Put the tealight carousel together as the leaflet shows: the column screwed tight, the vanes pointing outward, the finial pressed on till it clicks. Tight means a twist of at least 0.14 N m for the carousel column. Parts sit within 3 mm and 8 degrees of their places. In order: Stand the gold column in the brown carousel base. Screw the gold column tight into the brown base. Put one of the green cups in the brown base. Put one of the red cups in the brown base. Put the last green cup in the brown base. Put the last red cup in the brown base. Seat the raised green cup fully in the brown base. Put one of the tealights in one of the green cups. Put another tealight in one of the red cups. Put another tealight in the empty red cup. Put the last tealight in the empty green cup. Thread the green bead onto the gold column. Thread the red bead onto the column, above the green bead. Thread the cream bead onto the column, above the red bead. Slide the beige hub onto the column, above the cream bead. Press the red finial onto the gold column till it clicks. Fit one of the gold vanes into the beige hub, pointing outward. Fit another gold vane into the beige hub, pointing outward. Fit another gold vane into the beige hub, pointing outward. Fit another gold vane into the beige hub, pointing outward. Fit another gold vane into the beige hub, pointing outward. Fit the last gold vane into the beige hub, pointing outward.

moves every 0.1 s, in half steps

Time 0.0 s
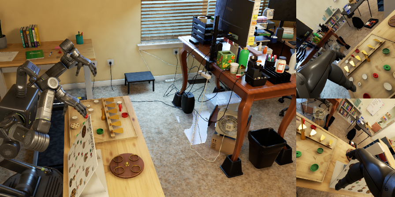C531 R401733594500600500600500506096t515488623i521606624m504606625r487607622l472604602e369731530 L402715686500600500400500494096t515512623i521394624m504394625r487393622l472396602e360716743

R498498501 L498498501
R496494500 L496494500
R496482500e496488502 L494482501e496486497
R494468501501500497500e492474502 L493468499499500498500e492474497
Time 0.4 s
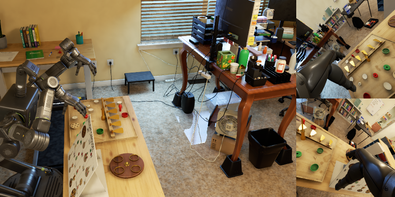C531 R401731594500600500600500506096t515488623i521606624m504606625r487607622l472604602e369730530 L402714686499600500400499494096t515512623i521394624m504394625r487393622l472396602e360715743

R492458502e487462500 L491458500e489464496
R494452501e486458502 L494452501e492462493
R497442499e487450506 L496442502e492456488
R498448501e487454506 L498448501502500499500e495460489
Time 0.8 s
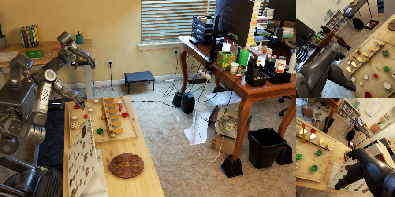C531 R400720594501600501600499506096t515488623i521606624m504606625r487607622l472604602e366721531 L401703686500600500400500494096t515512623i521394624m504394625r487393622l472396602e357706742

R498454501e487456504 L498454501e496462491
R498452501e486452502 L498452501e494460492
R498450501e485450501 L498452501e492458493
R498454501e485452501 L498454501e493460495
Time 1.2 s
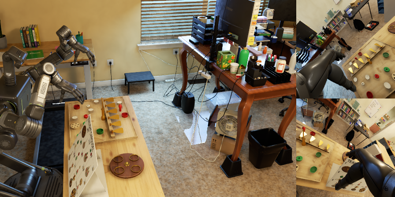C531 R400710594501600500600499506096t515488623i521606624m504606625r487607622l472604602e363711531 L401693686501600501400501494096t515512623i521394624m504394625r487393622l472396602e356698740

R500456500e485454501 L500454500e493460495
R500450500e487450502 L500450500e492458493
R500454500e487454502 L500454500e495462494
R498456501e489456501 L498458501e494464496
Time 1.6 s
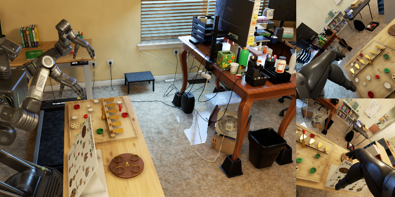C531 R401701594501600500600499506096t515488623i521606624m504606625r487607622l472604602e360701532 L401684686501600501400501494096t515512623i521394624m504394625r487393622l472396602e355689738

R498456501e490454503 L498456501e493460495
R498458501e492458502 L498458501e495464494
R498464501e492462502 L500464500e497468495
R500462500e492460502 L500462500e496466497
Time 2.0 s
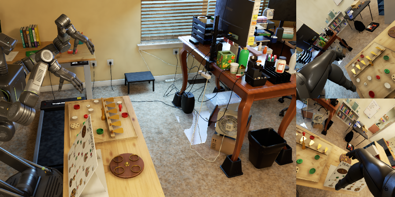C531 R401693594501600500600499506096t515488623i521606624m504606625r487607622l472604602e358693532 L401676686501600501400501494096t515512623i521394624m504394625r487393622l472396602e354682737

R500456500500500500500e492454502 L500456500498500501500e496460495
R498454501e495454503 L498456501e497460495
R498460501e495458503 L499460503e498462496
R501468502e493462499 L501468502e496466502
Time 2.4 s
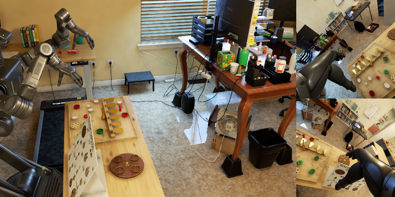C531 R401684594500600500600500506096t515488623i521606624m504606625r487607622l472604602e357683532 L402667686500600500400500494096t515512623i521394624m504394625r487393622l472396602e353674736

R500478500e495472498 L501478502e498476501
R498490501
R498496501500500500500
hold
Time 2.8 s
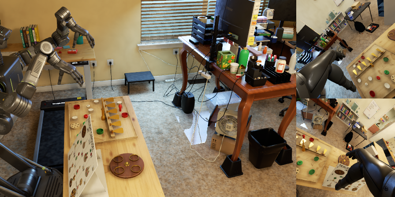C531 R402683594500600500600500506096t515488623i521606624m504606625r487607622l472604602e356680532 L402666686500600500400500494096t515512623i521394624m504394625r487393622l472396602e353671737

hold
hold
hold
L497498499 B500499500
B500495500
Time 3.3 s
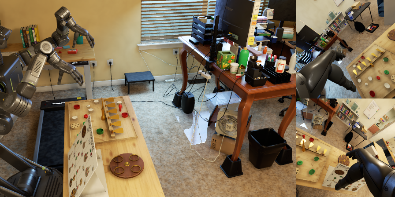C531 R401683594500600500600500506096t515488623i521606624m504606625r487607622l472604602e356680532 L402666686500600500400500494096t515512623i521394624m504394625r487393622l472396602e353671737

B501488500
B501481500
B502475500
B502469499
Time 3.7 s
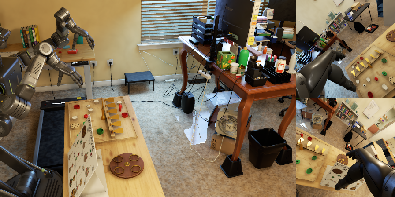C531 R402683587500600500600500506096t515488623i521606624m504606625r487607622l472604602e357680524 L403666679500600500400500494096t515512623i521394624m504394625r487393622l472396602e354671729

B502463499
B502458500
B503453500
B503448499
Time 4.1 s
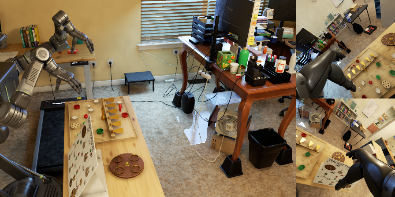C531 R404683569500600500600500506096t515488623i521606624m504606625r487607622l472604602e359680506 L405666661500600500400500494096t515512623i521394624m504394625r487393622l472396602e356671711

B503445499
B503442500
B504439500
B504437499
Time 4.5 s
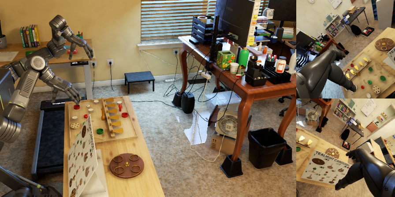C531 R407683544500600500600500506096t515488623i521606624m504606625r487607622l472604602e362680481 L408666635500600500400500494096t515512623i521394624m504394625r487393622l472396602e359671686

B504435499
B504435499
B504434499
B504436500
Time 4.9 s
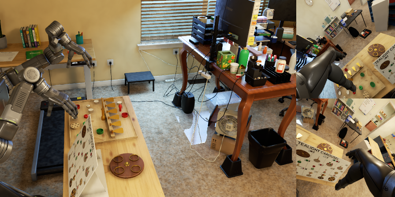C531 R411683515500600500600500506096t515488623i521606624m504606625r487607622l472604602e365680453 L412666606500600500400500494096t515512623i521394624m504394625r487393622l472396602e363671657

B504437500
L496498506500500500500 B503438499
L497498504 B503441499
B503445499
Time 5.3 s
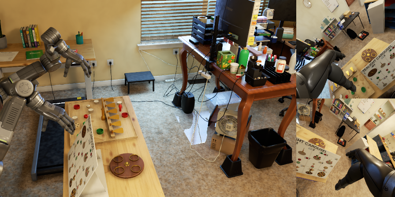C531 R414683488500600500600500506096t515488623i521606624m504606625r487607622l472604602e368680426 L415666579500600500400500495096t515512623i521394624m504394625r487393622l472396602e366671631

B503449500
B503453500
B503458500
B502463499
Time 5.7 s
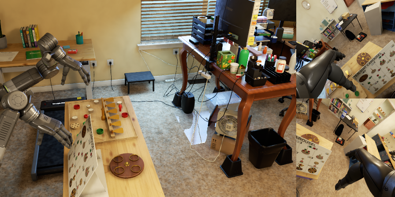C531 R416683467500600500600500506096t515488623i521606624m504606625r487607622l472604602e370680405 L417666559500600500400500495096t515512623i521394624m504394625r487393622l472396602e368671610

B502469499
B502475500
B501481500
B500488500
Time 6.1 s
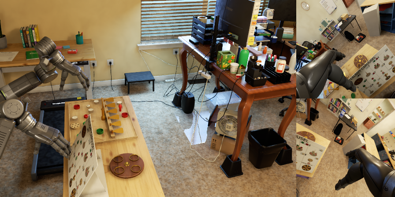C531 R417683455500600501600500505096t515488623i521606624m504606625r487607622l472604602e371680394 L419666547500600500400500495096t515512623i521394624m504394625r487393622l472396602e370671599

B500495500
hold
hold
hold
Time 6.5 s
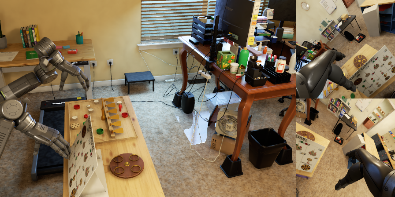C531 R417683455500600500600500505096t515488623i521606624m504606625r487607622l472604602e371680393 L419666547500600500400500495096t515512623i521394624m504394625r487393622l472396602e370671598

hold
hold
hold
hold
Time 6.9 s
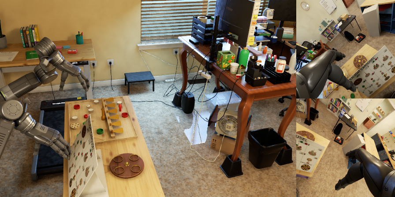C531 R417683454500600500600500505096t515488623i521606624m504606625r487607622l472604602e371680393 L419666546500600500400500495096t515512623i521394624m504394625r487393622l472396602e370671597

hold
hold
B501497501
B502490502
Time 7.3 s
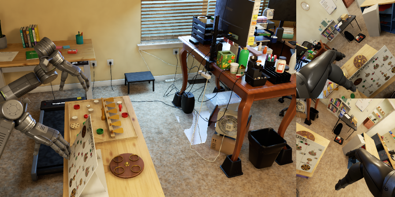C531 R417683455500600500600500505096t515488623i521606624m504606625r487607622l472604602e371680392 L419666546500600500400500495096t515512623i521394624m504394625r487393622l472396602e370671597

B504482503
B506474504
B507466506
B509459508
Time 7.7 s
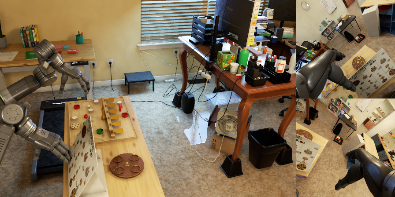C531 R421683446500600500600500507096t515488623i521606624m504606625r487607622l472604602e375680382 L421666537500600500400500493096t515512623i521394624m504394625r487393622l472396602e372671587

B510453509
B512447509
B513443510
B513441511
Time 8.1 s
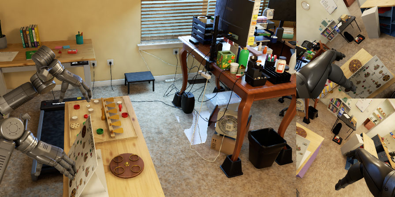C531 R429683427500600500600500510096t515488623i521606624m504606625r487607622l472604602e385680363 L426666519500600500400500490096t515512623i521394624m504394625r487393622l472396602e375671567

B513439511
B514437511
B514438511
B514438512
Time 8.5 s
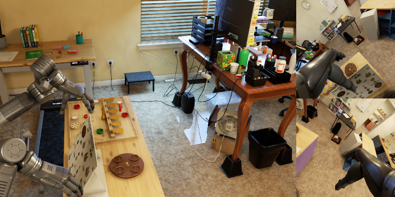C531 R439683404500600500599500513096t515488623i521606624m504606625r487607622l472604602e397680339 L433666496500600500401500487096t515512623i521394624m504394625r487393622l472396602e381671543

B513441511
B512445510
B511449509
B510454509
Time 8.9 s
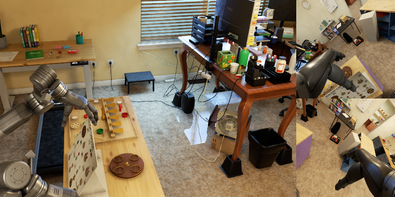C531 R449683384500600501599500516096t515488623i521606624m504606625r487607622l472604602e409680318 L440666475500600500401500484096t515512623i521394624m504394625r487393622l472396602e386671521

B509461507
B507468506
B505475504
B504483503
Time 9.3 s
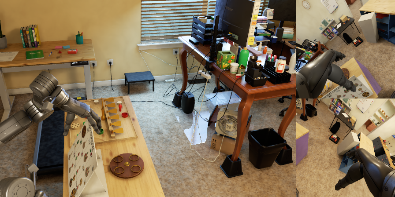C531 R455683372500600500598500518096t515488623i521606624m504606625r487607622l472604602e417680306 L445666463500600500402500482096t515512623i521394624m504394625r487393622l472396602e389671509

B502491502
B503495501
B510492501
B519484503
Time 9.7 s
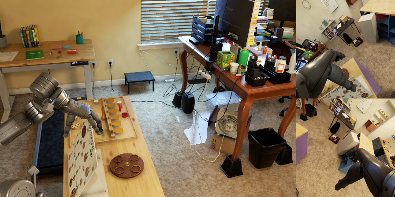C531 R456682371501600500598499518096t515488623i521606624m504606625r487607622l472604602e420680303 L446666462500600500402500482096t515512623i521394624m504394625r487393622l472396602e392671506

B528476505
B537468506
B543463506
B546460507
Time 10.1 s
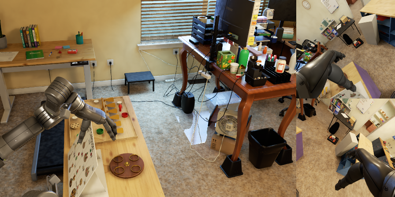C531 R472683364500600500598500520096t515488623i521606624m504606625r487607622l472604602e438680294 L460666454500600500402500480096t515512623i521394624m504394625r487393622l472396602e407671496

B548458507
B548459508
B546461507
B542464506
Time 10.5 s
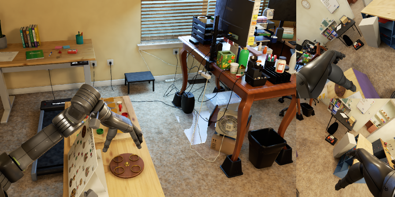C531 R497683353500600500598500522096t515488623i521606624m504606625r487607622l472604602e464680283 L483666443500600500402500478096t515512623i521394624m504394625r487393622l472396602e429671484

B536469505
B527476505
B519484503
B509492501
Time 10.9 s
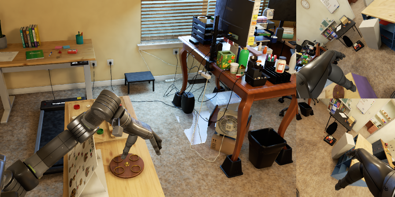C531 R515683345500600501597500523096t515488623i521606624m504606625r487607622l472604602e480680276 L500666435500600500403500477096t515512623i521394624m504394625r487393622l472396602e441671478

B504498501
B504500501
B509499502
B514498502
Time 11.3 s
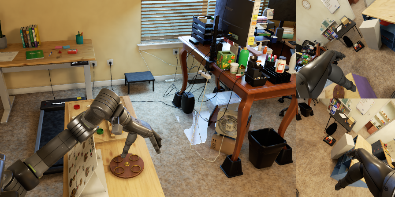C531 R515682346501600500597499524096t515488623i521606624m504606625r487607622l472604602e483680276 L500665437501600500403501476096t515512623i521394624m504394625r487393622l472396602e444671477

B519497503
B524497504
B528496505
B531495506
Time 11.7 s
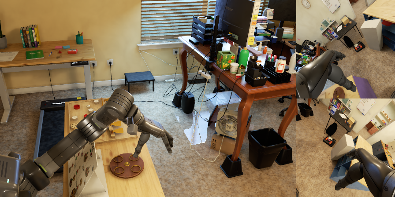C531 R527683348500600500597500525096t515488623i521606624m504606625r487607622l472604602e494680278 L511666438500600500403500475096t515512623i521394624m504394625r487393622l472396602e453671479

B535495506
B539495507
B543494507
B546493508
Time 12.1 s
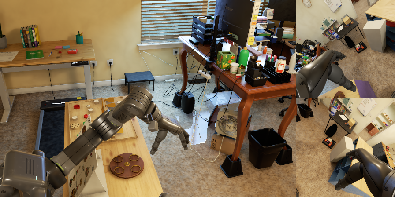C531 R544683353500600500596500527096t515488623i521606624m504606625r487607622l472604602e513680282 L526666442500600500404500473096t515512623i521394624m504394625r487393622l472396602e467671482

B549493509
B552493510
B555493509
B557492510
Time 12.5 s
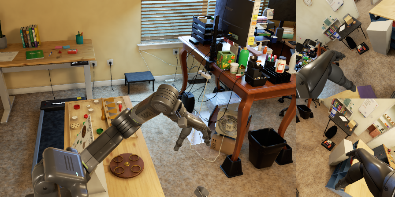C531 R567683359500600500596500530096t515488623i521606624m504606625r487607622l472604602e538680288 L546666448500600500404500471096t515512623i521394624m504394625r487393622l472396602e487671486

B559492510
B561492511
B562491511
B563491511
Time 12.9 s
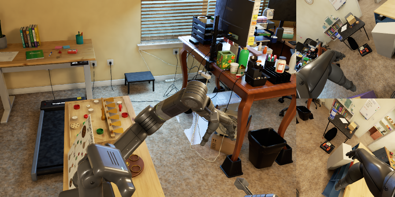C531 R594683368500600500595500533096t515488623i521606624m504606625r487607622l472604602e567680295 L570666456500600500405500467096t515512623i521394624m504394625r487393622l472396602e509671492

B564491511
B565491511
B564491512
B565491512
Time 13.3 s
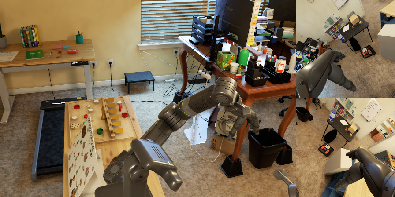C531 R622683377500600500593500536096t515488623i521606624m504606625r487607622l472604602e598680304 L596666465500600500407500464096t515512623i521394624m504394625r487393622l472396602e533671498

B564492511
B562492510
B562491511
B560491511
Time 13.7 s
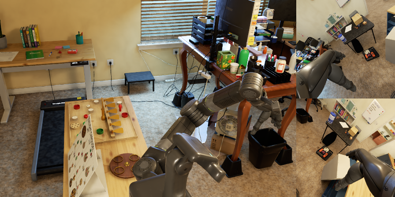C531 R649683388500600500592500539096t515488623i521606624m504606625r487607622l472604602e627680314 L620666475500600500408500461096t515512623i521394624m504394625r487393622l472396602e556671506

B558492510
B556493510
B554493510
B551493509
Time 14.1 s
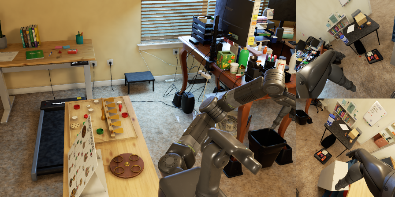C531 R674683398500600500591500542096t515488623i521606624m504606625r487607622l472604602e654680324 L642666484500600500409500458096t515512623i521394624m504394625r487393622l472396602e577671514

B547493508
B544494508
B542494507
B538494506
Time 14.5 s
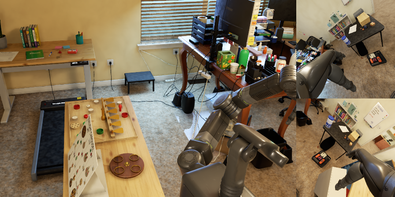C531 R690683406500600500590500544096t515488623i521606624m504606625r487607622l472604602e674680332 L656666491500600500410500456096t515512623i521394624m504394625r487393622l472396602e593671520

B534495506
B530496506
B525497505
B521497504
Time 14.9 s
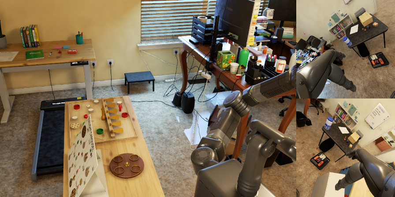C531 R705683413500600500589500545096t515488623i521606624m504606625r487607622l472604602e688680338 L669666497500600500411500455096t515512623i521394624m504394625r487393622l472396602e604671525

B517497502
B512498502
B508499501
B504500501
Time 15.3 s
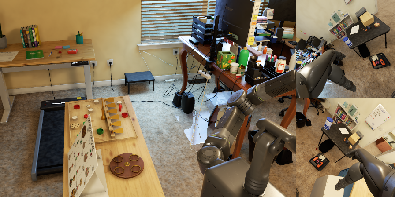C531 R711683416500600500589500546096t515488623i521606624m504606625r487607622l472604602e694680340 L675666500500600500411500454096t515512623i521394624m504394625r487393622l472396602e609671526

B503500504
B507500513
B515500523
B521501532
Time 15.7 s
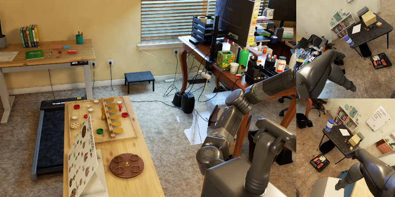C531 R712682421501600501587499549096t515488623i521606624m504606625r487607622l472604602e700680346 L673665504500600500413500451096t515512623i521394624m504394625r487393622l472396602e608671529

B527502541
B533502549
B538502556
B542503564
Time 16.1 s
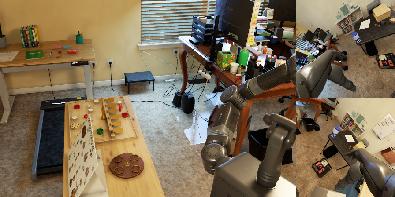C531 R722683447500600501579500561096t515488623i521606624m504606625r487607622l472604602e720680370 L672666523500600500421500439096t515512623i521394624m504394625r487393622l472396602e602671538

B545504569
B548504574
B551505578
B553505580
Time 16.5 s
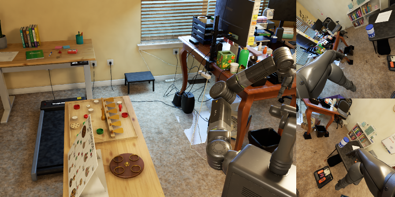C531 R728683481500600500566500575096t515488623i521606624m504606625r487607622l472604602e742680412 L664666547500600500434500425096t515512623i521394624m504394625r487393622l472396602e591671549

B554505581
B553505581
B551505579
B550504577
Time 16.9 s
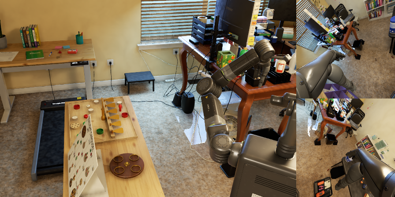C531 R726683527500600500546500589096t515488623i521606624m504606625r487607622l472604602e756680463 L647666575500600500454500411096t515512623i521394624m504394625r487393622l472396602e576671559

B548504572
B545503568
B540503562
B536503555
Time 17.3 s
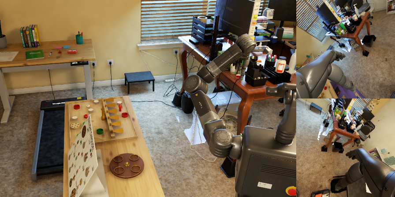C531 R714683566500600500525500597096t515488623i521606624m504606625r487607622l472604602e758680507 L627666595500600500474500403096t515512623i521394624m504394625r487393622l472396602e562671564

B532502548
B526501539
B520501530
B514501521
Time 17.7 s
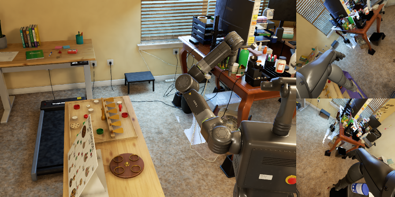C531 R701683590500600500511500599096t515488623i521606624m504606625r487607622l472604602e755680533 L611666606500600500489500401096t515512623i521394624m504394625r487393622l472396602e553671566

B507500511
B503500504
B505500504
B512499509
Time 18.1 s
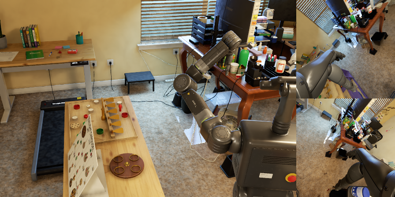C531 R699682593500600501509499600096t515488623i521606624m504606625r487607622l472604602e754680539 L609665607500600500491500400096t515512623i521394624m504394625r487393622l472396602e551671567

B519499514
B525500519
B531500524
B537500528
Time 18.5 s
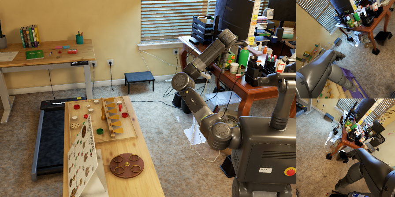C531 R695683604500600500504500600096t515488623i521606624m504606625r487607622l472604602e752680556 L604666615500600500496500400096t515512623i521394624m504394625r487393622l472396602e548671572

B542500532
B546500535
B550501539
B554501541
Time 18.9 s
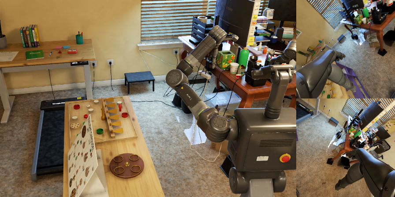C531 R684683628500600500494500600096t515488623i521606624m504606625r487607622l472604602e745680587 L593666629500600500506500400096t515512623i521394624m504394625r487393622l472396602e541671582

B557501543
B559501546
B561501547
B563501548
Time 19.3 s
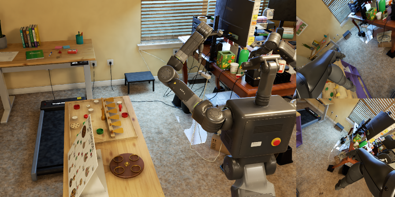C531 R666683659500600500481500598096t515488623i521606624m504606625r487607622l472604602e732680627 L575666647500600500519500402096t515512623i521394624m504394625r487393622l472396602e530671593

B562501547
B562501548
B561501547
B559501546
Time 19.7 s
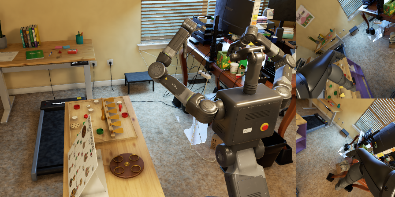C531 R642683688500600500467500594096t515488623i521606624m504606625r487607622l472604602e712680666 L554666664500600500533500406096t515512623i521394624m504394625r487393622l472396602e517671603

B557501544
B555501542
B551501538
B546500535
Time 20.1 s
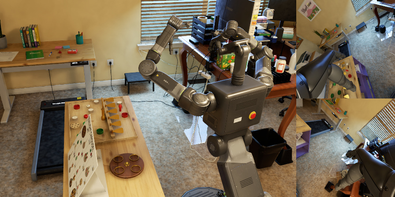C531 R614683714500600500454500589096t515488623i521606624m504606625r487607622l472604602e690680697 L530666677500600500546500411096t515512623i521394624m504394625r487393622l472396602e504671611

B542500532
B536500528
B530500523
B525500519
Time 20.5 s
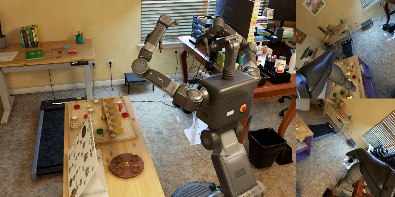C531 R596683727500600500446500584096t515488623i521606624m504606625r487607622l472604602e673680717 L515666683500600500554500416096t515512623i521394624m504394625r487393622l472396602e495671615

B519500515
B512500510
B506500504
hold
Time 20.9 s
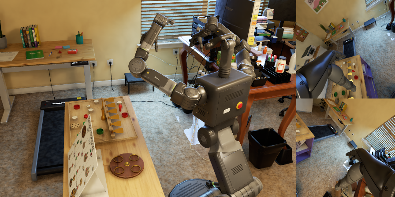C531 R589683731500600500443500582096t515488623i521606624m504606625r487607622l472604602e666680724 L510666685500600500556500417096t515512623i521394624m504394625r487393622l472396602e492671616

hold
hold
hold
hold
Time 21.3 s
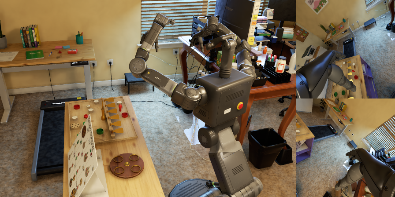C531 R589683731500600500444500583096t515488623i521606624m504606625r487607622l472604602e666680724 L510666685500600500556500417096t515512623i521394624m504394625r487393622l472396602e492671616

hold
hold
hold
B501500500
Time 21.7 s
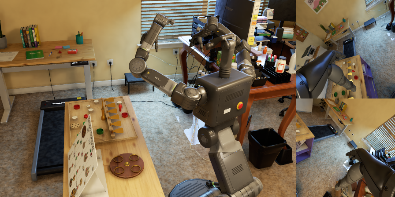C531 R589683731500600500444500583096t515488623i521606624m504606625r487607622l472604602e666680724 L510666685500600500556500417096t515512623i521394624m504394625r487393622l472396602e492671616

R501498497 L501498497 B505498503
B513495507
B521492512
B529489516
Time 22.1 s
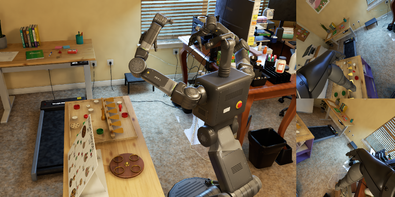C531 R586682734499600501442499581096t515488623i521606624m504606625r487607622l472604602e662680730 L508665687500600500558501419096t515512623i521394624m504394625r487393622l472396602e490671619

B536487520
B543485523
B549483527
B553481529
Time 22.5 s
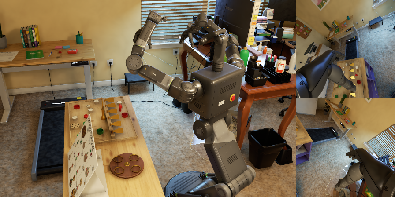C531 R572683752500600500436500577096t515488623i521606624m504606625r487607622l472604602e649680752 L497666699500600500563500423096t515512623i521394624m504394625r487393622l472396602e485671630

B556480531
B558480533
B561479534
B561479534
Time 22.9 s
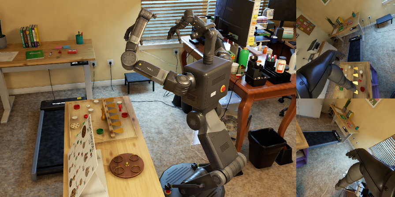C531 R551683774500600500429500571096t515488623i521606624m504606625r487607622l472604602e627680781 L482666714500600500571500429096t515512623i521394624m504394625r487393622l472396602e476671643

B560479533
B558479532
B556480531
B551482528
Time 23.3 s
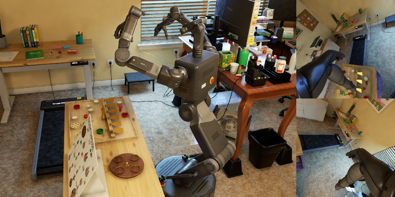C531 R527683794500600500423500563096t515488623i521606624m504606625r487607622l472604602e603680808 L464666727500600500577500437096t515512623i521394624m504394625r487393622l472396602e466671656

B546484525
B540486522
B533488519
B526490515
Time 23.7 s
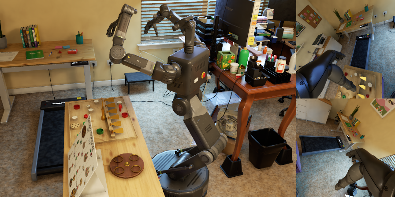C531 R509683806500600500418500558096t515488623i521606624m504606625r487607622l472604602e584680826 L451666735500600500582500442096t515512623i521394624m504394625r487393622l472396602e458671664

B518493510
B510497505
hold
hold
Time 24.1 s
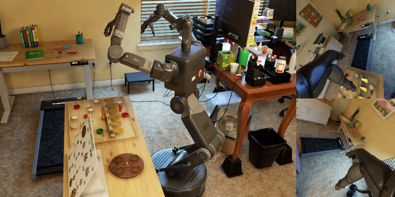C531 R504683809500600500417500556096t515488623i521606624m504606625r487607622l472604602e579680830 L448666737500600500583500444096t515512623i521394624m504394625r487393622l472396602e456671666

hold
hold
hold
hold
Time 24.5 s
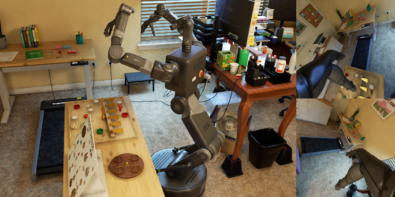C531 R504683809500600500417500556096t515488623i521606624m504606625r487607622l472604602e579680830 L448666737500600500583500444096t515512623i521394624m504394625r487393622l472396602e456671666

hold
hold
hold
hold
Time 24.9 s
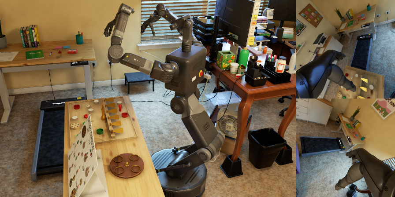C531 R504683809500600500417500556096t515488623i521606624m504606625r487607622l472604602e579680830 L448666737500600500583500444096t515512623i521394624m504394625r487393622l472396602e456671666

hold
Lr500501500
Li501500500m501500500r500518501l500505503
Li502500500r501547490l503533506
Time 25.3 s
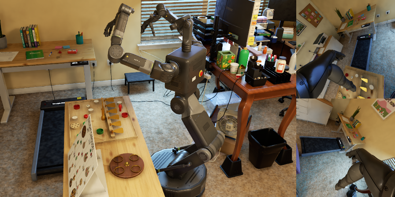C531 R504683809500600500417500556096t515488623i521606624m504606625r487607622l472604602e579680830 L448666737500600500583500444096t515512623i521394624m504394625r487398622l472397603e456671666

Lm502500500r502563461l507560489
Li502500500r502545449l507558460
Lr501518457l502530454
Lr501502480l501506469
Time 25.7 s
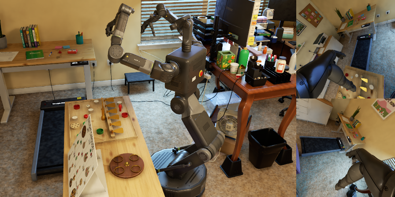C531 R504683809500600500417500556096t515488623i521606624m504606625r487607622l472604602e579680830 L448666737500600500583500444096t515512623i524395624m506394625r489459573l478463572e456671666

Ll501499491
L500500496t500498501i500505501m500502500r500500498l501500496
L496516482502492499500t500493501i500511501m500508500e498500472
L491534462505480497500t500489501i500514501m500512500r500500499e496504440
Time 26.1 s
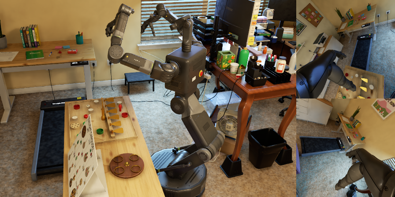C531 R504683809500600500417500556096t515488623i521606624m504606625r487607622l472604602e579680830 L447666737500600500583500444096t515511623i524398625m506395625r490460567l479461561e456671664

L485554441507470497500t500488501i500512500m500512500e498506412
L483566428509464496500t500488500i500511500m500512500e505508394
L483576422511460495500t500488500i500511500m500512500e513508388
L484576424511460495500t500488500i500511500m500512500e516514399
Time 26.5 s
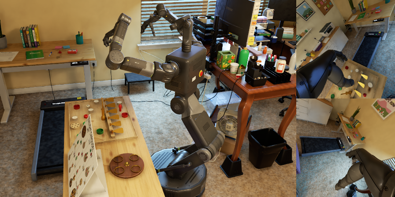C531 R504683809500600500417500556096t515488623i521606624m504606625r487607622l472604602e579680830 L444681723502600507595501468065t515494624i524416626m506412625r490460566l479461560e456672644

L483576426509460496500t500488500i500511500m500512500e513530416
L483576428510460497500t500489500i500505500m500511500e513542425
L483576426511460499500t500491500i500505500m500505500
L483574426511460499500t500497500m500504500
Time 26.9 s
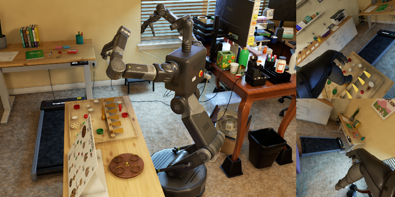C531 R504683809500600500417500556096t515488623i521606624m504606625r487607622l472604602e579680830 L440697708500599515600500496040t515481625i524425626m506426625r490460566l479461560e460680627

L483574428509460500500t500501500i500501500m500501500
L483578428509460500500t500496499i500504499m500504499r500500499l500500499
L483576428510460502500t500499500i500501500m500501500r500500499l500499500
L485576427510460502500t500496500i500502500m500502500
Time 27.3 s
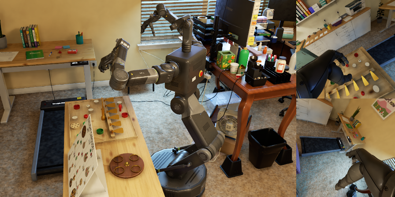C531 R504683808500600500417500556096t515488623i521606624m504606625r487607622l472604602e579680830 L436713694495597522597500524034t515478624i524429625m506428625r490460566l479461559e466689614

L487576426511460504500t500501500i500498500m500499500r500500501
L486576429509462505500i500499500
L485576427506466504500t500501500l500501500
L487574431505474502500
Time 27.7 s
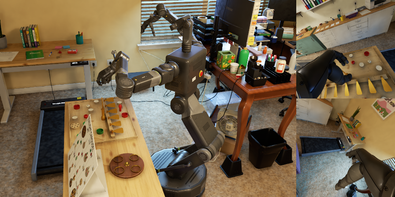C531 R504683808500600500417500556096t515488623i521606624m504606625r487607622l472604602e579680830 L432729679486596526587500549036t515479624i524428625m506428625r490460566l478461560e475696602

L489566439504484503500
L491556449
L494538465
L497524479
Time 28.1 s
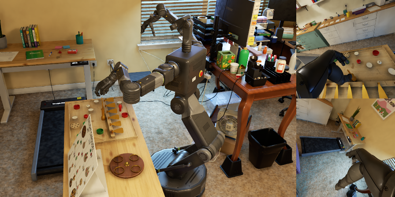C531 R504683808500600500417500556096t515488623i521606624m504606625r487607622l472604602e579680830 L430741668483595526583500555036t515479624i524428625m506428625r490460566l478461560e484698594

L500510491
hold
L501498502
hold
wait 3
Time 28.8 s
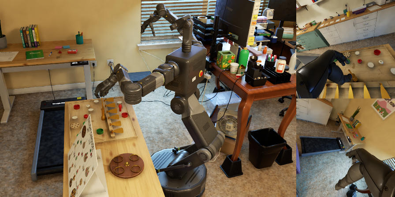C531 R504683808500600500417500556096t515488623i521606624m504606625r487607622l472604602e579680830 L430743666483595526583500555036t515479624i524428625m506428625r490460566l478461560e485698593

L502496504
hold
hold
hold
L501508502
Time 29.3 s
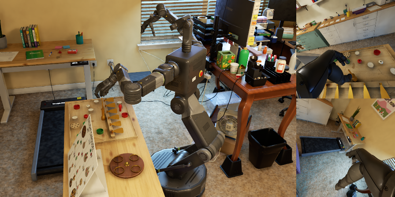C531 R504683808500600500417500556096t515488623i521606624m504606625r487607622l472604602e579680830 L430743667483595526583500555036t515479624i524428625m506428625r490460566l478461560e485698593

L501522502
L501540502
L501552502
L501560502
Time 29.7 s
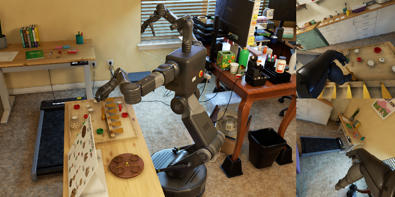C531 R504683808500600500417500556096t515488623i521606624m504606625r487607622l472604602e579680830 L430750667483595526583500555036t515479624i524428625m506428625r490460566l478461560e484698594

L501562502
L500556500
L500546500
L503532501
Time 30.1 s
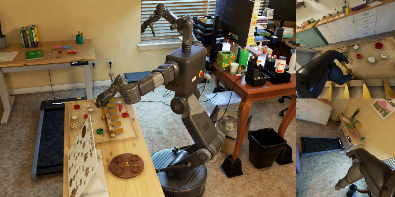C531 R504683808500600500417500556096t515488623i521606624m504606625r487607622l472604602e579680830 L430762667483595526583500555036t515479624i524428625m506428625r490460566l478461560e483699595

L503518501
hold
hold
L501498502
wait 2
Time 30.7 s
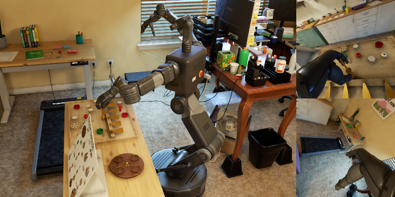C531 R504683808500600500417500556096t515488623i521606624m504606625r487607622l472604602e579680830 L430765667483595526583500555036t515479624i524428625m506428625r490460566l478461560e482700595

L500512500
L499524498
L502534499
L500534500
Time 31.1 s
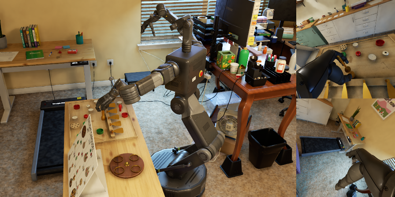C531 R504683808500600500417500556096t515488623i521606624m504606625r487607622l472604602e579680830 L430770667483595526583500555036t515479624i524428625m506428625r490460566l478461560e481701596

L501528502
L501518502
L503508501
hold
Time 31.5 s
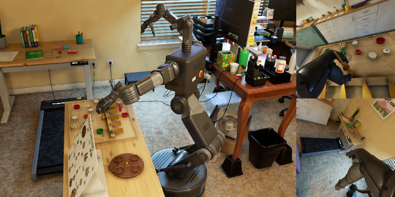C531 R504683808500600500417500556096t515488623i521606624m504606625r487607622l472604602e579680830 L430774667483595526583500555036t515479624i524428625m506428625r490460566l478461560e480702597

hold
hold
Lt500494500i500506500m500505500
Lt500489500i500511500m500510500
Lt500488500i500512500m500511500
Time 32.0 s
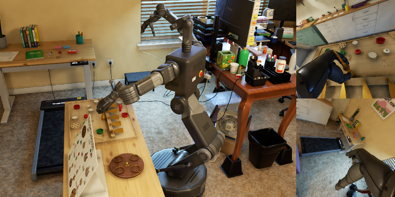C531 R504683808500600500417500556096t515488623i521606624m504606625r487607622l472604602e579680830 L430774667483595526583500555026t515474624i524433626m506432625r490460566l478461560e480702597

Lt500490500i500506500m500510500
Lt500497500i500505500m500504500
Lt500500499i500502499m500499500
Lt501490496i499507498m500503498r500500498l501499499
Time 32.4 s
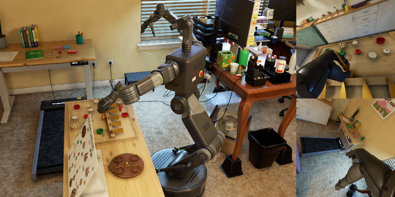C531 R504683808500600500417500556096t515488623i521606624m504606625r487607622l472604602e579680830 L430774667483595526583500555014t515468624i524440626m506439625r490460566l478461560e480702597

Lt502480492i498510496m500508496r500500497l501499497
hold
Lt502483494r500500497l501500497
L501494502t502483494i498510497r500500497l501500498
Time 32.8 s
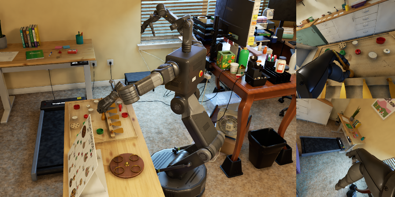C531 R504683808500600500417500556096t515488623i521606624m504606625r487607622l472604602e579680830 L430774667483595526583500555010t515465623i524441625m506440624r490460563l479460556e480702597

L501486502t502482494m499508497l500500498
L502472499r500500497l500500498
L504456494t503479492i497511495m500510495l500500498
L507452488i497512495r500499497l500499498
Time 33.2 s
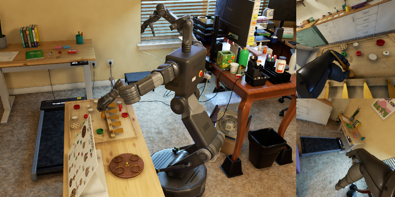C531 R504683808500600500417500556096t515488623i521606624m504606625r487607622l472604602e579680830 L430768666483595526583500555009t515465623i524441625m506440625r490460560l479460554e482700596

L510454484t504477491i497513495m500512495r500499497l500499498
L508468485l500499498
hold
Lr500499499l500499499
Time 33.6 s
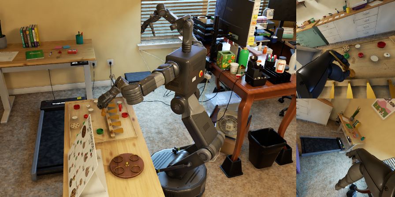C531 R504683808500600500417500556096t515488623i521606624m504606625r487607622l472604602e579680830 L431763663483595526583500555009t515465624i523441625m506441625r490459557l478459552e486699593

Lt503478492m500511495
L501496502t503479493i498512496m500510495
L503496496t503481493r499499499
L507492472500492500500t503482493i498511496m499509495
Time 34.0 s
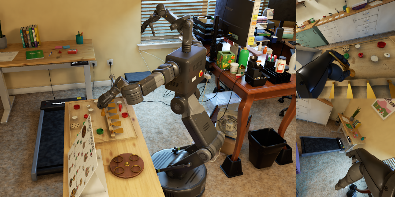C531 R504683808500600500417500556096t515488623i521606624m504606625r487607622l472604602e579680830 L431763663483595526583500555009t515465624i524441626m507441625r490458556l478458551e486699592

L511490444497484499500t503483494i498510496m499508496r499499499
L518488416497476499500t502485495i498509497e558490463
L524490402497470499500m500507497e573492458
L529490393498468501500
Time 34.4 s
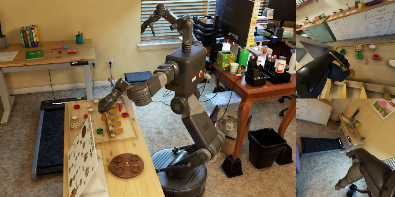C531 R504683808500600500417500556096t515488623i521606624m504606625r487607622l472604602e579680830 L435762645479595521572500570010t515466624i524441626m506441625r489457556l478458551e497697586

L532490391497468499500
L534490395497468499500
L535490397497466499500t502485495
L539492397497466499500
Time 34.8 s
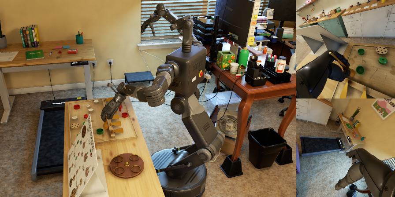C531 R504683808500600500417500556096t515488623i521606624m504606625r487607622l472604602e579680830 L441761625476596516556501583010t515466624i524441626m506441625r489457556l478458551e514693580

L543492400496468497500e583486485
L547492400496468497500e581490493
L550492401497468499500
L553494402497468499500
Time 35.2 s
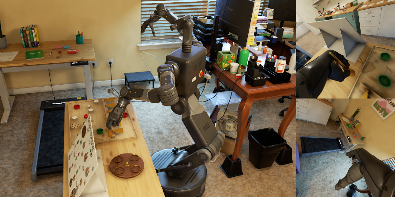C531 R504683808500600500417500556096t515488623i521606624m504606625r487607622l472604602e578680830 L450760603474596508536502593010t515466624i524441626m506441625r489457556l478458551e531690578

L552494404498468496500
L552496404498466496500
L552496404497466499500e559492507
L554498403497468499500e560496509
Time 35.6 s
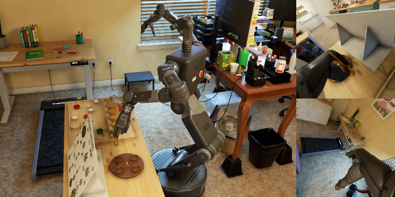C531 R505683808500600500417500556096t515488623i521606624m504606625r487607622l472604602e579680830 L461760583474597501513502599010t515466624i524441626m506441625r489457556l478458551e545687579

L553500406498468496500
L552504409498468496500
L549508417498470496500
L542514431499478498500
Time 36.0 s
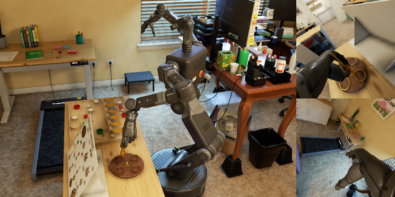C531 R505683808500600500417500556096t515488623i521606624m504606625r487607622l472604602e579680830 L474762561477597495489502599010t515466624i524441626m506441625r489457556l478458551e553686581

L531514450497484499500e502478504
L522512467e493468503
L512510483e490472503
Lt502486496e496488502
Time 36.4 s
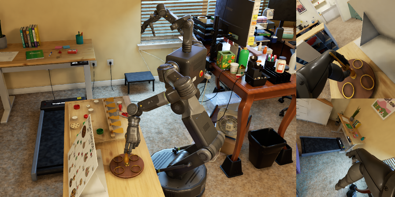C531 R505683808500600500417500556096t515488623i521606624m504606625r487607622l472604602e579680830 L478766555477597493484503599010t515466624i524441626m506441625r489457556l478458551e553681582

L501498502500500500500
hold
L501496502
Lt502487496i499508497m500506497
Lt501488496
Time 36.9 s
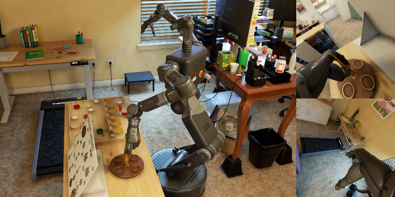C531 R505683808500600500417500556096t515488623i521606624m504606625r487607622l472604602e579680830 L478766555477597493483503599010t515466624i524441625m506441625r489457556l478458551e553681582

hold
Li498507498
hold
L497494504
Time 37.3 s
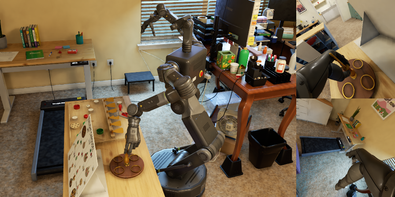C531 R505683808500600500417500556096t515488623i521606624m504606625r487607622l472604602e579680830 L478766555477597493484503599010t515466624i524441626m506441625r489457556l478458551e553681582

hold
hold
hold
L502500504504500500500e496492502
L502504504509500500500e490484503
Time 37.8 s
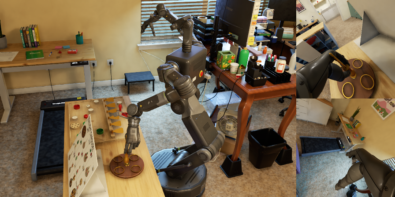C531 R505683808500600500417500556096t515488623i521606624m504606625r487607622l472604602e579680830 L478766555478597494483502599010t515466624i524441626m506441625r489457556l478458551e553680582

L502508504
L502508504504500498500e487488500
L499510503e486494498
L499510503e490500498
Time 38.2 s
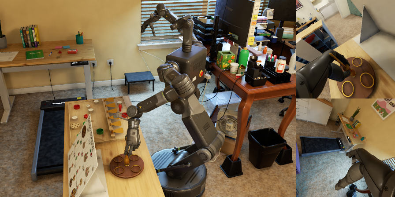C531 R505683808500600500417500556096t515488623i521606624m504606625r487607622l472604602e579680830 L478769555478598498483498599010t515466624i524441626m506441625r489457556l478458551e550678582

L499508503e495508498
L501504502e497504499
hold
L500498504
hold
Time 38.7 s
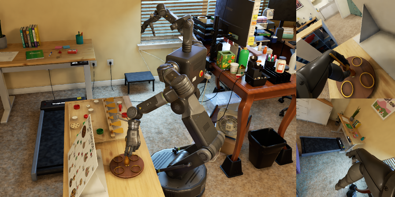C531 R505683808500600500417500556096t515488623i521606624m504606625r487607622l472604602e579680830 L478770555478598498483499599010t515466624i524442626m506441625r489457556l478458551e549679582

hold
L499498503500520500500t502487496e499474507
L500498500500542500500e494444516
L500498500498568501500e484426523
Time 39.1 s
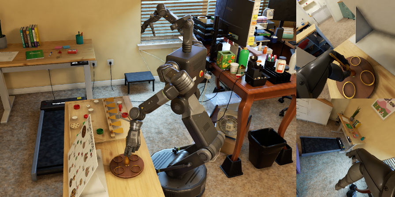C531 R505683808500600500417500556096t515488623i521606624m504606625r487607622l472604602e578680830 L478770555478598502503499600010t516467624i524442626m506442624r489457556l478458551e549674583

L499498498498586501500e483428524
L497498499500596500500
L497498499502598499500t501486495i499508497
L498498501502598499500
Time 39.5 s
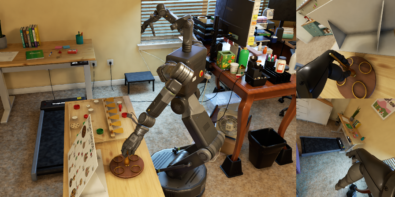C531 R505683808500600500417500556096t515488623i521606624m504606625r487607622l472604602e579680830 L478770554483598514558499581010t516466624i524442626m506442624r489457556l478458551e548664586

L498498501500598500500
L498498501501598502500t500485495i498509497
L496498502501598502500t500484495m500507497
L497498504500596500500i497510496
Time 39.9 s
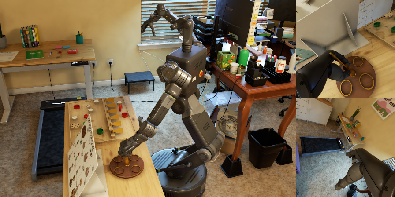C531 R505683808500600500417500556096t515488623i521606624m504606625r487607622l472604602e579680830 L478770554497598522599499517009t517466624i525441626m506441624r489457556l478458551e545669584

L497498504500598500500
L497498504502598499500e446562479
L497498504502598499500
L498498505501598497500
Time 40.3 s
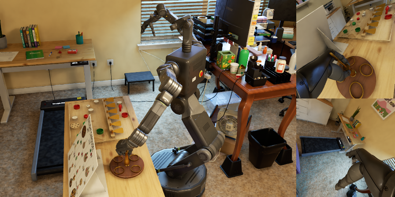C531 R505683808500600500417500556096t515488623i521606624m504606625r487607622l472604602e579680830 L477770554512598519586499450010t516465624i524440626m506440625r489457556l478458551e534681579

L498498505499596498500
L498498505499594498500
L500498504500588500500
L500498504502568499500
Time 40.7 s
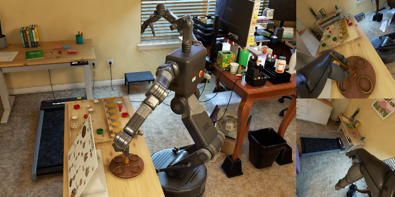C531 R504683808500600500417500556096t515488623i521606624m504606625r487607622l472604602e579680830 L477770554520598508539499408010t516465624i524440626m506440625r489457556l478458551e517689580

L502498504501544497500
L502498504499522498500
hold
hold
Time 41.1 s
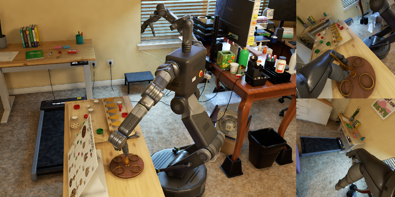C531 R504683808500600500417500556096t515488623i521606624m504606625r487607622l472604602e579680830 L477770554521598505525499403010t516465624i524441626m506440625r489457556l478458551e511691581

Lt500489496i499508497m500507497
L503500501t500496499i500503499m500502499
Lt500501500i500499500m500499500
Lt500501500i499498500m500499500
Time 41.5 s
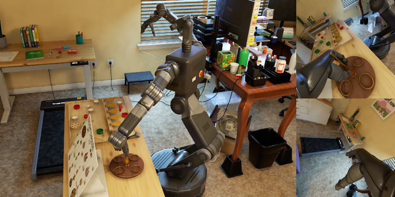C531 R504683808500600500417500556096t515488623i521606624m504606625r487607622l472604602e579680830 L477770554522598505525499403011t515466624i525439626m506439625r489457556l478458551e511691581

Lt500502500i499498500m500498500
Lt500503500i500498500m500498500
L502498504t500506500i500494500m500495500r500501501l500501501
Lt500508500i500492499m500492500r501503503l500500503
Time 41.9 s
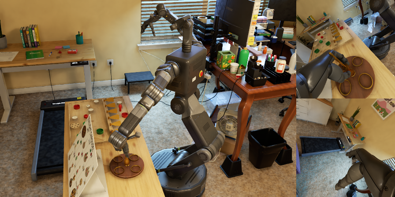C531 R505683808500600500417500556096t515488623i521606624m504606625r487607622l472604602e579680830 L477770554522597505525499403021t515470624i524434626m506435625r490458556l478459552e511691581

Li500494499m500491500r500502506l501502505
Li500498500m500497500l501501503
L499498503501496502500r500500503l501502504
L499498503502480504500m500502500r500500502
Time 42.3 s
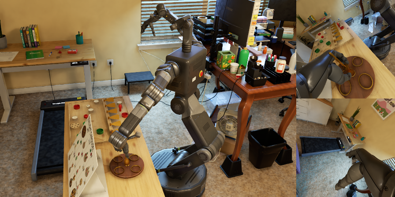C531 R505683808500600500417500556096t515488623i521606624m504606625r487607622l472604602e579680830 L477771554522597505526499403030t515475624i524430625m506429625r490460562l478460556e512691581

L500496500504460505500r500500502l501501503e540502492
L504496498504434505500r500500502l500500502
L504496498506412504500r500500502
L504496500508402503500r500500502l500500501
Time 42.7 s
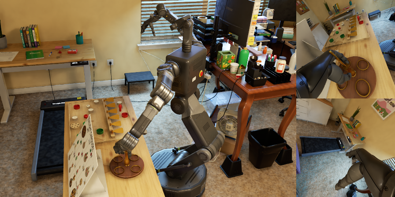C531 R505683808500600500417500556096t515488623i521606624m504606625r487607622l472604602e579680830 L477771554513597518570504429030t515475624i524431625m506430625r490460565l478461559e523689579

L504496500508400503500
L504496503507400501500
L502496504508400498500
L502496504508400498500
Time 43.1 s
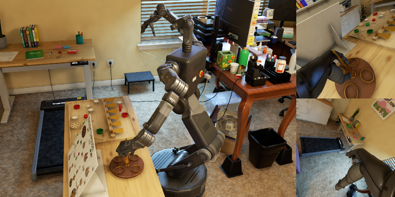C531 R505683808500600500417500556096t515488623i521606624m504606625r487607622l472604602e579680830 L478771554499596527598506483030t515475624i524431625m506430625r490460566l479461559e541680580

L502496504507400497500
L503496505506404495500
L503496507504410494500
L501496506503432496500
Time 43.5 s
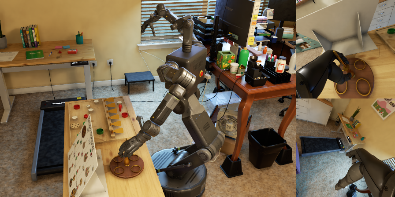C531 R505683808500600500417500556096t515488623i521606624m504606625r487607622l472604602e579680830 L478770554483595526587502549030t515475624i524431625m506430625r490460566l479461559e551670584

L500498504501456497500
L499500503501478497500
L501498502
hold
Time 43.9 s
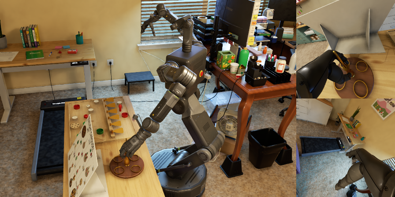C531 R505683808500600500417500556096t515488623i521606624m504606625r487607622l472604602e579680830 L478770555480595524575500566030t515475624i524431625m506430625r490460566l479461559e552668585

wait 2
Lt500495500i500506500m500505500
Lt500490500i500511500m500510500
Lt500490500i500506500m500511500
Lt500497500i500506499m500504500
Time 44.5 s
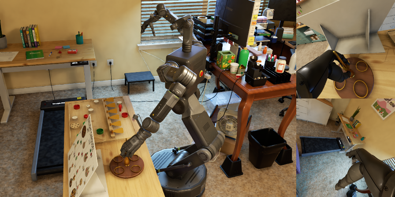C531 R505683808500600500417500556096t515488623i521606624m504606625r487607622l472604602e579680830 L478770555480595523575500566014t515468624i524439626m506439625r490460566l479461559e552668586

Lt500499500i500503500m500501500
Lt500494498i499505499m500503499
Lt501486495i498507498m500507497r500500497l501500497
Li498507497
L499498503500510500500t502486495i499508497m499507497r500500497
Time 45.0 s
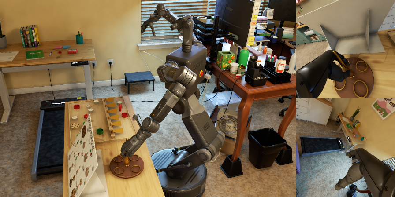C531 R505683808500600500417500556096t515488623i521606624m504606625r487607622l472604602e579680830 L478770555480595523575500566010t515466624i524441625m507440625r490460563l479461557e552668586

L498496501500528500500t502487496r500500497l501499497
L497496499500554500500e482516491
L496498500500576500500t501487496i498507498r500500497
L496498500500590500500t500485495r500499497l500500498
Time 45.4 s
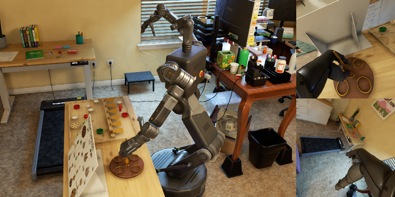C531 R505683808500600500417500556096t515488623i521606624m504606625r487607622l472604602e578680830 L478770554489595529593500537010t516466624i524442625m505441624r490460560l479460555e548671584

L496498500500596500500t500483494i498508497m500507497l500500498
L496498500500596500500t500481493i498509497m500508497r500499498l500500498
L496498500500596500500t500480493r500499498l500499498
L496498502500596500500
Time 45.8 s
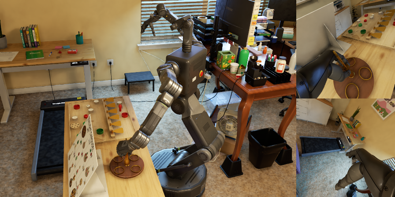C531 R505683808500600500417500556096t515488623i521606624m504606625r487607622l472604602e579680830 L477770554509595530595500470009t517465624i524442625m505441625r490459557l479460552e534682579

L495498503500596500500t499481493i498510496m500509496r500499499
L495498503499596498500
L495498504499594498500t499484494r499499499l500499499
L495498504499578498500
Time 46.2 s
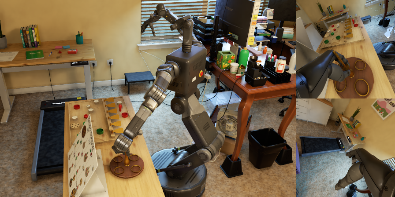C531 R504683808500600500417500556096t515488623i521606624m504606625r487607622l472604602e579680830 L477770554527595516550500413008t516464624i524443625m505440625r490458556l478459551e515693580

L497498504500554500500
L499498503500532500500
L499498503
Lt499483493i498508497m501511495r500499500
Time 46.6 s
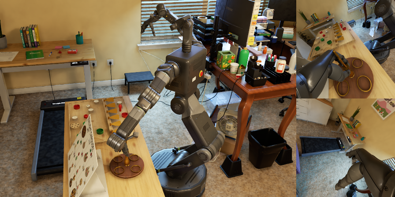C531 R505683808500600500417500556096t515488623i521606624m504606625r487607622l472604602e579680830 L477770554529595511531501405008t516464624i524443625m505440625r490458556l478458551e507697582

hold
hold
Lt499491498i499504499m500506498
Lt501500500i500501500m499501500r500501500
Lt500501500i500499500m499499500
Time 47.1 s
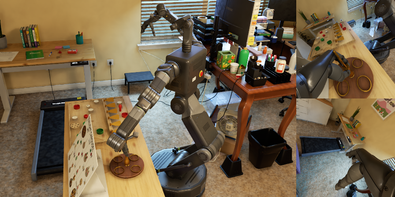C531 R505683808500600500417500556096t515488623i521606624m504606625r487607622l472604602e579680830 L477770554529595510532501405010t516465624i524441626m506439626r490458556l478458550e507697582

Lt500502500m499498500
Lt500502500i499499499m500498500
Lt500503500i499499499m500498500
Lt500508500i500492499m500492499r500500503l501502502
Li500490500m501492500r500501503l500502505
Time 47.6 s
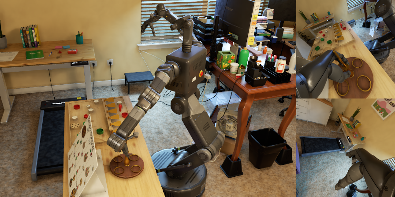C531 R505683808500600500417500556096t515488623i521606624m504606625r487607622l472604602e579680830 L477770554529595510532500405016t516468624i524438625m505436625r490458556l478458550e507697582

Lt500506500i500491500m501496500r500501507l500501504
Li500497500l500501506
L501496502498490501500i500501500
L501496502498472501500r500500502l501501504
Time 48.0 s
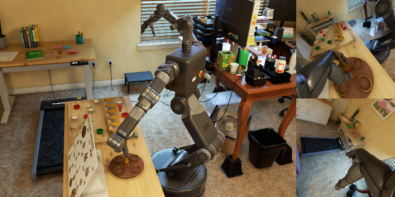C531 R505683808500600500417500556096t515488623i521606624m504606625r487607622l472604602e579680830 L477770554529595511534500406030t515475624i524430625m506430625r490459563l478461558e507696582

L502498499500448500500t500501501r500500502
L504498498500424500500r500500502
L506498499500408500500
L506496499498402501500
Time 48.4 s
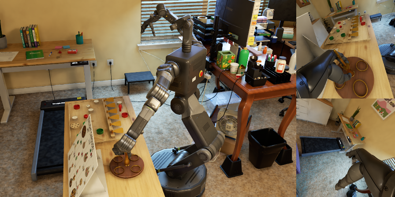C531 R504683808500600500417500556096t515488623i521606624m504606625r487607622l472604602e579680830 L477771554523595521568500426030t515476625i524431625m506431625r490459565l479461559e521690579

L503496501498402501500e604444499
L502496504498404501500
L503496505499404503500
L504496505499402503500
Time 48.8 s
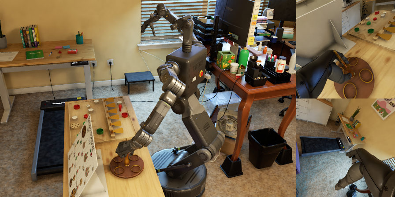C531 R505683808500600500417500556096t515488623i521606624m504606625r487607622l472604602e579680830 L477771554502595531600500495030t515476625i524431625m506431625r490459565l479461560e540678580

L504496505500404500500
L503498507500408500500
L503498507498424501500
L503498505498446501500
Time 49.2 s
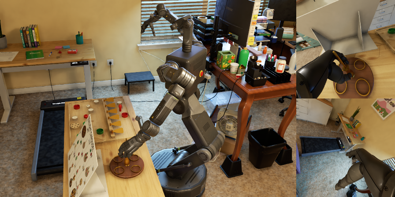C531 R505683808500600500417500556096t515488623i521606624m504606625r487607622l472604602e579680830 L477771554484595527587500550030t515476625i524431625m506431625r490459565l479461560e551670585

L501498502499468498500
hold
hold
hold
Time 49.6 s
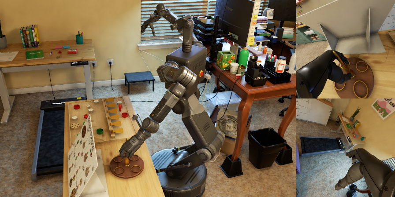C531 R505683808500600500417500556096t515488623i521606624m504606625r487607622l472604602e579680830 L478771554480595523575499566030t515476625i524431625m506431625r490459565l479461560e552669585

hold
Lt500496499i500501500m500503500
Lt500490499i500507500m500508500
Lt500489500i500511500m500511500
Lt500497500m500505500
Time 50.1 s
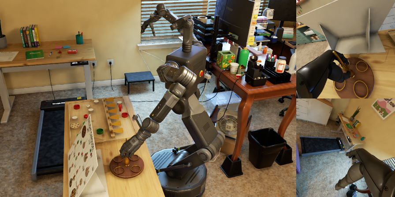C531 R505683808500600500417500556096t515488623i521606624m504606625r487607622l472604602e579680830 L478771554480595523575499566017t515469624i524437625m506438625r490459565l479461560e552669585

Lt500503500i500504500m500505500
Lt500496499i499500500m500502499
Lt501487496i499503498m500506497r500500498l500499498
Lt502480494i498507497m499508496r500500497l501500497
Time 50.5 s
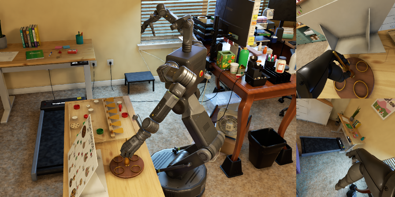C531 R505683808500600500417500556096t515488623i521606624m504606625r487607622l472604602e579680830 L478771554480595523575499566012t515468624i523441625m506441625r490459565l479461559e552669585

L499496503500502500500t501485495i499505498m499506497l501500497
L498496501498518501500r500500497l501500497
L497496499498538501500m500507497r500500497
L496496500500562500500t501485495i499506498l500500498
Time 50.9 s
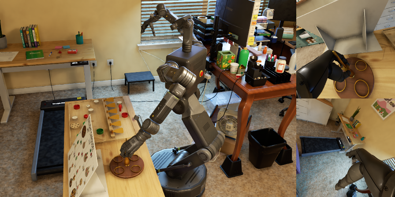C531 R505683808500600500417500556096t515488623i521606624m504606625r487607622l472604602e579680830 L478771554483595525583500556010t516467624i523441624m505441625r490459561l479461555e551669585

L493496499500582500500t500483494i499507498m500508497r500500497l500500498e463534482
L494498501500592500500t500481493l500499498
L494498501500596500500t500480493i499507498r500499497l500499498
L494498501500596500500m500508496l500499498
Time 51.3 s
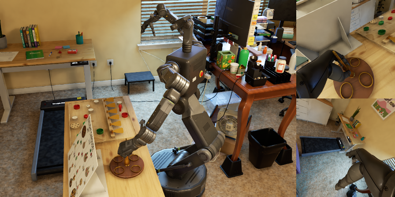C531 R505683808500600500417500556096t515488623i521606624m504606625r487607622l472604602e578680830 L477771554498595531600500507010t516467624i523442625m506442625r490459558l479460553e541678581

L495498503500594500500
L495498503500594500500
L495498504499594498500t499481493r499499499l500499499
L494498505499594498500
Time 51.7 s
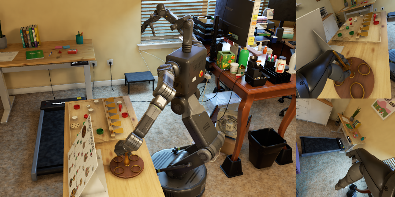C531 R505683808500600500417500556096t515488623i521606624m504606625r487607622l472604602e578680830 L477771554517595526583501444010t516466624i524441625m506441625r490459557l478460552e524689579

L496498506499594498500
L496498506499592498500
L496498506499584498500
L498498505500566500500
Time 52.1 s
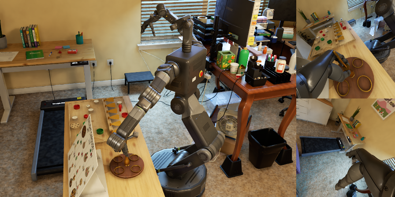C531 R505683808500600500417500556096t515488623i521606624m504606625r487607622l472604602e579680830 L477771554530595508526500403010t516466624i524441625m506441625r490458556l478459551e506696582

L498498505500544500500
L500498504499522498500
L499498503499508498500
hold
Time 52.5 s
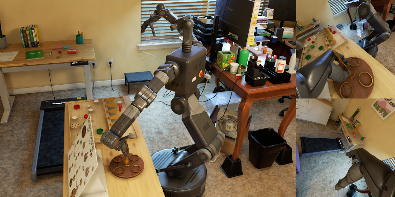C531 R505683808500600500417500556096t515488623i521606624m504606625r487607622l472604602e579680830 L477771554531595502506500400010t516465624i524441625m506440625r490458556l478459551e502697584

hold
Lt499487495i499507497m500508497r500499500
Lt500495499i500502499m500503499
Lt500501500i500499500m500499500r500501500
Lt500501500i500499500m500498500r500501500
Lt500502500i499498500m500498500
Lt500502500i499498500m500497500
Lt500506500i499494500m500494500r500500501l500501501
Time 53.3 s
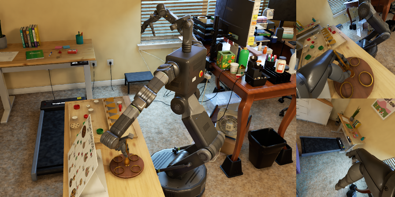C531 R505683808500600500417500556096t515488623i521606624m504606625r487607622l472604602e579680830 L477771554531595502506500400015t516468624i524438625m506438625r490458556l478459551e502697584

L502496504t499507500i500492500m500493500r500502503l501502503
Lr500501506l501502505
Li500497500
L500496504500498500500t500502500r500500503
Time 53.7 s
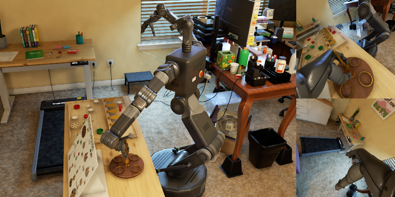C531 R505683808500600500417500556096t515488623i521606624m504606625r487607622l472604602e579680830 L477771554531595502506500400029t515474624i524430625m506431625r490460561l479461555e502697584

L499496503500482500500r500500502l500499503
L500496500500462500500r500500502
L504498498500436500500r500500502l500500503
L505498497500418500500r500500502
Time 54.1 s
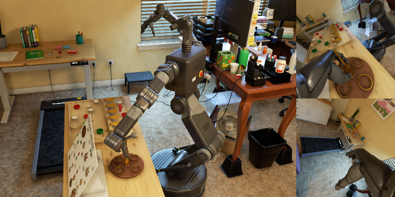C531 R504683808500600500417500556096t515488623i521606624m504606625r487607622l472604602e579680830 L477771554530595509530500405030t515476624i523430625m506431625r490460564l478460558e506696582

L504496498500408500500r500500502e591470477
L504494498498406501500
L504494500499406503500
L505494502499408503500
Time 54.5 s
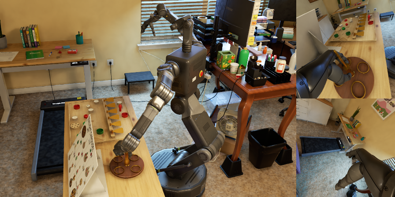C531 R505683808500600500417500556096t515488623i521606624m504606625r487607622l472604602e579680830 L477771554520595524577499437030t515476624i523430625m506431625r490460566l478461559e526688579

L504496503498408501500
L504496503500406500500
L504496503500406500500
L504496505498408501500
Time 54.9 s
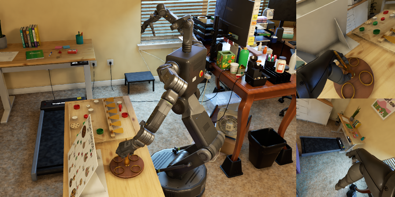C531 R505683808500600500417500556096t515488623i521606624m504606625r487607622l472604602e579680830 L477771554499595532600499506030t515476624i523430625m506431625r490460566l478461559e542676581

L505498506498410501500
L503498507498416501500
L503498505498436501500
L502498504498458501500
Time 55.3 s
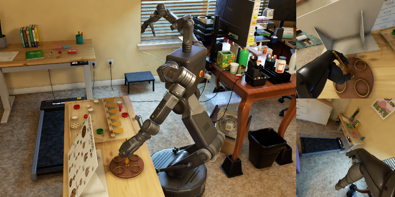C531 R505683808500600500417500556096t515488623i521606624m504606625r487607622l472604602e579680830 L478771555481595525581500559030t515476624i523430625m506431625r490460566l478461559e551669585

L501498502500480500500
hold
hold
hold
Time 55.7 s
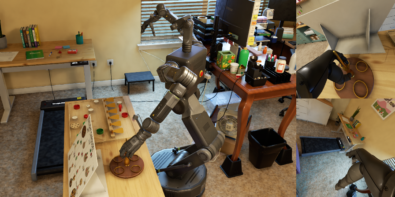C531 R505683808500600500417500556096t515488623i521606624m504606625r487607622l472604602e578680830 L478771554479595524575500566030t515476624i523430625m506431625r490460566l478461559e552669585

hold
Lt500495500i500505500m501505500
Lt500490500i500510500m501510500
Lt500489500i500511500m500510500
Lt500496499i500502499m500502499
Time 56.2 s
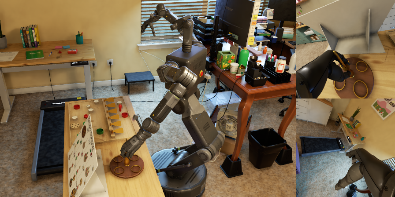C531 R505683808500600500417500556096t515488623i521606624m504606625r487607622l472604602e579680830 L478771554479595524575500566014t515468624i523439625m507439625r490460566l478461559e552669585

Lt501490497i499504498m499504498r500500498l501500498
Lt502483493i499506497m499507496r500500497
L498496501499508498500t501485495l501500497
L498496501498526501500t501489497i500505499m500505499r500500497
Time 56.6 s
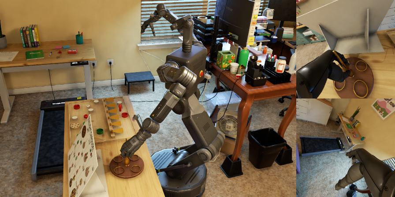C531 R505683808500600500417500556096t515488623i521606624m504606625r487607622l472604602e579680830 L478771555480595524576500565010t516466623i523440624m505440624r490460563l479461557e552669585

L496496500498550501500t500488497i499505499r500500497l501500498e484516490
L495496498500574500500t500486495m500505498l501500498
L495498498499588498500t500483494i499506498m500506497r500500497l500500498
L495498498500594500500t500482493m500507497l500500498e447552477
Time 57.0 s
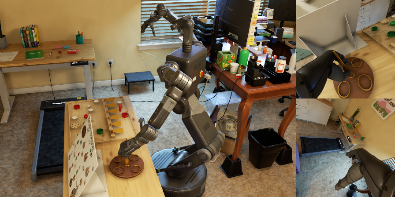C531 R505683808499600500417500556096t515488623i521606624m504606625r487607622l472604602e579680830 L478771554493595530597500523010t516466624i523441624m506441624r490460560l479461555e546673582

L494498501500594500500r500499497l500500498
L494498501500594500500l500499498
L494498501499594498500r500499498
L495498503499594498500
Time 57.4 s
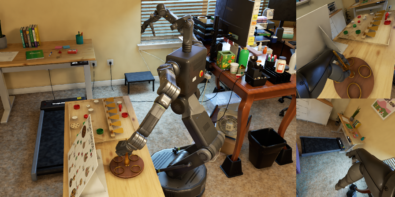C531 R505683808500600500417500556096t515488623i521606624m504606625r487607622l472604602e579680830 L477771554512595528591500459010t516465623i524441624m506440625r490459557l479460552e531685579

L495498503499596498500
L495498504500596500500t499484494i498507497r500499499l500499499
L495498504500594500500
L496498506499590498500
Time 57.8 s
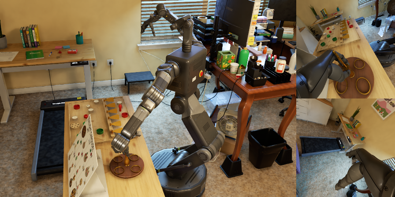C531 R505683808500600500417500556096t515488623i521606624m504606625r487607622l472604602e579680830 L477771554528595512539501408010t516465623i523440624m506439625r490458556l478459551e512695580

L496498506499576498500m500508496r499499499
L498498505499556498500
L499498503499534498500
hold
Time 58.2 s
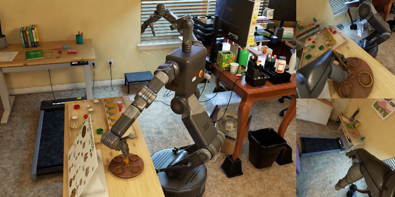C531 R505683808500600500417500556096t515488623i521606624m504606625r487607622l472604602e579680830 L477771554531595502506500400010t516464623i523440624m506439625r490458556l478459551e502697584

hold
Lt498486494i499509497r500499500
hold
Lt499489496i499507498m500507497
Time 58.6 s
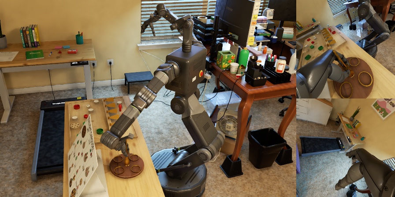C531 R505683808500600500417500556096t515488623i521606624m504606625r487607622l472604602e579680830 L477771554531595502505500400010t515464623i524440624m506439625r490457556l478459551e502697584

Lt500496499i499502499m500503499r500501500
Lt501501500i499499500m500499500
Lt501501500i500498500
Lt500502500i500498500m500498500
Lt500502500i500498500m500498500
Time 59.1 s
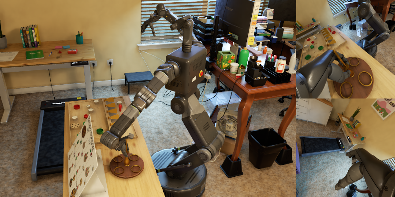C531 R505683808500600500417500556096t515488623i521606624m504606625r487607622l472604602e579680830 L477771554531595502505500400014t516466623i524437625m506437625r490458556l478459551e502697584

Lt500507500i500494500m500494500r500500501l500501501
Lt499507501i500493500m500494500r500502503l501502503
L500496504t499507501r500501506l501502505
Li500498501r500501504
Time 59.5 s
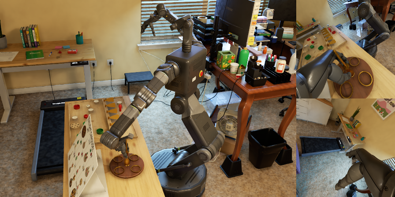C531 R505683808500600500417500556096t515488623i521606624m504606625r487607622l472604602e579680830 L477771554531595502505500400027t515473624i524431625m506431625r490460559l479461554e502697584

L502496504500498500500m501500501r500500503
L501498502500482500500r500500502l500500502
L500498500500462500500t500501500r500500502
L502496499498436501500r500500502l500500502
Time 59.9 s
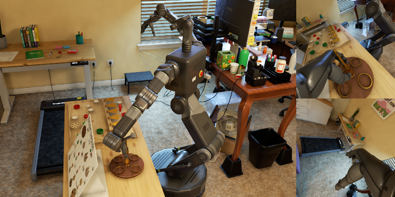C531 R504683808500600500417500556096t515488623i521606624m504606625r487607622l472604602e579680830 L477771554531595506518500402029t515475624i524430626m507431626r490459563l478461557e503698583

L504496498498418501500r500500502
L505496497500408500500r500500502l501500502
L504496500501406502500r500500502e601462480
L504496500499406503500
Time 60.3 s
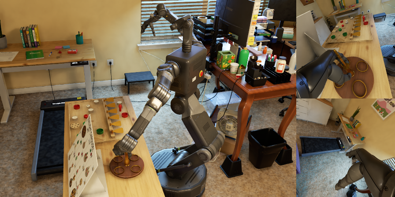C531 R505683808500600500417500556096t515488623i521606624m504606625r487607622l472604602e579680830 L477771553520595524577500436030t515476624i524430626m507431626r490459566l479461559e520691579

L503494501499406503500
L504496503498406501500
L503496505498406501500
L503496505498406501500
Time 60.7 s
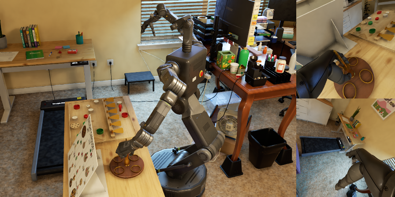C531 R505683808500600500417500556096t515488623i521606624m504606625r487607622l472604602e579680830 L477771554504595531599500489030t515476624i524430626m507431626r490459566l479461560e539680580

L504496505498406501500
L505496506500410500500
L503496507501416502500
L501496506498436501500
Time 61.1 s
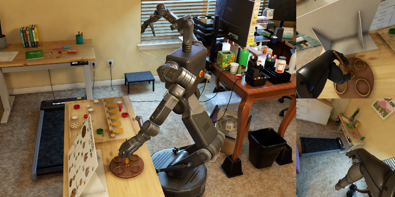C531 R505683808500600500417500556096t515488623i521606624m504606625r487607622l472604602e579680830 L477771554484595527586500551030t515476624i524430626m507431626r490459566l479461560e550670584

L502498504497458499500
L501498502499480498500
L499498503500494500500
hold
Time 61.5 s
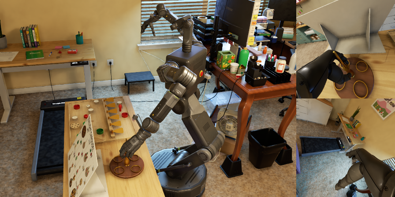C531 R505683808500600500417500556096t515488623i521606624m504606625r487607622l472604602e579680830 L478771554480595523575500567030t515476624i524430626m507431626r490459566l479461560e552669585

L499498503
hold
Lt500495501i500506500m500506500
Lt500490501i500512500m500511500
Lt500494500i500506500m500502500
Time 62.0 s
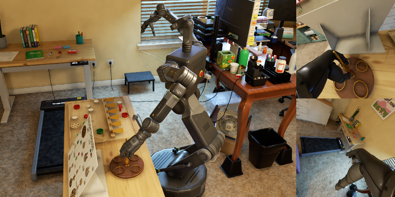C531 R505683808500600500417500556096t515488623i521606624m504606625r487607622l472604602e579680830 L478771554480595523575500566021t515472625i524436626m507436626r490459566l479461560e552669585

Lt501492498i499505499m499505498r500500499l500500499
Lt501485495i499508497m499508496r500500497l500500498
Lt502478492i498511496m499513495l500500497
Li498510497m500510497r500500497l501500497
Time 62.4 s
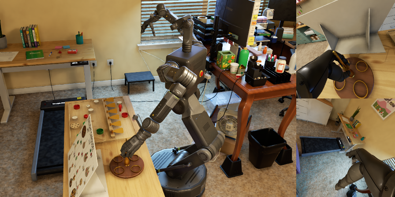C531 R505683808500600500417500556096t515488623i521606624m504606625r487607622l472604602e579680830 L478771555480595523575500566010t515466624i524441625m506441624r490459564l479461558e552669585

Li498509497r500500497
L498496501500510500500l501499497
L498498501500528500500r500500497
L497498499500550500500l500500498e484518490
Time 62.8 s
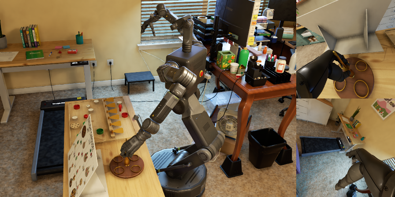C531 R505683808500600500417500556096t515488623i521606624m504606625r487607622l472604602e579680830 L478771554482595525580500560010t515466624i523442625m506441625r490460560l479460554e551669585

L496498500500574500500m499509496r500499497l500500498
L496498500500588500500
L494498501500594500500
L494498501500594500500r500499498l500499499
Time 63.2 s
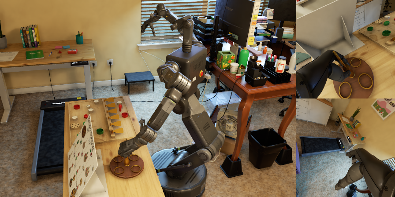C531 R505683808500600500417500556096t515488623i521606624m504606625r487607622l472604602e579680830 L477771554498595531600500507010t516466624i523442625m506441625r490459558l479460553e543677581

L494498501499594498500
L495498503499594498500
L495498503499594498500r499499499l500499499
L495498503500592500500
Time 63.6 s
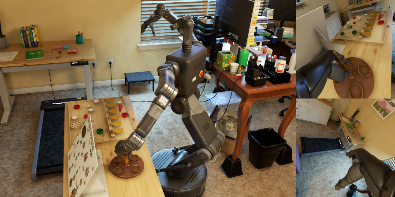C531 R505683808500600500417500556096t515488623i521606624m504606625r487607622l472604602e579680830 L477771554517595525582500443010t516466624i523442625m506441625r490458556l478459551e526688579

L495498504500594500500
L497498504499594498500
L495498504499590498500
L498498505499576498500t499481493m500510496
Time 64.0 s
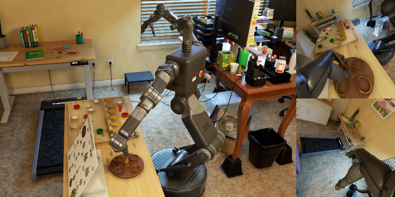C531 R505683808500600500417500556096t515488623i521606624m504606625r487607622l472604602e579680830 L477771554529595510532501405009t517465624i523441625m506441625r490457556l478459551e507697582

L498498505499554498500
L499498503497532499500
hold
L501498502498504501500
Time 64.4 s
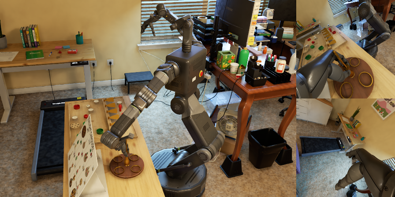C531 R505683808500600500417500556096t515488623i521606624m504606625r487607622l472604602e579680830 L477771554531595502506500400009t516465624i523441625m506440625r490457556l478459551e502697584

hold
hold
L498498501499500498500t499486495i499507497m500508496
Lt500495499i500502499m500503499
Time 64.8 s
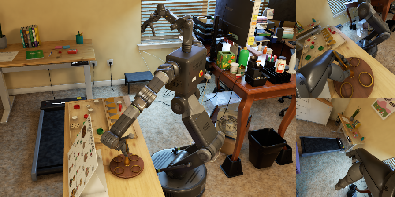C531 R505683808500600500417500556096t515488623i521606624m504606625r487607622l472604602e579680830 L477771554531595502505500400009t516465624i524441625m506440625r490457556l478459551e502697584

Lt500501500i500499500m500499500
Lt500502500m500499500
Lt500502500i499499500m500498500
Lt500502500i499498500m500498500
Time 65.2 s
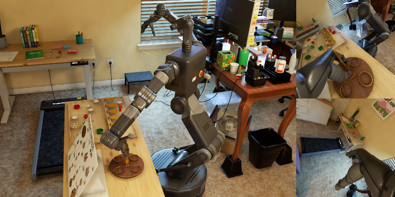C531 R505683808500600500417500556096t515488623i521606624m504606625r487607622l472604602e579680830 L477771554531595502505500400014t516467624i524438626m506438625r490457556l478459551e502697584

Lt500506500i499495500m500494500r500501501l500501501
Lt499507500i500492499m500491500r501503503l501502503
Lt499506500m500494500r500502506l501502505
Lt499504500i501496500r500501504
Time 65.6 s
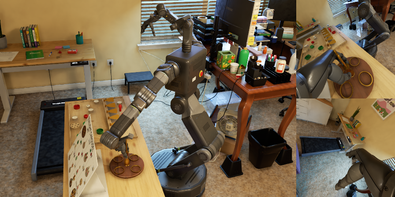C531 R505683808500600500417500556096t515488623i521606624m504606625r487607622l472604602e579680830 L477771554531595502505500400028t515474624i523431625m506430625r490460559l479461554e502697584

L502496504500498500500r500500503
L501496502500482500500i500501501r500500502l500500502
L501498502500460500500i500501500r500500502
L502498499498436501500r500500502l500500502
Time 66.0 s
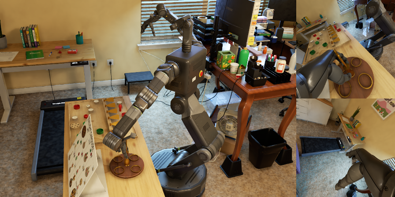C531 R504683808500600500417500556096t515488623i521606624m504606625r487607622l472604602e579680830 L477771554531595506518500402030t515475624i524431626m506430625r490460563l478461557e504697583

L504496498500418500500r500500502e576484477
L505496497500410500500r500500502l500500502
L504496500501406502500r500500502
L504496500498406501500
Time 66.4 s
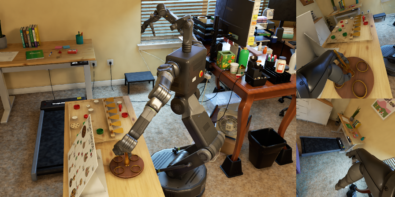C531 R505683808500600500417500556096t515488623i521606624m504606625r487607622l472604602e579680830 L477771554520595524577500436030t515476624i524431625m506430625r490460565l478461559e521692579

L503494501498406501500
L504496503498406501500l501500500
L504496503499406503500
L504496505499406503500
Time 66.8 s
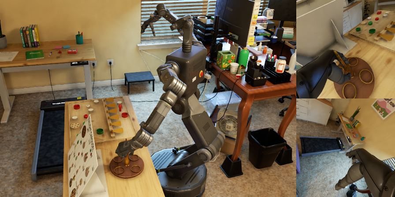C531 R505683808500600500417500556096t515488623i521606624m504606625r487607622l472604602e579680830 L477771554501595531600500497030t515476624i524431625m506430625r490460566l479461559e539680580

L506496504498406501500
L505496506498410501500
L503496507500416500500
L503498505500436500500
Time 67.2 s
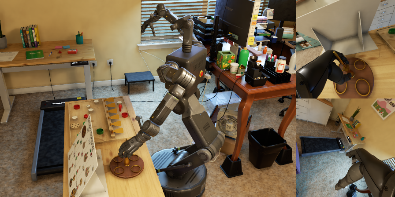C531 R505683808500600500417500556096t515488623i521606624m504606625r487607622l472604602e578680830 L478771555483595526583500556030t515476624i524431625m506430625r490460566l479461559e550670584

L502500504497458499500
L501498502497480499500
L499498503500494500500
hold
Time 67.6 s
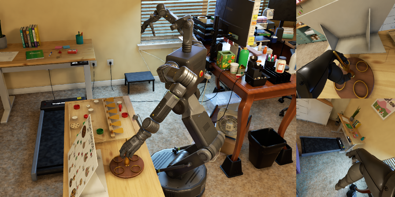C531 R505683808500600500417500556096t515488623i521606624m504606625r487607622l472604602e578680830 L478771554479595523575500567030t515476624i524431625m506430625r490460566l479461559e552669585

L499498503
hold
Lt500496500i500505500m500505500
Lt500490500i500510500m500511500
Lt500490500i500511500m500511500
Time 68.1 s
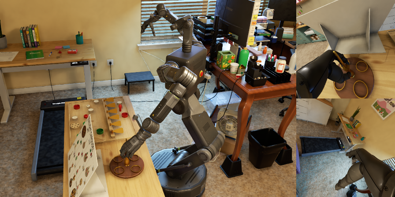C531 R505683808500600500417500556096t515488623i521606624m504606625r487607622l472604602e578680830 L478771554479595523575500566017t515470624i524437625m506437626r490460566l479461559e552669585

Lt500498500i499501500m500501500
Lt501492498i499503499m500503498r500500498l500500498
Lt502484494i498506497m500506496r500500497
Lt502480493i499509497m500509496r500500497l501500497
Lr500500497
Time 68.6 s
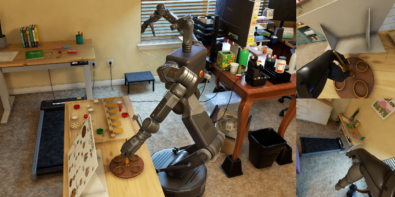C531 R505683808500600500417500556096t515488623i521606624m504606625r487607622l472604602e578680830 L478771554480595523575500566010t515466623i523441625m506440624r490460563l479461557e552669585

L498496501500510500500i499508498m500508497r500500497l501499498
L498496501500528500500r500500497l500500498
L496496500500550500500r500500497l500500498e486518489
L496498500500572500500i499508497l500500498
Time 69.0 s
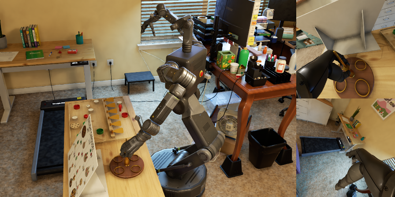C531 R505683808500600500417500556096t515488623i521606624m504606625r487607622l472604602e578680830 L478771554483595526583500556010t515466624i523441625m507441624r490460560l479460555e551671584

L496498500500588500500r500499497l500499498
L494498501500594500500
L494498501500594500500
L495498503500594500500r499499499l500499499
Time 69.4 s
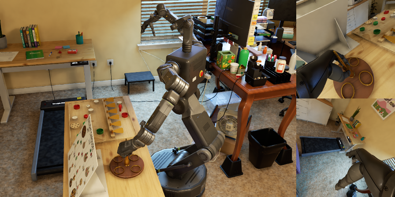C531 R505683808500600500417500556096t515488623i521606624m504606625r487607622l472604602e579680830 L477771554503595531599500490010t516466624i524441625m507441624r490459557l479460552e540680580

L495498503499594498500
L495498504499594498500
L495498504500594500500i498508497r500499499l500499499
L496498506500592500500
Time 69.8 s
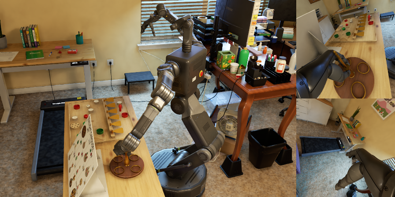C531 R504683808500600500417500556096t515488623i521606624m504606625r487607622l472604602e579680830 L477771554521595523572501431010t516465623i524441625m507440625r490458557l478458552e521691579

L496498506499592498500
L498498505499590498500
L498498505499574498500
L500498504500554500500
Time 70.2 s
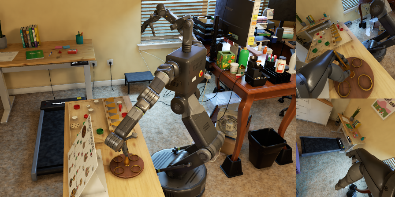C531 R504683808500600500417500556096t515488623i521606624m504606625r487607622l472604602e579680830 L477771554530595506519500402010t516465623i524440625m507440625r490458556l478458551e505698583

L500498504498532501500
hold
hold
L501498502m499510496r500499500
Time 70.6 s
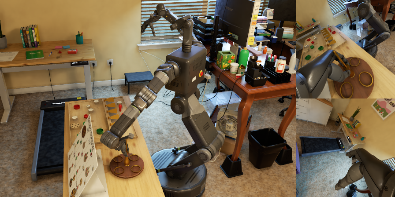C531 R505683808500600500417500556096t515488623i521606624m504606625r487607622l472604602e579680830 L477771554530595502505500400010t516465623i524440625m507440625r490458556l478458551e502697583

L501498502499500498500
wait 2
Lt501487496i499507498m500507497
Lt500496499i500502499m500503499
Lt500501500i500499500m500499500
Lt500501500i500499500
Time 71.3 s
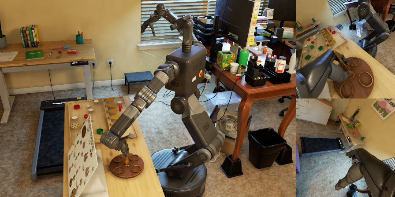C531 R505683808500600500417500556096t515488623i521606624m504606625r487607622l472604602e579680830 L477771554531595502505500400012t516466624i524439625m506439625r490457556l478458551e502697584

Lt500502500i500498500m500498500
Lt500502500i500498500m500497500
Lt500506500i500494500m500494500r500501501l500501501
Lt500507500i500494500m500492500r500500503l500500503
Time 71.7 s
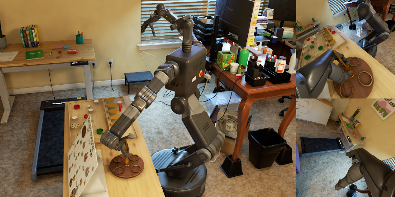C531 R505683808500600500417500556096t515488623i521606624m504606625r487607622l472604602e579680830 L477771554531595501505500400021t515470624i524435625m506434625r490458557l478458551e502697584

Lm500495500r500501504l500501504
Lt500504500r500502507l501502506
L500496504500498500500
L501496502500482500500r500501505l500501502
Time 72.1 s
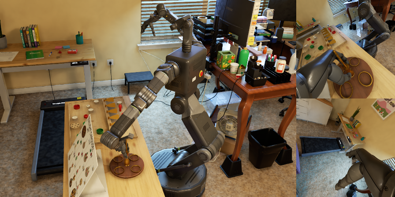C531 R505683808500600500417500556096t515488623i521606624m504606625r487607622l472604602e579680830 L477771554531595502506500400029t515475624i524431625m506431625r490460563l478460557e502697584

L500498500500460500500t500501501i500499500r500500502l500500502
L502498499498436501500r500500502
L504496498498418501500
L505494497500408500500e595472477
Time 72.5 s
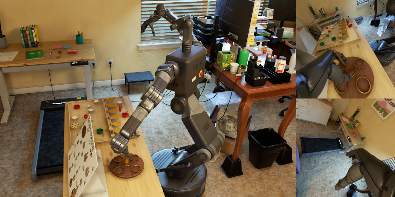C531 R504683808500600500417500556096t515488623i521606624m504606625r487607622l472604602e579680830 L477771554528595513545499411030t515476624i524431625m506431625r490460566l478460559e511695581

L506496499501406502500l501501501
L504496500499406503500
L503496501498406501500
L502496504498406501500
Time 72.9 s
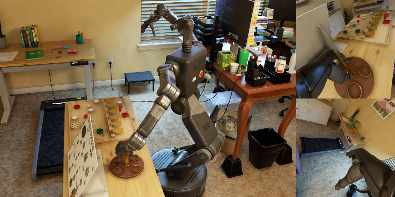C531 R505683808500600500417500556096t515488623i521606624m504606625r487607622l472604602e579680830 L477771554512595529594499465030t515476625i524431625m506431625r490460566l479461560e531686578

L504496505499406503500
L504496505499406503500
L504496505500406500500
L505496506500410500500
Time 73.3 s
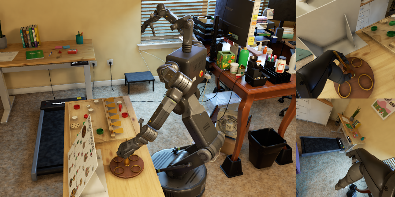C531 R505683808500600500417500556096t515488623i521606624m504606625r487607622l472604602e579680830 L477771554491595530595499530030t515476625i524431625m506431625r490460566l479461560e546675582

L503496507498416501500
L503496505498436501500
L502498504498458501500
L501498502500480500500
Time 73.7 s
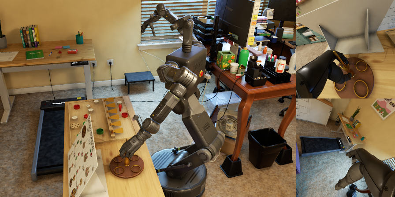C531 R505683808500600500417500556096t515488623i521606624m504606625r487607622l472604602e578680830 L478771555479595523575500566030t515476625i524431625m506431625r490460566l479461560e553670585

L499498503
hold
hold
hold
Lt500494500i500505500m500505500
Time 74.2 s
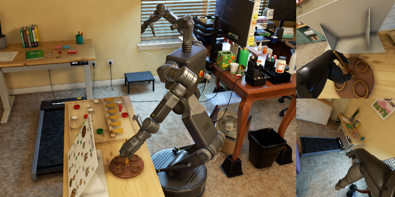C531 R505683808500600500417500556096t515488623i521606624m504606625r487607622l472604602e578680830 L478771554479595524575500566030t515476625i524431625m506431625r490460566l479461560e553669585

Lt500488500i500511500m500510500
Lt500494500i500506501m500506501
Lt500493498i499503499m500502499r500500499l500500499
Lt501487496i498505498m500505498r500500497l500500497
Lt502479493i498509497m499509496l501500497
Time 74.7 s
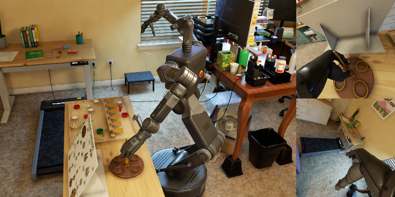C531 R505683808500600500417500556096t515488623i521606624m504606625r487607622l472604602e578680830 L478771554480595524575500566014t515467624i524439625m506438625r490460566l479461559e553669585

Lt502480493r500500497
Lt502480493i499508498m499508497r500500497l501499497
L498498501498508501500i499508497r500500497
L497498499498526501500r500500497
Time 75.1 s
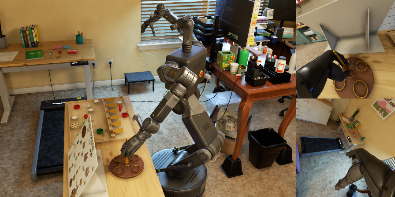C531 R505683808500600500417500556096t515488623i521606624m504606625r487607622l472604602e578680830 L478771555480595524575500566010t515465624i523440625m506440624r490460562l479461556e553670585

L495498498500550500500r500500497l500500498
L495498498499574498500e470528483
L493498499499590498500t501480492r500499497l500500498
L493498499500594500500
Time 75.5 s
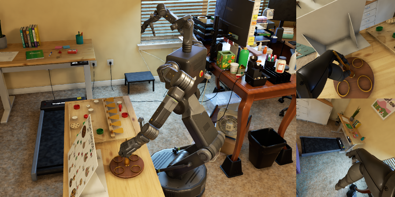C531 R505683808499600500417500556096t515488623i521606624m504606625r487607622l472604602e578680830 L478771554490595529595500531010t516465624i523441625m505441624r491460559l479460553e547675582

L494498501500594500500
L492498502500594500500t500480492r499499499l500499499
L493498503499596498500
L493498503499594498500
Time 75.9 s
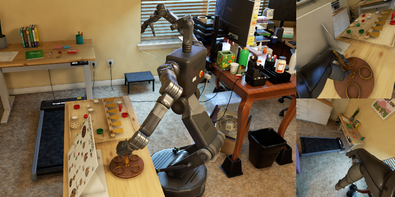C531 R505683808500600500417500556096t515488623i521606624m504606625r487607622l472604602e578680830 L477771554512595528591500458010t516465624i523440625m505440624r490459557l479459552e532686579

L494498505499594498500t499481493r500498499l500499499
L494498505502594499500
L495498507501594497500
L495498507499592498500
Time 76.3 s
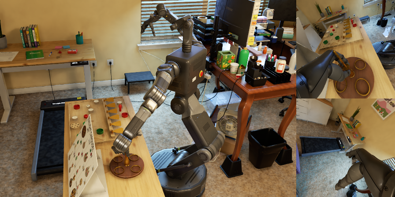C531 R505683808500600500417500556096t515488623i521606624m504606625r487607622l472604602e579680830 L477771554527595515546500411010t516464624i524440625m505440624r490457556l478458551e512696580

L496498506499576498500
L498498505500554500500
L498498505500532500500
hold
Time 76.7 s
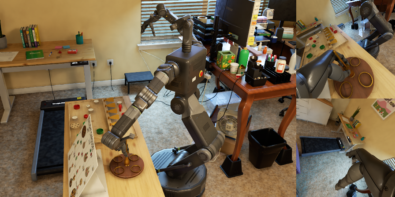C531 R505683808500600500417500556096t515488623i521606624m504606625r487607622l472604602e579680830 L477771554530595503509500400010t516464624i524440625m505440624r490457556l478458551e503698583

L499498503499506498500
hold
hold
Lt498487495i499507498m500506497
Lt499495498i500503499m500502499
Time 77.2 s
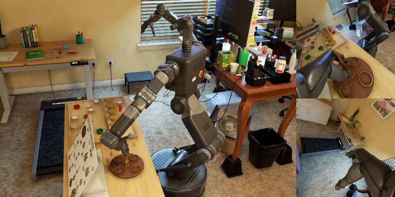C531 R505683808500600500417500556096t515488623i521606624m504606625r487607622l472604602e579680830 L477771554531595502505500400010t516464624i524439625m505439624r490457556l478458551e502698584

Lt500501500i500499500m500499500
Lt500501500i500499500m500499500
Lt500502500i500498500m500498500
Lt500502500i500498500m500497500
Lt500507500i499494500m500494500r500501501l500501501
Lt499508500i499493500m500494500r500501502
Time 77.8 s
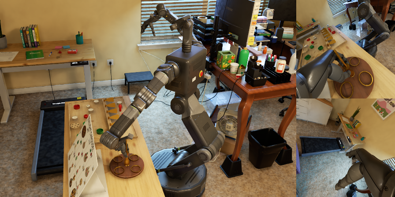C531 R505683808500600500417500556096t515488623i521606624m504606625r487607622l472604602e579680830 L476771554531595502505500400018t516468624i524435625m505435624r490457556l478459551e502698584

Li500495500r500502506l501502505
Lt499504500i500499500m501498500r500501504l501501504
L502496504500496500500m501499501r500503504
L501496502500480500500r500502503l500500502
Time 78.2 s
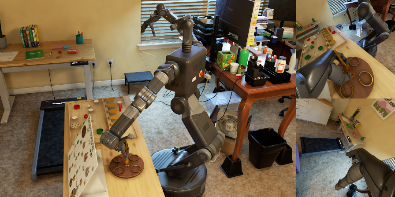C531 R505683808500600500417500556096t515488623i521606624m504606625r487607622l472604602e579680830 L477771554531595502506500400029t515475624i523431625m506431625r490460561l479460555e502698584

L501498502500460500500r500501503
L502498499498438501500r500500502l500500502
L504496498498418501500l500500502e578482474
L505496497500408500500r500499502
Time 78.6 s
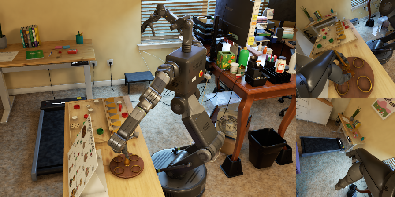C531 R504683808500600500417500556096t515488623i521606624m504606625r487607622l472604602e579680830 L477771554528595513544499410029t515475624i523431625m506431625r490461564l478460558e511696581

L504496500501406502500l500500502
L504496500498408501500
L503494501498406501500
L503496501498406501500
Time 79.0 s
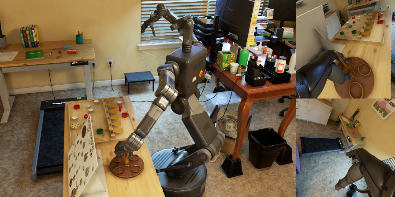C531 R505683808500600500417500556096t515488623i521606624m504606625r487607622l472604602e579680830 L477771554514595528590499457029t515475624i523431625m506431625r490460566l478460559e531687578

L504496503499406503500
L504496505499406503500
L505496506498406501500
L505498506498410501500
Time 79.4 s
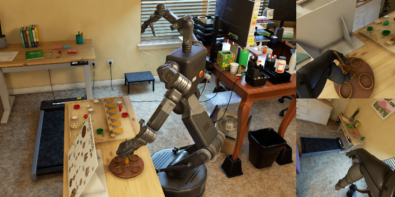C531 R505683808500600500417500556096t515488623i521606624m504606625r487607622l472604602e579680830 L477771554493595530597500522029t515475624i523431625m506431625r490460566l478460559e547675582

L505498506498416501500
L503498505500436500500
L502498504500458500500
L501498502500480500500
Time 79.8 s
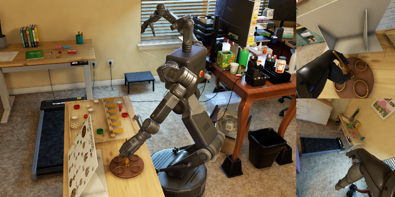C531 R505683808500600500417500556096t515488623i521606624m504606625r487607622l472604602e578680830 L478771555480595524577500564029t515475624i523431625m506431625r490460566l478460559e552670585

hold
hold
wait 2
Lt500496500i500504500m500506500
Lt500490501i500510501m500511500
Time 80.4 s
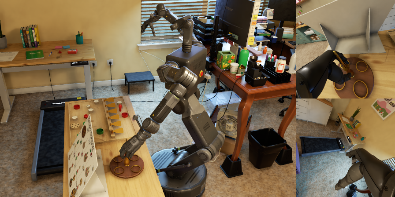C531 R505683808500600500417500556096t515488623i521606624m504606625r487607622l472604602e578680830 L478771554479595524575500566028t515475624i523432625m506432625r490460566l478460559e553670585

Lt500490501i500510501m500508500
Lt500496500i500505500m500506500
Lt500499499i500503499m500501499
Lt501492497i499505498m500505498r500500499l501500499
Lt502484495i499508497m499508496r500500497l501500497
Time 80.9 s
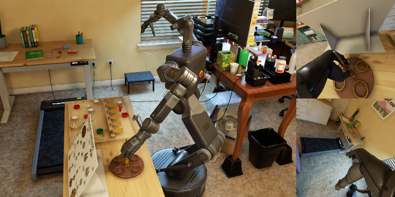C531 R505683808500600500417500556096t515488623i521606624m504606625r487607622l472604602e579680830 L478771554479595524575500566013t515468624i524441626m506440625r490460566l478460559e553670585

Lt502479492i498510496m499510495
L499496503497510499500t501485496i499507498m500507497r500500497
L498496501497528499500r500500497l500500498
L496496500500550500500l501500498
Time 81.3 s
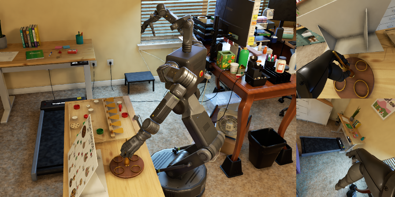C531 R505683808500600500417500556096t515488623i521606624m504606625r487607622l472604602e579680830 L478771554482595524580500560010t515466624i524442625m506441625r490460562l479460556e552670585

L496496500500572500500t501486495r500500497l501499498e476534483
L496498500500588500500t500487496i499506498m499505498r500500497l500499498
L496498500500594500500l500500498
L495498503500594500500t500486495m499506497r500499498l500500498
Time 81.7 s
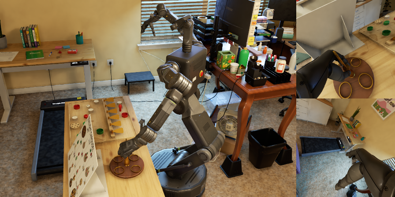C531 R505683808500600500417500556096t515488623i521606624m504606625r487607622l472604602e579680830 L477771554495595530599500514010t516467624i524442625m506441625r491460559l479459554e545678581

L495498503500592500500t500485494i499507497l500499498
L495498503499594498500t500485495r499499498
L495498503499594498500m500507497r499499499
L495498504499594498500t500482494i498509497m500509497l500499499
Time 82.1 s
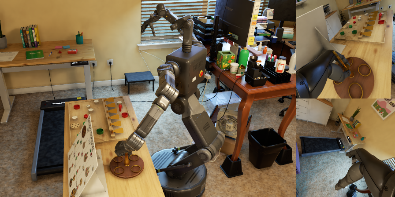C531 R505683808500600500417500556096t515488623i521606624m504606625r487607622l472604602e579680830 L477771554517595525583500444010t516466624i524442625m506441625r490459557l478459552e527689578

L497498504500594500500t500481493i498510497m500510496r500498499
L497498504500592500500
L498498505499588498500t499482493
L498496505499576498500
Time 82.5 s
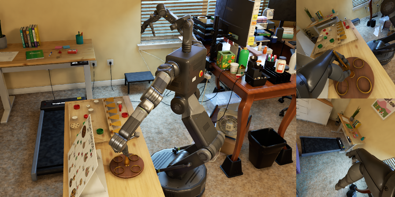C531 R504683808500600500417500556096t515488623i521606624m504606625r487607622l472604602e579680830 L477771554529595510532500405009t516465624i525442626m506440625r490457556l478458551e508697581

L500498504499554498500t499484494i497509496m500510495
L499498503499532498500
Lt499486495i498509497m500509496
Lt499485495m499510496
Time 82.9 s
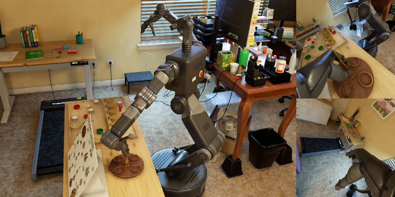C531 R505683808500600500417500556096t515488623i521606624m504606625r487607622l472604602e579680830 L477771554531595502506501400010t516465624i524441625m507440625r490457556l478458551e502698584

Lt500483494i498511496m499511495
L501498502498500501500
Lt500484494i497510496
Li498509497m500510496
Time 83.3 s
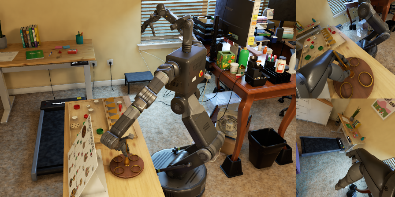C531 R505683808500600500417500556096t515488623i521606624m504606625r487607622l472604602e579680830 L477771554531595502505500400009t515465624i524442625m506440625r490457556l478458551e503698583

Lt500488496i499507498m500508497
Lt500496499i500503499m500503499
Lt500501500i500500499m500499500
Lt500501500i500499500
Lt500502500i499499500m500498500
Lt500502500i499498500m500498500
Lt500506500i500494500m500494500r500501501l500501501
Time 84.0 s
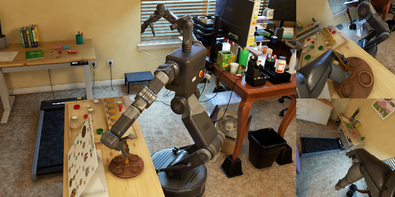C531 R505683808500600500417500556096t515488623i521606624m504606625r487607622l472604602e579680830 L477771554531595502505500400016t515468624i524438626m506437625r490457556l478458551e503698583

Lt500511500i500487499m500488499r500501502l500500503
Lt500512500i500486499m500487499r500502506l500501504
Lt500509500i499491500m500492500r500501504l501502506
Lr500503504
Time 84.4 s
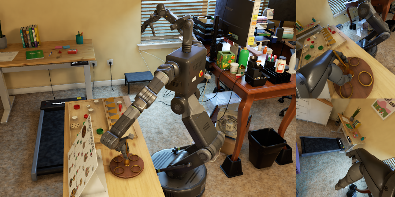C531 R505683808500600500417500556096t515488623i521606624m504606625r487607622l472604602e579680830 L477771554531595502506500400040t515479624i524425625m506424625r490459561l478459555e503697583

Lr500502503l500501502
L499498503500498500500i500501500r500501503l500500502
L501504502503482501500
L500510500504462503500e526526490
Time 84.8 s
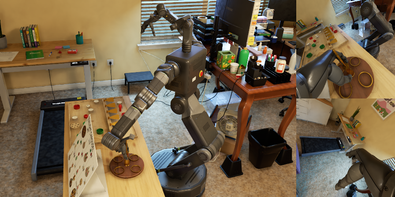C531 R505683808500600500417500556096t515488623i521606624m504606625r487607622l472604602e579680830 L477772554530595505514501401042t515481624i524425625m506424625r490461564l478460559e503699583

Re497498499 L504514498506436504500r500499501e558532481
L505516497506416504500r500499501l501501501e583520474
Re500498500 L508518498508406503500r500499501e597502476
L506516499510406502500
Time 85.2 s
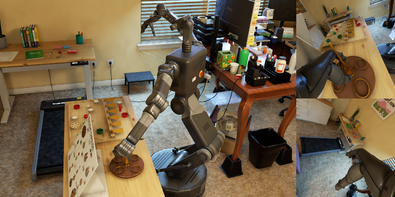C531 R505683808500600500417500556096t515488623i521606624m504606625r487607622l472604602e579680830 L477776554519595525566506425042t515481624i524425625m506424625r490460565l479461560e518702579

L506514499509406500500r500500501
L504514500509406500500
L504514503508406498500
L504514503506406495500
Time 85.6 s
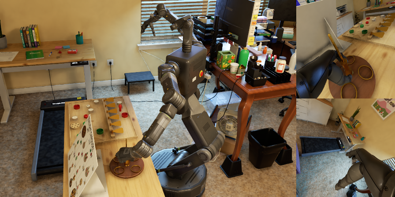C531 R505683808500600500417500556096t515488623i521606624m504606625r487607622l472604602e579680830 L478780554502593537596509474042t515481624i524425625m506424625r490460566l479461560e539698578

L504514503505404493500
L504516505504406494500
L504516505504410494500
L503514505504416494500
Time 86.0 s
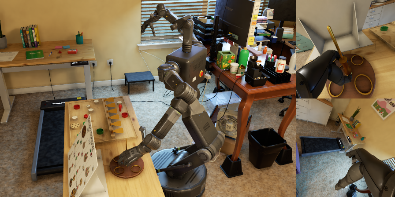C531 R505683808500600500417500556096t515488623i521606624m504606625r487607622l472604602e579680830 L478784554479591535589503546042t515481624i524425625m506424625r490460566l479461560e554689581

L503508505504434494500
L503502505503456496500
hold
L499496503500494500500
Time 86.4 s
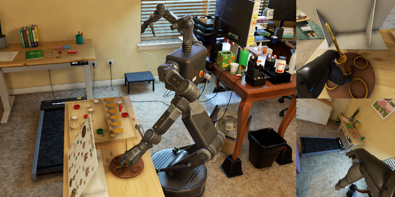C531 R505683808500600500417500556096t515488623i521606624m504606625r487607622l472604602e579680830 L478785554472591530573500568042t515481624i524425625m506424625r490460566l479461560e557687582

hold
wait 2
Lt500496500i500505500m500505500
hold
Lt500496500i500505500m500505500
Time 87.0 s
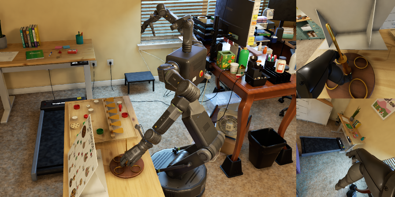C531 R505683808500600500417500556096t515488623i521606624m504606625r487607622l472604602e579680830 L478785554472591530573500568036t515479624i524428625m506428625r490460566l479461560e557686582

Lt500497500i500505500m500505500
Lt500497500i500505500m500505500
Lt500497500i500505500m500505500
Lt500497500i500505500m500505500
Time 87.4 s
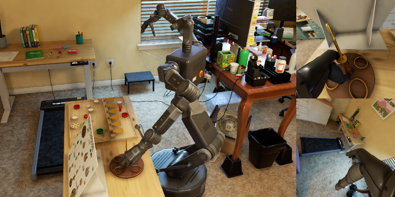C531 R505683808500600500417500556096t515488623i521606624m504606625r487607622l472604602e579680830 L478785554472591530573500568026t515475624i524434626m506434625r490460566l479461560e557686582

Lt500496500i500501500m500505500
L499498503499508498500t500495499i499503499m500503499
L499500503499522498500t501480495i498510497m500509496r500500498l500500498
L498500501500542500500t503468487i498517494m499515492r500500497l500500497
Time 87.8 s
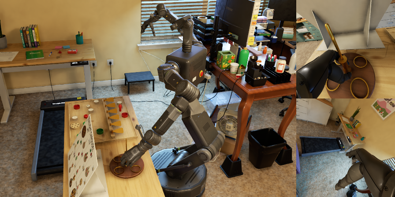C531 R505683808500600500417500556096t515488623i521606624m504606625r487607622l472604602e579680830 L478785554476591532580500560023t516473624i523435625m506435625r490460565l479461559e556686582

L496500500500562500500t502470488l501500497e471526490
L496500500500574500500t502470488i498517494m499515493r500500497l501500497
L496500500500576500500t503467486i497517494m500517493r500500497
L496500500500578500500l500500497
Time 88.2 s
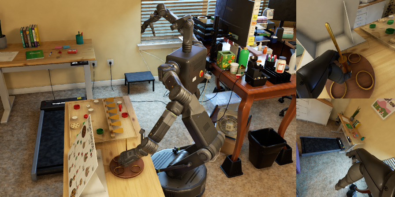C531 R505683808500600500417500556096t515488623i521606624m504606625r487607622l472604602e579680830 L477785554494591540599500513021t516472624i524436625m506435625r491460561l479461555e547693579

L496502500500578500500r500500497
L494502501499576498500t502467486m499517492l500500498
Re500500500 L495502503499574498500i497518493r500499497l500499498e417562502
L497500504499562498500e432562506
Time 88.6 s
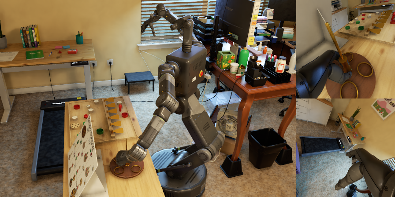C531 R504683808500600500417500556096t515488623i521606624m504606625r487607622l472604602e579680830 L477785554515591538592501461021t519472624i524436625m505437624r491460558l479460553e531703578

L499500503499544498500
L501500502499526498500t498467486m500515494r499499499l500499499e468532507
L503500501499512498500
hold
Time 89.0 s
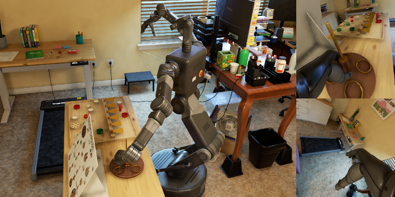C531 R505683808500600500417500556096t515488623i521606624m504606625r487607622l472604602e579680830 L477785554521591535585501447020t520472624i524436625m505437624r490459557l479459552e524710579

Lt496467485r500499499l500499499
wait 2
Lt497482494i499509497m501508497
Lt501500500i500501500m500501500l500501501
Lt500501500i500499500m500499500r500501501
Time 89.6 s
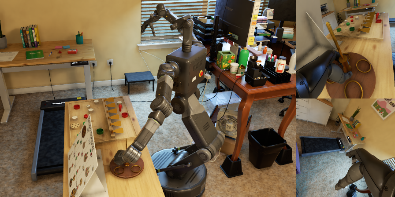C531 R505683808500600500417500556096t515488623i521606624m504606625r487607622l472604602e579680830 L477785554521591535585501447022t520472624i524435625m505436624r490458556l478459551e524710579

Lt500502500i500499500m500499500
Lt499502500i499499500m500498500
Lt500503500i499499500m500498500
Lt498508500i499492499m500490500r500500502l501500502
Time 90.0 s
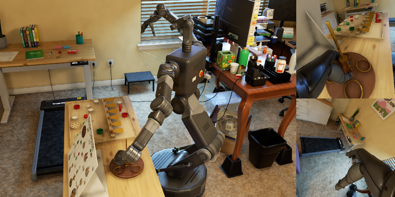C531 R505683808500600500417500556096t515488623i521606624m504606625r487607622l472604602e579680830 L477785554522591535585500447027t520475624i524432625m504434624r490459557l478459552e524710579

Lt497507501i499491500m501488501r500501506l501500503
Lt496505500i500491500m502489501l500501503
Li500498500m502498501r500500503l501502503
L497496504500492500500t498501500r500500502l501502503
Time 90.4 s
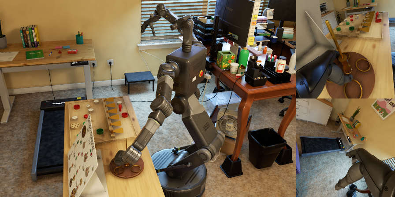C531 R505683808500600500417500556096t515488623i521606624m504606625r487607622l472604602e579680830 L477785554522591535585500447044t516481624i524423625m506423625r490460563l479461556e524710579

L499496503500480500500i500502500r500500502l501501503e536498496
L503498501498462501500t499500500
L505498502498446501500r500500502
L505494502498436501500l500500501
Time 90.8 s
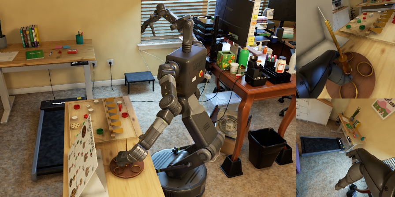C531 R505683808500600500417500556096t515488623i521606624m504606625r487607622l472604602e579680830 L477786554513591538595499469042t515482624i524424625m506424625r490460565l479462558e535707578

L504494503501432502500
L504494503501432502500
L504496503500432500500l500499501
L502496504498432501500
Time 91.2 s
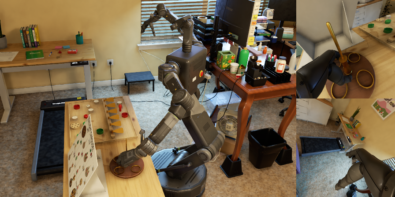C531 R505683808500600500417500556096t515488623i521606624m504606625r487607622l472604602e579680830 L477785554491591540597499523042t515482624i524425625m506424625r490460566l479461559e552699580

L503498505498432501500
L504498505498434501500
L504496505498436501500
L502496504500444500500
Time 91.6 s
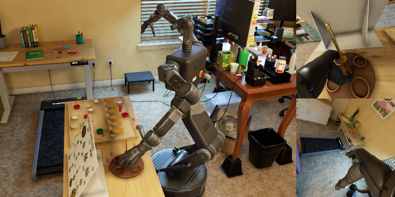C531 R505683808500600500417500556096t515488623i521606624m504606625r487607622l472604602e579680830 L478785554474591531577500564042t515482624i524425625m506424625r490460566l479461560e559690582

L500498504500460500500
L499500503500478500500
hold
hold
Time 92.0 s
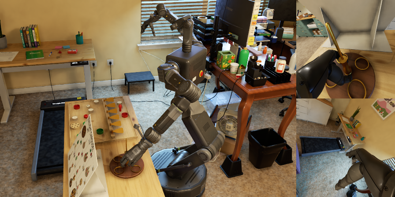C531 R505683808500600500417500556096t515488623i521606624m504606625r487607622l472604602e579680830 L478785554470591528567500574042t515482624i524425625m506424625r490460566l479461560e559687583

hold
L499496503
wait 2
Lt500498500i500502500m500503500
Lt500495500i500505500m500505500
Lm500505500
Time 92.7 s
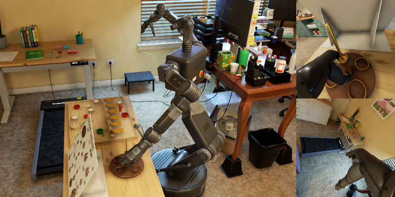C531 R505683808500600500417500556096t515488623i521606624m504606625r487607622l472604602e579680830 L478785554470591528567500574038t515480624i524426625m506427625r490460566l479461560e559687583

Lt500496500i500504500m500505500
Lt500496500i500504500m500505500
Li500504500m500505500
Lt500496500i500504500m500505500
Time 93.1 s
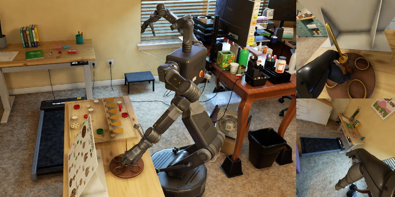C531 R505683808500600500417500556096t515488623i521606624m504606625r487607622l472604602e579680830 L478785554470591528567500574027t515475624i524433625m506434625r490460566l479461560e559687583

Lt500501500i500505500m500505500
L499498503498502501500m500501500
L498498501500514500500t500493498i500502499m500504498
L498500501500532500500t502478494i499508497m499510495r500499498l500500498
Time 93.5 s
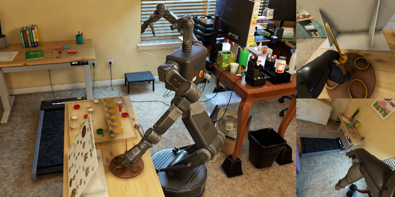C531 R505683808500600500417500556096t515488623i521606624m504606625r487607622l472604602e579680830 L477785554471591528570500572026t515476624i524435625m506435626r490460566l479461560e559688583

L496500502499552498500t503467488i498515495m499516493r500500497
L496498500500566500500l501500497e488548493
L496498500500574500500t500470488r500500497
L495500503500576500500t498466486i498515495m500515494r500500497l501499497
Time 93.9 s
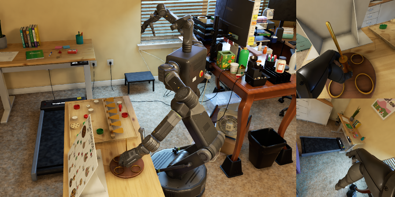C531 R505683808500600500417500556096t515488623i521606624m504606625r487607622l472604602e579680830 L477785554485591538593500536021t521473624i524436625m505437624r490460563l479461557e557696581

L495500503499576498500t496464484i497516494m500516493r500500497
L495498507501572497500r500500497l500500498
L497498508502556499500t491464484m500514494r500500497l500500498
L500498509502538499500t488463484i499516494m501512496l500500498
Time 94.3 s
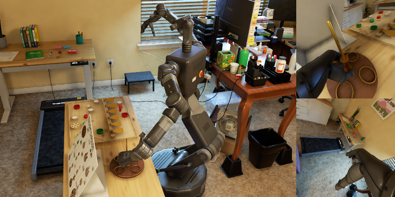C531 R504683808500600500417500556096t515488623i521606624m504606625r487607622l472604602e579680830 L477785553504592539599501488020t528473624i522437624m504441622r491460559l479460553e544703579

L502496508502520499500t485463483m501510496r499499498l500499498
hold
Lt483462483l500499499
Lt483462483i498515495m501510496r500499499l500499499
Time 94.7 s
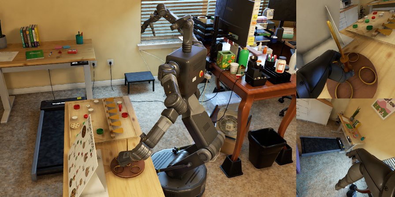C531 R505683808500600500417500556096t515488623i521606624m504606625r487607622l472604602e579680830 L477785554506592539599501483020t527474624i523437624m505440623r490459557l478459552e542705578

hold
hold
Lt492479494i499508498m501505498
Lt509501500i500501499m499501499
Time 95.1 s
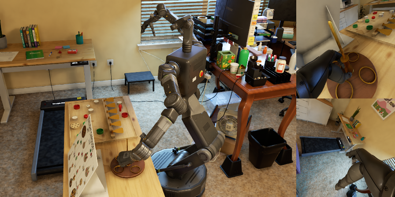C531 R505683808500600500417500556096t515488623i521606624m504606625r487607622l472604602e579680830 L478785553506592539599501483021t518473625i523435625m505439624r490459557l478458551e541704578

Lt508502500i500500499m499500499
Lt508502500i500499500m499499500
Lt505501499i500498500m500497500
Lt502501499i500497500m500496500
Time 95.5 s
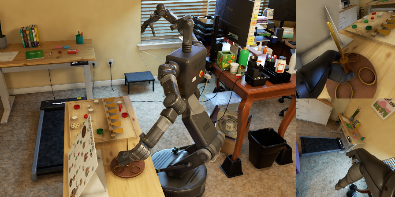C531 R505683808500600500417500556096t515488623i521606624m504606625r487607622l472604602e579680830 L477785554507591540598500482026t526478625i523434625m505439623r490459557l478458551e541705578

Lt496506499i500491500m501490501r500500503l500501501
Lt492511500i500486501m501484502r500501504l501503503
Lt491513500i500483501m501482502l500501504
Lt493509500i500489500m501487501r500501506l500501503
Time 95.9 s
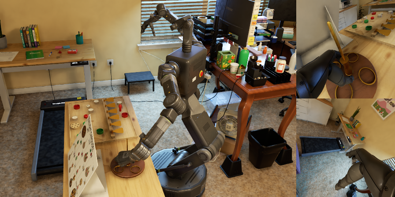C531 R505683808500600500417500556096t515488623i521606624m504606625r487607622l472604602e579680830 L477785554507591540598500482050t520487624i523420625m506423625r490459560l479461554e540705578

Lt496504500i500496500l500500502
Lr500500504l500500502
Lm500499500r500500502
Lm500499500l500500502
L493492490r500500501
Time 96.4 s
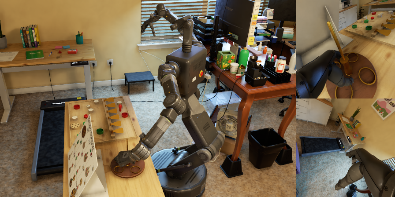C531 R505683808500600500417500556096t515488623i521606624m504606625r487607622l472604602e579680830 L477785554507591540598500482060t516491624i523416625m506416625r490460565l478460557e541705578

L482482471l501500502
L461464465499498498500
L440444476497494499500
L427434504496488500500l500501501
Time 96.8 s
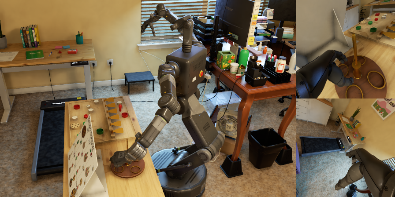C531 R505683808500600500417500556096t515488623i521606624m504606625r487607622l472604602e579680830 L470779548506592540599500484060t516491624i523416625m506416625r490460566l479460559e532704578

L429434536494482501500e513436498
L437442563492480502500e531428501
L446448581492478502500e536424505
L454460593492476502500e528426509
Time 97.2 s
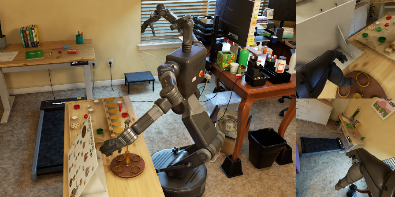C531 R505683808500600500417500556096t515488623i521606624m504606625r487607622l472604602e579680830 L458768556502593536600500495060t516491624i523416625m506416625r490460566l478461560e536689578

L461470603494476501500
L467476607494478501500
L471480607493478499500
L474480608493478499500
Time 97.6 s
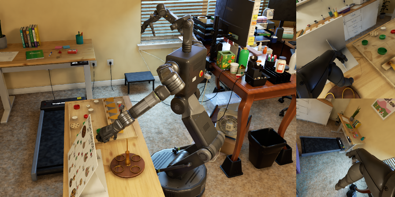C531 R505683808500600500417500556096t515488623i521606624m504606625r487607622l472604602e579680830 L449762578496595530599500514060t516491624i523416625m506416625r490460566l478461560e536672582

L477482611494478501500i500499500
L477480611494478501500
L477478609493478499500e412412562
L473474606492478497500e411424569
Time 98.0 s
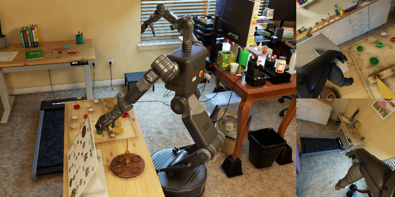C531 R505683808500600500417500556096t515488623i521606624m504606625r487607622l472604602e579680830 L444759598492596525596500528061t516491624i523416625m506416625r490460566l478461560e521653592

L469468603492476497500e418434575
L466458596492478497500e430440580
L461448590494478496500e440444584
L456440583495480498500e455448586
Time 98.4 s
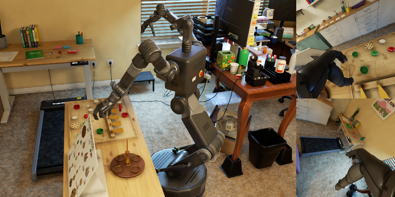C531 R504683808500600500417500556096t515488623i521606624m504606625r487607622l472604602e579680830 L438752617491598518590500543061t516491624i523415625m506416625r490460566l478461560e506640608

L453436578496482497500e467452584
L455438568497488499500e482460577
L460442557e497476546
L471454542e505490515
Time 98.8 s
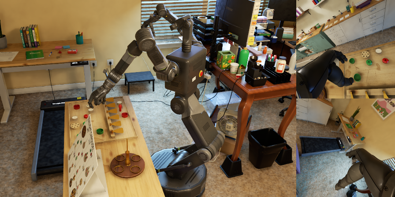C531 R504683809500600500417500556096t515488623i521606624m504606625r487607622l472604602e579680830 L427739633491599514585501553061t516491624i523415625m506416625r490460566l478461560e501632623

L484468527502500499500e506496499
L493484514e503500496
hold
L499496503
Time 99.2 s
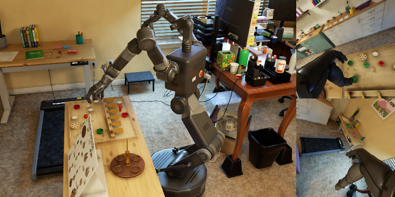C531 R504683808500600500417500556096t515488623i521606624m504606625r487607622l472604602e579680830 L425735637491599514585500553061t516491624i523415625m506416625r490460566l478461560e502631624

hold
hold
hold
hold
L502500499
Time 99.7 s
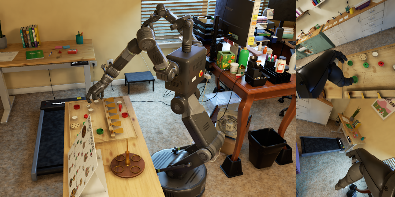C531 R504683808500600500417500556096t515488623i521606624m504606625r487607622l472604602e579680830 L425734637491599514585500553061t516491624i523415625m506416625r490460566l478461560e502631624

L501500497
hold
hold
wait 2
L501502506500502500500
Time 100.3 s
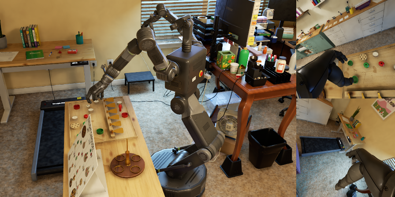C531 R504683808500600500417500556096t515488623i521606624m504606625r487607622l472604602e579680830 L425735637491599514585500553061t516491624i523415625m506416625r490460566l478461560e502631623

L502508513499506498500e491508491
L500516522498512496500e486516485
L499522531497516495500e479524479
L499526540497520495500e475530474
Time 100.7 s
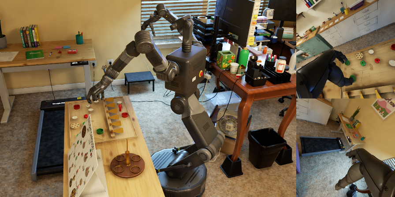C531 R504683808500600500417500556096t515488623i521606624m504606625r487607622l472604602e579680830 L425738642495599514589498545061t516491624i523415625m506416625r490460566l478461560e499634621

L499530549497524495500e470536470
L501532557497530495500e467546467
L502532564497532495500e463554464
L501530568498534496500e463562460
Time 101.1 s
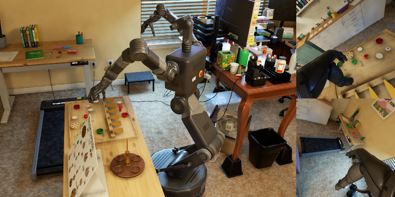C531 R504683808500600500417500556096t515488623i521606624m504606625r487607622l472604602e579680830 L425745654502599512597495525061t516491624i523415625m506416625r490460566l478461560e492643614

L502526570497536499500e462572458
L502522570498536501500e464582457
L500516571501536502500e468590456
L499510567502536504500e471600458
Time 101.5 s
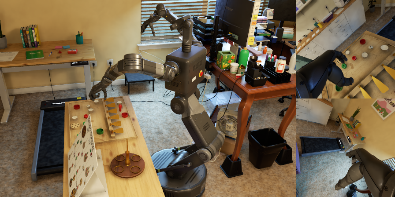C531 R504683808500600500417500556096t515488623i521606624m504606625r487607622l472604602e579680830 L425750668505599510600495499061t516491624i523415625m506416625r490460566l478461560e485659606

L497502559502532508500e477608460
L495494549503528510500e486612460
L491488537503524512500e493614466
L489486523502522513500e502618468
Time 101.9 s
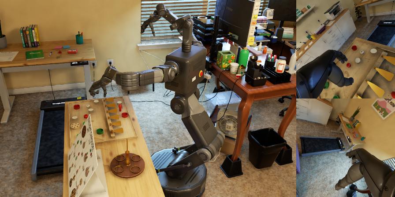C531 R504683808500600500417500556096t515488623i521606624m504606625r487607622l472604602e579680830 L423749677500599511598502480061t516491624i523415625m506416625r490460566l478461560e481681598

L486484509502516513500e508620474
L483484493502510513500e516620482
L483486475499506512500e526620485
L484492457498502510500e535618490
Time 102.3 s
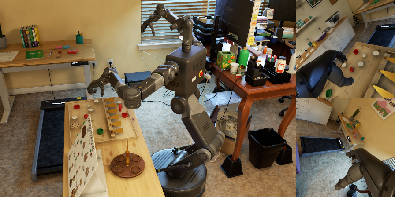C531 R504683808500600500417500556096t515488623i521606624m504606625r487607622l472604602e579680830 L419746675493599511596509473061t516491624i523415625m506416625r490460566l478461560e484706594

L489498443497498508500e542612495
L492504433495494504500e545600501
L498512426495492503500e549592505
L504520420493490499500e551586509
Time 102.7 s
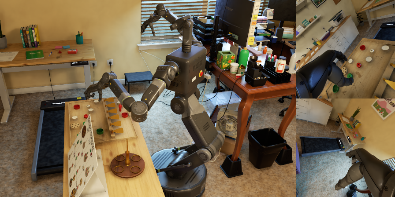C531 R504683808500600500417500556096t515488623i521606624m504606625r487607622l472604602e579680830 L417747662489599509596512476061t516491624i523415625m506416625r490460566l478461560e494728594

L512526414492490497500e554578512
L519528418493490495500e552568515
L523532423494490492500e550558516
L525530431494490492500e545550516
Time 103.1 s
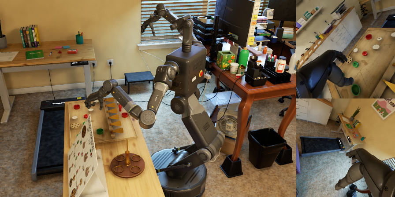C531 R504683808500600500417500556096t515488623i521606624m504606625r487607622l472604602e579680830 L421754644493600504598508482061t516491624i523415625m506416625r490460566l478461560e505743597

L525530437494490492500e540542514
L527528445496492491500e536534511
L526524457497494493500e529526510
L520518468497496495500e524520508
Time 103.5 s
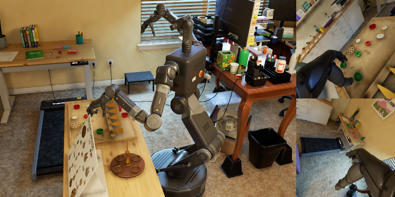C531 R504683808500600500417500556096t515488623i521606624m504606625r487607622l472604602e579680830 L427760631498600501599502488061t516491624i523415625m506416625r490460566l478461560e513750600

L515512480498498496500e515512508
L507504488496498497500e508506503
hold
hold
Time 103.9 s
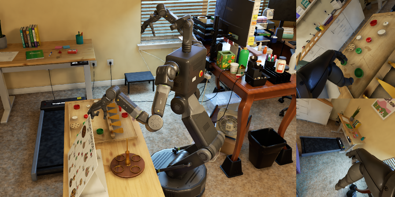C531 R504683808500600500417500556096t515488623i521606624m504606625r487607622l472604602e579680830 L429762629500600500599500489061t516491624i523415625m506416625r490460566l478461560e515752601

L500498504500500500500
hold
L501498502
hold
L501506502
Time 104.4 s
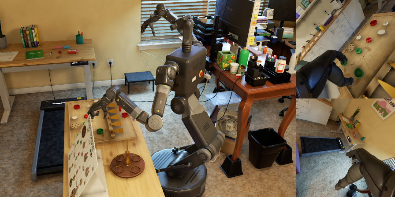C531 R504683808500600500417500556096t515488623i521606624m504606625r487607622l472604602e579680830 L429762629500600500599500489061t516491624i523415625m506416625r490460566l478461560e515752601

L496528502
L495550503
L498562501500502500500
L504562500
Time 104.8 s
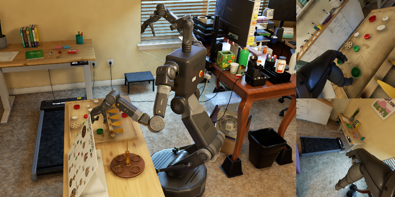C531 R504683808500600500417500556096t515488623i521606624m504606625r487607622l472604602e579680830 L428772629500600500599500488061t516491624i523415625m506416625r490460566l478461560e518755603

L506546499
L505526502
L504510503
L501502502
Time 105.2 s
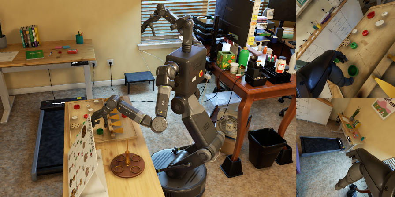C531 R504683808500600500417500556096t515488623i521606624m504606625r487607622l472604602e579680830 L429778629500600500599500488061t516491624i523415625m506416625r490460566l478461560e522757604

hold
hold
hold
hold
hold
L499496503
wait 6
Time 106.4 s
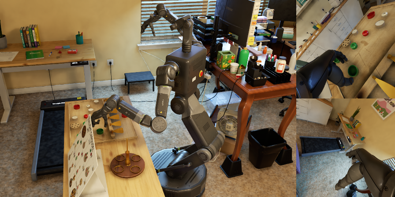C531 R504683808500600500417500556096t515488623i521606624m504606625r487607622l472604602e579680830 L429778629500600500599500488061t516491624i523415625m506416625r490460566l478461560e522757604

L502514504
L502528504
L502540504
L501540502
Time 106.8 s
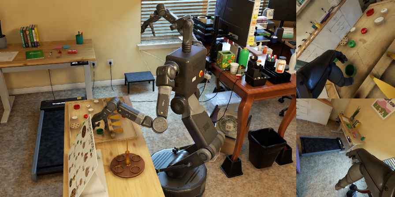C531 R504683808500600500417500556096t515488623i521606624m504606625r487607622l472604602e579680830 L429784630500600500599500488061t516491624i523415625m506416625r490460566l478461560e524759605

L501534502
L501520502
L501510502
hold
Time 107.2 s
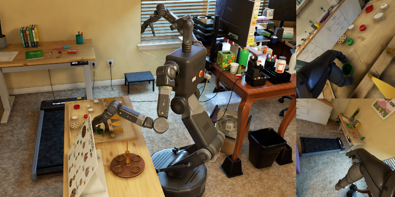C531 R504683808500600500417500556096t515488623i521606624m504606625r487607622l472604602e579680830 L429788630500600500599500488061t516491624i523415625m506416625r490460566l478461560e525760607

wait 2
Lt499495500i500505500m500505500
hold
Lt499495500i500505500m500505500
Lt500496500i500505500m500505500
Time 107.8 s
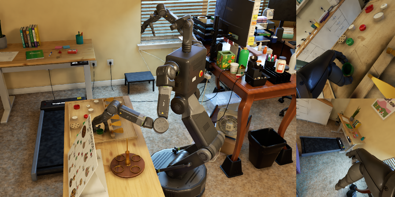C531 R504683808500600500417500556096t515488623i521606624m504606625r487607622l472604602e579680830 L429788630500600500599500488052t515487624i523420625m506420625r490460566l478461560e525760607

Lt500496500i500505500m500505500
Lt500496500i500505500m500505500
Lt500496500i500505500m500505500
Lt500496500i500505500m500505500
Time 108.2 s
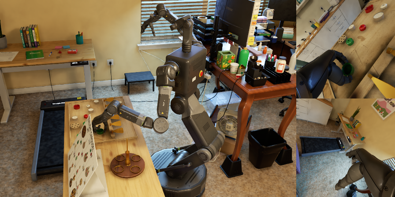C531 R504683808500600500417500556096t515488623i521606624m504606625r487607622l472604602e579680830 L429788630500600500599500488043t515483624i523426626m506426625r490460566l478461560e525760607

L500494500t501500500i500501500m500501500
L500486500t500494499i500502499m500502499r500500499l500500499
L502474499t501489498i500504499m500503498r500500497l501500497
L504460494t500485498i499506499m500505498
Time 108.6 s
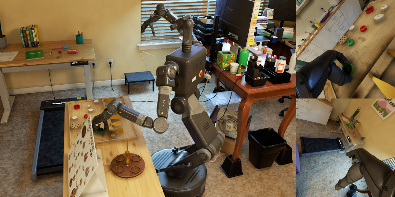C531 R504683808500600500417500556096t515488623i521606624m504606625r487607622l472604602e579680830 L429786629500600500599500488041t515482624i524427625m506426625r490460565l479461559e525759606

L506454490t501487498m500506498r500500497l501499497
L507458486t500487498i499507499m500507499r500500497l501499497
L506470488r500500497
L504484494r500500497l500500498
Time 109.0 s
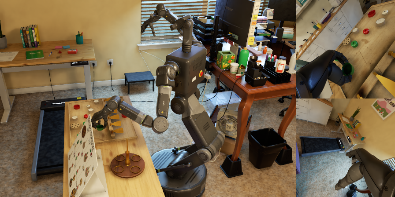C531 R505683808500600500417500556096t515488623i521606624m504606625r487607622l472604602e579680830 L430778627500600500599500488040t515482624i524427625m506427625r490460561l479460555e524757604

Lm500507498r500500497l500500498
hold
Lt501487498r500499498l500499498
L501498497
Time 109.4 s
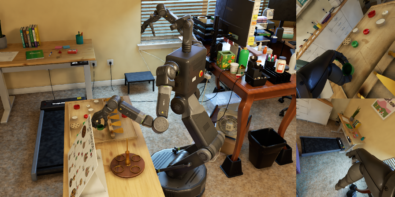C531 R504683808500600500417500556096t515488623i521606624m504606625r487607622l472604602e579680830 L430777626500600500599500488040t515482624i524427625m506427625r491460559l479460553e524757603

L513492476
L528488451r499499499l500499499
L548484428
L562480417
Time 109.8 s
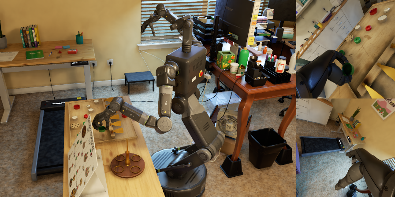C531 R504683808500600500417500556096t515488623i521606624m504606625r487607622l472604602e579680830 L436776618500600500599500488040t515482624i524427625m506427625r490459557l478459551e530756602

L565478409r500499499
L556480404
L541480396
L528482391
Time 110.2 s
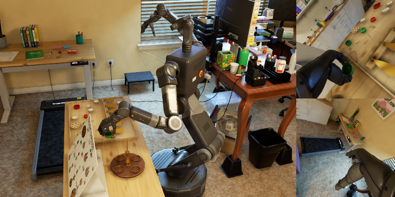C531 R505683808500600500417500556096t515488623i521606624m504606625r487607622l472604602e579680830 L447772597500600500599500488040t515482624i524427625m506427625r490458556l478459551e542752599

L518484389
L515488388
L515492388
L518496389
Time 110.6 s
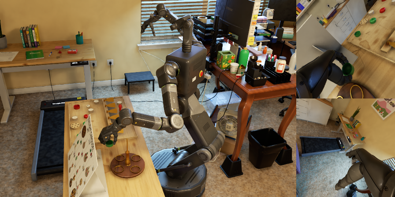C531 R505683808500600500417500556096t515488623i521606624m504606625r487607622l472604602e579680830 L451769574500600501599500488040t515482624i524427625m506427625r490458556l478459551e542747595

L526504392498502501500
L532514396
L543528409
L546538425
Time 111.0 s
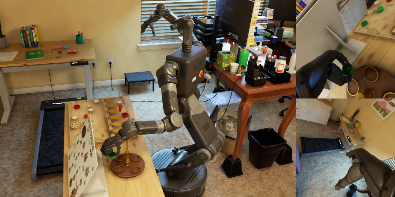C531 R505683808500600500417500556096t515488623i521606624m504606625r487607622l472604602e579680830 L457772554499600501599501487040t515482624i524427625m506427625r490458556l478459551e541743591

L546544447
L536542469499500498500
L525532488
L514520498
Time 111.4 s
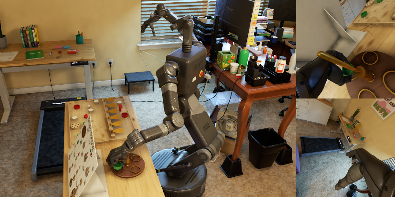C531 R505683808500600500417500556096t515488623i521606624m504606625r487607622l472604602e579680830 L466781544500600501599500487040t515482624i524427625m506427625r490458556l478459551e542743592

L507508501
hold
L499498503
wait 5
L499496503
hold
hold
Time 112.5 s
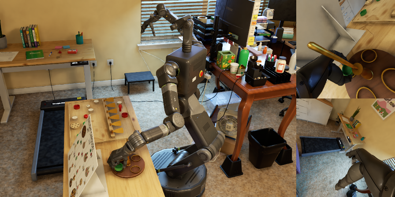C531 R505683808500600500417500556096t515488623i521606624m504606625r487607622l472604602e579680830 L467783544500600500599500487040t515482624i524427625m506427625r490458556l478459551e543744592

L500504504
L500512504
L501514502
L501510502
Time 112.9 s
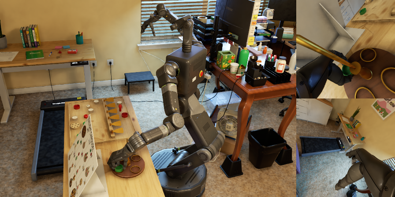C531 R505683808500600500417500556096t515488623i521606624m504606625r487607622l472604602e579680830 L467785544500600500599500487040t515482624i524427625m506427625r490458556l478459551e543745593

L499504503
hold
hold
Lt500493499i500503499m500503499
Lt500499500i500500501m500501500
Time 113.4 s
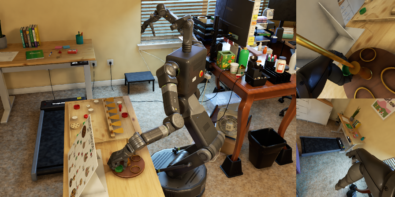C531 R505683808500600500417500556096t515488623i521606624m504606625r487607622l472604602e579680830 L467786544500600500599500487040t515482624i524427625m506427625r490458556l478459551e543745593

Lt500501500i500499500m500499500
Lt500501500i500498500m500498500
Lt500502500i500498499m500497500
Lt500502500i500497500m500497500
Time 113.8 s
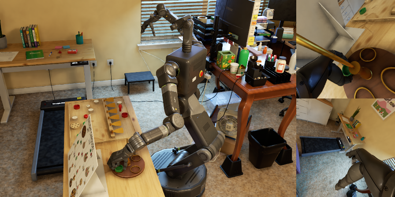C531 R505683808500600500417500556096t515488623i521606624m504606625r487607622l472604602e579680830 L467786544500600500599500487045t515485624i524425625m506425625r490458556l478459551e543745593

Lt500508500i500491500m500490500r500500503l500501501
Lt500506500r500501504l500502505
Lr500503505l500501504
Lm500498500r500501505l500501503
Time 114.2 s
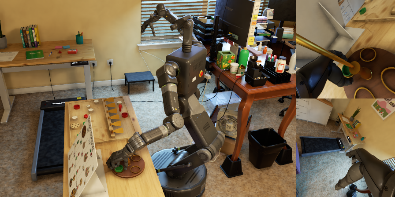C531 R505683808500600500417500556096t515488623i521606624m504606625r487607622l472604602e579680830 L467786544500600500599500487060t515491625i524416625m506416625r490460561l478460555e543745593

Li500499500r500500504l500500502
Lr500499503
L495484504r500500502l501500502
L486458507r500500502
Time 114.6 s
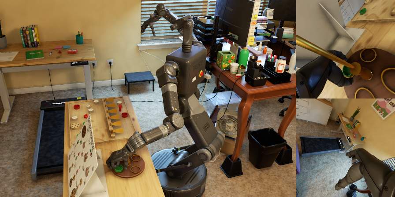C531 R505683808500600500417500556096t515488623i521606624m504606625r487607622l472604602e579680830 L466784544500600500599500487060t515491624i524416625m506415625r490460565l478460557e543745593

L473434522l500500502
L460426546r500500501l500500502
L453434569
L450452590500498500500
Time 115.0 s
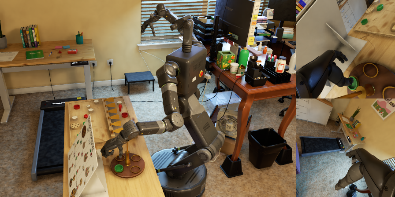C531 R505683808500600500417500556096t515488623i521606624m504606625r487607622l472604602e579680830 L459772552500600500599500487060t515491624i524416625m506415625r490460566l478461559e542742591

L453474600
L454488604500498500500
L455496606500498500500
L455500606
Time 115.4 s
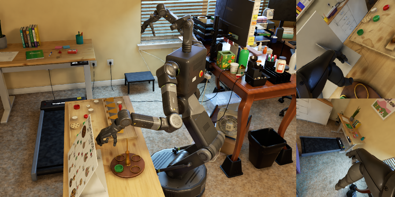C531 R505683808500600500417500556096t515488623i521606624m504606625r487607622l472604602e579680830 L450769572500600500599500489060t515491624i524416625m506415625r490460566l478460559e541746594

L454504608501498502500
L454504608501496502500
L455506606
L453506606500498500500
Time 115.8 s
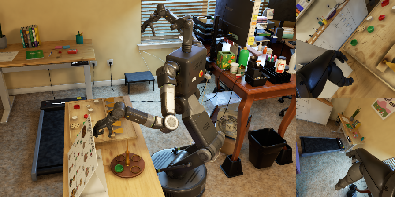C531 R505683808500600500417500556096t515488623i521606624m504606625r487607622l472604602e579680830 L439771597500600500600500491060t515491624i524416625m506415625r490460566l478460559e536750596

L453506606
L452506605500498500500
L452508603
L452508605501498502500
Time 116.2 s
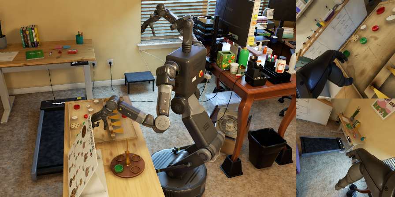C531 R505683808500600500417500556096t515488623i521606624m504606625r487607622l472604602e579680830 L429772618500600499600500492060t515491624i524416625m506415625r490460566l478460559e525751598

L452506603501498502500
L450506604
L449506602500498500500
L449506602
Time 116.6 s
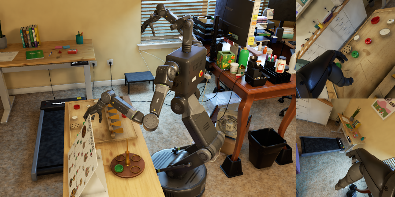C531 R504683808500600500417500556096t515488623i521606624m504606625r487607622l472604602e579680830 L418774639500600499600500494060t515491624i524416625m506415625r490460566l478460559e510752602

L448504600502498499500
L446504601503498501500
L444504600501496502500
L444502600
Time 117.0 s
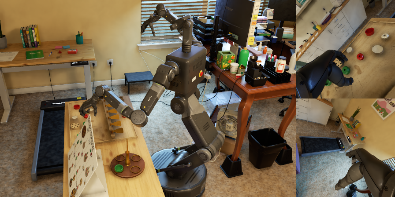C531 R504683808500600500417500556096t515488623i521606624m504606625r487607622l472604602e579680830 L407776659500600500600500496060t515491624i524416625m506415625r490460566l478460559e493752612

L443500598
L440500597501498502500
L437500596
L437500596501498502500
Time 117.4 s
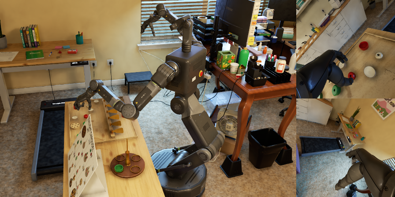C531 R504683808500600500417500556096t515488623i521606624m504606625r487607622l472604602e579680830 L395776676500600499600500498060t515491624i524416625m506415625r490460566l478460559e479752630

L437498595
L436500593500498500500
L440500584
L449504573
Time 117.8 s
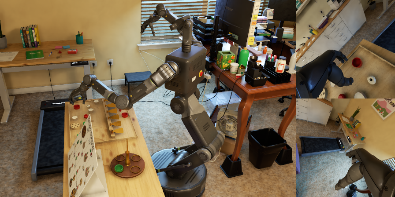C531 R504683809500600500417500556096t515488623i521606624m504606625r487607622l472604602e579680830 L380776697501600499600499499060t515491624i524416625m506415625r490460566l478460559e468748651

L461506554
L476508534
L489508519503500501500
hold
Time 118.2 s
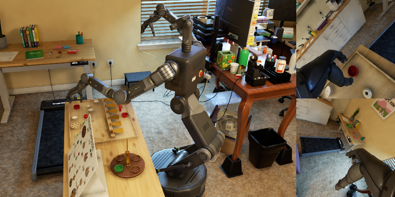C531 R504683809500600500417500556096t515488623i521606624m504606625r487607622l472604602e579680830 L375777703501600499600499499060t515491624i524416625m506415625r490460566l478460559e465744660

hold
hold
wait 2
L503498496
hold
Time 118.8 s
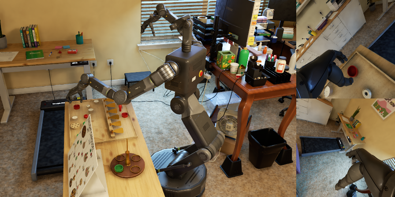C531 R504683809500600500417500556096t515488623i521606624m504606625r487607622l472604602e579680830 L375778703500600500600500499060t515491624i524416625m506415625r490460566l478460559e465744660

L503498496
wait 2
L502498499
L502500499
L502512499
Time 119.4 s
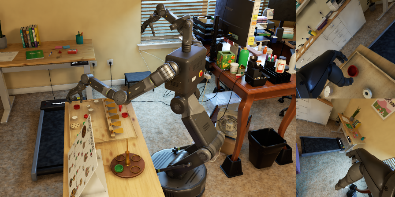C531 R504683809500600500417500556096t515488623i521606624m504606625r487607622l472604602e579680830 L375778703500600500600500499060t515491624i524416625m506415625r490460566l478460559e465744660

L504524498
L504536498
L504540498
L504532498
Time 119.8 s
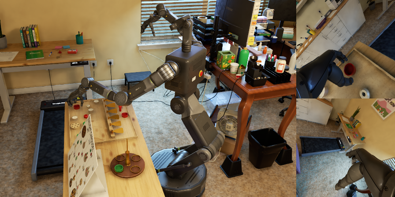C531 R504683809500600500417500556096t515488623i521606624m504606625r487607622l472604602e579680830 L376785702500600500600500499060t515491624i524416625m506415625r490460566l478460559e466746660

L502520499
hold
L503502501
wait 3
Lt500495500i500505500m500505500
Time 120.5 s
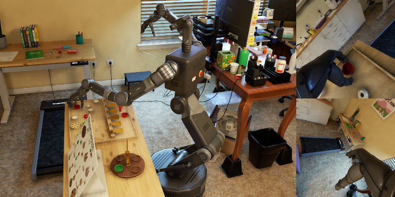C531 R504683809500600500417500556096t515488623i521606624m504606625r487607622l472604602e579680830 L376788703500600500600500499060t515491624i524416625m506415625r490460566l478460559e467747660

hold
Lt500495500i500505500m500505500
Lt500496500i500505500m500505500
Lt500496500i500505500m500505500
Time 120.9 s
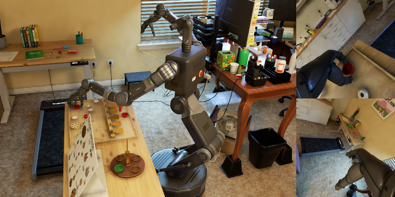C531 R504683809500600500417500556096t515488623i521606624m504606625r487607622l472604602e579680830 L376788703500600500600500499050t515486625i524421625m506421625r490460566l478460559e467747660

Lt500496500i500505500m500505500
Lt500496500i500505500m500505500
Lt500496500i500501500m500504500
L502494499t500501500m500501500
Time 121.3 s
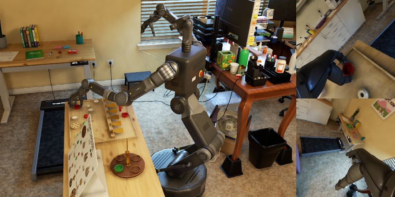C531 R504683809500600500417500556096t515488623i521606624m504606625r487607622l472604602e579680830 L376788703500600500600500499042t515483625i524426626m506427625r490460566l478460559e467747660

L502488499t500495499i499503499m500501499
L503474496t501490498i499506499m500503499r500500497l501500498
L505458493t501485498i499507499m500505499
L510452489t501487498r500500497l501500497
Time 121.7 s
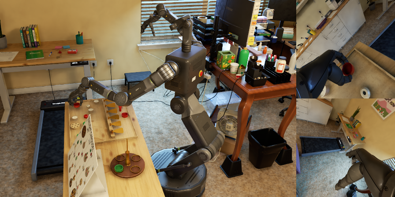C531 R504683809500600500417500556096t515488623i521606624m504606625r487607622l472604602e579680830 L376782702500600500600500499040t515481624i524426625m506427625r490460564l479460558e467746659

L513456485t501487498i499508499m500507499r500500497
L511470486m500507498r500500497l500500498
Lr500500497l500500498
L503494496
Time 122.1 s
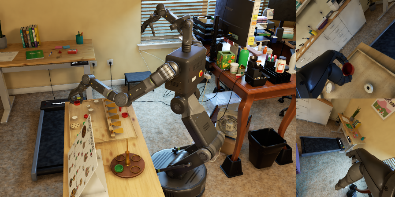C531 R504683808500600500417500556096t515488623i521606624m504606625r487607622l472604602e579680830 L378778700500600500600500499040t515482624i524427626m506427625r490460560l479460555e467746656

Lr500499497l500499498
hold
L503496496r500499497l500499498
L516500479
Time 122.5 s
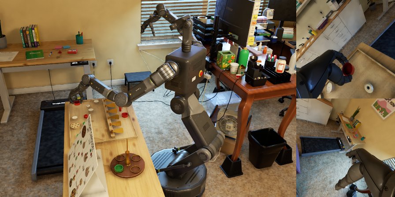C531 R504683809500600500417500556096t515488623i521606624m504606625r487607622l472604602e579680830 L378777699500600500600500499040t515482624i524427626m506427625r490459557l478459553e467746656

L534506455
L551506427r499499499l500499498
L562500411
L569494403e549516393
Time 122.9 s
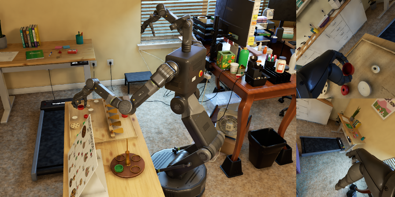C531 R504683808500600500417500556096t515488623i521606624m504606625r487607622l472604602e579680830 L387779687500600500600500499040t515482624i524427626m506427625r490458556l478458551e474752642

L570494405
L572492404
L572492406499498498500
L576490408
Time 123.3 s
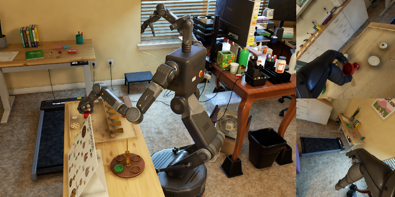C531 R504683808500600500417500556096t515488623i521606624m504606625r487607622l472604602e579680830 L403777665500600500600500500040t515482624i524427626m506427625r490458556l478458551e486753621

L577492410
L579492411
L582492412
L584492416
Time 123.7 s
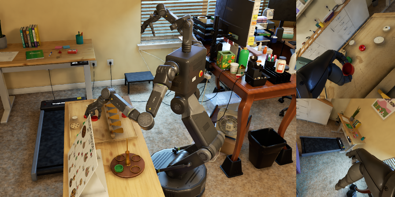C531 R504683808500600500417500556096t515488623i521606624m504606625r487607622l472604602e579680830 L420776647499600500600501500040t515482624i524427626m506427625r490458556l478458551e503751605

L586494419
L588494420499498498500
L590496419
L589496422
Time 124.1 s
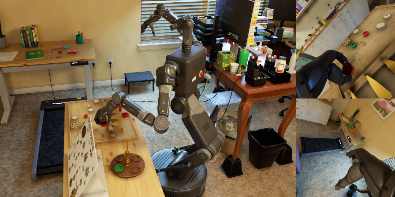C531 R504683808500600500417500556096t515488623i521606624m504606625r487607622l472604602e579680830 L438775631500600500600500500040t515482624i524427626m506427625r490458556l478458551e526752598

L591496421
L590496424
L590496424500498500500
L588496425
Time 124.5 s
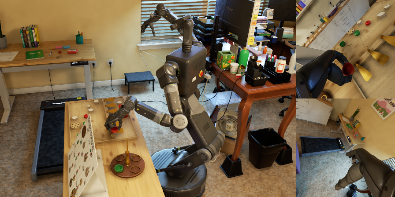C531 R505683808500600500417500556096t515488623i521606624m504606625r487607622l472604602e579680830 L456774615499600500600501501040t515482624i524427626m506427625r490458556l478458551e551750599

L588496425e602490533
L587496423e592492540
L586498421
L581496419499498498500e571482533
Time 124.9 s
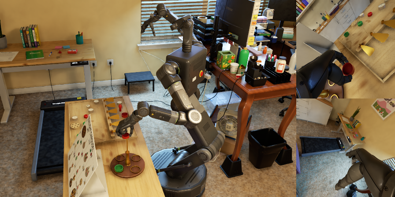C531 R505683808500600500417500556096t515488623i521606624m504606625r487607622l472604602e579680830 L475774598499600500600501501040t515482624i524427626m506427625r490458556l478458551e571747606

L579494414e549498537
L572494410e524516537
L566494406e506520526
L557494402e493514508
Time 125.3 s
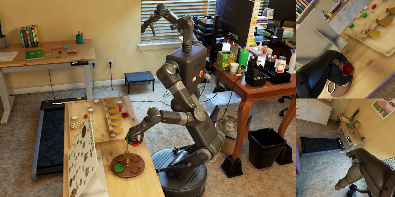C531 R505683808500600500417500556096t515488623i521606624m504606625r487607622l472604602e579680830 L490772580499600501600501502040t515482624i524427626m506427625r490458556l478458551e577749613

L548494395e479508488
L532496390t500487498i500507499r500499499e465502473
L517500388499498498500e461490459
L500512394
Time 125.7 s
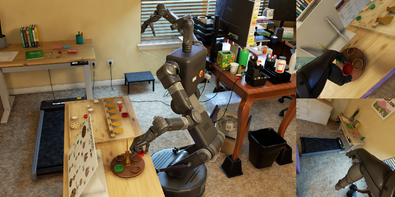C531 R505683808499600500417500556096t515488623i521606624m504606625r487607622l472604602e579680830 L496773557499600501600501503040t514482624i524427626m506427625r490457556l478458550e571749608

L485524403
L474536431
L470542461
L475536485
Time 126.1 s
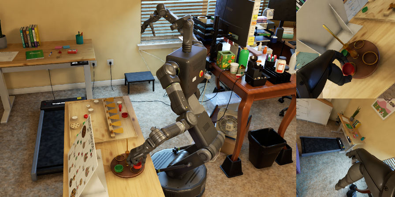C531 R505683808500600500417500556096t515488623i521606624m504606625r487607622l472604602e579680830 L491781544500600501600500503040t514482624i524427626m506427625r490457555l478458550e562747601

L483522497
L492510502
hold
hold
hold
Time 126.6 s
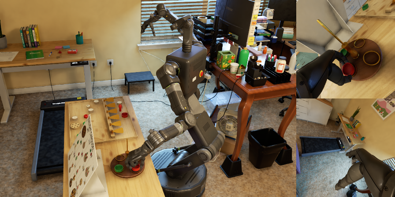C531 R505683808500600500417500556096t515488623i521606624m504606625r487607622l472604602e579680830 L490783544500600500600500503040t514482624i524427626m506427625r490457555l478458550e560748601

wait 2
L498496505
hold
L498498505t502487498
hold
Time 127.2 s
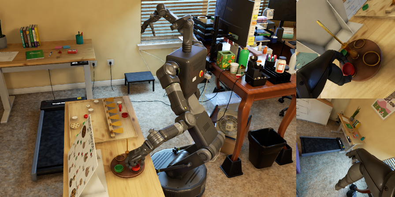C531 R505683808500600500417500556096t515488623i521606624m504606625r487607622l472604602e579680830 L490783544500600500600500503040t514482624i524427626m506427625r490457555l478458550e561748601

hold
hold
L498504501
L498512501
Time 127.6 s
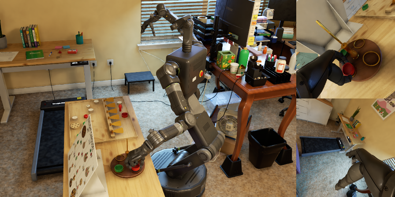C531 R505683808500600500417500556096t515488623i521606624m504606625r487607622l472604602e579680830 L490783544500600500600500503040t515482624i524427626m506427625r490457555l478458550e561748601

L498516501
L499512503
hold
L499500503
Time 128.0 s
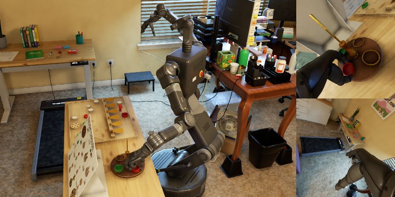C531 R505683808500600500417500556096t515488623i521606624m504606625r487607622l472604602e579680830 L489786544500600500600500503040t515482624i524427626m506428625r490457555l478458550e560749601

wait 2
Lt501493499i499504499m500503499
Lt499500500i500500501m500500501
Lt500501500i500499500m500499500
Lt500501500i500498500m500498500
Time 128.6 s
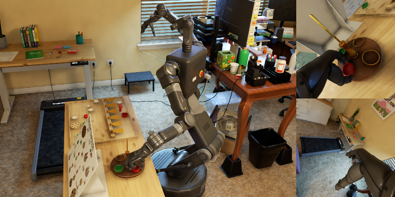C531 R505683808500600500417500556096t515488623i521606624m504606625r487607622l472604602e579680830 L490786544500600500600500503042t515484625i524426626m506427625r490457555l478458550e560749601

Lt500501500i500497500m500497500
Lt500502500i500497500m500496500
Lt500508500i500491500m500489501r500501504l500501503
Lt500507500m500486501
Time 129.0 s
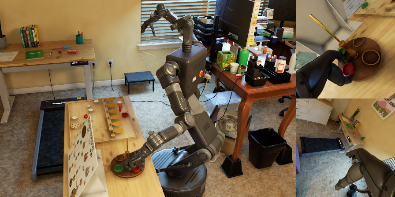C531 R505683808500600500417500556096t515488623i521606624m504606625r487607622l472604602e579680830 L490786544500600500600500503049t515487625i524422626m506423625r490458556l478458551e560749601

Lt500504500r500502507l501502506
Lm500498500r500501504l501501503
L495482498r500500502l500500502
L487456491500498500500r500500502l501501503
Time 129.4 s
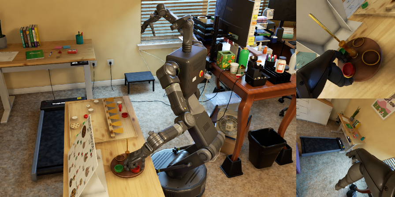C531 R505683808500600500417500556096t515488623i521606624m504606625r487607622l472604602e579680830 L489786544500600500600500503061t515491625i524416626m506414625r490459562l478460556e560749601

L470432483
L448420483498496501500m500501500r500500502l501501503
L424422494r500500502
L406436512500496500500
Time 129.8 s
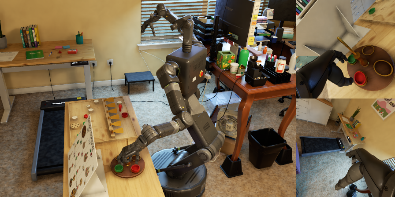C531 R505683808500600500417500556096t515488623i521606624m504606625r487607622l472604602e579680830 L482773541500600500600500505060t515491625i524416626m506415625r490459564l479461559e554742594

L402454536500494500500
L409470561
L420478583498496501500
L433484596500496500500
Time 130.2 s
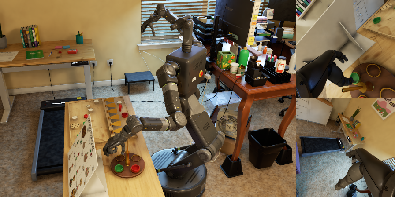C531 R504683808500600500417500556096t515488623i521606624m504606625r487607622l472604602e579680830 L461765551500600500600500508060t515491625i524416626m506416625r490459565l479461559e545741591

L443490603500496500500
L449494606500496500500
L449498606501496502500
L448502605501496502500
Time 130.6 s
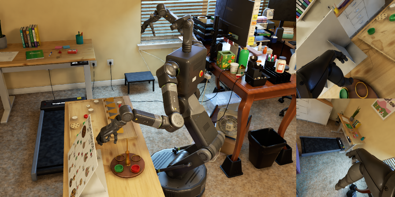C531 R505683808500600500417500556096t515488623i521606624m504606625r487607622l472604602e579680830 L451763569500600499599500511060t515491625i524416626m506416625r490459565l479461559e542745593

L443504603500496500500
L437506601500496500500
L431510597500496500500
L425516589500494500500
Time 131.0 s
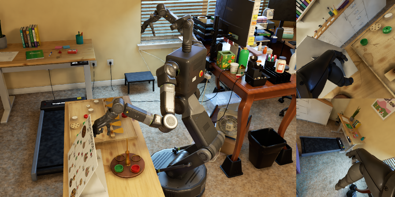C531 R505683808500600500417500556096t515488623i521606624m504606625r487607622l472604602e579680830 L437765592500600500599500515060t515491625i524416626m506416625r490459565l479461559e532747594

L419518581
L412520575501496502500
L408522568
L407526560
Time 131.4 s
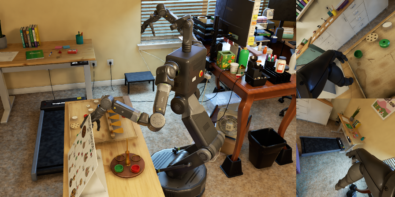C531 R504683808500600500417500556096t515488623i521606624m504606625r487607622l472604602e579680830 L419770607500600500598500518060t515491625i524416626m506416625r490459566l479461559e516746595

L411528551
L423528539
L442524528
L463518515
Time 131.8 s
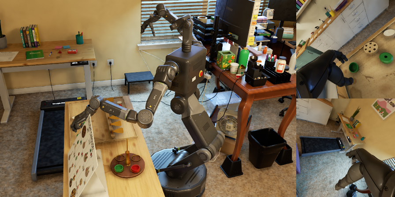C531 R504683808500600500417500556096t515488623i521606624m504606625r487607622l472604602e579680830 L403776616500600499598500518060t515491625i524416626m506416625r490459566l479461559e501743599

L484512508
L495504503
hold
hold
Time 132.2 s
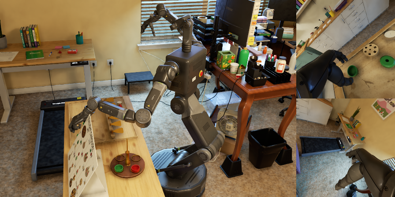C531 R504683808500600500417500556096t515488623i521606624m504606625r487607622l472604602e579680830 L400778616500600500598500518060t515491625i524416626m506416625r490459566l479461559e499743600

hold
hold
L503498501
hold
L503498501
L503498501
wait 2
L501512502
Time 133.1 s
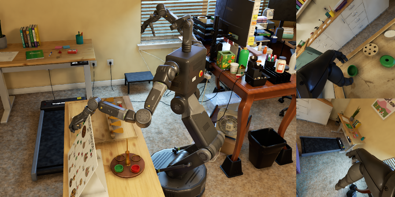C531 R504683808500600500417500556096t515488623i521606624m504606625r487607622l472604602e579680830 L400778616499600500598501517060t515491625i524416626m506416625r490459566l479461559e500743600

L500526500
L500538500
L501540502
L503530501
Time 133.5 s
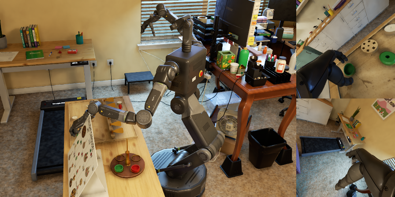C531 R504683808500600500417500556096t515488623i521606624m504606625r487607622l472604602e579680830 L400786616500600500598500518060t515491625i524416626m506416625r490459566l479461559e500745601

L503518501
L501508502
hold
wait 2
Lt500496500i499504500m500505500
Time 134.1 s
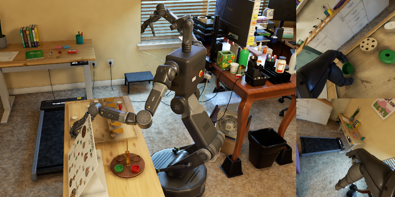C531 R504683808500600500417500556096t515488623i521606624m504606625r487607622l472604602e579680830 L400788616500600500598500518060t515491625i524416626m506416625r490459566l479461559e501746602

hold
Lt500496500m500505500
Lt500496500i500505500m500505500
Lt500496500i500505500m500505500
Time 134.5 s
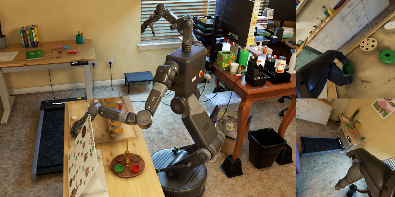C531 R504683808500600500417500556096t515488623i521606624m504606625r487607622l472604602e579680830 L400788616500600500598500518050t515486625i523420626m506422625r490459566l479461559e501746602

Lt500496500i500505500m500505500
Lt500496500i500506500m500505500
Lt500496500i500506500m500505500
Lt500500499i500502500m500501500
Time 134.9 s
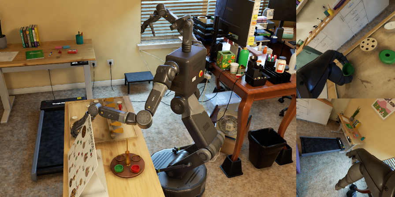C531 R504683808500600500417500556096t515488623i521606624m504606625r487607622l472604602e579680830 L400788616500600500598500518042t515484625i524426626m506426626r490459566l479461559e501746602

Lt500494499i500502499m500502499
Lt501488498i500504498m500504498r500500497l500500498
Lt501485498i499506498m500506498l501500497
L503494501r500500497
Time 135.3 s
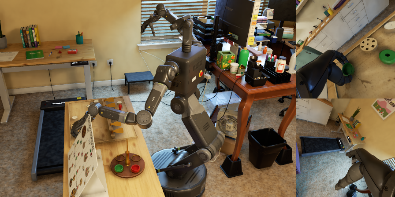C531 R504683808500600500417500556096t515488623i521606624m504606625r487607622l472604602e579680830 L400788616500600500598500518040t515482624i524427625m506427625r490459563l479461558e501746602

L503486501i499507499r500500497l501499497
L504472500
L507458497r500500497l500500498
L513452494r500499497l500500498
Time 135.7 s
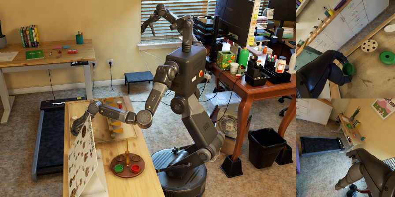C531 R504683808500600500417500556096t515488623i521606624m504606625r487607622l472604602e579680830 L401783616499600500598501518040t515482624i524427625m506427625r490459560l479460555e501745601

L516458492
L515470495r500499497l500499498
hold
L503494501
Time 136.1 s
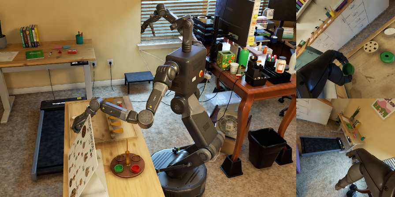C531 R504683808500600500417500556096t515488623i521606624m504606625r487607622l472604602e579680830 L404777614499600500598501518040t515482624i524427625m506427625r490458558l479460553e503744599

Lr500499499l500499499
hold
L504496500500498500500
L521490492500490500500
L542486482500480500500
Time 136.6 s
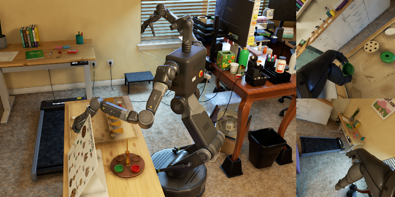C531 R504683808500600500417500556096t515488623i521606624m504606625r487607622l472604602e579680830 L405777614500600500598500520040t515482624i524427625m506427625r490458556l478459551e504744599

L565484469500468500500e550516489
L580484459500462500500
L585486455499460498500
L585488455499458498500
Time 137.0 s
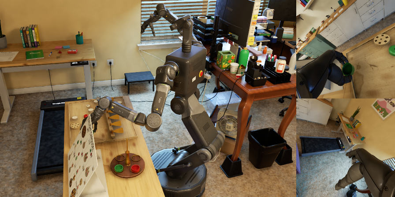C531 R504683808500600500417500556096t515488623i521606624m504606625r487607622l472604602e579680830 L418774607499600500592501540040t515482624i524427625m506427625r490458556l478459551e515749597

L584492458499458498500
L584494458499458498500
L587494459499458498500e561516506
L588496460500460500500e562514508
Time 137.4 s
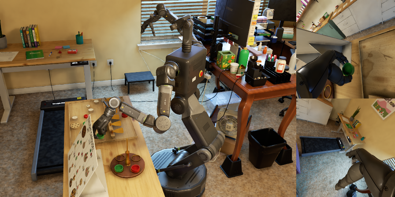C531 R504683808500600500417500556096t515488623i521606624m504606625r487607622l472604602e579680830 L437773597499600500573501568040t515482624i524427625m506427625r490458556l478459551e528753599

L588498462500460500500e561514513
L589502464501458497500e559516516
L589502464501458497500e556514520
L589506464499458498500e559514521
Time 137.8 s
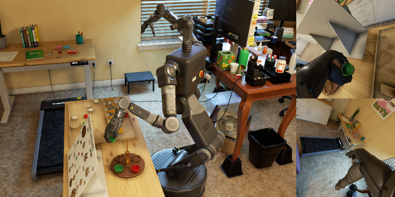C531 R505683808500600500417500556096t515488623i521606624m504606625r487607622l472604602e579680830 L453773590499600500554500584040t515482624i524427625m506427625r490458556l478459551e540756602

L587506463499458498500e557510522
L586508461499458498500e553510523
L584508458499460498500e551508524
L582512454499460498500e547506524
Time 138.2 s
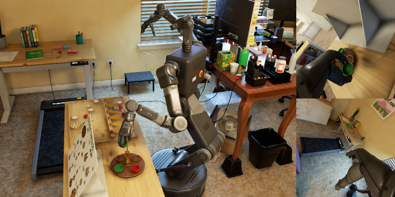C531 R505683808500600500417500556096t515488623i521606624m504606625r487607622l472604602e579680830 L474775581500600500523500597040t515482624i524427625m506427625r490458556l478459551e552758608

L572514452500460500500e539504521
L564518452500462500500
L549522454499470498500
L534524464499478498500
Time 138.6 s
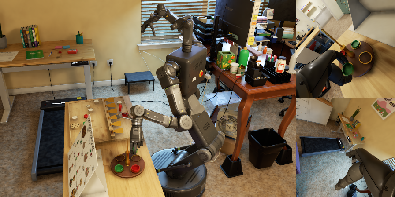C531 R505683808500600500417500556096t515488623i521606624m504606625r487607622l472604602e579680830 L486778572499600500500500600040t515482624i524427625m506427625r490458556l478459551e559759612

L518522474
L508518485500496500500
L501508493
hold
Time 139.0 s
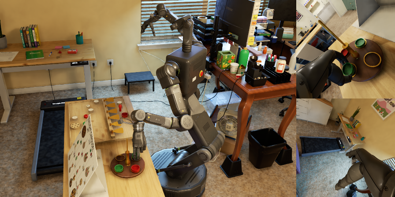C531 R505683808500600500417500556096t515488623i521606624m504606625r487607622l472604602e579680830 L490783567500600500492500600040t515482624i524427625m506427625r490458556l478459551e560760613

hold
L497498504
hold
L499504503
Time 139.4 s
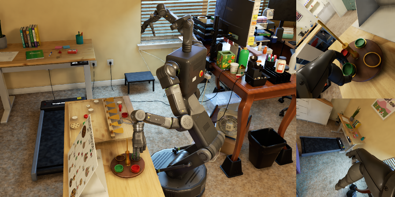C531 R505683808500600500417500556096t515488623i521606624m504606625r487607622l472604602e579680830 L490783567500600500493500600040t515482624i524427625m506427625r490458556l478459551e560760613

L498510501
L496516502
L496514502
L498508501
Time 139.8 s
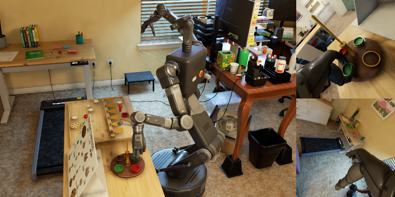C531 R505683808500600500417500556096t515488623i521606624m504606625r487607622l472604602e579680830 L490786567500600500493500600040t514482624i524427625m506427625r490458556l478459551e560761614

hold
L499502503
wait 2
Lt502490499i499505500m500505499
Lt501497500i500502500m500502500
Lt500501500i500499500m500499500
Lt500501500m500499500
Lt500502500i500498500m500498500
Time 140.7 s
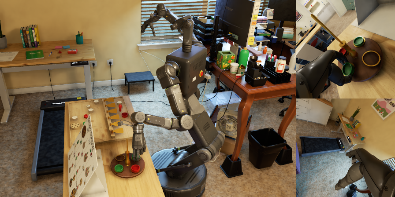C531 R505683808500600500417500556096t515488623i521606624m504606625r487607622l472604602e579680830 L490786567500600500493500600043t514483624i524425625m506426625r490458556l478459551e560761615

Lt500502500i500498500m500497500
Lt500506500i500494500m500492500r500501501l500501501
Lt500505500i500494500m500490500r500501504l500501504
Lm500490500l500501503
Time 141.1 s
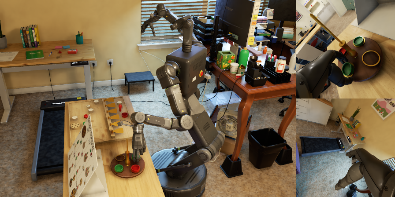C531 R505683808500600500417500556096t515488623i521606624m504606625r487607622l472604602e579680830 L490786567500600500493500600055t514488624i524419625m506418625r490459559l478460554e560761615

Lm500497500r500501507l501501506
L500494500t501500500m500501500
L501470493r500501505l501501504
L502448481500504500500l500500502e497480470
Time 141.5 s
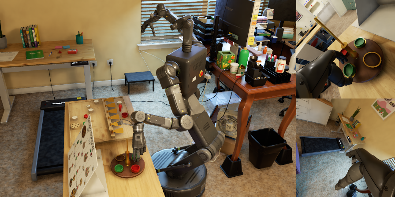C531 R505683808500600500417500556096t515488623i521606624m504606625r487607622l472604602e579680830 L490783566500600500493500600056t515489624i524418625m506417625r490460565l479461559e560760614

L502442448500506500500e495468458
L501452420500506500500
L500474411500504500500
L497496424
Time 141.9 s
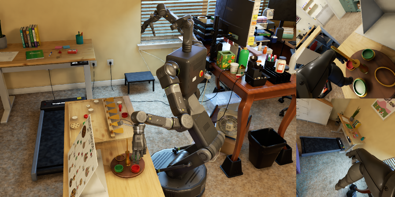C531 R505683808499600500417500556096t515488623i521606624m504606625r487607622l472604602e579680830 L490775550500600501496499600056t515489624i524418625m506417625r490460566l479461560e558754606

L497508448497502499500
L498510472
L500508491
hold
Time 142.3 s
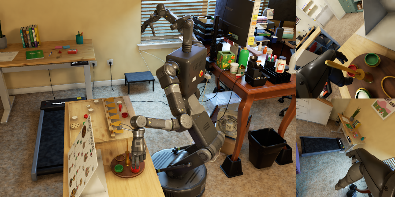C531 R505683808500600500417500556096t515488623i521606624m504606625r487607622l472604602e579680830 L490778544500600500497500600056t515489624i524418625m506417625r490460566l479461560e557753604

hold
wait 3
L496498502
hold
hold
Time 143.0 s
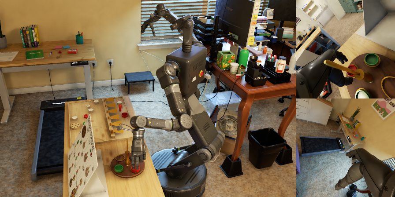C531 R505683808500600500417500556096t515488623i521606624m504606625r487607622l472604602e579680830 L490778544500600500497500600056t515489624i524418625m506417625r490460566l479461560e556753604

hold
L510476511500516500500t500502500i500497500m500498500
L520454524500534500500
L528442544499550498500i500498500
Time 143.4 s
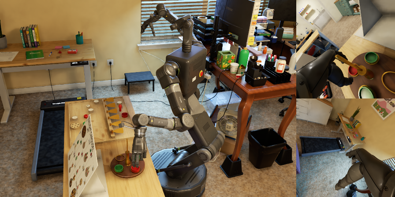C531 R504683808500600500417500556096t515488623i521606624m504606625r487607622l472604602e579680830 L491775545500600500504500600058t515489624i524417625m506416625r490460566l479461560e561751604

L525442566500558496500e572468512
L511454583500564496500e559488525
L497468592499566498500e539508535
L482484597499566498500e529512533
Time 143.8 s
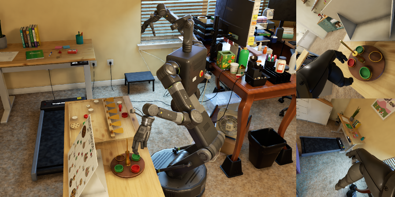C531 R505683808499600500417500556096t515488623i521606624m504606625r487607622l472604602e579680830 L495764561502600498550501587060t515490624i524416625m506415625r490460566l479461560e572749609

L471494598499564498500
L463502595499564498500
L458508593499566498500
L454512590499566498500
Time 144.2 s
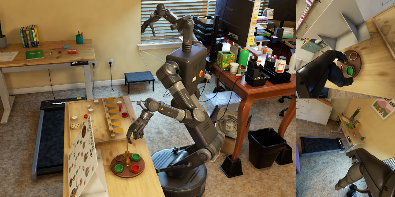C531 R505683808500600500417500556096t515488623i521606624m504606625r487607622l472604602e579680830 L489764578502600496580501560060t515490624i524416625m506415625r490460566l479461560e576749612

L452514589499566498500
L451514588499564498500
L451516588497564499500
L452516589497564499500e468504480
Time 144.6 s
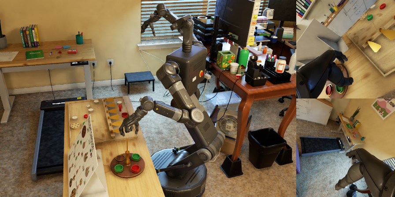C531 R505683808500600500417500556096t515488623i521606624m504606625r487607622l472604602e579680830 L478767598501600493599500513060t515490624i524416625m506415625r490460566l479461560e573748608

L454516589498564501500e455526493
L454516589498564501500e447526492
L456516590498566501500e447512481
L462514591498566501500
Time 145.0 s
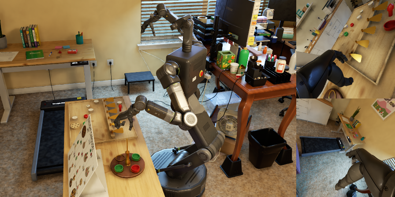C531 R505683808499600500417500556096t515488623i521606624m504606625r487607622l472604602e579680830 L469771616497600491594500466060t515490624i524416625m506415625r490460566l479461560e563751605

L466514592498564501500
L471512593499562503500
L475512596499564503500
L482510597499564503500
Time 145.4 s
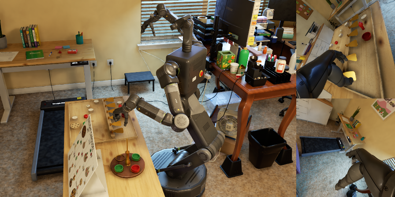C531 R505683808500600500417500556096t515488623i521606624m504606625r487607622l472604602e579680830 L463773633493599492574500432060t515490624i524416625m506415625r490460566l479461560e551750599

L487506599499564503500
L495504600499564503500
L501502599501562502500
L507502599501554502500
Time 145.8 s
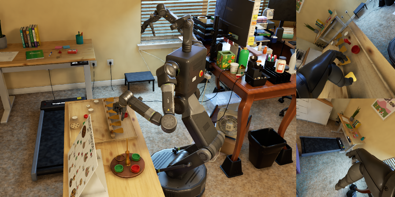C531 R505683808500600500417500556096t515488623i521606624m504606625r487607622l472604602e579680830 L461775656487599496531500405060t515490624i524416625m506415625r490460566l479461560e534748595

L512502600501542502500
L518504593500524500500e438510514
L520506579e456516519
L515508555
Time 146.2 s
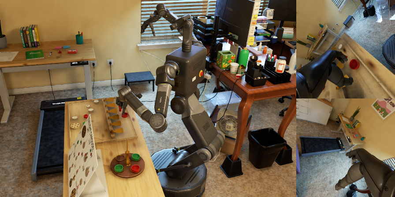C531 R504683808500600500417500556096t515488623i521606624m504606625r487607622l472604602e579680830 L464776672486599498511499401060t515490624i524416625m506415625r490460566l479461560e520749597

L511508532
L505504515
hold
hold
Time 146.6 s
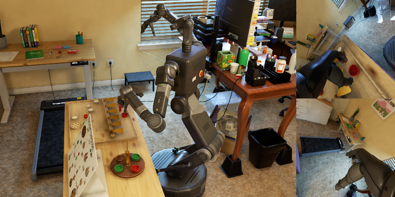C531 R505683808500600500417500556096t515488623i521606624m504606625r487607622l472604602e579680830 L465778679486599498511500401060t515490624i524416625m506415625r490460566l479461560e518750598

hold
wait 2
L502500499
hold
L500500500
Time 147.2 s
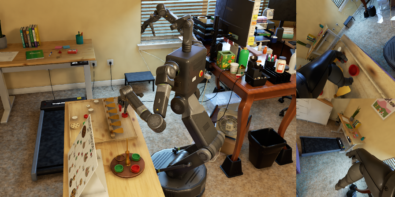C531 R505683808500600500417500556096t515488623i521606624m504606625r487607622l472604602e579680830 L466778678486599498511500401060t515490624i524416625m506415625r490460566l479461560e519750598

hold
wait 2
L500514500
L500528500
L500538500
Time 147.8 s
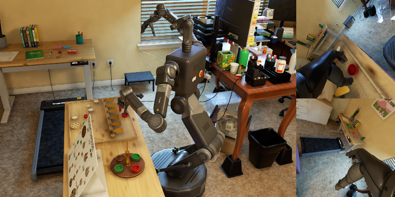C531 R505683808500600500417500556096t515488623i521606624m504606625r487607622l472604602e579680830 L465781678486599498511500401060t515490624i524416625m506415625r490460566l479461560e520751598

L501540502
L501532502
L500522500
hold
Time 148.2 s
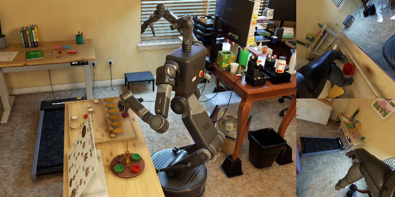C531 R505683808500600500417500556096t515488623i521606624m504606625r487607622l472604602e579680830 L466787678487599498511500401060t515490624i524416625m506415625r490460566l479461560e523752599

hold
hold
Lt500497500i500503500m500503500
Lt500494500i500505500m500505500
Li500505500
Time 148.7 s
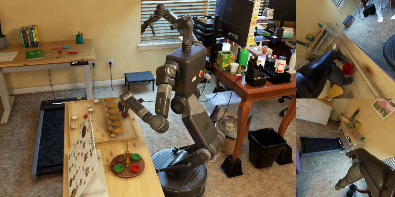C531 R505683808500600500417500556096t515488623i521606624m504606625r487607622l472604602e579680830 L465788678486599498511500401055t515488624i524418625m506418625r490460566l479461560e523752599

Lt500495500i500505500m500505500
Lt500496500i500505500m500505500
Lt500496500i500505500m500505500
Lt500496500i500505500m500505500
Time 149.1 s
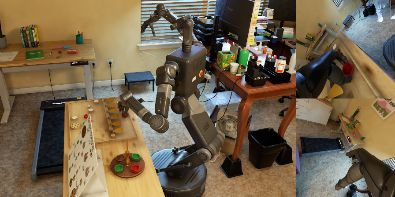C531 R505683808500600500417500556096t515488623i521606624m504606625r487607622l472604602e579680830 L465788678486599498511500401043t515483624i524424626m506425625r490460566l479461560e523752599

Lt500496500i500501500m500505500
Lt500501500m500502500
L501492502t500496499i499503499
L500484500t501490499i499506499m500503499r500500497l500500498
L500466496t501486498i499507499m500505498l501500497
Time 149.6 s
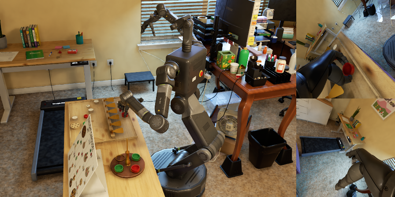C531 R505683808500600500417500556096t515488623i521606624m504606625r487607622l472604602e579680830 L466787678486599498511500401042t515483624i524426625m506426626r490460566l479461560e523752599

L500454491
L500456487t501487498i499508499m500507498r500500497l501499497
L501466484
L500480487m500506499r500500497l500500498
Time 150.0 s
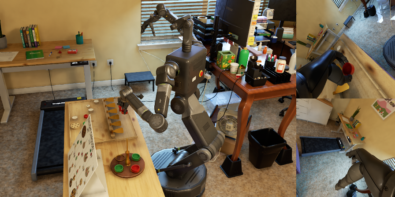C531 R505683808500600500417500556096t515488623i521606624m504606625r487607622l472604602e579680830 L466778676486599498511500401040t515481624i524426625m506427625r491460561l479460555e522749596

Lr500500497l500500498
hold
L499498503r499499497l500499498
hold
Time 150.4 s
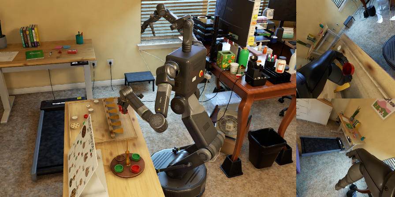C531 R505683808500600500417500556096t515488623i521606624m504606625r487607622l472604602e579680830 L466778675486599498511500401040t515481624i524426625m506427625r491460559l479460553e522748596

L496496491500496500500
L490494469500486500500t500486498r500499499l500499498
L486492447500476500500
L486492429500468500500
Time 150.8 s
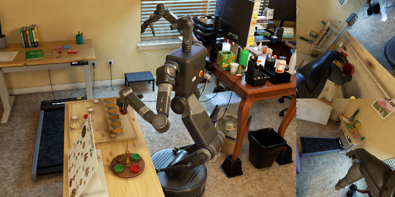C531 R504683808500600500417500556096t515488623i521606624m504606625r487607622l472604602e579680830 L464777669487599497520500402040t515481625i524426625m506427625r490459557l478458551e526748595

L490492418500464500500r500499499
L494494414498462501500e573506505
L497494415498462501500
L500492416498462501500
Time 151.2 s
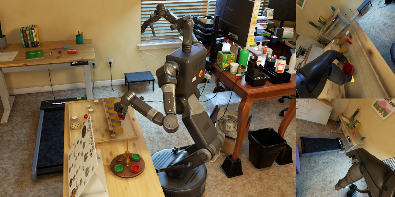C531 R505683808500600500417500556096t515488623i521606624m504606625r487607622l472604602e579680830 L463775651487599494545501411040t515481625i524426625m506427625r490458556l478458551e541749596

L502490417498462501500
L504488416499462498500
L504488416499462498500
L502486417498464501500
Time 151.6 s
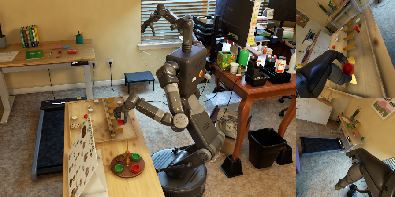C531 R505683808500600500417500556096t515488623i521606624m504606625r487607622l472604602e579680830 L464773634490599491567500426040t515481625i524426625m506427625r490458556l478458551e553748598

L504488416498464501500
L504490416500462500500
L504494416499462498500
L502496417497462499500
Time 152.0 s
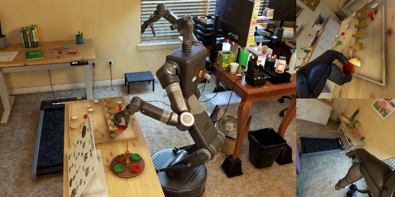C531 R505683808500600500417500556096t515488623i521606624m504606625r487607622l472604602e579680830 L465771616492599489585500447040t515481625i524426625m506427625r490458556l478458551e560747600

L502498417498462501500
L503502414498462501500
L504508416500464500500
L504510416499462498500
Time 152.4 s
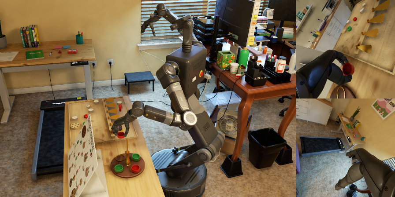C531 R505683808500600500417500556096t515488623i521606624m504606625r487607622l472604602e579680830 L466772598496599487596500471040t515481625i524426625m506427625r490458556l478458551e563747602

L502514417499462498500
L501516418498462501500
L501520420498464501500
L501522424498466501500
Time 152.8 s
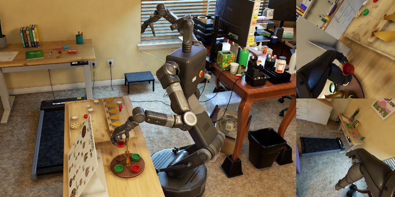C531 R505683808500600500417500556096t515488623i521606624m504606625r487607622l472604602e579680830 L467776581499599487600500497040t515481625i524426625m506427625r490458556l478458551e563749603

L499524434498470501500
L498524445498476501500
L497522461499484498500
L498516477499492498500
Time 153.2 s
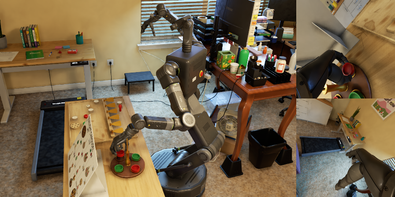C531 R505683808500600500417500556096t515488623i521606624m504606625r487607622l472604602e579680830 L467781568502599487599500515040t515481625i524426625m506427625r490458556l478458551e561750603

L497510490
L498502496498500501500
hold
L499498503
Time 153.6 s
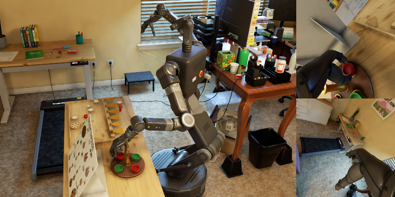C531 R505683808500600500417500556096t515488623i521606624m504606625r487607622l472604602e579680830 L467783567502599486599500516040t515481625i524426625m506427625r490458556l478458551e560751603

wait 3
L499496503
hold
L499496503
hold
hold
L499506503
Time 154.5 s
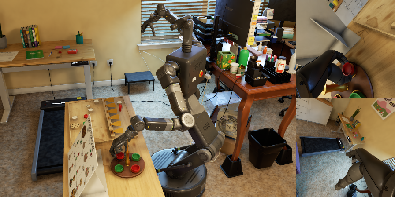C531 R505683808500600500417500556096t515488623i521606624m504606625r487607622l472604602e579680830 L467783567502599486599500516040t515481625i524426625m506427625r490458556l478458551e560751603

L501512502
L501514502
L499510503
L499506503
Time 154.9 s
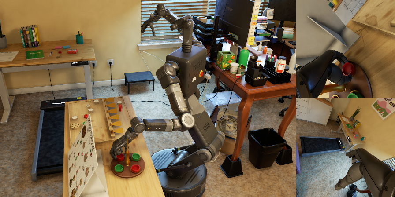C531 R505683808500600500417500556096t515488623i521606624m504606625r487607622l472604602e579680830 L467786567502599486599500516040t515481625i524426625m506427625r490458556l478458551e560752604

hold
hold
Lt502486497i500507499m500506498r500499500
hold
Lt501493499i500504499m500503499
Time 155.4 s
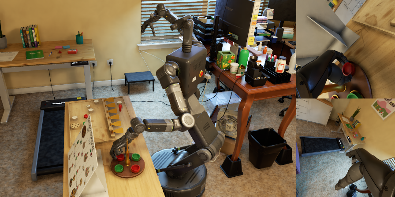C531 R505683808500600500417500556096t515488623i521606624m504606625r487607622l472604602e579680830 L467786567502599486599500516040t515481624i524426626m506427625r490457556l478458551e560752604

Lt499500500i499500500m500500501r500501500
Lt499501500i499499500m500499500
Lt499501500i499498500m500498500
Lt500502500i500498500m500498500
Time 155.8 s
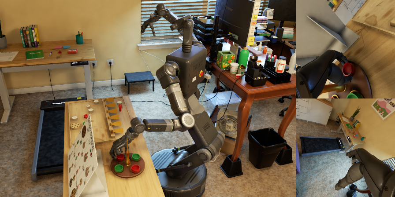C531 R505683808500600500417500556096t515488623i521606624m504606625r487607622l472604602e579680830 L467786567502599486599500516044t514483625i523424625m506425626r490458556l478458551e560752604

Lt500503500i500497500m500497500
Lt500506500i500493500m500493500r500500503l500501503
Li500494500r500501503
Lr500501507l501502506
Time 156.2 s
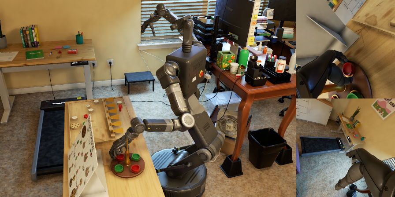C531 R505683808500600500417500556096t515488623i521606624m504606625r487607622l472604602e579680830 L467786567502599486599500516055t514488625i524418626m506418626r490459559l478459553e560752604

Li500499500l500501504
L498490505500492500500t501500500l500500502
L499474512503478501500r500500502l500500502
L504464527504462503500r500500502e494522520
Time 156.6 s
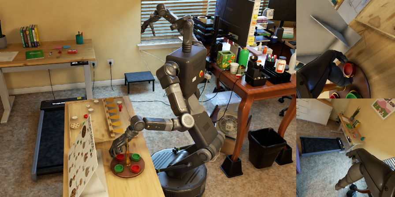C531 R505683808500600500417500556096t515488623i521606624m504606625r487607622l472604602e579680830 L467784568503599487597500523056t515489625i524418626m506418626r490459564l478460557e560753605

L514462542505450502500e495532531
L526470550505444502500r500500502l500500502
L539478550505440502500
L550486545505440502500
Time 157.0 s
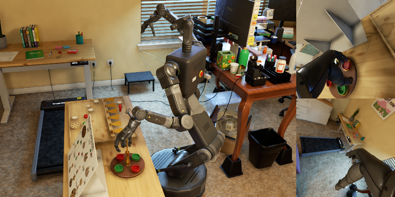C531 R505683808500600500417500556096t515488623i521606624m504606625r487607622l472604602e579680830 L472778577505600492582501557056t515489625i524418626m506417626r490459566l478460559e560759612

L557490535504440503500
L560492520504440503500
L562492499504440505500
L552492475504442505500
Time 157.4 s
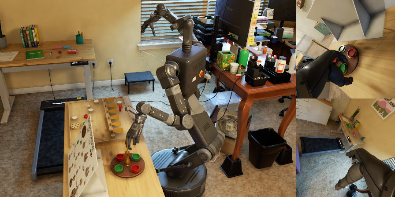C531 R505683808500600500417500556096t515488623i521606624m504606625r487607622l472604602e579680830 L484776581503600497551501586056t515489625i524418626m506417626r490459566l478460560e562765623

L538494453504442503500
L521496446502446504500
L506500448502452504500
L500506458501466502500
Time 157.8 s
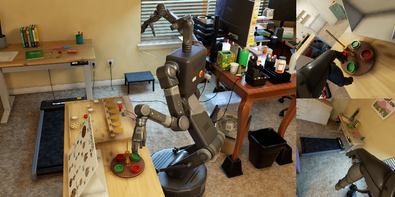C531 R505683808499600500417500556096t515488623i521606624m504606625r487607622l472604602e579680830 L490776570500600500511500599056t515489625i524418626m506417626r490459566l478460560e555768623

L495510471500480500500
L498510486
hold
hold
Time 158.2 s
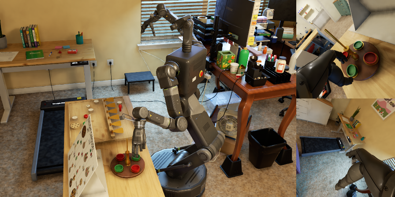C531 R505683808500600500417500556096t515488623i521606624m504606625r487607622l472604602e579680830 L490778567500600500505500600056t515489625i524418626m506417626r490459566l478460560e552768622

hold
hold
L498510501
L498522501
L499532503
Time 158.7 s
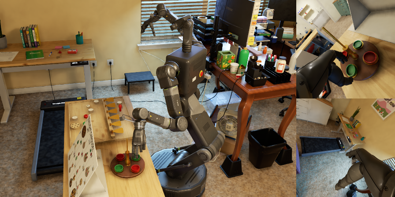C531 R505683808500600500417500556096t515488623i521606624m504606625r487607622l472604602e579680830 L490779567500600500506500600056t515489625i524418626m506417626r490459566l478460560e553769623

L499532503
L499526503
L498516501e507500505
L498506501e507498501
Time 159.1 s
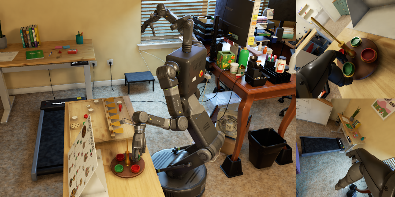C531 R505683808500600500417500556096t515488623i521606624m504606625r487607622l472604602e579680830 L490785567500600500506500600056t515489625i524418626m506417626r490459566l478460560e554770626

hold
hold
Lt500497500i500503500m501503500
Lt500495500i500505500m501505500
Li500505500m500505500
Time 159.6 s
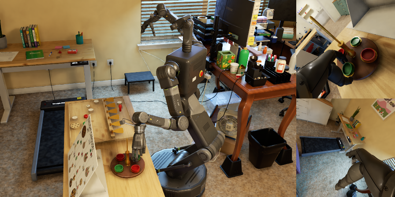C531 R505683808500600500417500556096t515488623i521606624m504606625r487607622l472604602e579680830 L490786567500600500506500600054t515488625i524419626m506419626r490459566l478460560e555769626

Lt500496500i500505500m500506500
Lt500496500i500505500m500506500
Lt500496500i500505500m500506500
Lt500496500i500501500m500501500
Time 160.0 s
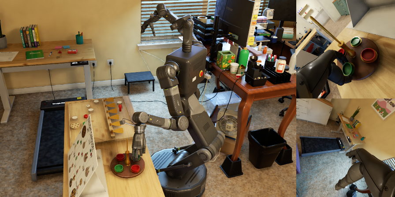C531 R505683808500600500417500556096t515488623i521606624m504606625r487607622l472604602e579680830 L490786567500600500506500600042t515482625i524425626m506425626r490459566l478460560e555769626

Lt500499500i500501500m500502499
Lt500494499i500503499m500504498r500500498l501500499
Lt500490498i499506499m500507498r500500497l501500497
hold
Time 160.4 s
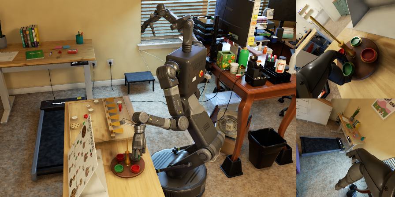C531 R505683808500600500417500556096t515488623i521606624m504606625r487607622l472604602e579680830 L490786567500600500506500600041t515481624i524425625m506426625r490459565l479460558e555769626

Li499506499r500500497
L499500503r500500497l500500498
Li500506499l500500498
L501502502r499500497l500499498
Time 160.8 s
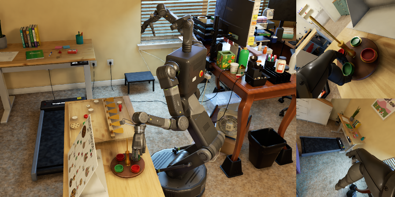C531 R505683808500600500417500556096t515488623i521606624m504606625r487607622l472604602e579680830 L490786567500600500506500600040t515481624i524426625m507426625r490460561l479460555e555769626

Lr499500497l501499498
hold
L498502501t501490499r500499497l500499498
hold
L499502503
L501502502r500499499l500500498
L505502502
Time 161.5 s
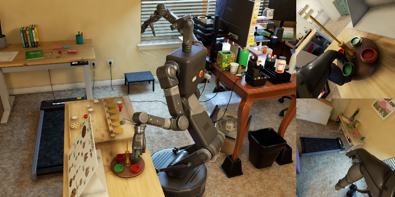C531 R505683808500600500417500556096t515488623i521606624m504606625r487607622l472604602e579680830 L490786567500600500506500600040t515481624i524426625m507426625r490459557l478459552e555769626

L504502505
L499500507500498500500r500499499
L495500507
L491502504
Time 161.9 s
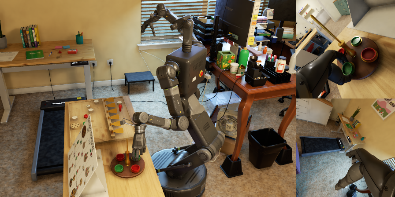C531 R505683808500600500417500556096t515488623i521606624m504606625r487607622l472604602e579680830 L490786567500600500505500600040t515481624i524426625m507426625r490457556l478459550e555770626

L490502503
L492500497
L496502495
L502502495
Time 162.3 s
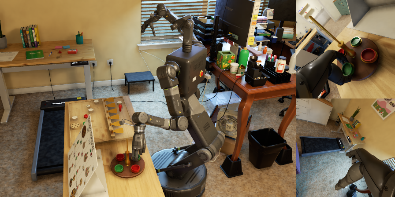C531 R505683808499600500417500556096t515488623i521606624m504606625r487607622l472604602e579680830 L489786567500600500505500600040t514482625i524427625m506427625r490457556l478459550e554769626

L505500497t503490498
L506500504
L503502505
L498502505
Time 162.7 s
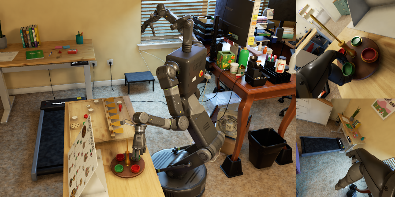C531 R505683808500600500417500556096t515488623i521606624m504606625r487607622l472604602e579680830 L490786567500600500505500600040t516482624i524427625m507427625r490457556l478459550e555769626

L495500503
hold
hold
hold
Lt500495500i499502500m500502500
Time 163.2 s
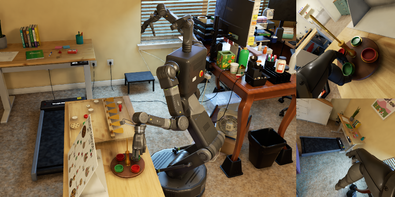C531 R505683808500600500417500556096t515488623i521606624m504606625r487607622l472604602e579680830 L490786567500600500505500600041t516482624i524426625m506427625r490457556l478459550e555770626

Lt500501500i500501500m500501500
Li500499500m500499500
Lt500501500i500498500m500498500
Lt500502500i500497500m500497500
Lt500503500i500497500m500496500
Lt500504500i500495500m500492501r500500503l501502502
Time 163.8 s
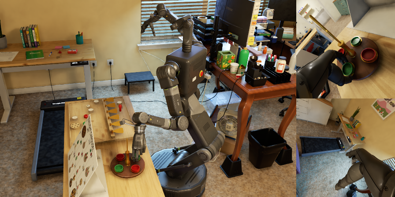C531 R505683808500600500417500556096t515488623i521606624m504606625r487607622l472604602e579680830 L490786567500600500505500600046t516485624i524423625m506424625r490457556l478459550e555770626

L498500501m500492501r500501504l501502505
Li500497500m500492501r500502507l500501504
Lm500499500l500501506
L499484507t499500500r500500504
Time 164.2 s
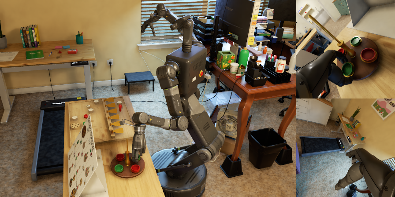C531 R505683808500600500417500556096t515488623i521606624m504606625r487607622l472604602e579680830 L490786567500600500505500600055t516487624i524419625m506416626r490459561l478460555e555770626

L499458516m500502500r500500502l501500504
L488438535r500500502
L469432557m500501500e465498477
L463446562r500501501e459498480
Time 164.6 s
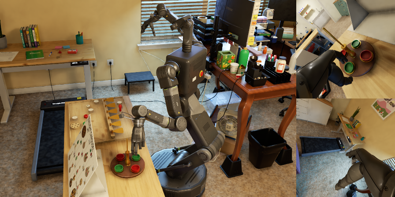C531 R505683808499600500417500556096t515488623i521606624m504606625r487607622l472604602e579680830 L487776573499600500505500600054t515487624i524419625m506418626r490459565l479461559e551769623

L471468545r500501501e469500486
L481488529
L485494520
L484492521e478506504
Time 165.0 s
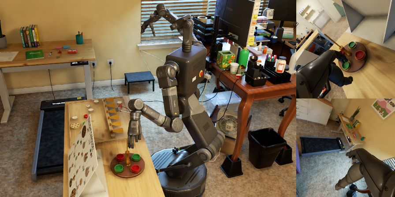C531 R505683808500600500417500556096t515488623i521606624m504606625r487607622l472604602e579680830 L483772580500600500505500600054t515487624i524419625m506418626r490460566l479461559e546769622

L479488517497502504500e437534554
L480490518498500501500e386554619
L485496525501500497500e382544625
L489496528e427516575
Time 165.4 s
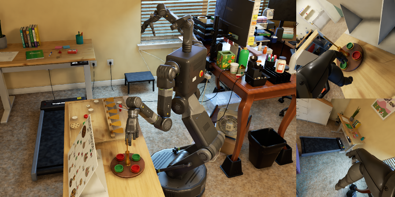C531 R505683808499600500417500556096t515488623i521606624m504606625r487607622l472604602e579680830 L479770584499600500505500600054t515487624i524419625m506418626r490460566l479461559e528777639

L482494533501504497500e464506537
L460490557500514500500e477502522
L440488579500526500500
L431490593500538500500
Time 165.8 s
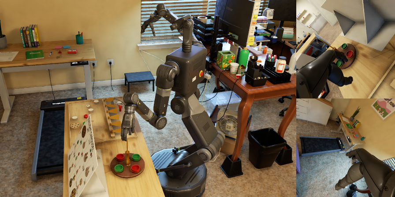C531 R505683808500600500417500556096t515488623i521606624m504606625r487607622l472604602e579680830 L472769595500600500515500599054t515487624i524419625m506418626r490460566l479461559e522778645

L432494594500544500500
L435498595500546500500
L437500596502546499500e492500520
L440502597503546501500e495500507
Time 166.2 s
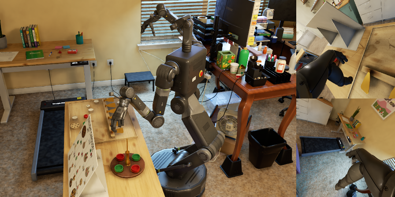C531 R504683808500600500417500556096t515488623i521606624m504606625r487607622l472604602e579680830 L458768615500600499545500589054t515487624i524419625m506418626r490460566l479461559e519778650

L443504598501546502500e495500504
L444506602500546500500e492500511
L446506601502546499500e487500519
L449508602503546501500e488498521
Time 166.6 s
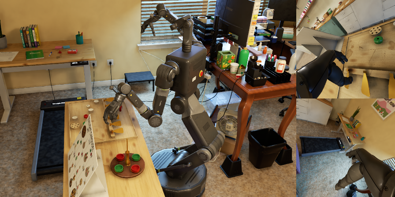C531 R505683808500600500417500556096t515488623i521606624m504606625r487607622l472604602e579680830 L446769635501600499571500570054t515487624i524419625m506418626r490460566l479461559e517778652

L453510602503546501500
L455510606503546501500
L455508606501546502500
L455506606501546502500e470494492
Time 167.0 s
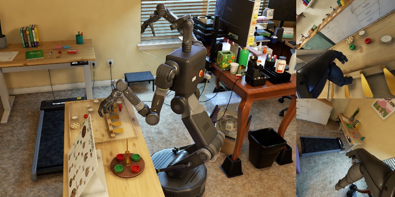C531 R504683808500600500417500556096t515488623i521606624m504606625r487607622l472604602e579680830 L437771657500600499590500544054t515487624i524419625m506418626r490460566l479461559e514777657

L455508606500546500500e459488471
L456508603502546499500e457486485
L456506603502546499500
L454504604503546501500
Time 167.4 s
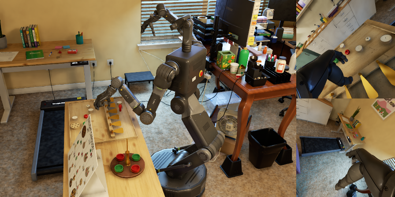C531 R504683808500600500417500556096t515488623i521606624m504606625r487607622l472604602e579680830 L428773678500600499599500512054t515487624i524419625m506418626r490460566l479461559e505775655

L455504606503546501500
L455504606503546501500
L454504604503546501500
L455506601503546501500
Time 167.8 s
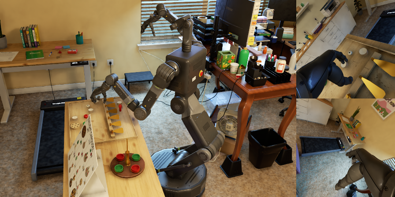C531 R504683809500600500417500556096t515488623i521606624m504606625r487607622l472604602e579680830 L419774697500600499599500484054t515487624i524419625m506418626r490460566l479461559e496771662

L457506596503542501500
L463508584501532502500
L469508566501522502500
L480510543
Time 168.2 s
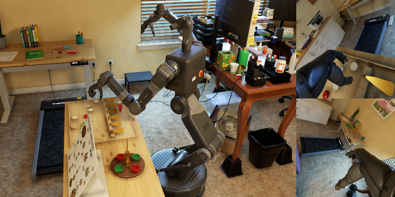C531 R504683809500600500417500556096t515488623i521606624m504606625r487607622l472604602e579680830 L410776718500600499590499457054t515487624i524419625m506418626r490460566l479461559e488766668

L489506523
hold
hold
L501500497
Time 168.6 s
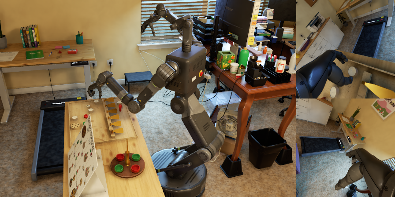C531 R504683809500600500417500556096t515488623i521606624m504606625r487607622l472604602e579680830 L409777721500600499590500456054t515487624i524419625m506418626r490460566l479461559e487765670

hold
hold
hold
L503498496
L502498495
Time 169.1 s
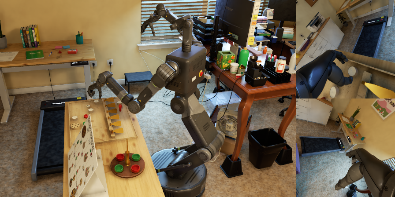C531 R504683809500600500417500556096t515488623i521606624m504606625r487607622l472604602e579680830 L409778721500600500590500456054t515487624i524419625m506418626r490460566l479461559e487765670

L502498495
hold
hold
L501512497t500499500i500501500m500501500
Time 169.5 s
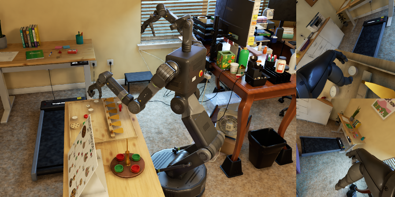C531 R504683809500600500417500556096t515488623i521606624m504606625r487607622l472604602e579680830 L409778720500600500590500456054t515487624i524419625m506418626r490460566l479461559e487765670

L501526497t500497500i500502500m500502500
L503538496t501492499i500504500m500504499r500499498l500500498
L504538498t500498500i500501500m500501500r500499500l500501500e508508485
L502532499t500501500r500500501l500500501e505506482
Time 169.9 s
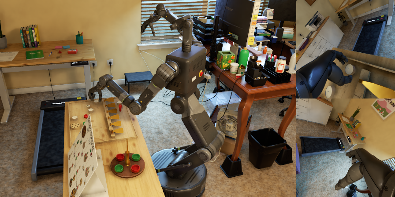C531 R504683809500600500417500556096t515488623i521606624m504606625r487607622l472604602e579680830 L409785720500600500590500456046t515482624i524422625m506421625r490460565l479461558e489767668

L499520498l500500501
L502508499
hold
L502498499
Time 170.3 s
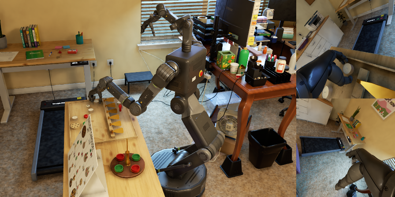C531 R504683809500600500417500556096t515488623i521606624m504606625r487607622l472604602e579680830 L409787720500600500590500456050t515485624i524421625m506420626r490460566l479461560e490767667

hold
hold
Lt500495500i500505500m500505500
hold
Lt500495500i500505500m500505500
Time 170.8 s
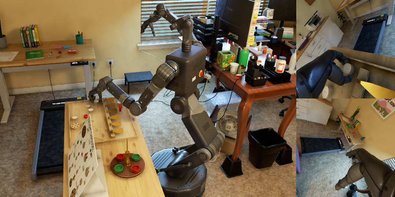C531 R504683809500600500417500556096t515488623i521606624m504606625r487607622l472604602e579680830 L409788720500600500590500456043t515482624i524425625m506424626r490460566l479461560e490767667

Lt500496500i500505500m500505500
Lt500496500i500505500m500505500
Lt500496500i500505500m500506500
Lt500496500i500505500m500506500
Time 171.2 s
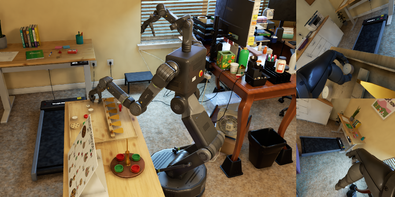C531 R504683809500600500417500556096t515488623i521606624m504606625r487607622l472604602e579680830 L409787720500600500590500456033t515479625i524430626m506430626r490460566l479461560e490767667

Lt500501500i499500500m500506500
L502494499t500496499i499502499m500501499r500500499
L502488499t501490498i499504499m500502498r500500498l500500498
L503474496t501486497i500506499m500503498r500500497
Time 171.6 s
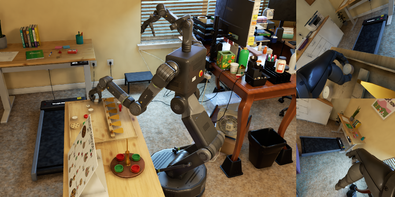C531 R504683809500600500417500556096t515488623i521606624m504606625r487607622l472604602e579680830 L409787720500600500590500456033t515479624i523430625m506432625r490460566l479461559e490767667

L505458491m500505498r500500497l501500497
L506452484i499507499r500500497
L506456480m500506498r500500497l501499497
L505470482i499507498r500500497
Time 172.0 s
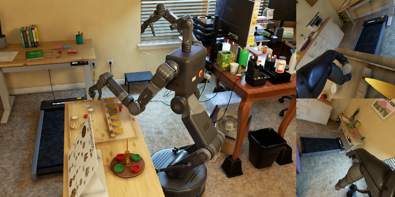C531 R504683809500600500417500556096t515488623i521606624m504606625r487607622l472604602e579680830 L410778717499600500590501456031t515477624i524430626m506432625r491460561l479460555e488766666

Lt501488498r500500497l500500498
Lr500500497l500500498
Ll500500498
Lt501487497r499499498l500499498
L504496494
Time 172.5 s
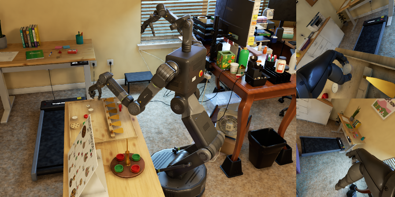C531 R504683809500600500417500556096t515488623i521606624m504606625r487607622l472604602e579680830 L410777717500600500590500456031t515478624i524431625m506432625r490460558l479460552e487766666

L510496471
L518494440r500499499l500499499
L527494412
L534492395
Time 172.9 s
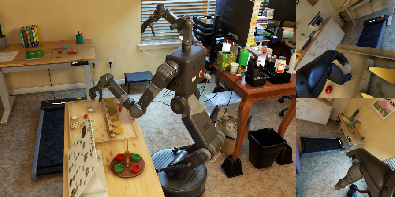C531 R504683809500600500417500556096t515488623i521606624m504606625r487607622l472604602e579680830 L413776706499600500590501456031t515477624i524431625m506432625r490459557l478459551e490768658

L540492388499498498500r500498499
L540490388
L540490388
L538490389
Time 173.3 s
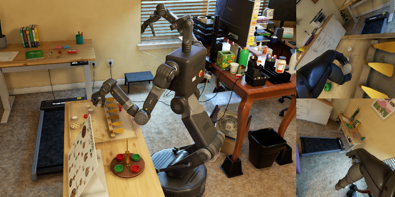C531 R504683808500600500417500556096t515488623i521606624m504606625r487607622l472604602e579680830 L421775683500600500590500457031t515477624i524431625m506432625r490457556l478458551e499771642

L536490390500498500500
L534490386e548500444
L533490384
L532492385
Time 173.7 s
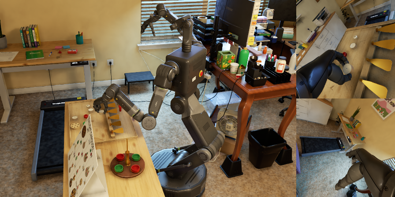C531 R504683808500600500417500556096t515488623i521606624m504606625r487607622l472604602e579680830 L429773660499600500591501458031t515477624i524431625m506432625r490457556l478458551e509771630

L528492387499498498500
L525490386
L525490386
L525492386
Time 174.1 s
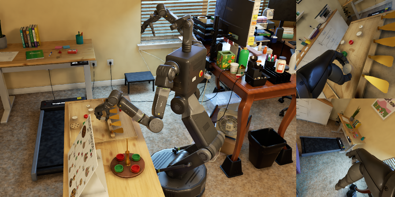C531 R504683808500600500417500556096t515488623i521606624m504606625r487607622l472604602e579680830 L434771637500600500591500459031t515477624i524431625m506432625r490457556l478458551e517768620

L527494385
L528494387499498498500e524486471
L528494387
L529494389
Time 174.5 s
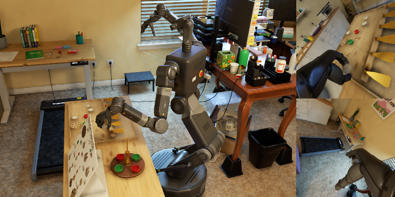C531 R505683808500600500417500556096t515488623i521606624m504606625r487607622l472604602e579680830 L440770613500600500591500459031t515477624i524431625m506432625r490457556l478458551e523765614

L531494388498498501500
L532496390
L534498391
L536498390
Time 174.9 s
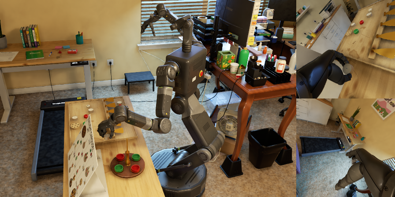C531 R505683808500600500417500556096t515488623i521606624m504606625r487607622l472604602e579680830 L446770592499600500592501460031t515477624i524431625m506432625r490457556l478458551e527760607

L536500390499498498500
L537502392
L540504392
L540508394
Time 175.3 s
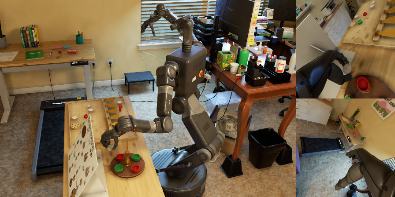C531 R505683808500600500417500556096t515488623i521606624m504606625r487607622l472604602e579680830 L455771566500600501592500461031t515477624i524431625m506432625r490457556l478458551e528753599

L541514401498498501500
L543520409
L540524430
L533526449t502487498i499508499
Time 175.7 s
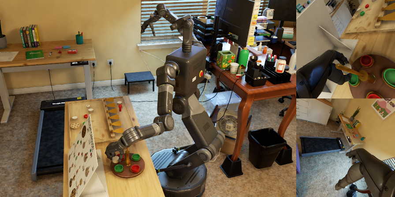C531 R505683808500600500417500556096t515488623i521606624m504606625r487607622l472604602e579680830 L464775548499600501592501462031t515477624i524431625m506432625r490457556l478458551e529746593

L522522472
L514516487
L505508497
hold
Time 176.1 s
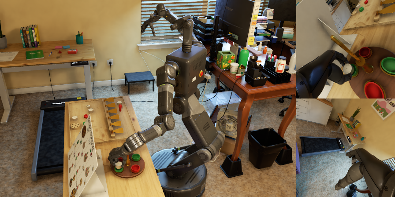C531 R505683808500600500417500556096t515488623i521606624m504606625r487607622l472604602e579680830 L467779543500600501592501462031t516477625i524431626m506432625r490457556l478458551e530745593

hold
hold
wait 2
L499496507
hold
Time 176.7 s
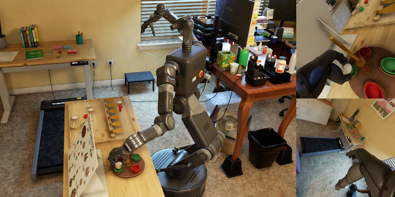C531 R505683808500600500417500556096t515488623i521606624m504606625r487607622l472604602e579680830 L467779544500600500592500462031t516477625i524431626m506432625r490457556l478458551e530745593

hold
hold
L499504503
L500510504
L500516504
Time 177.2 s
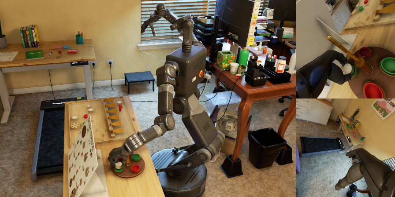C531 R505683808500600500417500556096t515488623i521606624m504606625r487607622l472604602e579680830 L467780544500600500592500462031t516477625i524431626m506432625r490457556l478458551e530746593

L499516503
L499512503t501487497i498508498m500505499
L499508503
hold
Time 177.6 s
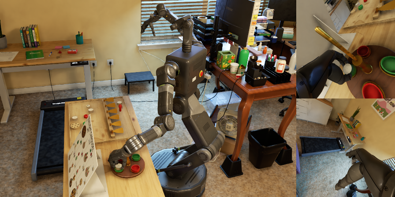C531 R505683808500600500417500556096t515488623i521606624m504606625r487607622l472604602e579680830 L467783544499600500592501462031t516478625i523431626m506432625r490457556l478458551e530747594

L501502502
hold
hold
Lt501493499i500504499m500502500
Lt500499500i500500501m500500501
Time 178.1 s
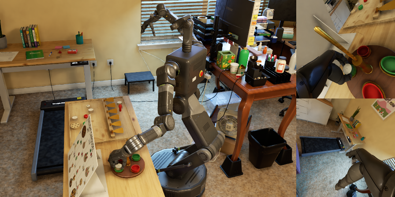C531 R505683808500600500417500556096t515488623i521606624m504606625r487607622l472604602e579680830 L467783544499600500592501462032t516478625i524431626m506432625r490457556l478458551e530747594

Lt500501500i500499500m500499500
L501502502501500497500t500501500i500498500m500498500
Lt500502500i500498499m500497500
Lt500502500i500497500m500496501
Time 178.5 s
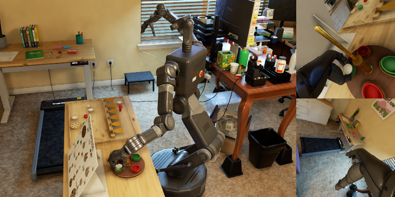C531 R505683808500600500417500556096t515488623i521606624m504606625r487607622l472604602e579680830 L467784544500600501592500462036t516481625i524429626m506432624r490457556l478458551e529746594

Lt500508500i500491500m500488501r500501504l500501501
Lt500507500i500492500m500486501l500502505
Lt500504500m500485501r500502507l500501504
Lm500496500l500501503
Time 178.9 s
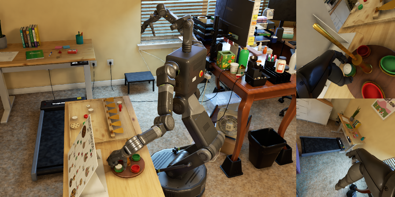C531 R505683808500600500417500556096t515488623i521606624m504606625r487607622l472604602e579680830 L467784544500600501592500462053t515487625i524420626m506417625r490459562l478460555e529746594

Lt500499500m500502500r500499503l500500502
Lr500500502
L497484508r500500502l501500502
L487460515r500501502
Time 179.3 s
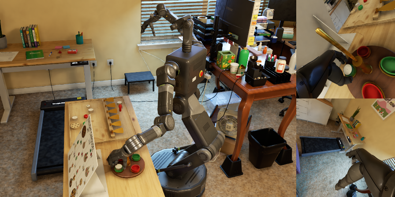C531 R505683808500600500417500556096t515488623i521606624m504606625r487607622l472604602e579680830 L466782545500600501592500461051t515486625i524420626m506420625r490459565l478460557e530746594

L474442534l500500502
L462440560l500500502
L457452582500498500500e492530524
L455468597500496500500
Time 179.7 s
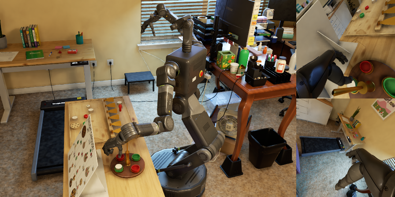C531 R505683808500600500417500556096t515488623i521606624m504606625r487607622l472604602e579680830 L459772557500600500593500462051t515486625i524420626m506420625r490459566l478460559e529749596

L456480603500494500500
L457490605500494500500
L459496604501494502500
L460500606503494501500
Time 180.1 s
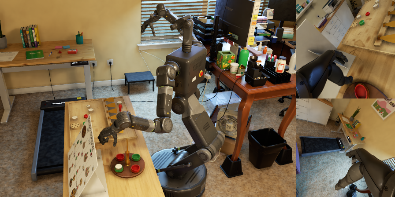C531 R505683808500600500417500556096t515488623i521606624m504606625r487607622l472604602e579680830 L450770578500600500594500467051t515486625i524420626m506420625r490459566l478460559e528757603

L460502608503494501500
L460504606500494500500
L460504606500494500500
L462504607500492500500
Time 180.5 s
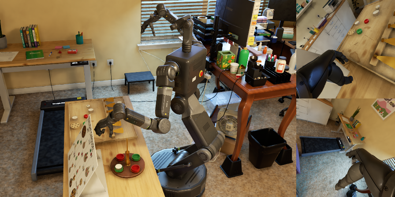C531 R505683808500600500417500556096t515488623i521606624m504606625r487607622l472604602e579680830 L442771600501600500596499471051t515486625i524420626m506420625r490459566l478460559e525763610

L462506607e477526540
L462506607501494502500
L461506605501494502500
L461504605500492500500
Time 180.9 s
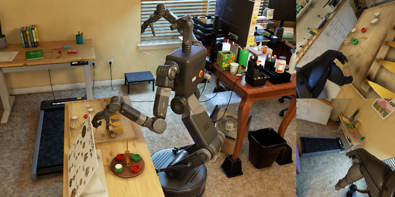C531 R504683808500600500417500556096t515488623i521606624m504606625r487607622l472604602e579680830 L433773621500600500597500476051t515486625i524420626m506420625r490459566l478460559e520767618

L463506604500494500500
L462506607500494500500
L461504605503494501500
L461502603501494502500
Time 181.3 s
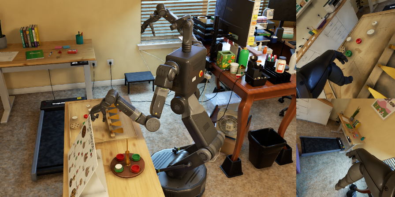C531 R504683808500600500417500556096t515488623i521606624m504606625r487607622l472604602e579680830 L426774640500600500598500480051t515486625i524420626m506420625r490459566l478460559e512769625

L459502604500494500500
L459502604500494500500e450504562
L459500604501494502500
L458500602501494502500
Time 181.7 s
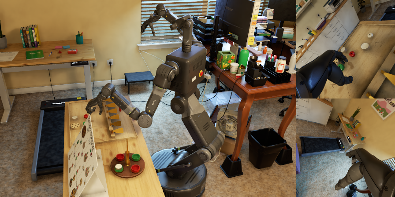C531 R504683808500600500417500556096t515488623i521606624m504606625r487607622l472604602e579680830 L418775661500600500599500484051t515486625i524420626m506420625r490459566l478460559e502770637

L456500603500494500500
L455500601500492500500
L460502592
L464504577501496502500
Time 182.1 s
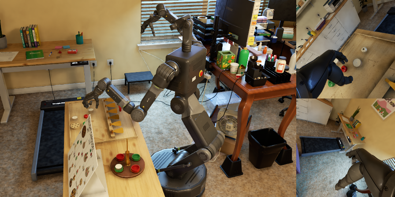C531 R504683809500600500417500556096t515488623i521606624m504606625r487607622l472604602e579680830 L407776684501600500599499489051t515486625i524420626m506420625r490459566l478460559e492768651

L472506558
L482508537
L491506518
L498502505
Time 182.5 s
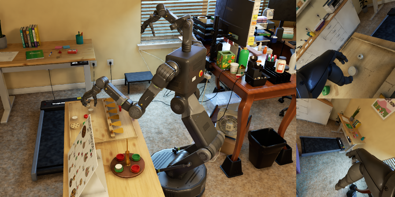C531 R504683809500600500417500556096t515488623i521606624m504606625r487607622l472604602e579680830 L403777691500600500599500490051t515486625i524420626m506420625r490459566l478460559e488767657

hold
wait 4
L503498496
L504498494
hold
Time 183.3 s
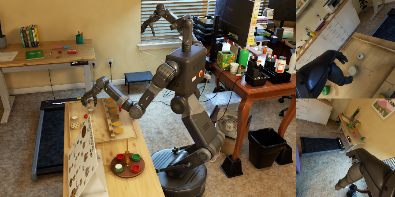C531 R504683809500600500417500556096t515488623i521606624m504606625r487607622l472604602e579680830 L404777690500600500599500490051t515486625i524420626m506420625r490459566l478460559e489767656

hold
hold
L502514499
L502528499
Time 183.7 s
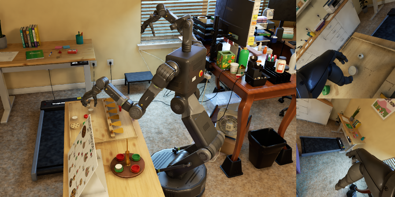C531 R504683809500600500417500556096t515488623i521606624m504606625r487607622l472604602e579680830 L404778690500600500599500490051t515486625i524420626m506420625r490459566l478460559e489767656

L503538501
L503538501
L502532499
L502520499
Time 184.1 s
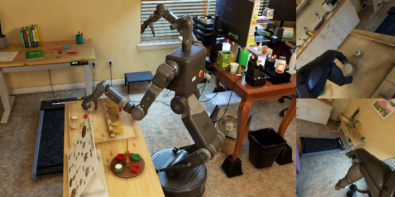C531 R504683809500600500417500556096t515488623i521606624m504606625r487607622l472604602e579680830 L404786690500600500599500489051t515486625i524420626m506420625r490459566l478460559e492769656

L502506499
hold
hold
hold
Lt500495500i500505500m500505500
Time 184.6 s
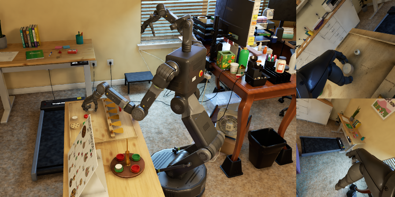C531 R504683809500600500417500556096t515488623i521606624m504606625r487607622l472604602e579680830 L404787690500600500599500490051t515486625i524420626m506420625r490459566l478460559e493769656

hold
Li500505500m500505500
Lt500495500i500506500m500505500
Lt499495500i500506500m500505500
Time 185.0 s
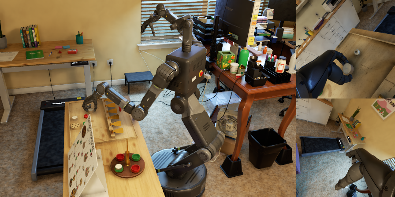C531 R504683809500600500417500556096t515488623i521606624m504606625r487607622l472604602e579680830 L404787690500600500599500490038t516480625i524428626m506427625r490459566l478460559e493769656

Lt499495500i500506500m500505500
Lt500495500i500506500m500505500
Lt500500499i500501499m500505500
L502494499t501495499i500503499m500501500
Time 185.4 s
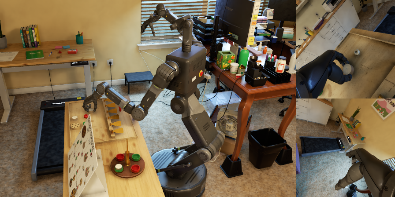C531 R504683809500600500417500556096t515488623i521606624m504606625r487607622l472604602e579680830 L404787690500600500599500490033t515480625i524431626m506432626r490459566l478460559e493769656

L502488499t501489498i499504499m500502499r500500499l501500499
L501474497t501485497i499506499m500503498r500500497l501500497
L504458494m500505498
L507452488i499508498m500506498r500500497
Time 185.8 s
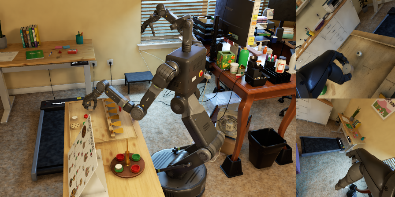C531 R504683809500600500417500556096t515488623i521606624m504606625r487607622l472604602e579680830 L404781690500600500599500490031t515477624i524430626m506430625r490459563l479460557e491768656

L512458483r500500497l500500498
L510472484l500500498
Lt501487497r500500497l500500498
Lr500500497l500499498
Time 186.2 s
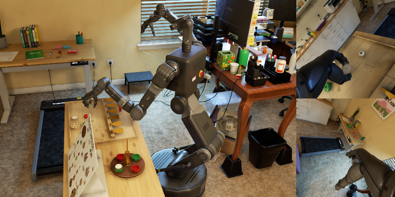C531 R504683808500600500417500556096t515488623i521606624m504606625r487607622l472604602e579680830 L406777687500600500599500489031t515477624i524431625m506431625r491460559l479460554e490768654

Lt501486497m500506498l500499498
Li499508498r499499498l500499498
L505496496
L518490478
L535486452t502486497r500499499l500499499
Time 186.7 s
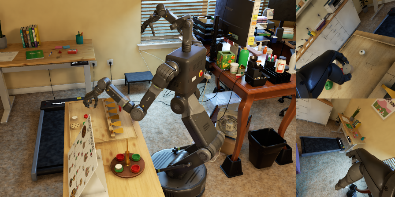C531 R504683809500600500417500556096t515488623i521606624m504606625r487607622l472604602e579680830 L408776685500600500599500490031t514477624i524431625m506431625r490459557l478459552e491768653

L551484429
L561486413
L563488405500498500500r500499499l500500499
L566492406
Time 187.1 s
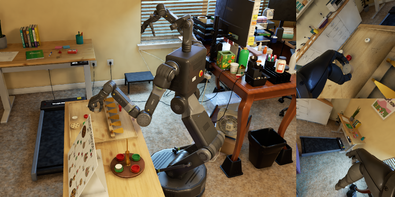C531 R504683808500600500417500556096t515488623i521606624m504606625r487607622l472604602e579680830 L420774667499600500600501490031t515477624i524431625m506431625r490458556l478458551e501771642

L566492406499496498500
L567494408
L567496408499496498500
L570498409
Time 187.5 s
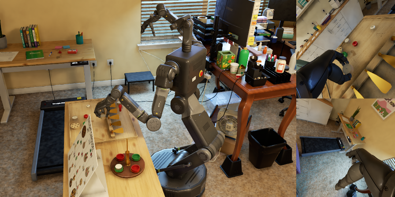C531 R504683808500600500417500556096t515488623i521606624m504606625r487607622l472604602e579680830 L434773648500600500600500493031t515477624i524431625m506431625r490457556l478458551e515773631

L571498411500498500500
L571500413500498500500
L570500415499496498500
L572502415499496498500
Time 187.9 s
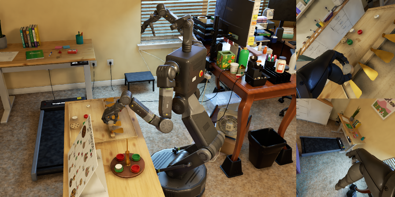C531 R505683808500600500417500556096t515488623i521606624m504606625r487607622l472604602e579680830 L449773630500600500600500495031t515477624i524431625m506431625r490457556l478458551e532772625

L572502415e577492490
L571502413499496498500e573490494
L570502414e570486493
L570502414499496498500e567482492
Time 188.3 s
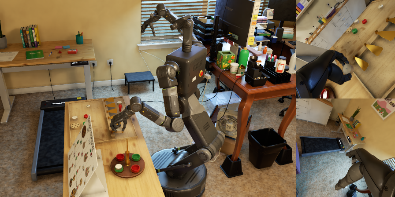C531 R505683808500600500417500556096t515488623i521606624m504606625r487607622l472604602e579680830 L464774612500600500600500497031t515477624i524431625m506431625r490457556l478458551e547770623

L570500414e563482492
L569498412500496500500
L563496410
L563494408
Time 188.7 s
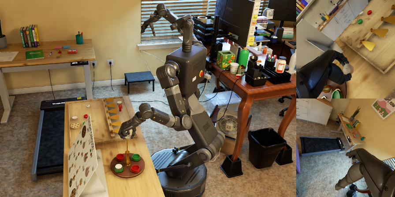C531 R505683808500600500417500556096t515488623i521606624m504606625r487607622l472604602e579680830 L478773593500600501600500499031t515477624i524431625m506431625r490457556l478458551e559765621

L557490406499498498500
L554488403499496498500
L548484402e511474468
L543482400498496501500
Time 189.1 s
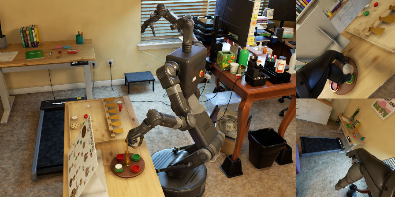C531 R505683808499600500417500556096t515488623i521606624m504606625r487607622l472604602e579680830 L489771573500600501600500501031t515477624i524431625m506431625r490457556l478458551e564759615

L535484397
L528488396499496498500
L514504398
L499520410
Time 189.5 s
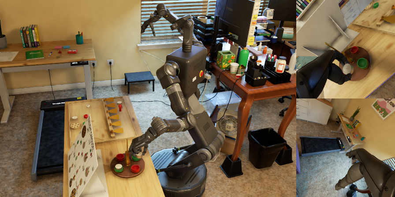C531 R505683808499600500417500556096t515488623i521606624m504606625r487607622l472604602e579680830 L494771552500600501600500503031t515477624i524431625m506431625r490457556l478458551e563752606

L485536436
L478542464
L480536485
L487522495
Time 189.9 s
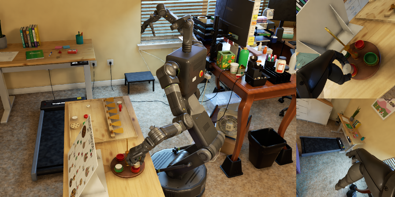C531 R504683808500600500417500556096t515488623i521606624m504606625r487607622l472604602e579680830 L491778544500600501600500503031t515477624i524431625m506431625r490457556l478458551e557751602

L494508501
hold
hold
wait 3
L498498505
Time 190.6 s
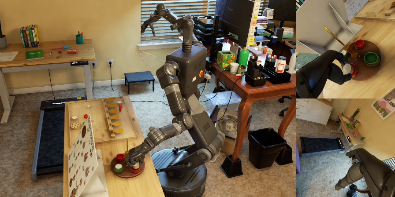C531 R505683808500600500417500556096t515488623i521606624m504606625r487607622l472604602e579680830 L490779544500600500600500503031t515477624i524431625m506431625r490457556l478458551e557751602

Lt502486497m499507497
L498496505
hold
hold
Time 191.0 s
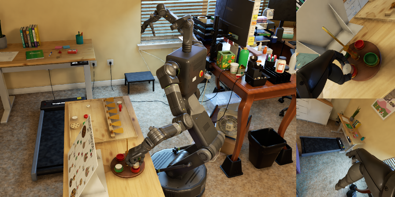C531 R505683808500600500417500556096t515488623i521606624m504606625r487607622l472604602e579680830 L490779545500600500600500503031t515477624i524431625m506432624r490457556l478458551e557751602

L499498503
L498500501
L498506501
L498512501
L498516501
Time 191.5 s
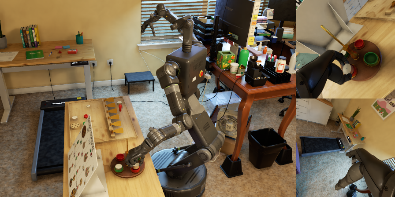C531 R505683808500600500417500556096t515488623i521606624m504606625r487607622l472604602e579680830 L490781544500600500600500503031t515477624i524431625m506432624r490457556l478458551e556752602

L499514503
L499510503
L499506503
hold
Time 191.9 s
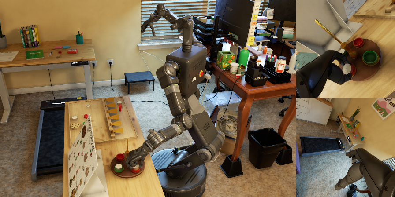C531 R505683808500600500417500556096t515488623i521606624m504606625r487607622l472604602e579680830 L490783544500600500600500503031t515477624i524431625m506432624r490457556l478458551e556752603

hold
Lt500489498i499506499m501504499
Lt500496500i500502500m500502500
Lt500501500i500499500m500499500
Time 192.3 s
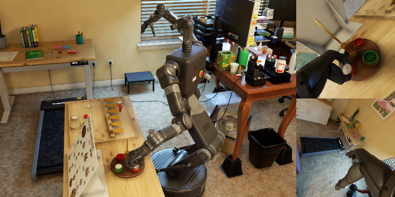C531 R505683808500600500417500556096t515488623i521606624m504606625r487607622l472604602e579680830 L490784544500600500600500503032t515478625i524431625m506432624r490457556l478458551e556752603

L499500503t500501500
Lt500501500i500498500m500498500
Lt500502500i500497500m500497500
Lt500504500i500494500m500494501r500500501l500500501
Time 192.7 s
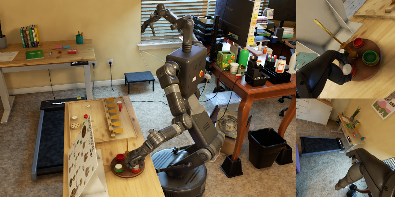C531 R505683808500600500417500556096t515488623i521606624m504606625r487607622l472604602e579680830 L490784544500600500600500503036t515480625i524428625m506430624r490457556l478458551e556753603

Lt500507499i500491500m500488501r500500503l501502504
Lt500505500i500494500m501487502r500501504l500501503
Lm501488501r500502507l501502505
Lm501498500r500501504l500500503
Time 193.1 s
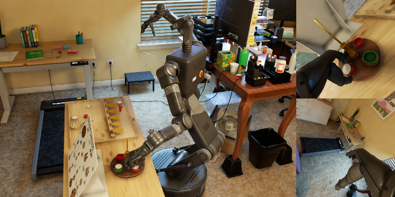C531 R505683808500600500417500556096t515488623i521606624m504606625r487607622l472604602e579680830 L490784544500600500600500503052t515486625i524421625m506416625r490459562l478460555e556753603

Lm500503500r500499503l500500503
L501494502r500500502l500500502
L511474508498502501500
L525448519498506501500
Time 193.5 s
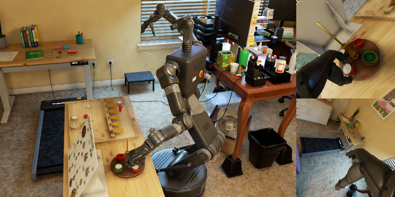C531 R505683808500600500417500556096t515488623i521606624m504606625r487607622l472604602e579680830 L491781545500600500600500502050t515486625i524421625m506420625r490459564l478460558e557752603

L538428537498512501500r500501501l501500501e534490506
L546420555497514499500r500500502
L545426576497516499500r500500501
L539438590497518499500r500500501l500501501
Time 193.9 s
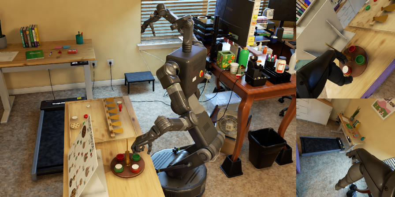C531 R505683808500600500417500556096t515488623i521606624m504606625r487607622l472604602e579680830 L500766557500600497600500492050t515486625i524421625m506420625r490459566l479460559e566751606

L521454605500518500500
L502470612500518500500
L481484613500518500500e507524534
L464494610500518500500e493528528
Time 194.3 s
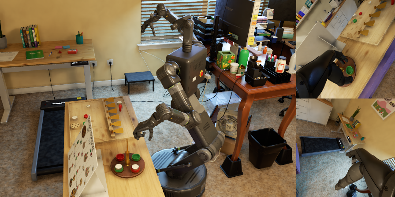C531 R505683808500600500417500556096t515488623i521606624m504606625r487607622l472604602e579680830 L500760579499600495598500479050t515486625i524421625m506420625r490460566l479461560e572753613

L444502606500516500500
L432506599498516501500
L421508591498518501500
L415510583498518501500
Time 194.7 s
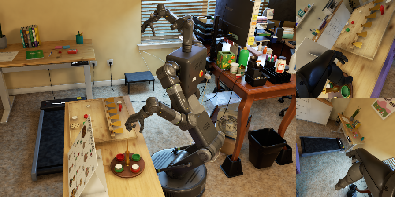C531 R505683808500600500417500556096t515488623i521606624m504606625r487607622l472604602e579680830 L486762599499600494595499467050t515486625i524421625m506420625r490460566l479461560e566758615

L410512576499518503500e434522487
L409514574499516503500
L406514572499516503500
L406514567498518501500
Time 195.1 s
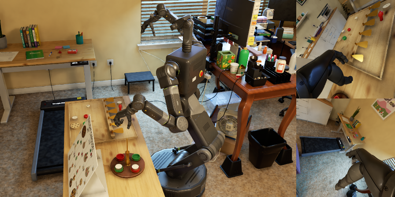C531 R505683808500600500417500556096t515488623i521606624m504606625r487607622l472604602e579680830 L466765613497600493590500456050t515486625i524421625m506420625r490460566l479461560e552761611

L403514566496518502500
L402514564497516504500
L402514564497516504500e410502497
L401514563499516503500
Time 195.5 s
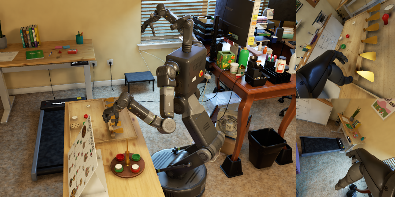C531 R505683808500600500417500556096t515488623i521606624m504606625r487607622l472604602e579680830 L449768624496600491585499447050t515486625i524421625m506420625r490460566l479461560e534761608

L400514561499518503500
L400514559499518503500
L400512559497516504500
L400512559498516505500
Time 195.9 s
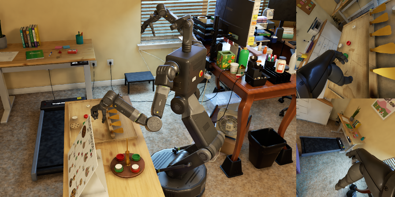C531 R504683808500600500417500556096t515488623i521606624m504606625r487607622l472604602e579680830 L426772638493599490577499436050t515486625i524421625m506420625r490460566l479461560e514759608

L400512561500516504500
L402510560499516503500e408480531
L401508563499514503500e408478539
L401506563500512504500e412478548
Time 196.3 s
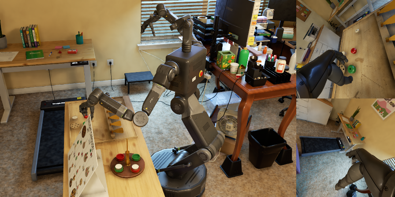C531 R504683808500600500417500556096t515488623i521606624m504606625r487607622l472604602e579680830 L405774650491599490570499428050t515486625i524421625m506420625r490460566l479461560e495754613

L402506564e415478558
L404504564e419478567
L417504558
L430506549
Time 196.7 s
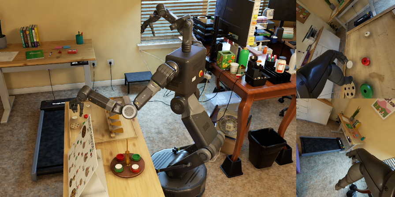C531 R504683808500600500417500556096t515488623i521606624m504606625r487607622l472604602e579680830 L388775661491599490568499427050t515486625i524421625m506420625r490460566l479461560e478749626

L451508532501502502500
L471510518
L488506508
hold
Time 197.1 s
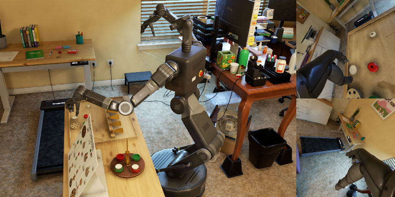C531 R504683808500600500417500556096t515488623i521606624m504606625r487607622l472604602e579680830 L380777665490599490568499426050t515486625i524421625m506420625r490460566l479461560e473746632

hold
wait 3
L504498498
hold
L504496498
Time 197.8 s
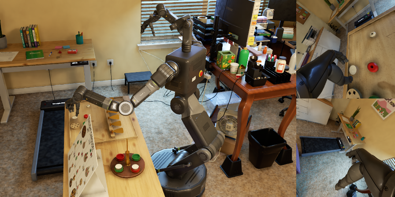C531 R504683808500600500417500556096t515488623i521606624m504606625r487607622l472604602e579680830 L381778665490599490568500426050t515486625i524421625m506420625r490460566l479461560e473746632

hold
hold
hold
L504512500
L504526500
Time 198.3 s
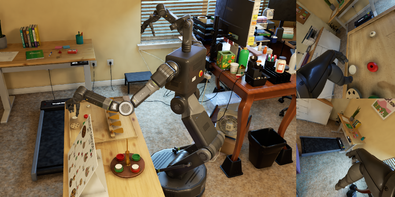C531 R504683808500600500417500556096t515488623i521606624m504606625r487607622l472604602e579680830 L381779665490599490568500426050t515486625i524421625m506420625r490460566l479461560e473747632

L504538500
L502536499
L503530501
L503518501
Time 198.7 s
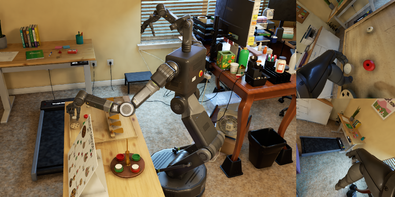C531 R504683808500600500417500556096t515488623i521606624m504606625r487607622l472604602e579680830 L381787665490599491568500426050t515486625i524421625m506420625r490460566l479461560e474749633

L503508501
hold
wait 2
Lt500495500i500505500m500505500
hold
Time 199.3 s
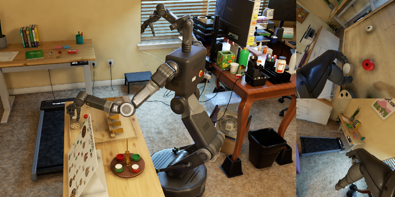C531 R504683808500600500417500556096t515488623i521606624m504606625r487607622l472604602e579680830 L381787665490599491568500426049t515485625i524422625m506421625r490460566l479461560e475749633

Lt500495500i500505500m500505500
Lt500495500i500505500m500505500
Lt500495500i500505500m500505500
Lt500495500i500505500m500505500
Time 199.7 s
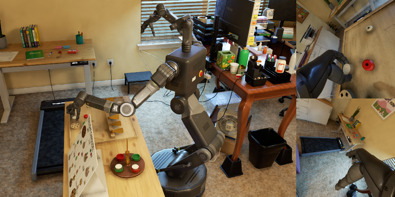C531 R504683808500600500417500556096t515488623i521606624m504606625r487607622l472604602e579680830 L381787665490599491568500426035t515479625i524429625m506428625r490460566l479461560e475749633

Lt500494500i500505500m500505500
Lt500497499i499501500m500501500
Lt500492498i499503499m500502499r500500499l500500499
Lt501487497i499505499m500505498r500500497l501500497
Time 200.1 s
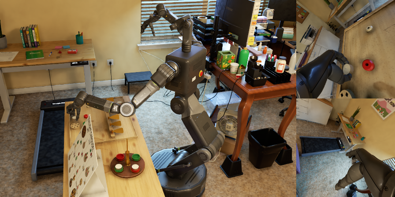C531 R504683808500600500417500556096t515488623i521606624m504606625r487607622l472604602e579680830 L381787665490599491568500426032t515477625i524430626m506430626r490460566l478461559e475749633

Lt501486496i499507498m500507497
Lt501487497r500500497l501499497
L502492499t501486497i499508498m500507498r500500497l501499497
L503486501r500500497
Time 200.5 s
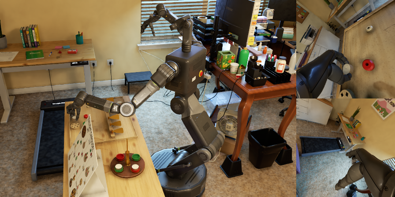C531 R504683808500600500417500556096t515488623i521606624m504606625r487607622l472604602e579680830 L381787665490599490568500426031t515477624i524431625m506430625r490460562l479460555e475749633

L504472498r500500497l500500498
L508458494r500500497l500500498
L512450488
L515456486r500499497l500499498
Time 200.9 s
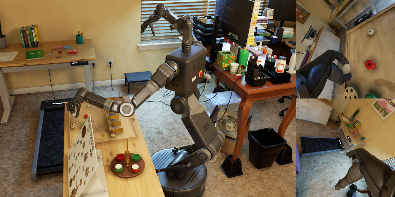C531 R504683808500600500417500556096t515488623i521606624m504606625r487607622l472604602e579680830 L382779663490599490568500426031t515477624i524431625m506430625r491460559l479460553e475748631

L513470490
hold
Lr499499499l500499499
hold
L503496501
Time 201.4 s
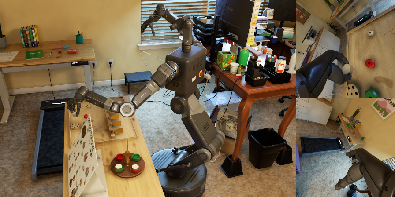C531 R504683808500600500417500556096t515488623i521606624m504606625r487607622l472604602e579680830 L383777662490599491568500426031t515477624i524431625m506430625r490459556l478459551e475747629

L505496497500498500500t502486497r500498499
L522494481500492500500
L543492460500486500500
L562492439500482500500
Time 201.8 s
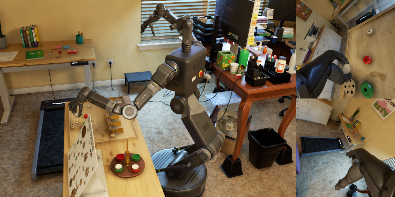C531 R504683808500600500417500556096t515488623i521606624m504606625r487607622l472604602e579680830 L389776657490599490572500431031t515477624i524431625m506430625r490457556l478459551e479749625

L574492427500478500500e572524441
L576492422500474500500
L575494420500474500500
L574494418499474498500
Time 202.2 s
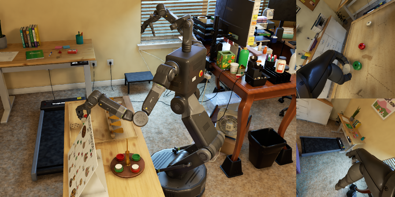C531 R504683808500600500417500556096t515488623i521606624m504606625r487607622l472604602e579680830 L404775641492599489583501445031t515477624i524431625m506430625r490457556l478459551e495753613

L571494417499474498500
L570494415499474498500
L568496414499474498500
L569496412499474498500
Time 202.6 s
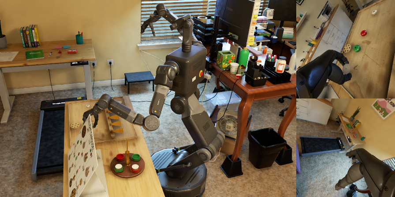C531 R504683808500600500417500556096t515488623i521606624m504606625r487607622l472604602e579680830 L417774625494599487591501459031t515477624i524431625m506430625r490457556l478459551e510757607

L567496413499474498500e568518494
L568496414499474498500
L570498414499474498500
L570498415500474500500
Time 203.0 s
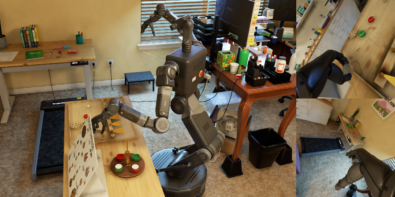C531 R504683808500600500417500556096t515488623i521606624m504606625r487607622l472604602e579680830 L431774607496599487597500476031t515477624i524431625m506430625r490457556l478459551e524760606

L571500417500474500500
L571500417499474498500
L571498417499474498500
L572500419499474498500
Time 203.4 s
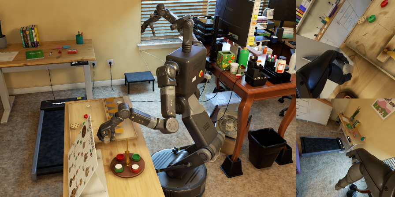C531 R505683808500600500417500556096t515488623i521606624m504606625r487607622l472604602e579680830 L448774588499599487600501497031t515477624i524431625m506430625r490457556l478459551e537760607

L571502422499474498500
L568506425499476498500
L565510431500478500500
L557514442500484500500
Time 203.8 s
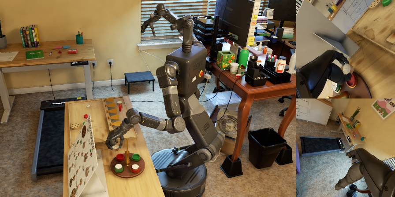C531 R505683808500600500417500556096t515488623i521606624m504606625r487607622l472604602e579680830 L462776573501599487599500514031t515477624i524431625m506430625r490457556l478459551e547760608

L544516457497492499500
L527516474
L516514488
hold
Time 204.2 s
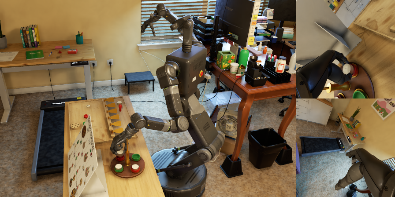C531 R505683808500600500417500556096t515488623i521606624m504606625r487607622l472604602e579680830 L467779567502599486599500515031t515477624i524431625m506430625r490457556l478459551e552760610

hold
L498498501
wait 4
L497498504
L495498504
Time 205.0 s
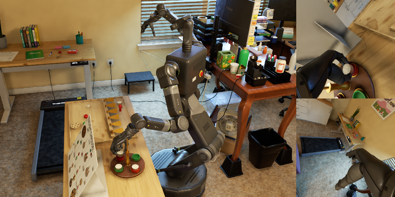C531 R505683808500600500417500556096t515488623i521606624m504606625r487607622l472604602e579680830 L467779567502599486599500515031t515477624i524431625m506430625r490457556l478459551e552760610

hold
hold
hold
L499504503
L499512503
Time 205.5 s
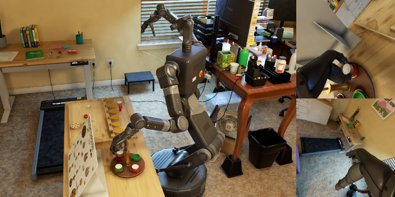C531 R505683808500600500417500556096t515488623i521606624m504606625r487607622l472604602e579680830 L467780567502599486599500515031t515477624i524431625m506430625r490457556l478459551e552760610

L499516503
L501516502
L501512502
L499510503
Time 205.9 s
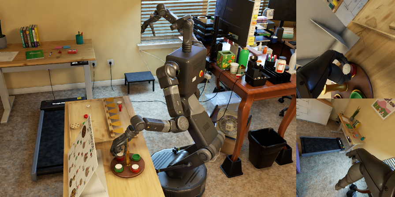C531 R505683808500600500417500556096t515488623i521606624m504606625r487607622l472604602e579680830 L467783567502599486599500515031t515477624i524431625m506430625r490457556l478459551e553761612

hold
hold
hold
Lt501490498i500505499m499505498
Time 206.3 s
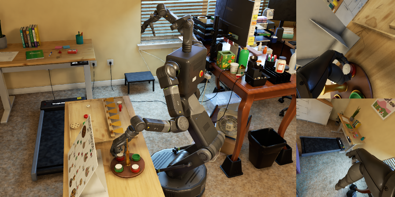C531 R505683808500600500417500556096t515488623i521606624m504606625r487607622l472604602e579680830 L467783567502599486599500515031t515477624i524431625m506431625r490457556l478459551e553762612

Lt500497500i500502500m500502500
Lt500501500i500499500m500499500
Lt500501500i500498500m501498500
Lt500501500i500497500m500497500
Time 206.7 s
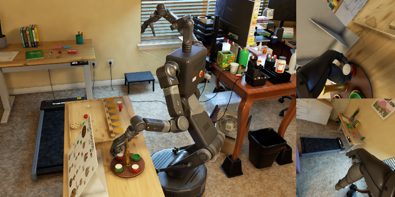C531 R505683808500600500417500556096t515488623i521606624m504606625r487607622l472604602e579680830 L467784567502599486599500515034t515479625i524430625m506430625r490457556l478459551e553762612

Lt500502500i500497500m500497500
Lt500505499i500494500m500493500r500501501l500501501
Lt500507500i500491500m500490501r500501502l501502503
Lt500505500i500493500r500502506l500502505
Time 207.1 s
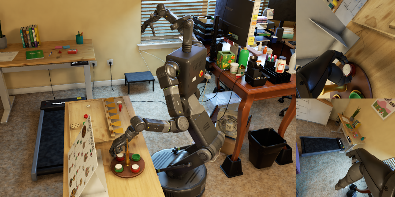C531 R505683808500600500417500556096t515488623i521606624m504606625r487607622l472604602e579680830 L467784568502599486599500515048t515484624i524422625m506421625r490458557l479460553e553762612

Li500497500m500497500r500501504
L498496505r500503504
L493486528500504500500r500501505l501500502
L488474554500512500500
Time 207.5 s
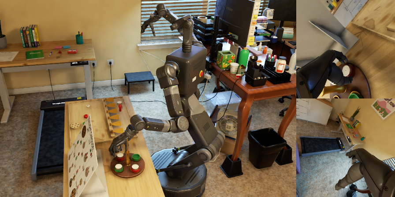C531 R505683808500600500417500556096t515488623i521606624m504606625r487607622l472604602e579680830 L466782571502599486599500513051t515486624i524421625m506420625r490460564l479461557e553762612

L483468581500518500500l501500502
L480470598500522500500l500500502e496510511
L479474610500524500500r500500501e491512513
L477478611502524499500
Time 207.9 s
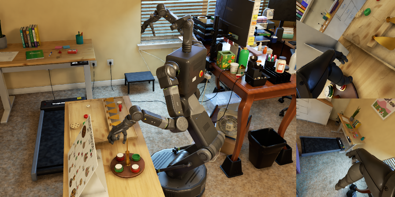C531 R505683808500600500417500556096t515488623i521606624m504606625r487607622l472604602e579680830 L462777591499599485600500498051t515486624i524421625m506420625r490460566l479461559e552763614

L474480612502524499500l500500501
L470482609502524499500
L468486610500522500500
L468488609500522500500
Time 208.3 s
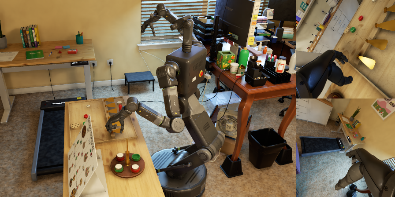C531 R505683808500600500417500556096t515488623i521606624m504606625r487607622l472604602e579680830 L457774610498599486599500483051t515486624i524421625m506420625r490460566l478461559e547765614

L466490609500524500500
L467490611502524499500
L468492610503524501500
L471492611503524501500e440510513
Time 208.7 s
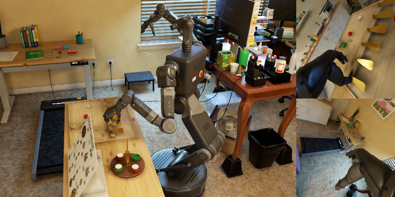C531 R505683808500600500417500556096t515488623i521606624m504606625r487607622l472604602e579680830 L449772636495599487594500465051t515486624i524421625m506420625r490460566l478461560e537766615

L475492610500524500500e437510517
L478492612500524500500
L483494612500524500500
L488494614502524499500
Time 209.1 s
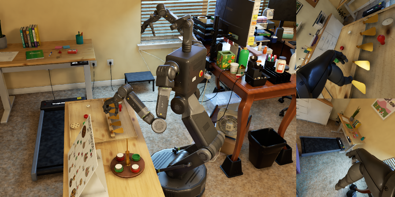C531 R505683808500600500417500556096t515488623i521606624m504606625r487607622l472604602e579680830 L445771658493599487586499450051t515486624i524421625m506420625r490460566l478461560e523768618

L494492614503524501500
L501494613503524501500
L505494613502522499500
L511496612500522500500e450510557
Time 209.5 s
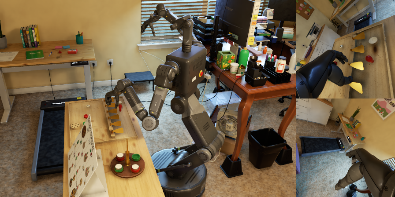C531 R504683808500600500417500556096t515488623i521606624m504606625r487607622l472604602e579680830 L445770682491599489577499436051t515486624i524421625m506420625r490460566l478461560e510769625

L516498612501516502500
L520502612503510501500
L521506610502506499500
L523512604
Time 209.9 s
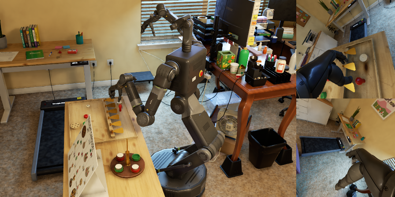C531 R504683809500600500417500556096t515488623i521606624m504606625r487607622l472604602e579680830 L449771705491599489572499431051t515486624i524421625m506420625r490460566l478461560e503771640

L525520590
L522526569
L516524543
L510520522
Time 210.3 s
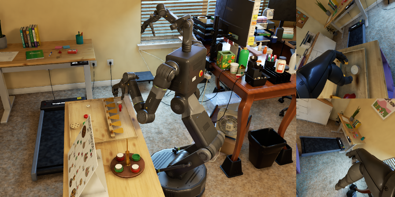C531 R504683809500600500417500556096t515488623i521606624m504606625r487607622l472604602e579680830 L452776717491599489572499431051t515486624i524421625m506420625r490460566l478461560e503774650

L505510506
L503504501
hold
hold
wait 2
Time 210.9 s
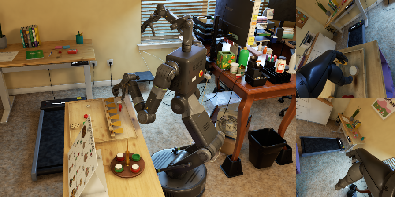C531 R504683809500600500417500556096t515488623i521606624m504606625r487607622l472604602e579680830 L453777719491599490572500431051t515486624i524421625m506420625r490460566l478461560e504774650

L500500496
hold
L501498497
hold
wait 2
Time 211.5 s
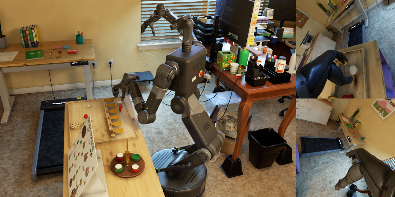C531 R504683809500600500417500556096t515488623i521606624m504606625r487607622l472604602e579680830 L453777718491599490572500431051t515486624i524421625m506420625r490460566l478461560e504774650

L501512497
L501528497
L501538497
L502540499
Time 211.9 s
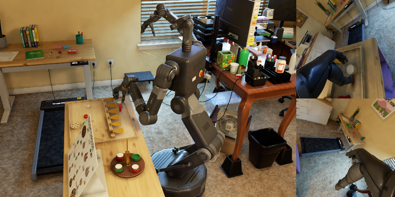C531 R504683809500600500417500556096t515488623i521606624m504606625r487607622l472604602e579680830 L453783718491599490572500431051t515486624i524421625m506420625r490460566l478461560e507775648

L502532499
L502522499
hold
hold
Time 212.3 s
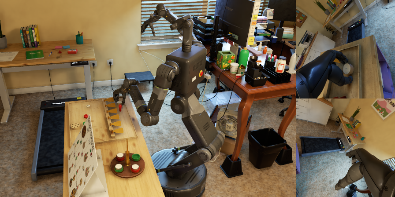C531 R504683809500600500417500556096t515488623i521606624m504606625r487607622l472604602e579680830 L453787718491599490572500431051t515486624i524421625m506420625r490460566l478461560e509775646

hold
Lt500495500i500505500m500505500
hold
Lt500495500i500505500m500505500
Lt500496500i500505500m500505500
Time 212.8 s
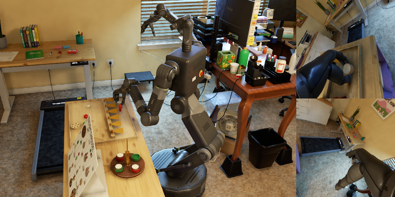C531 R504683809500600500417500556096t515488623i521606624m504606625r487607622l472604602e579680830 L453787718491599490572500431040t515481625i524426625m506425625r490460566l478461560e509775646

Lt500496500i500505500m500505500
Lt500496500i500505500m500505500
Lt500495500i500505500m500505500
Lt501500500i500502500m500502500
L499496498t501495499i499502499r500500499
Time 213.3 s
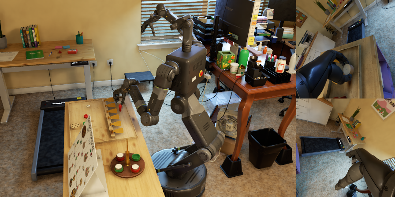C531 R504683809500600500417500556096t515488623i521606624m504606625r487607622l472604602e579680830 L453787718491599490572500431033t515479625i524431626m506430626r490460566l478461560e509775646

L499490498t501489498i499503499m500503499r500500497l501500498
L500476496t501485497i499505499m500505498
L503458492t500487497i499506499r500500497l501499497
L505452487t500487497i499508498m500507497r500500497l501500497
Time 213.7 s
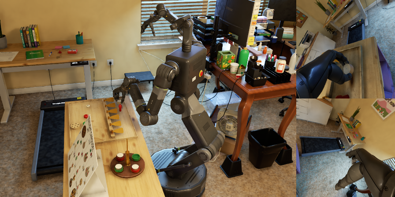C531 R504683809500600500417500556096t515488623i521606624m504606625r487607622l472604602e579680830 L453783717490599490572500431031t515477624i524430625m506430625r490460563l479461557e507775647

L505458482r500500497
L503472483m500507498r500500497l500500498
Li499507499r500500497l500500498
hold
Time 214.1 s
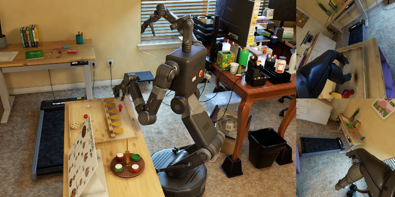C531 R504683809500600500417500556096t515488623i521606624m504606625r487607622l472604602e579680830 L454777715490599490572500431031t515477624i524431625m506431625r491460560l479460554e505774646

Lr500499497l500499498
hold
L498496496
L489484477r499499499l500499499
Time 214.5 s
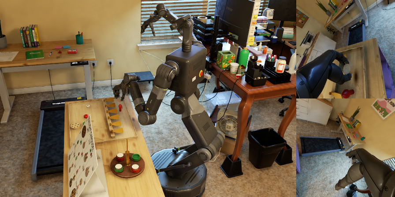C531 R504683809500600500417500556096t515488623i521606624m504606625r487607622l472604602e579680830 L454777715491599490572500431031t515477624i524431626m506431625r491459557l479459552e505774647

L477474451500498500500
L469472422
L470476399r500498499l500499499
L476480385e520484422
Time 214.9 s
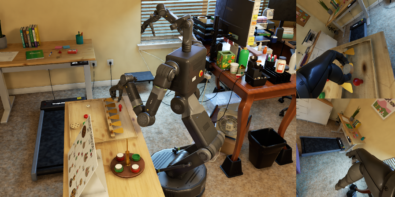C531 R504683809500600500417500556096t515488623i521606624m504606625r487607622l472604602e579680830 L449772703491599490573500432031t515477624i524431626m506431625r490459557l478459552e504771637

L484486383500498500500
L493490384
L502492384
L511494384
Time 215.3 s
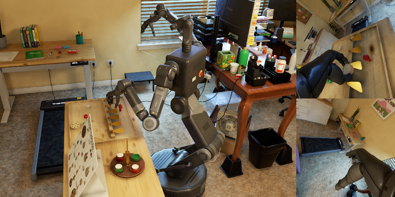C531 R504683808500600500417500556096t515488623i521606624m504606625r487607622l472604602e579680830 L447770676491599490573500432031t515477624i524431626m506431625r490457556l478458551e513767621

L518496385498498501500
L527498385e585488460
L536498390
L543500391
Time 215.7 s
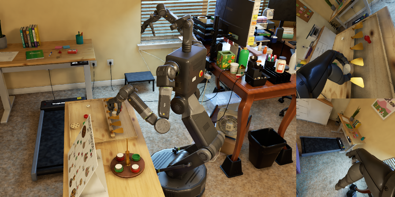C531 R505683808500600500417500556096t515488623i521606624m504606625r487607622l472604602e579680830 L451769655490599490574500433031t515477624i524431626m506431625r490457556l478458551e530764612

L545500394499498498500
L547502394
L547502394
L549504393498498501500e573484500
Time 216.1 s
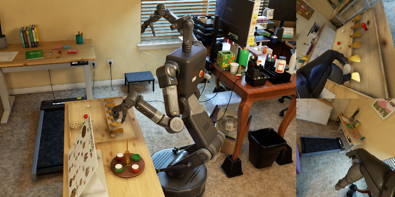C531 R505683808500600500417500556096t515488623i521606624m504606625r487607622l472604602e579680830 L462770630491599490574500433031t515477624i524431626m506431625r490457556l478458551e548760609

L548504395e562484504
L546504396499498498500e553480499
L545504394499498498500e542476495
L542508393
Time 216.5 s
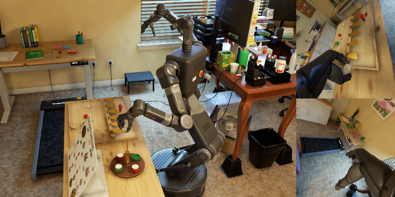C531 R505683808499600500417500556096t515488623i521606624m504606625r487607622l472604602e579680830 L472771608490599490575501434031t515477624i524431626m506431625r490457556l478458551e559757609

L541510392
L540510392497498499500
L539510395
L539512400
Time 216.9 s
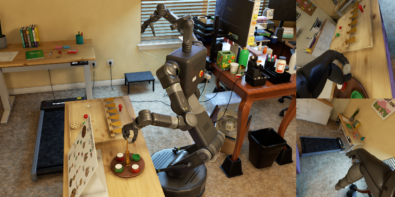C531 R505683808500600500417500556096t515488623i521606624m504606625r487607622l472604602e579680830 L480773588490599490576501435031t515477624i524431626m506431625r490457556l478458551e564752606

L538516407
L533520425
L529520444
L520518468
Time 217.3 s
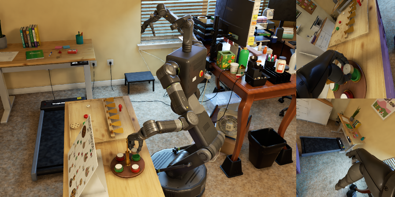C531 R505683808500600500417500556096t515488623i521606624m504606625r487607622l472604602e579680830 L488777570490599490576501435031t515477624i524431626m506431625r490457556l478458551e565748603

L513514485
L507508497
hold
hold
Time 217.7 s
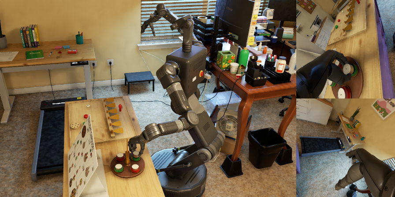C531 R505683808500600500417500556096t515488623i521606624m504606625r487607622l472604602e579680830 L490779567491599489576500435031t515477624i524431626m506431625r490457556l478458551e565748604

hold
hold
hold
L498496505
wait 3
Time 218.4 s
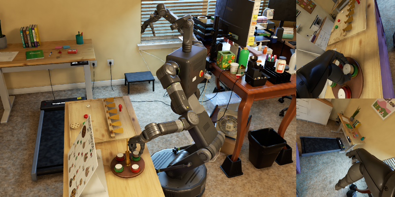C531 R505683808500600500417500556096t515488623i521606624m504606625r487607622l472604602e579680830 L490779567491599489576500435031t515477624i524431626m506431625r490457556l478458551e565748604

L499504503502500499500
L496512502
L496516502
L499516503
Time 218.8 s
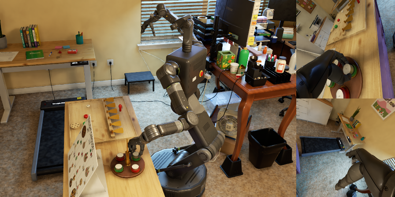C531 R505683808500600500417500556096t515488623i521606624m504606625r487607622l472604602e579680830 L490782567491599490576500435031t515477624i524431626m506431625r490457556l478458551e565749604

L499512503
L499508503
hold
hold
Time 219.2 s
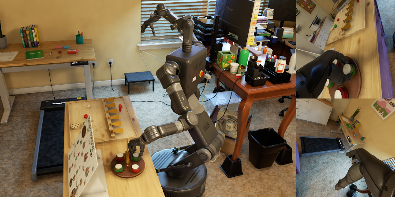C531 R505683808500600500417500556096t515488623i521606624m504606625r487607622l472604602e579680830 L490783568491599490576500435031t514477624i524431625m506431625r490457556l478458551e565749605

hold
Lt501493499i500504499m500504499
Lt501500500i500501500m500501500
Lt500501500i500499500m500499500
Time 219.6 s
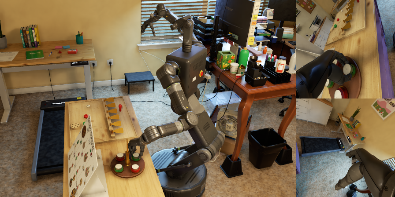C531 R505683808500600500417500556096t515488623i521606624m504606625r487607622l472604602e579680830 L490783568491599490576500435033t515479625i524431625m506431625r490457556l478458551e565749605

Lt500501500i500498500m500498500
Lt500501500i500497500m500497500
Lt500502500i500496500m500496500
Lt500508500i500489500m500490500r500501504l501502502
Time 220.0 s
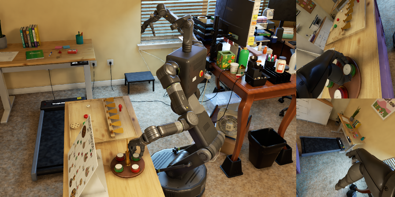C531 R505683808500600500417500556096t515488623i521606624m504606625r487607622l472604602e579680830 L490784567491599490576500435038t515480625i524428625m506428625r490457556l478458551e565749605

Lt500506500m500489501l500501503
Li500494500m500494500r500502507l501502506
Li500499500m500499500l500501504
L495484507r500499503
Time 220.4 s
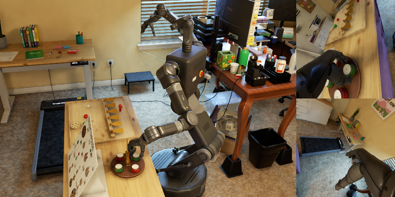C531 R505683808500600500417500556096t515488623i521606624m504606625r487607622l472604602e579680830 L490784568491599490576500435051t515486625i524420625m506420625r490459563l478460556e565750605

L487462519m500501500r500500502l500500502
L469448537501500497500i500501500r500500502e489498490
L446448559503500496500
L428458572l500500501
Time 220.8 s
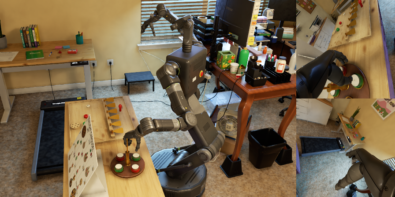C531 R505683808500600500417500556096t515488623i521606624m504606625r487607622l472604602e579680830 L482774576493599491576500435051t515486625i524421625m506420625r490459565l478460558e562749603

L418472579504500498500r500501501
L416484580504500498500
L416492580504500498500l501501501
L417496582504500498500
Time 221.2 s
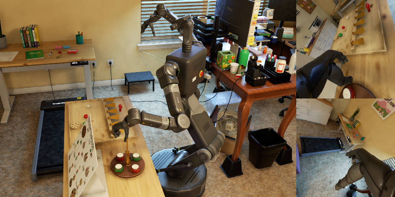C531 R505683808500600500417500556096t515488623i521606624m504606625r487607622l472604602e579680830 L465772592494600493576500435051t515486625i524421625m506420625r490460566l479461559e552751600

L420498583504500498500
L420502583504500498500
L419504585
L419506585502500499500
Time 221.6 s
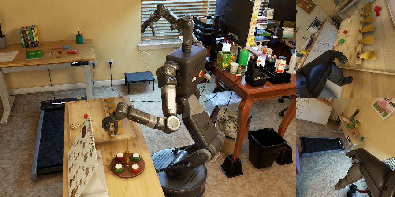C531 R505683808500600500417500556096t515488623i521606624m504606625r487607622l472604602e579680830 L450772607496600495576500435051t515486625i524421625m506420625r490460566l479461559e539752599

L420504583504500498500e421508507
L416504580504500498500
L415502578504500498500
L414502576
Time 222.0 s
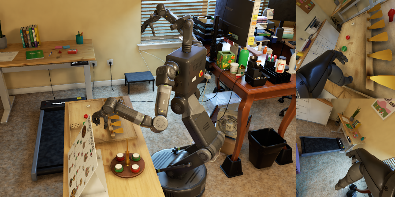C531 R504683808500600500417500556096t515488623i521606624m504606625r487607622l472604602e579680830 L431774625498600497576499435051t515486625i524421625m506420625r490460566l479461559e522753600

L413502577502500499500
L412502575504500498500
L411502573
L419504567504498500500
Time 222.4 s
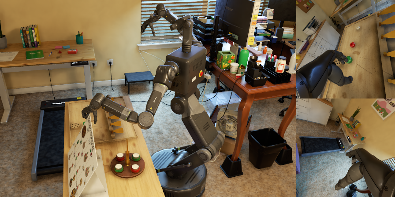C531 R504683808500600500417500556096t515488623i521606624m504606625r487607622l472604602e579680830 L415774638500600498576499435051t515486625i524421625m506420625r490460566l479461559e503749603

L430506558
L448508545503500501500
L467508529
L484508517
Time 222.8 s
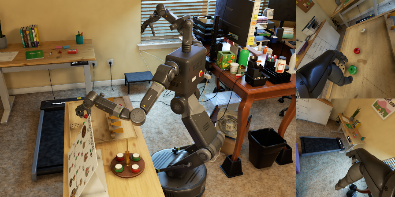C531 R504683808500600500417500556096t515488623i521606624m504606625r487607622l472604602e579680830 L403776648501600500576499435051t515486625i524421625m506420625r490460566l479461559e491746608

hold
hold
hold
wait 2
L503498501
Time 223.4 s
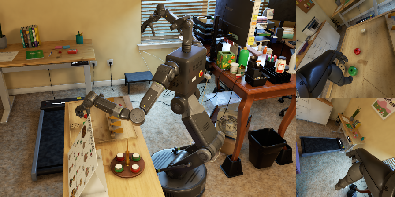C531 R504683808500600500417500556096t515488623i521606624m504606625r487607622l472604602e579680830 L402777648500600500576500435051t515486625i524421625m506420625r490460566l479461559e491747609

L504498500
hold
hold
hold
L501512502
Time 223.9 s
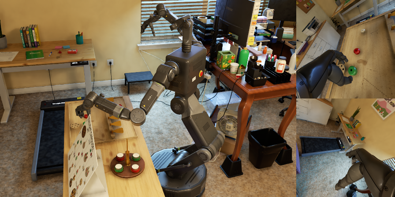C531 R504683808500600500417500556096t515488623i521606624m504606625r487607622l472604602e579680830 L403777648500600500576500435051t515486625i524421625m506420625r490460566l479461559e491747609

L501526502
L503538501
L502538499
L503530501
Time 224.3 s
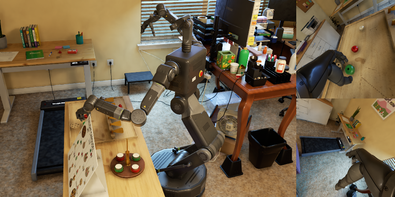C531 R504683808500600500417500556096t515488623i521606624m504606625r487607622l472604602e579680830 L403784648500600500576500435051t515486625i524421625m506420625r490460566l479461559e493749610

L501518502
L501508502
hold
hold
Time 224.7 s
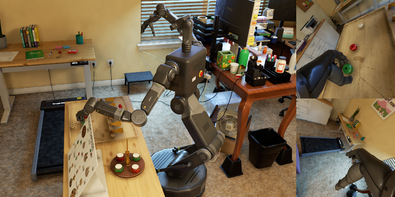C531 R504683808500600500417500556096t515488623i521606624m504606625r487607622l472604602e579680830 L403787648500600500576500435051t515486625i524421625m506420625r490460566l479461559e493750611

hold
Lt500495500i500505500m500505500
hold
Lt500495500i500505500m500505500
Lt500495500i500506500m500505500
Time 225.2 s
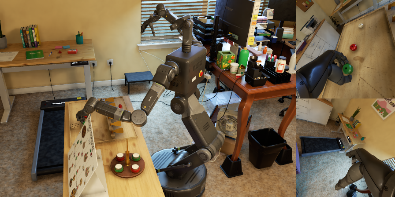C531 R504683808500600500417500556096t515488623i521606624m504606625r487607622l472604602e579680830 L403787648500600500576500435040t515481625i524426625m506426625r490460566l479461559e493750611

Lt500496500i500506500m500505500
Lt500496500i500506500m500505500
Lt500495500i500506500m500505500
Lt501500500i499500500m500505500
L503494501t501495499i499502499m500501499
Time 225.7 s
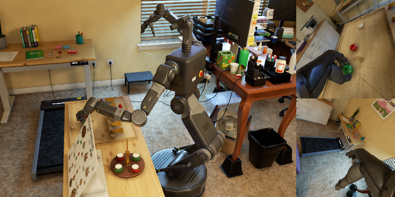C531 R504683808500600500417500556096t515488623i521606624m504606625r487607622l472604602e579680830 L403787648500600500576500435033t515479625i525431626m506430626r490460566l479461559e493750611

L503486501t501490498i499504499m500502499r500499498l500499498
L504472498t500485497i499506498m500503498r500500497l501500497
L505458496t500487497m500505498
L509452491i499508498m500506498r500500497l501500497
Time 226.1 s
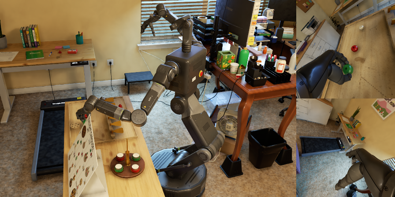C531 R504683808500600500417500556096t515488623i521606624m504606625r487607622l472604602e579680830 L403784648500600500576500435032t515477624i524431625m506430625r490460564l479461557e493749609

L514458487r500500497
L512470488l500500498
Lr500500497l500500498
L502494499
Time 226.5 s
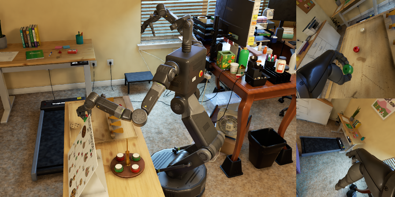C531 R504683808500600500417500556096t515488623i521606624m504606625r487607622l472604602e579680830 L405776645500600500576500435032t514478624i524431625m507431625r491460560l479461554e494747607

Li499507499r500499497l500499498
hold
L504496498500498500500
L521488483500492500500r499499498l500499499
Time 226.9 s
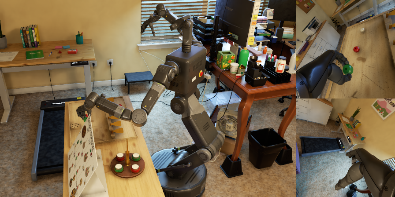C531 R504683808500600500417500556096t515488623i521606624m504606625r487607622l472604602e579680830 L405776645500600500576500435032t514478624i524431626m507431625r491459558l479460552e494747607

L542476462500486500500
L559466438500478500500e561514475
L568458423500474500500
L570456415500472500500t502487498r500498499l500499499
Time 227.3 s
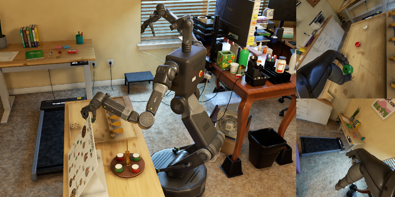C531 R504683808500600500417500556096t515488623i521606624m504606625r487607622l472604602e579680830 L416770634500600501585501447032t514478624i524431626m507431625r490459556l478459552e505749602

L569456416499470498500
L568458414499470498500
L568456414499470498500
L569456416499470498500
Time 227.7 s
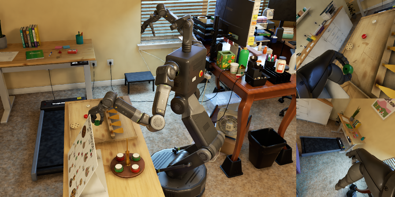C531 R504683808500600500417500556096t515488623i521606624m504606625r487607622l472604602e579680830 L430762616499600501594501466032t515478625i524431626m507431625r490457556l478458551e519751599

L569454416499470498500
L569456416499472498500
L571454417499472498500
L570454418499472498500
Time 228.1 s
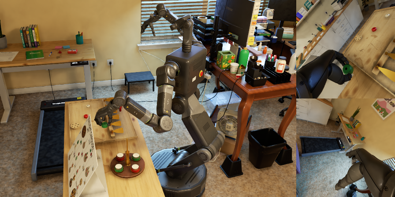C531 R505683808500600500417500556096t515488623i521606624m504606625r487607622l472604602e579680830 L444753599499600501599501486032t515478625i524431626m507431625r490457556l478458551e528752598

L570454418499470498500
L570456418499470498500e542480482
L568456419499472498500e551468476
L567456417499474498500e545468478
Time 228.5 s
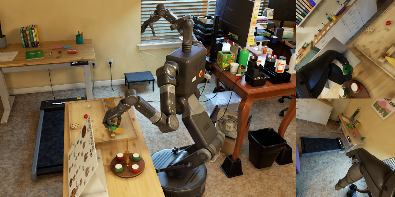C531 R505683808500600500417500556096t515488623i521606624m504606625r487607622l472604602e579680830 L459744581500600501600500507032t515478625i524431626m507431625r490457556l478458551e537748595

L567456417500480500500
L566464420499488498500
L561470424
L551482436t500488497
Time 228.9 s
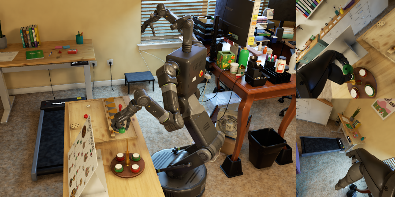C531 R505683808500600500417500556096t515488623i521606624m504606625r487607622l472604602e579680830 L472737564500600501599500517032t515478625i524431626m507431625r490457556l478458551e543743592

L541492447
L527504465
L514508482
L504504494498500501500
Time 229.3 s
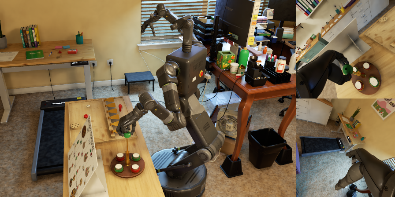C531 R505683808500600500417500556096t515488623i521606624m504606625r487607622l472604602e579680830 L479737556500600501599500516032t514478624i524432626m507431625r490457556l478458551e546741591

L500500500
hold
hold
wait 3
L498496505
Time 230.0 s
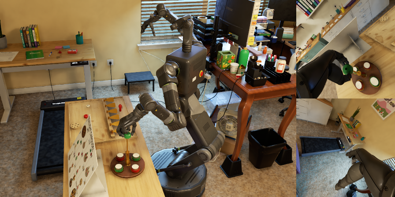C531 R505683808500600500417500556096t515488623i521606624m504606625r487607622l472604602e579680830 L479738556500600500599500516032t514478624i524432626m507431625r490457556l478458551e546742592

hold
hold
hold
L497508504
L495520503
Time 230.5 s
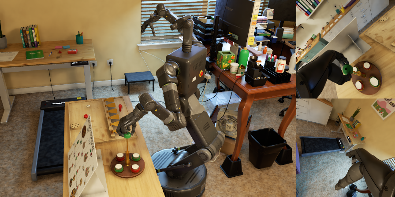C531 R505683808500600500417500556096t515488623i521606624m504606625r487607622l472604602e579680830 L478738556500600500599500516032t514478624i524432626m507431625r490457556l478458551e546742592

L497536504
L499548503
L499558503t502487498m499505499
L499566503
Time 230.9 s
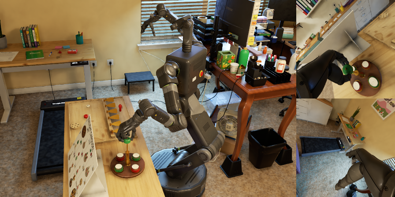C531 R505683808500600500417500556096t515488623i521606624m504606625r487607622l472604602e579680830 L478746556500600500599500516032t514478624i524432626m506431625r490457556l478458551e548747596

L500568504
L500566504
L499548503
L499530503
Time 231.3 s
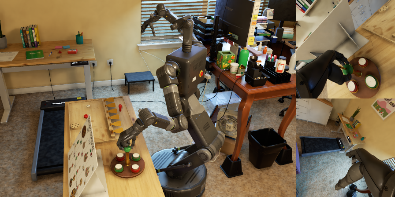C531 R505683808500600500417500556096t515488623i521606624m504606625r487607622l472604602e579680830 L478761556500600500599500517031t514478625i524432626m505431625r490457556l478458551e550753601

hold
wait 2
L499498503t501494499i500503499m500503499
Lt500499500i500501500m500501500
Lt500501500i500499500m500499500
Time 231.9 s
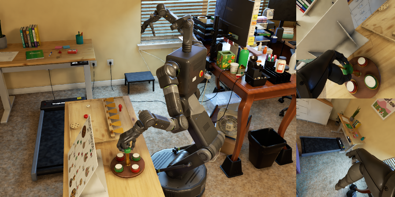C531 R505683808500600500417500556096t515488623i521606624m504606625r487607622l472604602e579680830 L478763556500600500599500516032t514478625i524432626m505431625r490457556l478458551e551753602

Lt500501500i500498500m500498500
Lt500502500i500497500m500497500
Lt500502500i500497500m500497500
Lt501506500i500492500m500494500r500502504l500502503
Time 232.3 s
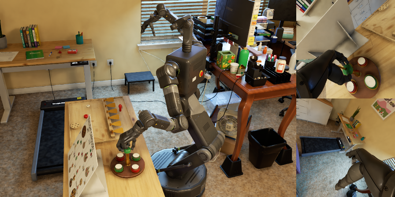C531 R505683808500600500417500556096t515488623i521606624m504606625r487607622l472604602e579680830 L478763556500600500599500516038t514481625i524429626m505427626r490457556l478458551e551753602

Lt501504500
Lm501496500r500502507l501502506
Ll500500504
Lr500500503l501500502
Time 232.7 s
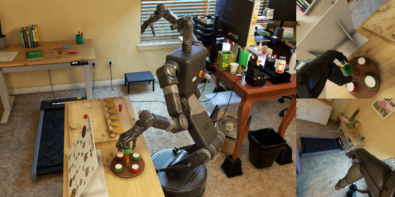C531 R505683808500600500417500556096t515488623i521606624m504606625r487607622l472604602e579680830 L478763556500600500599500516047t515484625i524422626m506422626r490459562l478460556e551753602

Lr500500502l500500502
L499482503r500500502
L496456502r500500502
L486436513r500500502l500500501
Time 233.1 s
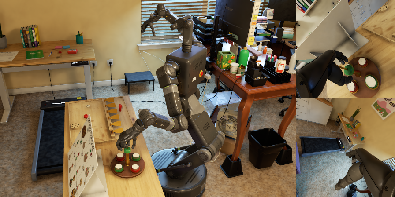C531 R505683808500600500417500556096t515488623i521606624m504606625r487607622l472604602e579680830 L478761556500600500599500517048t515485625i524422626m506422626r490459564l478460558e550752600

L470434539
L454454566l501500501
L443486585
L440512593l501501501
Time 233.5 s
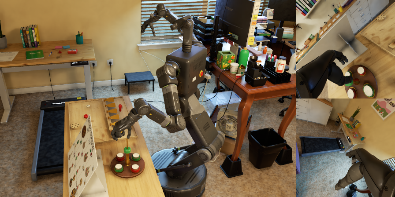C531 R505683808500600500417500556096t515488623i521606624m504606625r487607622l472604602e579680830 L470750567500600500599500516048t515485625i524422626m506422626r490459566l479460559e545750598

L440524593
L443528594
L445530593e471528523
L444530596
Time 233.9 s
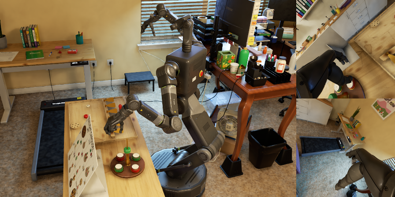C531 R505683808500600500417500556096t515488623i521606624m504606625r487607622l472604602e579680830 L458756586500600500599500517048t515485625i524422626m506422626r490459566l479461560e540755602

L444528596
L442526596
L444524596
L442522596
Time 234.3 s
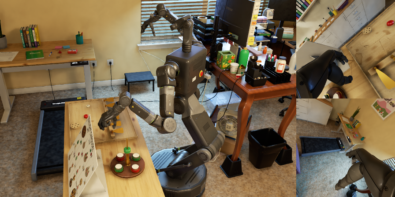C531 R505683808500600500417500556096t515488623i521606624m504606625r487607622l472604602e579680830 L446762605500600500599500517048t515485625i524422626m506422626r490459566l479461560e533759605

L444522596
L444520596
L444518596
L444516596
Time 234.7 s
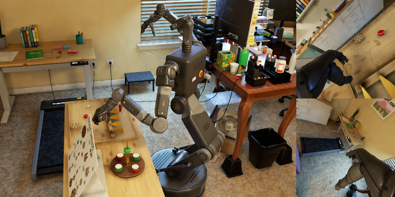C531 R505683808500600500417500556096t515488623i521606624m504606625r487607622l472604602e579680830 L434767624500600500599500517048t515485625i524422626m506422626r490459566l479461560e521760608

L444516596
L442512596
L440510597
L439508595
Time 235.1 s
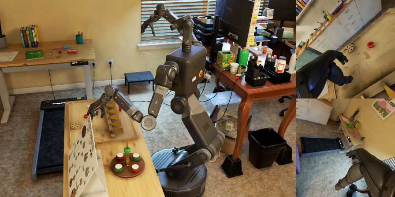C531 R504683808500600500417500556096t515488623i521606624m504606625r487607622l472604602e579680830 L422770644500600499599500517048t515485625i524422626m506422626r490459566l479461560e505760614

L440506593
L439504591
L436506588
L438514578
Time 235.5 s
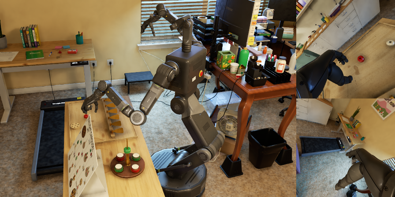C531 R504683808500600500417500556096t515488623i521606624m504606625r487607622l472604602e579680830 L408772662500600499599500517048t515485625i524422626m506422626r490459566l479461560e490759626

L445522562
L458526542
L475522521
L488516508
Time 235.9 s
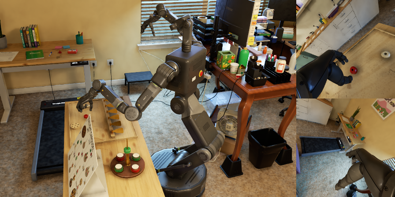C531 R504683809500600500417500556096t515488623i521606624m504606625r487607622l472604602e579680830 L399776672500600499599500517048t515485625i524422626m506422626r490459566l479461560e483758635

hold
hold
hold
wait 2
L504498498
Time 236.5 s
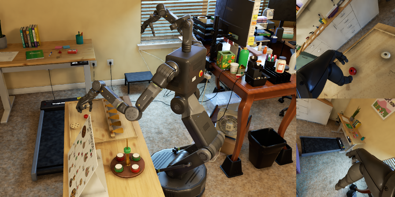C531 R504683808500600500417500556096t515488623i521606624m504606625r487607622l472604602e579680830 L398778672500600500599500516048t515485625i524422626m506422626r490459566l479461560e484759635

L505498497
hold
hold
hold
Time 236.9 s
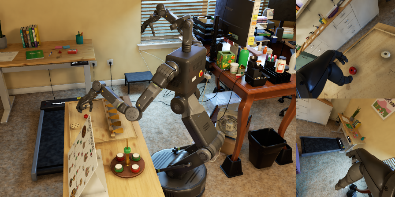C531 R504683808500600500417500556096t515488623i521606624m504606625r487607622l472604602e579680830 L399778672500600500599500516048t515485625i524422626m506422626r490459566l479461560e484759635

L502512499t500499500i500501500
L502526499
L502538499
L502538499
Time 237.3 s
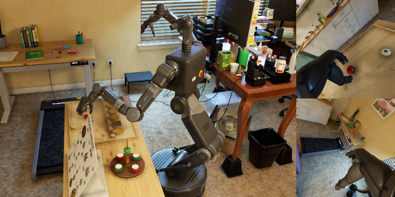C531 R504683808500600500417500556096t515488623i521606624m504606625r487607622l472604602e579680830 L399784672500600500599500516047t515484625i524423626m506422626r490459566l479461560e486760635

L502532499
L503520501
L501508502
hold
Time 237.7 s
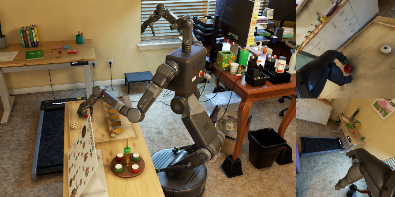C531 R504683808500600500417500556096t515488623i521606624m504606625r487607622l472604602e579680830 L399788672500600500599500516047t515484625i524423626m506422626r490459566l479461560e487762635

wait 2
Lt500495500i500506500m500505500
hold
Lt500495500i500506500m500505500
Lt500495500i500506500m500506500
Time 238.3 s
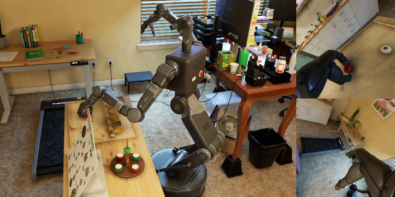C531 R504683808500600500417500556096t515488623i521606624m504606625r487607622l472604602e579680830 L399788672500600500599500516038t515480625i524428626m506426626r490459566l479461560e487762635

Lt500495500i500506500m500505500
Lt500495500i500506500m500506500
Lt500494500i500507500m500506500
Lt500499500i499502500m500506500
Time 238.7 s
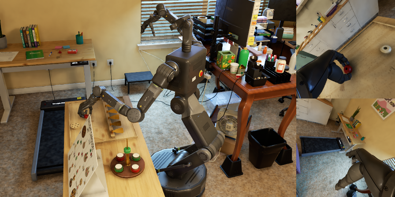C531 R504683808500600500417500556096t515488623i521606624m504606625r487607622l472604602e579680830 L399788672500600500599500516027t515476625i525434626m506433626r490459566l479461560e487762635

L502494499t500496499i499503499m500501499
L502488499t501490497i499505498m500502498r500500499l500500499
L503474496t501485496i499506498m500503498r500500497l500500497
L506458495i499507498m500505498l501500497
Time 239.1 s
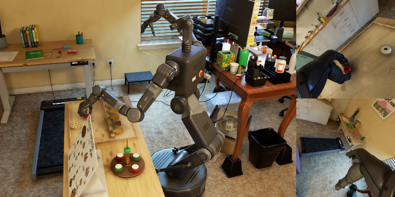C531 R504683808500600500417500556096t515488623i521606624m504606625r487607622l472604602e579680830 L399786672500600500599500516026t515475625i524435626m506434625r490460566l479461559e487761635

L510452489i499508498r500500497
L513458485r500500497l501499497
L511470486
Lr500500497
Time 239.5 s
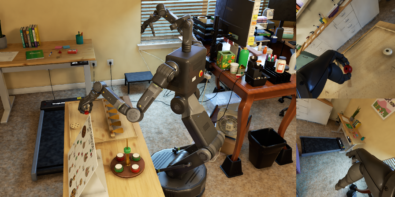C531 R504683808500600500417500556096t515488623i521606624m504606625r487607622l472604602e579680830 L401777669500600500599500517025t514474624i525434626m507434625r490460561l479460555e486760633

Lt502488497r500500497l500500498
hold
Lr500499497l500500498
L505496496
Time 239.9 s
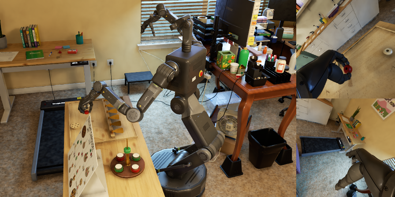C531 R504683808500600500417500556096t515488623i521606624m504606625r487607622l472604602e579680830 L401777669500600500599500516025t515474624i525434626m507434625r490460558l479460553e486759633

L518488478
L535478457r499499499l500499499
L550468434
L559462419
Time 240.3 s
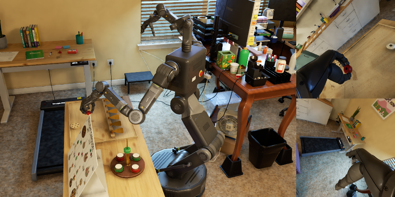C531 R504683809500600500417500556096t515488623i521606624m504606625r487607622l472604602e579680830 L407774661500600500599500517025t515474624i525434626m507434625r490458557l479459551e491759626

L562460411r500499499l500499499e552490429
L561460409
L561462409
L561462409
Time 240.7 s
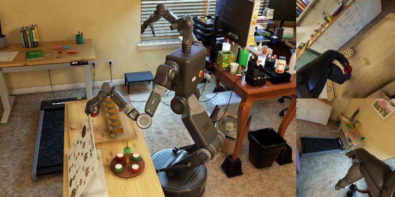C531 R504683808500600500417500556096t515488623i521606624m504606625r487607622l472604602e579680830 L419766643499600500599501516025t515474624i525434626m507434625r490458556l478458551e502758613

L561464409
L561464409
L562464411
L562464411
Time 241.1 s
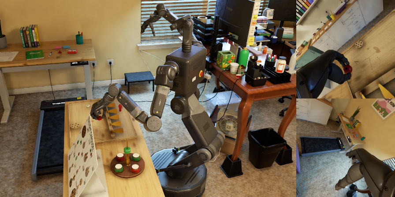C531 R504683808500600500417500556096t515488623i521606624m504606625r487607622l472604602e579680830 L432759624499600500599501516025t515474624i525434626m507434625r490458556l478458551e514758607

L561464409
L561466409
L562466411e549482472
L562464411e559468461
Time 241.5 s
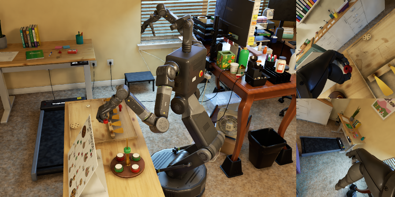C531 R504683808500600500417500556096t515488623i521606624m504606625r487607622l472604602e579680830 L444752605500600500599500516025t515474624i525435626m507434625r490458556l478458551e524757603

L560462412e565458456
L561462413e559462465
L561464413e561458466
L561464413e551464473
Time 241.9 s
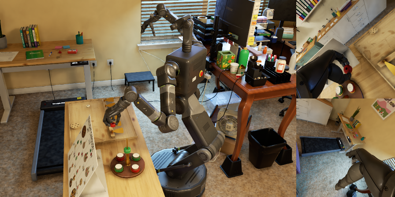C531 R505683808500600500417500556096t515488623i521606624m504606625r487607622l472604602e579680830 L457745587500600500599500516025t515474624i525435626m507434625r490458556l478458551e537749595

L560466412e538472482
L561468413
L559472414
L555478421
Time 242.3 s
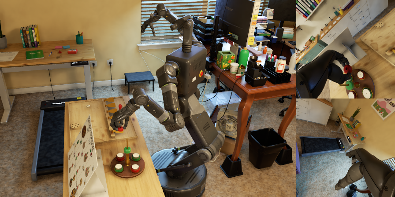C531 R505683808500600500417500556096t515488623i521606624m504606625r487607622l472604602e579680830 L470738568500600500599500516025t515474624i525435626m507434625r490458556l478458551e544744592

L546486434
L537496447
L524504466
L513508481
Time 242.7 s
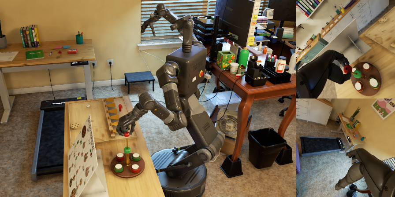C531 R505683808500600500417500556096t515488623i521606624m504606625r487607622l472604602e579680830 L478737556500600500599500516025t515474624i525435626m507434625r490458556l478458551e547741591

L504504494
hold
hold
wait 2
L500498504
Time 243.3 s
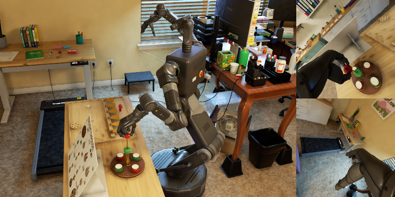C531 R505683808500600500417500556096t515488623i521606624m504606625r487607622l472604602e579680830 L479738555500600500599500516025t515474624i525435626m507434625r490458556l478458551e548741591

L498498505
hold
hold
hold
L497506504
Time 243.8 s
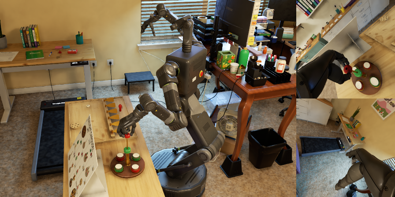C531 R505683808500600500417500556096t515488623i521606624m504606625r487607622l472604602e579680830 L479738555500600500599500516025t515474624i525435626m507434625r490458556l478458551e548741591

L497514504
L500524504
L500530504
L499542503
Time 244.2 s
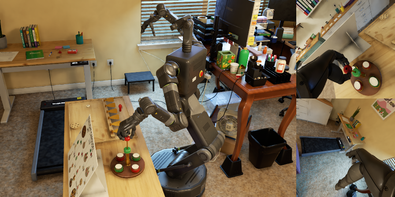C531 R505683808500600500417500556096t515488623i521606624m504606625r487607622l472604602e579680830 L478744556500600500599500516025t515474624i525435626m507434625r490458556l478458551e549744593

L499552503
L500556504
L500554504
L499538503
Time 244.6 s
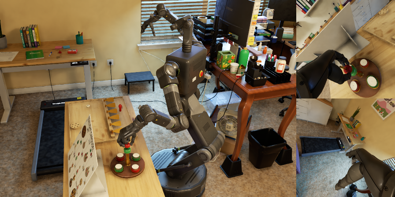C531 R505683808500600500417500556096t515488623i521606624m504606625r487607622l472604602e579680830 L478756556500600500599500517025t514475624i525435626m507434625r490458556l478458551e551749598

L499522503t503488498r500499500
hold
hold
hold
Lt502490498i499506498m500504499
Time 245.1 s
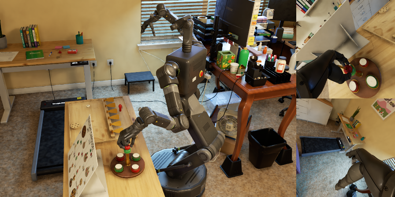C531 R505683808500600500417500556096t515488623i521606624m504606625r487607622l472604602e579680830 L478758556500600500599500516025t515475625i525435626m507434625r490457556l478458550e551750599

Lt501497500i500502500m500501500
Lt500501500i500499500m500499500
Lt500501500i500499500m500499500
Lt500502500i500498500m500498500
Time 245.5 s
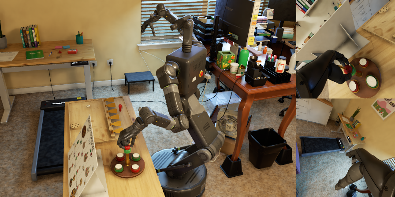C531 R505683808500600500417500556096t515488623i521606624m504606625r487607622l472604602e579680830 L478758556500600500599500516028t515477625i525434626m507433625r490457556l478458550e551750599

Lt500502500i500497500m500497500
Lt500505500i500493500m500494500r500501501l500501501
Li499493500m500494500r500500503l500501503
Lr500501505l501502506
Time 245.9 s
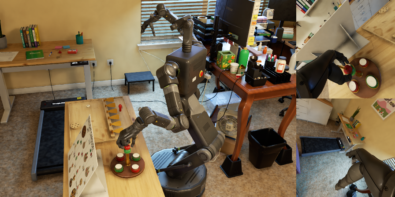C531 R505683808500600500417500556096t515488623i521606624m504606625r487607622l472604602e579680830 L478758556500600500599500516036t515480625i525429626m507428625r490457556l478459551e551750599

Lt500501500r500503505
Lr500502505l500501502
Lr500501504l500500502
L500494504
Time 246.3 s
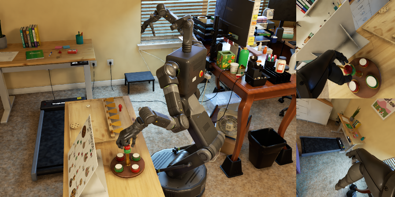C531 R505683808500600500417500556096t515488623i521606624m504606625r487607622l472604602e579680830 L478758556500600500599500516041t514482625i524425626m507425625r490460563l478461556e551750599

L495472513r500500502l501500503
L487450528r500500502
L472442553
L460450579l500500501
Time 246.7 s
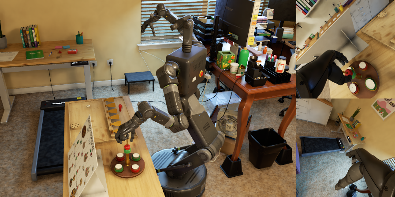C531 R505683808500600500417500556096t515488623i521606624m504606625r487607622l472604602e579680830 L476750561500600500599500516041t514482625i524425626m507425625r490460566l479461559e549748597

L450472595
L445492599
L445508599
L444516602
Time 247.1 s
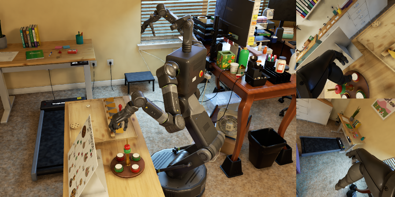C531 R505683808500600500417500556096t515488623i521606624m504606625r487607622l472604602e579680830 L465747580500600500599500517041t514482625i524425626m507425625r490460566l479461560e544750597

L445522599
L445524599500498500500
L445524599
L445524599
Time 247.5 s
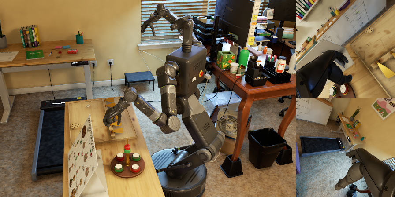C531 R505683808500600500417500556096t515488623i521606624m504606625r487607622l472604602e579680830 L455752598500600499598500518041t514482625i524425626m507425625r490460566l479461560e537753599

L445522597
L445522599503500501500
L445522599
L445522599
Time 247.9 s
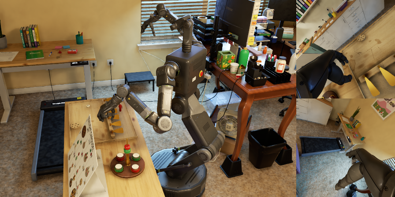C531 R505683808500600500417500556096t515488623i521606624m504606625r487607622l472604602e579680830 L442758620500600500598500518041t514482625i524425626m507425625r490460566l479461560e526753600

L445520599
L445518599
L445518599
L447518598
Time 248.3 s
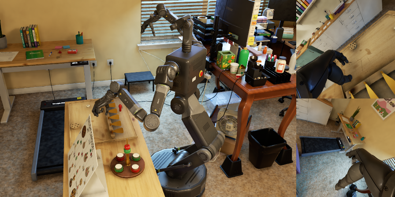C531 R504683808500600500417500556096t515488623i521606624m504606625r487607622l472604602e579680830 L431762640500600500598500518041t514482625i524425626m507425625r490460566l479461560e509751602

L448518600
L448518600e419500552
L448518600501498502500e425508565
L448518600e432512575
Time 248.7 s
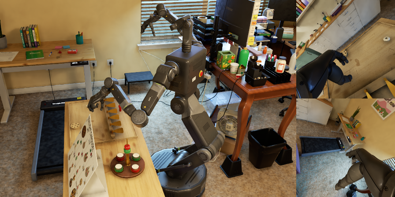C531 R504683808500600500417500556096t515488623i521606624m504606625r487607622l472604602e579680830 L420766660500600500598500519041t514482625i524425626m507425625r490460566l479461560e492751612

L449518602
L451518601
L452518603
L452520603
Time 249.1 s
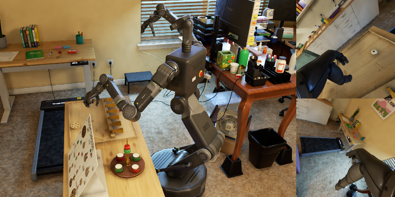C531 R504683808500600500417500556096t515488623i521606624m504606625r487607622l472604602e579680830 L409770681500600499598500519041t514482625i524425626m507425625r490460566l479461560e480753630

L453522602
L455524597
L460524588
L467522571
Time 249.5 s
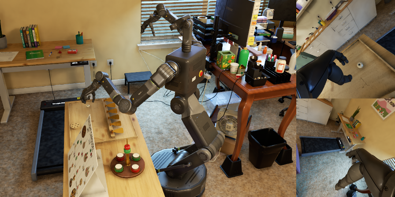C531 R504683809500600500417500556096t515488623i521606624m504606625r487607622l472604602e579680830 L399775700500600499598500519041t515482625i524425626m507425625r490460566l479461560e473753649

L479518548
L488514526
L494508512
hold
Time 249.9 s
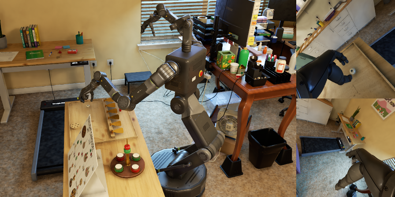C531 R504683809500600500417500556096t515488623i521606624m504606625r487607622l472604602e579680830 L395778707500600500598500519041t514482625i524425626m507425625r490460566l479461560e472752656

hold
hold
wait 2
L505500496
hold
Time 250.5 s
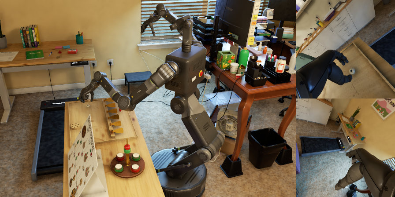C531 R504683809500600500417500556096t515488623i521606624m504606625r487607622l472604602e579680830 L396779707500600500598500519041t514482625i524425626m507425625r490460566l479461560e472753655

hold
hold
L501512497
L503526496
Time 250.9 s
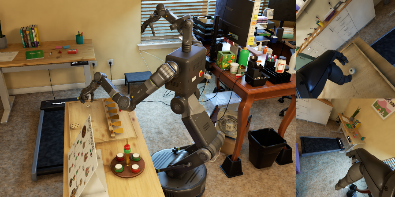C531 R504683809500600500417500556096t515488623i521606624m504606625r487607622l472604602e579680830 L396780706500600500598500519041t514482625i524425626m507425625r490460566l479461560e472753655

L504538498
L502538499
L502530499
L502520499
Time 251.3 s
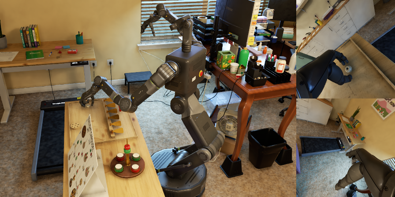C531 R504683809500600500417500556096t515488623i521606624m504606625r487607622l472604602e579680830 L396788706500600500598500519041t514482625i524425626m507425625r490460566l479461560e474755655

hold
hold
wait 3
Lt501493500i500507500m500505500
hold
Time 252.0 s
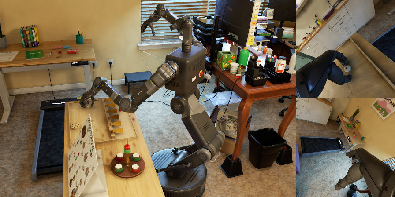C531 R504683809500600500417500556096t515488623i521606624m504606625r487607622l472604602e579680830 L396788706500600500598500519039t515480625i524427626m507426625r490460566l479461560e475756655

Li500507500m500505500
Lt500494500i500508500m500506500
Lt500494500i500507500m500505500
Lt500494499i500508499m500506499
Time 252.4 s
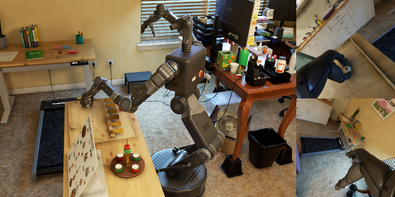C531 R504683809500600500417500556096t515488623i521606624m504606625r487607622l472604602e579680830 L396788706500600500598500519022t515472625i524436626m507434626r490460566l479461560e475756655

Lt500499499i500503499m500506500
Lt500495499i499504499m500502500
Lt500490498i499504499m500502499r500500498l500500498
Lt501486497i499505499m499503498r500500497
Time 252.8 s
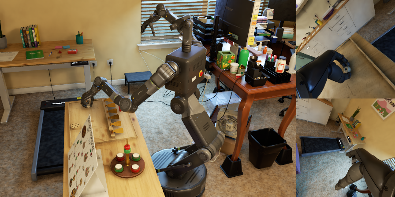C531 R504683809500600500417500556096t515488623i521606624m504606625r487607622l472604602e579680830 L396788706500600500598500519020t515473625i524439626m507436626r490460566l479461560e475756655

L502496499t501489497l501500497
L502488499r500500497
L503474496t501491498m500505498r500500497l501499497
L505458491
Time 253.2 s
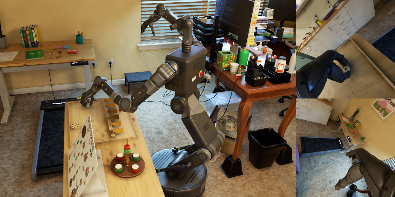C531 R504683809500600500417500556096t515488623i521606624m504606625r487607622l472604602e579680830 L396787706500600500598500519018t515470624i524439626m506435626r490460563l479461556e474755655

L507452486i499505498r500500497l500500498e489486485
L509458482l500500498
L509472487r500500497l500500498
L507486492l500499498
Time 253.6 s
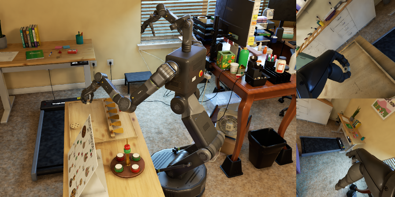C531 R504683808500600500417500556096t515488623i521606624m504606625r487607622l472604602e579680830 L397778703499600500598501519018t515470625i524441625m506435625r490460559l479460553e473753652

hold
L502498499t501490497i499503499r499499498l500499499
hold
L505496496
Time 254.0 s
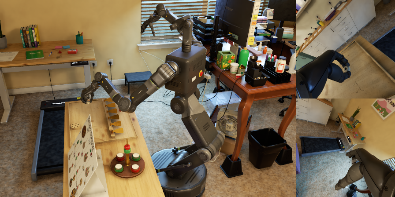C531 R504683809500600500417500556096t515488623i521606624m504606625r487607622l472604602e579680830 L397778703500600500598500519017t515470624i524441625m506435626r490459557l478459552e473753651

L518494474500498500500t500491498m500506498r500498499l500499499
L532492447
L546490420500498500500
L554488403
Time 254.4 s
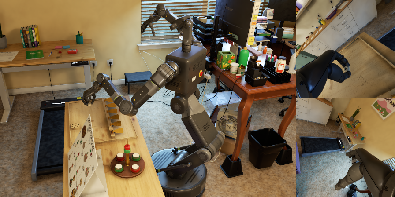C531 R504683809500600500417500556096t515488623i521606624m504606625r487607622l472604602e579680830 L402777697500600500598500520017t515469624i523441625m506434626r490457556l478458551e477755642

L557488395500498500500m500507497
L556488394499496498500t500490497
L556488394t500489497i500503499m500508497e553482397
L555486396
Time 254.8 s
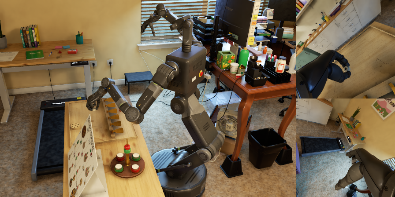C531 R504683808500600500417500556096t515488623i521606624m504606625r487607622l472604602e579680830 L415775673500600500598500522016t515469624i523441625m506435625r490457556l478458551e487754621

L556486394500498500500
L557486395
L557482395499496498500
L557480395499496498500
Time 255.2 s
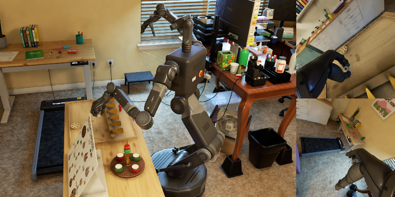C531 R504683808500600500417500556096t515488623i521606624m504606625r487607622l472604602e579680830 L425773654499600500597501523016t515469624i524442625m506435625r490457556l478458551e503750604

L557480395
L557478397499498498500
L556476400499496498500
L555474401
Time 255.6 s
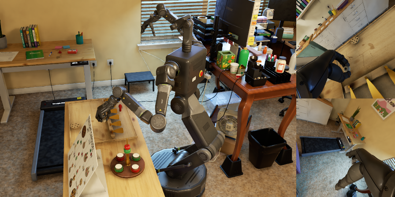C531 R505683808500600500417500556096t515488623i521606624m504606625r487607622l472604602e579680830 L436768632500600501597500525016t515469624i524442625m506435625r490457556l478458551e523750597

L554470399
L555466401498496501500
L555464403
L555462405499496498500
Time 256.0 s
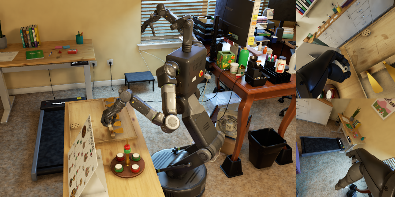C531 R505683808500600500417500556096t515488623i521606624m504606625r487607622l472604602e579680830 L449761609499600501596501527016t515469624i524442625m506435625r490457556l478458551e540750596

L554458403e553480490
L552454404499498498500e546476489
L553452406
L552450409500498500500
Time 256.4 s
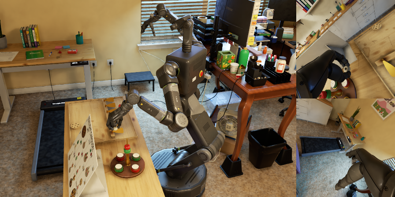C531 R505683808500600500417500556096t515488623i521606624m504606625r487607622l472604602e579680830 L461752589500600501596500528016t515469624i524442625m506435625r490457556l478458551e550745595

L552448409
L550450410
L548452411t499489497i499501500m500508497
L544458417
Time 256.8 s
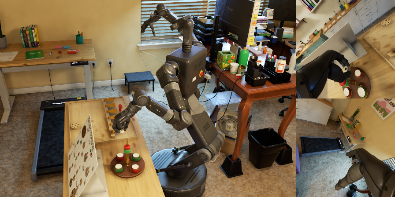C531 R505683808500600500417500556096t515488623i521606624m504606625r487607622l472604602e579680830 L471742570499600501596500529016t515469624i524441625m506435625r490457556l478458551e554740593

L539468428
L531482443
L519496462497498499500
L511504477t499493498i500501500m500507497
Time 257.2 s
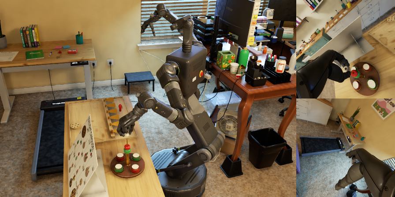C531 R505683808500600500417500556096t515488623i521606624m504606625r487607622l472604602e579680830 L478738558500600501596500529016t515469624i523441625m506434625r490457556l478458551e556736591

hold
hold
L499498503m500506498
hold
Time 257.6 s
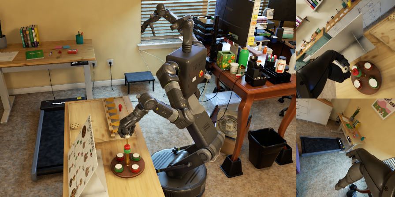C531 R505683808500600500417500556096t515488623i521606624m504606625r487607622l472604602e579680830 L479739556500600500596500530017t515470624i524441625m506435625r490457556l478458551e556736591

hold
hold
hold
L496496506
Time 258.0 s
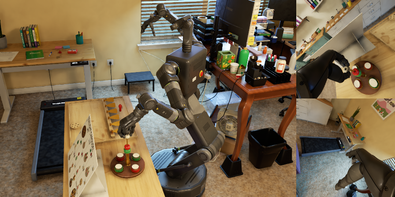C531 R505683808500600500417500556096t515488623i521606624m504606625r487607622l472604602e579680830 L479739556500600500596500530018t514470624i524440626m506435625r490457556l478458551e556736591

hold
hold
hold
L498506505
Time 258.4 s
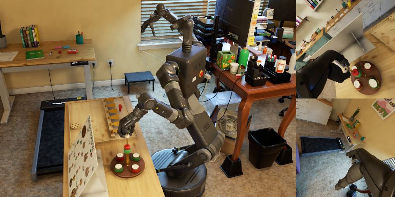C531 R505683808500600500417500556096t515488623i521606624m504606625r487607622l472604602e579680830 L478739556500600500596500530018t514470624i524440626m506435625r490457556l478458551e556736591

L498516505
L498528505
L499536503t502492498i499503499
L499546503
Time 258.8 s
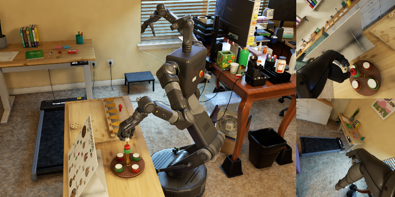C531 R505683808500600500417500556096t515488623i521606624m504606625r487607622l472604602e579680830 L478746557500600500596500530018t514470624i524440626m506435625r490457556l478458551e557739593

L499552503
L499540503
L501522502
L499508503
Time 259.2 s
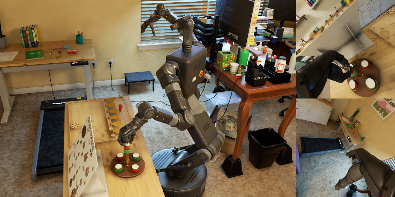C531 R505683808500600500417500556096t515488623i521606624m504606625r487607622l472604602e579680830 L478753557500600500596500530018t515470624i524440626m506435625r490457556l478458551e558743596

Lt500491498
hold
Lt500490497
Lm500507497
Lt500495499i500502500m500503499
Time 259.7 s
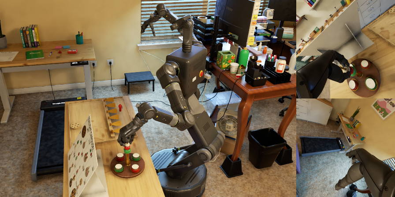C531 R505683808500600500417500556096t515488623i521606624m504606625r487607622l472604602e579680830 L478753557500600500596500530018t515470624i524440626m506435625r490457556l478458551e558744596

Lt500501500i500501500m500501500
Lt500501500i500499500m500499500
Lt500502500i500498500m500498500
Lt500502500i500497500m500497500
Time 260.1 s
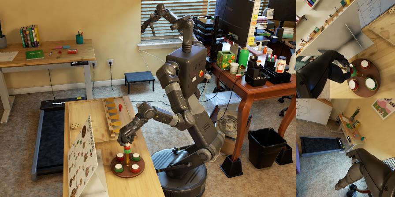C531 R505683808500600500417500556096t515488623i521606624m504606625r487607622l472604602e579680830 L478753557500600500596500530021t515472625i524439626m506433625r490457556l478458551e558744596

Lt500502500i500496500m500497500
Lt500507500i500489500m500492500r500500503l500502503
Lt500512500i500484500m500487500r500501504l500501503
Lt500516500i500482500m500484500r500502507l501502506
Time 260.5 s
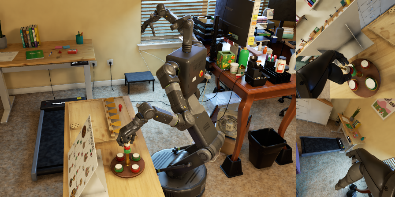C531 R505683808500600500417500556096t515488623i521606624m504606625r487607622l472604602e579680830 L478753557500600500596500530037t515479625i524428626m506425625r490458558l478459553e558744596

Lt500518500i500482500m500482500l500500504
Lm500489500r500499503l500500503
Lm500495500r500500502l500500502
Lr500500502
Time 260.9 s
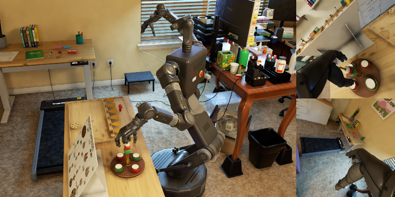C531 R505683808500600500417500556096t515488623i521606624m504606625r487607622l472604602e579680830 L478753557500600500596500530071t515496625i524411626m506409625r490458563l478460557e558744596

Lr500501503
L490488507r500501501l501500501
L471472518r500501501
L452470538l500501501
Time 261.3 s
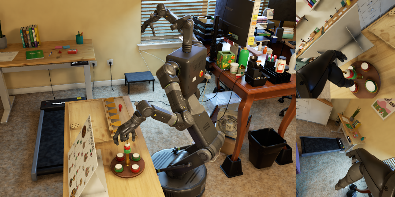C531 R505683808500600500417500556096t515488623i521606624m504606625r487607622l472604602e579680830 L475750559500600500596500530072t515497625i524411626m506409625r490460566l479460559e557743595

L437486563l500501501
L430508582
L434522589500502500500
L439530591500508500500
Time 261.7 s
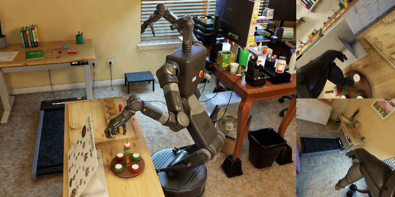C531 R504683808500600500417500556096t515488623i521606624m504606625r487607622l472604602e579680830 L463752572500600500596500529072t515497625i524411626m506409625r490460566l478461560e550744594

L441534590501520502500
L440534588501532502500
L438530587499538503500
L433524587500540504500
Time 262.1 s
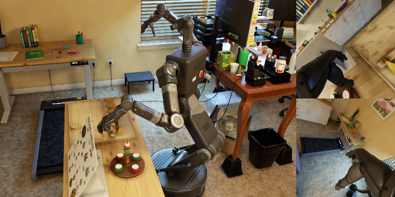C531 R505683808500600500417500556096t515488623i521606624m504606625r487607622l472604602e579680830 L450759590499600500599501510072t515497625i524411626m506409625r490460566l478461560e543747594

L429522587502542504500
L423518585502542504500
L420516583501542502500
L420514578501540502500
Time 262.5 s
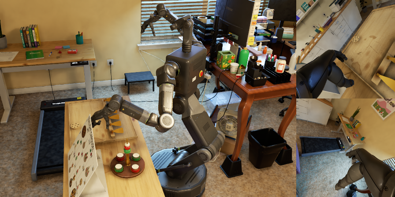C531 R505683808500600500417500556096t515488623i521606624m504606625r487607622l472604602e579680830 L433764609498600501597502477072t515497625i524411626m506409625r490460566l478461560e530746593

L418514575502540504500
L415514574502542504500
L414516570502542504500
L413518568502540504500
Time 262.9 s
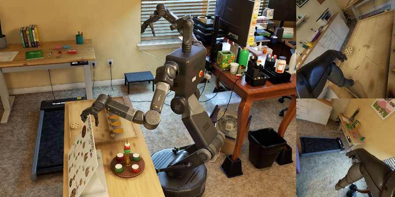C531 R504683808500600500417500556096t515488623i521606624m504606625r487607622l472604602e579680830 L415768624497600502586504450072t515497625i524411626m506409625r490460566l478461560e511740593

L410522567502540504500
L414522561502540504500
L421520553503536505500
L428520548503532505500
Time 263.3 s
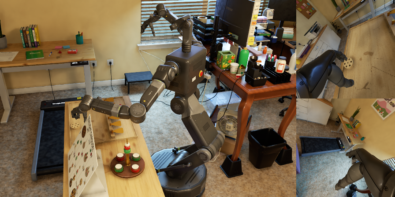C531 R504683808500600500417500556096t515488623i521606624m504606625r487607622l472604602e579680830 L398773636497600504570505428072t515497625i524411626m506409625r490460566l478461560e492733598

L436522542502526504500e423492557
L439522536502522504500e429502565
L457520527501514502500
L476514518501506502500
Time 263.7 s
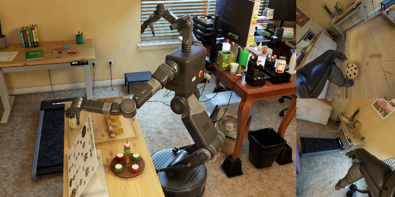C531 R504683808500600500417500556096t515488623i521606624m504606625r487607622l472604602e579680830 L387778642497600505559506420072t515497625i524411626m506409625r490460566l478461560e478733610

L490506507
hold
hold
L503496501
hold
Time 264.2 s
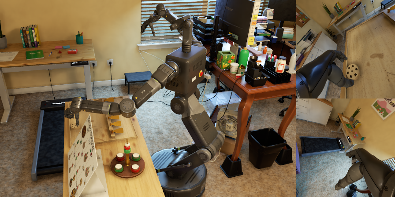C531 R504683808500600500417500556096t515488623i521606624m504606625r487607622l472604602e579680830 L386778642496600506559507420072t515497625i524411626m506409625r490460566l478461560e476733612

L503504501
L503518501
L503532501
L502538499
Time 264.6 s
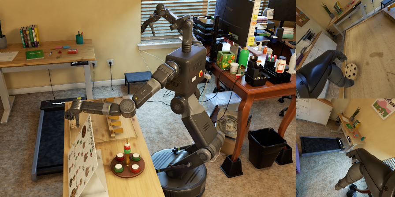C531 R504683808500600500417500556096t515488623i521606624m504606625r487607622l472604602e579680830 L386781642496600506559507420072t515497625i524411626m506409625r490460566l478461560e477735613

L503534501
L503524501
L503512501
hold
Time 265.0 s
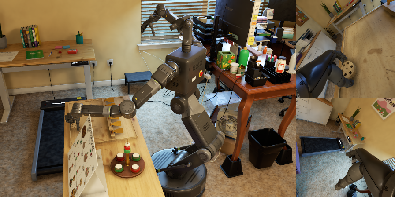C531 R504683808500600500417500556096t515488623i521606624m504606625r487607622l472604602e579680830 L386788642496600506559507420072t515497625i524411626m506409625r490460566l478461560e477737614

hold
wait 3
L504496498
hold
hold
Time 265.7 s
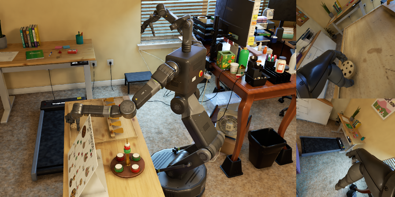C531 R504683808500600500417500556096t515488623i521606624m504606625r487607622l472604602e579680830 L386788642496600506559507420072t515497625i524411626m506409625r490460566l478461560e477737614

hold
Lt500496500i500503500m500505500
hold
Lm500505500
Lt500496500i500503500m500505500
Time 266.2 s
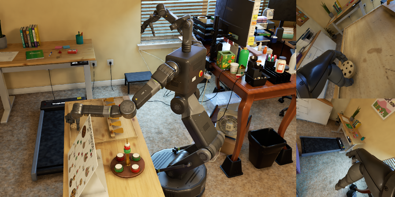C531 R504683808500600500417500556096t515488623i521606624m504606625r487607622l472604602e579680830 L386788642496600506559507420064t515493625i524413626m506414625r490460566l478461560e477737614

Lm500505500
Lt500496500m500505500
Lt500496500i500503500m500505500
Lt500496500m500505500
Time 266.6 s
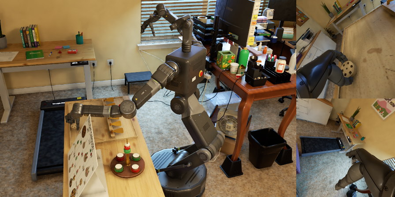C531 R504683808500600500417500556096t515488623i521606624m504606625r487607622l472604602e579680830 L386788642496600506559507420056t515489625i524417626m506420626r490460566l478461560e477737614

Lt500496500i500504500m500505500
Lt500502500i500504500m500499500
L503494501i500504500
L503486501t500499500i500500499m500501500
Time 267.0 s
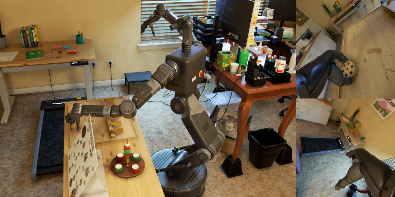C531 R504683808500600500417500556096t515488623i521606624m504606625r487607622l472604602e579680830 L386788642496600506559507420055t515490625i524420626m506421626r490460566l478461560e477737614

L505472497t501493499i500502499m500505499r500500499l500500499
L509458496t501488499i499504499m500507498r500500497l501500497
L512452492t501486498i499506499m500508498
L515456489t500488499i499507500m500507499r500500497l501499497
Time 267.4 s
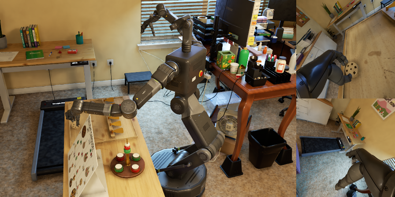C531 R504683808500600500417500556096t515488623i521606624m504606625r487607622l472604602e579680830 L388781641496600505559507420039t516480624i523424625m506428624r490460564l479461557e478734611

L513470490t499500501i501503501m500502502r500500502l500500502
Lt499500502i501503501m500502502l500500503
Lt500500501i501504500m500503501
L503496501t500496500i500506500m500505500
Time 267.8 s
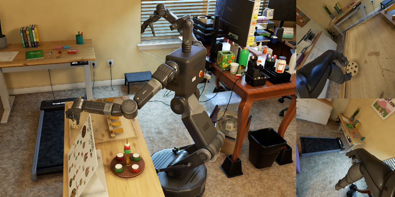C531 R504683808500600500417500556096t515488623i521606624m504606625r487607622l472604602e579680830 L389778640496600506559507420031t515476625i524429625m506432626r490460566l479461559e479733608

Lt500494500i500505500m500506500
Li500505500m500505500
Lt500495500i500505500m500505500
Lt500495500i500505500m500505500
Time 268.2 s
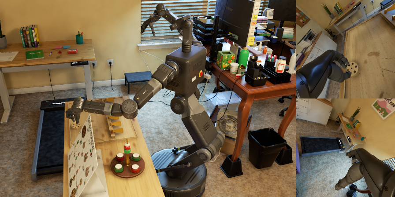C531 R504683808500600500417500556096t515488623i521606624m504606625r487607622l472604602e579680830 L389777640496600506559507420017t515470625i524436625m506439626r490460566l479461559e479733608

Lt500495500i500505500m500505500
L501498502t500495500i500506500m500505500
Lt500495500i500506500m500506500
Lt500495500i500506500m500506500
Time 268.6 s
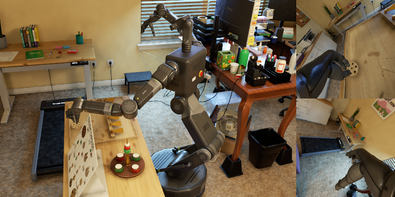C531 R504683808500600500417500556096t515488623i521606624m504606625r487607622l472604602e579680830 L389778640496600506559507420004t515464625i524443626m506446626r490460566l479461559e479733608

Lt500495500i500506500m500505500
Lt500503500i500497500m500494500
Lt500510500i500489500m500487500
Lt500516500i500486500m500482500
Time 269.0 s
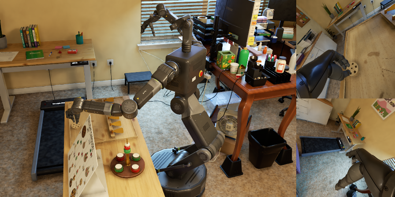C531 R504683808500600500417500556096t515488623i521606624m504606625r487607622l472604602e579680830 L389778640496600506559507420013t515467625i524439626m506439626r490460566l479461559e479733608

Lt500518500i500483500m500482500
Lt500518500i500482500m500482500
Lt500518500i500481500m500482500
Lt500516500i500484500m500484500
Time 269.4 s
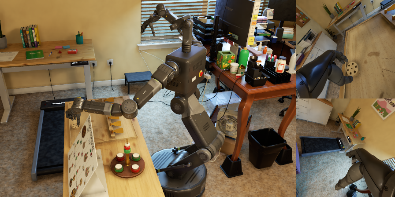C531 R504683808500600500417500556096t515488623i521606624m504606625r487607622l472604602e579680830 L389778640496600506559507420057t515489625i524417626m506417626r490460566l479461559e479733608

hold
Lt500505499
hold
hold
hold
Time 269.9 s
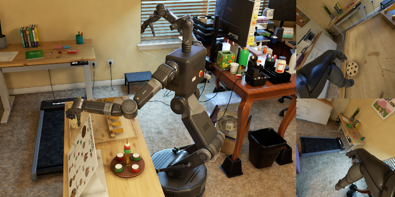C531 R504683808500600500417500556096t515488623i521606624m504606625r487607622l472604602e579680830 L389778640496600506559507420072t515497624i524410626m506409626r490460566l479461559e479733608

L503498501
L500506504
L496516511
L495526513
L495530513
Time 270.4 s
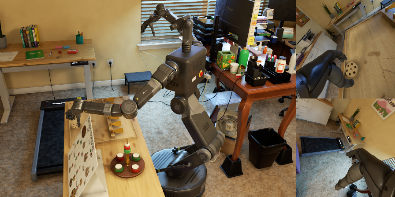C531 R504683808500600500417500556096t515488623i521606624m504606625r487607622l472604602e579680830 L388781641496600506559507420072t515497624i524410626m506409626r490460566l479461559e479734610

L498532510
L500528504
L503522501
L503512501
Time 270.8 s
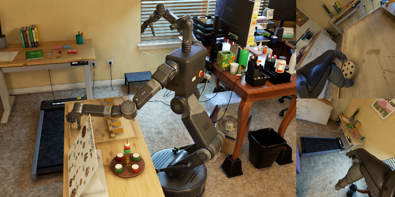C531 R504683808500600500417500556096t515488623i521606624m504606625r487607622l472604602e579680830 L388787642496600506559507420072t515497624i524410626m506409626r490460566l479461559e478737613

L503504501
hold
hold
hold
Lt500493500i500503499m500505499
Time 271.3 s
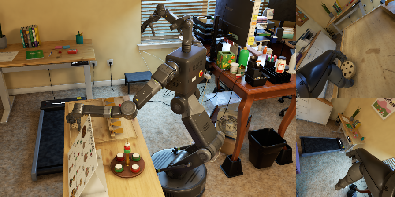C531 R504683808500600500417500556096t515488623i521606624m504606625r487607622l472604602e579680830 L388788642496600506559507420072t515497624i524410626m506409626r490460566l479461559e478737613

hold
Lt500493501i500504500m500505500
Lt500494500i500506500m500505500
Li500506500m500505500
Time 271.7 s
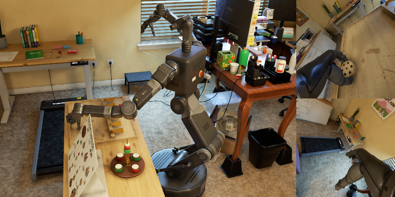C531 R504683808500600500417500556096t515488623i521606624m504606625r487607622l472604602e579680830 L388788642496600506559507420057t515488624i524417625m506416625r490460566l479461559e478737613

Li500505500m500505500
Lt500502500i499500500m500505500
Lm500505500
L503494501t500497500i500501500m501500500
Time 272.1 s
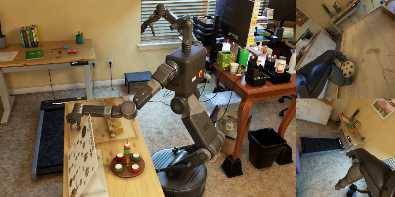C531 R504683808500600500417500556096t515488623i521606624m504606625r487607622l472604602e579680830 L388788642496600506559507420056t515490624i523418625m506421625r490460566l479461559e478737613

L503486501t500490500i500504500m500501500r500499499l500500499
L504474498t501485499i500507500m500503499r500500497l500500497
L506458495t501486499m499506499l501500497
L511450490t501487498i499508499m500508498r500500497
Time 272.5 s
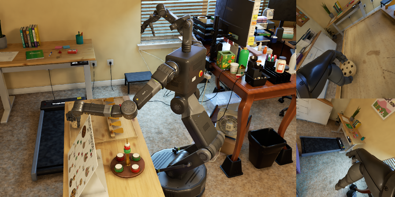C531 R504683808500600500417500556096t515488623i521606624m504606625r487607622l472604602e579680830 L388782642496600505559507420051t515486625i524419625m506420625r490460563l479461557e479736611

L515456489r500500497l501499498
L514470491l500500498
L509484496m500507499r500500497l500500498
Li500506500r500500497l500500498
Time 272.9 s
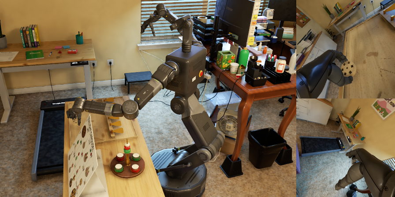C531 R504683808500600500417500556096t515488623i521606624m504606625r487607622l472604602e579680830 L390778640496600506559507420051t515486624i523421625m506421625r490460560l479461555e481733607

hold
Lr500499498l500499498
L506496499
L524488486500492500500e527486467
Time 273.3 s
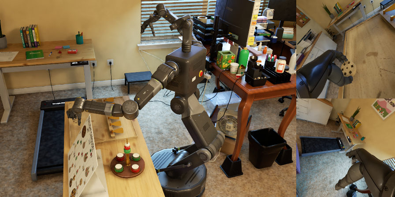C531 R504683808500600500417500556096t515488623i521606624m504606625r487607622l472604602e579680830 L391777640496600506560507420051t515486624i524420626m506420625r491459558l479460552e481733607

L546478471500486500500t500487498r499499499l500499499e550480443
L562472459502480499500e570498442
L570472451502478499500e580520455
L576472441500474500500r500499499
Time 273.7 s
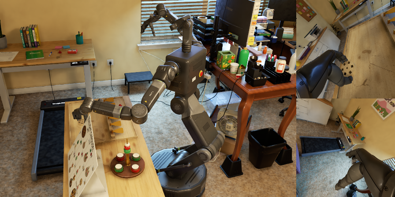C531 R504683808500600500417500556096t515488623i521606624m504606625r487607622l472604602e579680830 L403772631495600506571508430051t515486624i524420626m506420625r490459557l478459552e494733596

L579472433500472500500
L581470428499472498500
L582470425499470498500
L582468425499470498500
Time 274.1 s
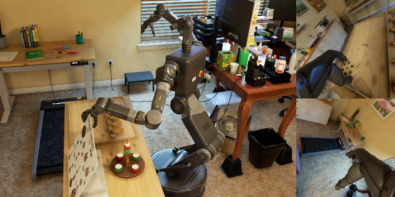C531 R504683808500600500417500556096t515488623i521606624m504606625r487607622l472604602e579680830 L420766616493600504584508446050t515486624i524420626m506420625r490458556l478459551e514739591

L581466428499470498500
L579462429499472498500
L576458428499470498500
L575456429501470497500
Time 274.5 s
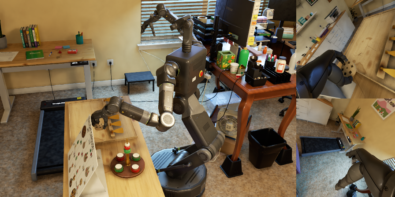C531 R505683808500600500417500556096t515488623i521606624m504606625r487607622l472604602e579680830 L434759603493600503592508462050t515486624i524420626m506420625r490458556l478459551e530742591

L575454429501470497500
L575454429501470497500e559492498
L573454430499470498500
L572456428499472498500
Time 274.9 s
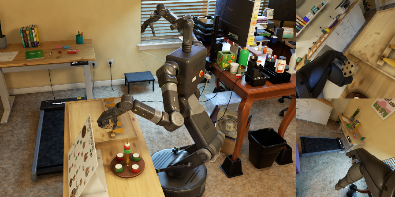C531 R505683808500600500417500556096t515488623i521606624m504606625r487607622l472604602e579680830 L449750588493600502598508482050t515486624i524420626m506420625r490458556l478459551e542741591

L571456426499472498500
L571458426501474497500
L570460424502480499500e517506507
L568466425500488500500e510506506
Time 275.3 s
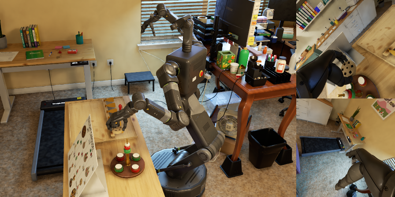C531 R505683808500600500417500556096t515488623i521606624m504606625r487607622l472604602e579680830 L464741572493600501600507500050t515486624i524420626m506420625r490458556l478459551e549740591

L566472429499494498500t502487499r500499499e515494499
L558480437
L548488446
L532498460
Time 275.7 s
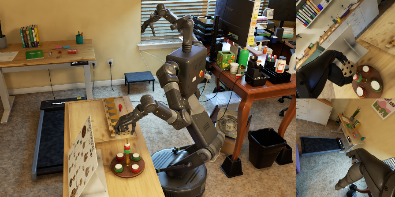C531 R505683808500600500417500556096t515488623i521606624m504606625r487607622l472604602e579680830 L477737557493600500600507503050t516486624i524420626m506421625r490457556l478459551e552738591

L518506478
L509506491
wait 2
L499498503
hold
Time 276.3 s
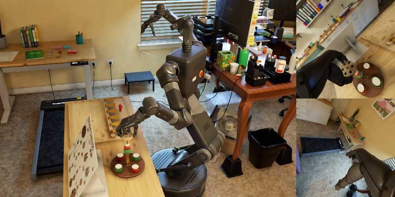C531 R505683808500600500417500556096t515488623i521606624m504606625r487607622l472604602e579680830 L479739555493600500600507503050t516486624i524420626m506421625r490457556l478459551e554738591

L497498504
L495498504t500487498
hold
hold
L499498503
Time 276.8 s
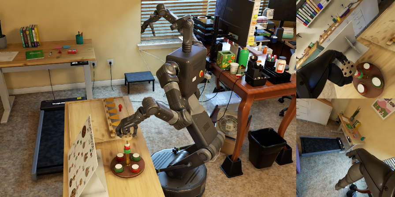C531 R505683808500600500417500556096t515488623i521606624m504606625r487607622l472604602e579680830 L479739555493600500600507503050t516486624i524420626m506421625r490457556l478459551e553738591

hold
hold
L499504503501500502500
L499514503504500505500
L501530502
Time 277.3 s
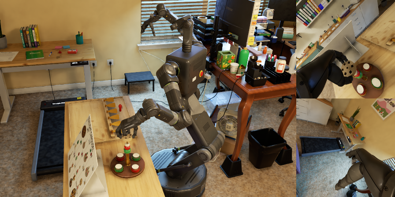C531 R505683808500600500417500556096t515488623i521606624m504606625r487607622l472604602e579680830 L479741555492600502600508503050t516486624i524420626m506421625r490457556l478459551e553739592

L501542502503500501500
L499542503
L499530503
L499514503
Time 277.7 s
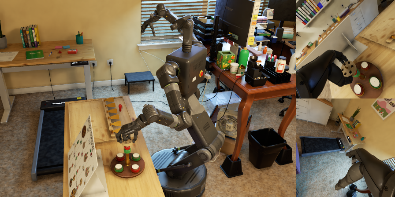C531 R505683808500600500417500556096t515488623i521606624m504606625r487607622l472604602e579680830 L479749555492600503600508503050t516486624i524421626m506421625r490457556l478459551e554743595

L500504504
hold
hold
Lt500487499
Lt500494500i500503500m500503500
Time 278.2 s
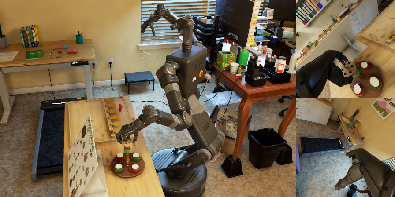C531 R505683808500600500417500556096t515488623i521606624m504606625r487607622l472604602e579680830 L479749555492600503600508503050t515486624i524421626m506421625r490457556l478459551e554744595

Lt501500500i500499500m500499500
Lt500501500
Lt500501500i500498500m500498500
Lt500502500i500498500m500498500
Lt500503500i500497500m500497500
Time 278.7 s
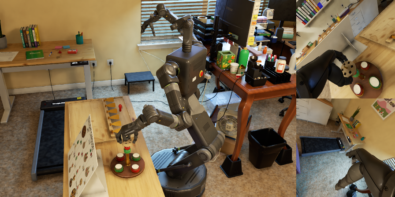C531 R505683808500600500417500556096t515488623i521606624m504606625r487607622l472604602e579680830 L479749555492600503600508503055t515488624i524418626m506418625r490457556l478459551e555744595

Lt500506500i500494500m500495500r500501502l500501503
Lt500504500i500495500r500502506
Li500497500r500501505l501503504
Lr500501503l501501504
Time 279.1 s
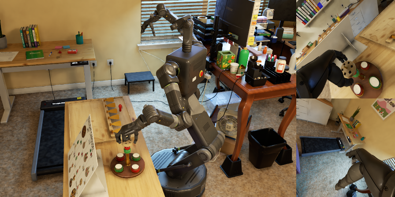C531 R505683808500600500417500556096t515488623i521606624m504606625r487607622l472604602e579680830 L479749555492600503600508503065t515493624i524413626m506414625r490459559l478460554e555744595

L500486513r500502503l501501504
L498468534r500502503
L497464563500504500500r500501503
L492476595499512498500l500500502
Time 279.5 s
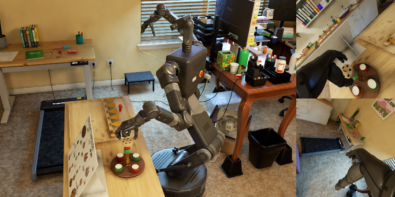C531 R505683808500600500417500556096t515488623i521606624m504606625r487607622l472604602e579680830 L479745561492600503600508502065t515493624i524413626m506413625r490461564l479461558e555744595

L488496614499520498500r500500502
L484508616499522498500r500499501
L480518616501524497500r500499501
L475522614501524497500
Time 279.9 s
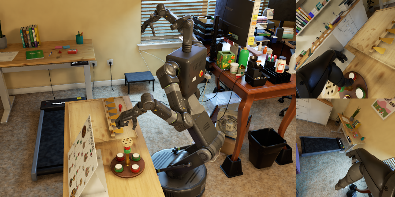C531 R505683808500600500417500556096t515488623i521606624m504606625r487607622l472604602e579680830 L476746584494600503599507487065t515493624i524413626m506413625r490460565l479461560e557748599

L469526612501524497500
L466526609499524498500
L460528608499524498500e469522510
L458530607499524498500
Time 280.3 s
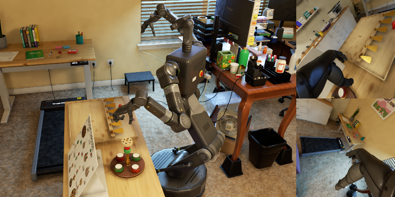C531 R505683808500600500417500556096t515488623i521606624m504606625r487607622l472604602e579680830 L469752606496600503595505470065t515493624i524413626m506413625r490460566l479461560e553752602

L457530605499524498500
L460530606499524498500
L460528608500524500500
L465528608500524500500
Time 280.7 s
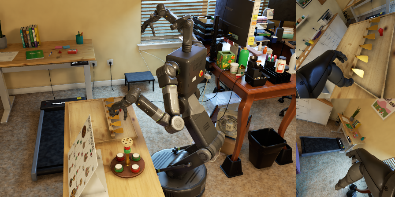C531 R505683808500600500417500556096t515488623i521606624m504606625r487607622l472604602e579680830 L461758628498600502589503455065t515493624i524413626m506413625r490460566l479461560e544755602

L468526610500524500500
L474524612499524498500
L479522614497524499500
L485522613498522501500
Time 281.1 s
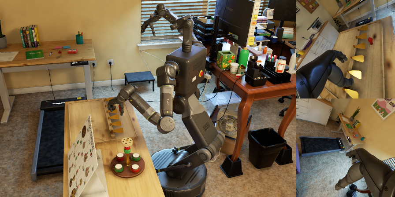C531 R505683808500600500417500556096t515488623i521606624m504606625r487607622l472604602e579680830 L455764650500600501580501440065t515493624i524413626m506413625r490460566l479461560e531755601

L493520616500524500500
L500518615499524498500e425506520
L502518616500520500500e423510530
L504518615500512500500e427516542
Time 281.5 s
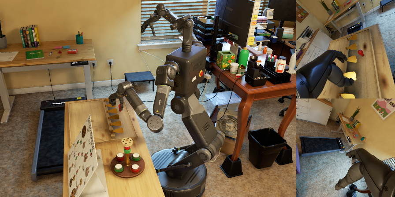C531 R505683808500600500417500556096t515488623i521606624m504606625r487607622l472604602e579680830 L454768674500600500569500428065t515493624i524413626m506413625r490460566l479461560e515756605

L508516605
L510516591
L510516566
L508512540
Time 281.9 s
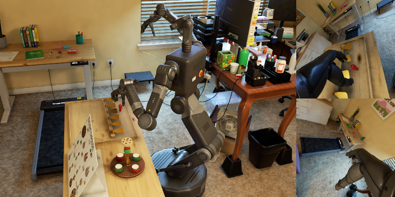C531 R504683808500600500417500556096t515488623i521606624m504606625r487607622l472604602e579680830 L456772692500600500568499426065t515493624i524413626m506413625r490460566l479461560e505760614

L505508520
hold
hold
hold
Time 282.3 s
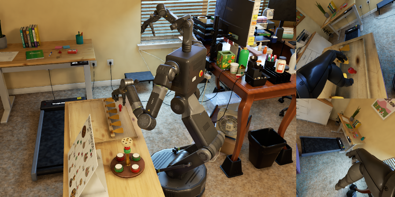C531 R504683808500600500417500556096t515488623i521606624m504606625r487607622l472604602e579680830 L457773695500600500568500427065t515493624i524413626m506413625r490460566l479461560e505761616

L500498500500502500500
hold
L500502500t500496500i500502500m500503500
L502512499t500491500i500508500m500509500
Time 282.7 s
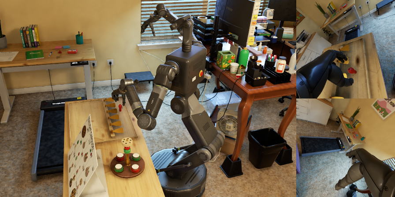C531 R504683808500600500417500556096t515488623i521606624m504606625r487607622l472604602e579680830 L456774695500600500567500426062t515491624i524414626m506415625r490460566l479461560e505761616

L502524499t500488500i500511500m500512500
L502534499t500489500i500511500m500511500
L502538499t500497500i500505500m500505500
L500538500t500498500i500505500m500503500
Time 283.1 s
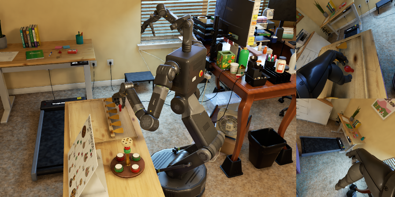C531 R504683808500600500417500556096t515488623i521606624m504606625r487607622l472604602e579680830 L457780695501600500567500426040t515481624i524425626m506427625r490460566l479461560e509762615

L500532500i499502500
L500524500t500495499i499504499m500504499r500500499l500500499
L500514500t500499500i500501500m500501500r499500500
L500506500t500499500m500499500
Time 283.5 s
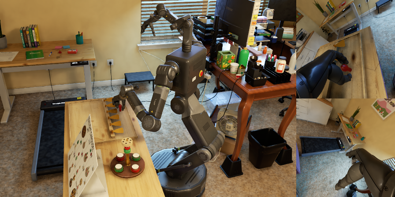C531 R504683808500600500417500556096t515488623i521606624m504606625r487607622l472604602e579680830 L457785695500600500567500426035t515479624i524428625m506429625r490460565l479461559e512763614

Lr500500501
Lm500499500
hold
Ll500500501
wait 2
L502500499
hold
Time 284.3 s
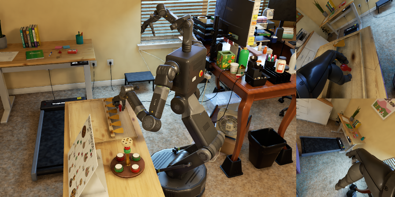C531 R504683808500600500417500556096t515488623i521606624m504606625r487607622l472604602e579680830 L457786695500600500567500426036t515479624i524428626m506428625r490460566l478461560e512763614

hold
Li500502500
L500498500t500495500i500506500m500505500
Li500506500
Li500506500m500505500
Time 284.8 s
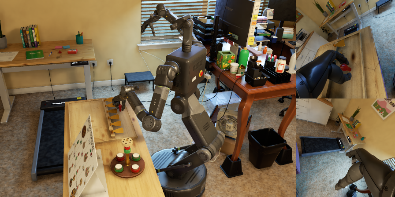C531 R504683808500600500417500556096t515488623i521606624m504606625r487607622l472604602e579680830 L457786694500600500567500426029t515476624i524433626m506431625r490460566l478461560e512763614

Lt500496500i500506500m500505500
Lt500496500i500506500m500505500
Lt500496500i500506500m500505500
Lt500496500i500507500m500505500
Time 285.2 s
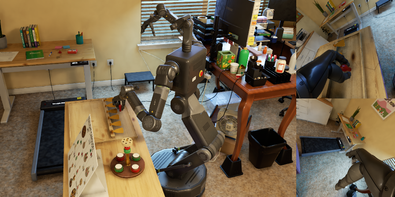C531 R504683808500600500417500556096t515488623i521606624m504606625r487607622l472604602e579680830 L457786694500600500567500426017t515471624i524440626m506438625r490460566l478461560e512763614

Lt500496500i500507500m500505500
Lt500496500i500507499m500505500
Lt500495500i500506499m500505500
L500494500t500498499i499502499m500501499
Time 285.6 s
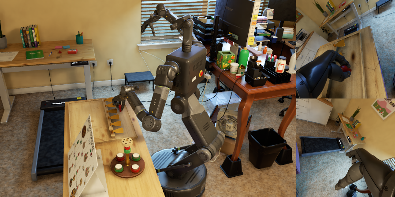C531 R504683808500600500417500556096t515488623i521606624m504606625r487607622l472604602e579680830 L457786694500600500567500426009t515468625i524447626m506442626r490460566l478461560e512763614

L500486500t500493498i499503499m500503498r500500499l501500499
L501472497t501487496i498505498m500505497r500500497l501500497
L501458493t501486496i498506498m499507497
L502456486t501490497i499505498m499506497r500500497l501500497
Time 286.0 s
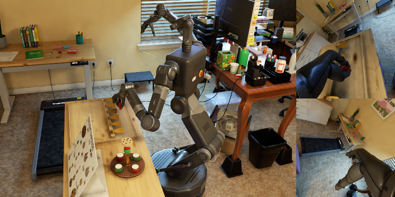C531 R504683808500600500417500556096t515488623i521606624m504606625r487607622l472604602e579680830 L457779693500600500567500426007t515466624i524448625m506442625r490460564l479461557e510762614

L503460483r500500497l501499497
L502474486r500500497
L501486493i499504499m500506498r500500497l500500498
Lr500500497l500500498
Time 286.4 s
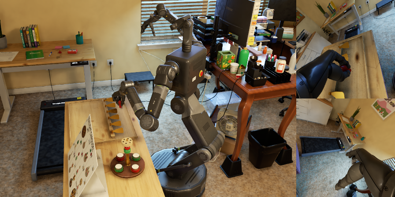C531 R505683808500600500417500556096t515488623i521606624m504606625r487607622l472604602e579680830 L457775691500600500567500426006t515466624i524448625m506442625r490460560l479460554e508760612

hold
Lr500499497l500499498
L497498495
L491496471
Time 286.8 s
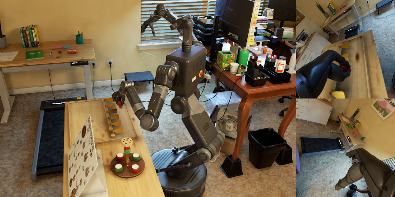C531 R504683808500600500417500556096t515488623i521606624m504606625r487607622l472604602e579680830 L457775690500600500567500426006t515466624i524449625m506442626r491459557l479460552e508759611

L483494442500498500500r499499499l500499499e530484466
L484490410500494500500e551478454
L487488393500490500500e566478453
L495486387500484500500r500498499
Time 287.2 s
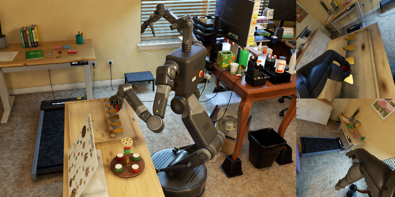C531 R504683808500600500417500556096t515488623i521606624m504606625r487607622l472604602e579680830 L454773671500600501571500430006t515466624i524449625m506442626r490459557l478459551e518755603

L501484386498478501500t501490497m500507497
L508482387498474501500t501488496i498505498m500508496
L514480389498474501500t501487496
L523478389499474498500
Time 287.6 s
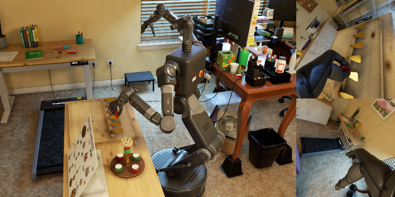C531 R505683808500600500417500556096t515488623i521606624m504606625r487607622l472604602e579680830 L456769648499600501582501443006t515466624i524449625m506442625r490457556l478459551e535753599

L529476393499474498500m500508496
L534474395499474498500
L539472395497474499500
L539468397497474499500
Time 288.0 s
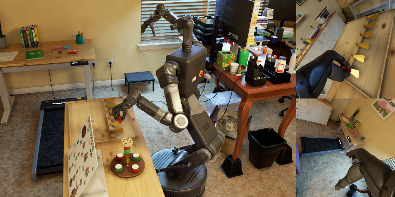C531 R505683808500600500417500556096t515488623i521606624m504606625r487607622l472604602e579680830 L464764626500600500591500459006t515466624i524449625m506442625r490457556l478459551e550750599

L540464399499474498500
L538462402500474500500
L535460401500474500500
L530454401499474498500
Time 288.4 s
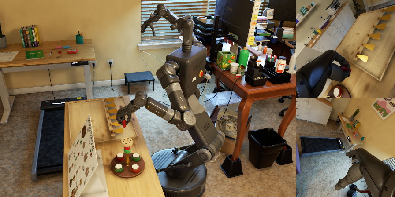C531 R505683808500600500417500556096t515488623i521606624m504606625r487607622l472604602e579680830 L472756605499600501597501477006t515466624i524449625m506442625r490457556l478459551e561747600

L526452401499474498500e506482488
L520450402499474498500e482500491
L514448400499474498500e475494485
L510446400499474498500
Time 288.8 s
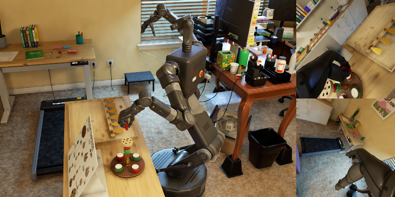C531 R505683808500600500417500556096t515488623i521606624m504606625r487607622l472604602e579680830 L476745584500600501600500495006t515466624i524449625m506442625r490457556l478459551e559744597

L508448401497474499500
L507452404498474501500
L503458410498476501500
L502470421499482498500
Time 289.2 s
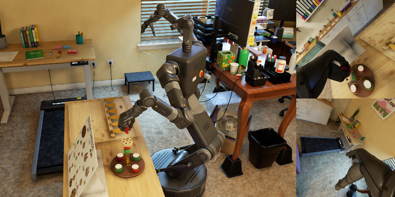C531 R505683808500600500417500556096t515488623i521606624m504606625r487607622l472604602e579680830 L478736564499600501599500513006t515466624i524449625m506442625r490457556l478459551e556737591

L502484439499490498500
L503498459497494499500
L503504479
L501504493t500491498i499502500m499507497
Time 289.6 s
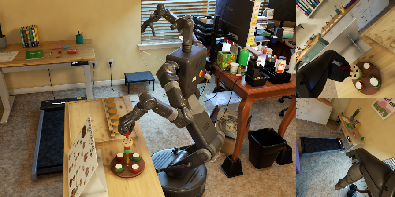C531 R505683808500600500417500556096t515488623i521606624m504606625r487607622l472604602e579680830 L478736556500600500599500516006t515466624i524449625m506442625r490457556l478459551e555733589

hold
Li499502499
Li499503498m500507497
hold
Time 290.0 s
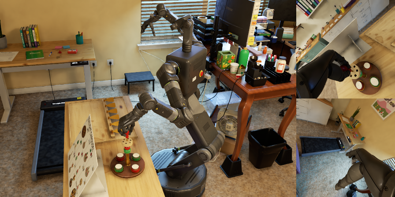C531 R505683808500600500417500556096t515488623i521606624m504606625r487607622l472604602e579680830 L478737556500600500599500516006t515466624i523448626m505442625r490457556l478459551e555734589

hold
hold
L500496504
L498496505
hold
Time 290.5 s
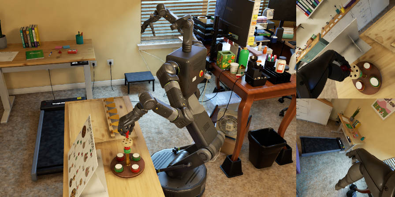C531 R505683808500600500417500556096t515488623i521606624m504606625r487607622l472604602e579680830 L478736556500600500599500516006t515466624i523448625m506442625r490457556l478459551e555734589

hold
L500498504t500490497
L500504504496500500500m500508496e498514505
L499510507492500502500t500489496i499504499e496524511
L498514505494500501500e493526512
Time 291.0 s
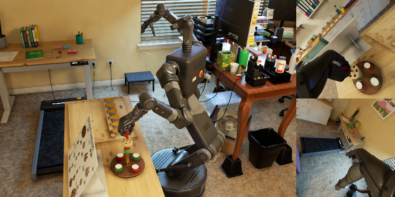C531 R505683808500600500417500556096t515488623i521606624m504606625r487607622l472604602e579680830 L478737556500600498599500516006t515466624i523448625m506442625r490457556l478459551e554736590

L500514504e492522511
L499512503e493516508
L499508503
hold
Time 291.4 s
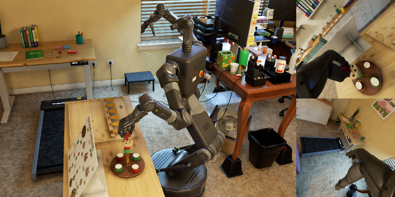C531 R505683808500600500417500556096t515488623i521606624m504606625r487607622l472604602e579680830 L478741556500600496599501516006t515466624i523448625m506442625r490457556l478459551e553739592

hold
L499498503
hold
hold
L499500503
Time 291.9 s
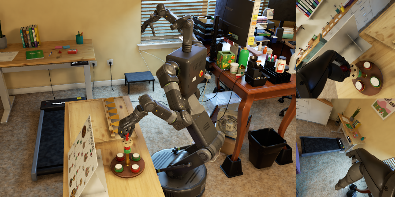C531 R505683808500600500417500556096t515488623i521606624m504606625r487607622l472604602e579680830 L478741556500600496599501516006t515466624i523448625m506442625r490457556l478459551e553740592

L499504503
L499506503
L500506504
L500506504t500491497i500502499m500507497
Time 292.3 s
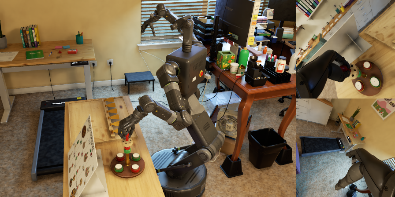C531 R505683808500600500417500556096t515488623i521606624m504606625r487607622l472604602e579680830 L478742556500600496599501516006t515466624i523449625m506442625r490457556l478459551e553740592

L501506502t500489497
Lt501487497i500503499m500508497
Lt501486496i499503499m500509496
L499506503
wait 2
L499502503
L499498503
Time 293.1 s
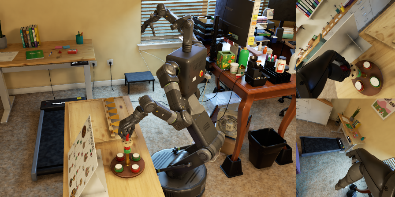C531 R505683808500600500417500556096t515488623i521606624m504606625r487607622l472604602e579680830 L478742556500600496599501517006t515466624i524449625m506442625r490457556l478459551e554740593

L499494503
L499492503
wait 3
Lt500493498i500502499m500505498
Lt500501500i500501500m500501500
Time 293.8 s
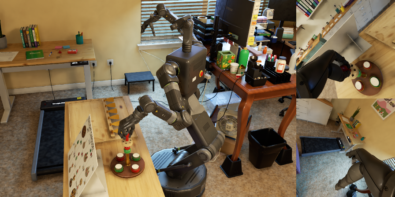C531 R505683808500600500417500556096t515488623i521606624m504606625r487607622l472604602e579680830 L478742556500600496599501516006t515467624i524449625m506442625r490457556l478459551e554740592

Li500499500m500499500
Lt500501500i500498500m500498500
Lt500501500i500497500m500498500
Lt500502500i500497500m500497500
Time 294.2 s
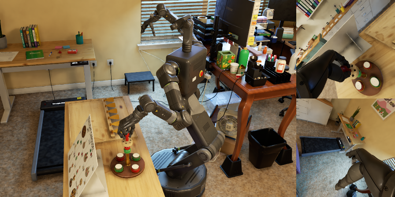C531 R505683808500600500417500556096t515488623i521606624m504606625r487607622l472604602e579680830 L478741556500600496599501516011t515469625i524446625m506439626r490457556l478459551e553740592

Lt500508499i500487500m500492499r500502504l500500502
Lt500512500i500485500m500488500r500501503l500501503
Lt500509500i500485500m500491500r500502507l501502506
Lt500504500
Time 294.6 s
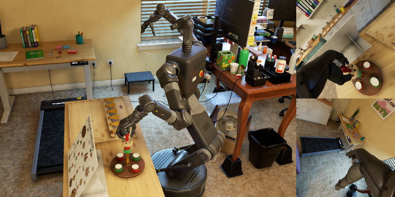C531 R505683808500600500417500556096t515488623i521606624m504606625r487607622l472604602e579680830 L478741556500600496599501516033t515479624i524432625m506429625r490459560l478460554e553740592

Lr500500504l500500503
Lr500500502l500500502
L499490503r500500502l500500502
L499474503
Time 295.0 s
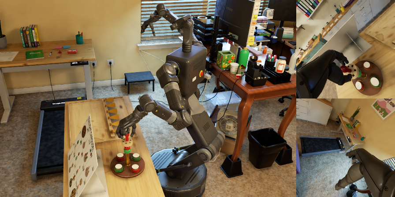C531 R505683808500600500417500556096t515488623i521606624m504606625r487607622l472604602e579680830 L478741556500600496599501516036t515479624i524428625m506428625r490459564l479461558e553740592

L499456503r500500502
L499444503
L499444503
L499454503
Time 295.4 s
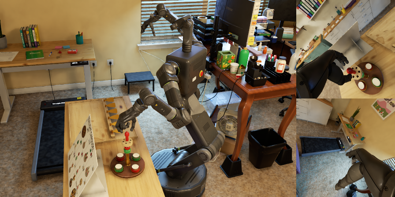C531 R505683808500600500417500556096t515488623i521606624m504606625r487607622l472604602e579680830 L478730556500600496599501517036t515479624i524428625m506428625r490459566l479461559e551734588

L500468504
hold
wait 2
Lt500501500i500498500m500501500
Lt499508502i498490502m499509494
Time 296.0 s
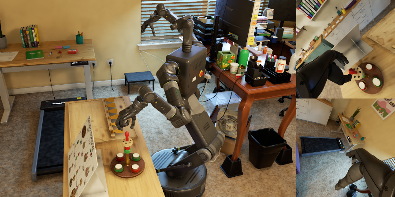C531 R505683808500600500417500556096t515488623i521606624m504606625r487607622l472604602e579680830 L478728556500600496599501516036t515479624i524428625m506428625r490459566l479461559e550732587

Lt499519502i496478502m499525477
Lt500528500i496472499m499525462
Lt500525497i494477496m503517459
Li495488496m501503475
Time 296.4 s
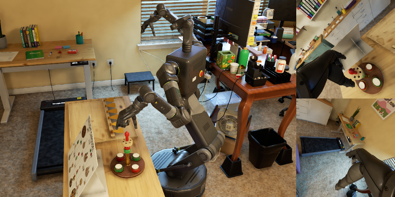C531 R505683808500600500417500556096t515488623i521606624m504606625r487607622l472604602e579680830 L478728556500600496599501516058t515501626i520403627m506454595r490459566l479461559e550732587

Lt500507498i496495498m500502490
Lm500501495
hold
hold
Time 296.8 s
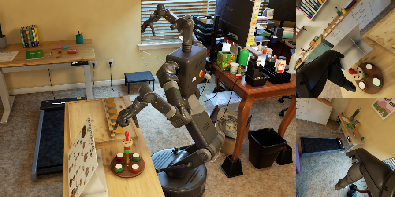C531 R505683808500600500417500556096t515488623i521606624m504606625r487607622l472604602e579680830 L478728556500600496599501516072t515512623i515394624m506457576r490459566l479461559e550732587

hold
L489510523t500490502i499505502
L480524547t500484502i499511502
L469536570503494501500t500485501i500511501
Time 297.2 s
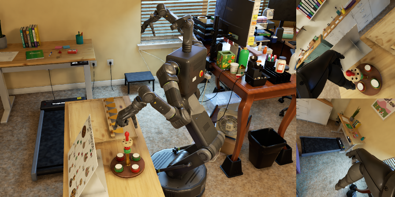C531 R505683808500600500417500556096t515488623i521606624m504606625r487607622l472604602e579680830 L476730560500600496599501516061t515504625i515400626m506457574r490459566l479461559e550734588

L464542583507486501500t500489500i500510500
L461544590510482502500t500491500
L463546589510482502500t500488500i500507499
L463548589511482504500t500488500i500511500
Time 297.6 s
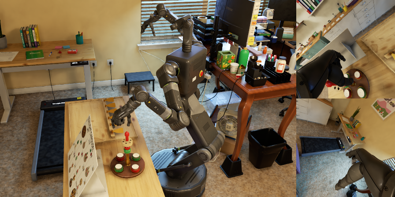C531 R505683808500600500417500556096t515488623i521606624m504606625r487607622l472604602e579680830 L469740578499600502596500527041t515490625i515411626m506457574r490459566l479461559e550742593

L464548588511480504500t500490500i500511500
L463548589511480504500t500492500i500512500
L462548587511480504500t500492500i500512500
L463548589511480504500t500491500i500513500
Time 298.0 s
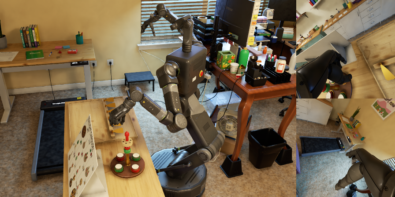C531 R505683808500600500417500556096t515488623i521606624m504606625r487607622l472604602e579680830 L461750596496600509591500541022t515478625i515426626m506457574r490459566l479461559e547749598

L463546591511482504500t500499499i500503499
L463546591510482506500t501493498i501508498m500500498r500500498l500500499
L465546585509482505500t500497500i500503500m500499500r500501500l500501500
L470542576506486504500t500496500i500504500
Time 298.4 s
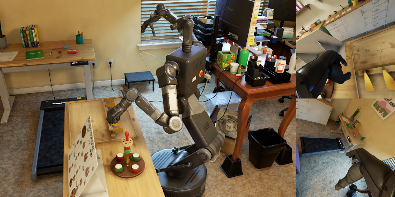C531 R505683808500600500417500556096t515488623i521606624m504606625r487607622l472604602e579680830 L454759612491599514586500551012t515472624i516434624m506457573r490459565l478461559e542756603

L476536562504492503500t501494499i501507499m500500498r500500498l501500498
L485528543t500501500i499500500m500500501r500499500l501500500
L492520526t500496499i500504499m500501500r500500499
L497510512t499503501i499496501m500500502r500500502l500500502
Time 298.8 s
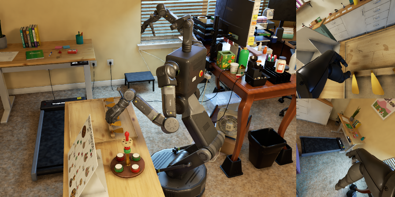C531 R505683808500600500417500556096t515488623i521606624m504606625r487607622l472604602e579680830 L450766623489598516583500556007t515469624i515438625m506457574r490460565l479461559e539760606

L498502505t500497500i500503500m499500500r499500500l500499500
Lt500502501i500497501m500500501r500500501l500500501
hold
hold
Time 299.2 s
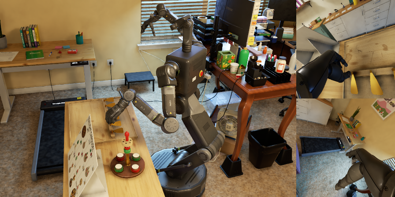C531 R505683808500600500417500556096t515488623i521606624m504606625r487607622l472604602e579680830 L449767624489598516583500556008t515470624i516436625m506457575r490460566l479461560e539760607

hold
Lt500501500
L500500500
L499500498
hold
L500498500
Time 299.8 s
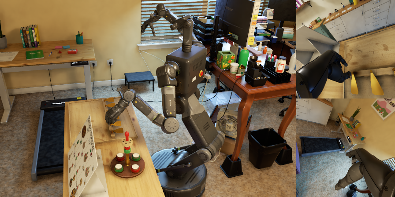C531 R505683808500600500417500556096t515488623i521606624m504606625r487607622l472604602e579680830 L449767623489598516583500556009t515470624i516436625m506457575r490460566l479461560e539760607

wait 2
L499498503
L497498504 B500500501
L495498504500502500500 B500499502
L495500504 B501498504
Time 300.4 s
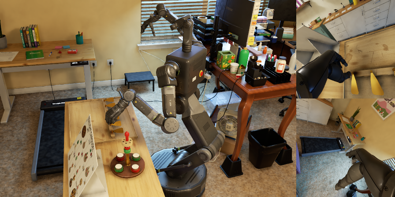C531 R504683808500600500417500556096t515488623i521606624m504606625r487607622l472604602e578680830 L449767623489598516583500555009t515470624i516436625m506457575r490460566l479461560e539760606

L494500505500502500500 B501498505
L493498508500502500500 B501498505
L490498507 B501497506
L488500508500504500500 B501497508
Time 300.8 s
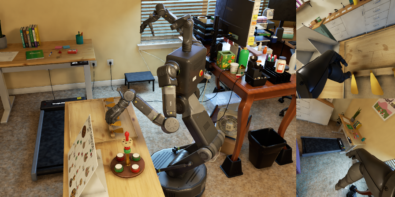C531 R503683808500600500416500554096t515488623i521606624m504606625r487607622l472604602e577680832 L449767623489598516583500556009t515470624i516436625m506457575r490460566l479461560e539760607

L486498509 B502497509
L487498510500504500500 B502496510
L485498511500504500500 B502495511
L484498512500506500500 B502495512
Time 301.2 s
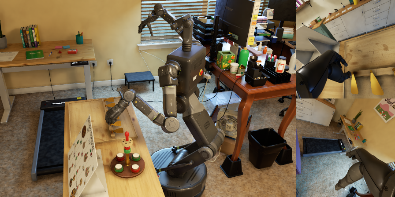C531 R500683808500600500414500552096t515488623i521606624m504606625r487607622l472604602e573680834 L449767623489598516583500556009t515470624i516436625m506457575r490460566l479461560e540760608

L482498513500506500500 B502495513
L480498514500506500500 B502494514
L478498515500506500500 B503494515
L478498515500508500500 B503494516
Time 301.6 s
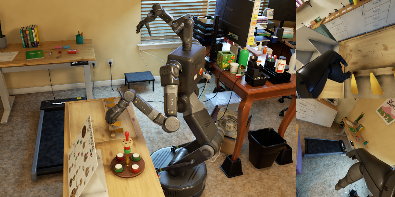C531 R496683808500600500412500548096t515488623i521606624m504606625r487607622l472604602e568680836 L449767624489598516583500556009t515470624i516436625m506457575r490460566l479461560e540759608

L476500516500508500500 B503494517
L476498516500508500500 B503493518
L475498517500508500500e475492490 B503492519
L475498517500508500500 B503492519
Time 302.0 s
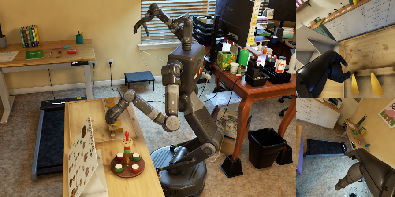C531 R490683807500600500410500543096t515488623i521606624m504606625r487607622l472604602e561680839 L450767623490598516583500555009t515470624i516436625m506457575r490460566l479461560e541758609

L474498519500508500500 B504492520
L472498520500508500500 B504492520
L470498521500508500500 B504492521
L469498519498508501500 B504491522
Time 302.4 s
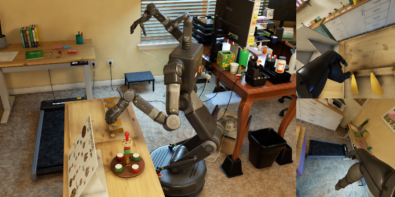C531 R486683806500600500407500538096t515488623i521606624m504606625r487607622l472604602e554680843 L449767623490598516583499556009t515470624i516436625m506457575r490460566l479461560e542757610

L470498521500510500500 B504491523
L470498521500510500500 B504491523
L470498521501510502500 B504491523
L468498522501510502500 B504490524
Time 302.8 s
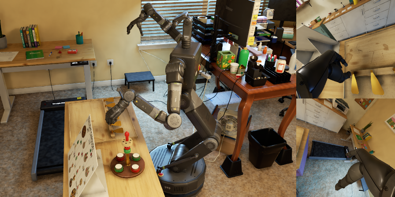C531 R479683804500600500405500531096t515488623i521606624m504606625r487607622l472604602e545680846 L450767623490598516583500556009t515470624i516436625m506457575r490460566l479461560e543756611

L468498522500510500500 B504490524
L466498523500510500500 B505490524
L466498523500510500500 B505490525
L466498523500510500500 B505490525
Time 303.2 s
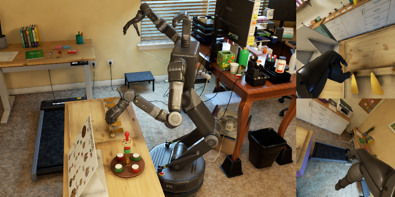C531 R473683802500600500403500524096t515488623i521606624m504606625r487607622l472604602e535680848 L449767623490598516583500556009t515470624i516436625m506457575r490460566l479461560e544755613

L466498523500510500500 B504491525
L466498523500512500500e472488493 B504491525
L468498522501512502500e472488493 B504490525
L468498522499510503500 B505489525
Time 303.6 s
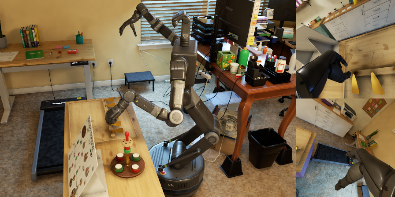C531 R466683799500600500401500517096t515488623i521606624m504606625r487607622l472604602e525680850 L450767623490598516583499556009t515470624i516436625m506457575r490460566l479461560e546752615

L467498524498510501500 B505490525
L466496523500510500500 B504490525
L467498520500510500500 B504490525
L470498521501510502500 B505491524
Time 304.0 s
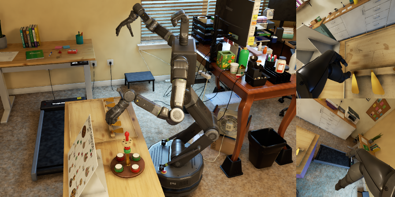C531 R459683796500600500400500508096t515488623i521606624m504606625r487607622l472604602e514680851 L450767623490598516583500556009t515470624i516436625m506457575r490460566l479461560e547751618

L468496522501510502500 B505491524
L467498520500510500500 B504490524
L468498522500510500500 B504490523
L471498523500510500500 B504491523
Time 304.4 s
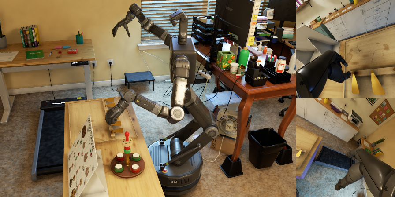C531 R453683792500600500400500501096t515488623i521606624m504606625r487607622l472604602e505680851 L450767623490598516583500556009t515470624i516436625m506457575r490460566l479461560e548750621

L471498523500510500500 B504491523
L471498518500508500500 B504491522
L474498519501508502500 B504492521
L474498519501508502500 B504492521
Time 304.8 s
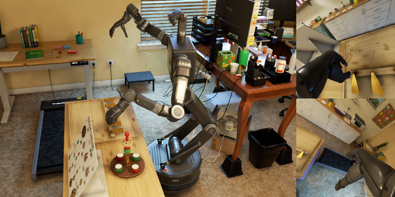C531 R448683788500600500400500494096t515488623i521606624m504606625r487607622l472604602e495680851 L450767623489598516583500556009t515470624i516436625m506457575r490460566l479461560e548750625

L476498518500510500500 B503492520
L475498517500508500500 B503492519
L476496516500508500500 B503493518
L476498516498508501500 B503493518
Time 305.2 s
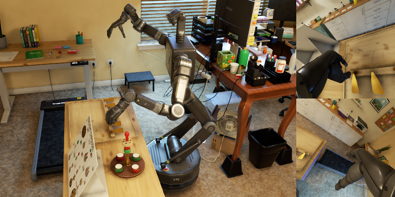C531 R444683785500600500401500489096t515488623i521606624m504606625r487607622l472604602e488680850 L450767623490598516583499556009t515470624i516436625m506457575r490460566l479461560e548750628

L478498515498506501500 B503493517
L481498516500506500500 B503493516
L480496514501506502500 B503494515
L482496513501506502500 B503494515
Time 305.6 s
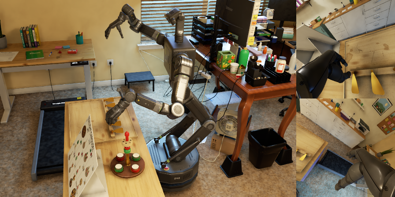C531 R441683782500600500401500484096t515488623i521606624m504606625r487607622l472604602e481680849 L450767623489598516583500556009t515470624i516436625m506457575r490460566l479461560e548750632

L484498512500506500500 B503495514
L485498511500506500500 B502495513
L485498511500504500500 B502496511
L489498510500504500500 B502496510
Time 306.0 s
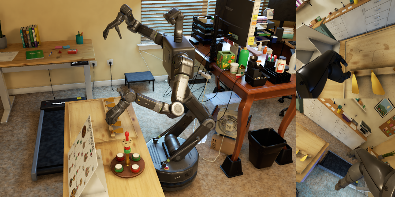C531 R439683779500600500402500480096t515488623i521606624m504606625r487607622l472604602e476680848 L450767623490598516583500556009t515470624i516436625m506457575r490460566l479461560e548750634

L490496507500504500500 B501496509
L490498507 B501497508
L493496508498502501500 B501497507
L494496505498502501500 B501497506
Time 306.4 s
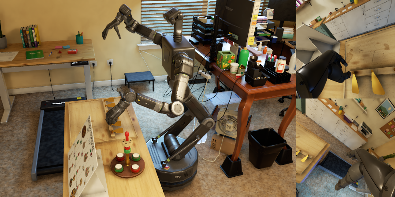C531 R437683778500600500402500478096t515488623i521606624m504606625r487607622l472604602e472680847 L450767622490598516583500556009t515470624i516436625m506457575r490460566l479461560e548750636

L495498504500502500500 B501498505
L496498506500502500500 B501499504
hold
B500499501
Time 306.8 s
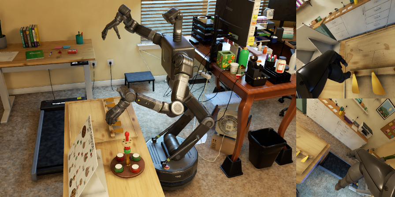C531 R436683777500600500403500477096t515488623i521606624m504606625r487607622l472604602e471680846 L450767623490598515583500556009t515470624i516436625m506457575r490460566l479461560e548750636

L501498502
hold
hold
hold
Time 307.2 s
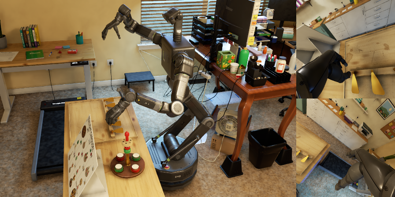C531 R436683777500600500403500477096t515488623i521606624m504606625r487607622l472604602e471680847 L450767623490598515583500556009t515470624i516436625m506457575r490460566l479461560e548750637

L497500504500486500500
L492502506500470500500
L491506509500454500500
L493510508500442500500
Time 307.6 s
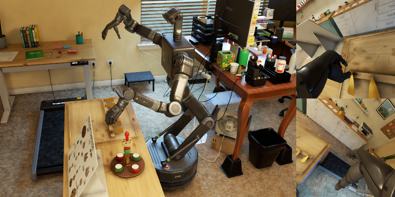C531 R437683777500600500403500477096t515488623i521606624m504606625r487607622l472604602e471680847 L448769624486598513567499574009t515470624i516436625m506457575r490460566l479461560e545752639

L497512508500436500500
L501514506498436501500
L507514505498438501500
L508514503500438500500
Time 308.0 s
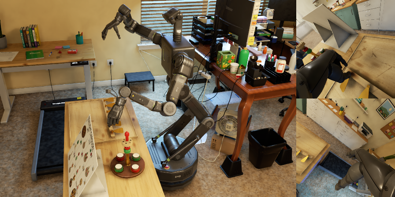C531 R436683777500600500403500477096t515488623i521606624m504606625r487607622l472604602e471680847 L448772624482598506533500594009t515471624i516436625m506457575r490460566l479461560e538756647

L508514503500436500500
L508514503499438498500
L508512503499446498500
L505510502500456500500
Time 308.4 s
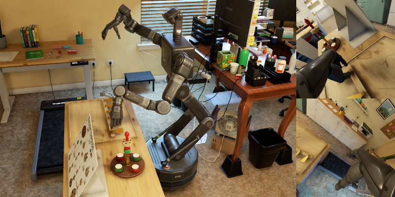C531 R436683777500600500403500477096t515488623i521606624m504606625r487607622l472604602e471680847 L449775624481598498487500599009t515471624i516436625m506457575r490460566l479461560e529758655

L503508501500468500500
L503506501500480500500
hold
hold
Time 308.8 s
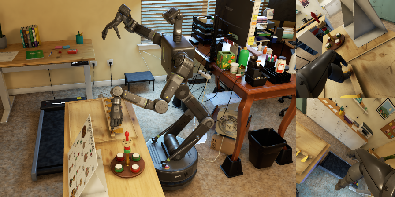C531 R436683777500600500403500477096t515488623i521606624m504606625r487607622l472604602e471680847 L449776624481598495474500597009t515471624i516436625m506457575r490460566l479461560e526758658

hold
L503498501500500500500
L502500499
L504508498
L505520497500498500500e507502497
L504526500
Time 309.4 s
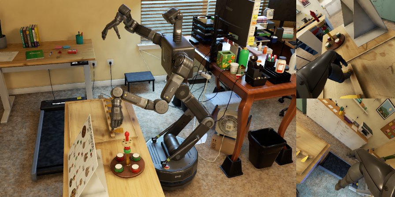C531 R436683777500600500403500477096t515488623i521606624m504606625r487607622l472604602e471680847 L450778624481598495474500597009t515471624i516436625m506457575r490460566l479461560e527758658

L504528498
L503524501
L503514501
L503504501
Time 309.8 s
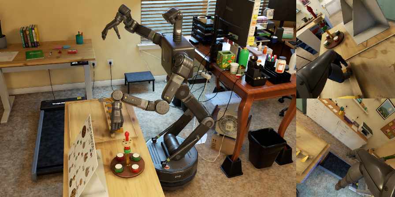C531 R436683777500600500403500477096t515488623i521606624m504606625r487607622l472604602e471680847 L450783624481598495474500596009t515471624i516436625m506457575r490460566l479461560e528759658

L502500499
hold
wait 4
L504496500
hold
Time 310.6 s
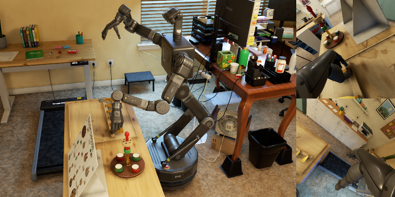C531 R436683777500600500403500477096t515488623i521606624m504606625r487607622l472604602e471680847 L450784624481598495474500596009t515471624i516436625m506457575r490460566l479461560e528759658

hold
hold
Lt500495500i500505500
hold
Lt500495500i500505500
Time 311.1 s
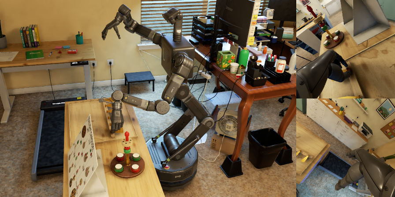C531 R436683777500600500403500477096t515488623i521606624m504606625r487607622l472604602e471680847 L450784624481598495474500596004t515467624i516439626m506457575r490460566l479461560e528760658

Lt500495500i501505500
Lt500496500i501505500
Lt500495500i501505500
Lt500501500i500506500
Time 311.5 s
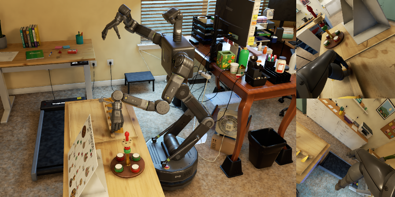C531 R436683777500600500403500477096t515488623i521606624m504606625r487607622l472604602e471680847 L450784624481598495474500596000t515464625i516443626m506457575r490460566l479461560e528760658

Lt500495498i500504498m500500499r500500499l500500499
Lt501493497i501506497m500500497r500500497l500500497
Lt501491497l501500497
L501496502t500491498i501507498m500500497r500500497
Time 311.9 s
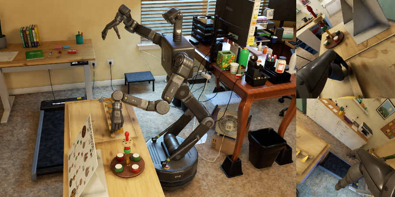C531 R436683777500600500403500477096t515488623i521606624m504606625r487607622l472604602e471680847 L450784624481598495474500596000t515463624i516444625m506457572r490460564l479461558e528760658

L503492501m500500497r500500497l501499497
L503486501t500493498m500500497
L502480499
L502474499m500500497r500499498l500499499
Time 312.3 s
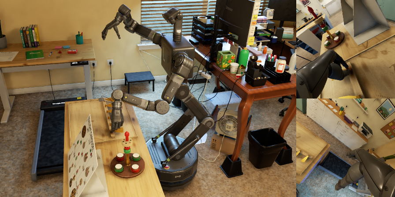C531 R436683777500600500403500477096t515488623i521606624m504606625r487607622l472604602e471680847 L450782624481598495473500596000t515463624i516444626m507457569r490460561l479460555e528759658

L502468499
L503468501
L501470502
L501480502
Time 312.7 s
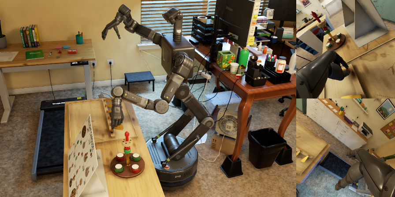C531 R436683777500600500403500477096t515488623i521606624m504606625r487607622l472604602e471680847 L450776624481598495474500596000t515463624i516444626m507457567r491459560l479460554e526758657

L502488499
hold
hold
hold
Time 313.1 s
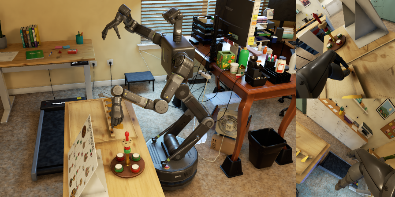C531 R436683777500600500403500477096t515488623i521606624m504606625r487607622l472604602e471680847 L450775624481598495474500596000t515463624i516444626m507457567r491459560l479459554e526757657

L505492473499500498500
L510484442499498498500
L519474414501496497500
L527464403501494497500e506466453
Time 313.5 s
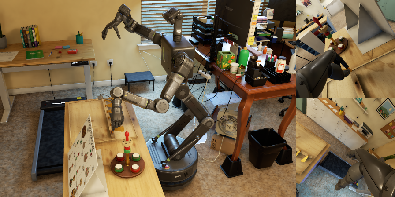C531 R436683777500600500403500477096t515488623i521606624m504606625r487607622l472604602e471680847 L452772614483598495472500596000t515463624i516444626m507457567r491459560l479459554e526754653

L539454401500494496500e513464447
L550448410498494496500e521466450
L558442417498494496500
L560436422499494498500
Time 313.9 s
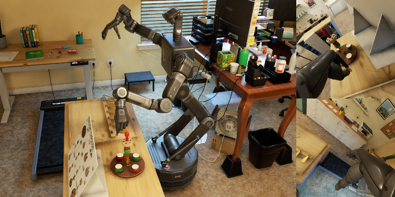C531 R437683777500600500403500477096t515488623i521606624m504606625r487607622l472604602e471680847 L463761593486599494468501595000t515463624i516444626m507457567r491459560l479459554e530747643

L562434426500496496500
L560430427500496496500
L560430427500494496500
L558428426500494496500
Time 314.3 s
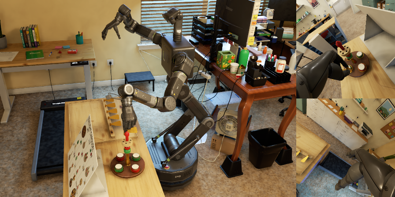C531 R436683777500600500403500477096t515488623i521606624m504606625r487607622l472604602e471680847 L476747577489599494464502593000t515463624i516444626m507457567r491459560l479459554e534739634

L554434428500494496500
L550440428
L539460437
L527476445
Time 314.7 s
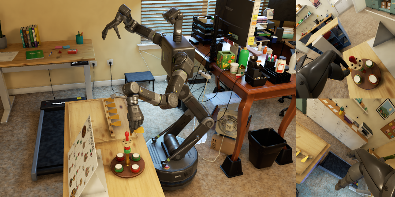C531 R436683777500600500403500477096t515488623i521606624m504606625r487607622l472604602e471680847 L484738564491599494463502593000t515463624i516444626m507457567r491459560l479459554e536730628

L513496463497498499500
L502506481
hold
L500500500
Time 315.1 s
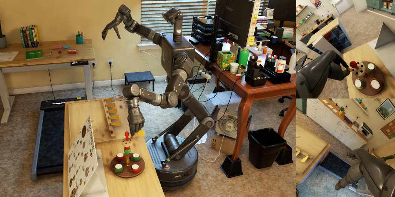C531 R436683777500600500403500477096t515488623i521606624m504606625r487607622l472604602e471680847 L485738558491599494462503592000t515463624i516444626m507457567r491459560l479459554e536728627

Lt502493499i501508498m500499499r499499499l500500499
hold
L502496504
hold
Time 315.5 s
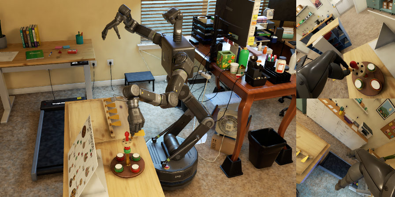C531 R437683777500600500403500477096t515488623i521606624m504606625r487607622l472604602e471680847 L485739558491599493462503592000t515463625i516445626m507456566r490458559l479459553e536728627

hold
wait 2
L501494506
hold
hold
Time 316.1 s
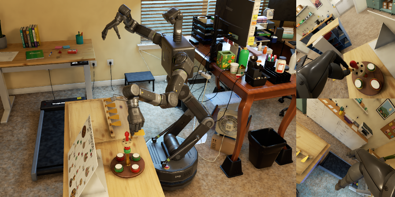C531 R436683777500600500403500477096t515488623i521606624m504606625r487607622l472604602e471680847 L485738559491599493462503592000t515463625i516445626m507456566r490458559l479459553e536728627

hold
L497498499502500499500
L496498495
L494500496502500499500
L497502499
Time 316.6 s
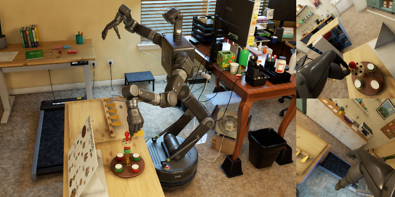C531 R436683777500600500403500477096t515488623i521606624m504606625r487607622l472604602e471680847 L484739558492600495462502592000t515463625i516445626m507456566r490458559l479459553e534726627

L501504502
L504506503
L502506504
L501504502
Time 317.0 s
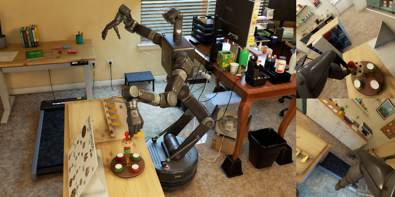C531 R437683777500600500403500477096t515488623i521606624m504606625r487607622l472604602e471680847 L484740558492600495462502592000t515463625i516445626m507456566r490458559l479459553e535727628

hold
hold
hold
L504502503
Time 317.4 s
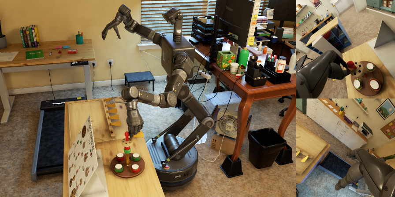C531 R436683777500600500403500477096t515488623i521606624m504606625r487607622l472604602e471680847 L484741558492600495462502592000t515463625i516445626m507456566r490458559l479459553e535727628

L504506503500502500500
L503504501500514500500
L503500496500526500500e531506490
L505496493500542500500t500493497
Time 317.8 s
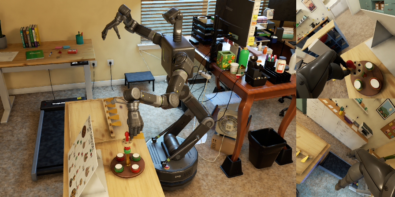C531 R436683777500600500403500477096t515488623i521606624m504606625r487607622l472604602e471680847 L484743557492600496470502595000t515463625i516445626m507456566r490458559l479459553e538729627

L506496490500556500500
L504494489500562500500
L501496488500562500500
L499496489501562502500
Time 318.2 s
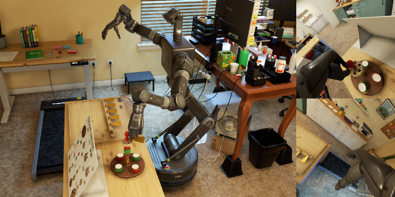C531 R437683777500600500403500477096t515488623i521606624m504606625r487607622l472604602e471680847 L484743554491600500517501599000t515463624i516445626m507456566r490458559l479459553e547729624

L497496490499562503500
L497496490499560503500
L496496491500554500500
L497496493500540500500
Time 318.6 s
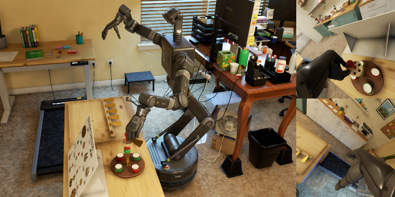C531 R437683777500600500403500477096t515488623i521606624m504606625r487607622l472604602e471680847 L483743552492600504554501584000t515463624i516445626m507456566r490458559l479459553e550727622

L499496498498524501500
L501500502498512501500
L501502502
hold
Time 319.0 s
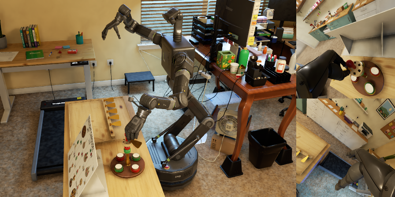C531 R437683777500600500403500477096t515488623i521606624m504606625r487607622l472604602e471680847 L483743552492600504561502580000t515463624i516445626m507456566r490458559l479459553e550726622

hold
hold
hold
Lt501495499i501506498
Lt500498500i500502500
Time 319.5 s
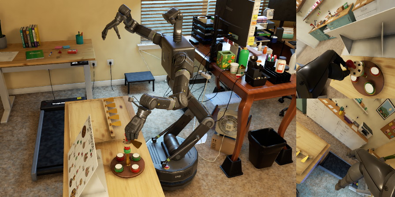C531 R437683777500600500403500477096t515488623i521606624m504606625r487607622l472604602e471680847 L483743552492600504560502580000t515464625i516445626m507456566r490458559l479459553e550726622

Lt500501500i500499500
Lt500501500i500499500
Lt500502499i500499499
Lt500502500i499496500
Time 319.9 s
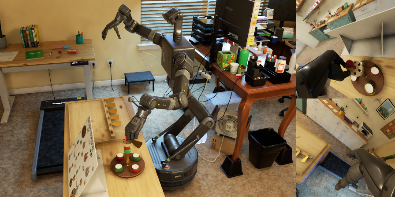C531 R437683777500600500403500477096t515488623i521606624m504606625r487607622l472604602e471680847 L483743552492600504560502580001t515467625i516446626m507456566r490458559l479459553e550726622

Lt500504499i499490499m500500501r500500501l500500501
Li498487498m500501505r500500502l500500503
Li499492498m500500506r500499503
Lt501499500i500498500m500500502r500499503l500500503
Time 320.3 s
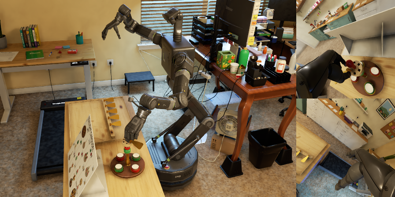C531 R437683777500600500403500477096t515488623i521606624m504606625r487607622l472604602e471680847 L483743552492600504560502580010t515470624i515435625m507456571r490458561l478459556e550726622

Lm500500502r500500502
Lt500498500i500503500m500500502r500500502l500500502
L503494501
L506482499i500501500m499500502r500500502
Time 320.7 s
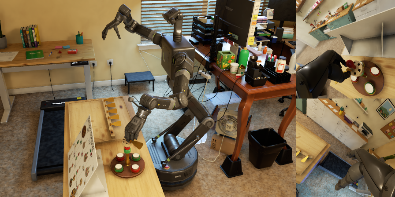C531 R437683777500600500403500477096t515488623i521606624m504606625r487607622l472604602e471680847 L483743551492600504560502580006t515468624i515438625m507456573r490458564l478460558e550726622

L512466503500498500500r500501501l501501501
L530452526500494500500m500500501
L544448554500488500500m500500501r500501501
L524466584500486500500l500501501
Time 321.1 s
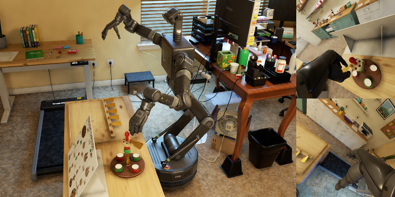C531 R437683777500600500403500477096t515488623i521606624m504606625r487607622l472604602e471680847 L489734558491600503556502583006t515468624i515438626m506456574r490459565l479461559e556726621

L489486598500484500500r500501501
L458506602502484499500
L443512598502484499500
L433518592502486499500
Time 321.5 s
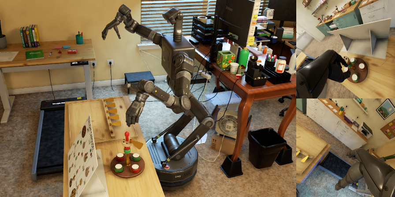C531 R437683777500600500403500477096t515488623i521606624m504606625r487607622l472604602e471680847 L481736578491600502546502589006t515468624i516438626m506456574r490460566l478461560e555734625

L431518584503490501500
L439518571502494499500
L448514558500498500500
L462510540
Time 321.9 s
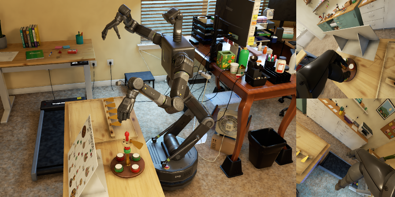C531 R436683777500600500403500477096t515488623i521606624m504606625r487607622l472604602e471680847 L468740591491600502542502591006t515468624i516438626m506456574r490460566l478461560e546738629

L477506526
L490502511
L498498505
hold
hold
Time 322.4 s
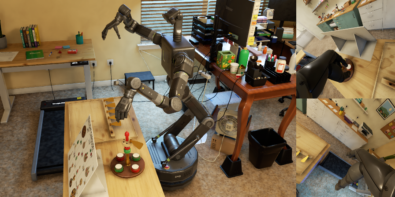C531 R437683777500600500403500477096t515488623i521606624m504606625r487607622l472604602e471680847 L466740593491600502543502590006t515468624i516438626m506456574r490460566l478461560e543738630

hold
L503498501
hold
L503498501
L503498501
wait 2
Le513486490
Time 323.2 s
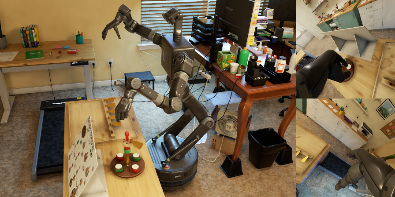C531 R436683777500600500403500477096t515488623i521606624m504606625r487607622l472604602e471680847 L466741593491600502543502590006t515468624i516438626m506456574r490460566l478461560e543739630

L501496502e527468474
Le538452464
Le541446465
Le538442469
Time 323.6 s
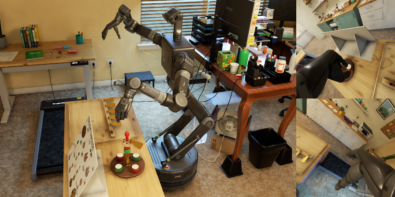C531 R437683777500600500403500477096t515488623i521606624m504606625r487607622l472604602e471680847 L466740593491600502542502591006t515468624i516438626m506456574r490460566l478461560e550730624

Le534444473
Le531446476
Le522448481
Le519450484
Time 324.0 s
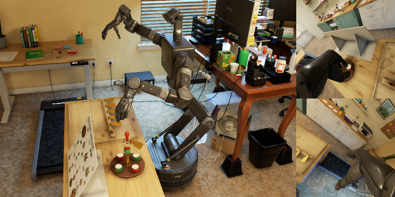C531 R437683777500600500403500477096t515488623i521606624m504606625r487607622l472604602e471680847 L466741593491600502542502591006t515468624i516438626m506456574r490460566l478461560e556719619

Le516452488
Le515456490
Le512460492
Le508466494
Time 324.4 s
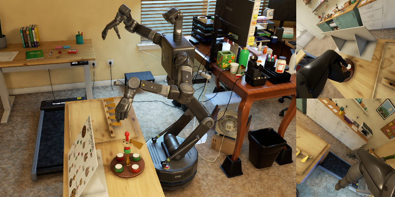C531 R437683777500600500403500477096t515488623i521606624m504606625r487607622l472604602e471680847 L466740593491600502542502591006t515468624i516438626m506456574r490460566l478461560e559710617

Le506466495
Le509466496
Le505472497
Le504476498
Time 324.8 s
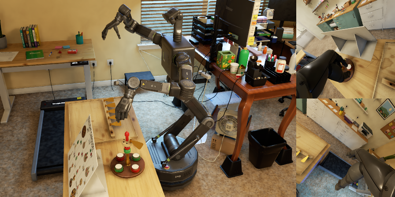C531 R437683777500600500403500477096t515488623i521606624m504606625r487607622l472604602e471680847 L466740593491600502542502591006t515468624i516438626m506456574r490460566l478461560e560703616

Le504474498
Le504474498
Le504476498
hold
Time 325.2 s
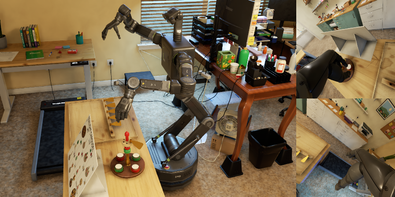C531 R437683777500600500403500477096t515488623i521606624m504606625r487607622l472604602e471680847 L466740593491600502542502591006t515468624i516438626m506456574r490460566l478461560e561698616

hold
L502498504
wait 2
L499500507t500501500i500499500
L492512526501494502500t500502500i499498500e491496500
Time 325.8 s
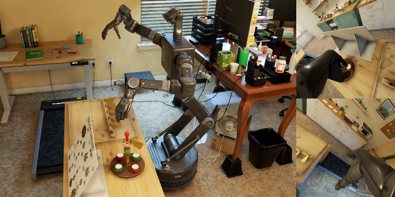C531 R437683777500600500403500477096t515488623i521606624m504606625r487607622l472604602e471680847 L466741593491600502542502591006t515468624i516438626m506456574r490460566l478461560e561698616

L483526548501486502500e472496502
L473540573502474504500
L465550590502466504500i500499500
L464556597503460505500
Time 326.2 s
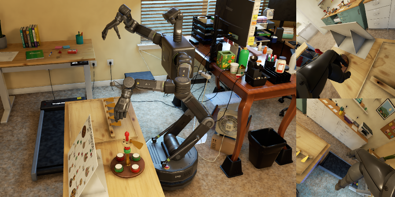C531 R437683777500600500403500477096t515488623i521606624m504606625r487607622l472604602e471680847 L461749606488599502527501596009t515470624i515437626m506456574r490460566l478461560e552699617

L468558595503458505500
L470560596503456505500
L469558592501456506500e404526537
L466560592501458506500e403530547
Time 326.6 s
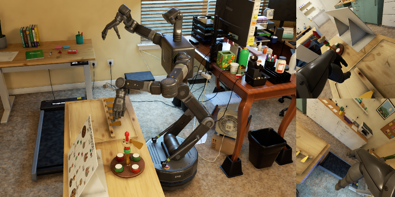C531 R436683777500600500403500477096t515488623i521606624m504606625r487607622l472604602e471680847 L455760623485599499501501600009t515470624i515436626m506456574r490460566l478461560e534704622

L464558588501460506500e408534553
L468554577502472504500
L474546561501484502500
L484534541
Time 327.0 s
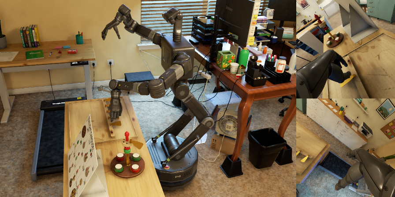C531 R436683777500600500403500477096t515488623i521606624m504606625r487607622l472604602e471680847 L447773641482598496476500597009t515470624i515436626m506456574r490460566l478461560e518711632

L491520522
L497508508
hold
hold
L503498501
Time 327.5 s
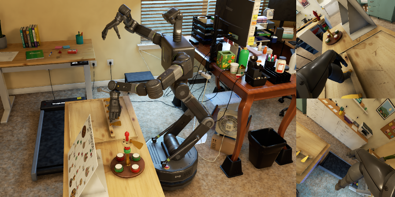C531 R436683777500600500403500477096t515488623i521606624m504606625r487607622l472604602e471680847 L445776644482598496475500597009t515470624i515436626m506456574r490460566l478461560e515713634

hold
L503504501
L502514499
L501524497500498500500
L502530499
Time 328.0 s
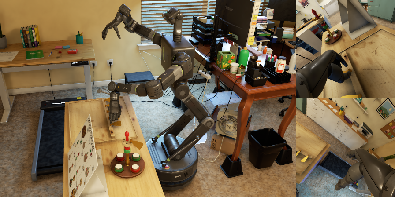C531 R436683777500600500403500477096t515488623i521606624m504606625r487607622l472604602e471680847 L445779643482598496475500597009t515470624i515436626m506456574r490460566l478461560e515714635

L502526499
L502518499
L501510502
L501502502
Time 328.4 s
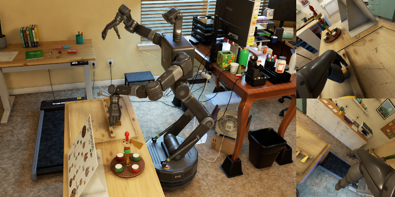C531 R436683777500600500403500477096t515488623i521606624m504606625r487607622l472604602e471680847 L445784643482598496475500597009t515470624i515436626m506456574r490460566l478461560e515717636

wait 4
L502498499
hold
hold
hold
Lt500496500i500505500
hold
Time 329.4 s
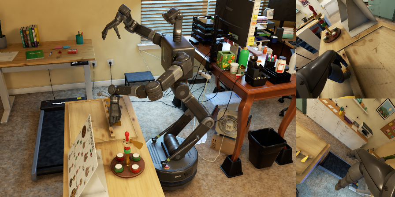C531 R436683777500600500403500477096t515488623i521606624m504606625r487607622l472604602e471680847 L445784643482598496475500597008t515470624i515437626m506456574r490460566l478461560e515717636

Lt500496500i500506500
Lt500496500i501506500
Li501506500
Lt500497500i501506499
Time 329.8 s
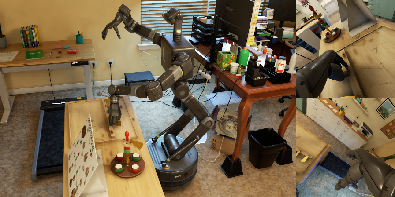C531 R436683777500600500403500477096t515488623i521606624m504606625r487607622l472604602e471680847 L445784643482598496475500597000t515465624i516443626m506456574r490460566l478461560e515717636

Lt500499500i500503499
Lt501495498i501507497m500500498r500500498l501499498
L501496502i501506498m500500497r500500497
L501492502t501493498i501507498m500500497l501500497
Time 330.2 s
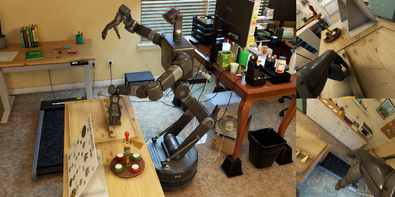C531 R436683777500600500403500477096t515488623i521606624m504606625r487607622l472604602e471680847 L445784643482598495475500597000t515465624i516445626m506456573r490460565l479461559e515717636

L501486502m500500497r500500497l500500497
L502480499t500494499m500500497r500500497
L502474499m500500497l500499498
L503468501e500480496
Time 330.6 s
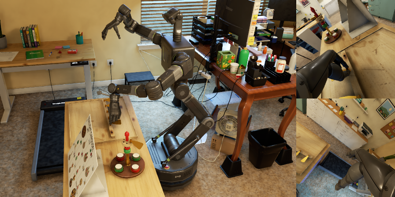C531 R436683777500600500403500477096t515488623i521606624m504606625r487607622l472604602e471680847 L445780643482598496475500597000t515464624i516445626m506456569r490460561l478460555e515715635

L503468501t501494498m500500497r500499498l500499498
L502470499
L502480499
hold
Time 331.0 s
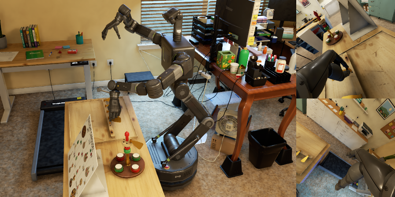C531 R436683777500600500403500477096t515488623i521606624m504606625r487607622l472604602e471680847 L445775643482598496475500597000t515464624i516446626m506456566r490459559l478459553e515712634

hold
L501496502
hold
L504496498
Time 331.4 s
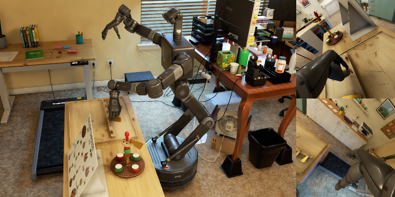C531 R436683777500600500403500477096t515488623i521606624m504606625r487607622l472604602e471680847 L445775643482598496475500597000t515464624i516446626m506456566r490459559l478459553e515712634

L515486480
L526474457500496500500
L537462434500494500500
L545458419502494499500
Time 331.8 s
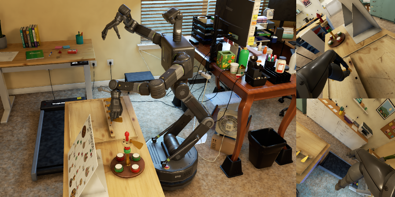C531 R436683777500600500403500477096t515488623i521606624m504606625r487607622l472604602e471680847 L449770635482598495473500596000t515464624i516446626m506456566r490459559l478459553e521710630

L549454412502494499500e561470460
L547454413501492497500e559468465
L544452417501492497500
L542448416501494497500
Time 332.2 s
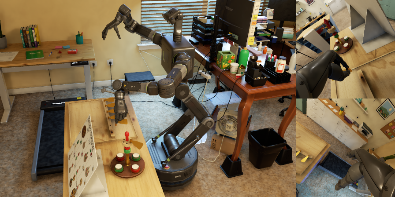C531 R437683777500600500403500477096t515488623i521606624m504606625r487607622l472604602e471680847 L458763619483598495468499595000t515464624i516446626m506456566r490459559l478459553e534704622

L542444416502494499500
L540442417502492499500
L540442417499492498500
L539444415499494498500
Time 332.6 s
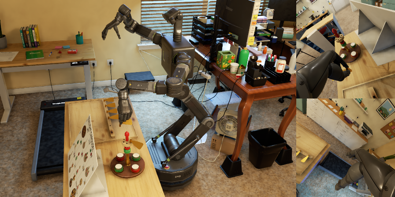C531 R437683777500600500403500477096t515488623i521606624m504606625r487607622l472604602e471680847 L467750600485599496463498593000t515464624i516446626m506456566r490459559l478459553e544700619

L541448414502494499500
L540452412502492499500e530478492
L542458411499492498500
L542462411499494498500
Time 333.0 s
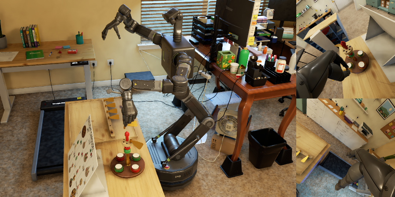C531 R437683777500600500403500477096t515488623i521606624m504606625r487607622l472604602e471680847 L475741581486599496459497591000t515464624i516446626m506456566r490459559l478459553e550697617

L542470411500494500500
L540478417500494500500
L534488428500494500500
L527498445
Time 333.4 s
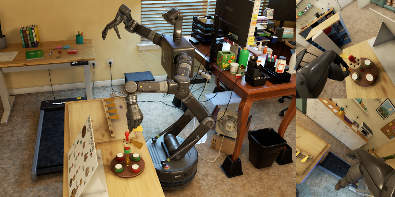C531 R437683777500600500403500477096t515488623i521606624m504606625r487607622l472604602e471680847 L483737564486599497455496589000t515464624i516446626m506456566r490459559l478459553e552696617

L517506465
L509508482
L504504494
hold
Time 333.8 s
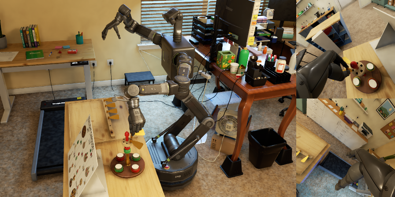C531 R437683777500600500403500477096t515488623i521606624m504606625r487607622l472604602e471680847 L486739558486599497455497589000t515464624i516446626m506456566r490459559l478459553e552697617

hold
hold
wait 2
L503496505
hold
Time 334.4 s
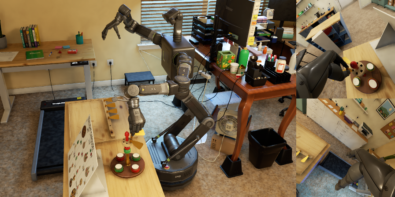C531 R437683777500600500403500477096t515488623i521606624m504606625r487607622l472604602e471680847 L486739558486599497455497589000t515464624i516446626m506456566r490459559l478459553e552697617

hold
hold
L498500501502494499500
L496502497501490497500
L495502498501492497500
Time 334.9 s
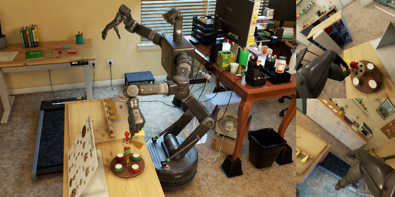C531 R437683777500600500403500477096t515488623i521606624m504606625r487607622l472604602e471680847 L485739558487599497452496588000t515464624i516446626m506456566r490459559l478459553e550697617

L497502499501494497500
L500504500
L501506502
L502508504
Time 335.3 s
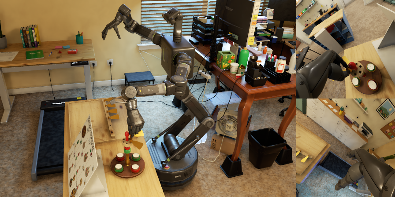C531 R436683777500600500403500477096t515488623i521606624m504606625r487607622l472604602e471680847 L485741558489599497449497586000t515464624i516446626m506456566r490459559l478459553e548697618

L502506504
hold
Lt502494498i501506498
hold
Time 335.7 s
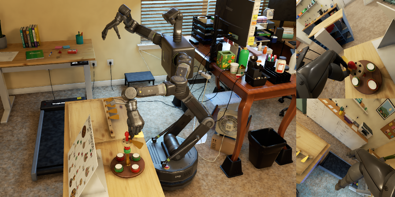C531 R437683777500600500403500477096t515488623i521606624m504606625r487607622l472604602e471680847 L485742558489599497449497586000t515464624i516446626m506456566r490459559l478459553e548697618

hold
L501502502
L501508502
L500506500500512500500
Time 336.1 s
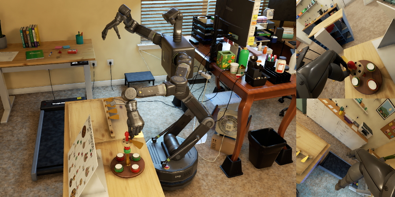C531 R437683777500600500403500477096t515488623i521606624m504606625r487607622l472604602e471680847 L485743558489599497449497586000t516464624i516446626m506456566r490459559l478459553e548698618

L503500496500526500500
L505496493501542502500
L505496491501552502500
L504496489498558501500e550496494
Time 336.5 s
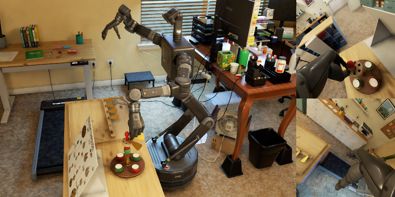C531 R437683777500600500403500477096t515488623i521606624m504606625r487607622l472604602e471680847 L485744556488599501473496596000t516464624i516446626m506456566r490459559l478459553e555698616

L501496488498560501500e542496495
L498494487500560500500e537494498
L497496488500560500500e524502500
L497496488498560501500e521502499
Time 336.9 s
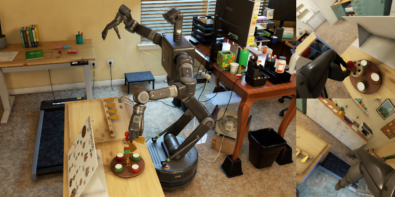C531 R437683777500600500403500477096t515488623i521606624m504606625r487607622l472604602e471680847 L484743553489599506516496599000t516464624i516446626m506456566r490459559l478459553e562698616

L495498489498560501500
L495496489501556502500
L494496492501552502500
L496496495498538501500
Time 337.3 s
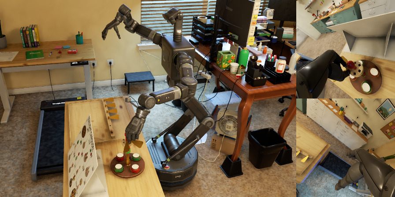C531 R437683777500600500403500477096t515488623i521606624m504606625r487607622l472604602e471680847 L483743551492599510553496585000t516464624i516446626m506456566r490459559l478459553e562698616

L497496499498524501500
L499498503498512501500
L501502502500504500500
hold
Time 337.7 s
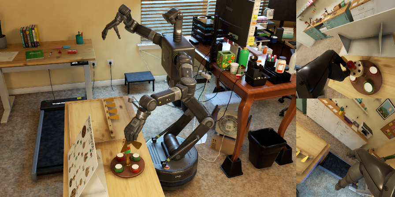C531 R437683777500600500403500477096t515488623i521606624m504606625r487607622l472604602e471680847 L483744550493599510562497578000t516464624i516446626m506456566r490459559l478459553e561698616

hold
hold
Lt500497499i500503499
Lt501500500i500501500
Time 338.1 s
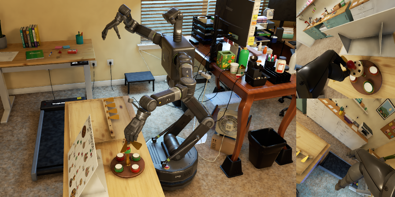C531 R437683777500600500403500477096t515488623i521606624m504606625r487607622l472604602e471680847 L483744550493599510562497578000t516465624i516445626m506456566r490459559l478459553e561698616

Lt500501500i500499500
Lt500502500i500498500
Lt500502500i500498500
Lt500503500i499497500
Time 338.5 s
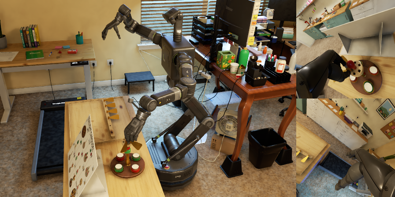C531 R437683777500600500403500477096t515488623i521606624m504606625r487607622l472604602e471680847 L483744550493599510562496578002t516467624i516444626m506456566r490459559l478459553e561698616

Li499494500m500500502r500500501l500500501
Lt500501500m500500505r500501503l500501504
Lt500499500r500502503
Lm500501503r500501503l501501503
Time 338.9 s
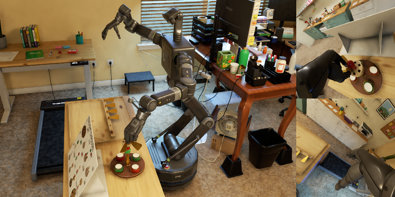C531 R437683777500600500403500477096t515488623i521606624m504606625r487607622l472604602e471680847 L483744550493599510562496578006t516469624i515439626m506456570r490460562l478460556e561698616

L504488503m500500502r500500502
L506474499
L520462515500496500500m500500501r500500502l500500501
L539458545500486500500m500500501
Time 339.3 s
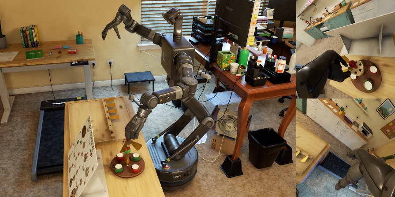C531 R436683777500600500403500477096t515488623i521606624m504606625r487607622l472604602e471680847 L485739552493599510561496580006t516468624i515438626m506456572r490460564l479461558e563698616

L542464575499478503500m500500502r500500502l500500501
L522478598499474503500l500500501
L494494607501474502500
L469510608503474501500t499501500
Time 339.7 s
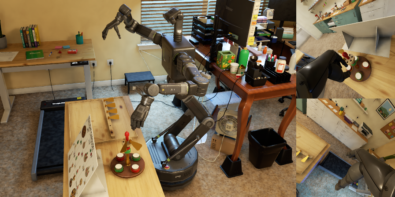C531 R437683777500600500403500477096t515488623i521606624m504606625r487607622l472604602e471680847 L488736571489599508545498589006t516468624i515438626m506456574r490460565l478461559e578697617

L455522601502474504500
L447530598501474502500
L443534594501474502500
L442536592501474502500
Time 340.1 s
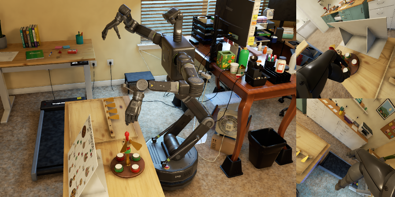C531 R437683777500600500403500477096t515488623i521606624m504606625r487607622l472604602e471680847 L477743590486599506528499596007t515469624i515438626m506456574r490460565l478461559e572698616

L441538590501474502500e426504498
L440538588501474502500e415502503
L442538587499474503500
L446540590499474503500
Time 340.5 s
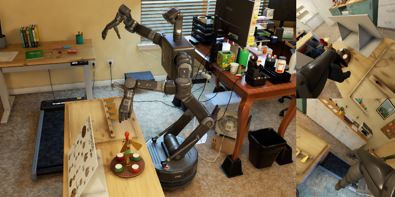C531 R437683777500600500403500477096t515488623i521606624m504606625r487607622l472604602e471680847 L466750606484599503512499599007t515469624i515438626m506456574r490460565l478461559e555699616

L446540592499474503500
L449538593501474502500
L454538593501474502500e402522536
L457538596499474503500e404518541
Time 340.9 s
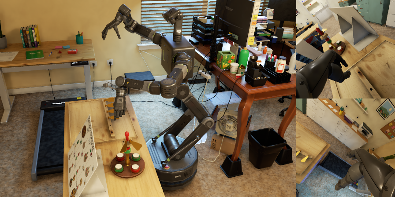C531 R436683777500600500403500477096t515488623i521606624m504606625r487607622l472604602e471680847 L455759624482598500493499600007t515469624i515438626m506456574r490460565l478461559e536704622

L460538597498474501500
L461538599498476501500
L463536600499482503500
L467538598501490502500
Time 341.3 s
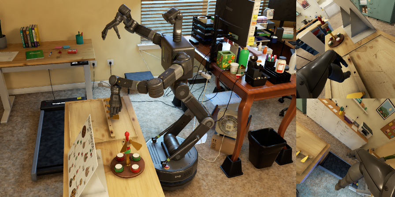C531 R436683777500600500403500477096t515488623i521606624m504606625r487607622l472604602e471680847 L447767644481598495477500597007t515469624i515438626m506456574r490460565l478461559e517710633

L470536590e439524558
L475534578
L482526560500500500500
L489520538
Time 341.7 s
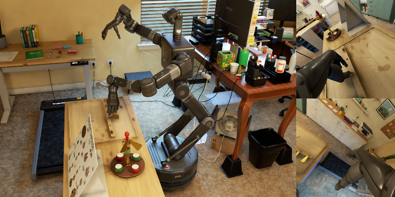C531 R436683777500600500403500477096t515488623i521606624m504606625r487607622l472604602e471680847 L440775662482598495475500597007t515469624i515438626m506456574r490460565l478461559e507715643

L494512520
hold
hold
hold
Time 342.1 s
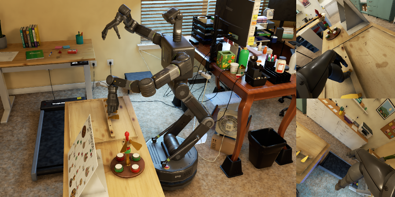C531 R436683777500600500403500477096t515488623i521606624m504606625r487607622l472604602e471680847 L440776663482598495475500597007t515469624i515438626m506456574r490460565l478461559e505716645

hold
hold
L501498497
L500498496
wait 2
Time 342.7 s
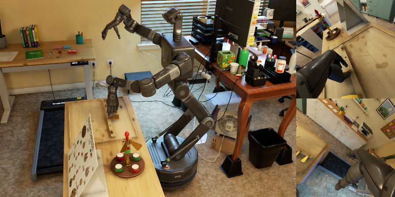C531 R436683777500600500403500477096t515488623i521606624m504606625r487607622l472604602e471680847 L440776663482598495475500597007t515469624i515438626m506456574r490460565l478461559e505716645

hold
L502510499t500502500i500498499
L504520498
L504528500i500498500
L503530501
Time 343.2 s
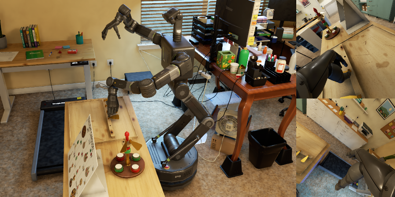C531 R436683777500600500403500477096t515488623i521606624m504606625r487607622l472604602e471680847 L440779662482598495475500597009t515470624i515437625m506456574r490460565l478461559e505718646

L502524499
L502514499
hold
hold
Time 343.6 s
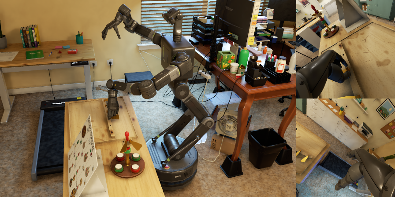C531 R436683777500600500403500477096t515488623i521606624m504606625r487607622l472604602e471680847 L440784662482598495475500597010t515471624i515436626m506456574r490460565l478461559e505720646

L502498499
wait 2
Lt500495500i500506500
hold
Li500506500
Lt500496500i501506500
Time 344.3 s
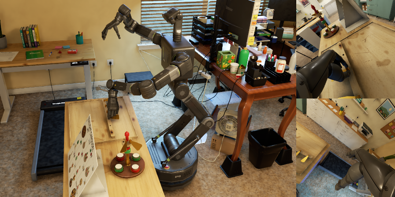C531 R436683777500600500403500477096t515488623i521606624m504606625r487607622l472604602e471680847 L440784662482598495475500597002t515466624i516441626m506456574r490460565l478461559e505720646

Lt500496500i501506500
Lt500496500i501507499
Lt501499499i501504498
Lt501495498i501507497m500500498r500499498l501500499
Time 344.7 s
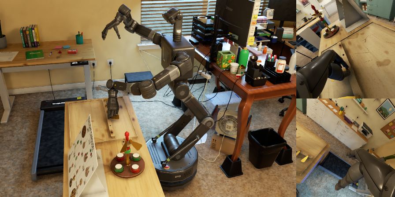C531 R436683777500600500403500477096t515488623i521606624m504606625r487607622l472604602e471680847 L440784662482598495475500597000t515465625i516445626m506456574r490460565l478461559e505720646

Lt501494498m500500497r500500497l501500497
L501494502m500500497
L501486502m500500497r500500497
L503480501m500500497r500500497l500500498
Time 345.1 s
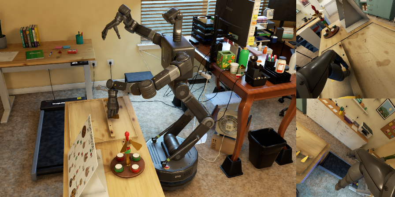C531 R436683777500600500403500477096t515488623i521606624m504606625r487607622l472604602e471680847 L440783662482598495475500597000t515465624i516445625m506456571r490460563l479461557e505720646

L502474499m500500497e496484497
L502468499e497480495
L502466499m500500498r500499499l500499499
L503470501
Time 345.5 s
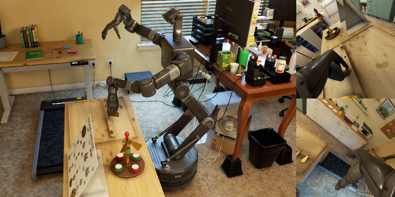C531 R436683777500600500403500477096t515488623i521606624m504606625r487607622l472604602e471680847 L440777662482598495475500597000t515465624i516445625m506456568r490460560l479460555e505716645

L502478499
Lm500500499r499499499l500500499
hold
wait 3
L503498501
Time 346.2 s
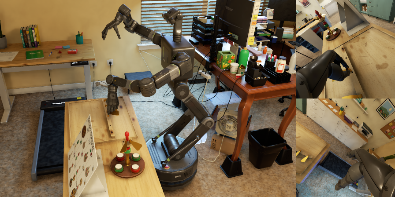C531 R436683777500600500403500477096t515488623i521606624m504606625r487607622l472604602e471680847 L440775662482598495475500597000t515465624i516445625m506456566r490459559l478460553e505715645

hold
hold
L516488477
L530476452502498499500
L542464425502496499500
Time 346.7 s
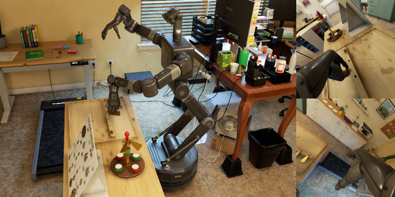C531 R436683778500600500403500477096t515488623i521606624m504606625r487607622l472604602e471680847 L444772656482598496474499597000t515465624i516445625m506456566r490459559l478460553e509714641

L548460411503496496500e558470441
L549458403503496496500e564468443
L547458404502496499500e566472448
L547458404502494499500e568472452
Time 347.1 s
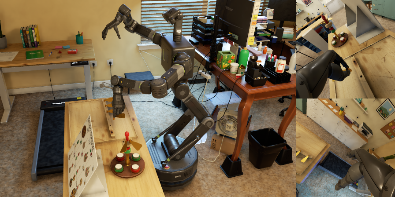C531 R437683777500600500403500477096t515488623i521606624m504606625r487607622l472604602e471680847 L453764637483599497471498596000t515465624i516445625m506456566r490459559l478460553e522709629

L547458404503494496500
L547456402
L545456403501496497500
L546458401501496497500
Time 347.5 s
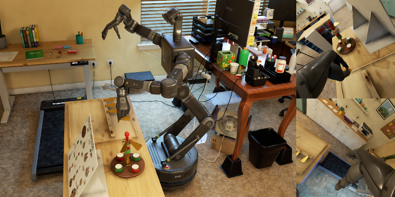C531 R437683777500600500403500477096t515488623i521606624m504606625r487607622l472604602e471680847 L463756617486599498468497595000t515465624i516445625m506456566r490459559l478460553e536704621

L544458402504494498500
L542456402e554478483
L542456402501496497500e545476487
L542456402501496497500
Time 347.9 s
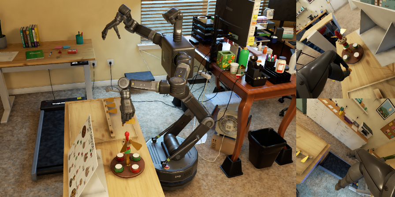C531 R437683777500600500403500477096t515488623i521606624m504606625r487607622l472604602e471680847 L472747596487599500465496594000t515465624i516446625m506456566r490459559l478460553e547700618

L544458402501494497500
L542458402502494499500
L542460402502496499500
L539466406501496497500
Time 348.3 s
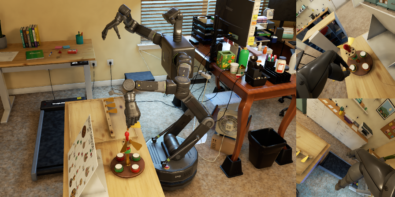C531 R437683777500600500403500477096t515488623i521606624m504606625r487607622l472604602e471680847 L480740575489599502462494592000t515465624i516446625m506456566r490459559l478460553e553698617

L537472409
L527482423500496500500
L519494438
L510502460t500493498i501505499
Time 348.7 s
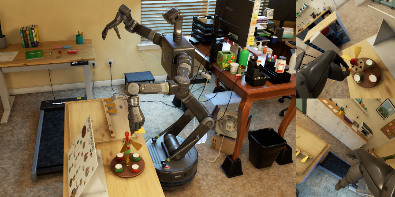C531 R437683777500600500403500477096t515488623i521606624m504606625r487607622l472604602e471680847 L485737560489599503460493591000t515465624i516446625m506456566r490459559l478460553e552697617

L505506478
L501504493
hold
hold
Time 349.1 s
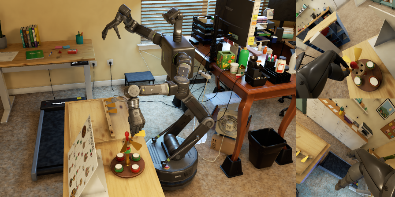C531 R437683777500600500403500477096t515488623i521606624m504606625r487607622l472604602e471680847 L486739558489599502460494591000t514464624i516445626m506456566r490459559l478460553e551697617

hold
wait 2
L503496505
L501494506
Lt502495499i501507498
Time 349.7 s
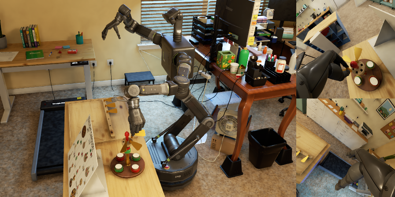C531 R437683777500600500403500477096t515488623i521606624m504606625r487607622l472604602e471680847 L486738558489599502460494591000t514464624i516445626m506456566r490459559l478460553e551697617

hold
hold
hold
L498498496499500498500
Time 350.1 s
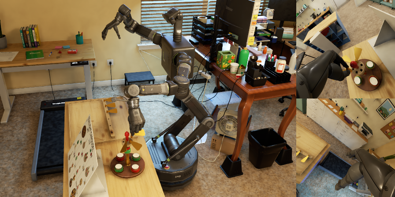C531 R437683777500600500403500477096t515488623i521606624m504606625r487607622l472604602e471680847 L485738558489599502460494591000t515464624i517445626m506456566r490459559l478460553e551697617

L497500493
L496502491501498497500
L498504492e484496503
L498504496e492492502
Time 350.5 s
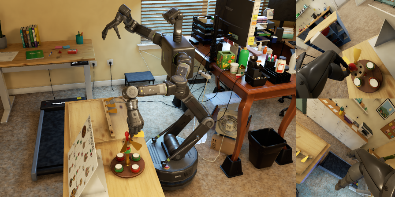C531 R437683777500600500403500477096t515488623i521606624m504606625r487607622l472604602e471680847 L484739556491600502459494591000t515464624i517445626m506456566r490459559l478460553e548697618

L501506502e503498501
L502506504
L502506504
hold
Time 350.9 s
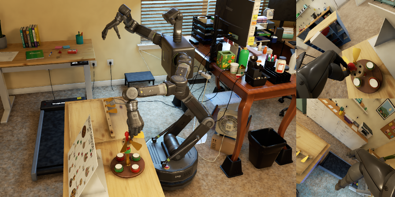C531 R437683777500600500403500477096t515488623i521606624m504606625r487607622l472604602e471680847 L484741556491600502459494591000t515464624i517445626m506456566r490459559l478460553e548697618

hold
hold
L502502504
L502506504500502500500
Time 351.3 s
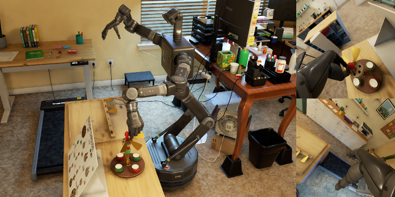C531 R436683777500600500403500477096t515488623i521606624m504606625r487607622l472604602e471680847 L484742556491600502459494591000t515464624i517445626m506456566r490459559l478460553e548697618

L503506501500512500500
L503500496498526501500
L503498492498544501500
L502496490500558500500
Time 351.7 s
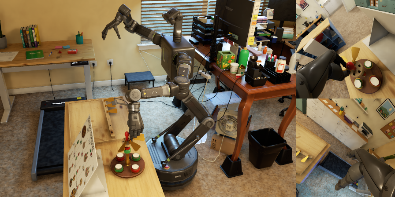C531 R436683777500600500403500477096t515488623i521606624m504606625r487607622l472604602e471680847 L484743555491600503476495597000t515464624i517446626m506456566r490459559l478460553e552698617

L499496489500564500500
L497496488500564500500
L495496489498564501500
L494496492499564503500
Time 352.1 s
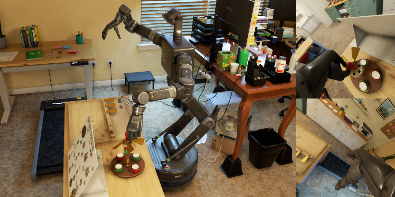C531 R437683777500600500403500477096t515488623i521606624m504606625r487607622l472604602e471680847 L484743552494600507526494596000t515464624i517446626m506456566r490459559l478460553e559699616

L494496492499560503500
L495496494500554500500
L496496495500540500500
L497496499498526501500
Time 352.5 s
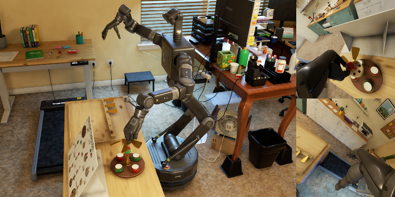C531 R437683777500600500403500477096t515488623i521606624m504606625r487607622l472604602e471680847 L482743551497600509557494582000t515464624i517446626m506456566r490459559l478460553e559699616

L498500501498512501500t502493498i501505498
L501502502
hold
hold
hold
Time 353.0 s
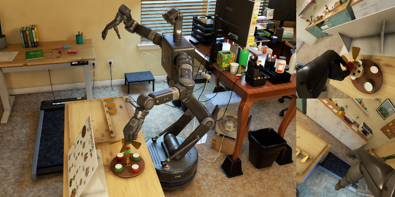C531 R437683777500600500403500477096t515488623i521606624m504606625r487607622l472604602e471680847 L482744551497600509559495580000t516464624i517445626m506456566r490459559l478460553e559699616

Lt500497499i500503499
Lt500501500i500501500
Li500499500
Lt500502500i500498500
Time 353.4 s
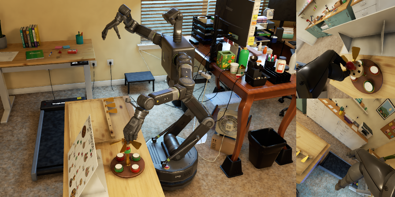C531 R437683777500600500403500477096t515488623i521606624m504606625r487607622l472604602e471680847 L482744551497600509559495580000t515465624i517444626m506456566r490459559l478460553e559699616

Lt501502500i500497500
Lt501503500i500497500
Lt500503500i499495500m500500502r500500502l500500502
Lt499501500m500499503r500502503l500501504
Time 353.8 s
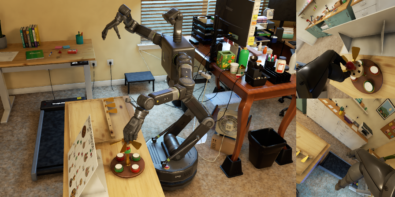C531 R437683777500600500403500477096t515488623i521606624m504606625r487607622l472604602e471680847 L482744551497600509559495580006t516468624i516440626m506456567r490459560l478460554e559699616

Lm500499504r500502503
Lm500499503r500502503l501501503
L503488501r500500502l501500502
L508474498i500500499m500500502r500500502
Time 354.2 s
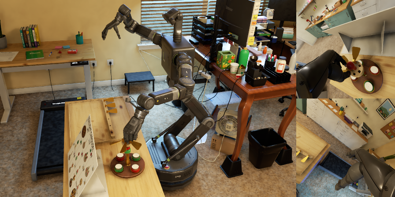C531 R437683777500600500403500477096t515488623i521606624m504606625r487607622l472604602e471680847 L483743550497600509559495580007t515468624i516438626m506455571r490461564l479461558e559699616

L523460516500496500500l500500501
L547456546501488502500r500500502
L544468579501482502500m500501501
L517492601502480504500r500499501l501500501
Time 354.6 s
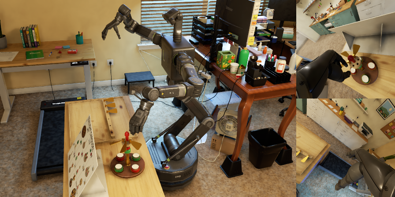C531 R437683777500600500403500477096t515488623i521606624m504606625r487607622l472604602e471680847 L489736558495600509553495584006t515468624i516438625m506455572r490461565l478461559e571698616

L479516610502480504500m500501501r500499501
L459530608501480502500m500501501
L450534604501480502500
L449534602501480502500e467500496
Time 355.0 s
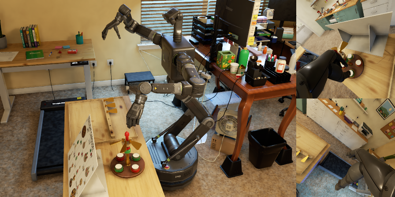C531 R437683777500600500403500477096t515488623i521606624m504606625r487607622l472604602e471680847 L481742582491599507539497592006t515468624i516438625m507456574r490460566l479461560e574699616

L449534602501480502500e455498495
L448532600502480504500
L450532599502480504500
L451530601501480502500
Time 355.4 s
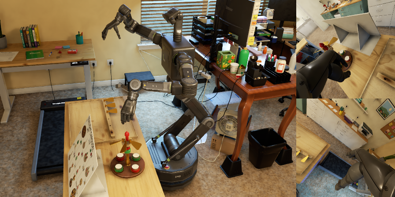C531 R437683777500600500403500477096t515488623i521606624m504606625r487607622l472604602e471680847 L472748600488599506527497596006t515468624i516438625m507456574r490460566l479461560e564699616

L449532602501480502500
L450532604499480503500
L452530603499480503500
L452530605499480503500e404514526
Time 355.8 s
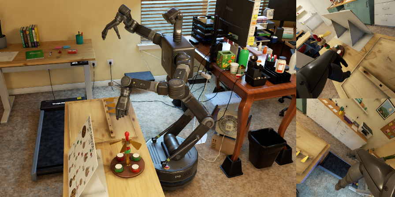C531 R436683777500600500403500477096t515488623i521606624m504606625r487607622l472604602e471680847 L460756623486599504511498599006t515468624i516438625m507456574r490460566l479461560e546703618

L455530601499480503500
L455528601499480503500
L457528605499480503500
L460530606499480503500
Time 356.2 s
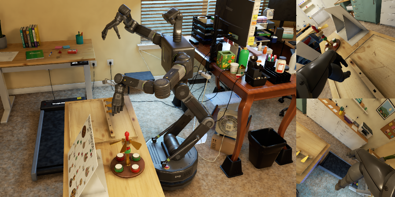C531 R436683777500600500403500477096t515488623i521606624m504606625r487607622l472604602e471680846 L450763644483599501497499600006t515468624i516438625m507456574r490460566l479461560e526707626

L460530608499480503500e407526569
L460530606499480503500e412524575
L461528605499480503500e417526582
L463532604499482503500e423532590
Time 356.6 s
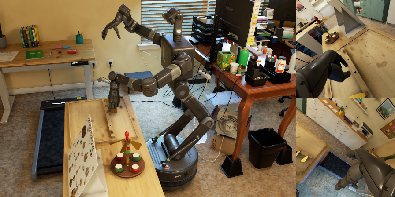C531 R436683777500600500403500477096t515488623i521606624m504606625r487607622l472604602e471680847 L441769665482598497483500598006t515468624i516438625m507456574r490460566l479461560e508713641

L466530596499484503500e434528589
L471528583499486503500
L480524560500492500500
L488516539500496500500
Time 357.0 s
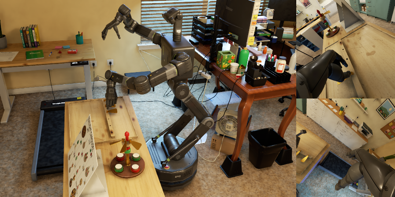C531 R436683778500600500403500477096t515488623i521606624m504606625r487607622l472604602e471680847 L435775681482598495475500597006t515468624i516438625m507456574r490460566l479461560e497718657

L495510518
hold
hold
hold
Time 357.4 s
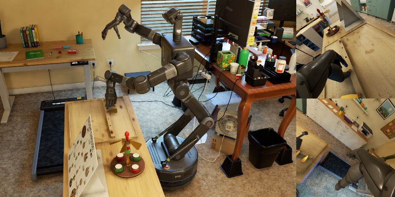C531 R436683777500600500403500477096t515488623i521606624m504606625r487607622l472604602e471680847 L435776682482598495474500597006t515468624i516438625m507456574r490460566l479461560e496719660

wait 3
L501498497
hold
L503498496
L503498496
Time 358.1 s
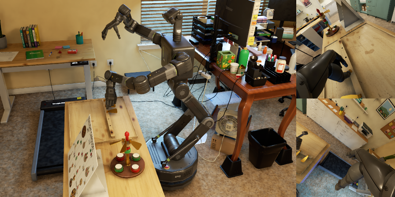C531 R436683778500600500403500477096t515488623i521606624m504606625r487607622l472604602e471680847 L435776682482598495474500597006t515468624i516438625m507456574r490460566l479461560e496719660

hold
hold
L502510499t500503500i499497500
L502522499
L502530499t500502500
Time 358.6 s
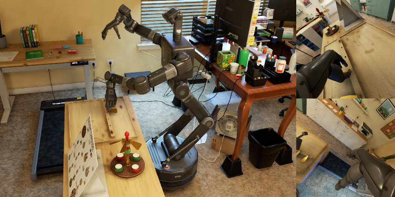C531 R436683778500600500403500477096t515488623i521606624m504606625r487607622l472604602e471680847 L435778682482598495474500597009t515470624i515436625m507456574r490460566l479461560e496721660

L502528499
L503522501
L502514499
hold
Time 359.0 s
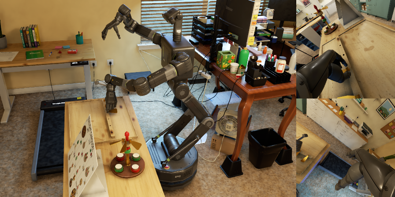C531 R436683777500600500403500477096t515488623i521606624m504606625r487607622l472604602e471680847 L434783682482598495474500597010t515471624i515436625m507456574r490460566l479461560e497723661

L504500498
hold
hold
hold
Lt500495500i500504500
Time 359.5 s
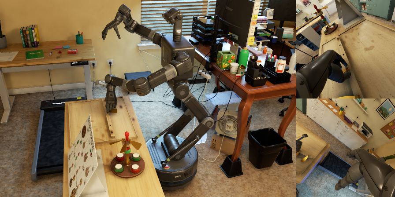C531 R436683777500600500403500477096t515488623i521606624m504606625r487607622l472604602e471680847 L435784682482598495474500597009t515471624i515436625m507456574r490460566l479461560e497723661

hold
Lt500495500
Lt500495500i500504500
Lt500496500i500504500
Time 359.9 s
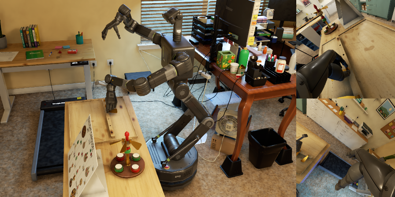C531 R436683777500600500403500477096t515488623i521606624m504606625r487607622l472604602e471680847 L435784682482598495474500597001t515464624i516441625m507457574r490460566l479461560e497723661

Lt500496500
Li500504500
Lt500499500i500501500
Lt501494498i501505498m500500499r500500498l500500498
Lm500500497r500500497l500500497
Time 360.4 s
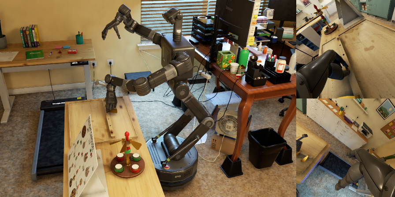C531 R436683778500600500403500477096t515488623i521606624m504606625r487607622l472604602e471680847 L435784682482598495474500597000t515463625i516443625m507457574r490460566l479461560e497723661

L502498499t501493498i501506498
L502494499m500500497r500500497l501500497
L502486499m500500497r500500497
L502480499m500500497l501499498
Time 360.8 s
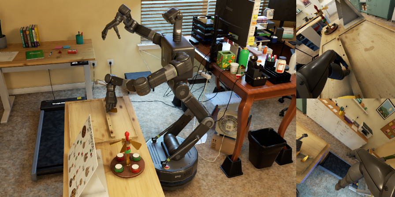C531 R436683778500600500403500477096t515488623i521606624m504606625r487607622l472604602e471680847 L435782682482598495474500597000t515462624i516443625m507456569r490460561l479461556e497723661

L502474499t500494498m500500497r500499498l500499498
L502468499e497480493
L502466499
L502470499m500500499r500499499
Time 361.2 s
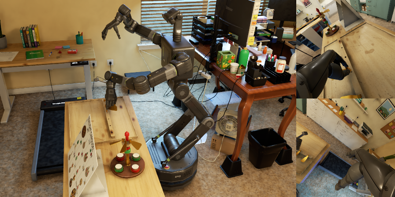C531 R436683778500600500403500477096t515488623i521606624m504606625r487607622l472604602e471680847 L435776682482598495474500597000t515462624i516443625m507456567r490459560l479460554e496720660

L502478499
hold
hold
hold
L510488475
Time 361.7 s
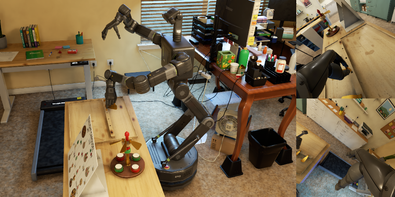C531 R436683777500600500403500477096t515488623i521606624m504606625r487607622l472604602e471680847 L435775682482598495474500597000t515462624i516443625m507456567r490459559l479460554e496719659

L520476448502498499500
L528468420502496499500
L537466405503496496500e544474430
L541468401503496496500e551474429
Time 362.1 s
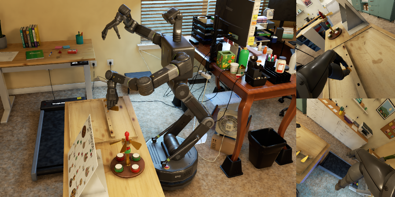C531 R436683777500600500403500477096t515488623i521606624m504606625r487607622l472604602e471680847 L440769668483598496472500596000t515462624i516443625m507456567r490459559l479460554e503715648

L544468402501496497500e556474431
L545468403501496497500
L546464405501496497500
L548462406502496495500
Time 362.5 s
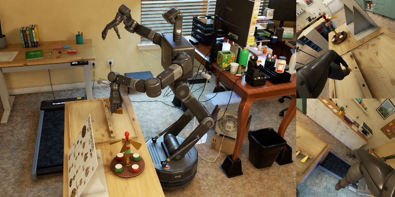C531 R436683777500600500403500477096t515488623i521606624m504606625r487607622l472604602e471680847 L449763648485599496470499595000t515462624i516443625m507456567r490459559l479460554e515711634

L549462408502496495500
L549460408501496497500e565474456
L549458408501496497500e565470460
L549458408501496497500e563472465
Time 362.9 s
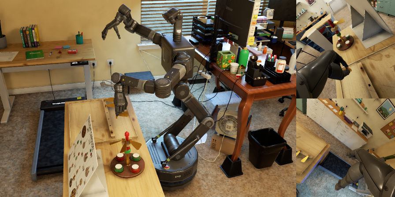C531 R436683777500600500403500477096t515488623i521606624m504606625r487607622l472604602e471680847 L459755629487599497467498594000t515462624i516443625m507456567r490459559l479460554e529705625

L547458409501494497500e561478471
L547460409501494497500e561482475
L545458408501496497500e557480480
L543460404500496496500
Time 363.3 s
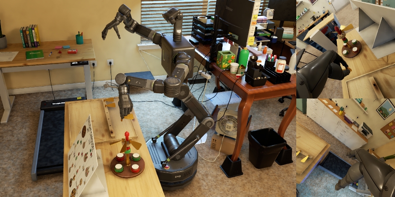C531 R436683777500600500403500477096t515488623i521606624m504606625r487607622l472604602e471680847 L468747609489599498464498593000t515462624i516443625m507456567r490459559l479460554e542701619

L542462402500496496500t502494498
L540464403501496497500
L539466401501496497500
L537470400501496497500
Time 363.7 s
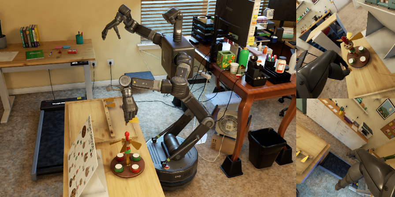C531 R437683777500600500403500477096t515488623i521606624m504606625r487607622l472604602e471680847 L477740589492600500461497592000t515462624i516443625m507456567r490459559l479460554e549699617

L534472400501496497500
L531478403
L528484409499498498500e496490500
L520492422e492488502
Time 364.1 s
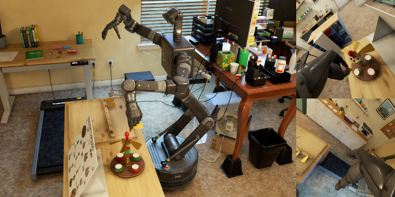C531 R437683777500600500403500477096t515488623i521606624m504606625r487607622l472604602e471680847 L483737568494600501459497591000t516462624i516443625m507456567r490459559l479460554e551697617

L514500440e487492502
L506506462e490500503
L499506480e490502503
L499504494e494502501
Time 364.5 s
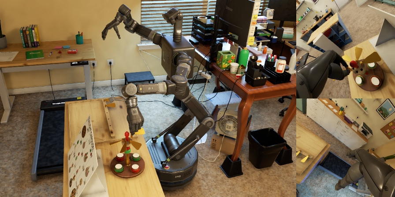C531 R437683777500600500403500477096t515488623i521606624m504606625r487607622l472604602e471680847 L485738559494600501459497591000t516462624i516443625m507456567r490459559l479460554e548696618

L500500500e498506501
Le500506500
hold
hold
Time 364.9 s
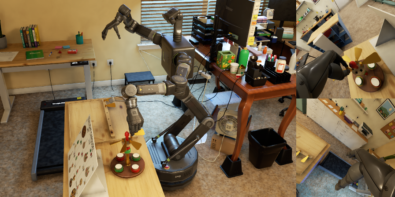C531 R437683777500600500403500477096t515488623i521606624m504606625r487607622l472604602e471680847 L485738558494600500459497591000t516462624i516443625m507456567r490459559l479460554e548697618

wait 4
L503496505
hold
hold
Lt500494498
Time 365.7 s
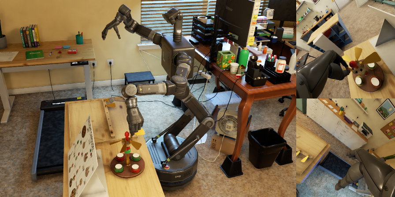C531 R437683777500600500403500477096t515488623i521606624m504606625r487607622l472604602e471680847 L485738559494600500459498591000t516462624i516443625m507456567r490459559l479460554e548697618

hold
hold
L496498497503502496500
L492500493503502492500
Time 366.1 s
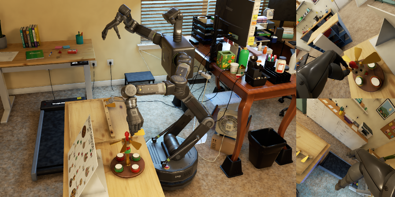C531 R437683777500600500403500477096t515488623i521606624m504606625r487607622l472604602e471680847 L484738558496600501460497592000t515462624i516443625m507456567r490459559l479460554e547697618

L490500494504504489500
L493502495503504492500
L496504497
L503506501499500498500
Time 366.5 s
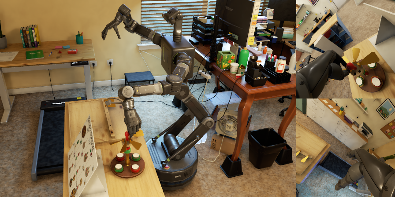C531 R436683777500600500403500477096t515488623i521606624m504606625r487607622l472604602e471680847 L483740557500600503461497592000t515462624i516443625m507456567r490459559l479460554e541697619

L504508503
L504506503
L502502504
hold
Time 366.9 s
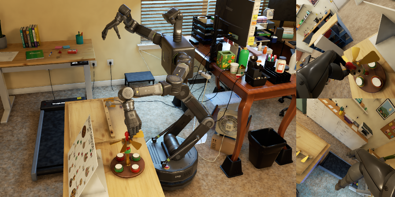C531 R437683777500600500403500477096t515488623i521606624m504606625r487607622l472604602e471680847 L483741557501600503461498592000t515462624i516443625m507456567r490459559l479460554e542698619

hold
hold
L502502504
L502506504500502500500
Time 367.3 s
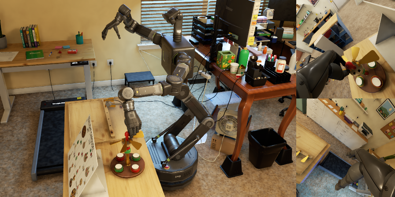C531 R437683777500600500403500477096t515488623i521606624m504606625r487607622l472604602e471680847 L483742557501600503461498592000t515462624i516443625m507456567r490459559l479460554e542698619

L503506501500514500500
L503500496500528500500
L504496494500544500500
L501496493501556502500
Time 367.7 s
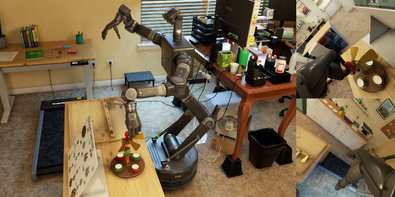C531 R436683777500600500403500477096t515488623i521606624m504606625r487607622l472604602e471680847 L483743556502600503484497599000t515462624i516443625m507456567r490459559l479460554e547699618

L503496492501562502500
L500496491500564500500
L498496492498564501500
L497496493498562501500e533496495
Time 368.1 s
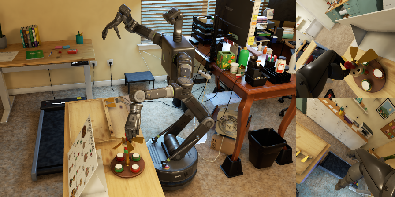C531 R437683777500600500403500477096t515488623i521606624m504606625r487607622l472604602e471680847 L483743554503600502523497597000t515462624i516443625m507456567r490459559l479460554e556699616

L497496493499558503500e525496497
L497496493501554502500e515496499
L498496496500540500500
L497496499498526501500
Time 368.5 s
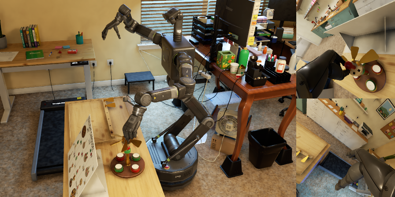C531 R437683777500600500403500477096t515488623i521606624m504606625r487607622l472604602e471680847 L482743552503600501558497581000t515462624i516443625m507456567r490459559l479460554e560698616

L498500501
L501502502500504500500
hold
hold
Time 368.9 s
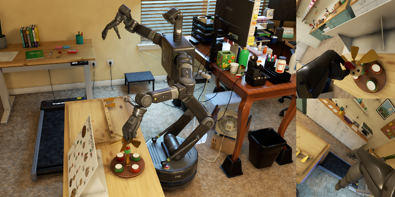C531 R437683777500600500403500477096t515488623i521606624m504606625r487607622l472604602e471680847 L482743552503600501561497579000t515462624i516443625m507456567r490459559l479460554e560699616

Lt501495499i501507498
hold
hold
Lt500497499i500503499
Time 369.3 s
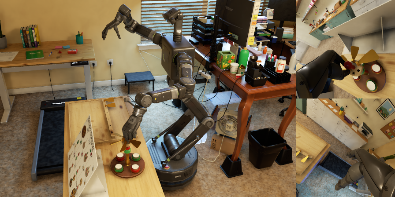C531 R437683777500600500403500477096t515488623i521606624m504606625r487607622l472604602e471680847 L482743552503600501561497579000t515463625i516444625m507456567r490459559l479460554e560699616

Lt500499500i500499500
Lt500500499i500498500
Lt500501500i500498500
Lt500502500i500498500
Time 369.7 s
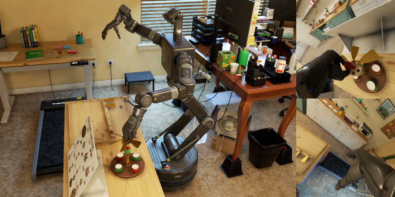C531 R437683777500600500403500477096t515488623i521606624m504606625r487607622l472604602e471680847 L482743552503600501561497579000t515464624i516441625m507456567r490459559l479460554e560699616

Lt500503500i499497500
Lt500503500
hold
Li500499500
Lt500501500
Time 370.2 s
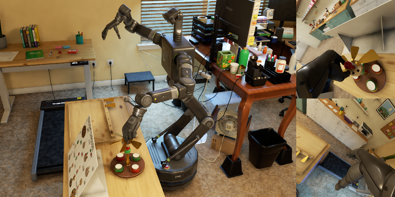C531 R437683777500600500403500477096t515488623i521606624m504606625r487607622l472604602e471680847 L482743552503600501561497579004t515467624i515439625m507456567r490459559l479460554e560699616

L503488501
L508474498
L522464514501496502500m500500502r500500502l500500502
L547462542502488504500m500499503r500501504l500501502
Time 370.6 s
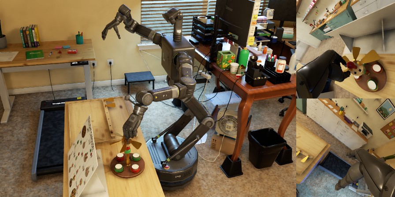C531 R436683777500600500403500477096t515488623i521606624m504606625r487607622l472604602e471680847 L484740552503600501560497580005t515467624i516439625m507456567r490459560l479460554e562698616

L546472573502482504500m500499504r500501505l501502503
L522484598502480504500m499499503r500501503l501501503
L489500612502480504500r500500502l500500502
L468510610504480503500m500500502r500500502
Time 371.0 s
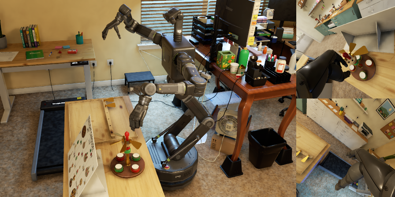C531 R437683777500600500403500477096t515488623i521606624m504606625r487607622l472604602e471680847 L488736570499600502549499587006t515467624i516438625m506455571r490460564l479461558e575697616

L456516607504480503500m500500502l500500501
L450516604504480503500l500500502
L447518603503480505500m500500501
L446520601503480505500m500501501
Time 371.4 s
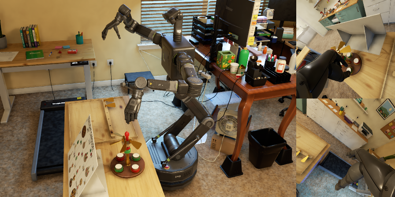C531 R437683777500600500403500477096t515488623i521606624m504606625r487607622l472604602e471680847 L479740591496600503536499593005t515467624i516438625m506455573r490460566l478461560e569698616

L445522599502480504500e429502500
L443522598502480504500m500501501
L443520598502480504500
L445524597502480504500
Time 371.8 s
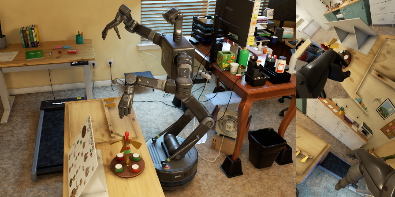C531 R437683777500600500403500477096t515488623i521606624m504606625r487607622l472604602e471680847 L467745611492600503522499597005t515467624i516438625m506457574r490460566l478461560e554700617

L446524597500480504500
L446526597500480504500
L447526598500480504500e405512534
L451526597500480504500
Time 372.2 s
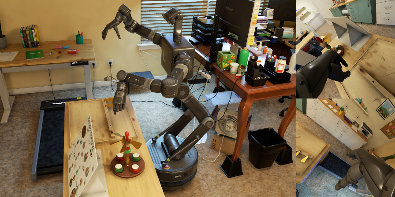C531 R436683777500600500403500477096t515488623i521606624m504606625r487607622l472604602e471680847 L456750628489599502510499600005t515467624i516438625m506457574r490460566l478461560e534703622

L453526598500480504500
L455530601500480504500
L458528602500480504500e415522563
L461530603500480504500e417506568
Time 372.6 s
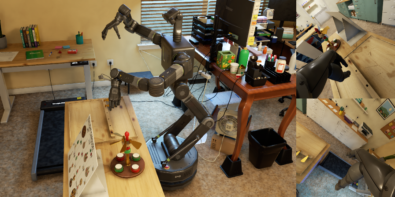C531 R436683777500600500403500477096t515488623i521606624m504606625r487607622l472604602e471680847 L445757650486599499494500600005t515467624i516438625m506457574r490460566l478461560e516708633

L462530602500480504500e422502573
L467530602498480505500e426496577
L469532603500480504500e431504584
L471532602500482504500
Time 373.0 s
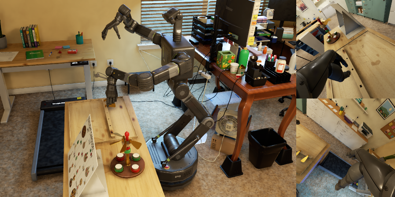C531 R436683777500600500403500477096t515488623i521606624m504606625r487607622l472604602e471680847 L438763669483599497481500598005t515467624i516438625m506457574r490460566l478461560e500708649

L474534603499486503500
L478534602
L480534594501498502500
L485532580
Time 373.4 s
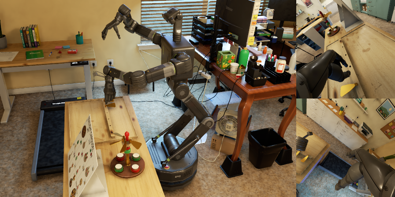C531 R436683778500600500403500477096t515488623i521606624m504606625r487607622l472604602e471680847 L432771692482598495473500596005t515467624i516438625m506457574r490460566l478461560e491714668

L489526561e482512560
L495518536
L497510517
hold
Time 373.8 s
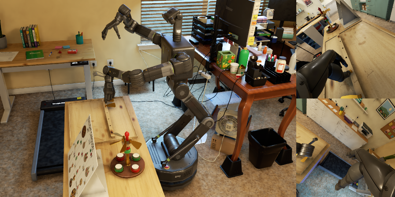C531 R436683778500600500403500477096t515488623i521606624m504606625r487607622l472604602e471680847 L430776701482598495473500596005t515467624i516438625m506457574r490460566l478461560e488716677

hold
hold
L502498499
L502500499t500503500i499498500
L504508498
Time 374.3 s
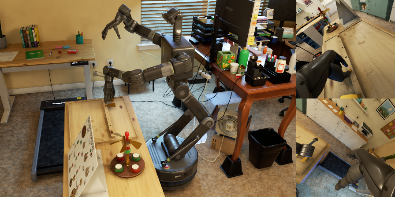C531 R436683778500600500403500477096t515488623i521606624m504606625r487607622l472604602e471680847 L429776702482598495473500596006t515468624i515438625m506457574r490460566l478461560e488716677

L505520496i500498500
L505528496
L505530496i500499500
L504524498
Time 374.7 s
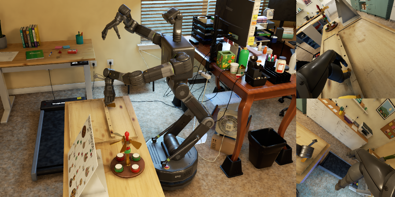C531 R436683778500600500403500477096t515488623i521606624m504606625r487607622l472604602e471680847 L430781701482598495473500596009t514470624i515436625m506457574r490460566l478461560e489719677

L504514498
L502506499
hold
hold
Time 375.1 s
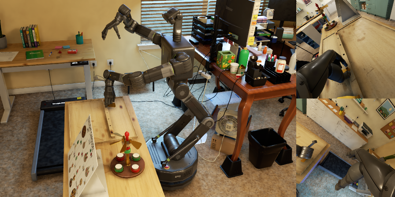C531 R436683778500600500403500477096t515488623i521606624m504606625r487607622l472604602e471680847 L430784701482598495473500596009t514470624i515436625m506457574r490460566l478461560e489720678

hold
hold
hold
L504498494
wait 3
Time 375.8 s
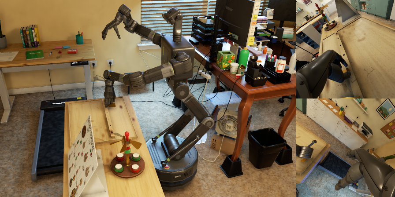C531 R436683778500600500403500477096t515488623i521606624m504606625r487607622l472604602e471680847 L430784700482598495473500596009t514470624i515436625m506457574r490460566l478461560e489720677

Lt501498500i500502500
Lt500495500i500505500
hold
Lt500495500i500505500
Lt500495500i500505500
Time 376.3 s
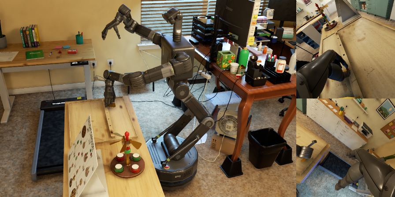C531 R436683778500600500403500477096t515488623i521606624m504606625r487607622l472604602e471680847 L430784701482598495473500596003t515466625i516441625m506457574r490460566l478461560e489721677

Lt500501500i500505500
Lt500501500i501505500
Lt500499500i501505500
Lt501492498i501504498m500500499r500500499l501500499
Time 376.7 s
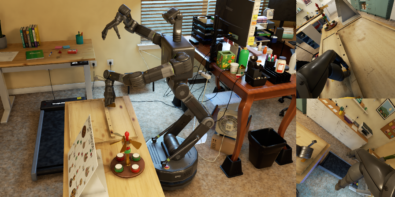C531 R436683778500600500403500477096t515488623i521606624m504606625r487607622l472604602e471680847 L430784701482598495473500596001t515467625i516446626m506457574r490460566l478461560e489720677

Lt501490498i501504498m500500497r500500497l501500497
Lt501489497i501505498
L502494499i501506498m500500497r500500497l500500497
L503490496i501507498m500500497r500500497l500500497
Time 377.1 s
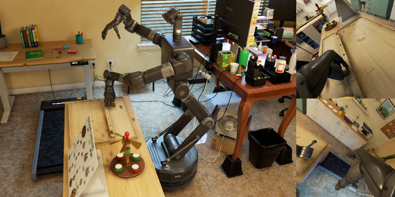C531 R436683778500600500403500477096t515488623i521606624m504606625r487607622l472604602e471680847 L430784701482598495473500596000t515464625i517445626m506456571r491460563l479461557e489720677

L503484496t501492498m500500497
L503478496
L502470499m500500497r499499498l500499499
L502466499
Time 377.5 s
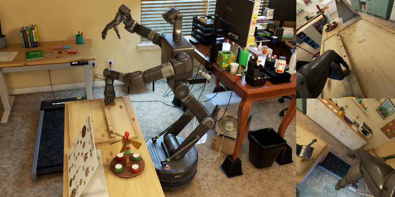C531 R436683778500600500403500477096t515488623i521606624m504606625r487607622l472604602e471680847 L430781700481598495473500596000t515464625i517445626m506456568r491460561l479461555e489719676

L502468499
L502474499
L504484500
L504492498
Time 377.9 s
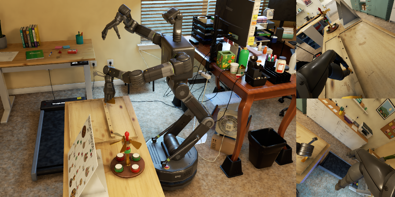C531 R436683778500600500403500477096t515488623i521606624m504606625r487607622l472604602e471680847 L430775701481598495473500596000t515464625i517445626m506456566r490459559l478460554e489717676

hold
hold
L502498499
L507494488e500490491
L517484465
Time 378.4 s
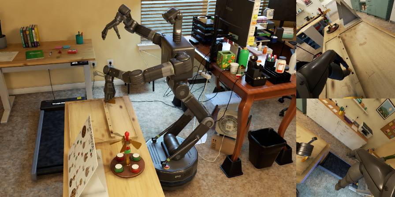C531 R436683778500600500403500477096t515488623i521606624m504606625r487607622l472604602e471680847 L431774699482598495473500596000t515464625i517445626m506456566r490459559l478460554e489716675

L529474435499498498500
L538470413501498497500
L544468397503498496500e534460408
L545470394502498495500e539436410
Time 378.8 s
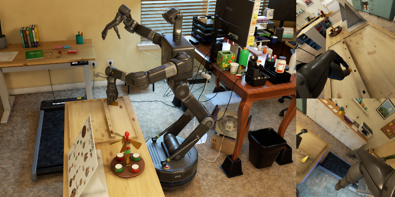C531 R436683777500600500403500477096t515488623i521606624m504606625r487607622l472604602e471680847 L438768681483598495472500596000t515464625i517445626m506456566r490459559l478460554e495711658

L546470396500496496500e544442419
L546470396500496496500e553464421
L548470395e560476425
L548468395500496496500e566478429
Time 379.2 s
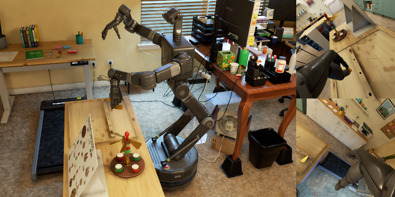C531 R436683777500600500403500477096t515488623i521606624m504606625r487607622l472604602e471680847 L448763660486599495470500595000t515464625i517445626m506456566r490459559l478460554e506702642

L548468397500496496500e570478433
L548468397502496495500e570480442
L549466399e573480448
L549466399501498497500e576480450
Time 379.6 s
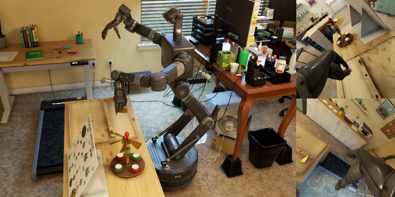C531 R436683777500600500403500477096t515488623i521606624m504606625r487607622l472604602e471680847 L456757641488599496468500595000t515464625i517445626m506456566r490459559l478460554e521698629

L549468399501498497500e577488457
L547466400500496496500e570490465
L546462401e566484471
L546468401500496496500e564492476
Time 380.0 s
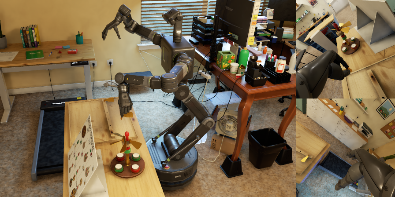C531 R437683777500600500403500477096t515488623i521606624m504606625r487607622l472604602e471681846 L466751620491600497466500594000t515464625i517445626m506456566r490459559l478460554e536695621

L542460398e559490481
L543462395501496497500e557490484
L540466399500496496500
L536464399
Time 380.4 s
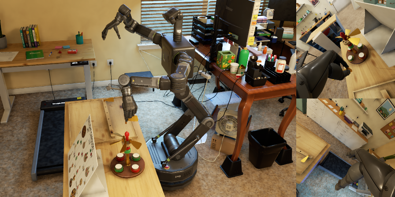C531 R437683777500600500403500477096t515488623i521606624m504606625r487607622l472604602e471680847 L476743596494600498463500593000t515464625i517445626m506456566r490459559l478460554e548693618

L534466395499498498500
L533466393499498498500
L530470395500496496500t502493498r500499499l500499499
L525474399
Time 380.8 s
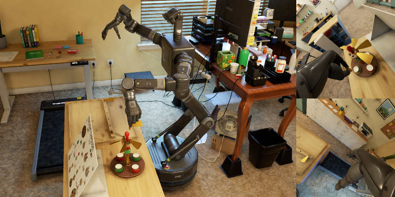C531 R437683777500600500403500477096t515488623i521606624m504606625r487607622l472604602e471680847 L482737574496600499461500592000t515464625i517445626m506456566r490459559l478459553e552693617

L520482408
L512492423
L506502444
L502508468
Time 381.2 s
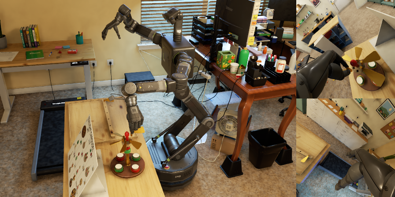C531 R437683777500600500403500477096t515488623i521606624m504606625r487607622l472604602e471680847 L485737559496600499461500592000t516464625i517445626m506456566r490458559l478459553e549693618

L499506485
L498502496
hold
L502498504
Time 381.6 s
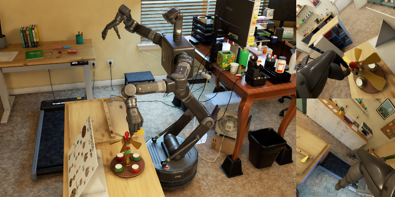C531 R436683777500600500403500477096t515488623i521606624m504606625r487607622l472604602e471680847 L485738558496600498461500592000t516464625i517445626m506456566r490458559l478459553e548693618

hold
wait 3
L502496504
L501496506
hold
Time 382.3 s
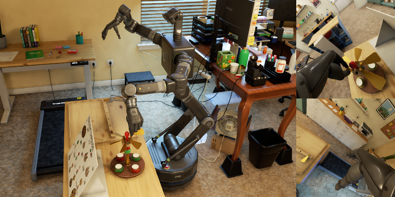C531 R437683777500600500403500477096t515488623i521606624m504606625r487607622l472604602e471680847 L485738558496600498461500592000t516464625i517445626m506456566r490458559l478459553e548693618

hold
L502496504
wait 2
L497498499502498495500
L495500494505498491500
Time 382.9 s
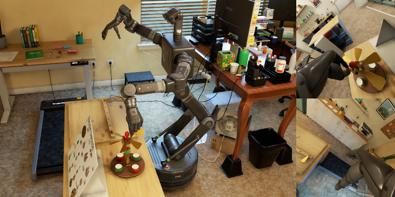C531 R437683777500600500403500477096t515488623i521606624m504606625r487607622l472604602e471680847 L485738558497600499461500592000t516464625i517445626m506456566r490458559l478459553e547693618

L492502493504500489500
L496502495501500493500
L497504499
L501506502
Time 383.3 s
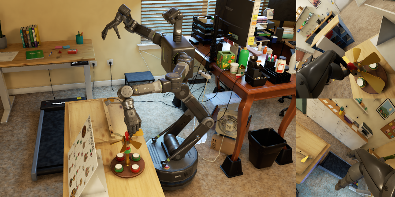C531 R436683777500600500403500477096t515488623i521606624m504606625r487607622l472604602e471680847 L483739557503600501461500592000t516464625i517445626m506456566r490458559l478459553e541693619

L504506503500500500500
L504506503
L502502504
hold
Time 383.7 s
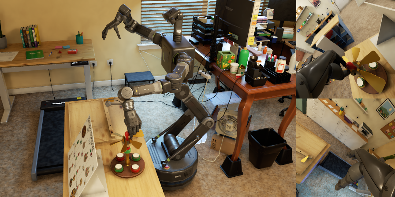C531 R437683777500600500403500477096t515488623i521606624m504606625r487607622l472604602e471680847 L483741557503600501461500592000t516464625i517445626m506456566r490458559l478459553e541694619

hold
hold
L504502503
L504506503500502500500
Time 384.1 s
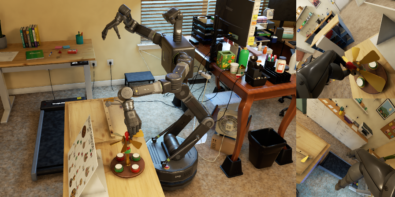C531 R437683777500600500403500477096t515488623i521606624m504606625r487607622l472604602e471680847 L483741557503600501461500592000t516464625i517445626m506456566r490458559l478459553e542694619

L503506501500512500500
L502500499500528500500e529496491
L504496494500544500500
L503494492500558500500
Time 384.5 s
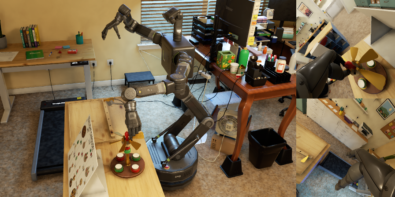C531 R436683777500600500403500477096t515488623i521606624m504606625r487607622l472604602e471680847 L484742556503600500478500597000t516464625i517445626m506456566r490458559l478459553e547694618

L502496490498564501500
L500496491498566501500
L498496492501566502500
L497496493501564502500
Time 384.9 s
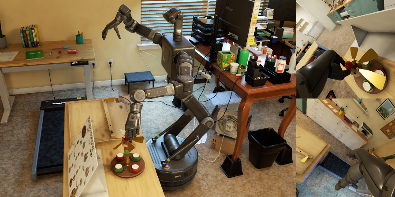C531 R437683777500600500403500477096t515488623i521606624m504606625r487607622l472604602e471680847 L483742553503600499529500596000t516464625i517445626m506456566r490458559l478459553e558695616

L496496491499560503500
L497496493498554501500
L498496496498542501500
L499496498500528500500
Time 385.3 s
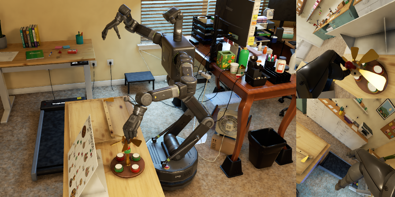C531 R437683777500600500403500477096t515488623i521606624m504606625r487607622l472604602e471680847 L482742552502600497560501580000t516464625i517445626m506456566r490458559l478459553e562696616

L498500501
L499502503
hold
hold
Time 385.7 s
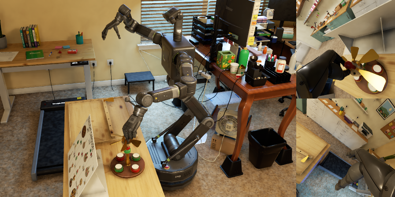C531 R437683777500600500403500477096t515488623i521606624m504606625r487607622l472604602e471680847 L482743552502600498562500578000t516464625i517445626m506456566r490458559l478459553e562696616

hold
Lt500496499i500504499
Lt500501500i500501500
Li500499500
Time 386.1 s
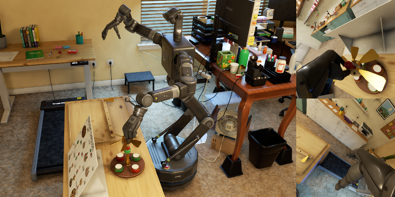C531 R437683777500600500403500477096t515488623i521606624m504606625r487607622l472604602e471680847 L482743552502600498562500578000t516464625i516444626m506456566r490458559l478459553e562696616

Lt500502500i500499500
Lt500502500i500497500
Lt501503500i500497500
Lt500504499i499494499m500500502r500500502l500501502
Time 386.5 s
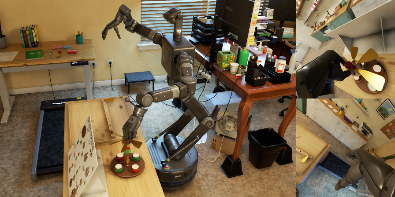C531 R437683777500600500403500477096t515488623i521606624m504606625r487607622l472604602e471680847 L482743552502600498562500578003t516467625i517442626m506456566r490458559l478459553e562696616

Lt500502499i499496499m500499504r500502503l500501504
L501498502m500500504r500503504l500500503
Lt499499500m500499504r500502503l500500503
L503488501m500500502r500500502
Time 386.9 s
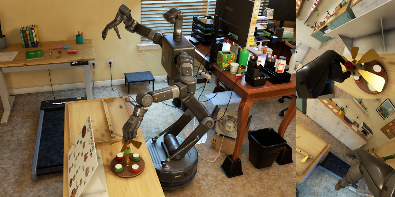C531 R437683777500600500403500477096t515488623i521606624m504606625r487607622l472604602e471680847 L482743551502600498562500578007t515469624i516438625m507456571r490461563l478460557e562696616

L508472498m500500502r500500502
L522458514500498500500m500500502r500500502l501500501
L539450545501490502500r500500502
L536458576502484504500m500500502
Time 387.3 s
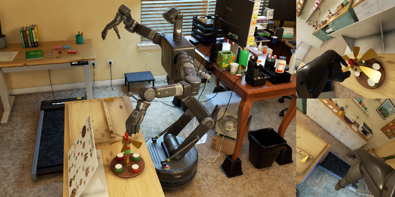C531 R436683777500600500403500477096t515488623i521606624m504606625r487607622l472604602e471680847 L487735557501600498559501581006t515468624i516438625m507456573r490461565l479460558e568696616

L510478599502484504500r500499501l500501501
L480502611504484503500
L460516612504482503500
L452524609504482503500
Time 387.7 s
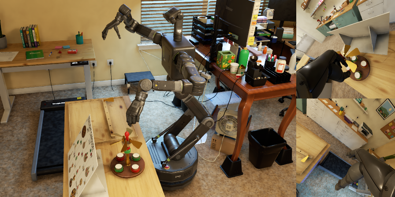C531 R437683777500600500403500477096t515488623i521606624m504606625r487607622l472604602e471680847 L484735576499600499550501587006t515468624i516438625m507456574r490460566l478461559e574696616

L451526607504484503500
Re502500499 L455526606504484503500e457494498
L456526607504484503500
L458524607502484504500
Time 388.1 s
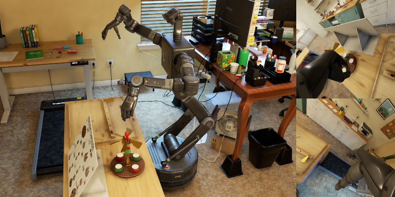C531 R437683777500600500403500477096t515488623i521606624m504606625r487607622l472604602e471680847 L473741600496600501538501593006t515468624i516438625m507456574r490460566l478461559e565696616

L457528609504484503500
L458530607504482503500
L459530608502482504500
L461528609502484504500e416496518
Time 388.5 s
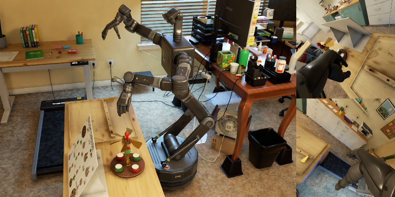C531 R437683777500600500403500477096t515488623i521606624m504606625r487607622l472604602e471680847 L464748622493600501526501597006t515468624i516438625m507456574r490460566l478461559e551696617

Re497506499 L461528609502484504500
L462528607502482504500
L462530607502482504500e404512539
L460524608503484505500e406510545
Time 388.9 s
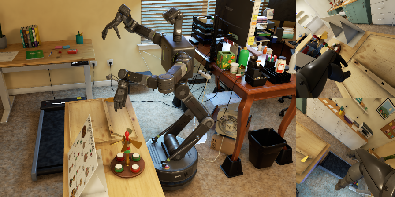C531 R436683777500600500403500477096t515488623i521606624m504606625r487607622l472604602e471680847 L457754641491600501515500599006t515468624i516438625m507456574r490460566l478461559e531697623

L463526608502484504500e406512554
L465530608500484504500e408522562
L462524607500482504500e408520573
L464528606502482504500e414526579
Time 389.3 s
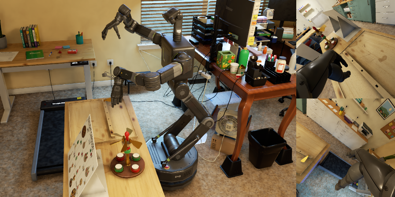C531 R436683777500600500403500477096t515488623i521606624m504606625r487607622l472604602e471680847 L447760666487599500501500600006t515468624i516438625m507456574r490460566l478461559e512701636

L462524607502484504500e421526584
L462526607500484504500e428528590
L460524608500484504500e434530598
L460524608500484504500e440528606
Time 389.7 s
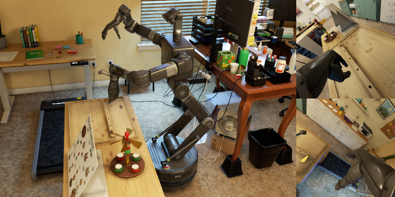C531 R436683777500600500403500477096t515488623i521606624m504606625r487607622l472604602e471680847 L438766688485599498490500599006t515468624i516438625m507456574r490460566l478461559e497707654

L460522606500484504500e449524611
L461526603500484504500e458526616
L461526603501484506500e466522620
L463526595500486504500
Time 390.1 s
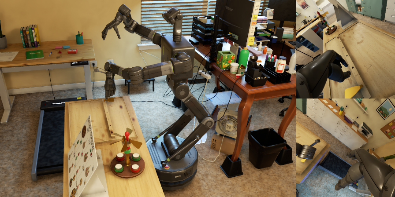C531 R436683778500600500403500477096t515488623i521606624m504606625r487607622l472604602e471680847 L431771707483598496479500598006t515468624i516438625m507456574r490460566l478461559e487712678

L467522580500492504500
L477520560
L484514536
L493508517
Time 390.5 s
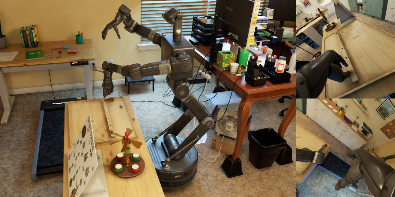C531 R436683778500600500403500477096t515488623i521606624m504606625r487607622l472604602e471680846 L424776721482598495475500597006t515468624i516438625m507456574r490460566l478461559e485714696

L498502505500500500500
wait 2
L504498498
hold
L503504496t500503500i499498500
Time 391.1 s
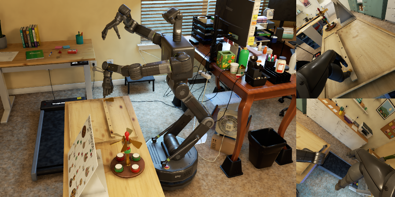C531 R436683778500600500403500477096t515488623i521606624m504606625r487607622l472604602e471680846 L424776721482598495476500597006t515468624i516438625m507456574r490460566l478461559e485715698

L504514494
L505524491
L505528491i500499500
L505526496
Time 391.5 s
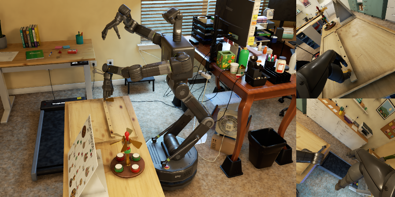C531 R436683778500600500403500477096t515488623i521606624m504606625r487607622l472604602e471680846 L425781720482598495475500597010t515471624i515437625m507456574r490460566l478461559e486717698

L504520498
L502510499
hold
hold
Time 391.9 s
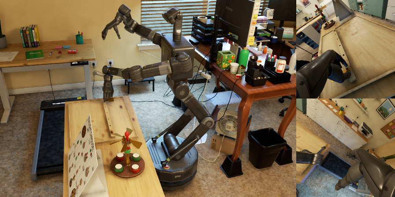C531 R436683778500600500403500477096t515488623i521606624m504606625r487607622l472604602e471680846 L425784720482598495476500597010t515471624i515436625m507456574r490460566l478461559e486719699

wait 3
L503498496
L504498494
hold
hold
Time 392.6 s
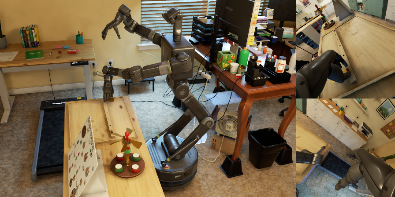C531 R436683778500600500403500477096t515488623i521606624m504606625r487607622l472604602e471680846 L425784719482598495476500597010t515471624i515436625m507456574r490460566l478461559e486719698

hold
Lt500496500i500504500
Lt500495500
Li500505500
Lt500498500i500505500
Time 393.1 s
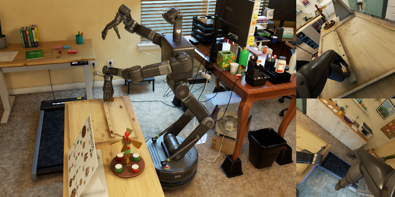C531 R436683778500600500403500477096t515488623i521606624m504606625r487607622l472604602e471680846 L425784719482598495476500597005t515468624i516440625m507456574r490460566l478461559e486719698

Lt500501500i500505500
Li501505500
Li501505500
Lt500499500i500504500
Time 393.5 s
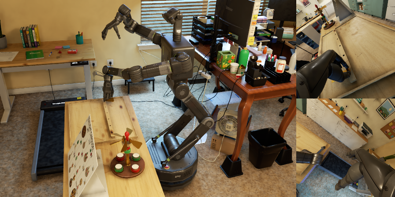C531 R436683778500600500403500477096t515488623i521606624m504606625r487607622l472604602e471680846 L425784719482598495476500597003t515469625i517446626m507456574r490460566l478461559e486719698

Lt501493498i501504498m500500499r500500499l501500499
Lt501491498i501506497m500500497r500500497l501500497
L502496499i501505498
L502494499m500500497r500500497
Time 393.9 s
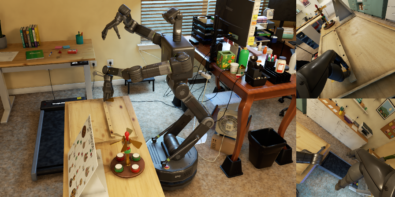C531 R436683778500600500403500477096t515488623i521606624m504606625r487607622l472604602e471680846 L425784720482598495476500597000t515466624i517447625m507456572r490460563l479461557e486719698

L502488499m500500497r500500497l500500498
L504480498i501506498m500500497
L503474496t500494499m500500497r500499498l500499498
L501468497e495478494
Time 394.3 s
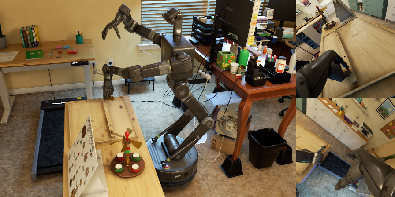C531 R436683778500600500403500477096t515488623i521606624m504606625r487607622l472604602e471680846 L425780719482598495475500597000t515466624i517447626m507456568r490460560l479460555e486718697

L502468499
L504470500m500500499r500499499
L504476500
hold
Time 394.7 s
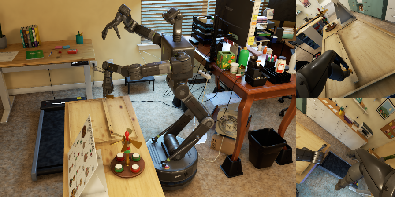C531 R436683778500600500403500477096t515488623i521606624m504606625r487607622l472604602e471680846 L425775720482598495476500597000t514466625i517447626m507456567r490459560l479460554e485714696

hold
hold
L511482477
L524466453500498500500
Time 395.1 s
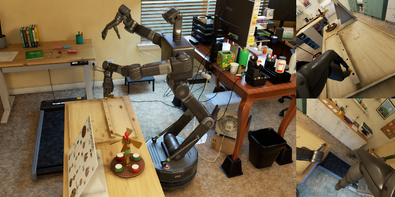C531 R436683778500600500403500477096t515488623i521606624m504606625r487607622l472604602e471680846 L426773717482598495475500597000t514466625i517447626m507456567r490459560l479460554e485713694

L535456426501496497500
L544456410e514466398
L546458401501496497500e519442396
L547462400500494496500t502494498l500500499e525424404
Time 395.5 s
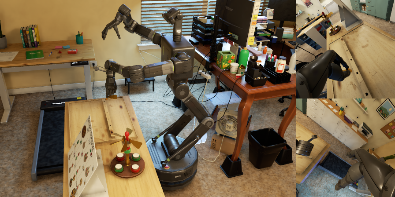C531 R436683777500600500403500477096t515488623i521606624m504606625r487607622l472604602e471680846 L435764699483598495473500596000t514466625i517447626m507456567r490459560l479460554e488706673

L547466400e530418415
L547466400500496496500e539414419
L547466398502494495500e545430423
L548468395502494495500e552456422
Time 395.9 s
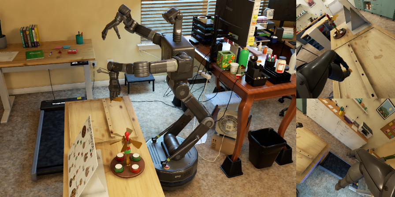C531 R436683778500600500403500477096t515488623i521606624m504606625r487607622l472604602e471680847 L444758678486599495470500595000t515466624i517447626m507456567r490459559l478460553e496690655

L546468396500496496500e559470423
L546470396500496496500e559480430
L544470397500494496500e564480434
L544472397500494496500
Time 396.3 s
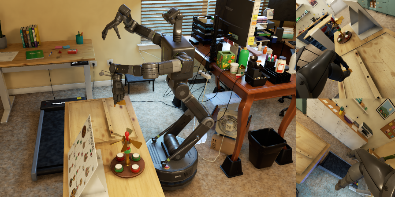C531 R436683777500600500403500477096t515488623i521606624m504606625r487607622l472604602e471680847 L453752657489599495466500594000t515466624i517447626m507456567r490459559l478460553e509685640

L542470398500496496500
L542470398500496496500
L544470397500496496500
L542470398501496497500e570490460
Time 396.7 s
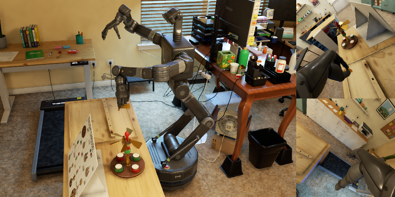C531 R436683777500600500403500477096t515488623i521606624m504606625r487607622l472604602e471680847 L461747638491600496464501593000t515466624i517447626m507456567r490459559l478460553e524684629

L539472397499496498500
L540472394498494496500
L541472396500494496500
L539472397
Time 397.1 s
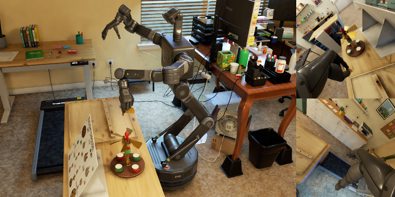C531 R436683777500600500403500477096t515488623i521606624m504606625r487607622l472604602e471680847 L470741614494600497461501592000t515466624i517447626m507456567r490459559l478460553e538683622

L538472398499496498500e550502483
L536472394498496496500e543496488
L534474395500496496500
L534476395500496496500
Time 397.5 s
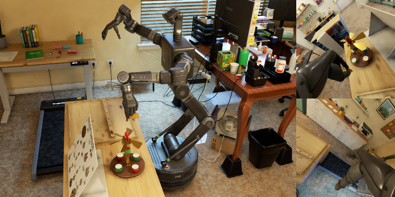C531 R437683777500600500403500477096t515488623i521606624m504606625r487607622l472604602e471680847 L478736592497600497458501591000t515466624i517447626m507456567r490459559l478460553e547683619

L534478395499496498500
L531482394
L526490397498498501500
L521496404
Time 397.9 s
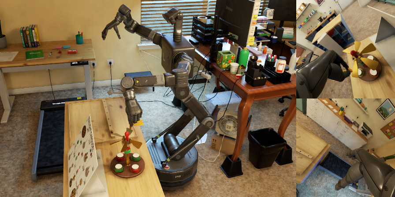C531 R437683777500600500403500477096t515488623i521606624m504606625r487607622l472604602e471680847 L484734570498600498457501590000t515466624i517447626m507456567r490459559l478460553e550685618

L513508421
L505516440
L498518463
L496514482
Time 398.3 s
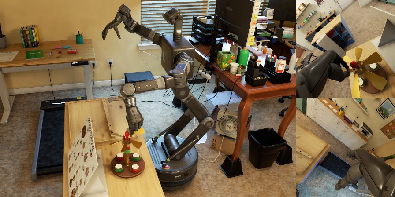C531 R436683777500600500403500477096t515488623i521606624m504606625r487607622l472604602e471680847 L485738558498600497457501590000t515466624i517447626m507456567r490459559l478460553e547687619

hold
hold
hold
L501498502
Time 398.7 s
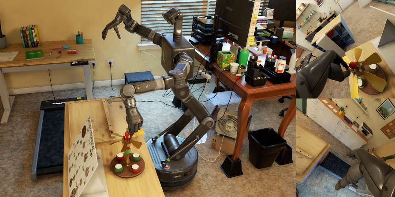C531 R437683777500600500403500477096t515488623i521606624m504606625r487607622l472604602e471680847 L485738558497600497457502590000t515466624i517447626m507456567r490459559l478460553e546687619

hold
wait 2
L502496504
hold
L501494506
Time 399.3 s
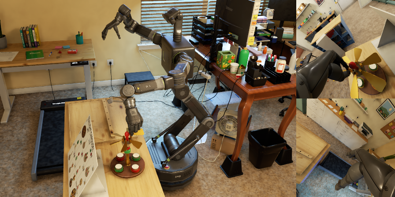C531 R437683777500600500403500477096t515488623i521606624m504606625r487607622l472604602e471680847 L485738558497600497457502590000t515466624i517447626m507456567r490459559l478460553e546687619

hold
L501496506
hold
hold
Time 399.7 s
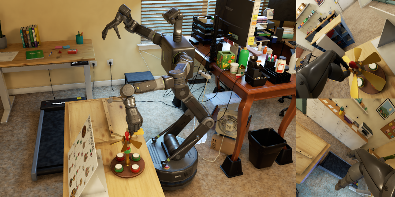C531 R437683777500600500403500477096t515488623i521606624m504606625r487607622l472604602e471680847 L484738558497600497457502590000t515466624i517447626m507456567r490459559l478460553e546687619

L499498498500500496500
L497502495500500491500i500505498
L495504494500500491500
L496504497501500493500
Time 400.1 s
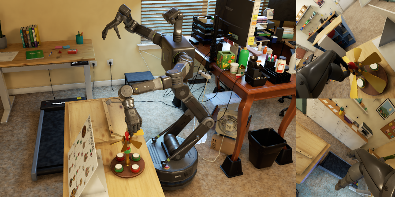C531 R437683777500600500403500477096t515488623i521606624m504606625r487607622l472604602e471680847 L484739557502600497457503590000t515466624i516447625m507456567r490459559l478460553e542687620

L500504500
L503506501
L504506503
L504504503
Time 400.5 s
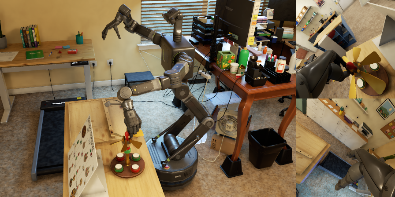C531 R436683777500600500403500477096t515488623i521606624m504606625r487607622l472604602e471680847 L484741557504600498457504590000t515466624i516447625m507456567r490459559l478460553e541688620

hold
L501498502
hold
hold
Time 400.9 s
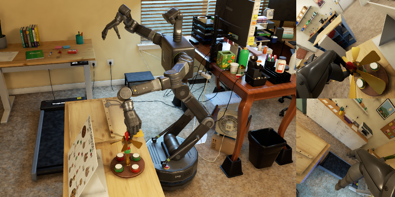C531 R436683777500600500403500477096t515488623i521606624m504606625r487607622l472604602e471680847 L484741557504600498457504590000t515466624i516447625m507456567r490459559l478460553e540688620

hold
L504502503
L504508503500502500500
L503506501500510500500e507496497
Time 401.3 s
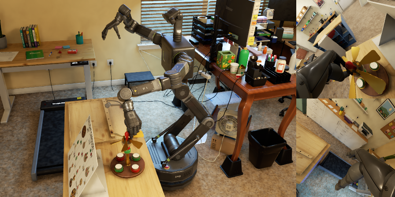C531 R437683777500600500403500477096t515488623i521606624m504606625r487607622l472604602e471680847 L484743557504600498457504590000t515466624i516447625m507456567r490459559l478460553e541689620

L502500499500518500500
L503496496498530501500
L505496496498540501500
L504496494500542500500
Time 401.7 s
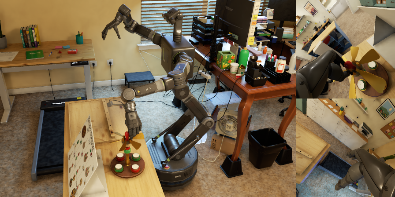C531 R436683777500600500403500477096t515488623i521606624m504606625r487607622l472604602e471680847 L484743556503600497472504596000t515466624i516447625m507456567r490459559l478460553e547689618

L502496495500538500500
L501496497500528500500
L500496500501518502500
L501498502499510503500
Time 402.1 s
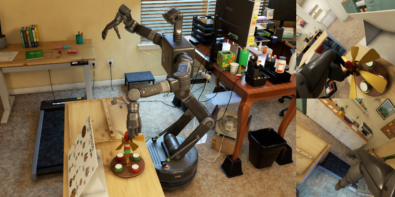C531 R437683777500600500403500477096t515488623i521606624m504606625r487607622l472604602e471680847 L484743555503600496496504600000t515466624i516447625m507456567r490459559l478460553e553690617

L501500502
L501500502500500500500
hold
L502498504
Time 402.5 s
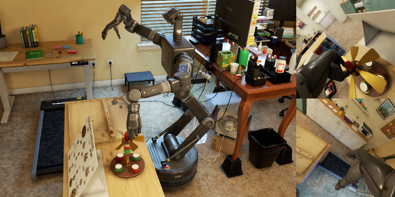C531 R437683777500600500403500477096t515488623i521606624m504606625r487607622l472604602e471680847 L484744554502600496498504600000t515466624i516447625m507456567r490459559l478460553e554690617

hold
hold
hold
L501496502500502500500
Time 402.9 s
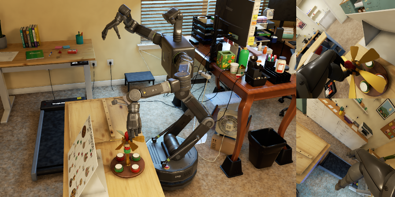C531 R437683777500600500403500477096t515488623i521606624m504606625r487607622l472604602e471680847 L484744555502600496498504600000t515466624i516447625m507456567r490459559l478460553e554690617

L501496502500504500500
L503496501500504500500
hold
hold
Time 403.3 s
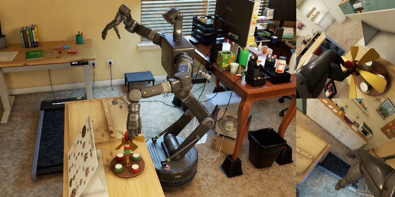C531 R437683777500600500403500477096t515488623i521606624m504606625r487607622l472604602e471680847 L484744554502600496500504600000t515466624i516447625m507456567r490459559l478460553e555690617

hold
Lt500497499i501503499
Lt501500500i500501500
Lt500501500i500499500
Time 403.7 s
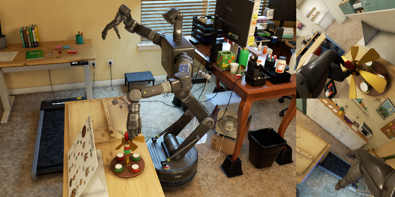C531 R437683777500600500403500477096t515488623i521606624m504606625r487607622l472604602e471680847 L484744554502600496500504600000t515466624i516446626m507456567r490459559l478460553e555690617

Lt500502500i500498500
Lt500502500i500498500
Lt500503500i499497500
Li499494500m500500502r500500502l500500502
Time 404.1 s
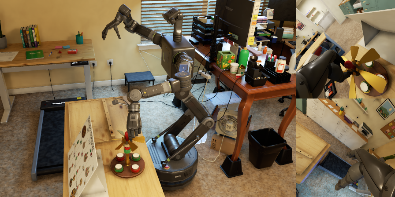C531 R437683777500600500403500477096t515488623i521606624m504606625r487607622l472604602e471680847 L484744554502600496500504600005t515469624i516444626m507456567r490459559l478460553e555690617

Lt500501500
Lt500498500m500500502
Lt500498500m500500502r500500502l500500502
L502492504m500500502
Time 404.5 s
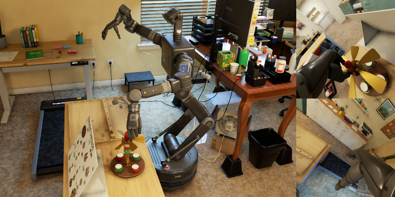C531 R437683777500600500403500477096t515488623i521606624m504606625r487607622l472604602e471680847 L484744554502600496500504600006t515468624i516439626m507456570r490459562l478460556e555690617

L505482502i500499500r500500502
L510464502m500500502r500501501
L512444503r500500502l501501502
L512428507m499500502r500500502
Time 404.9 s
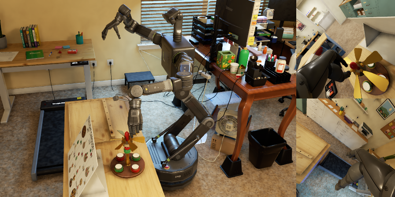C531 R436683777500600500403500477096t515488623i521606624m504606625r487607622l472604602e471680847 L486737554502600496500504600006t515468624i516438626m507456572r490459564l478460557e556689617

L515422513r500500502l501501502e516480501
L517420525m500500502e521480501
L520422542r500501501l500500501e527484500
L520432550
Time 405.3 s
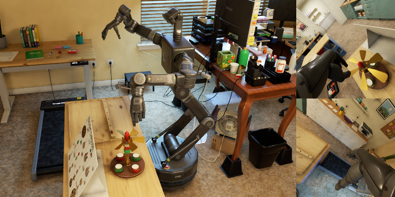C531 R437683777500600500403500477096t515488623i521606624m504606625r487607622l472604602e471681847 L489722559502600496500504600006t515468624i516438626m506456574r490459566l479461559e561686617

L518442547
L514458538
L508472527500500500500
L506484517
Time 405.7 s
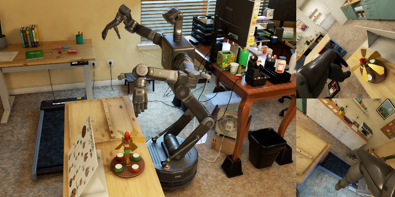C531 R437683777500600500403500477096t515488623i521606624m504606625r487607622l472604602e471680847 L492713567502600496500504600006t515468624i516438626m507456574r490460566l479461559e564685617

hold
hold
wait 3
L499498503
hold
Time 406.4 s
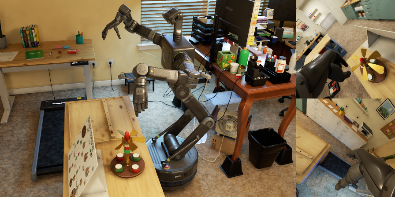C531 R437683777500600500403500477096t515488623i521606624m504606625r487607622l472604602e471680847 L492713567502600496500504600006t515468624i516438626m507456574r490460566l479461559e564685617

hold
hold
hold
hold
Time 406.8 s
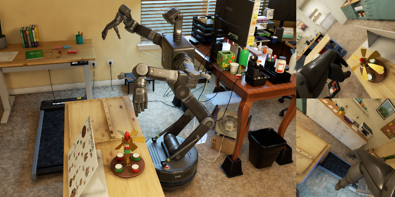C531 R437683777500600500403500477096t515488623i521606624m504606625r487607622l472604602e471680847 L491713567502600496500504600006t515468624i516438626m507456574r490460566l479461559e564685617

hold
hold
hold
hold
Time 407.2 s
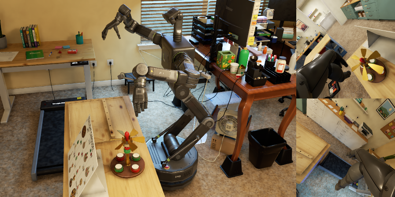C531 R437683777500600500403500477096t515488623i521606624m504606625r487607622l472604602e471680847 L491713567502600496500504600006t515468624i516438626m507456574r490460566l479461559e564685617

done
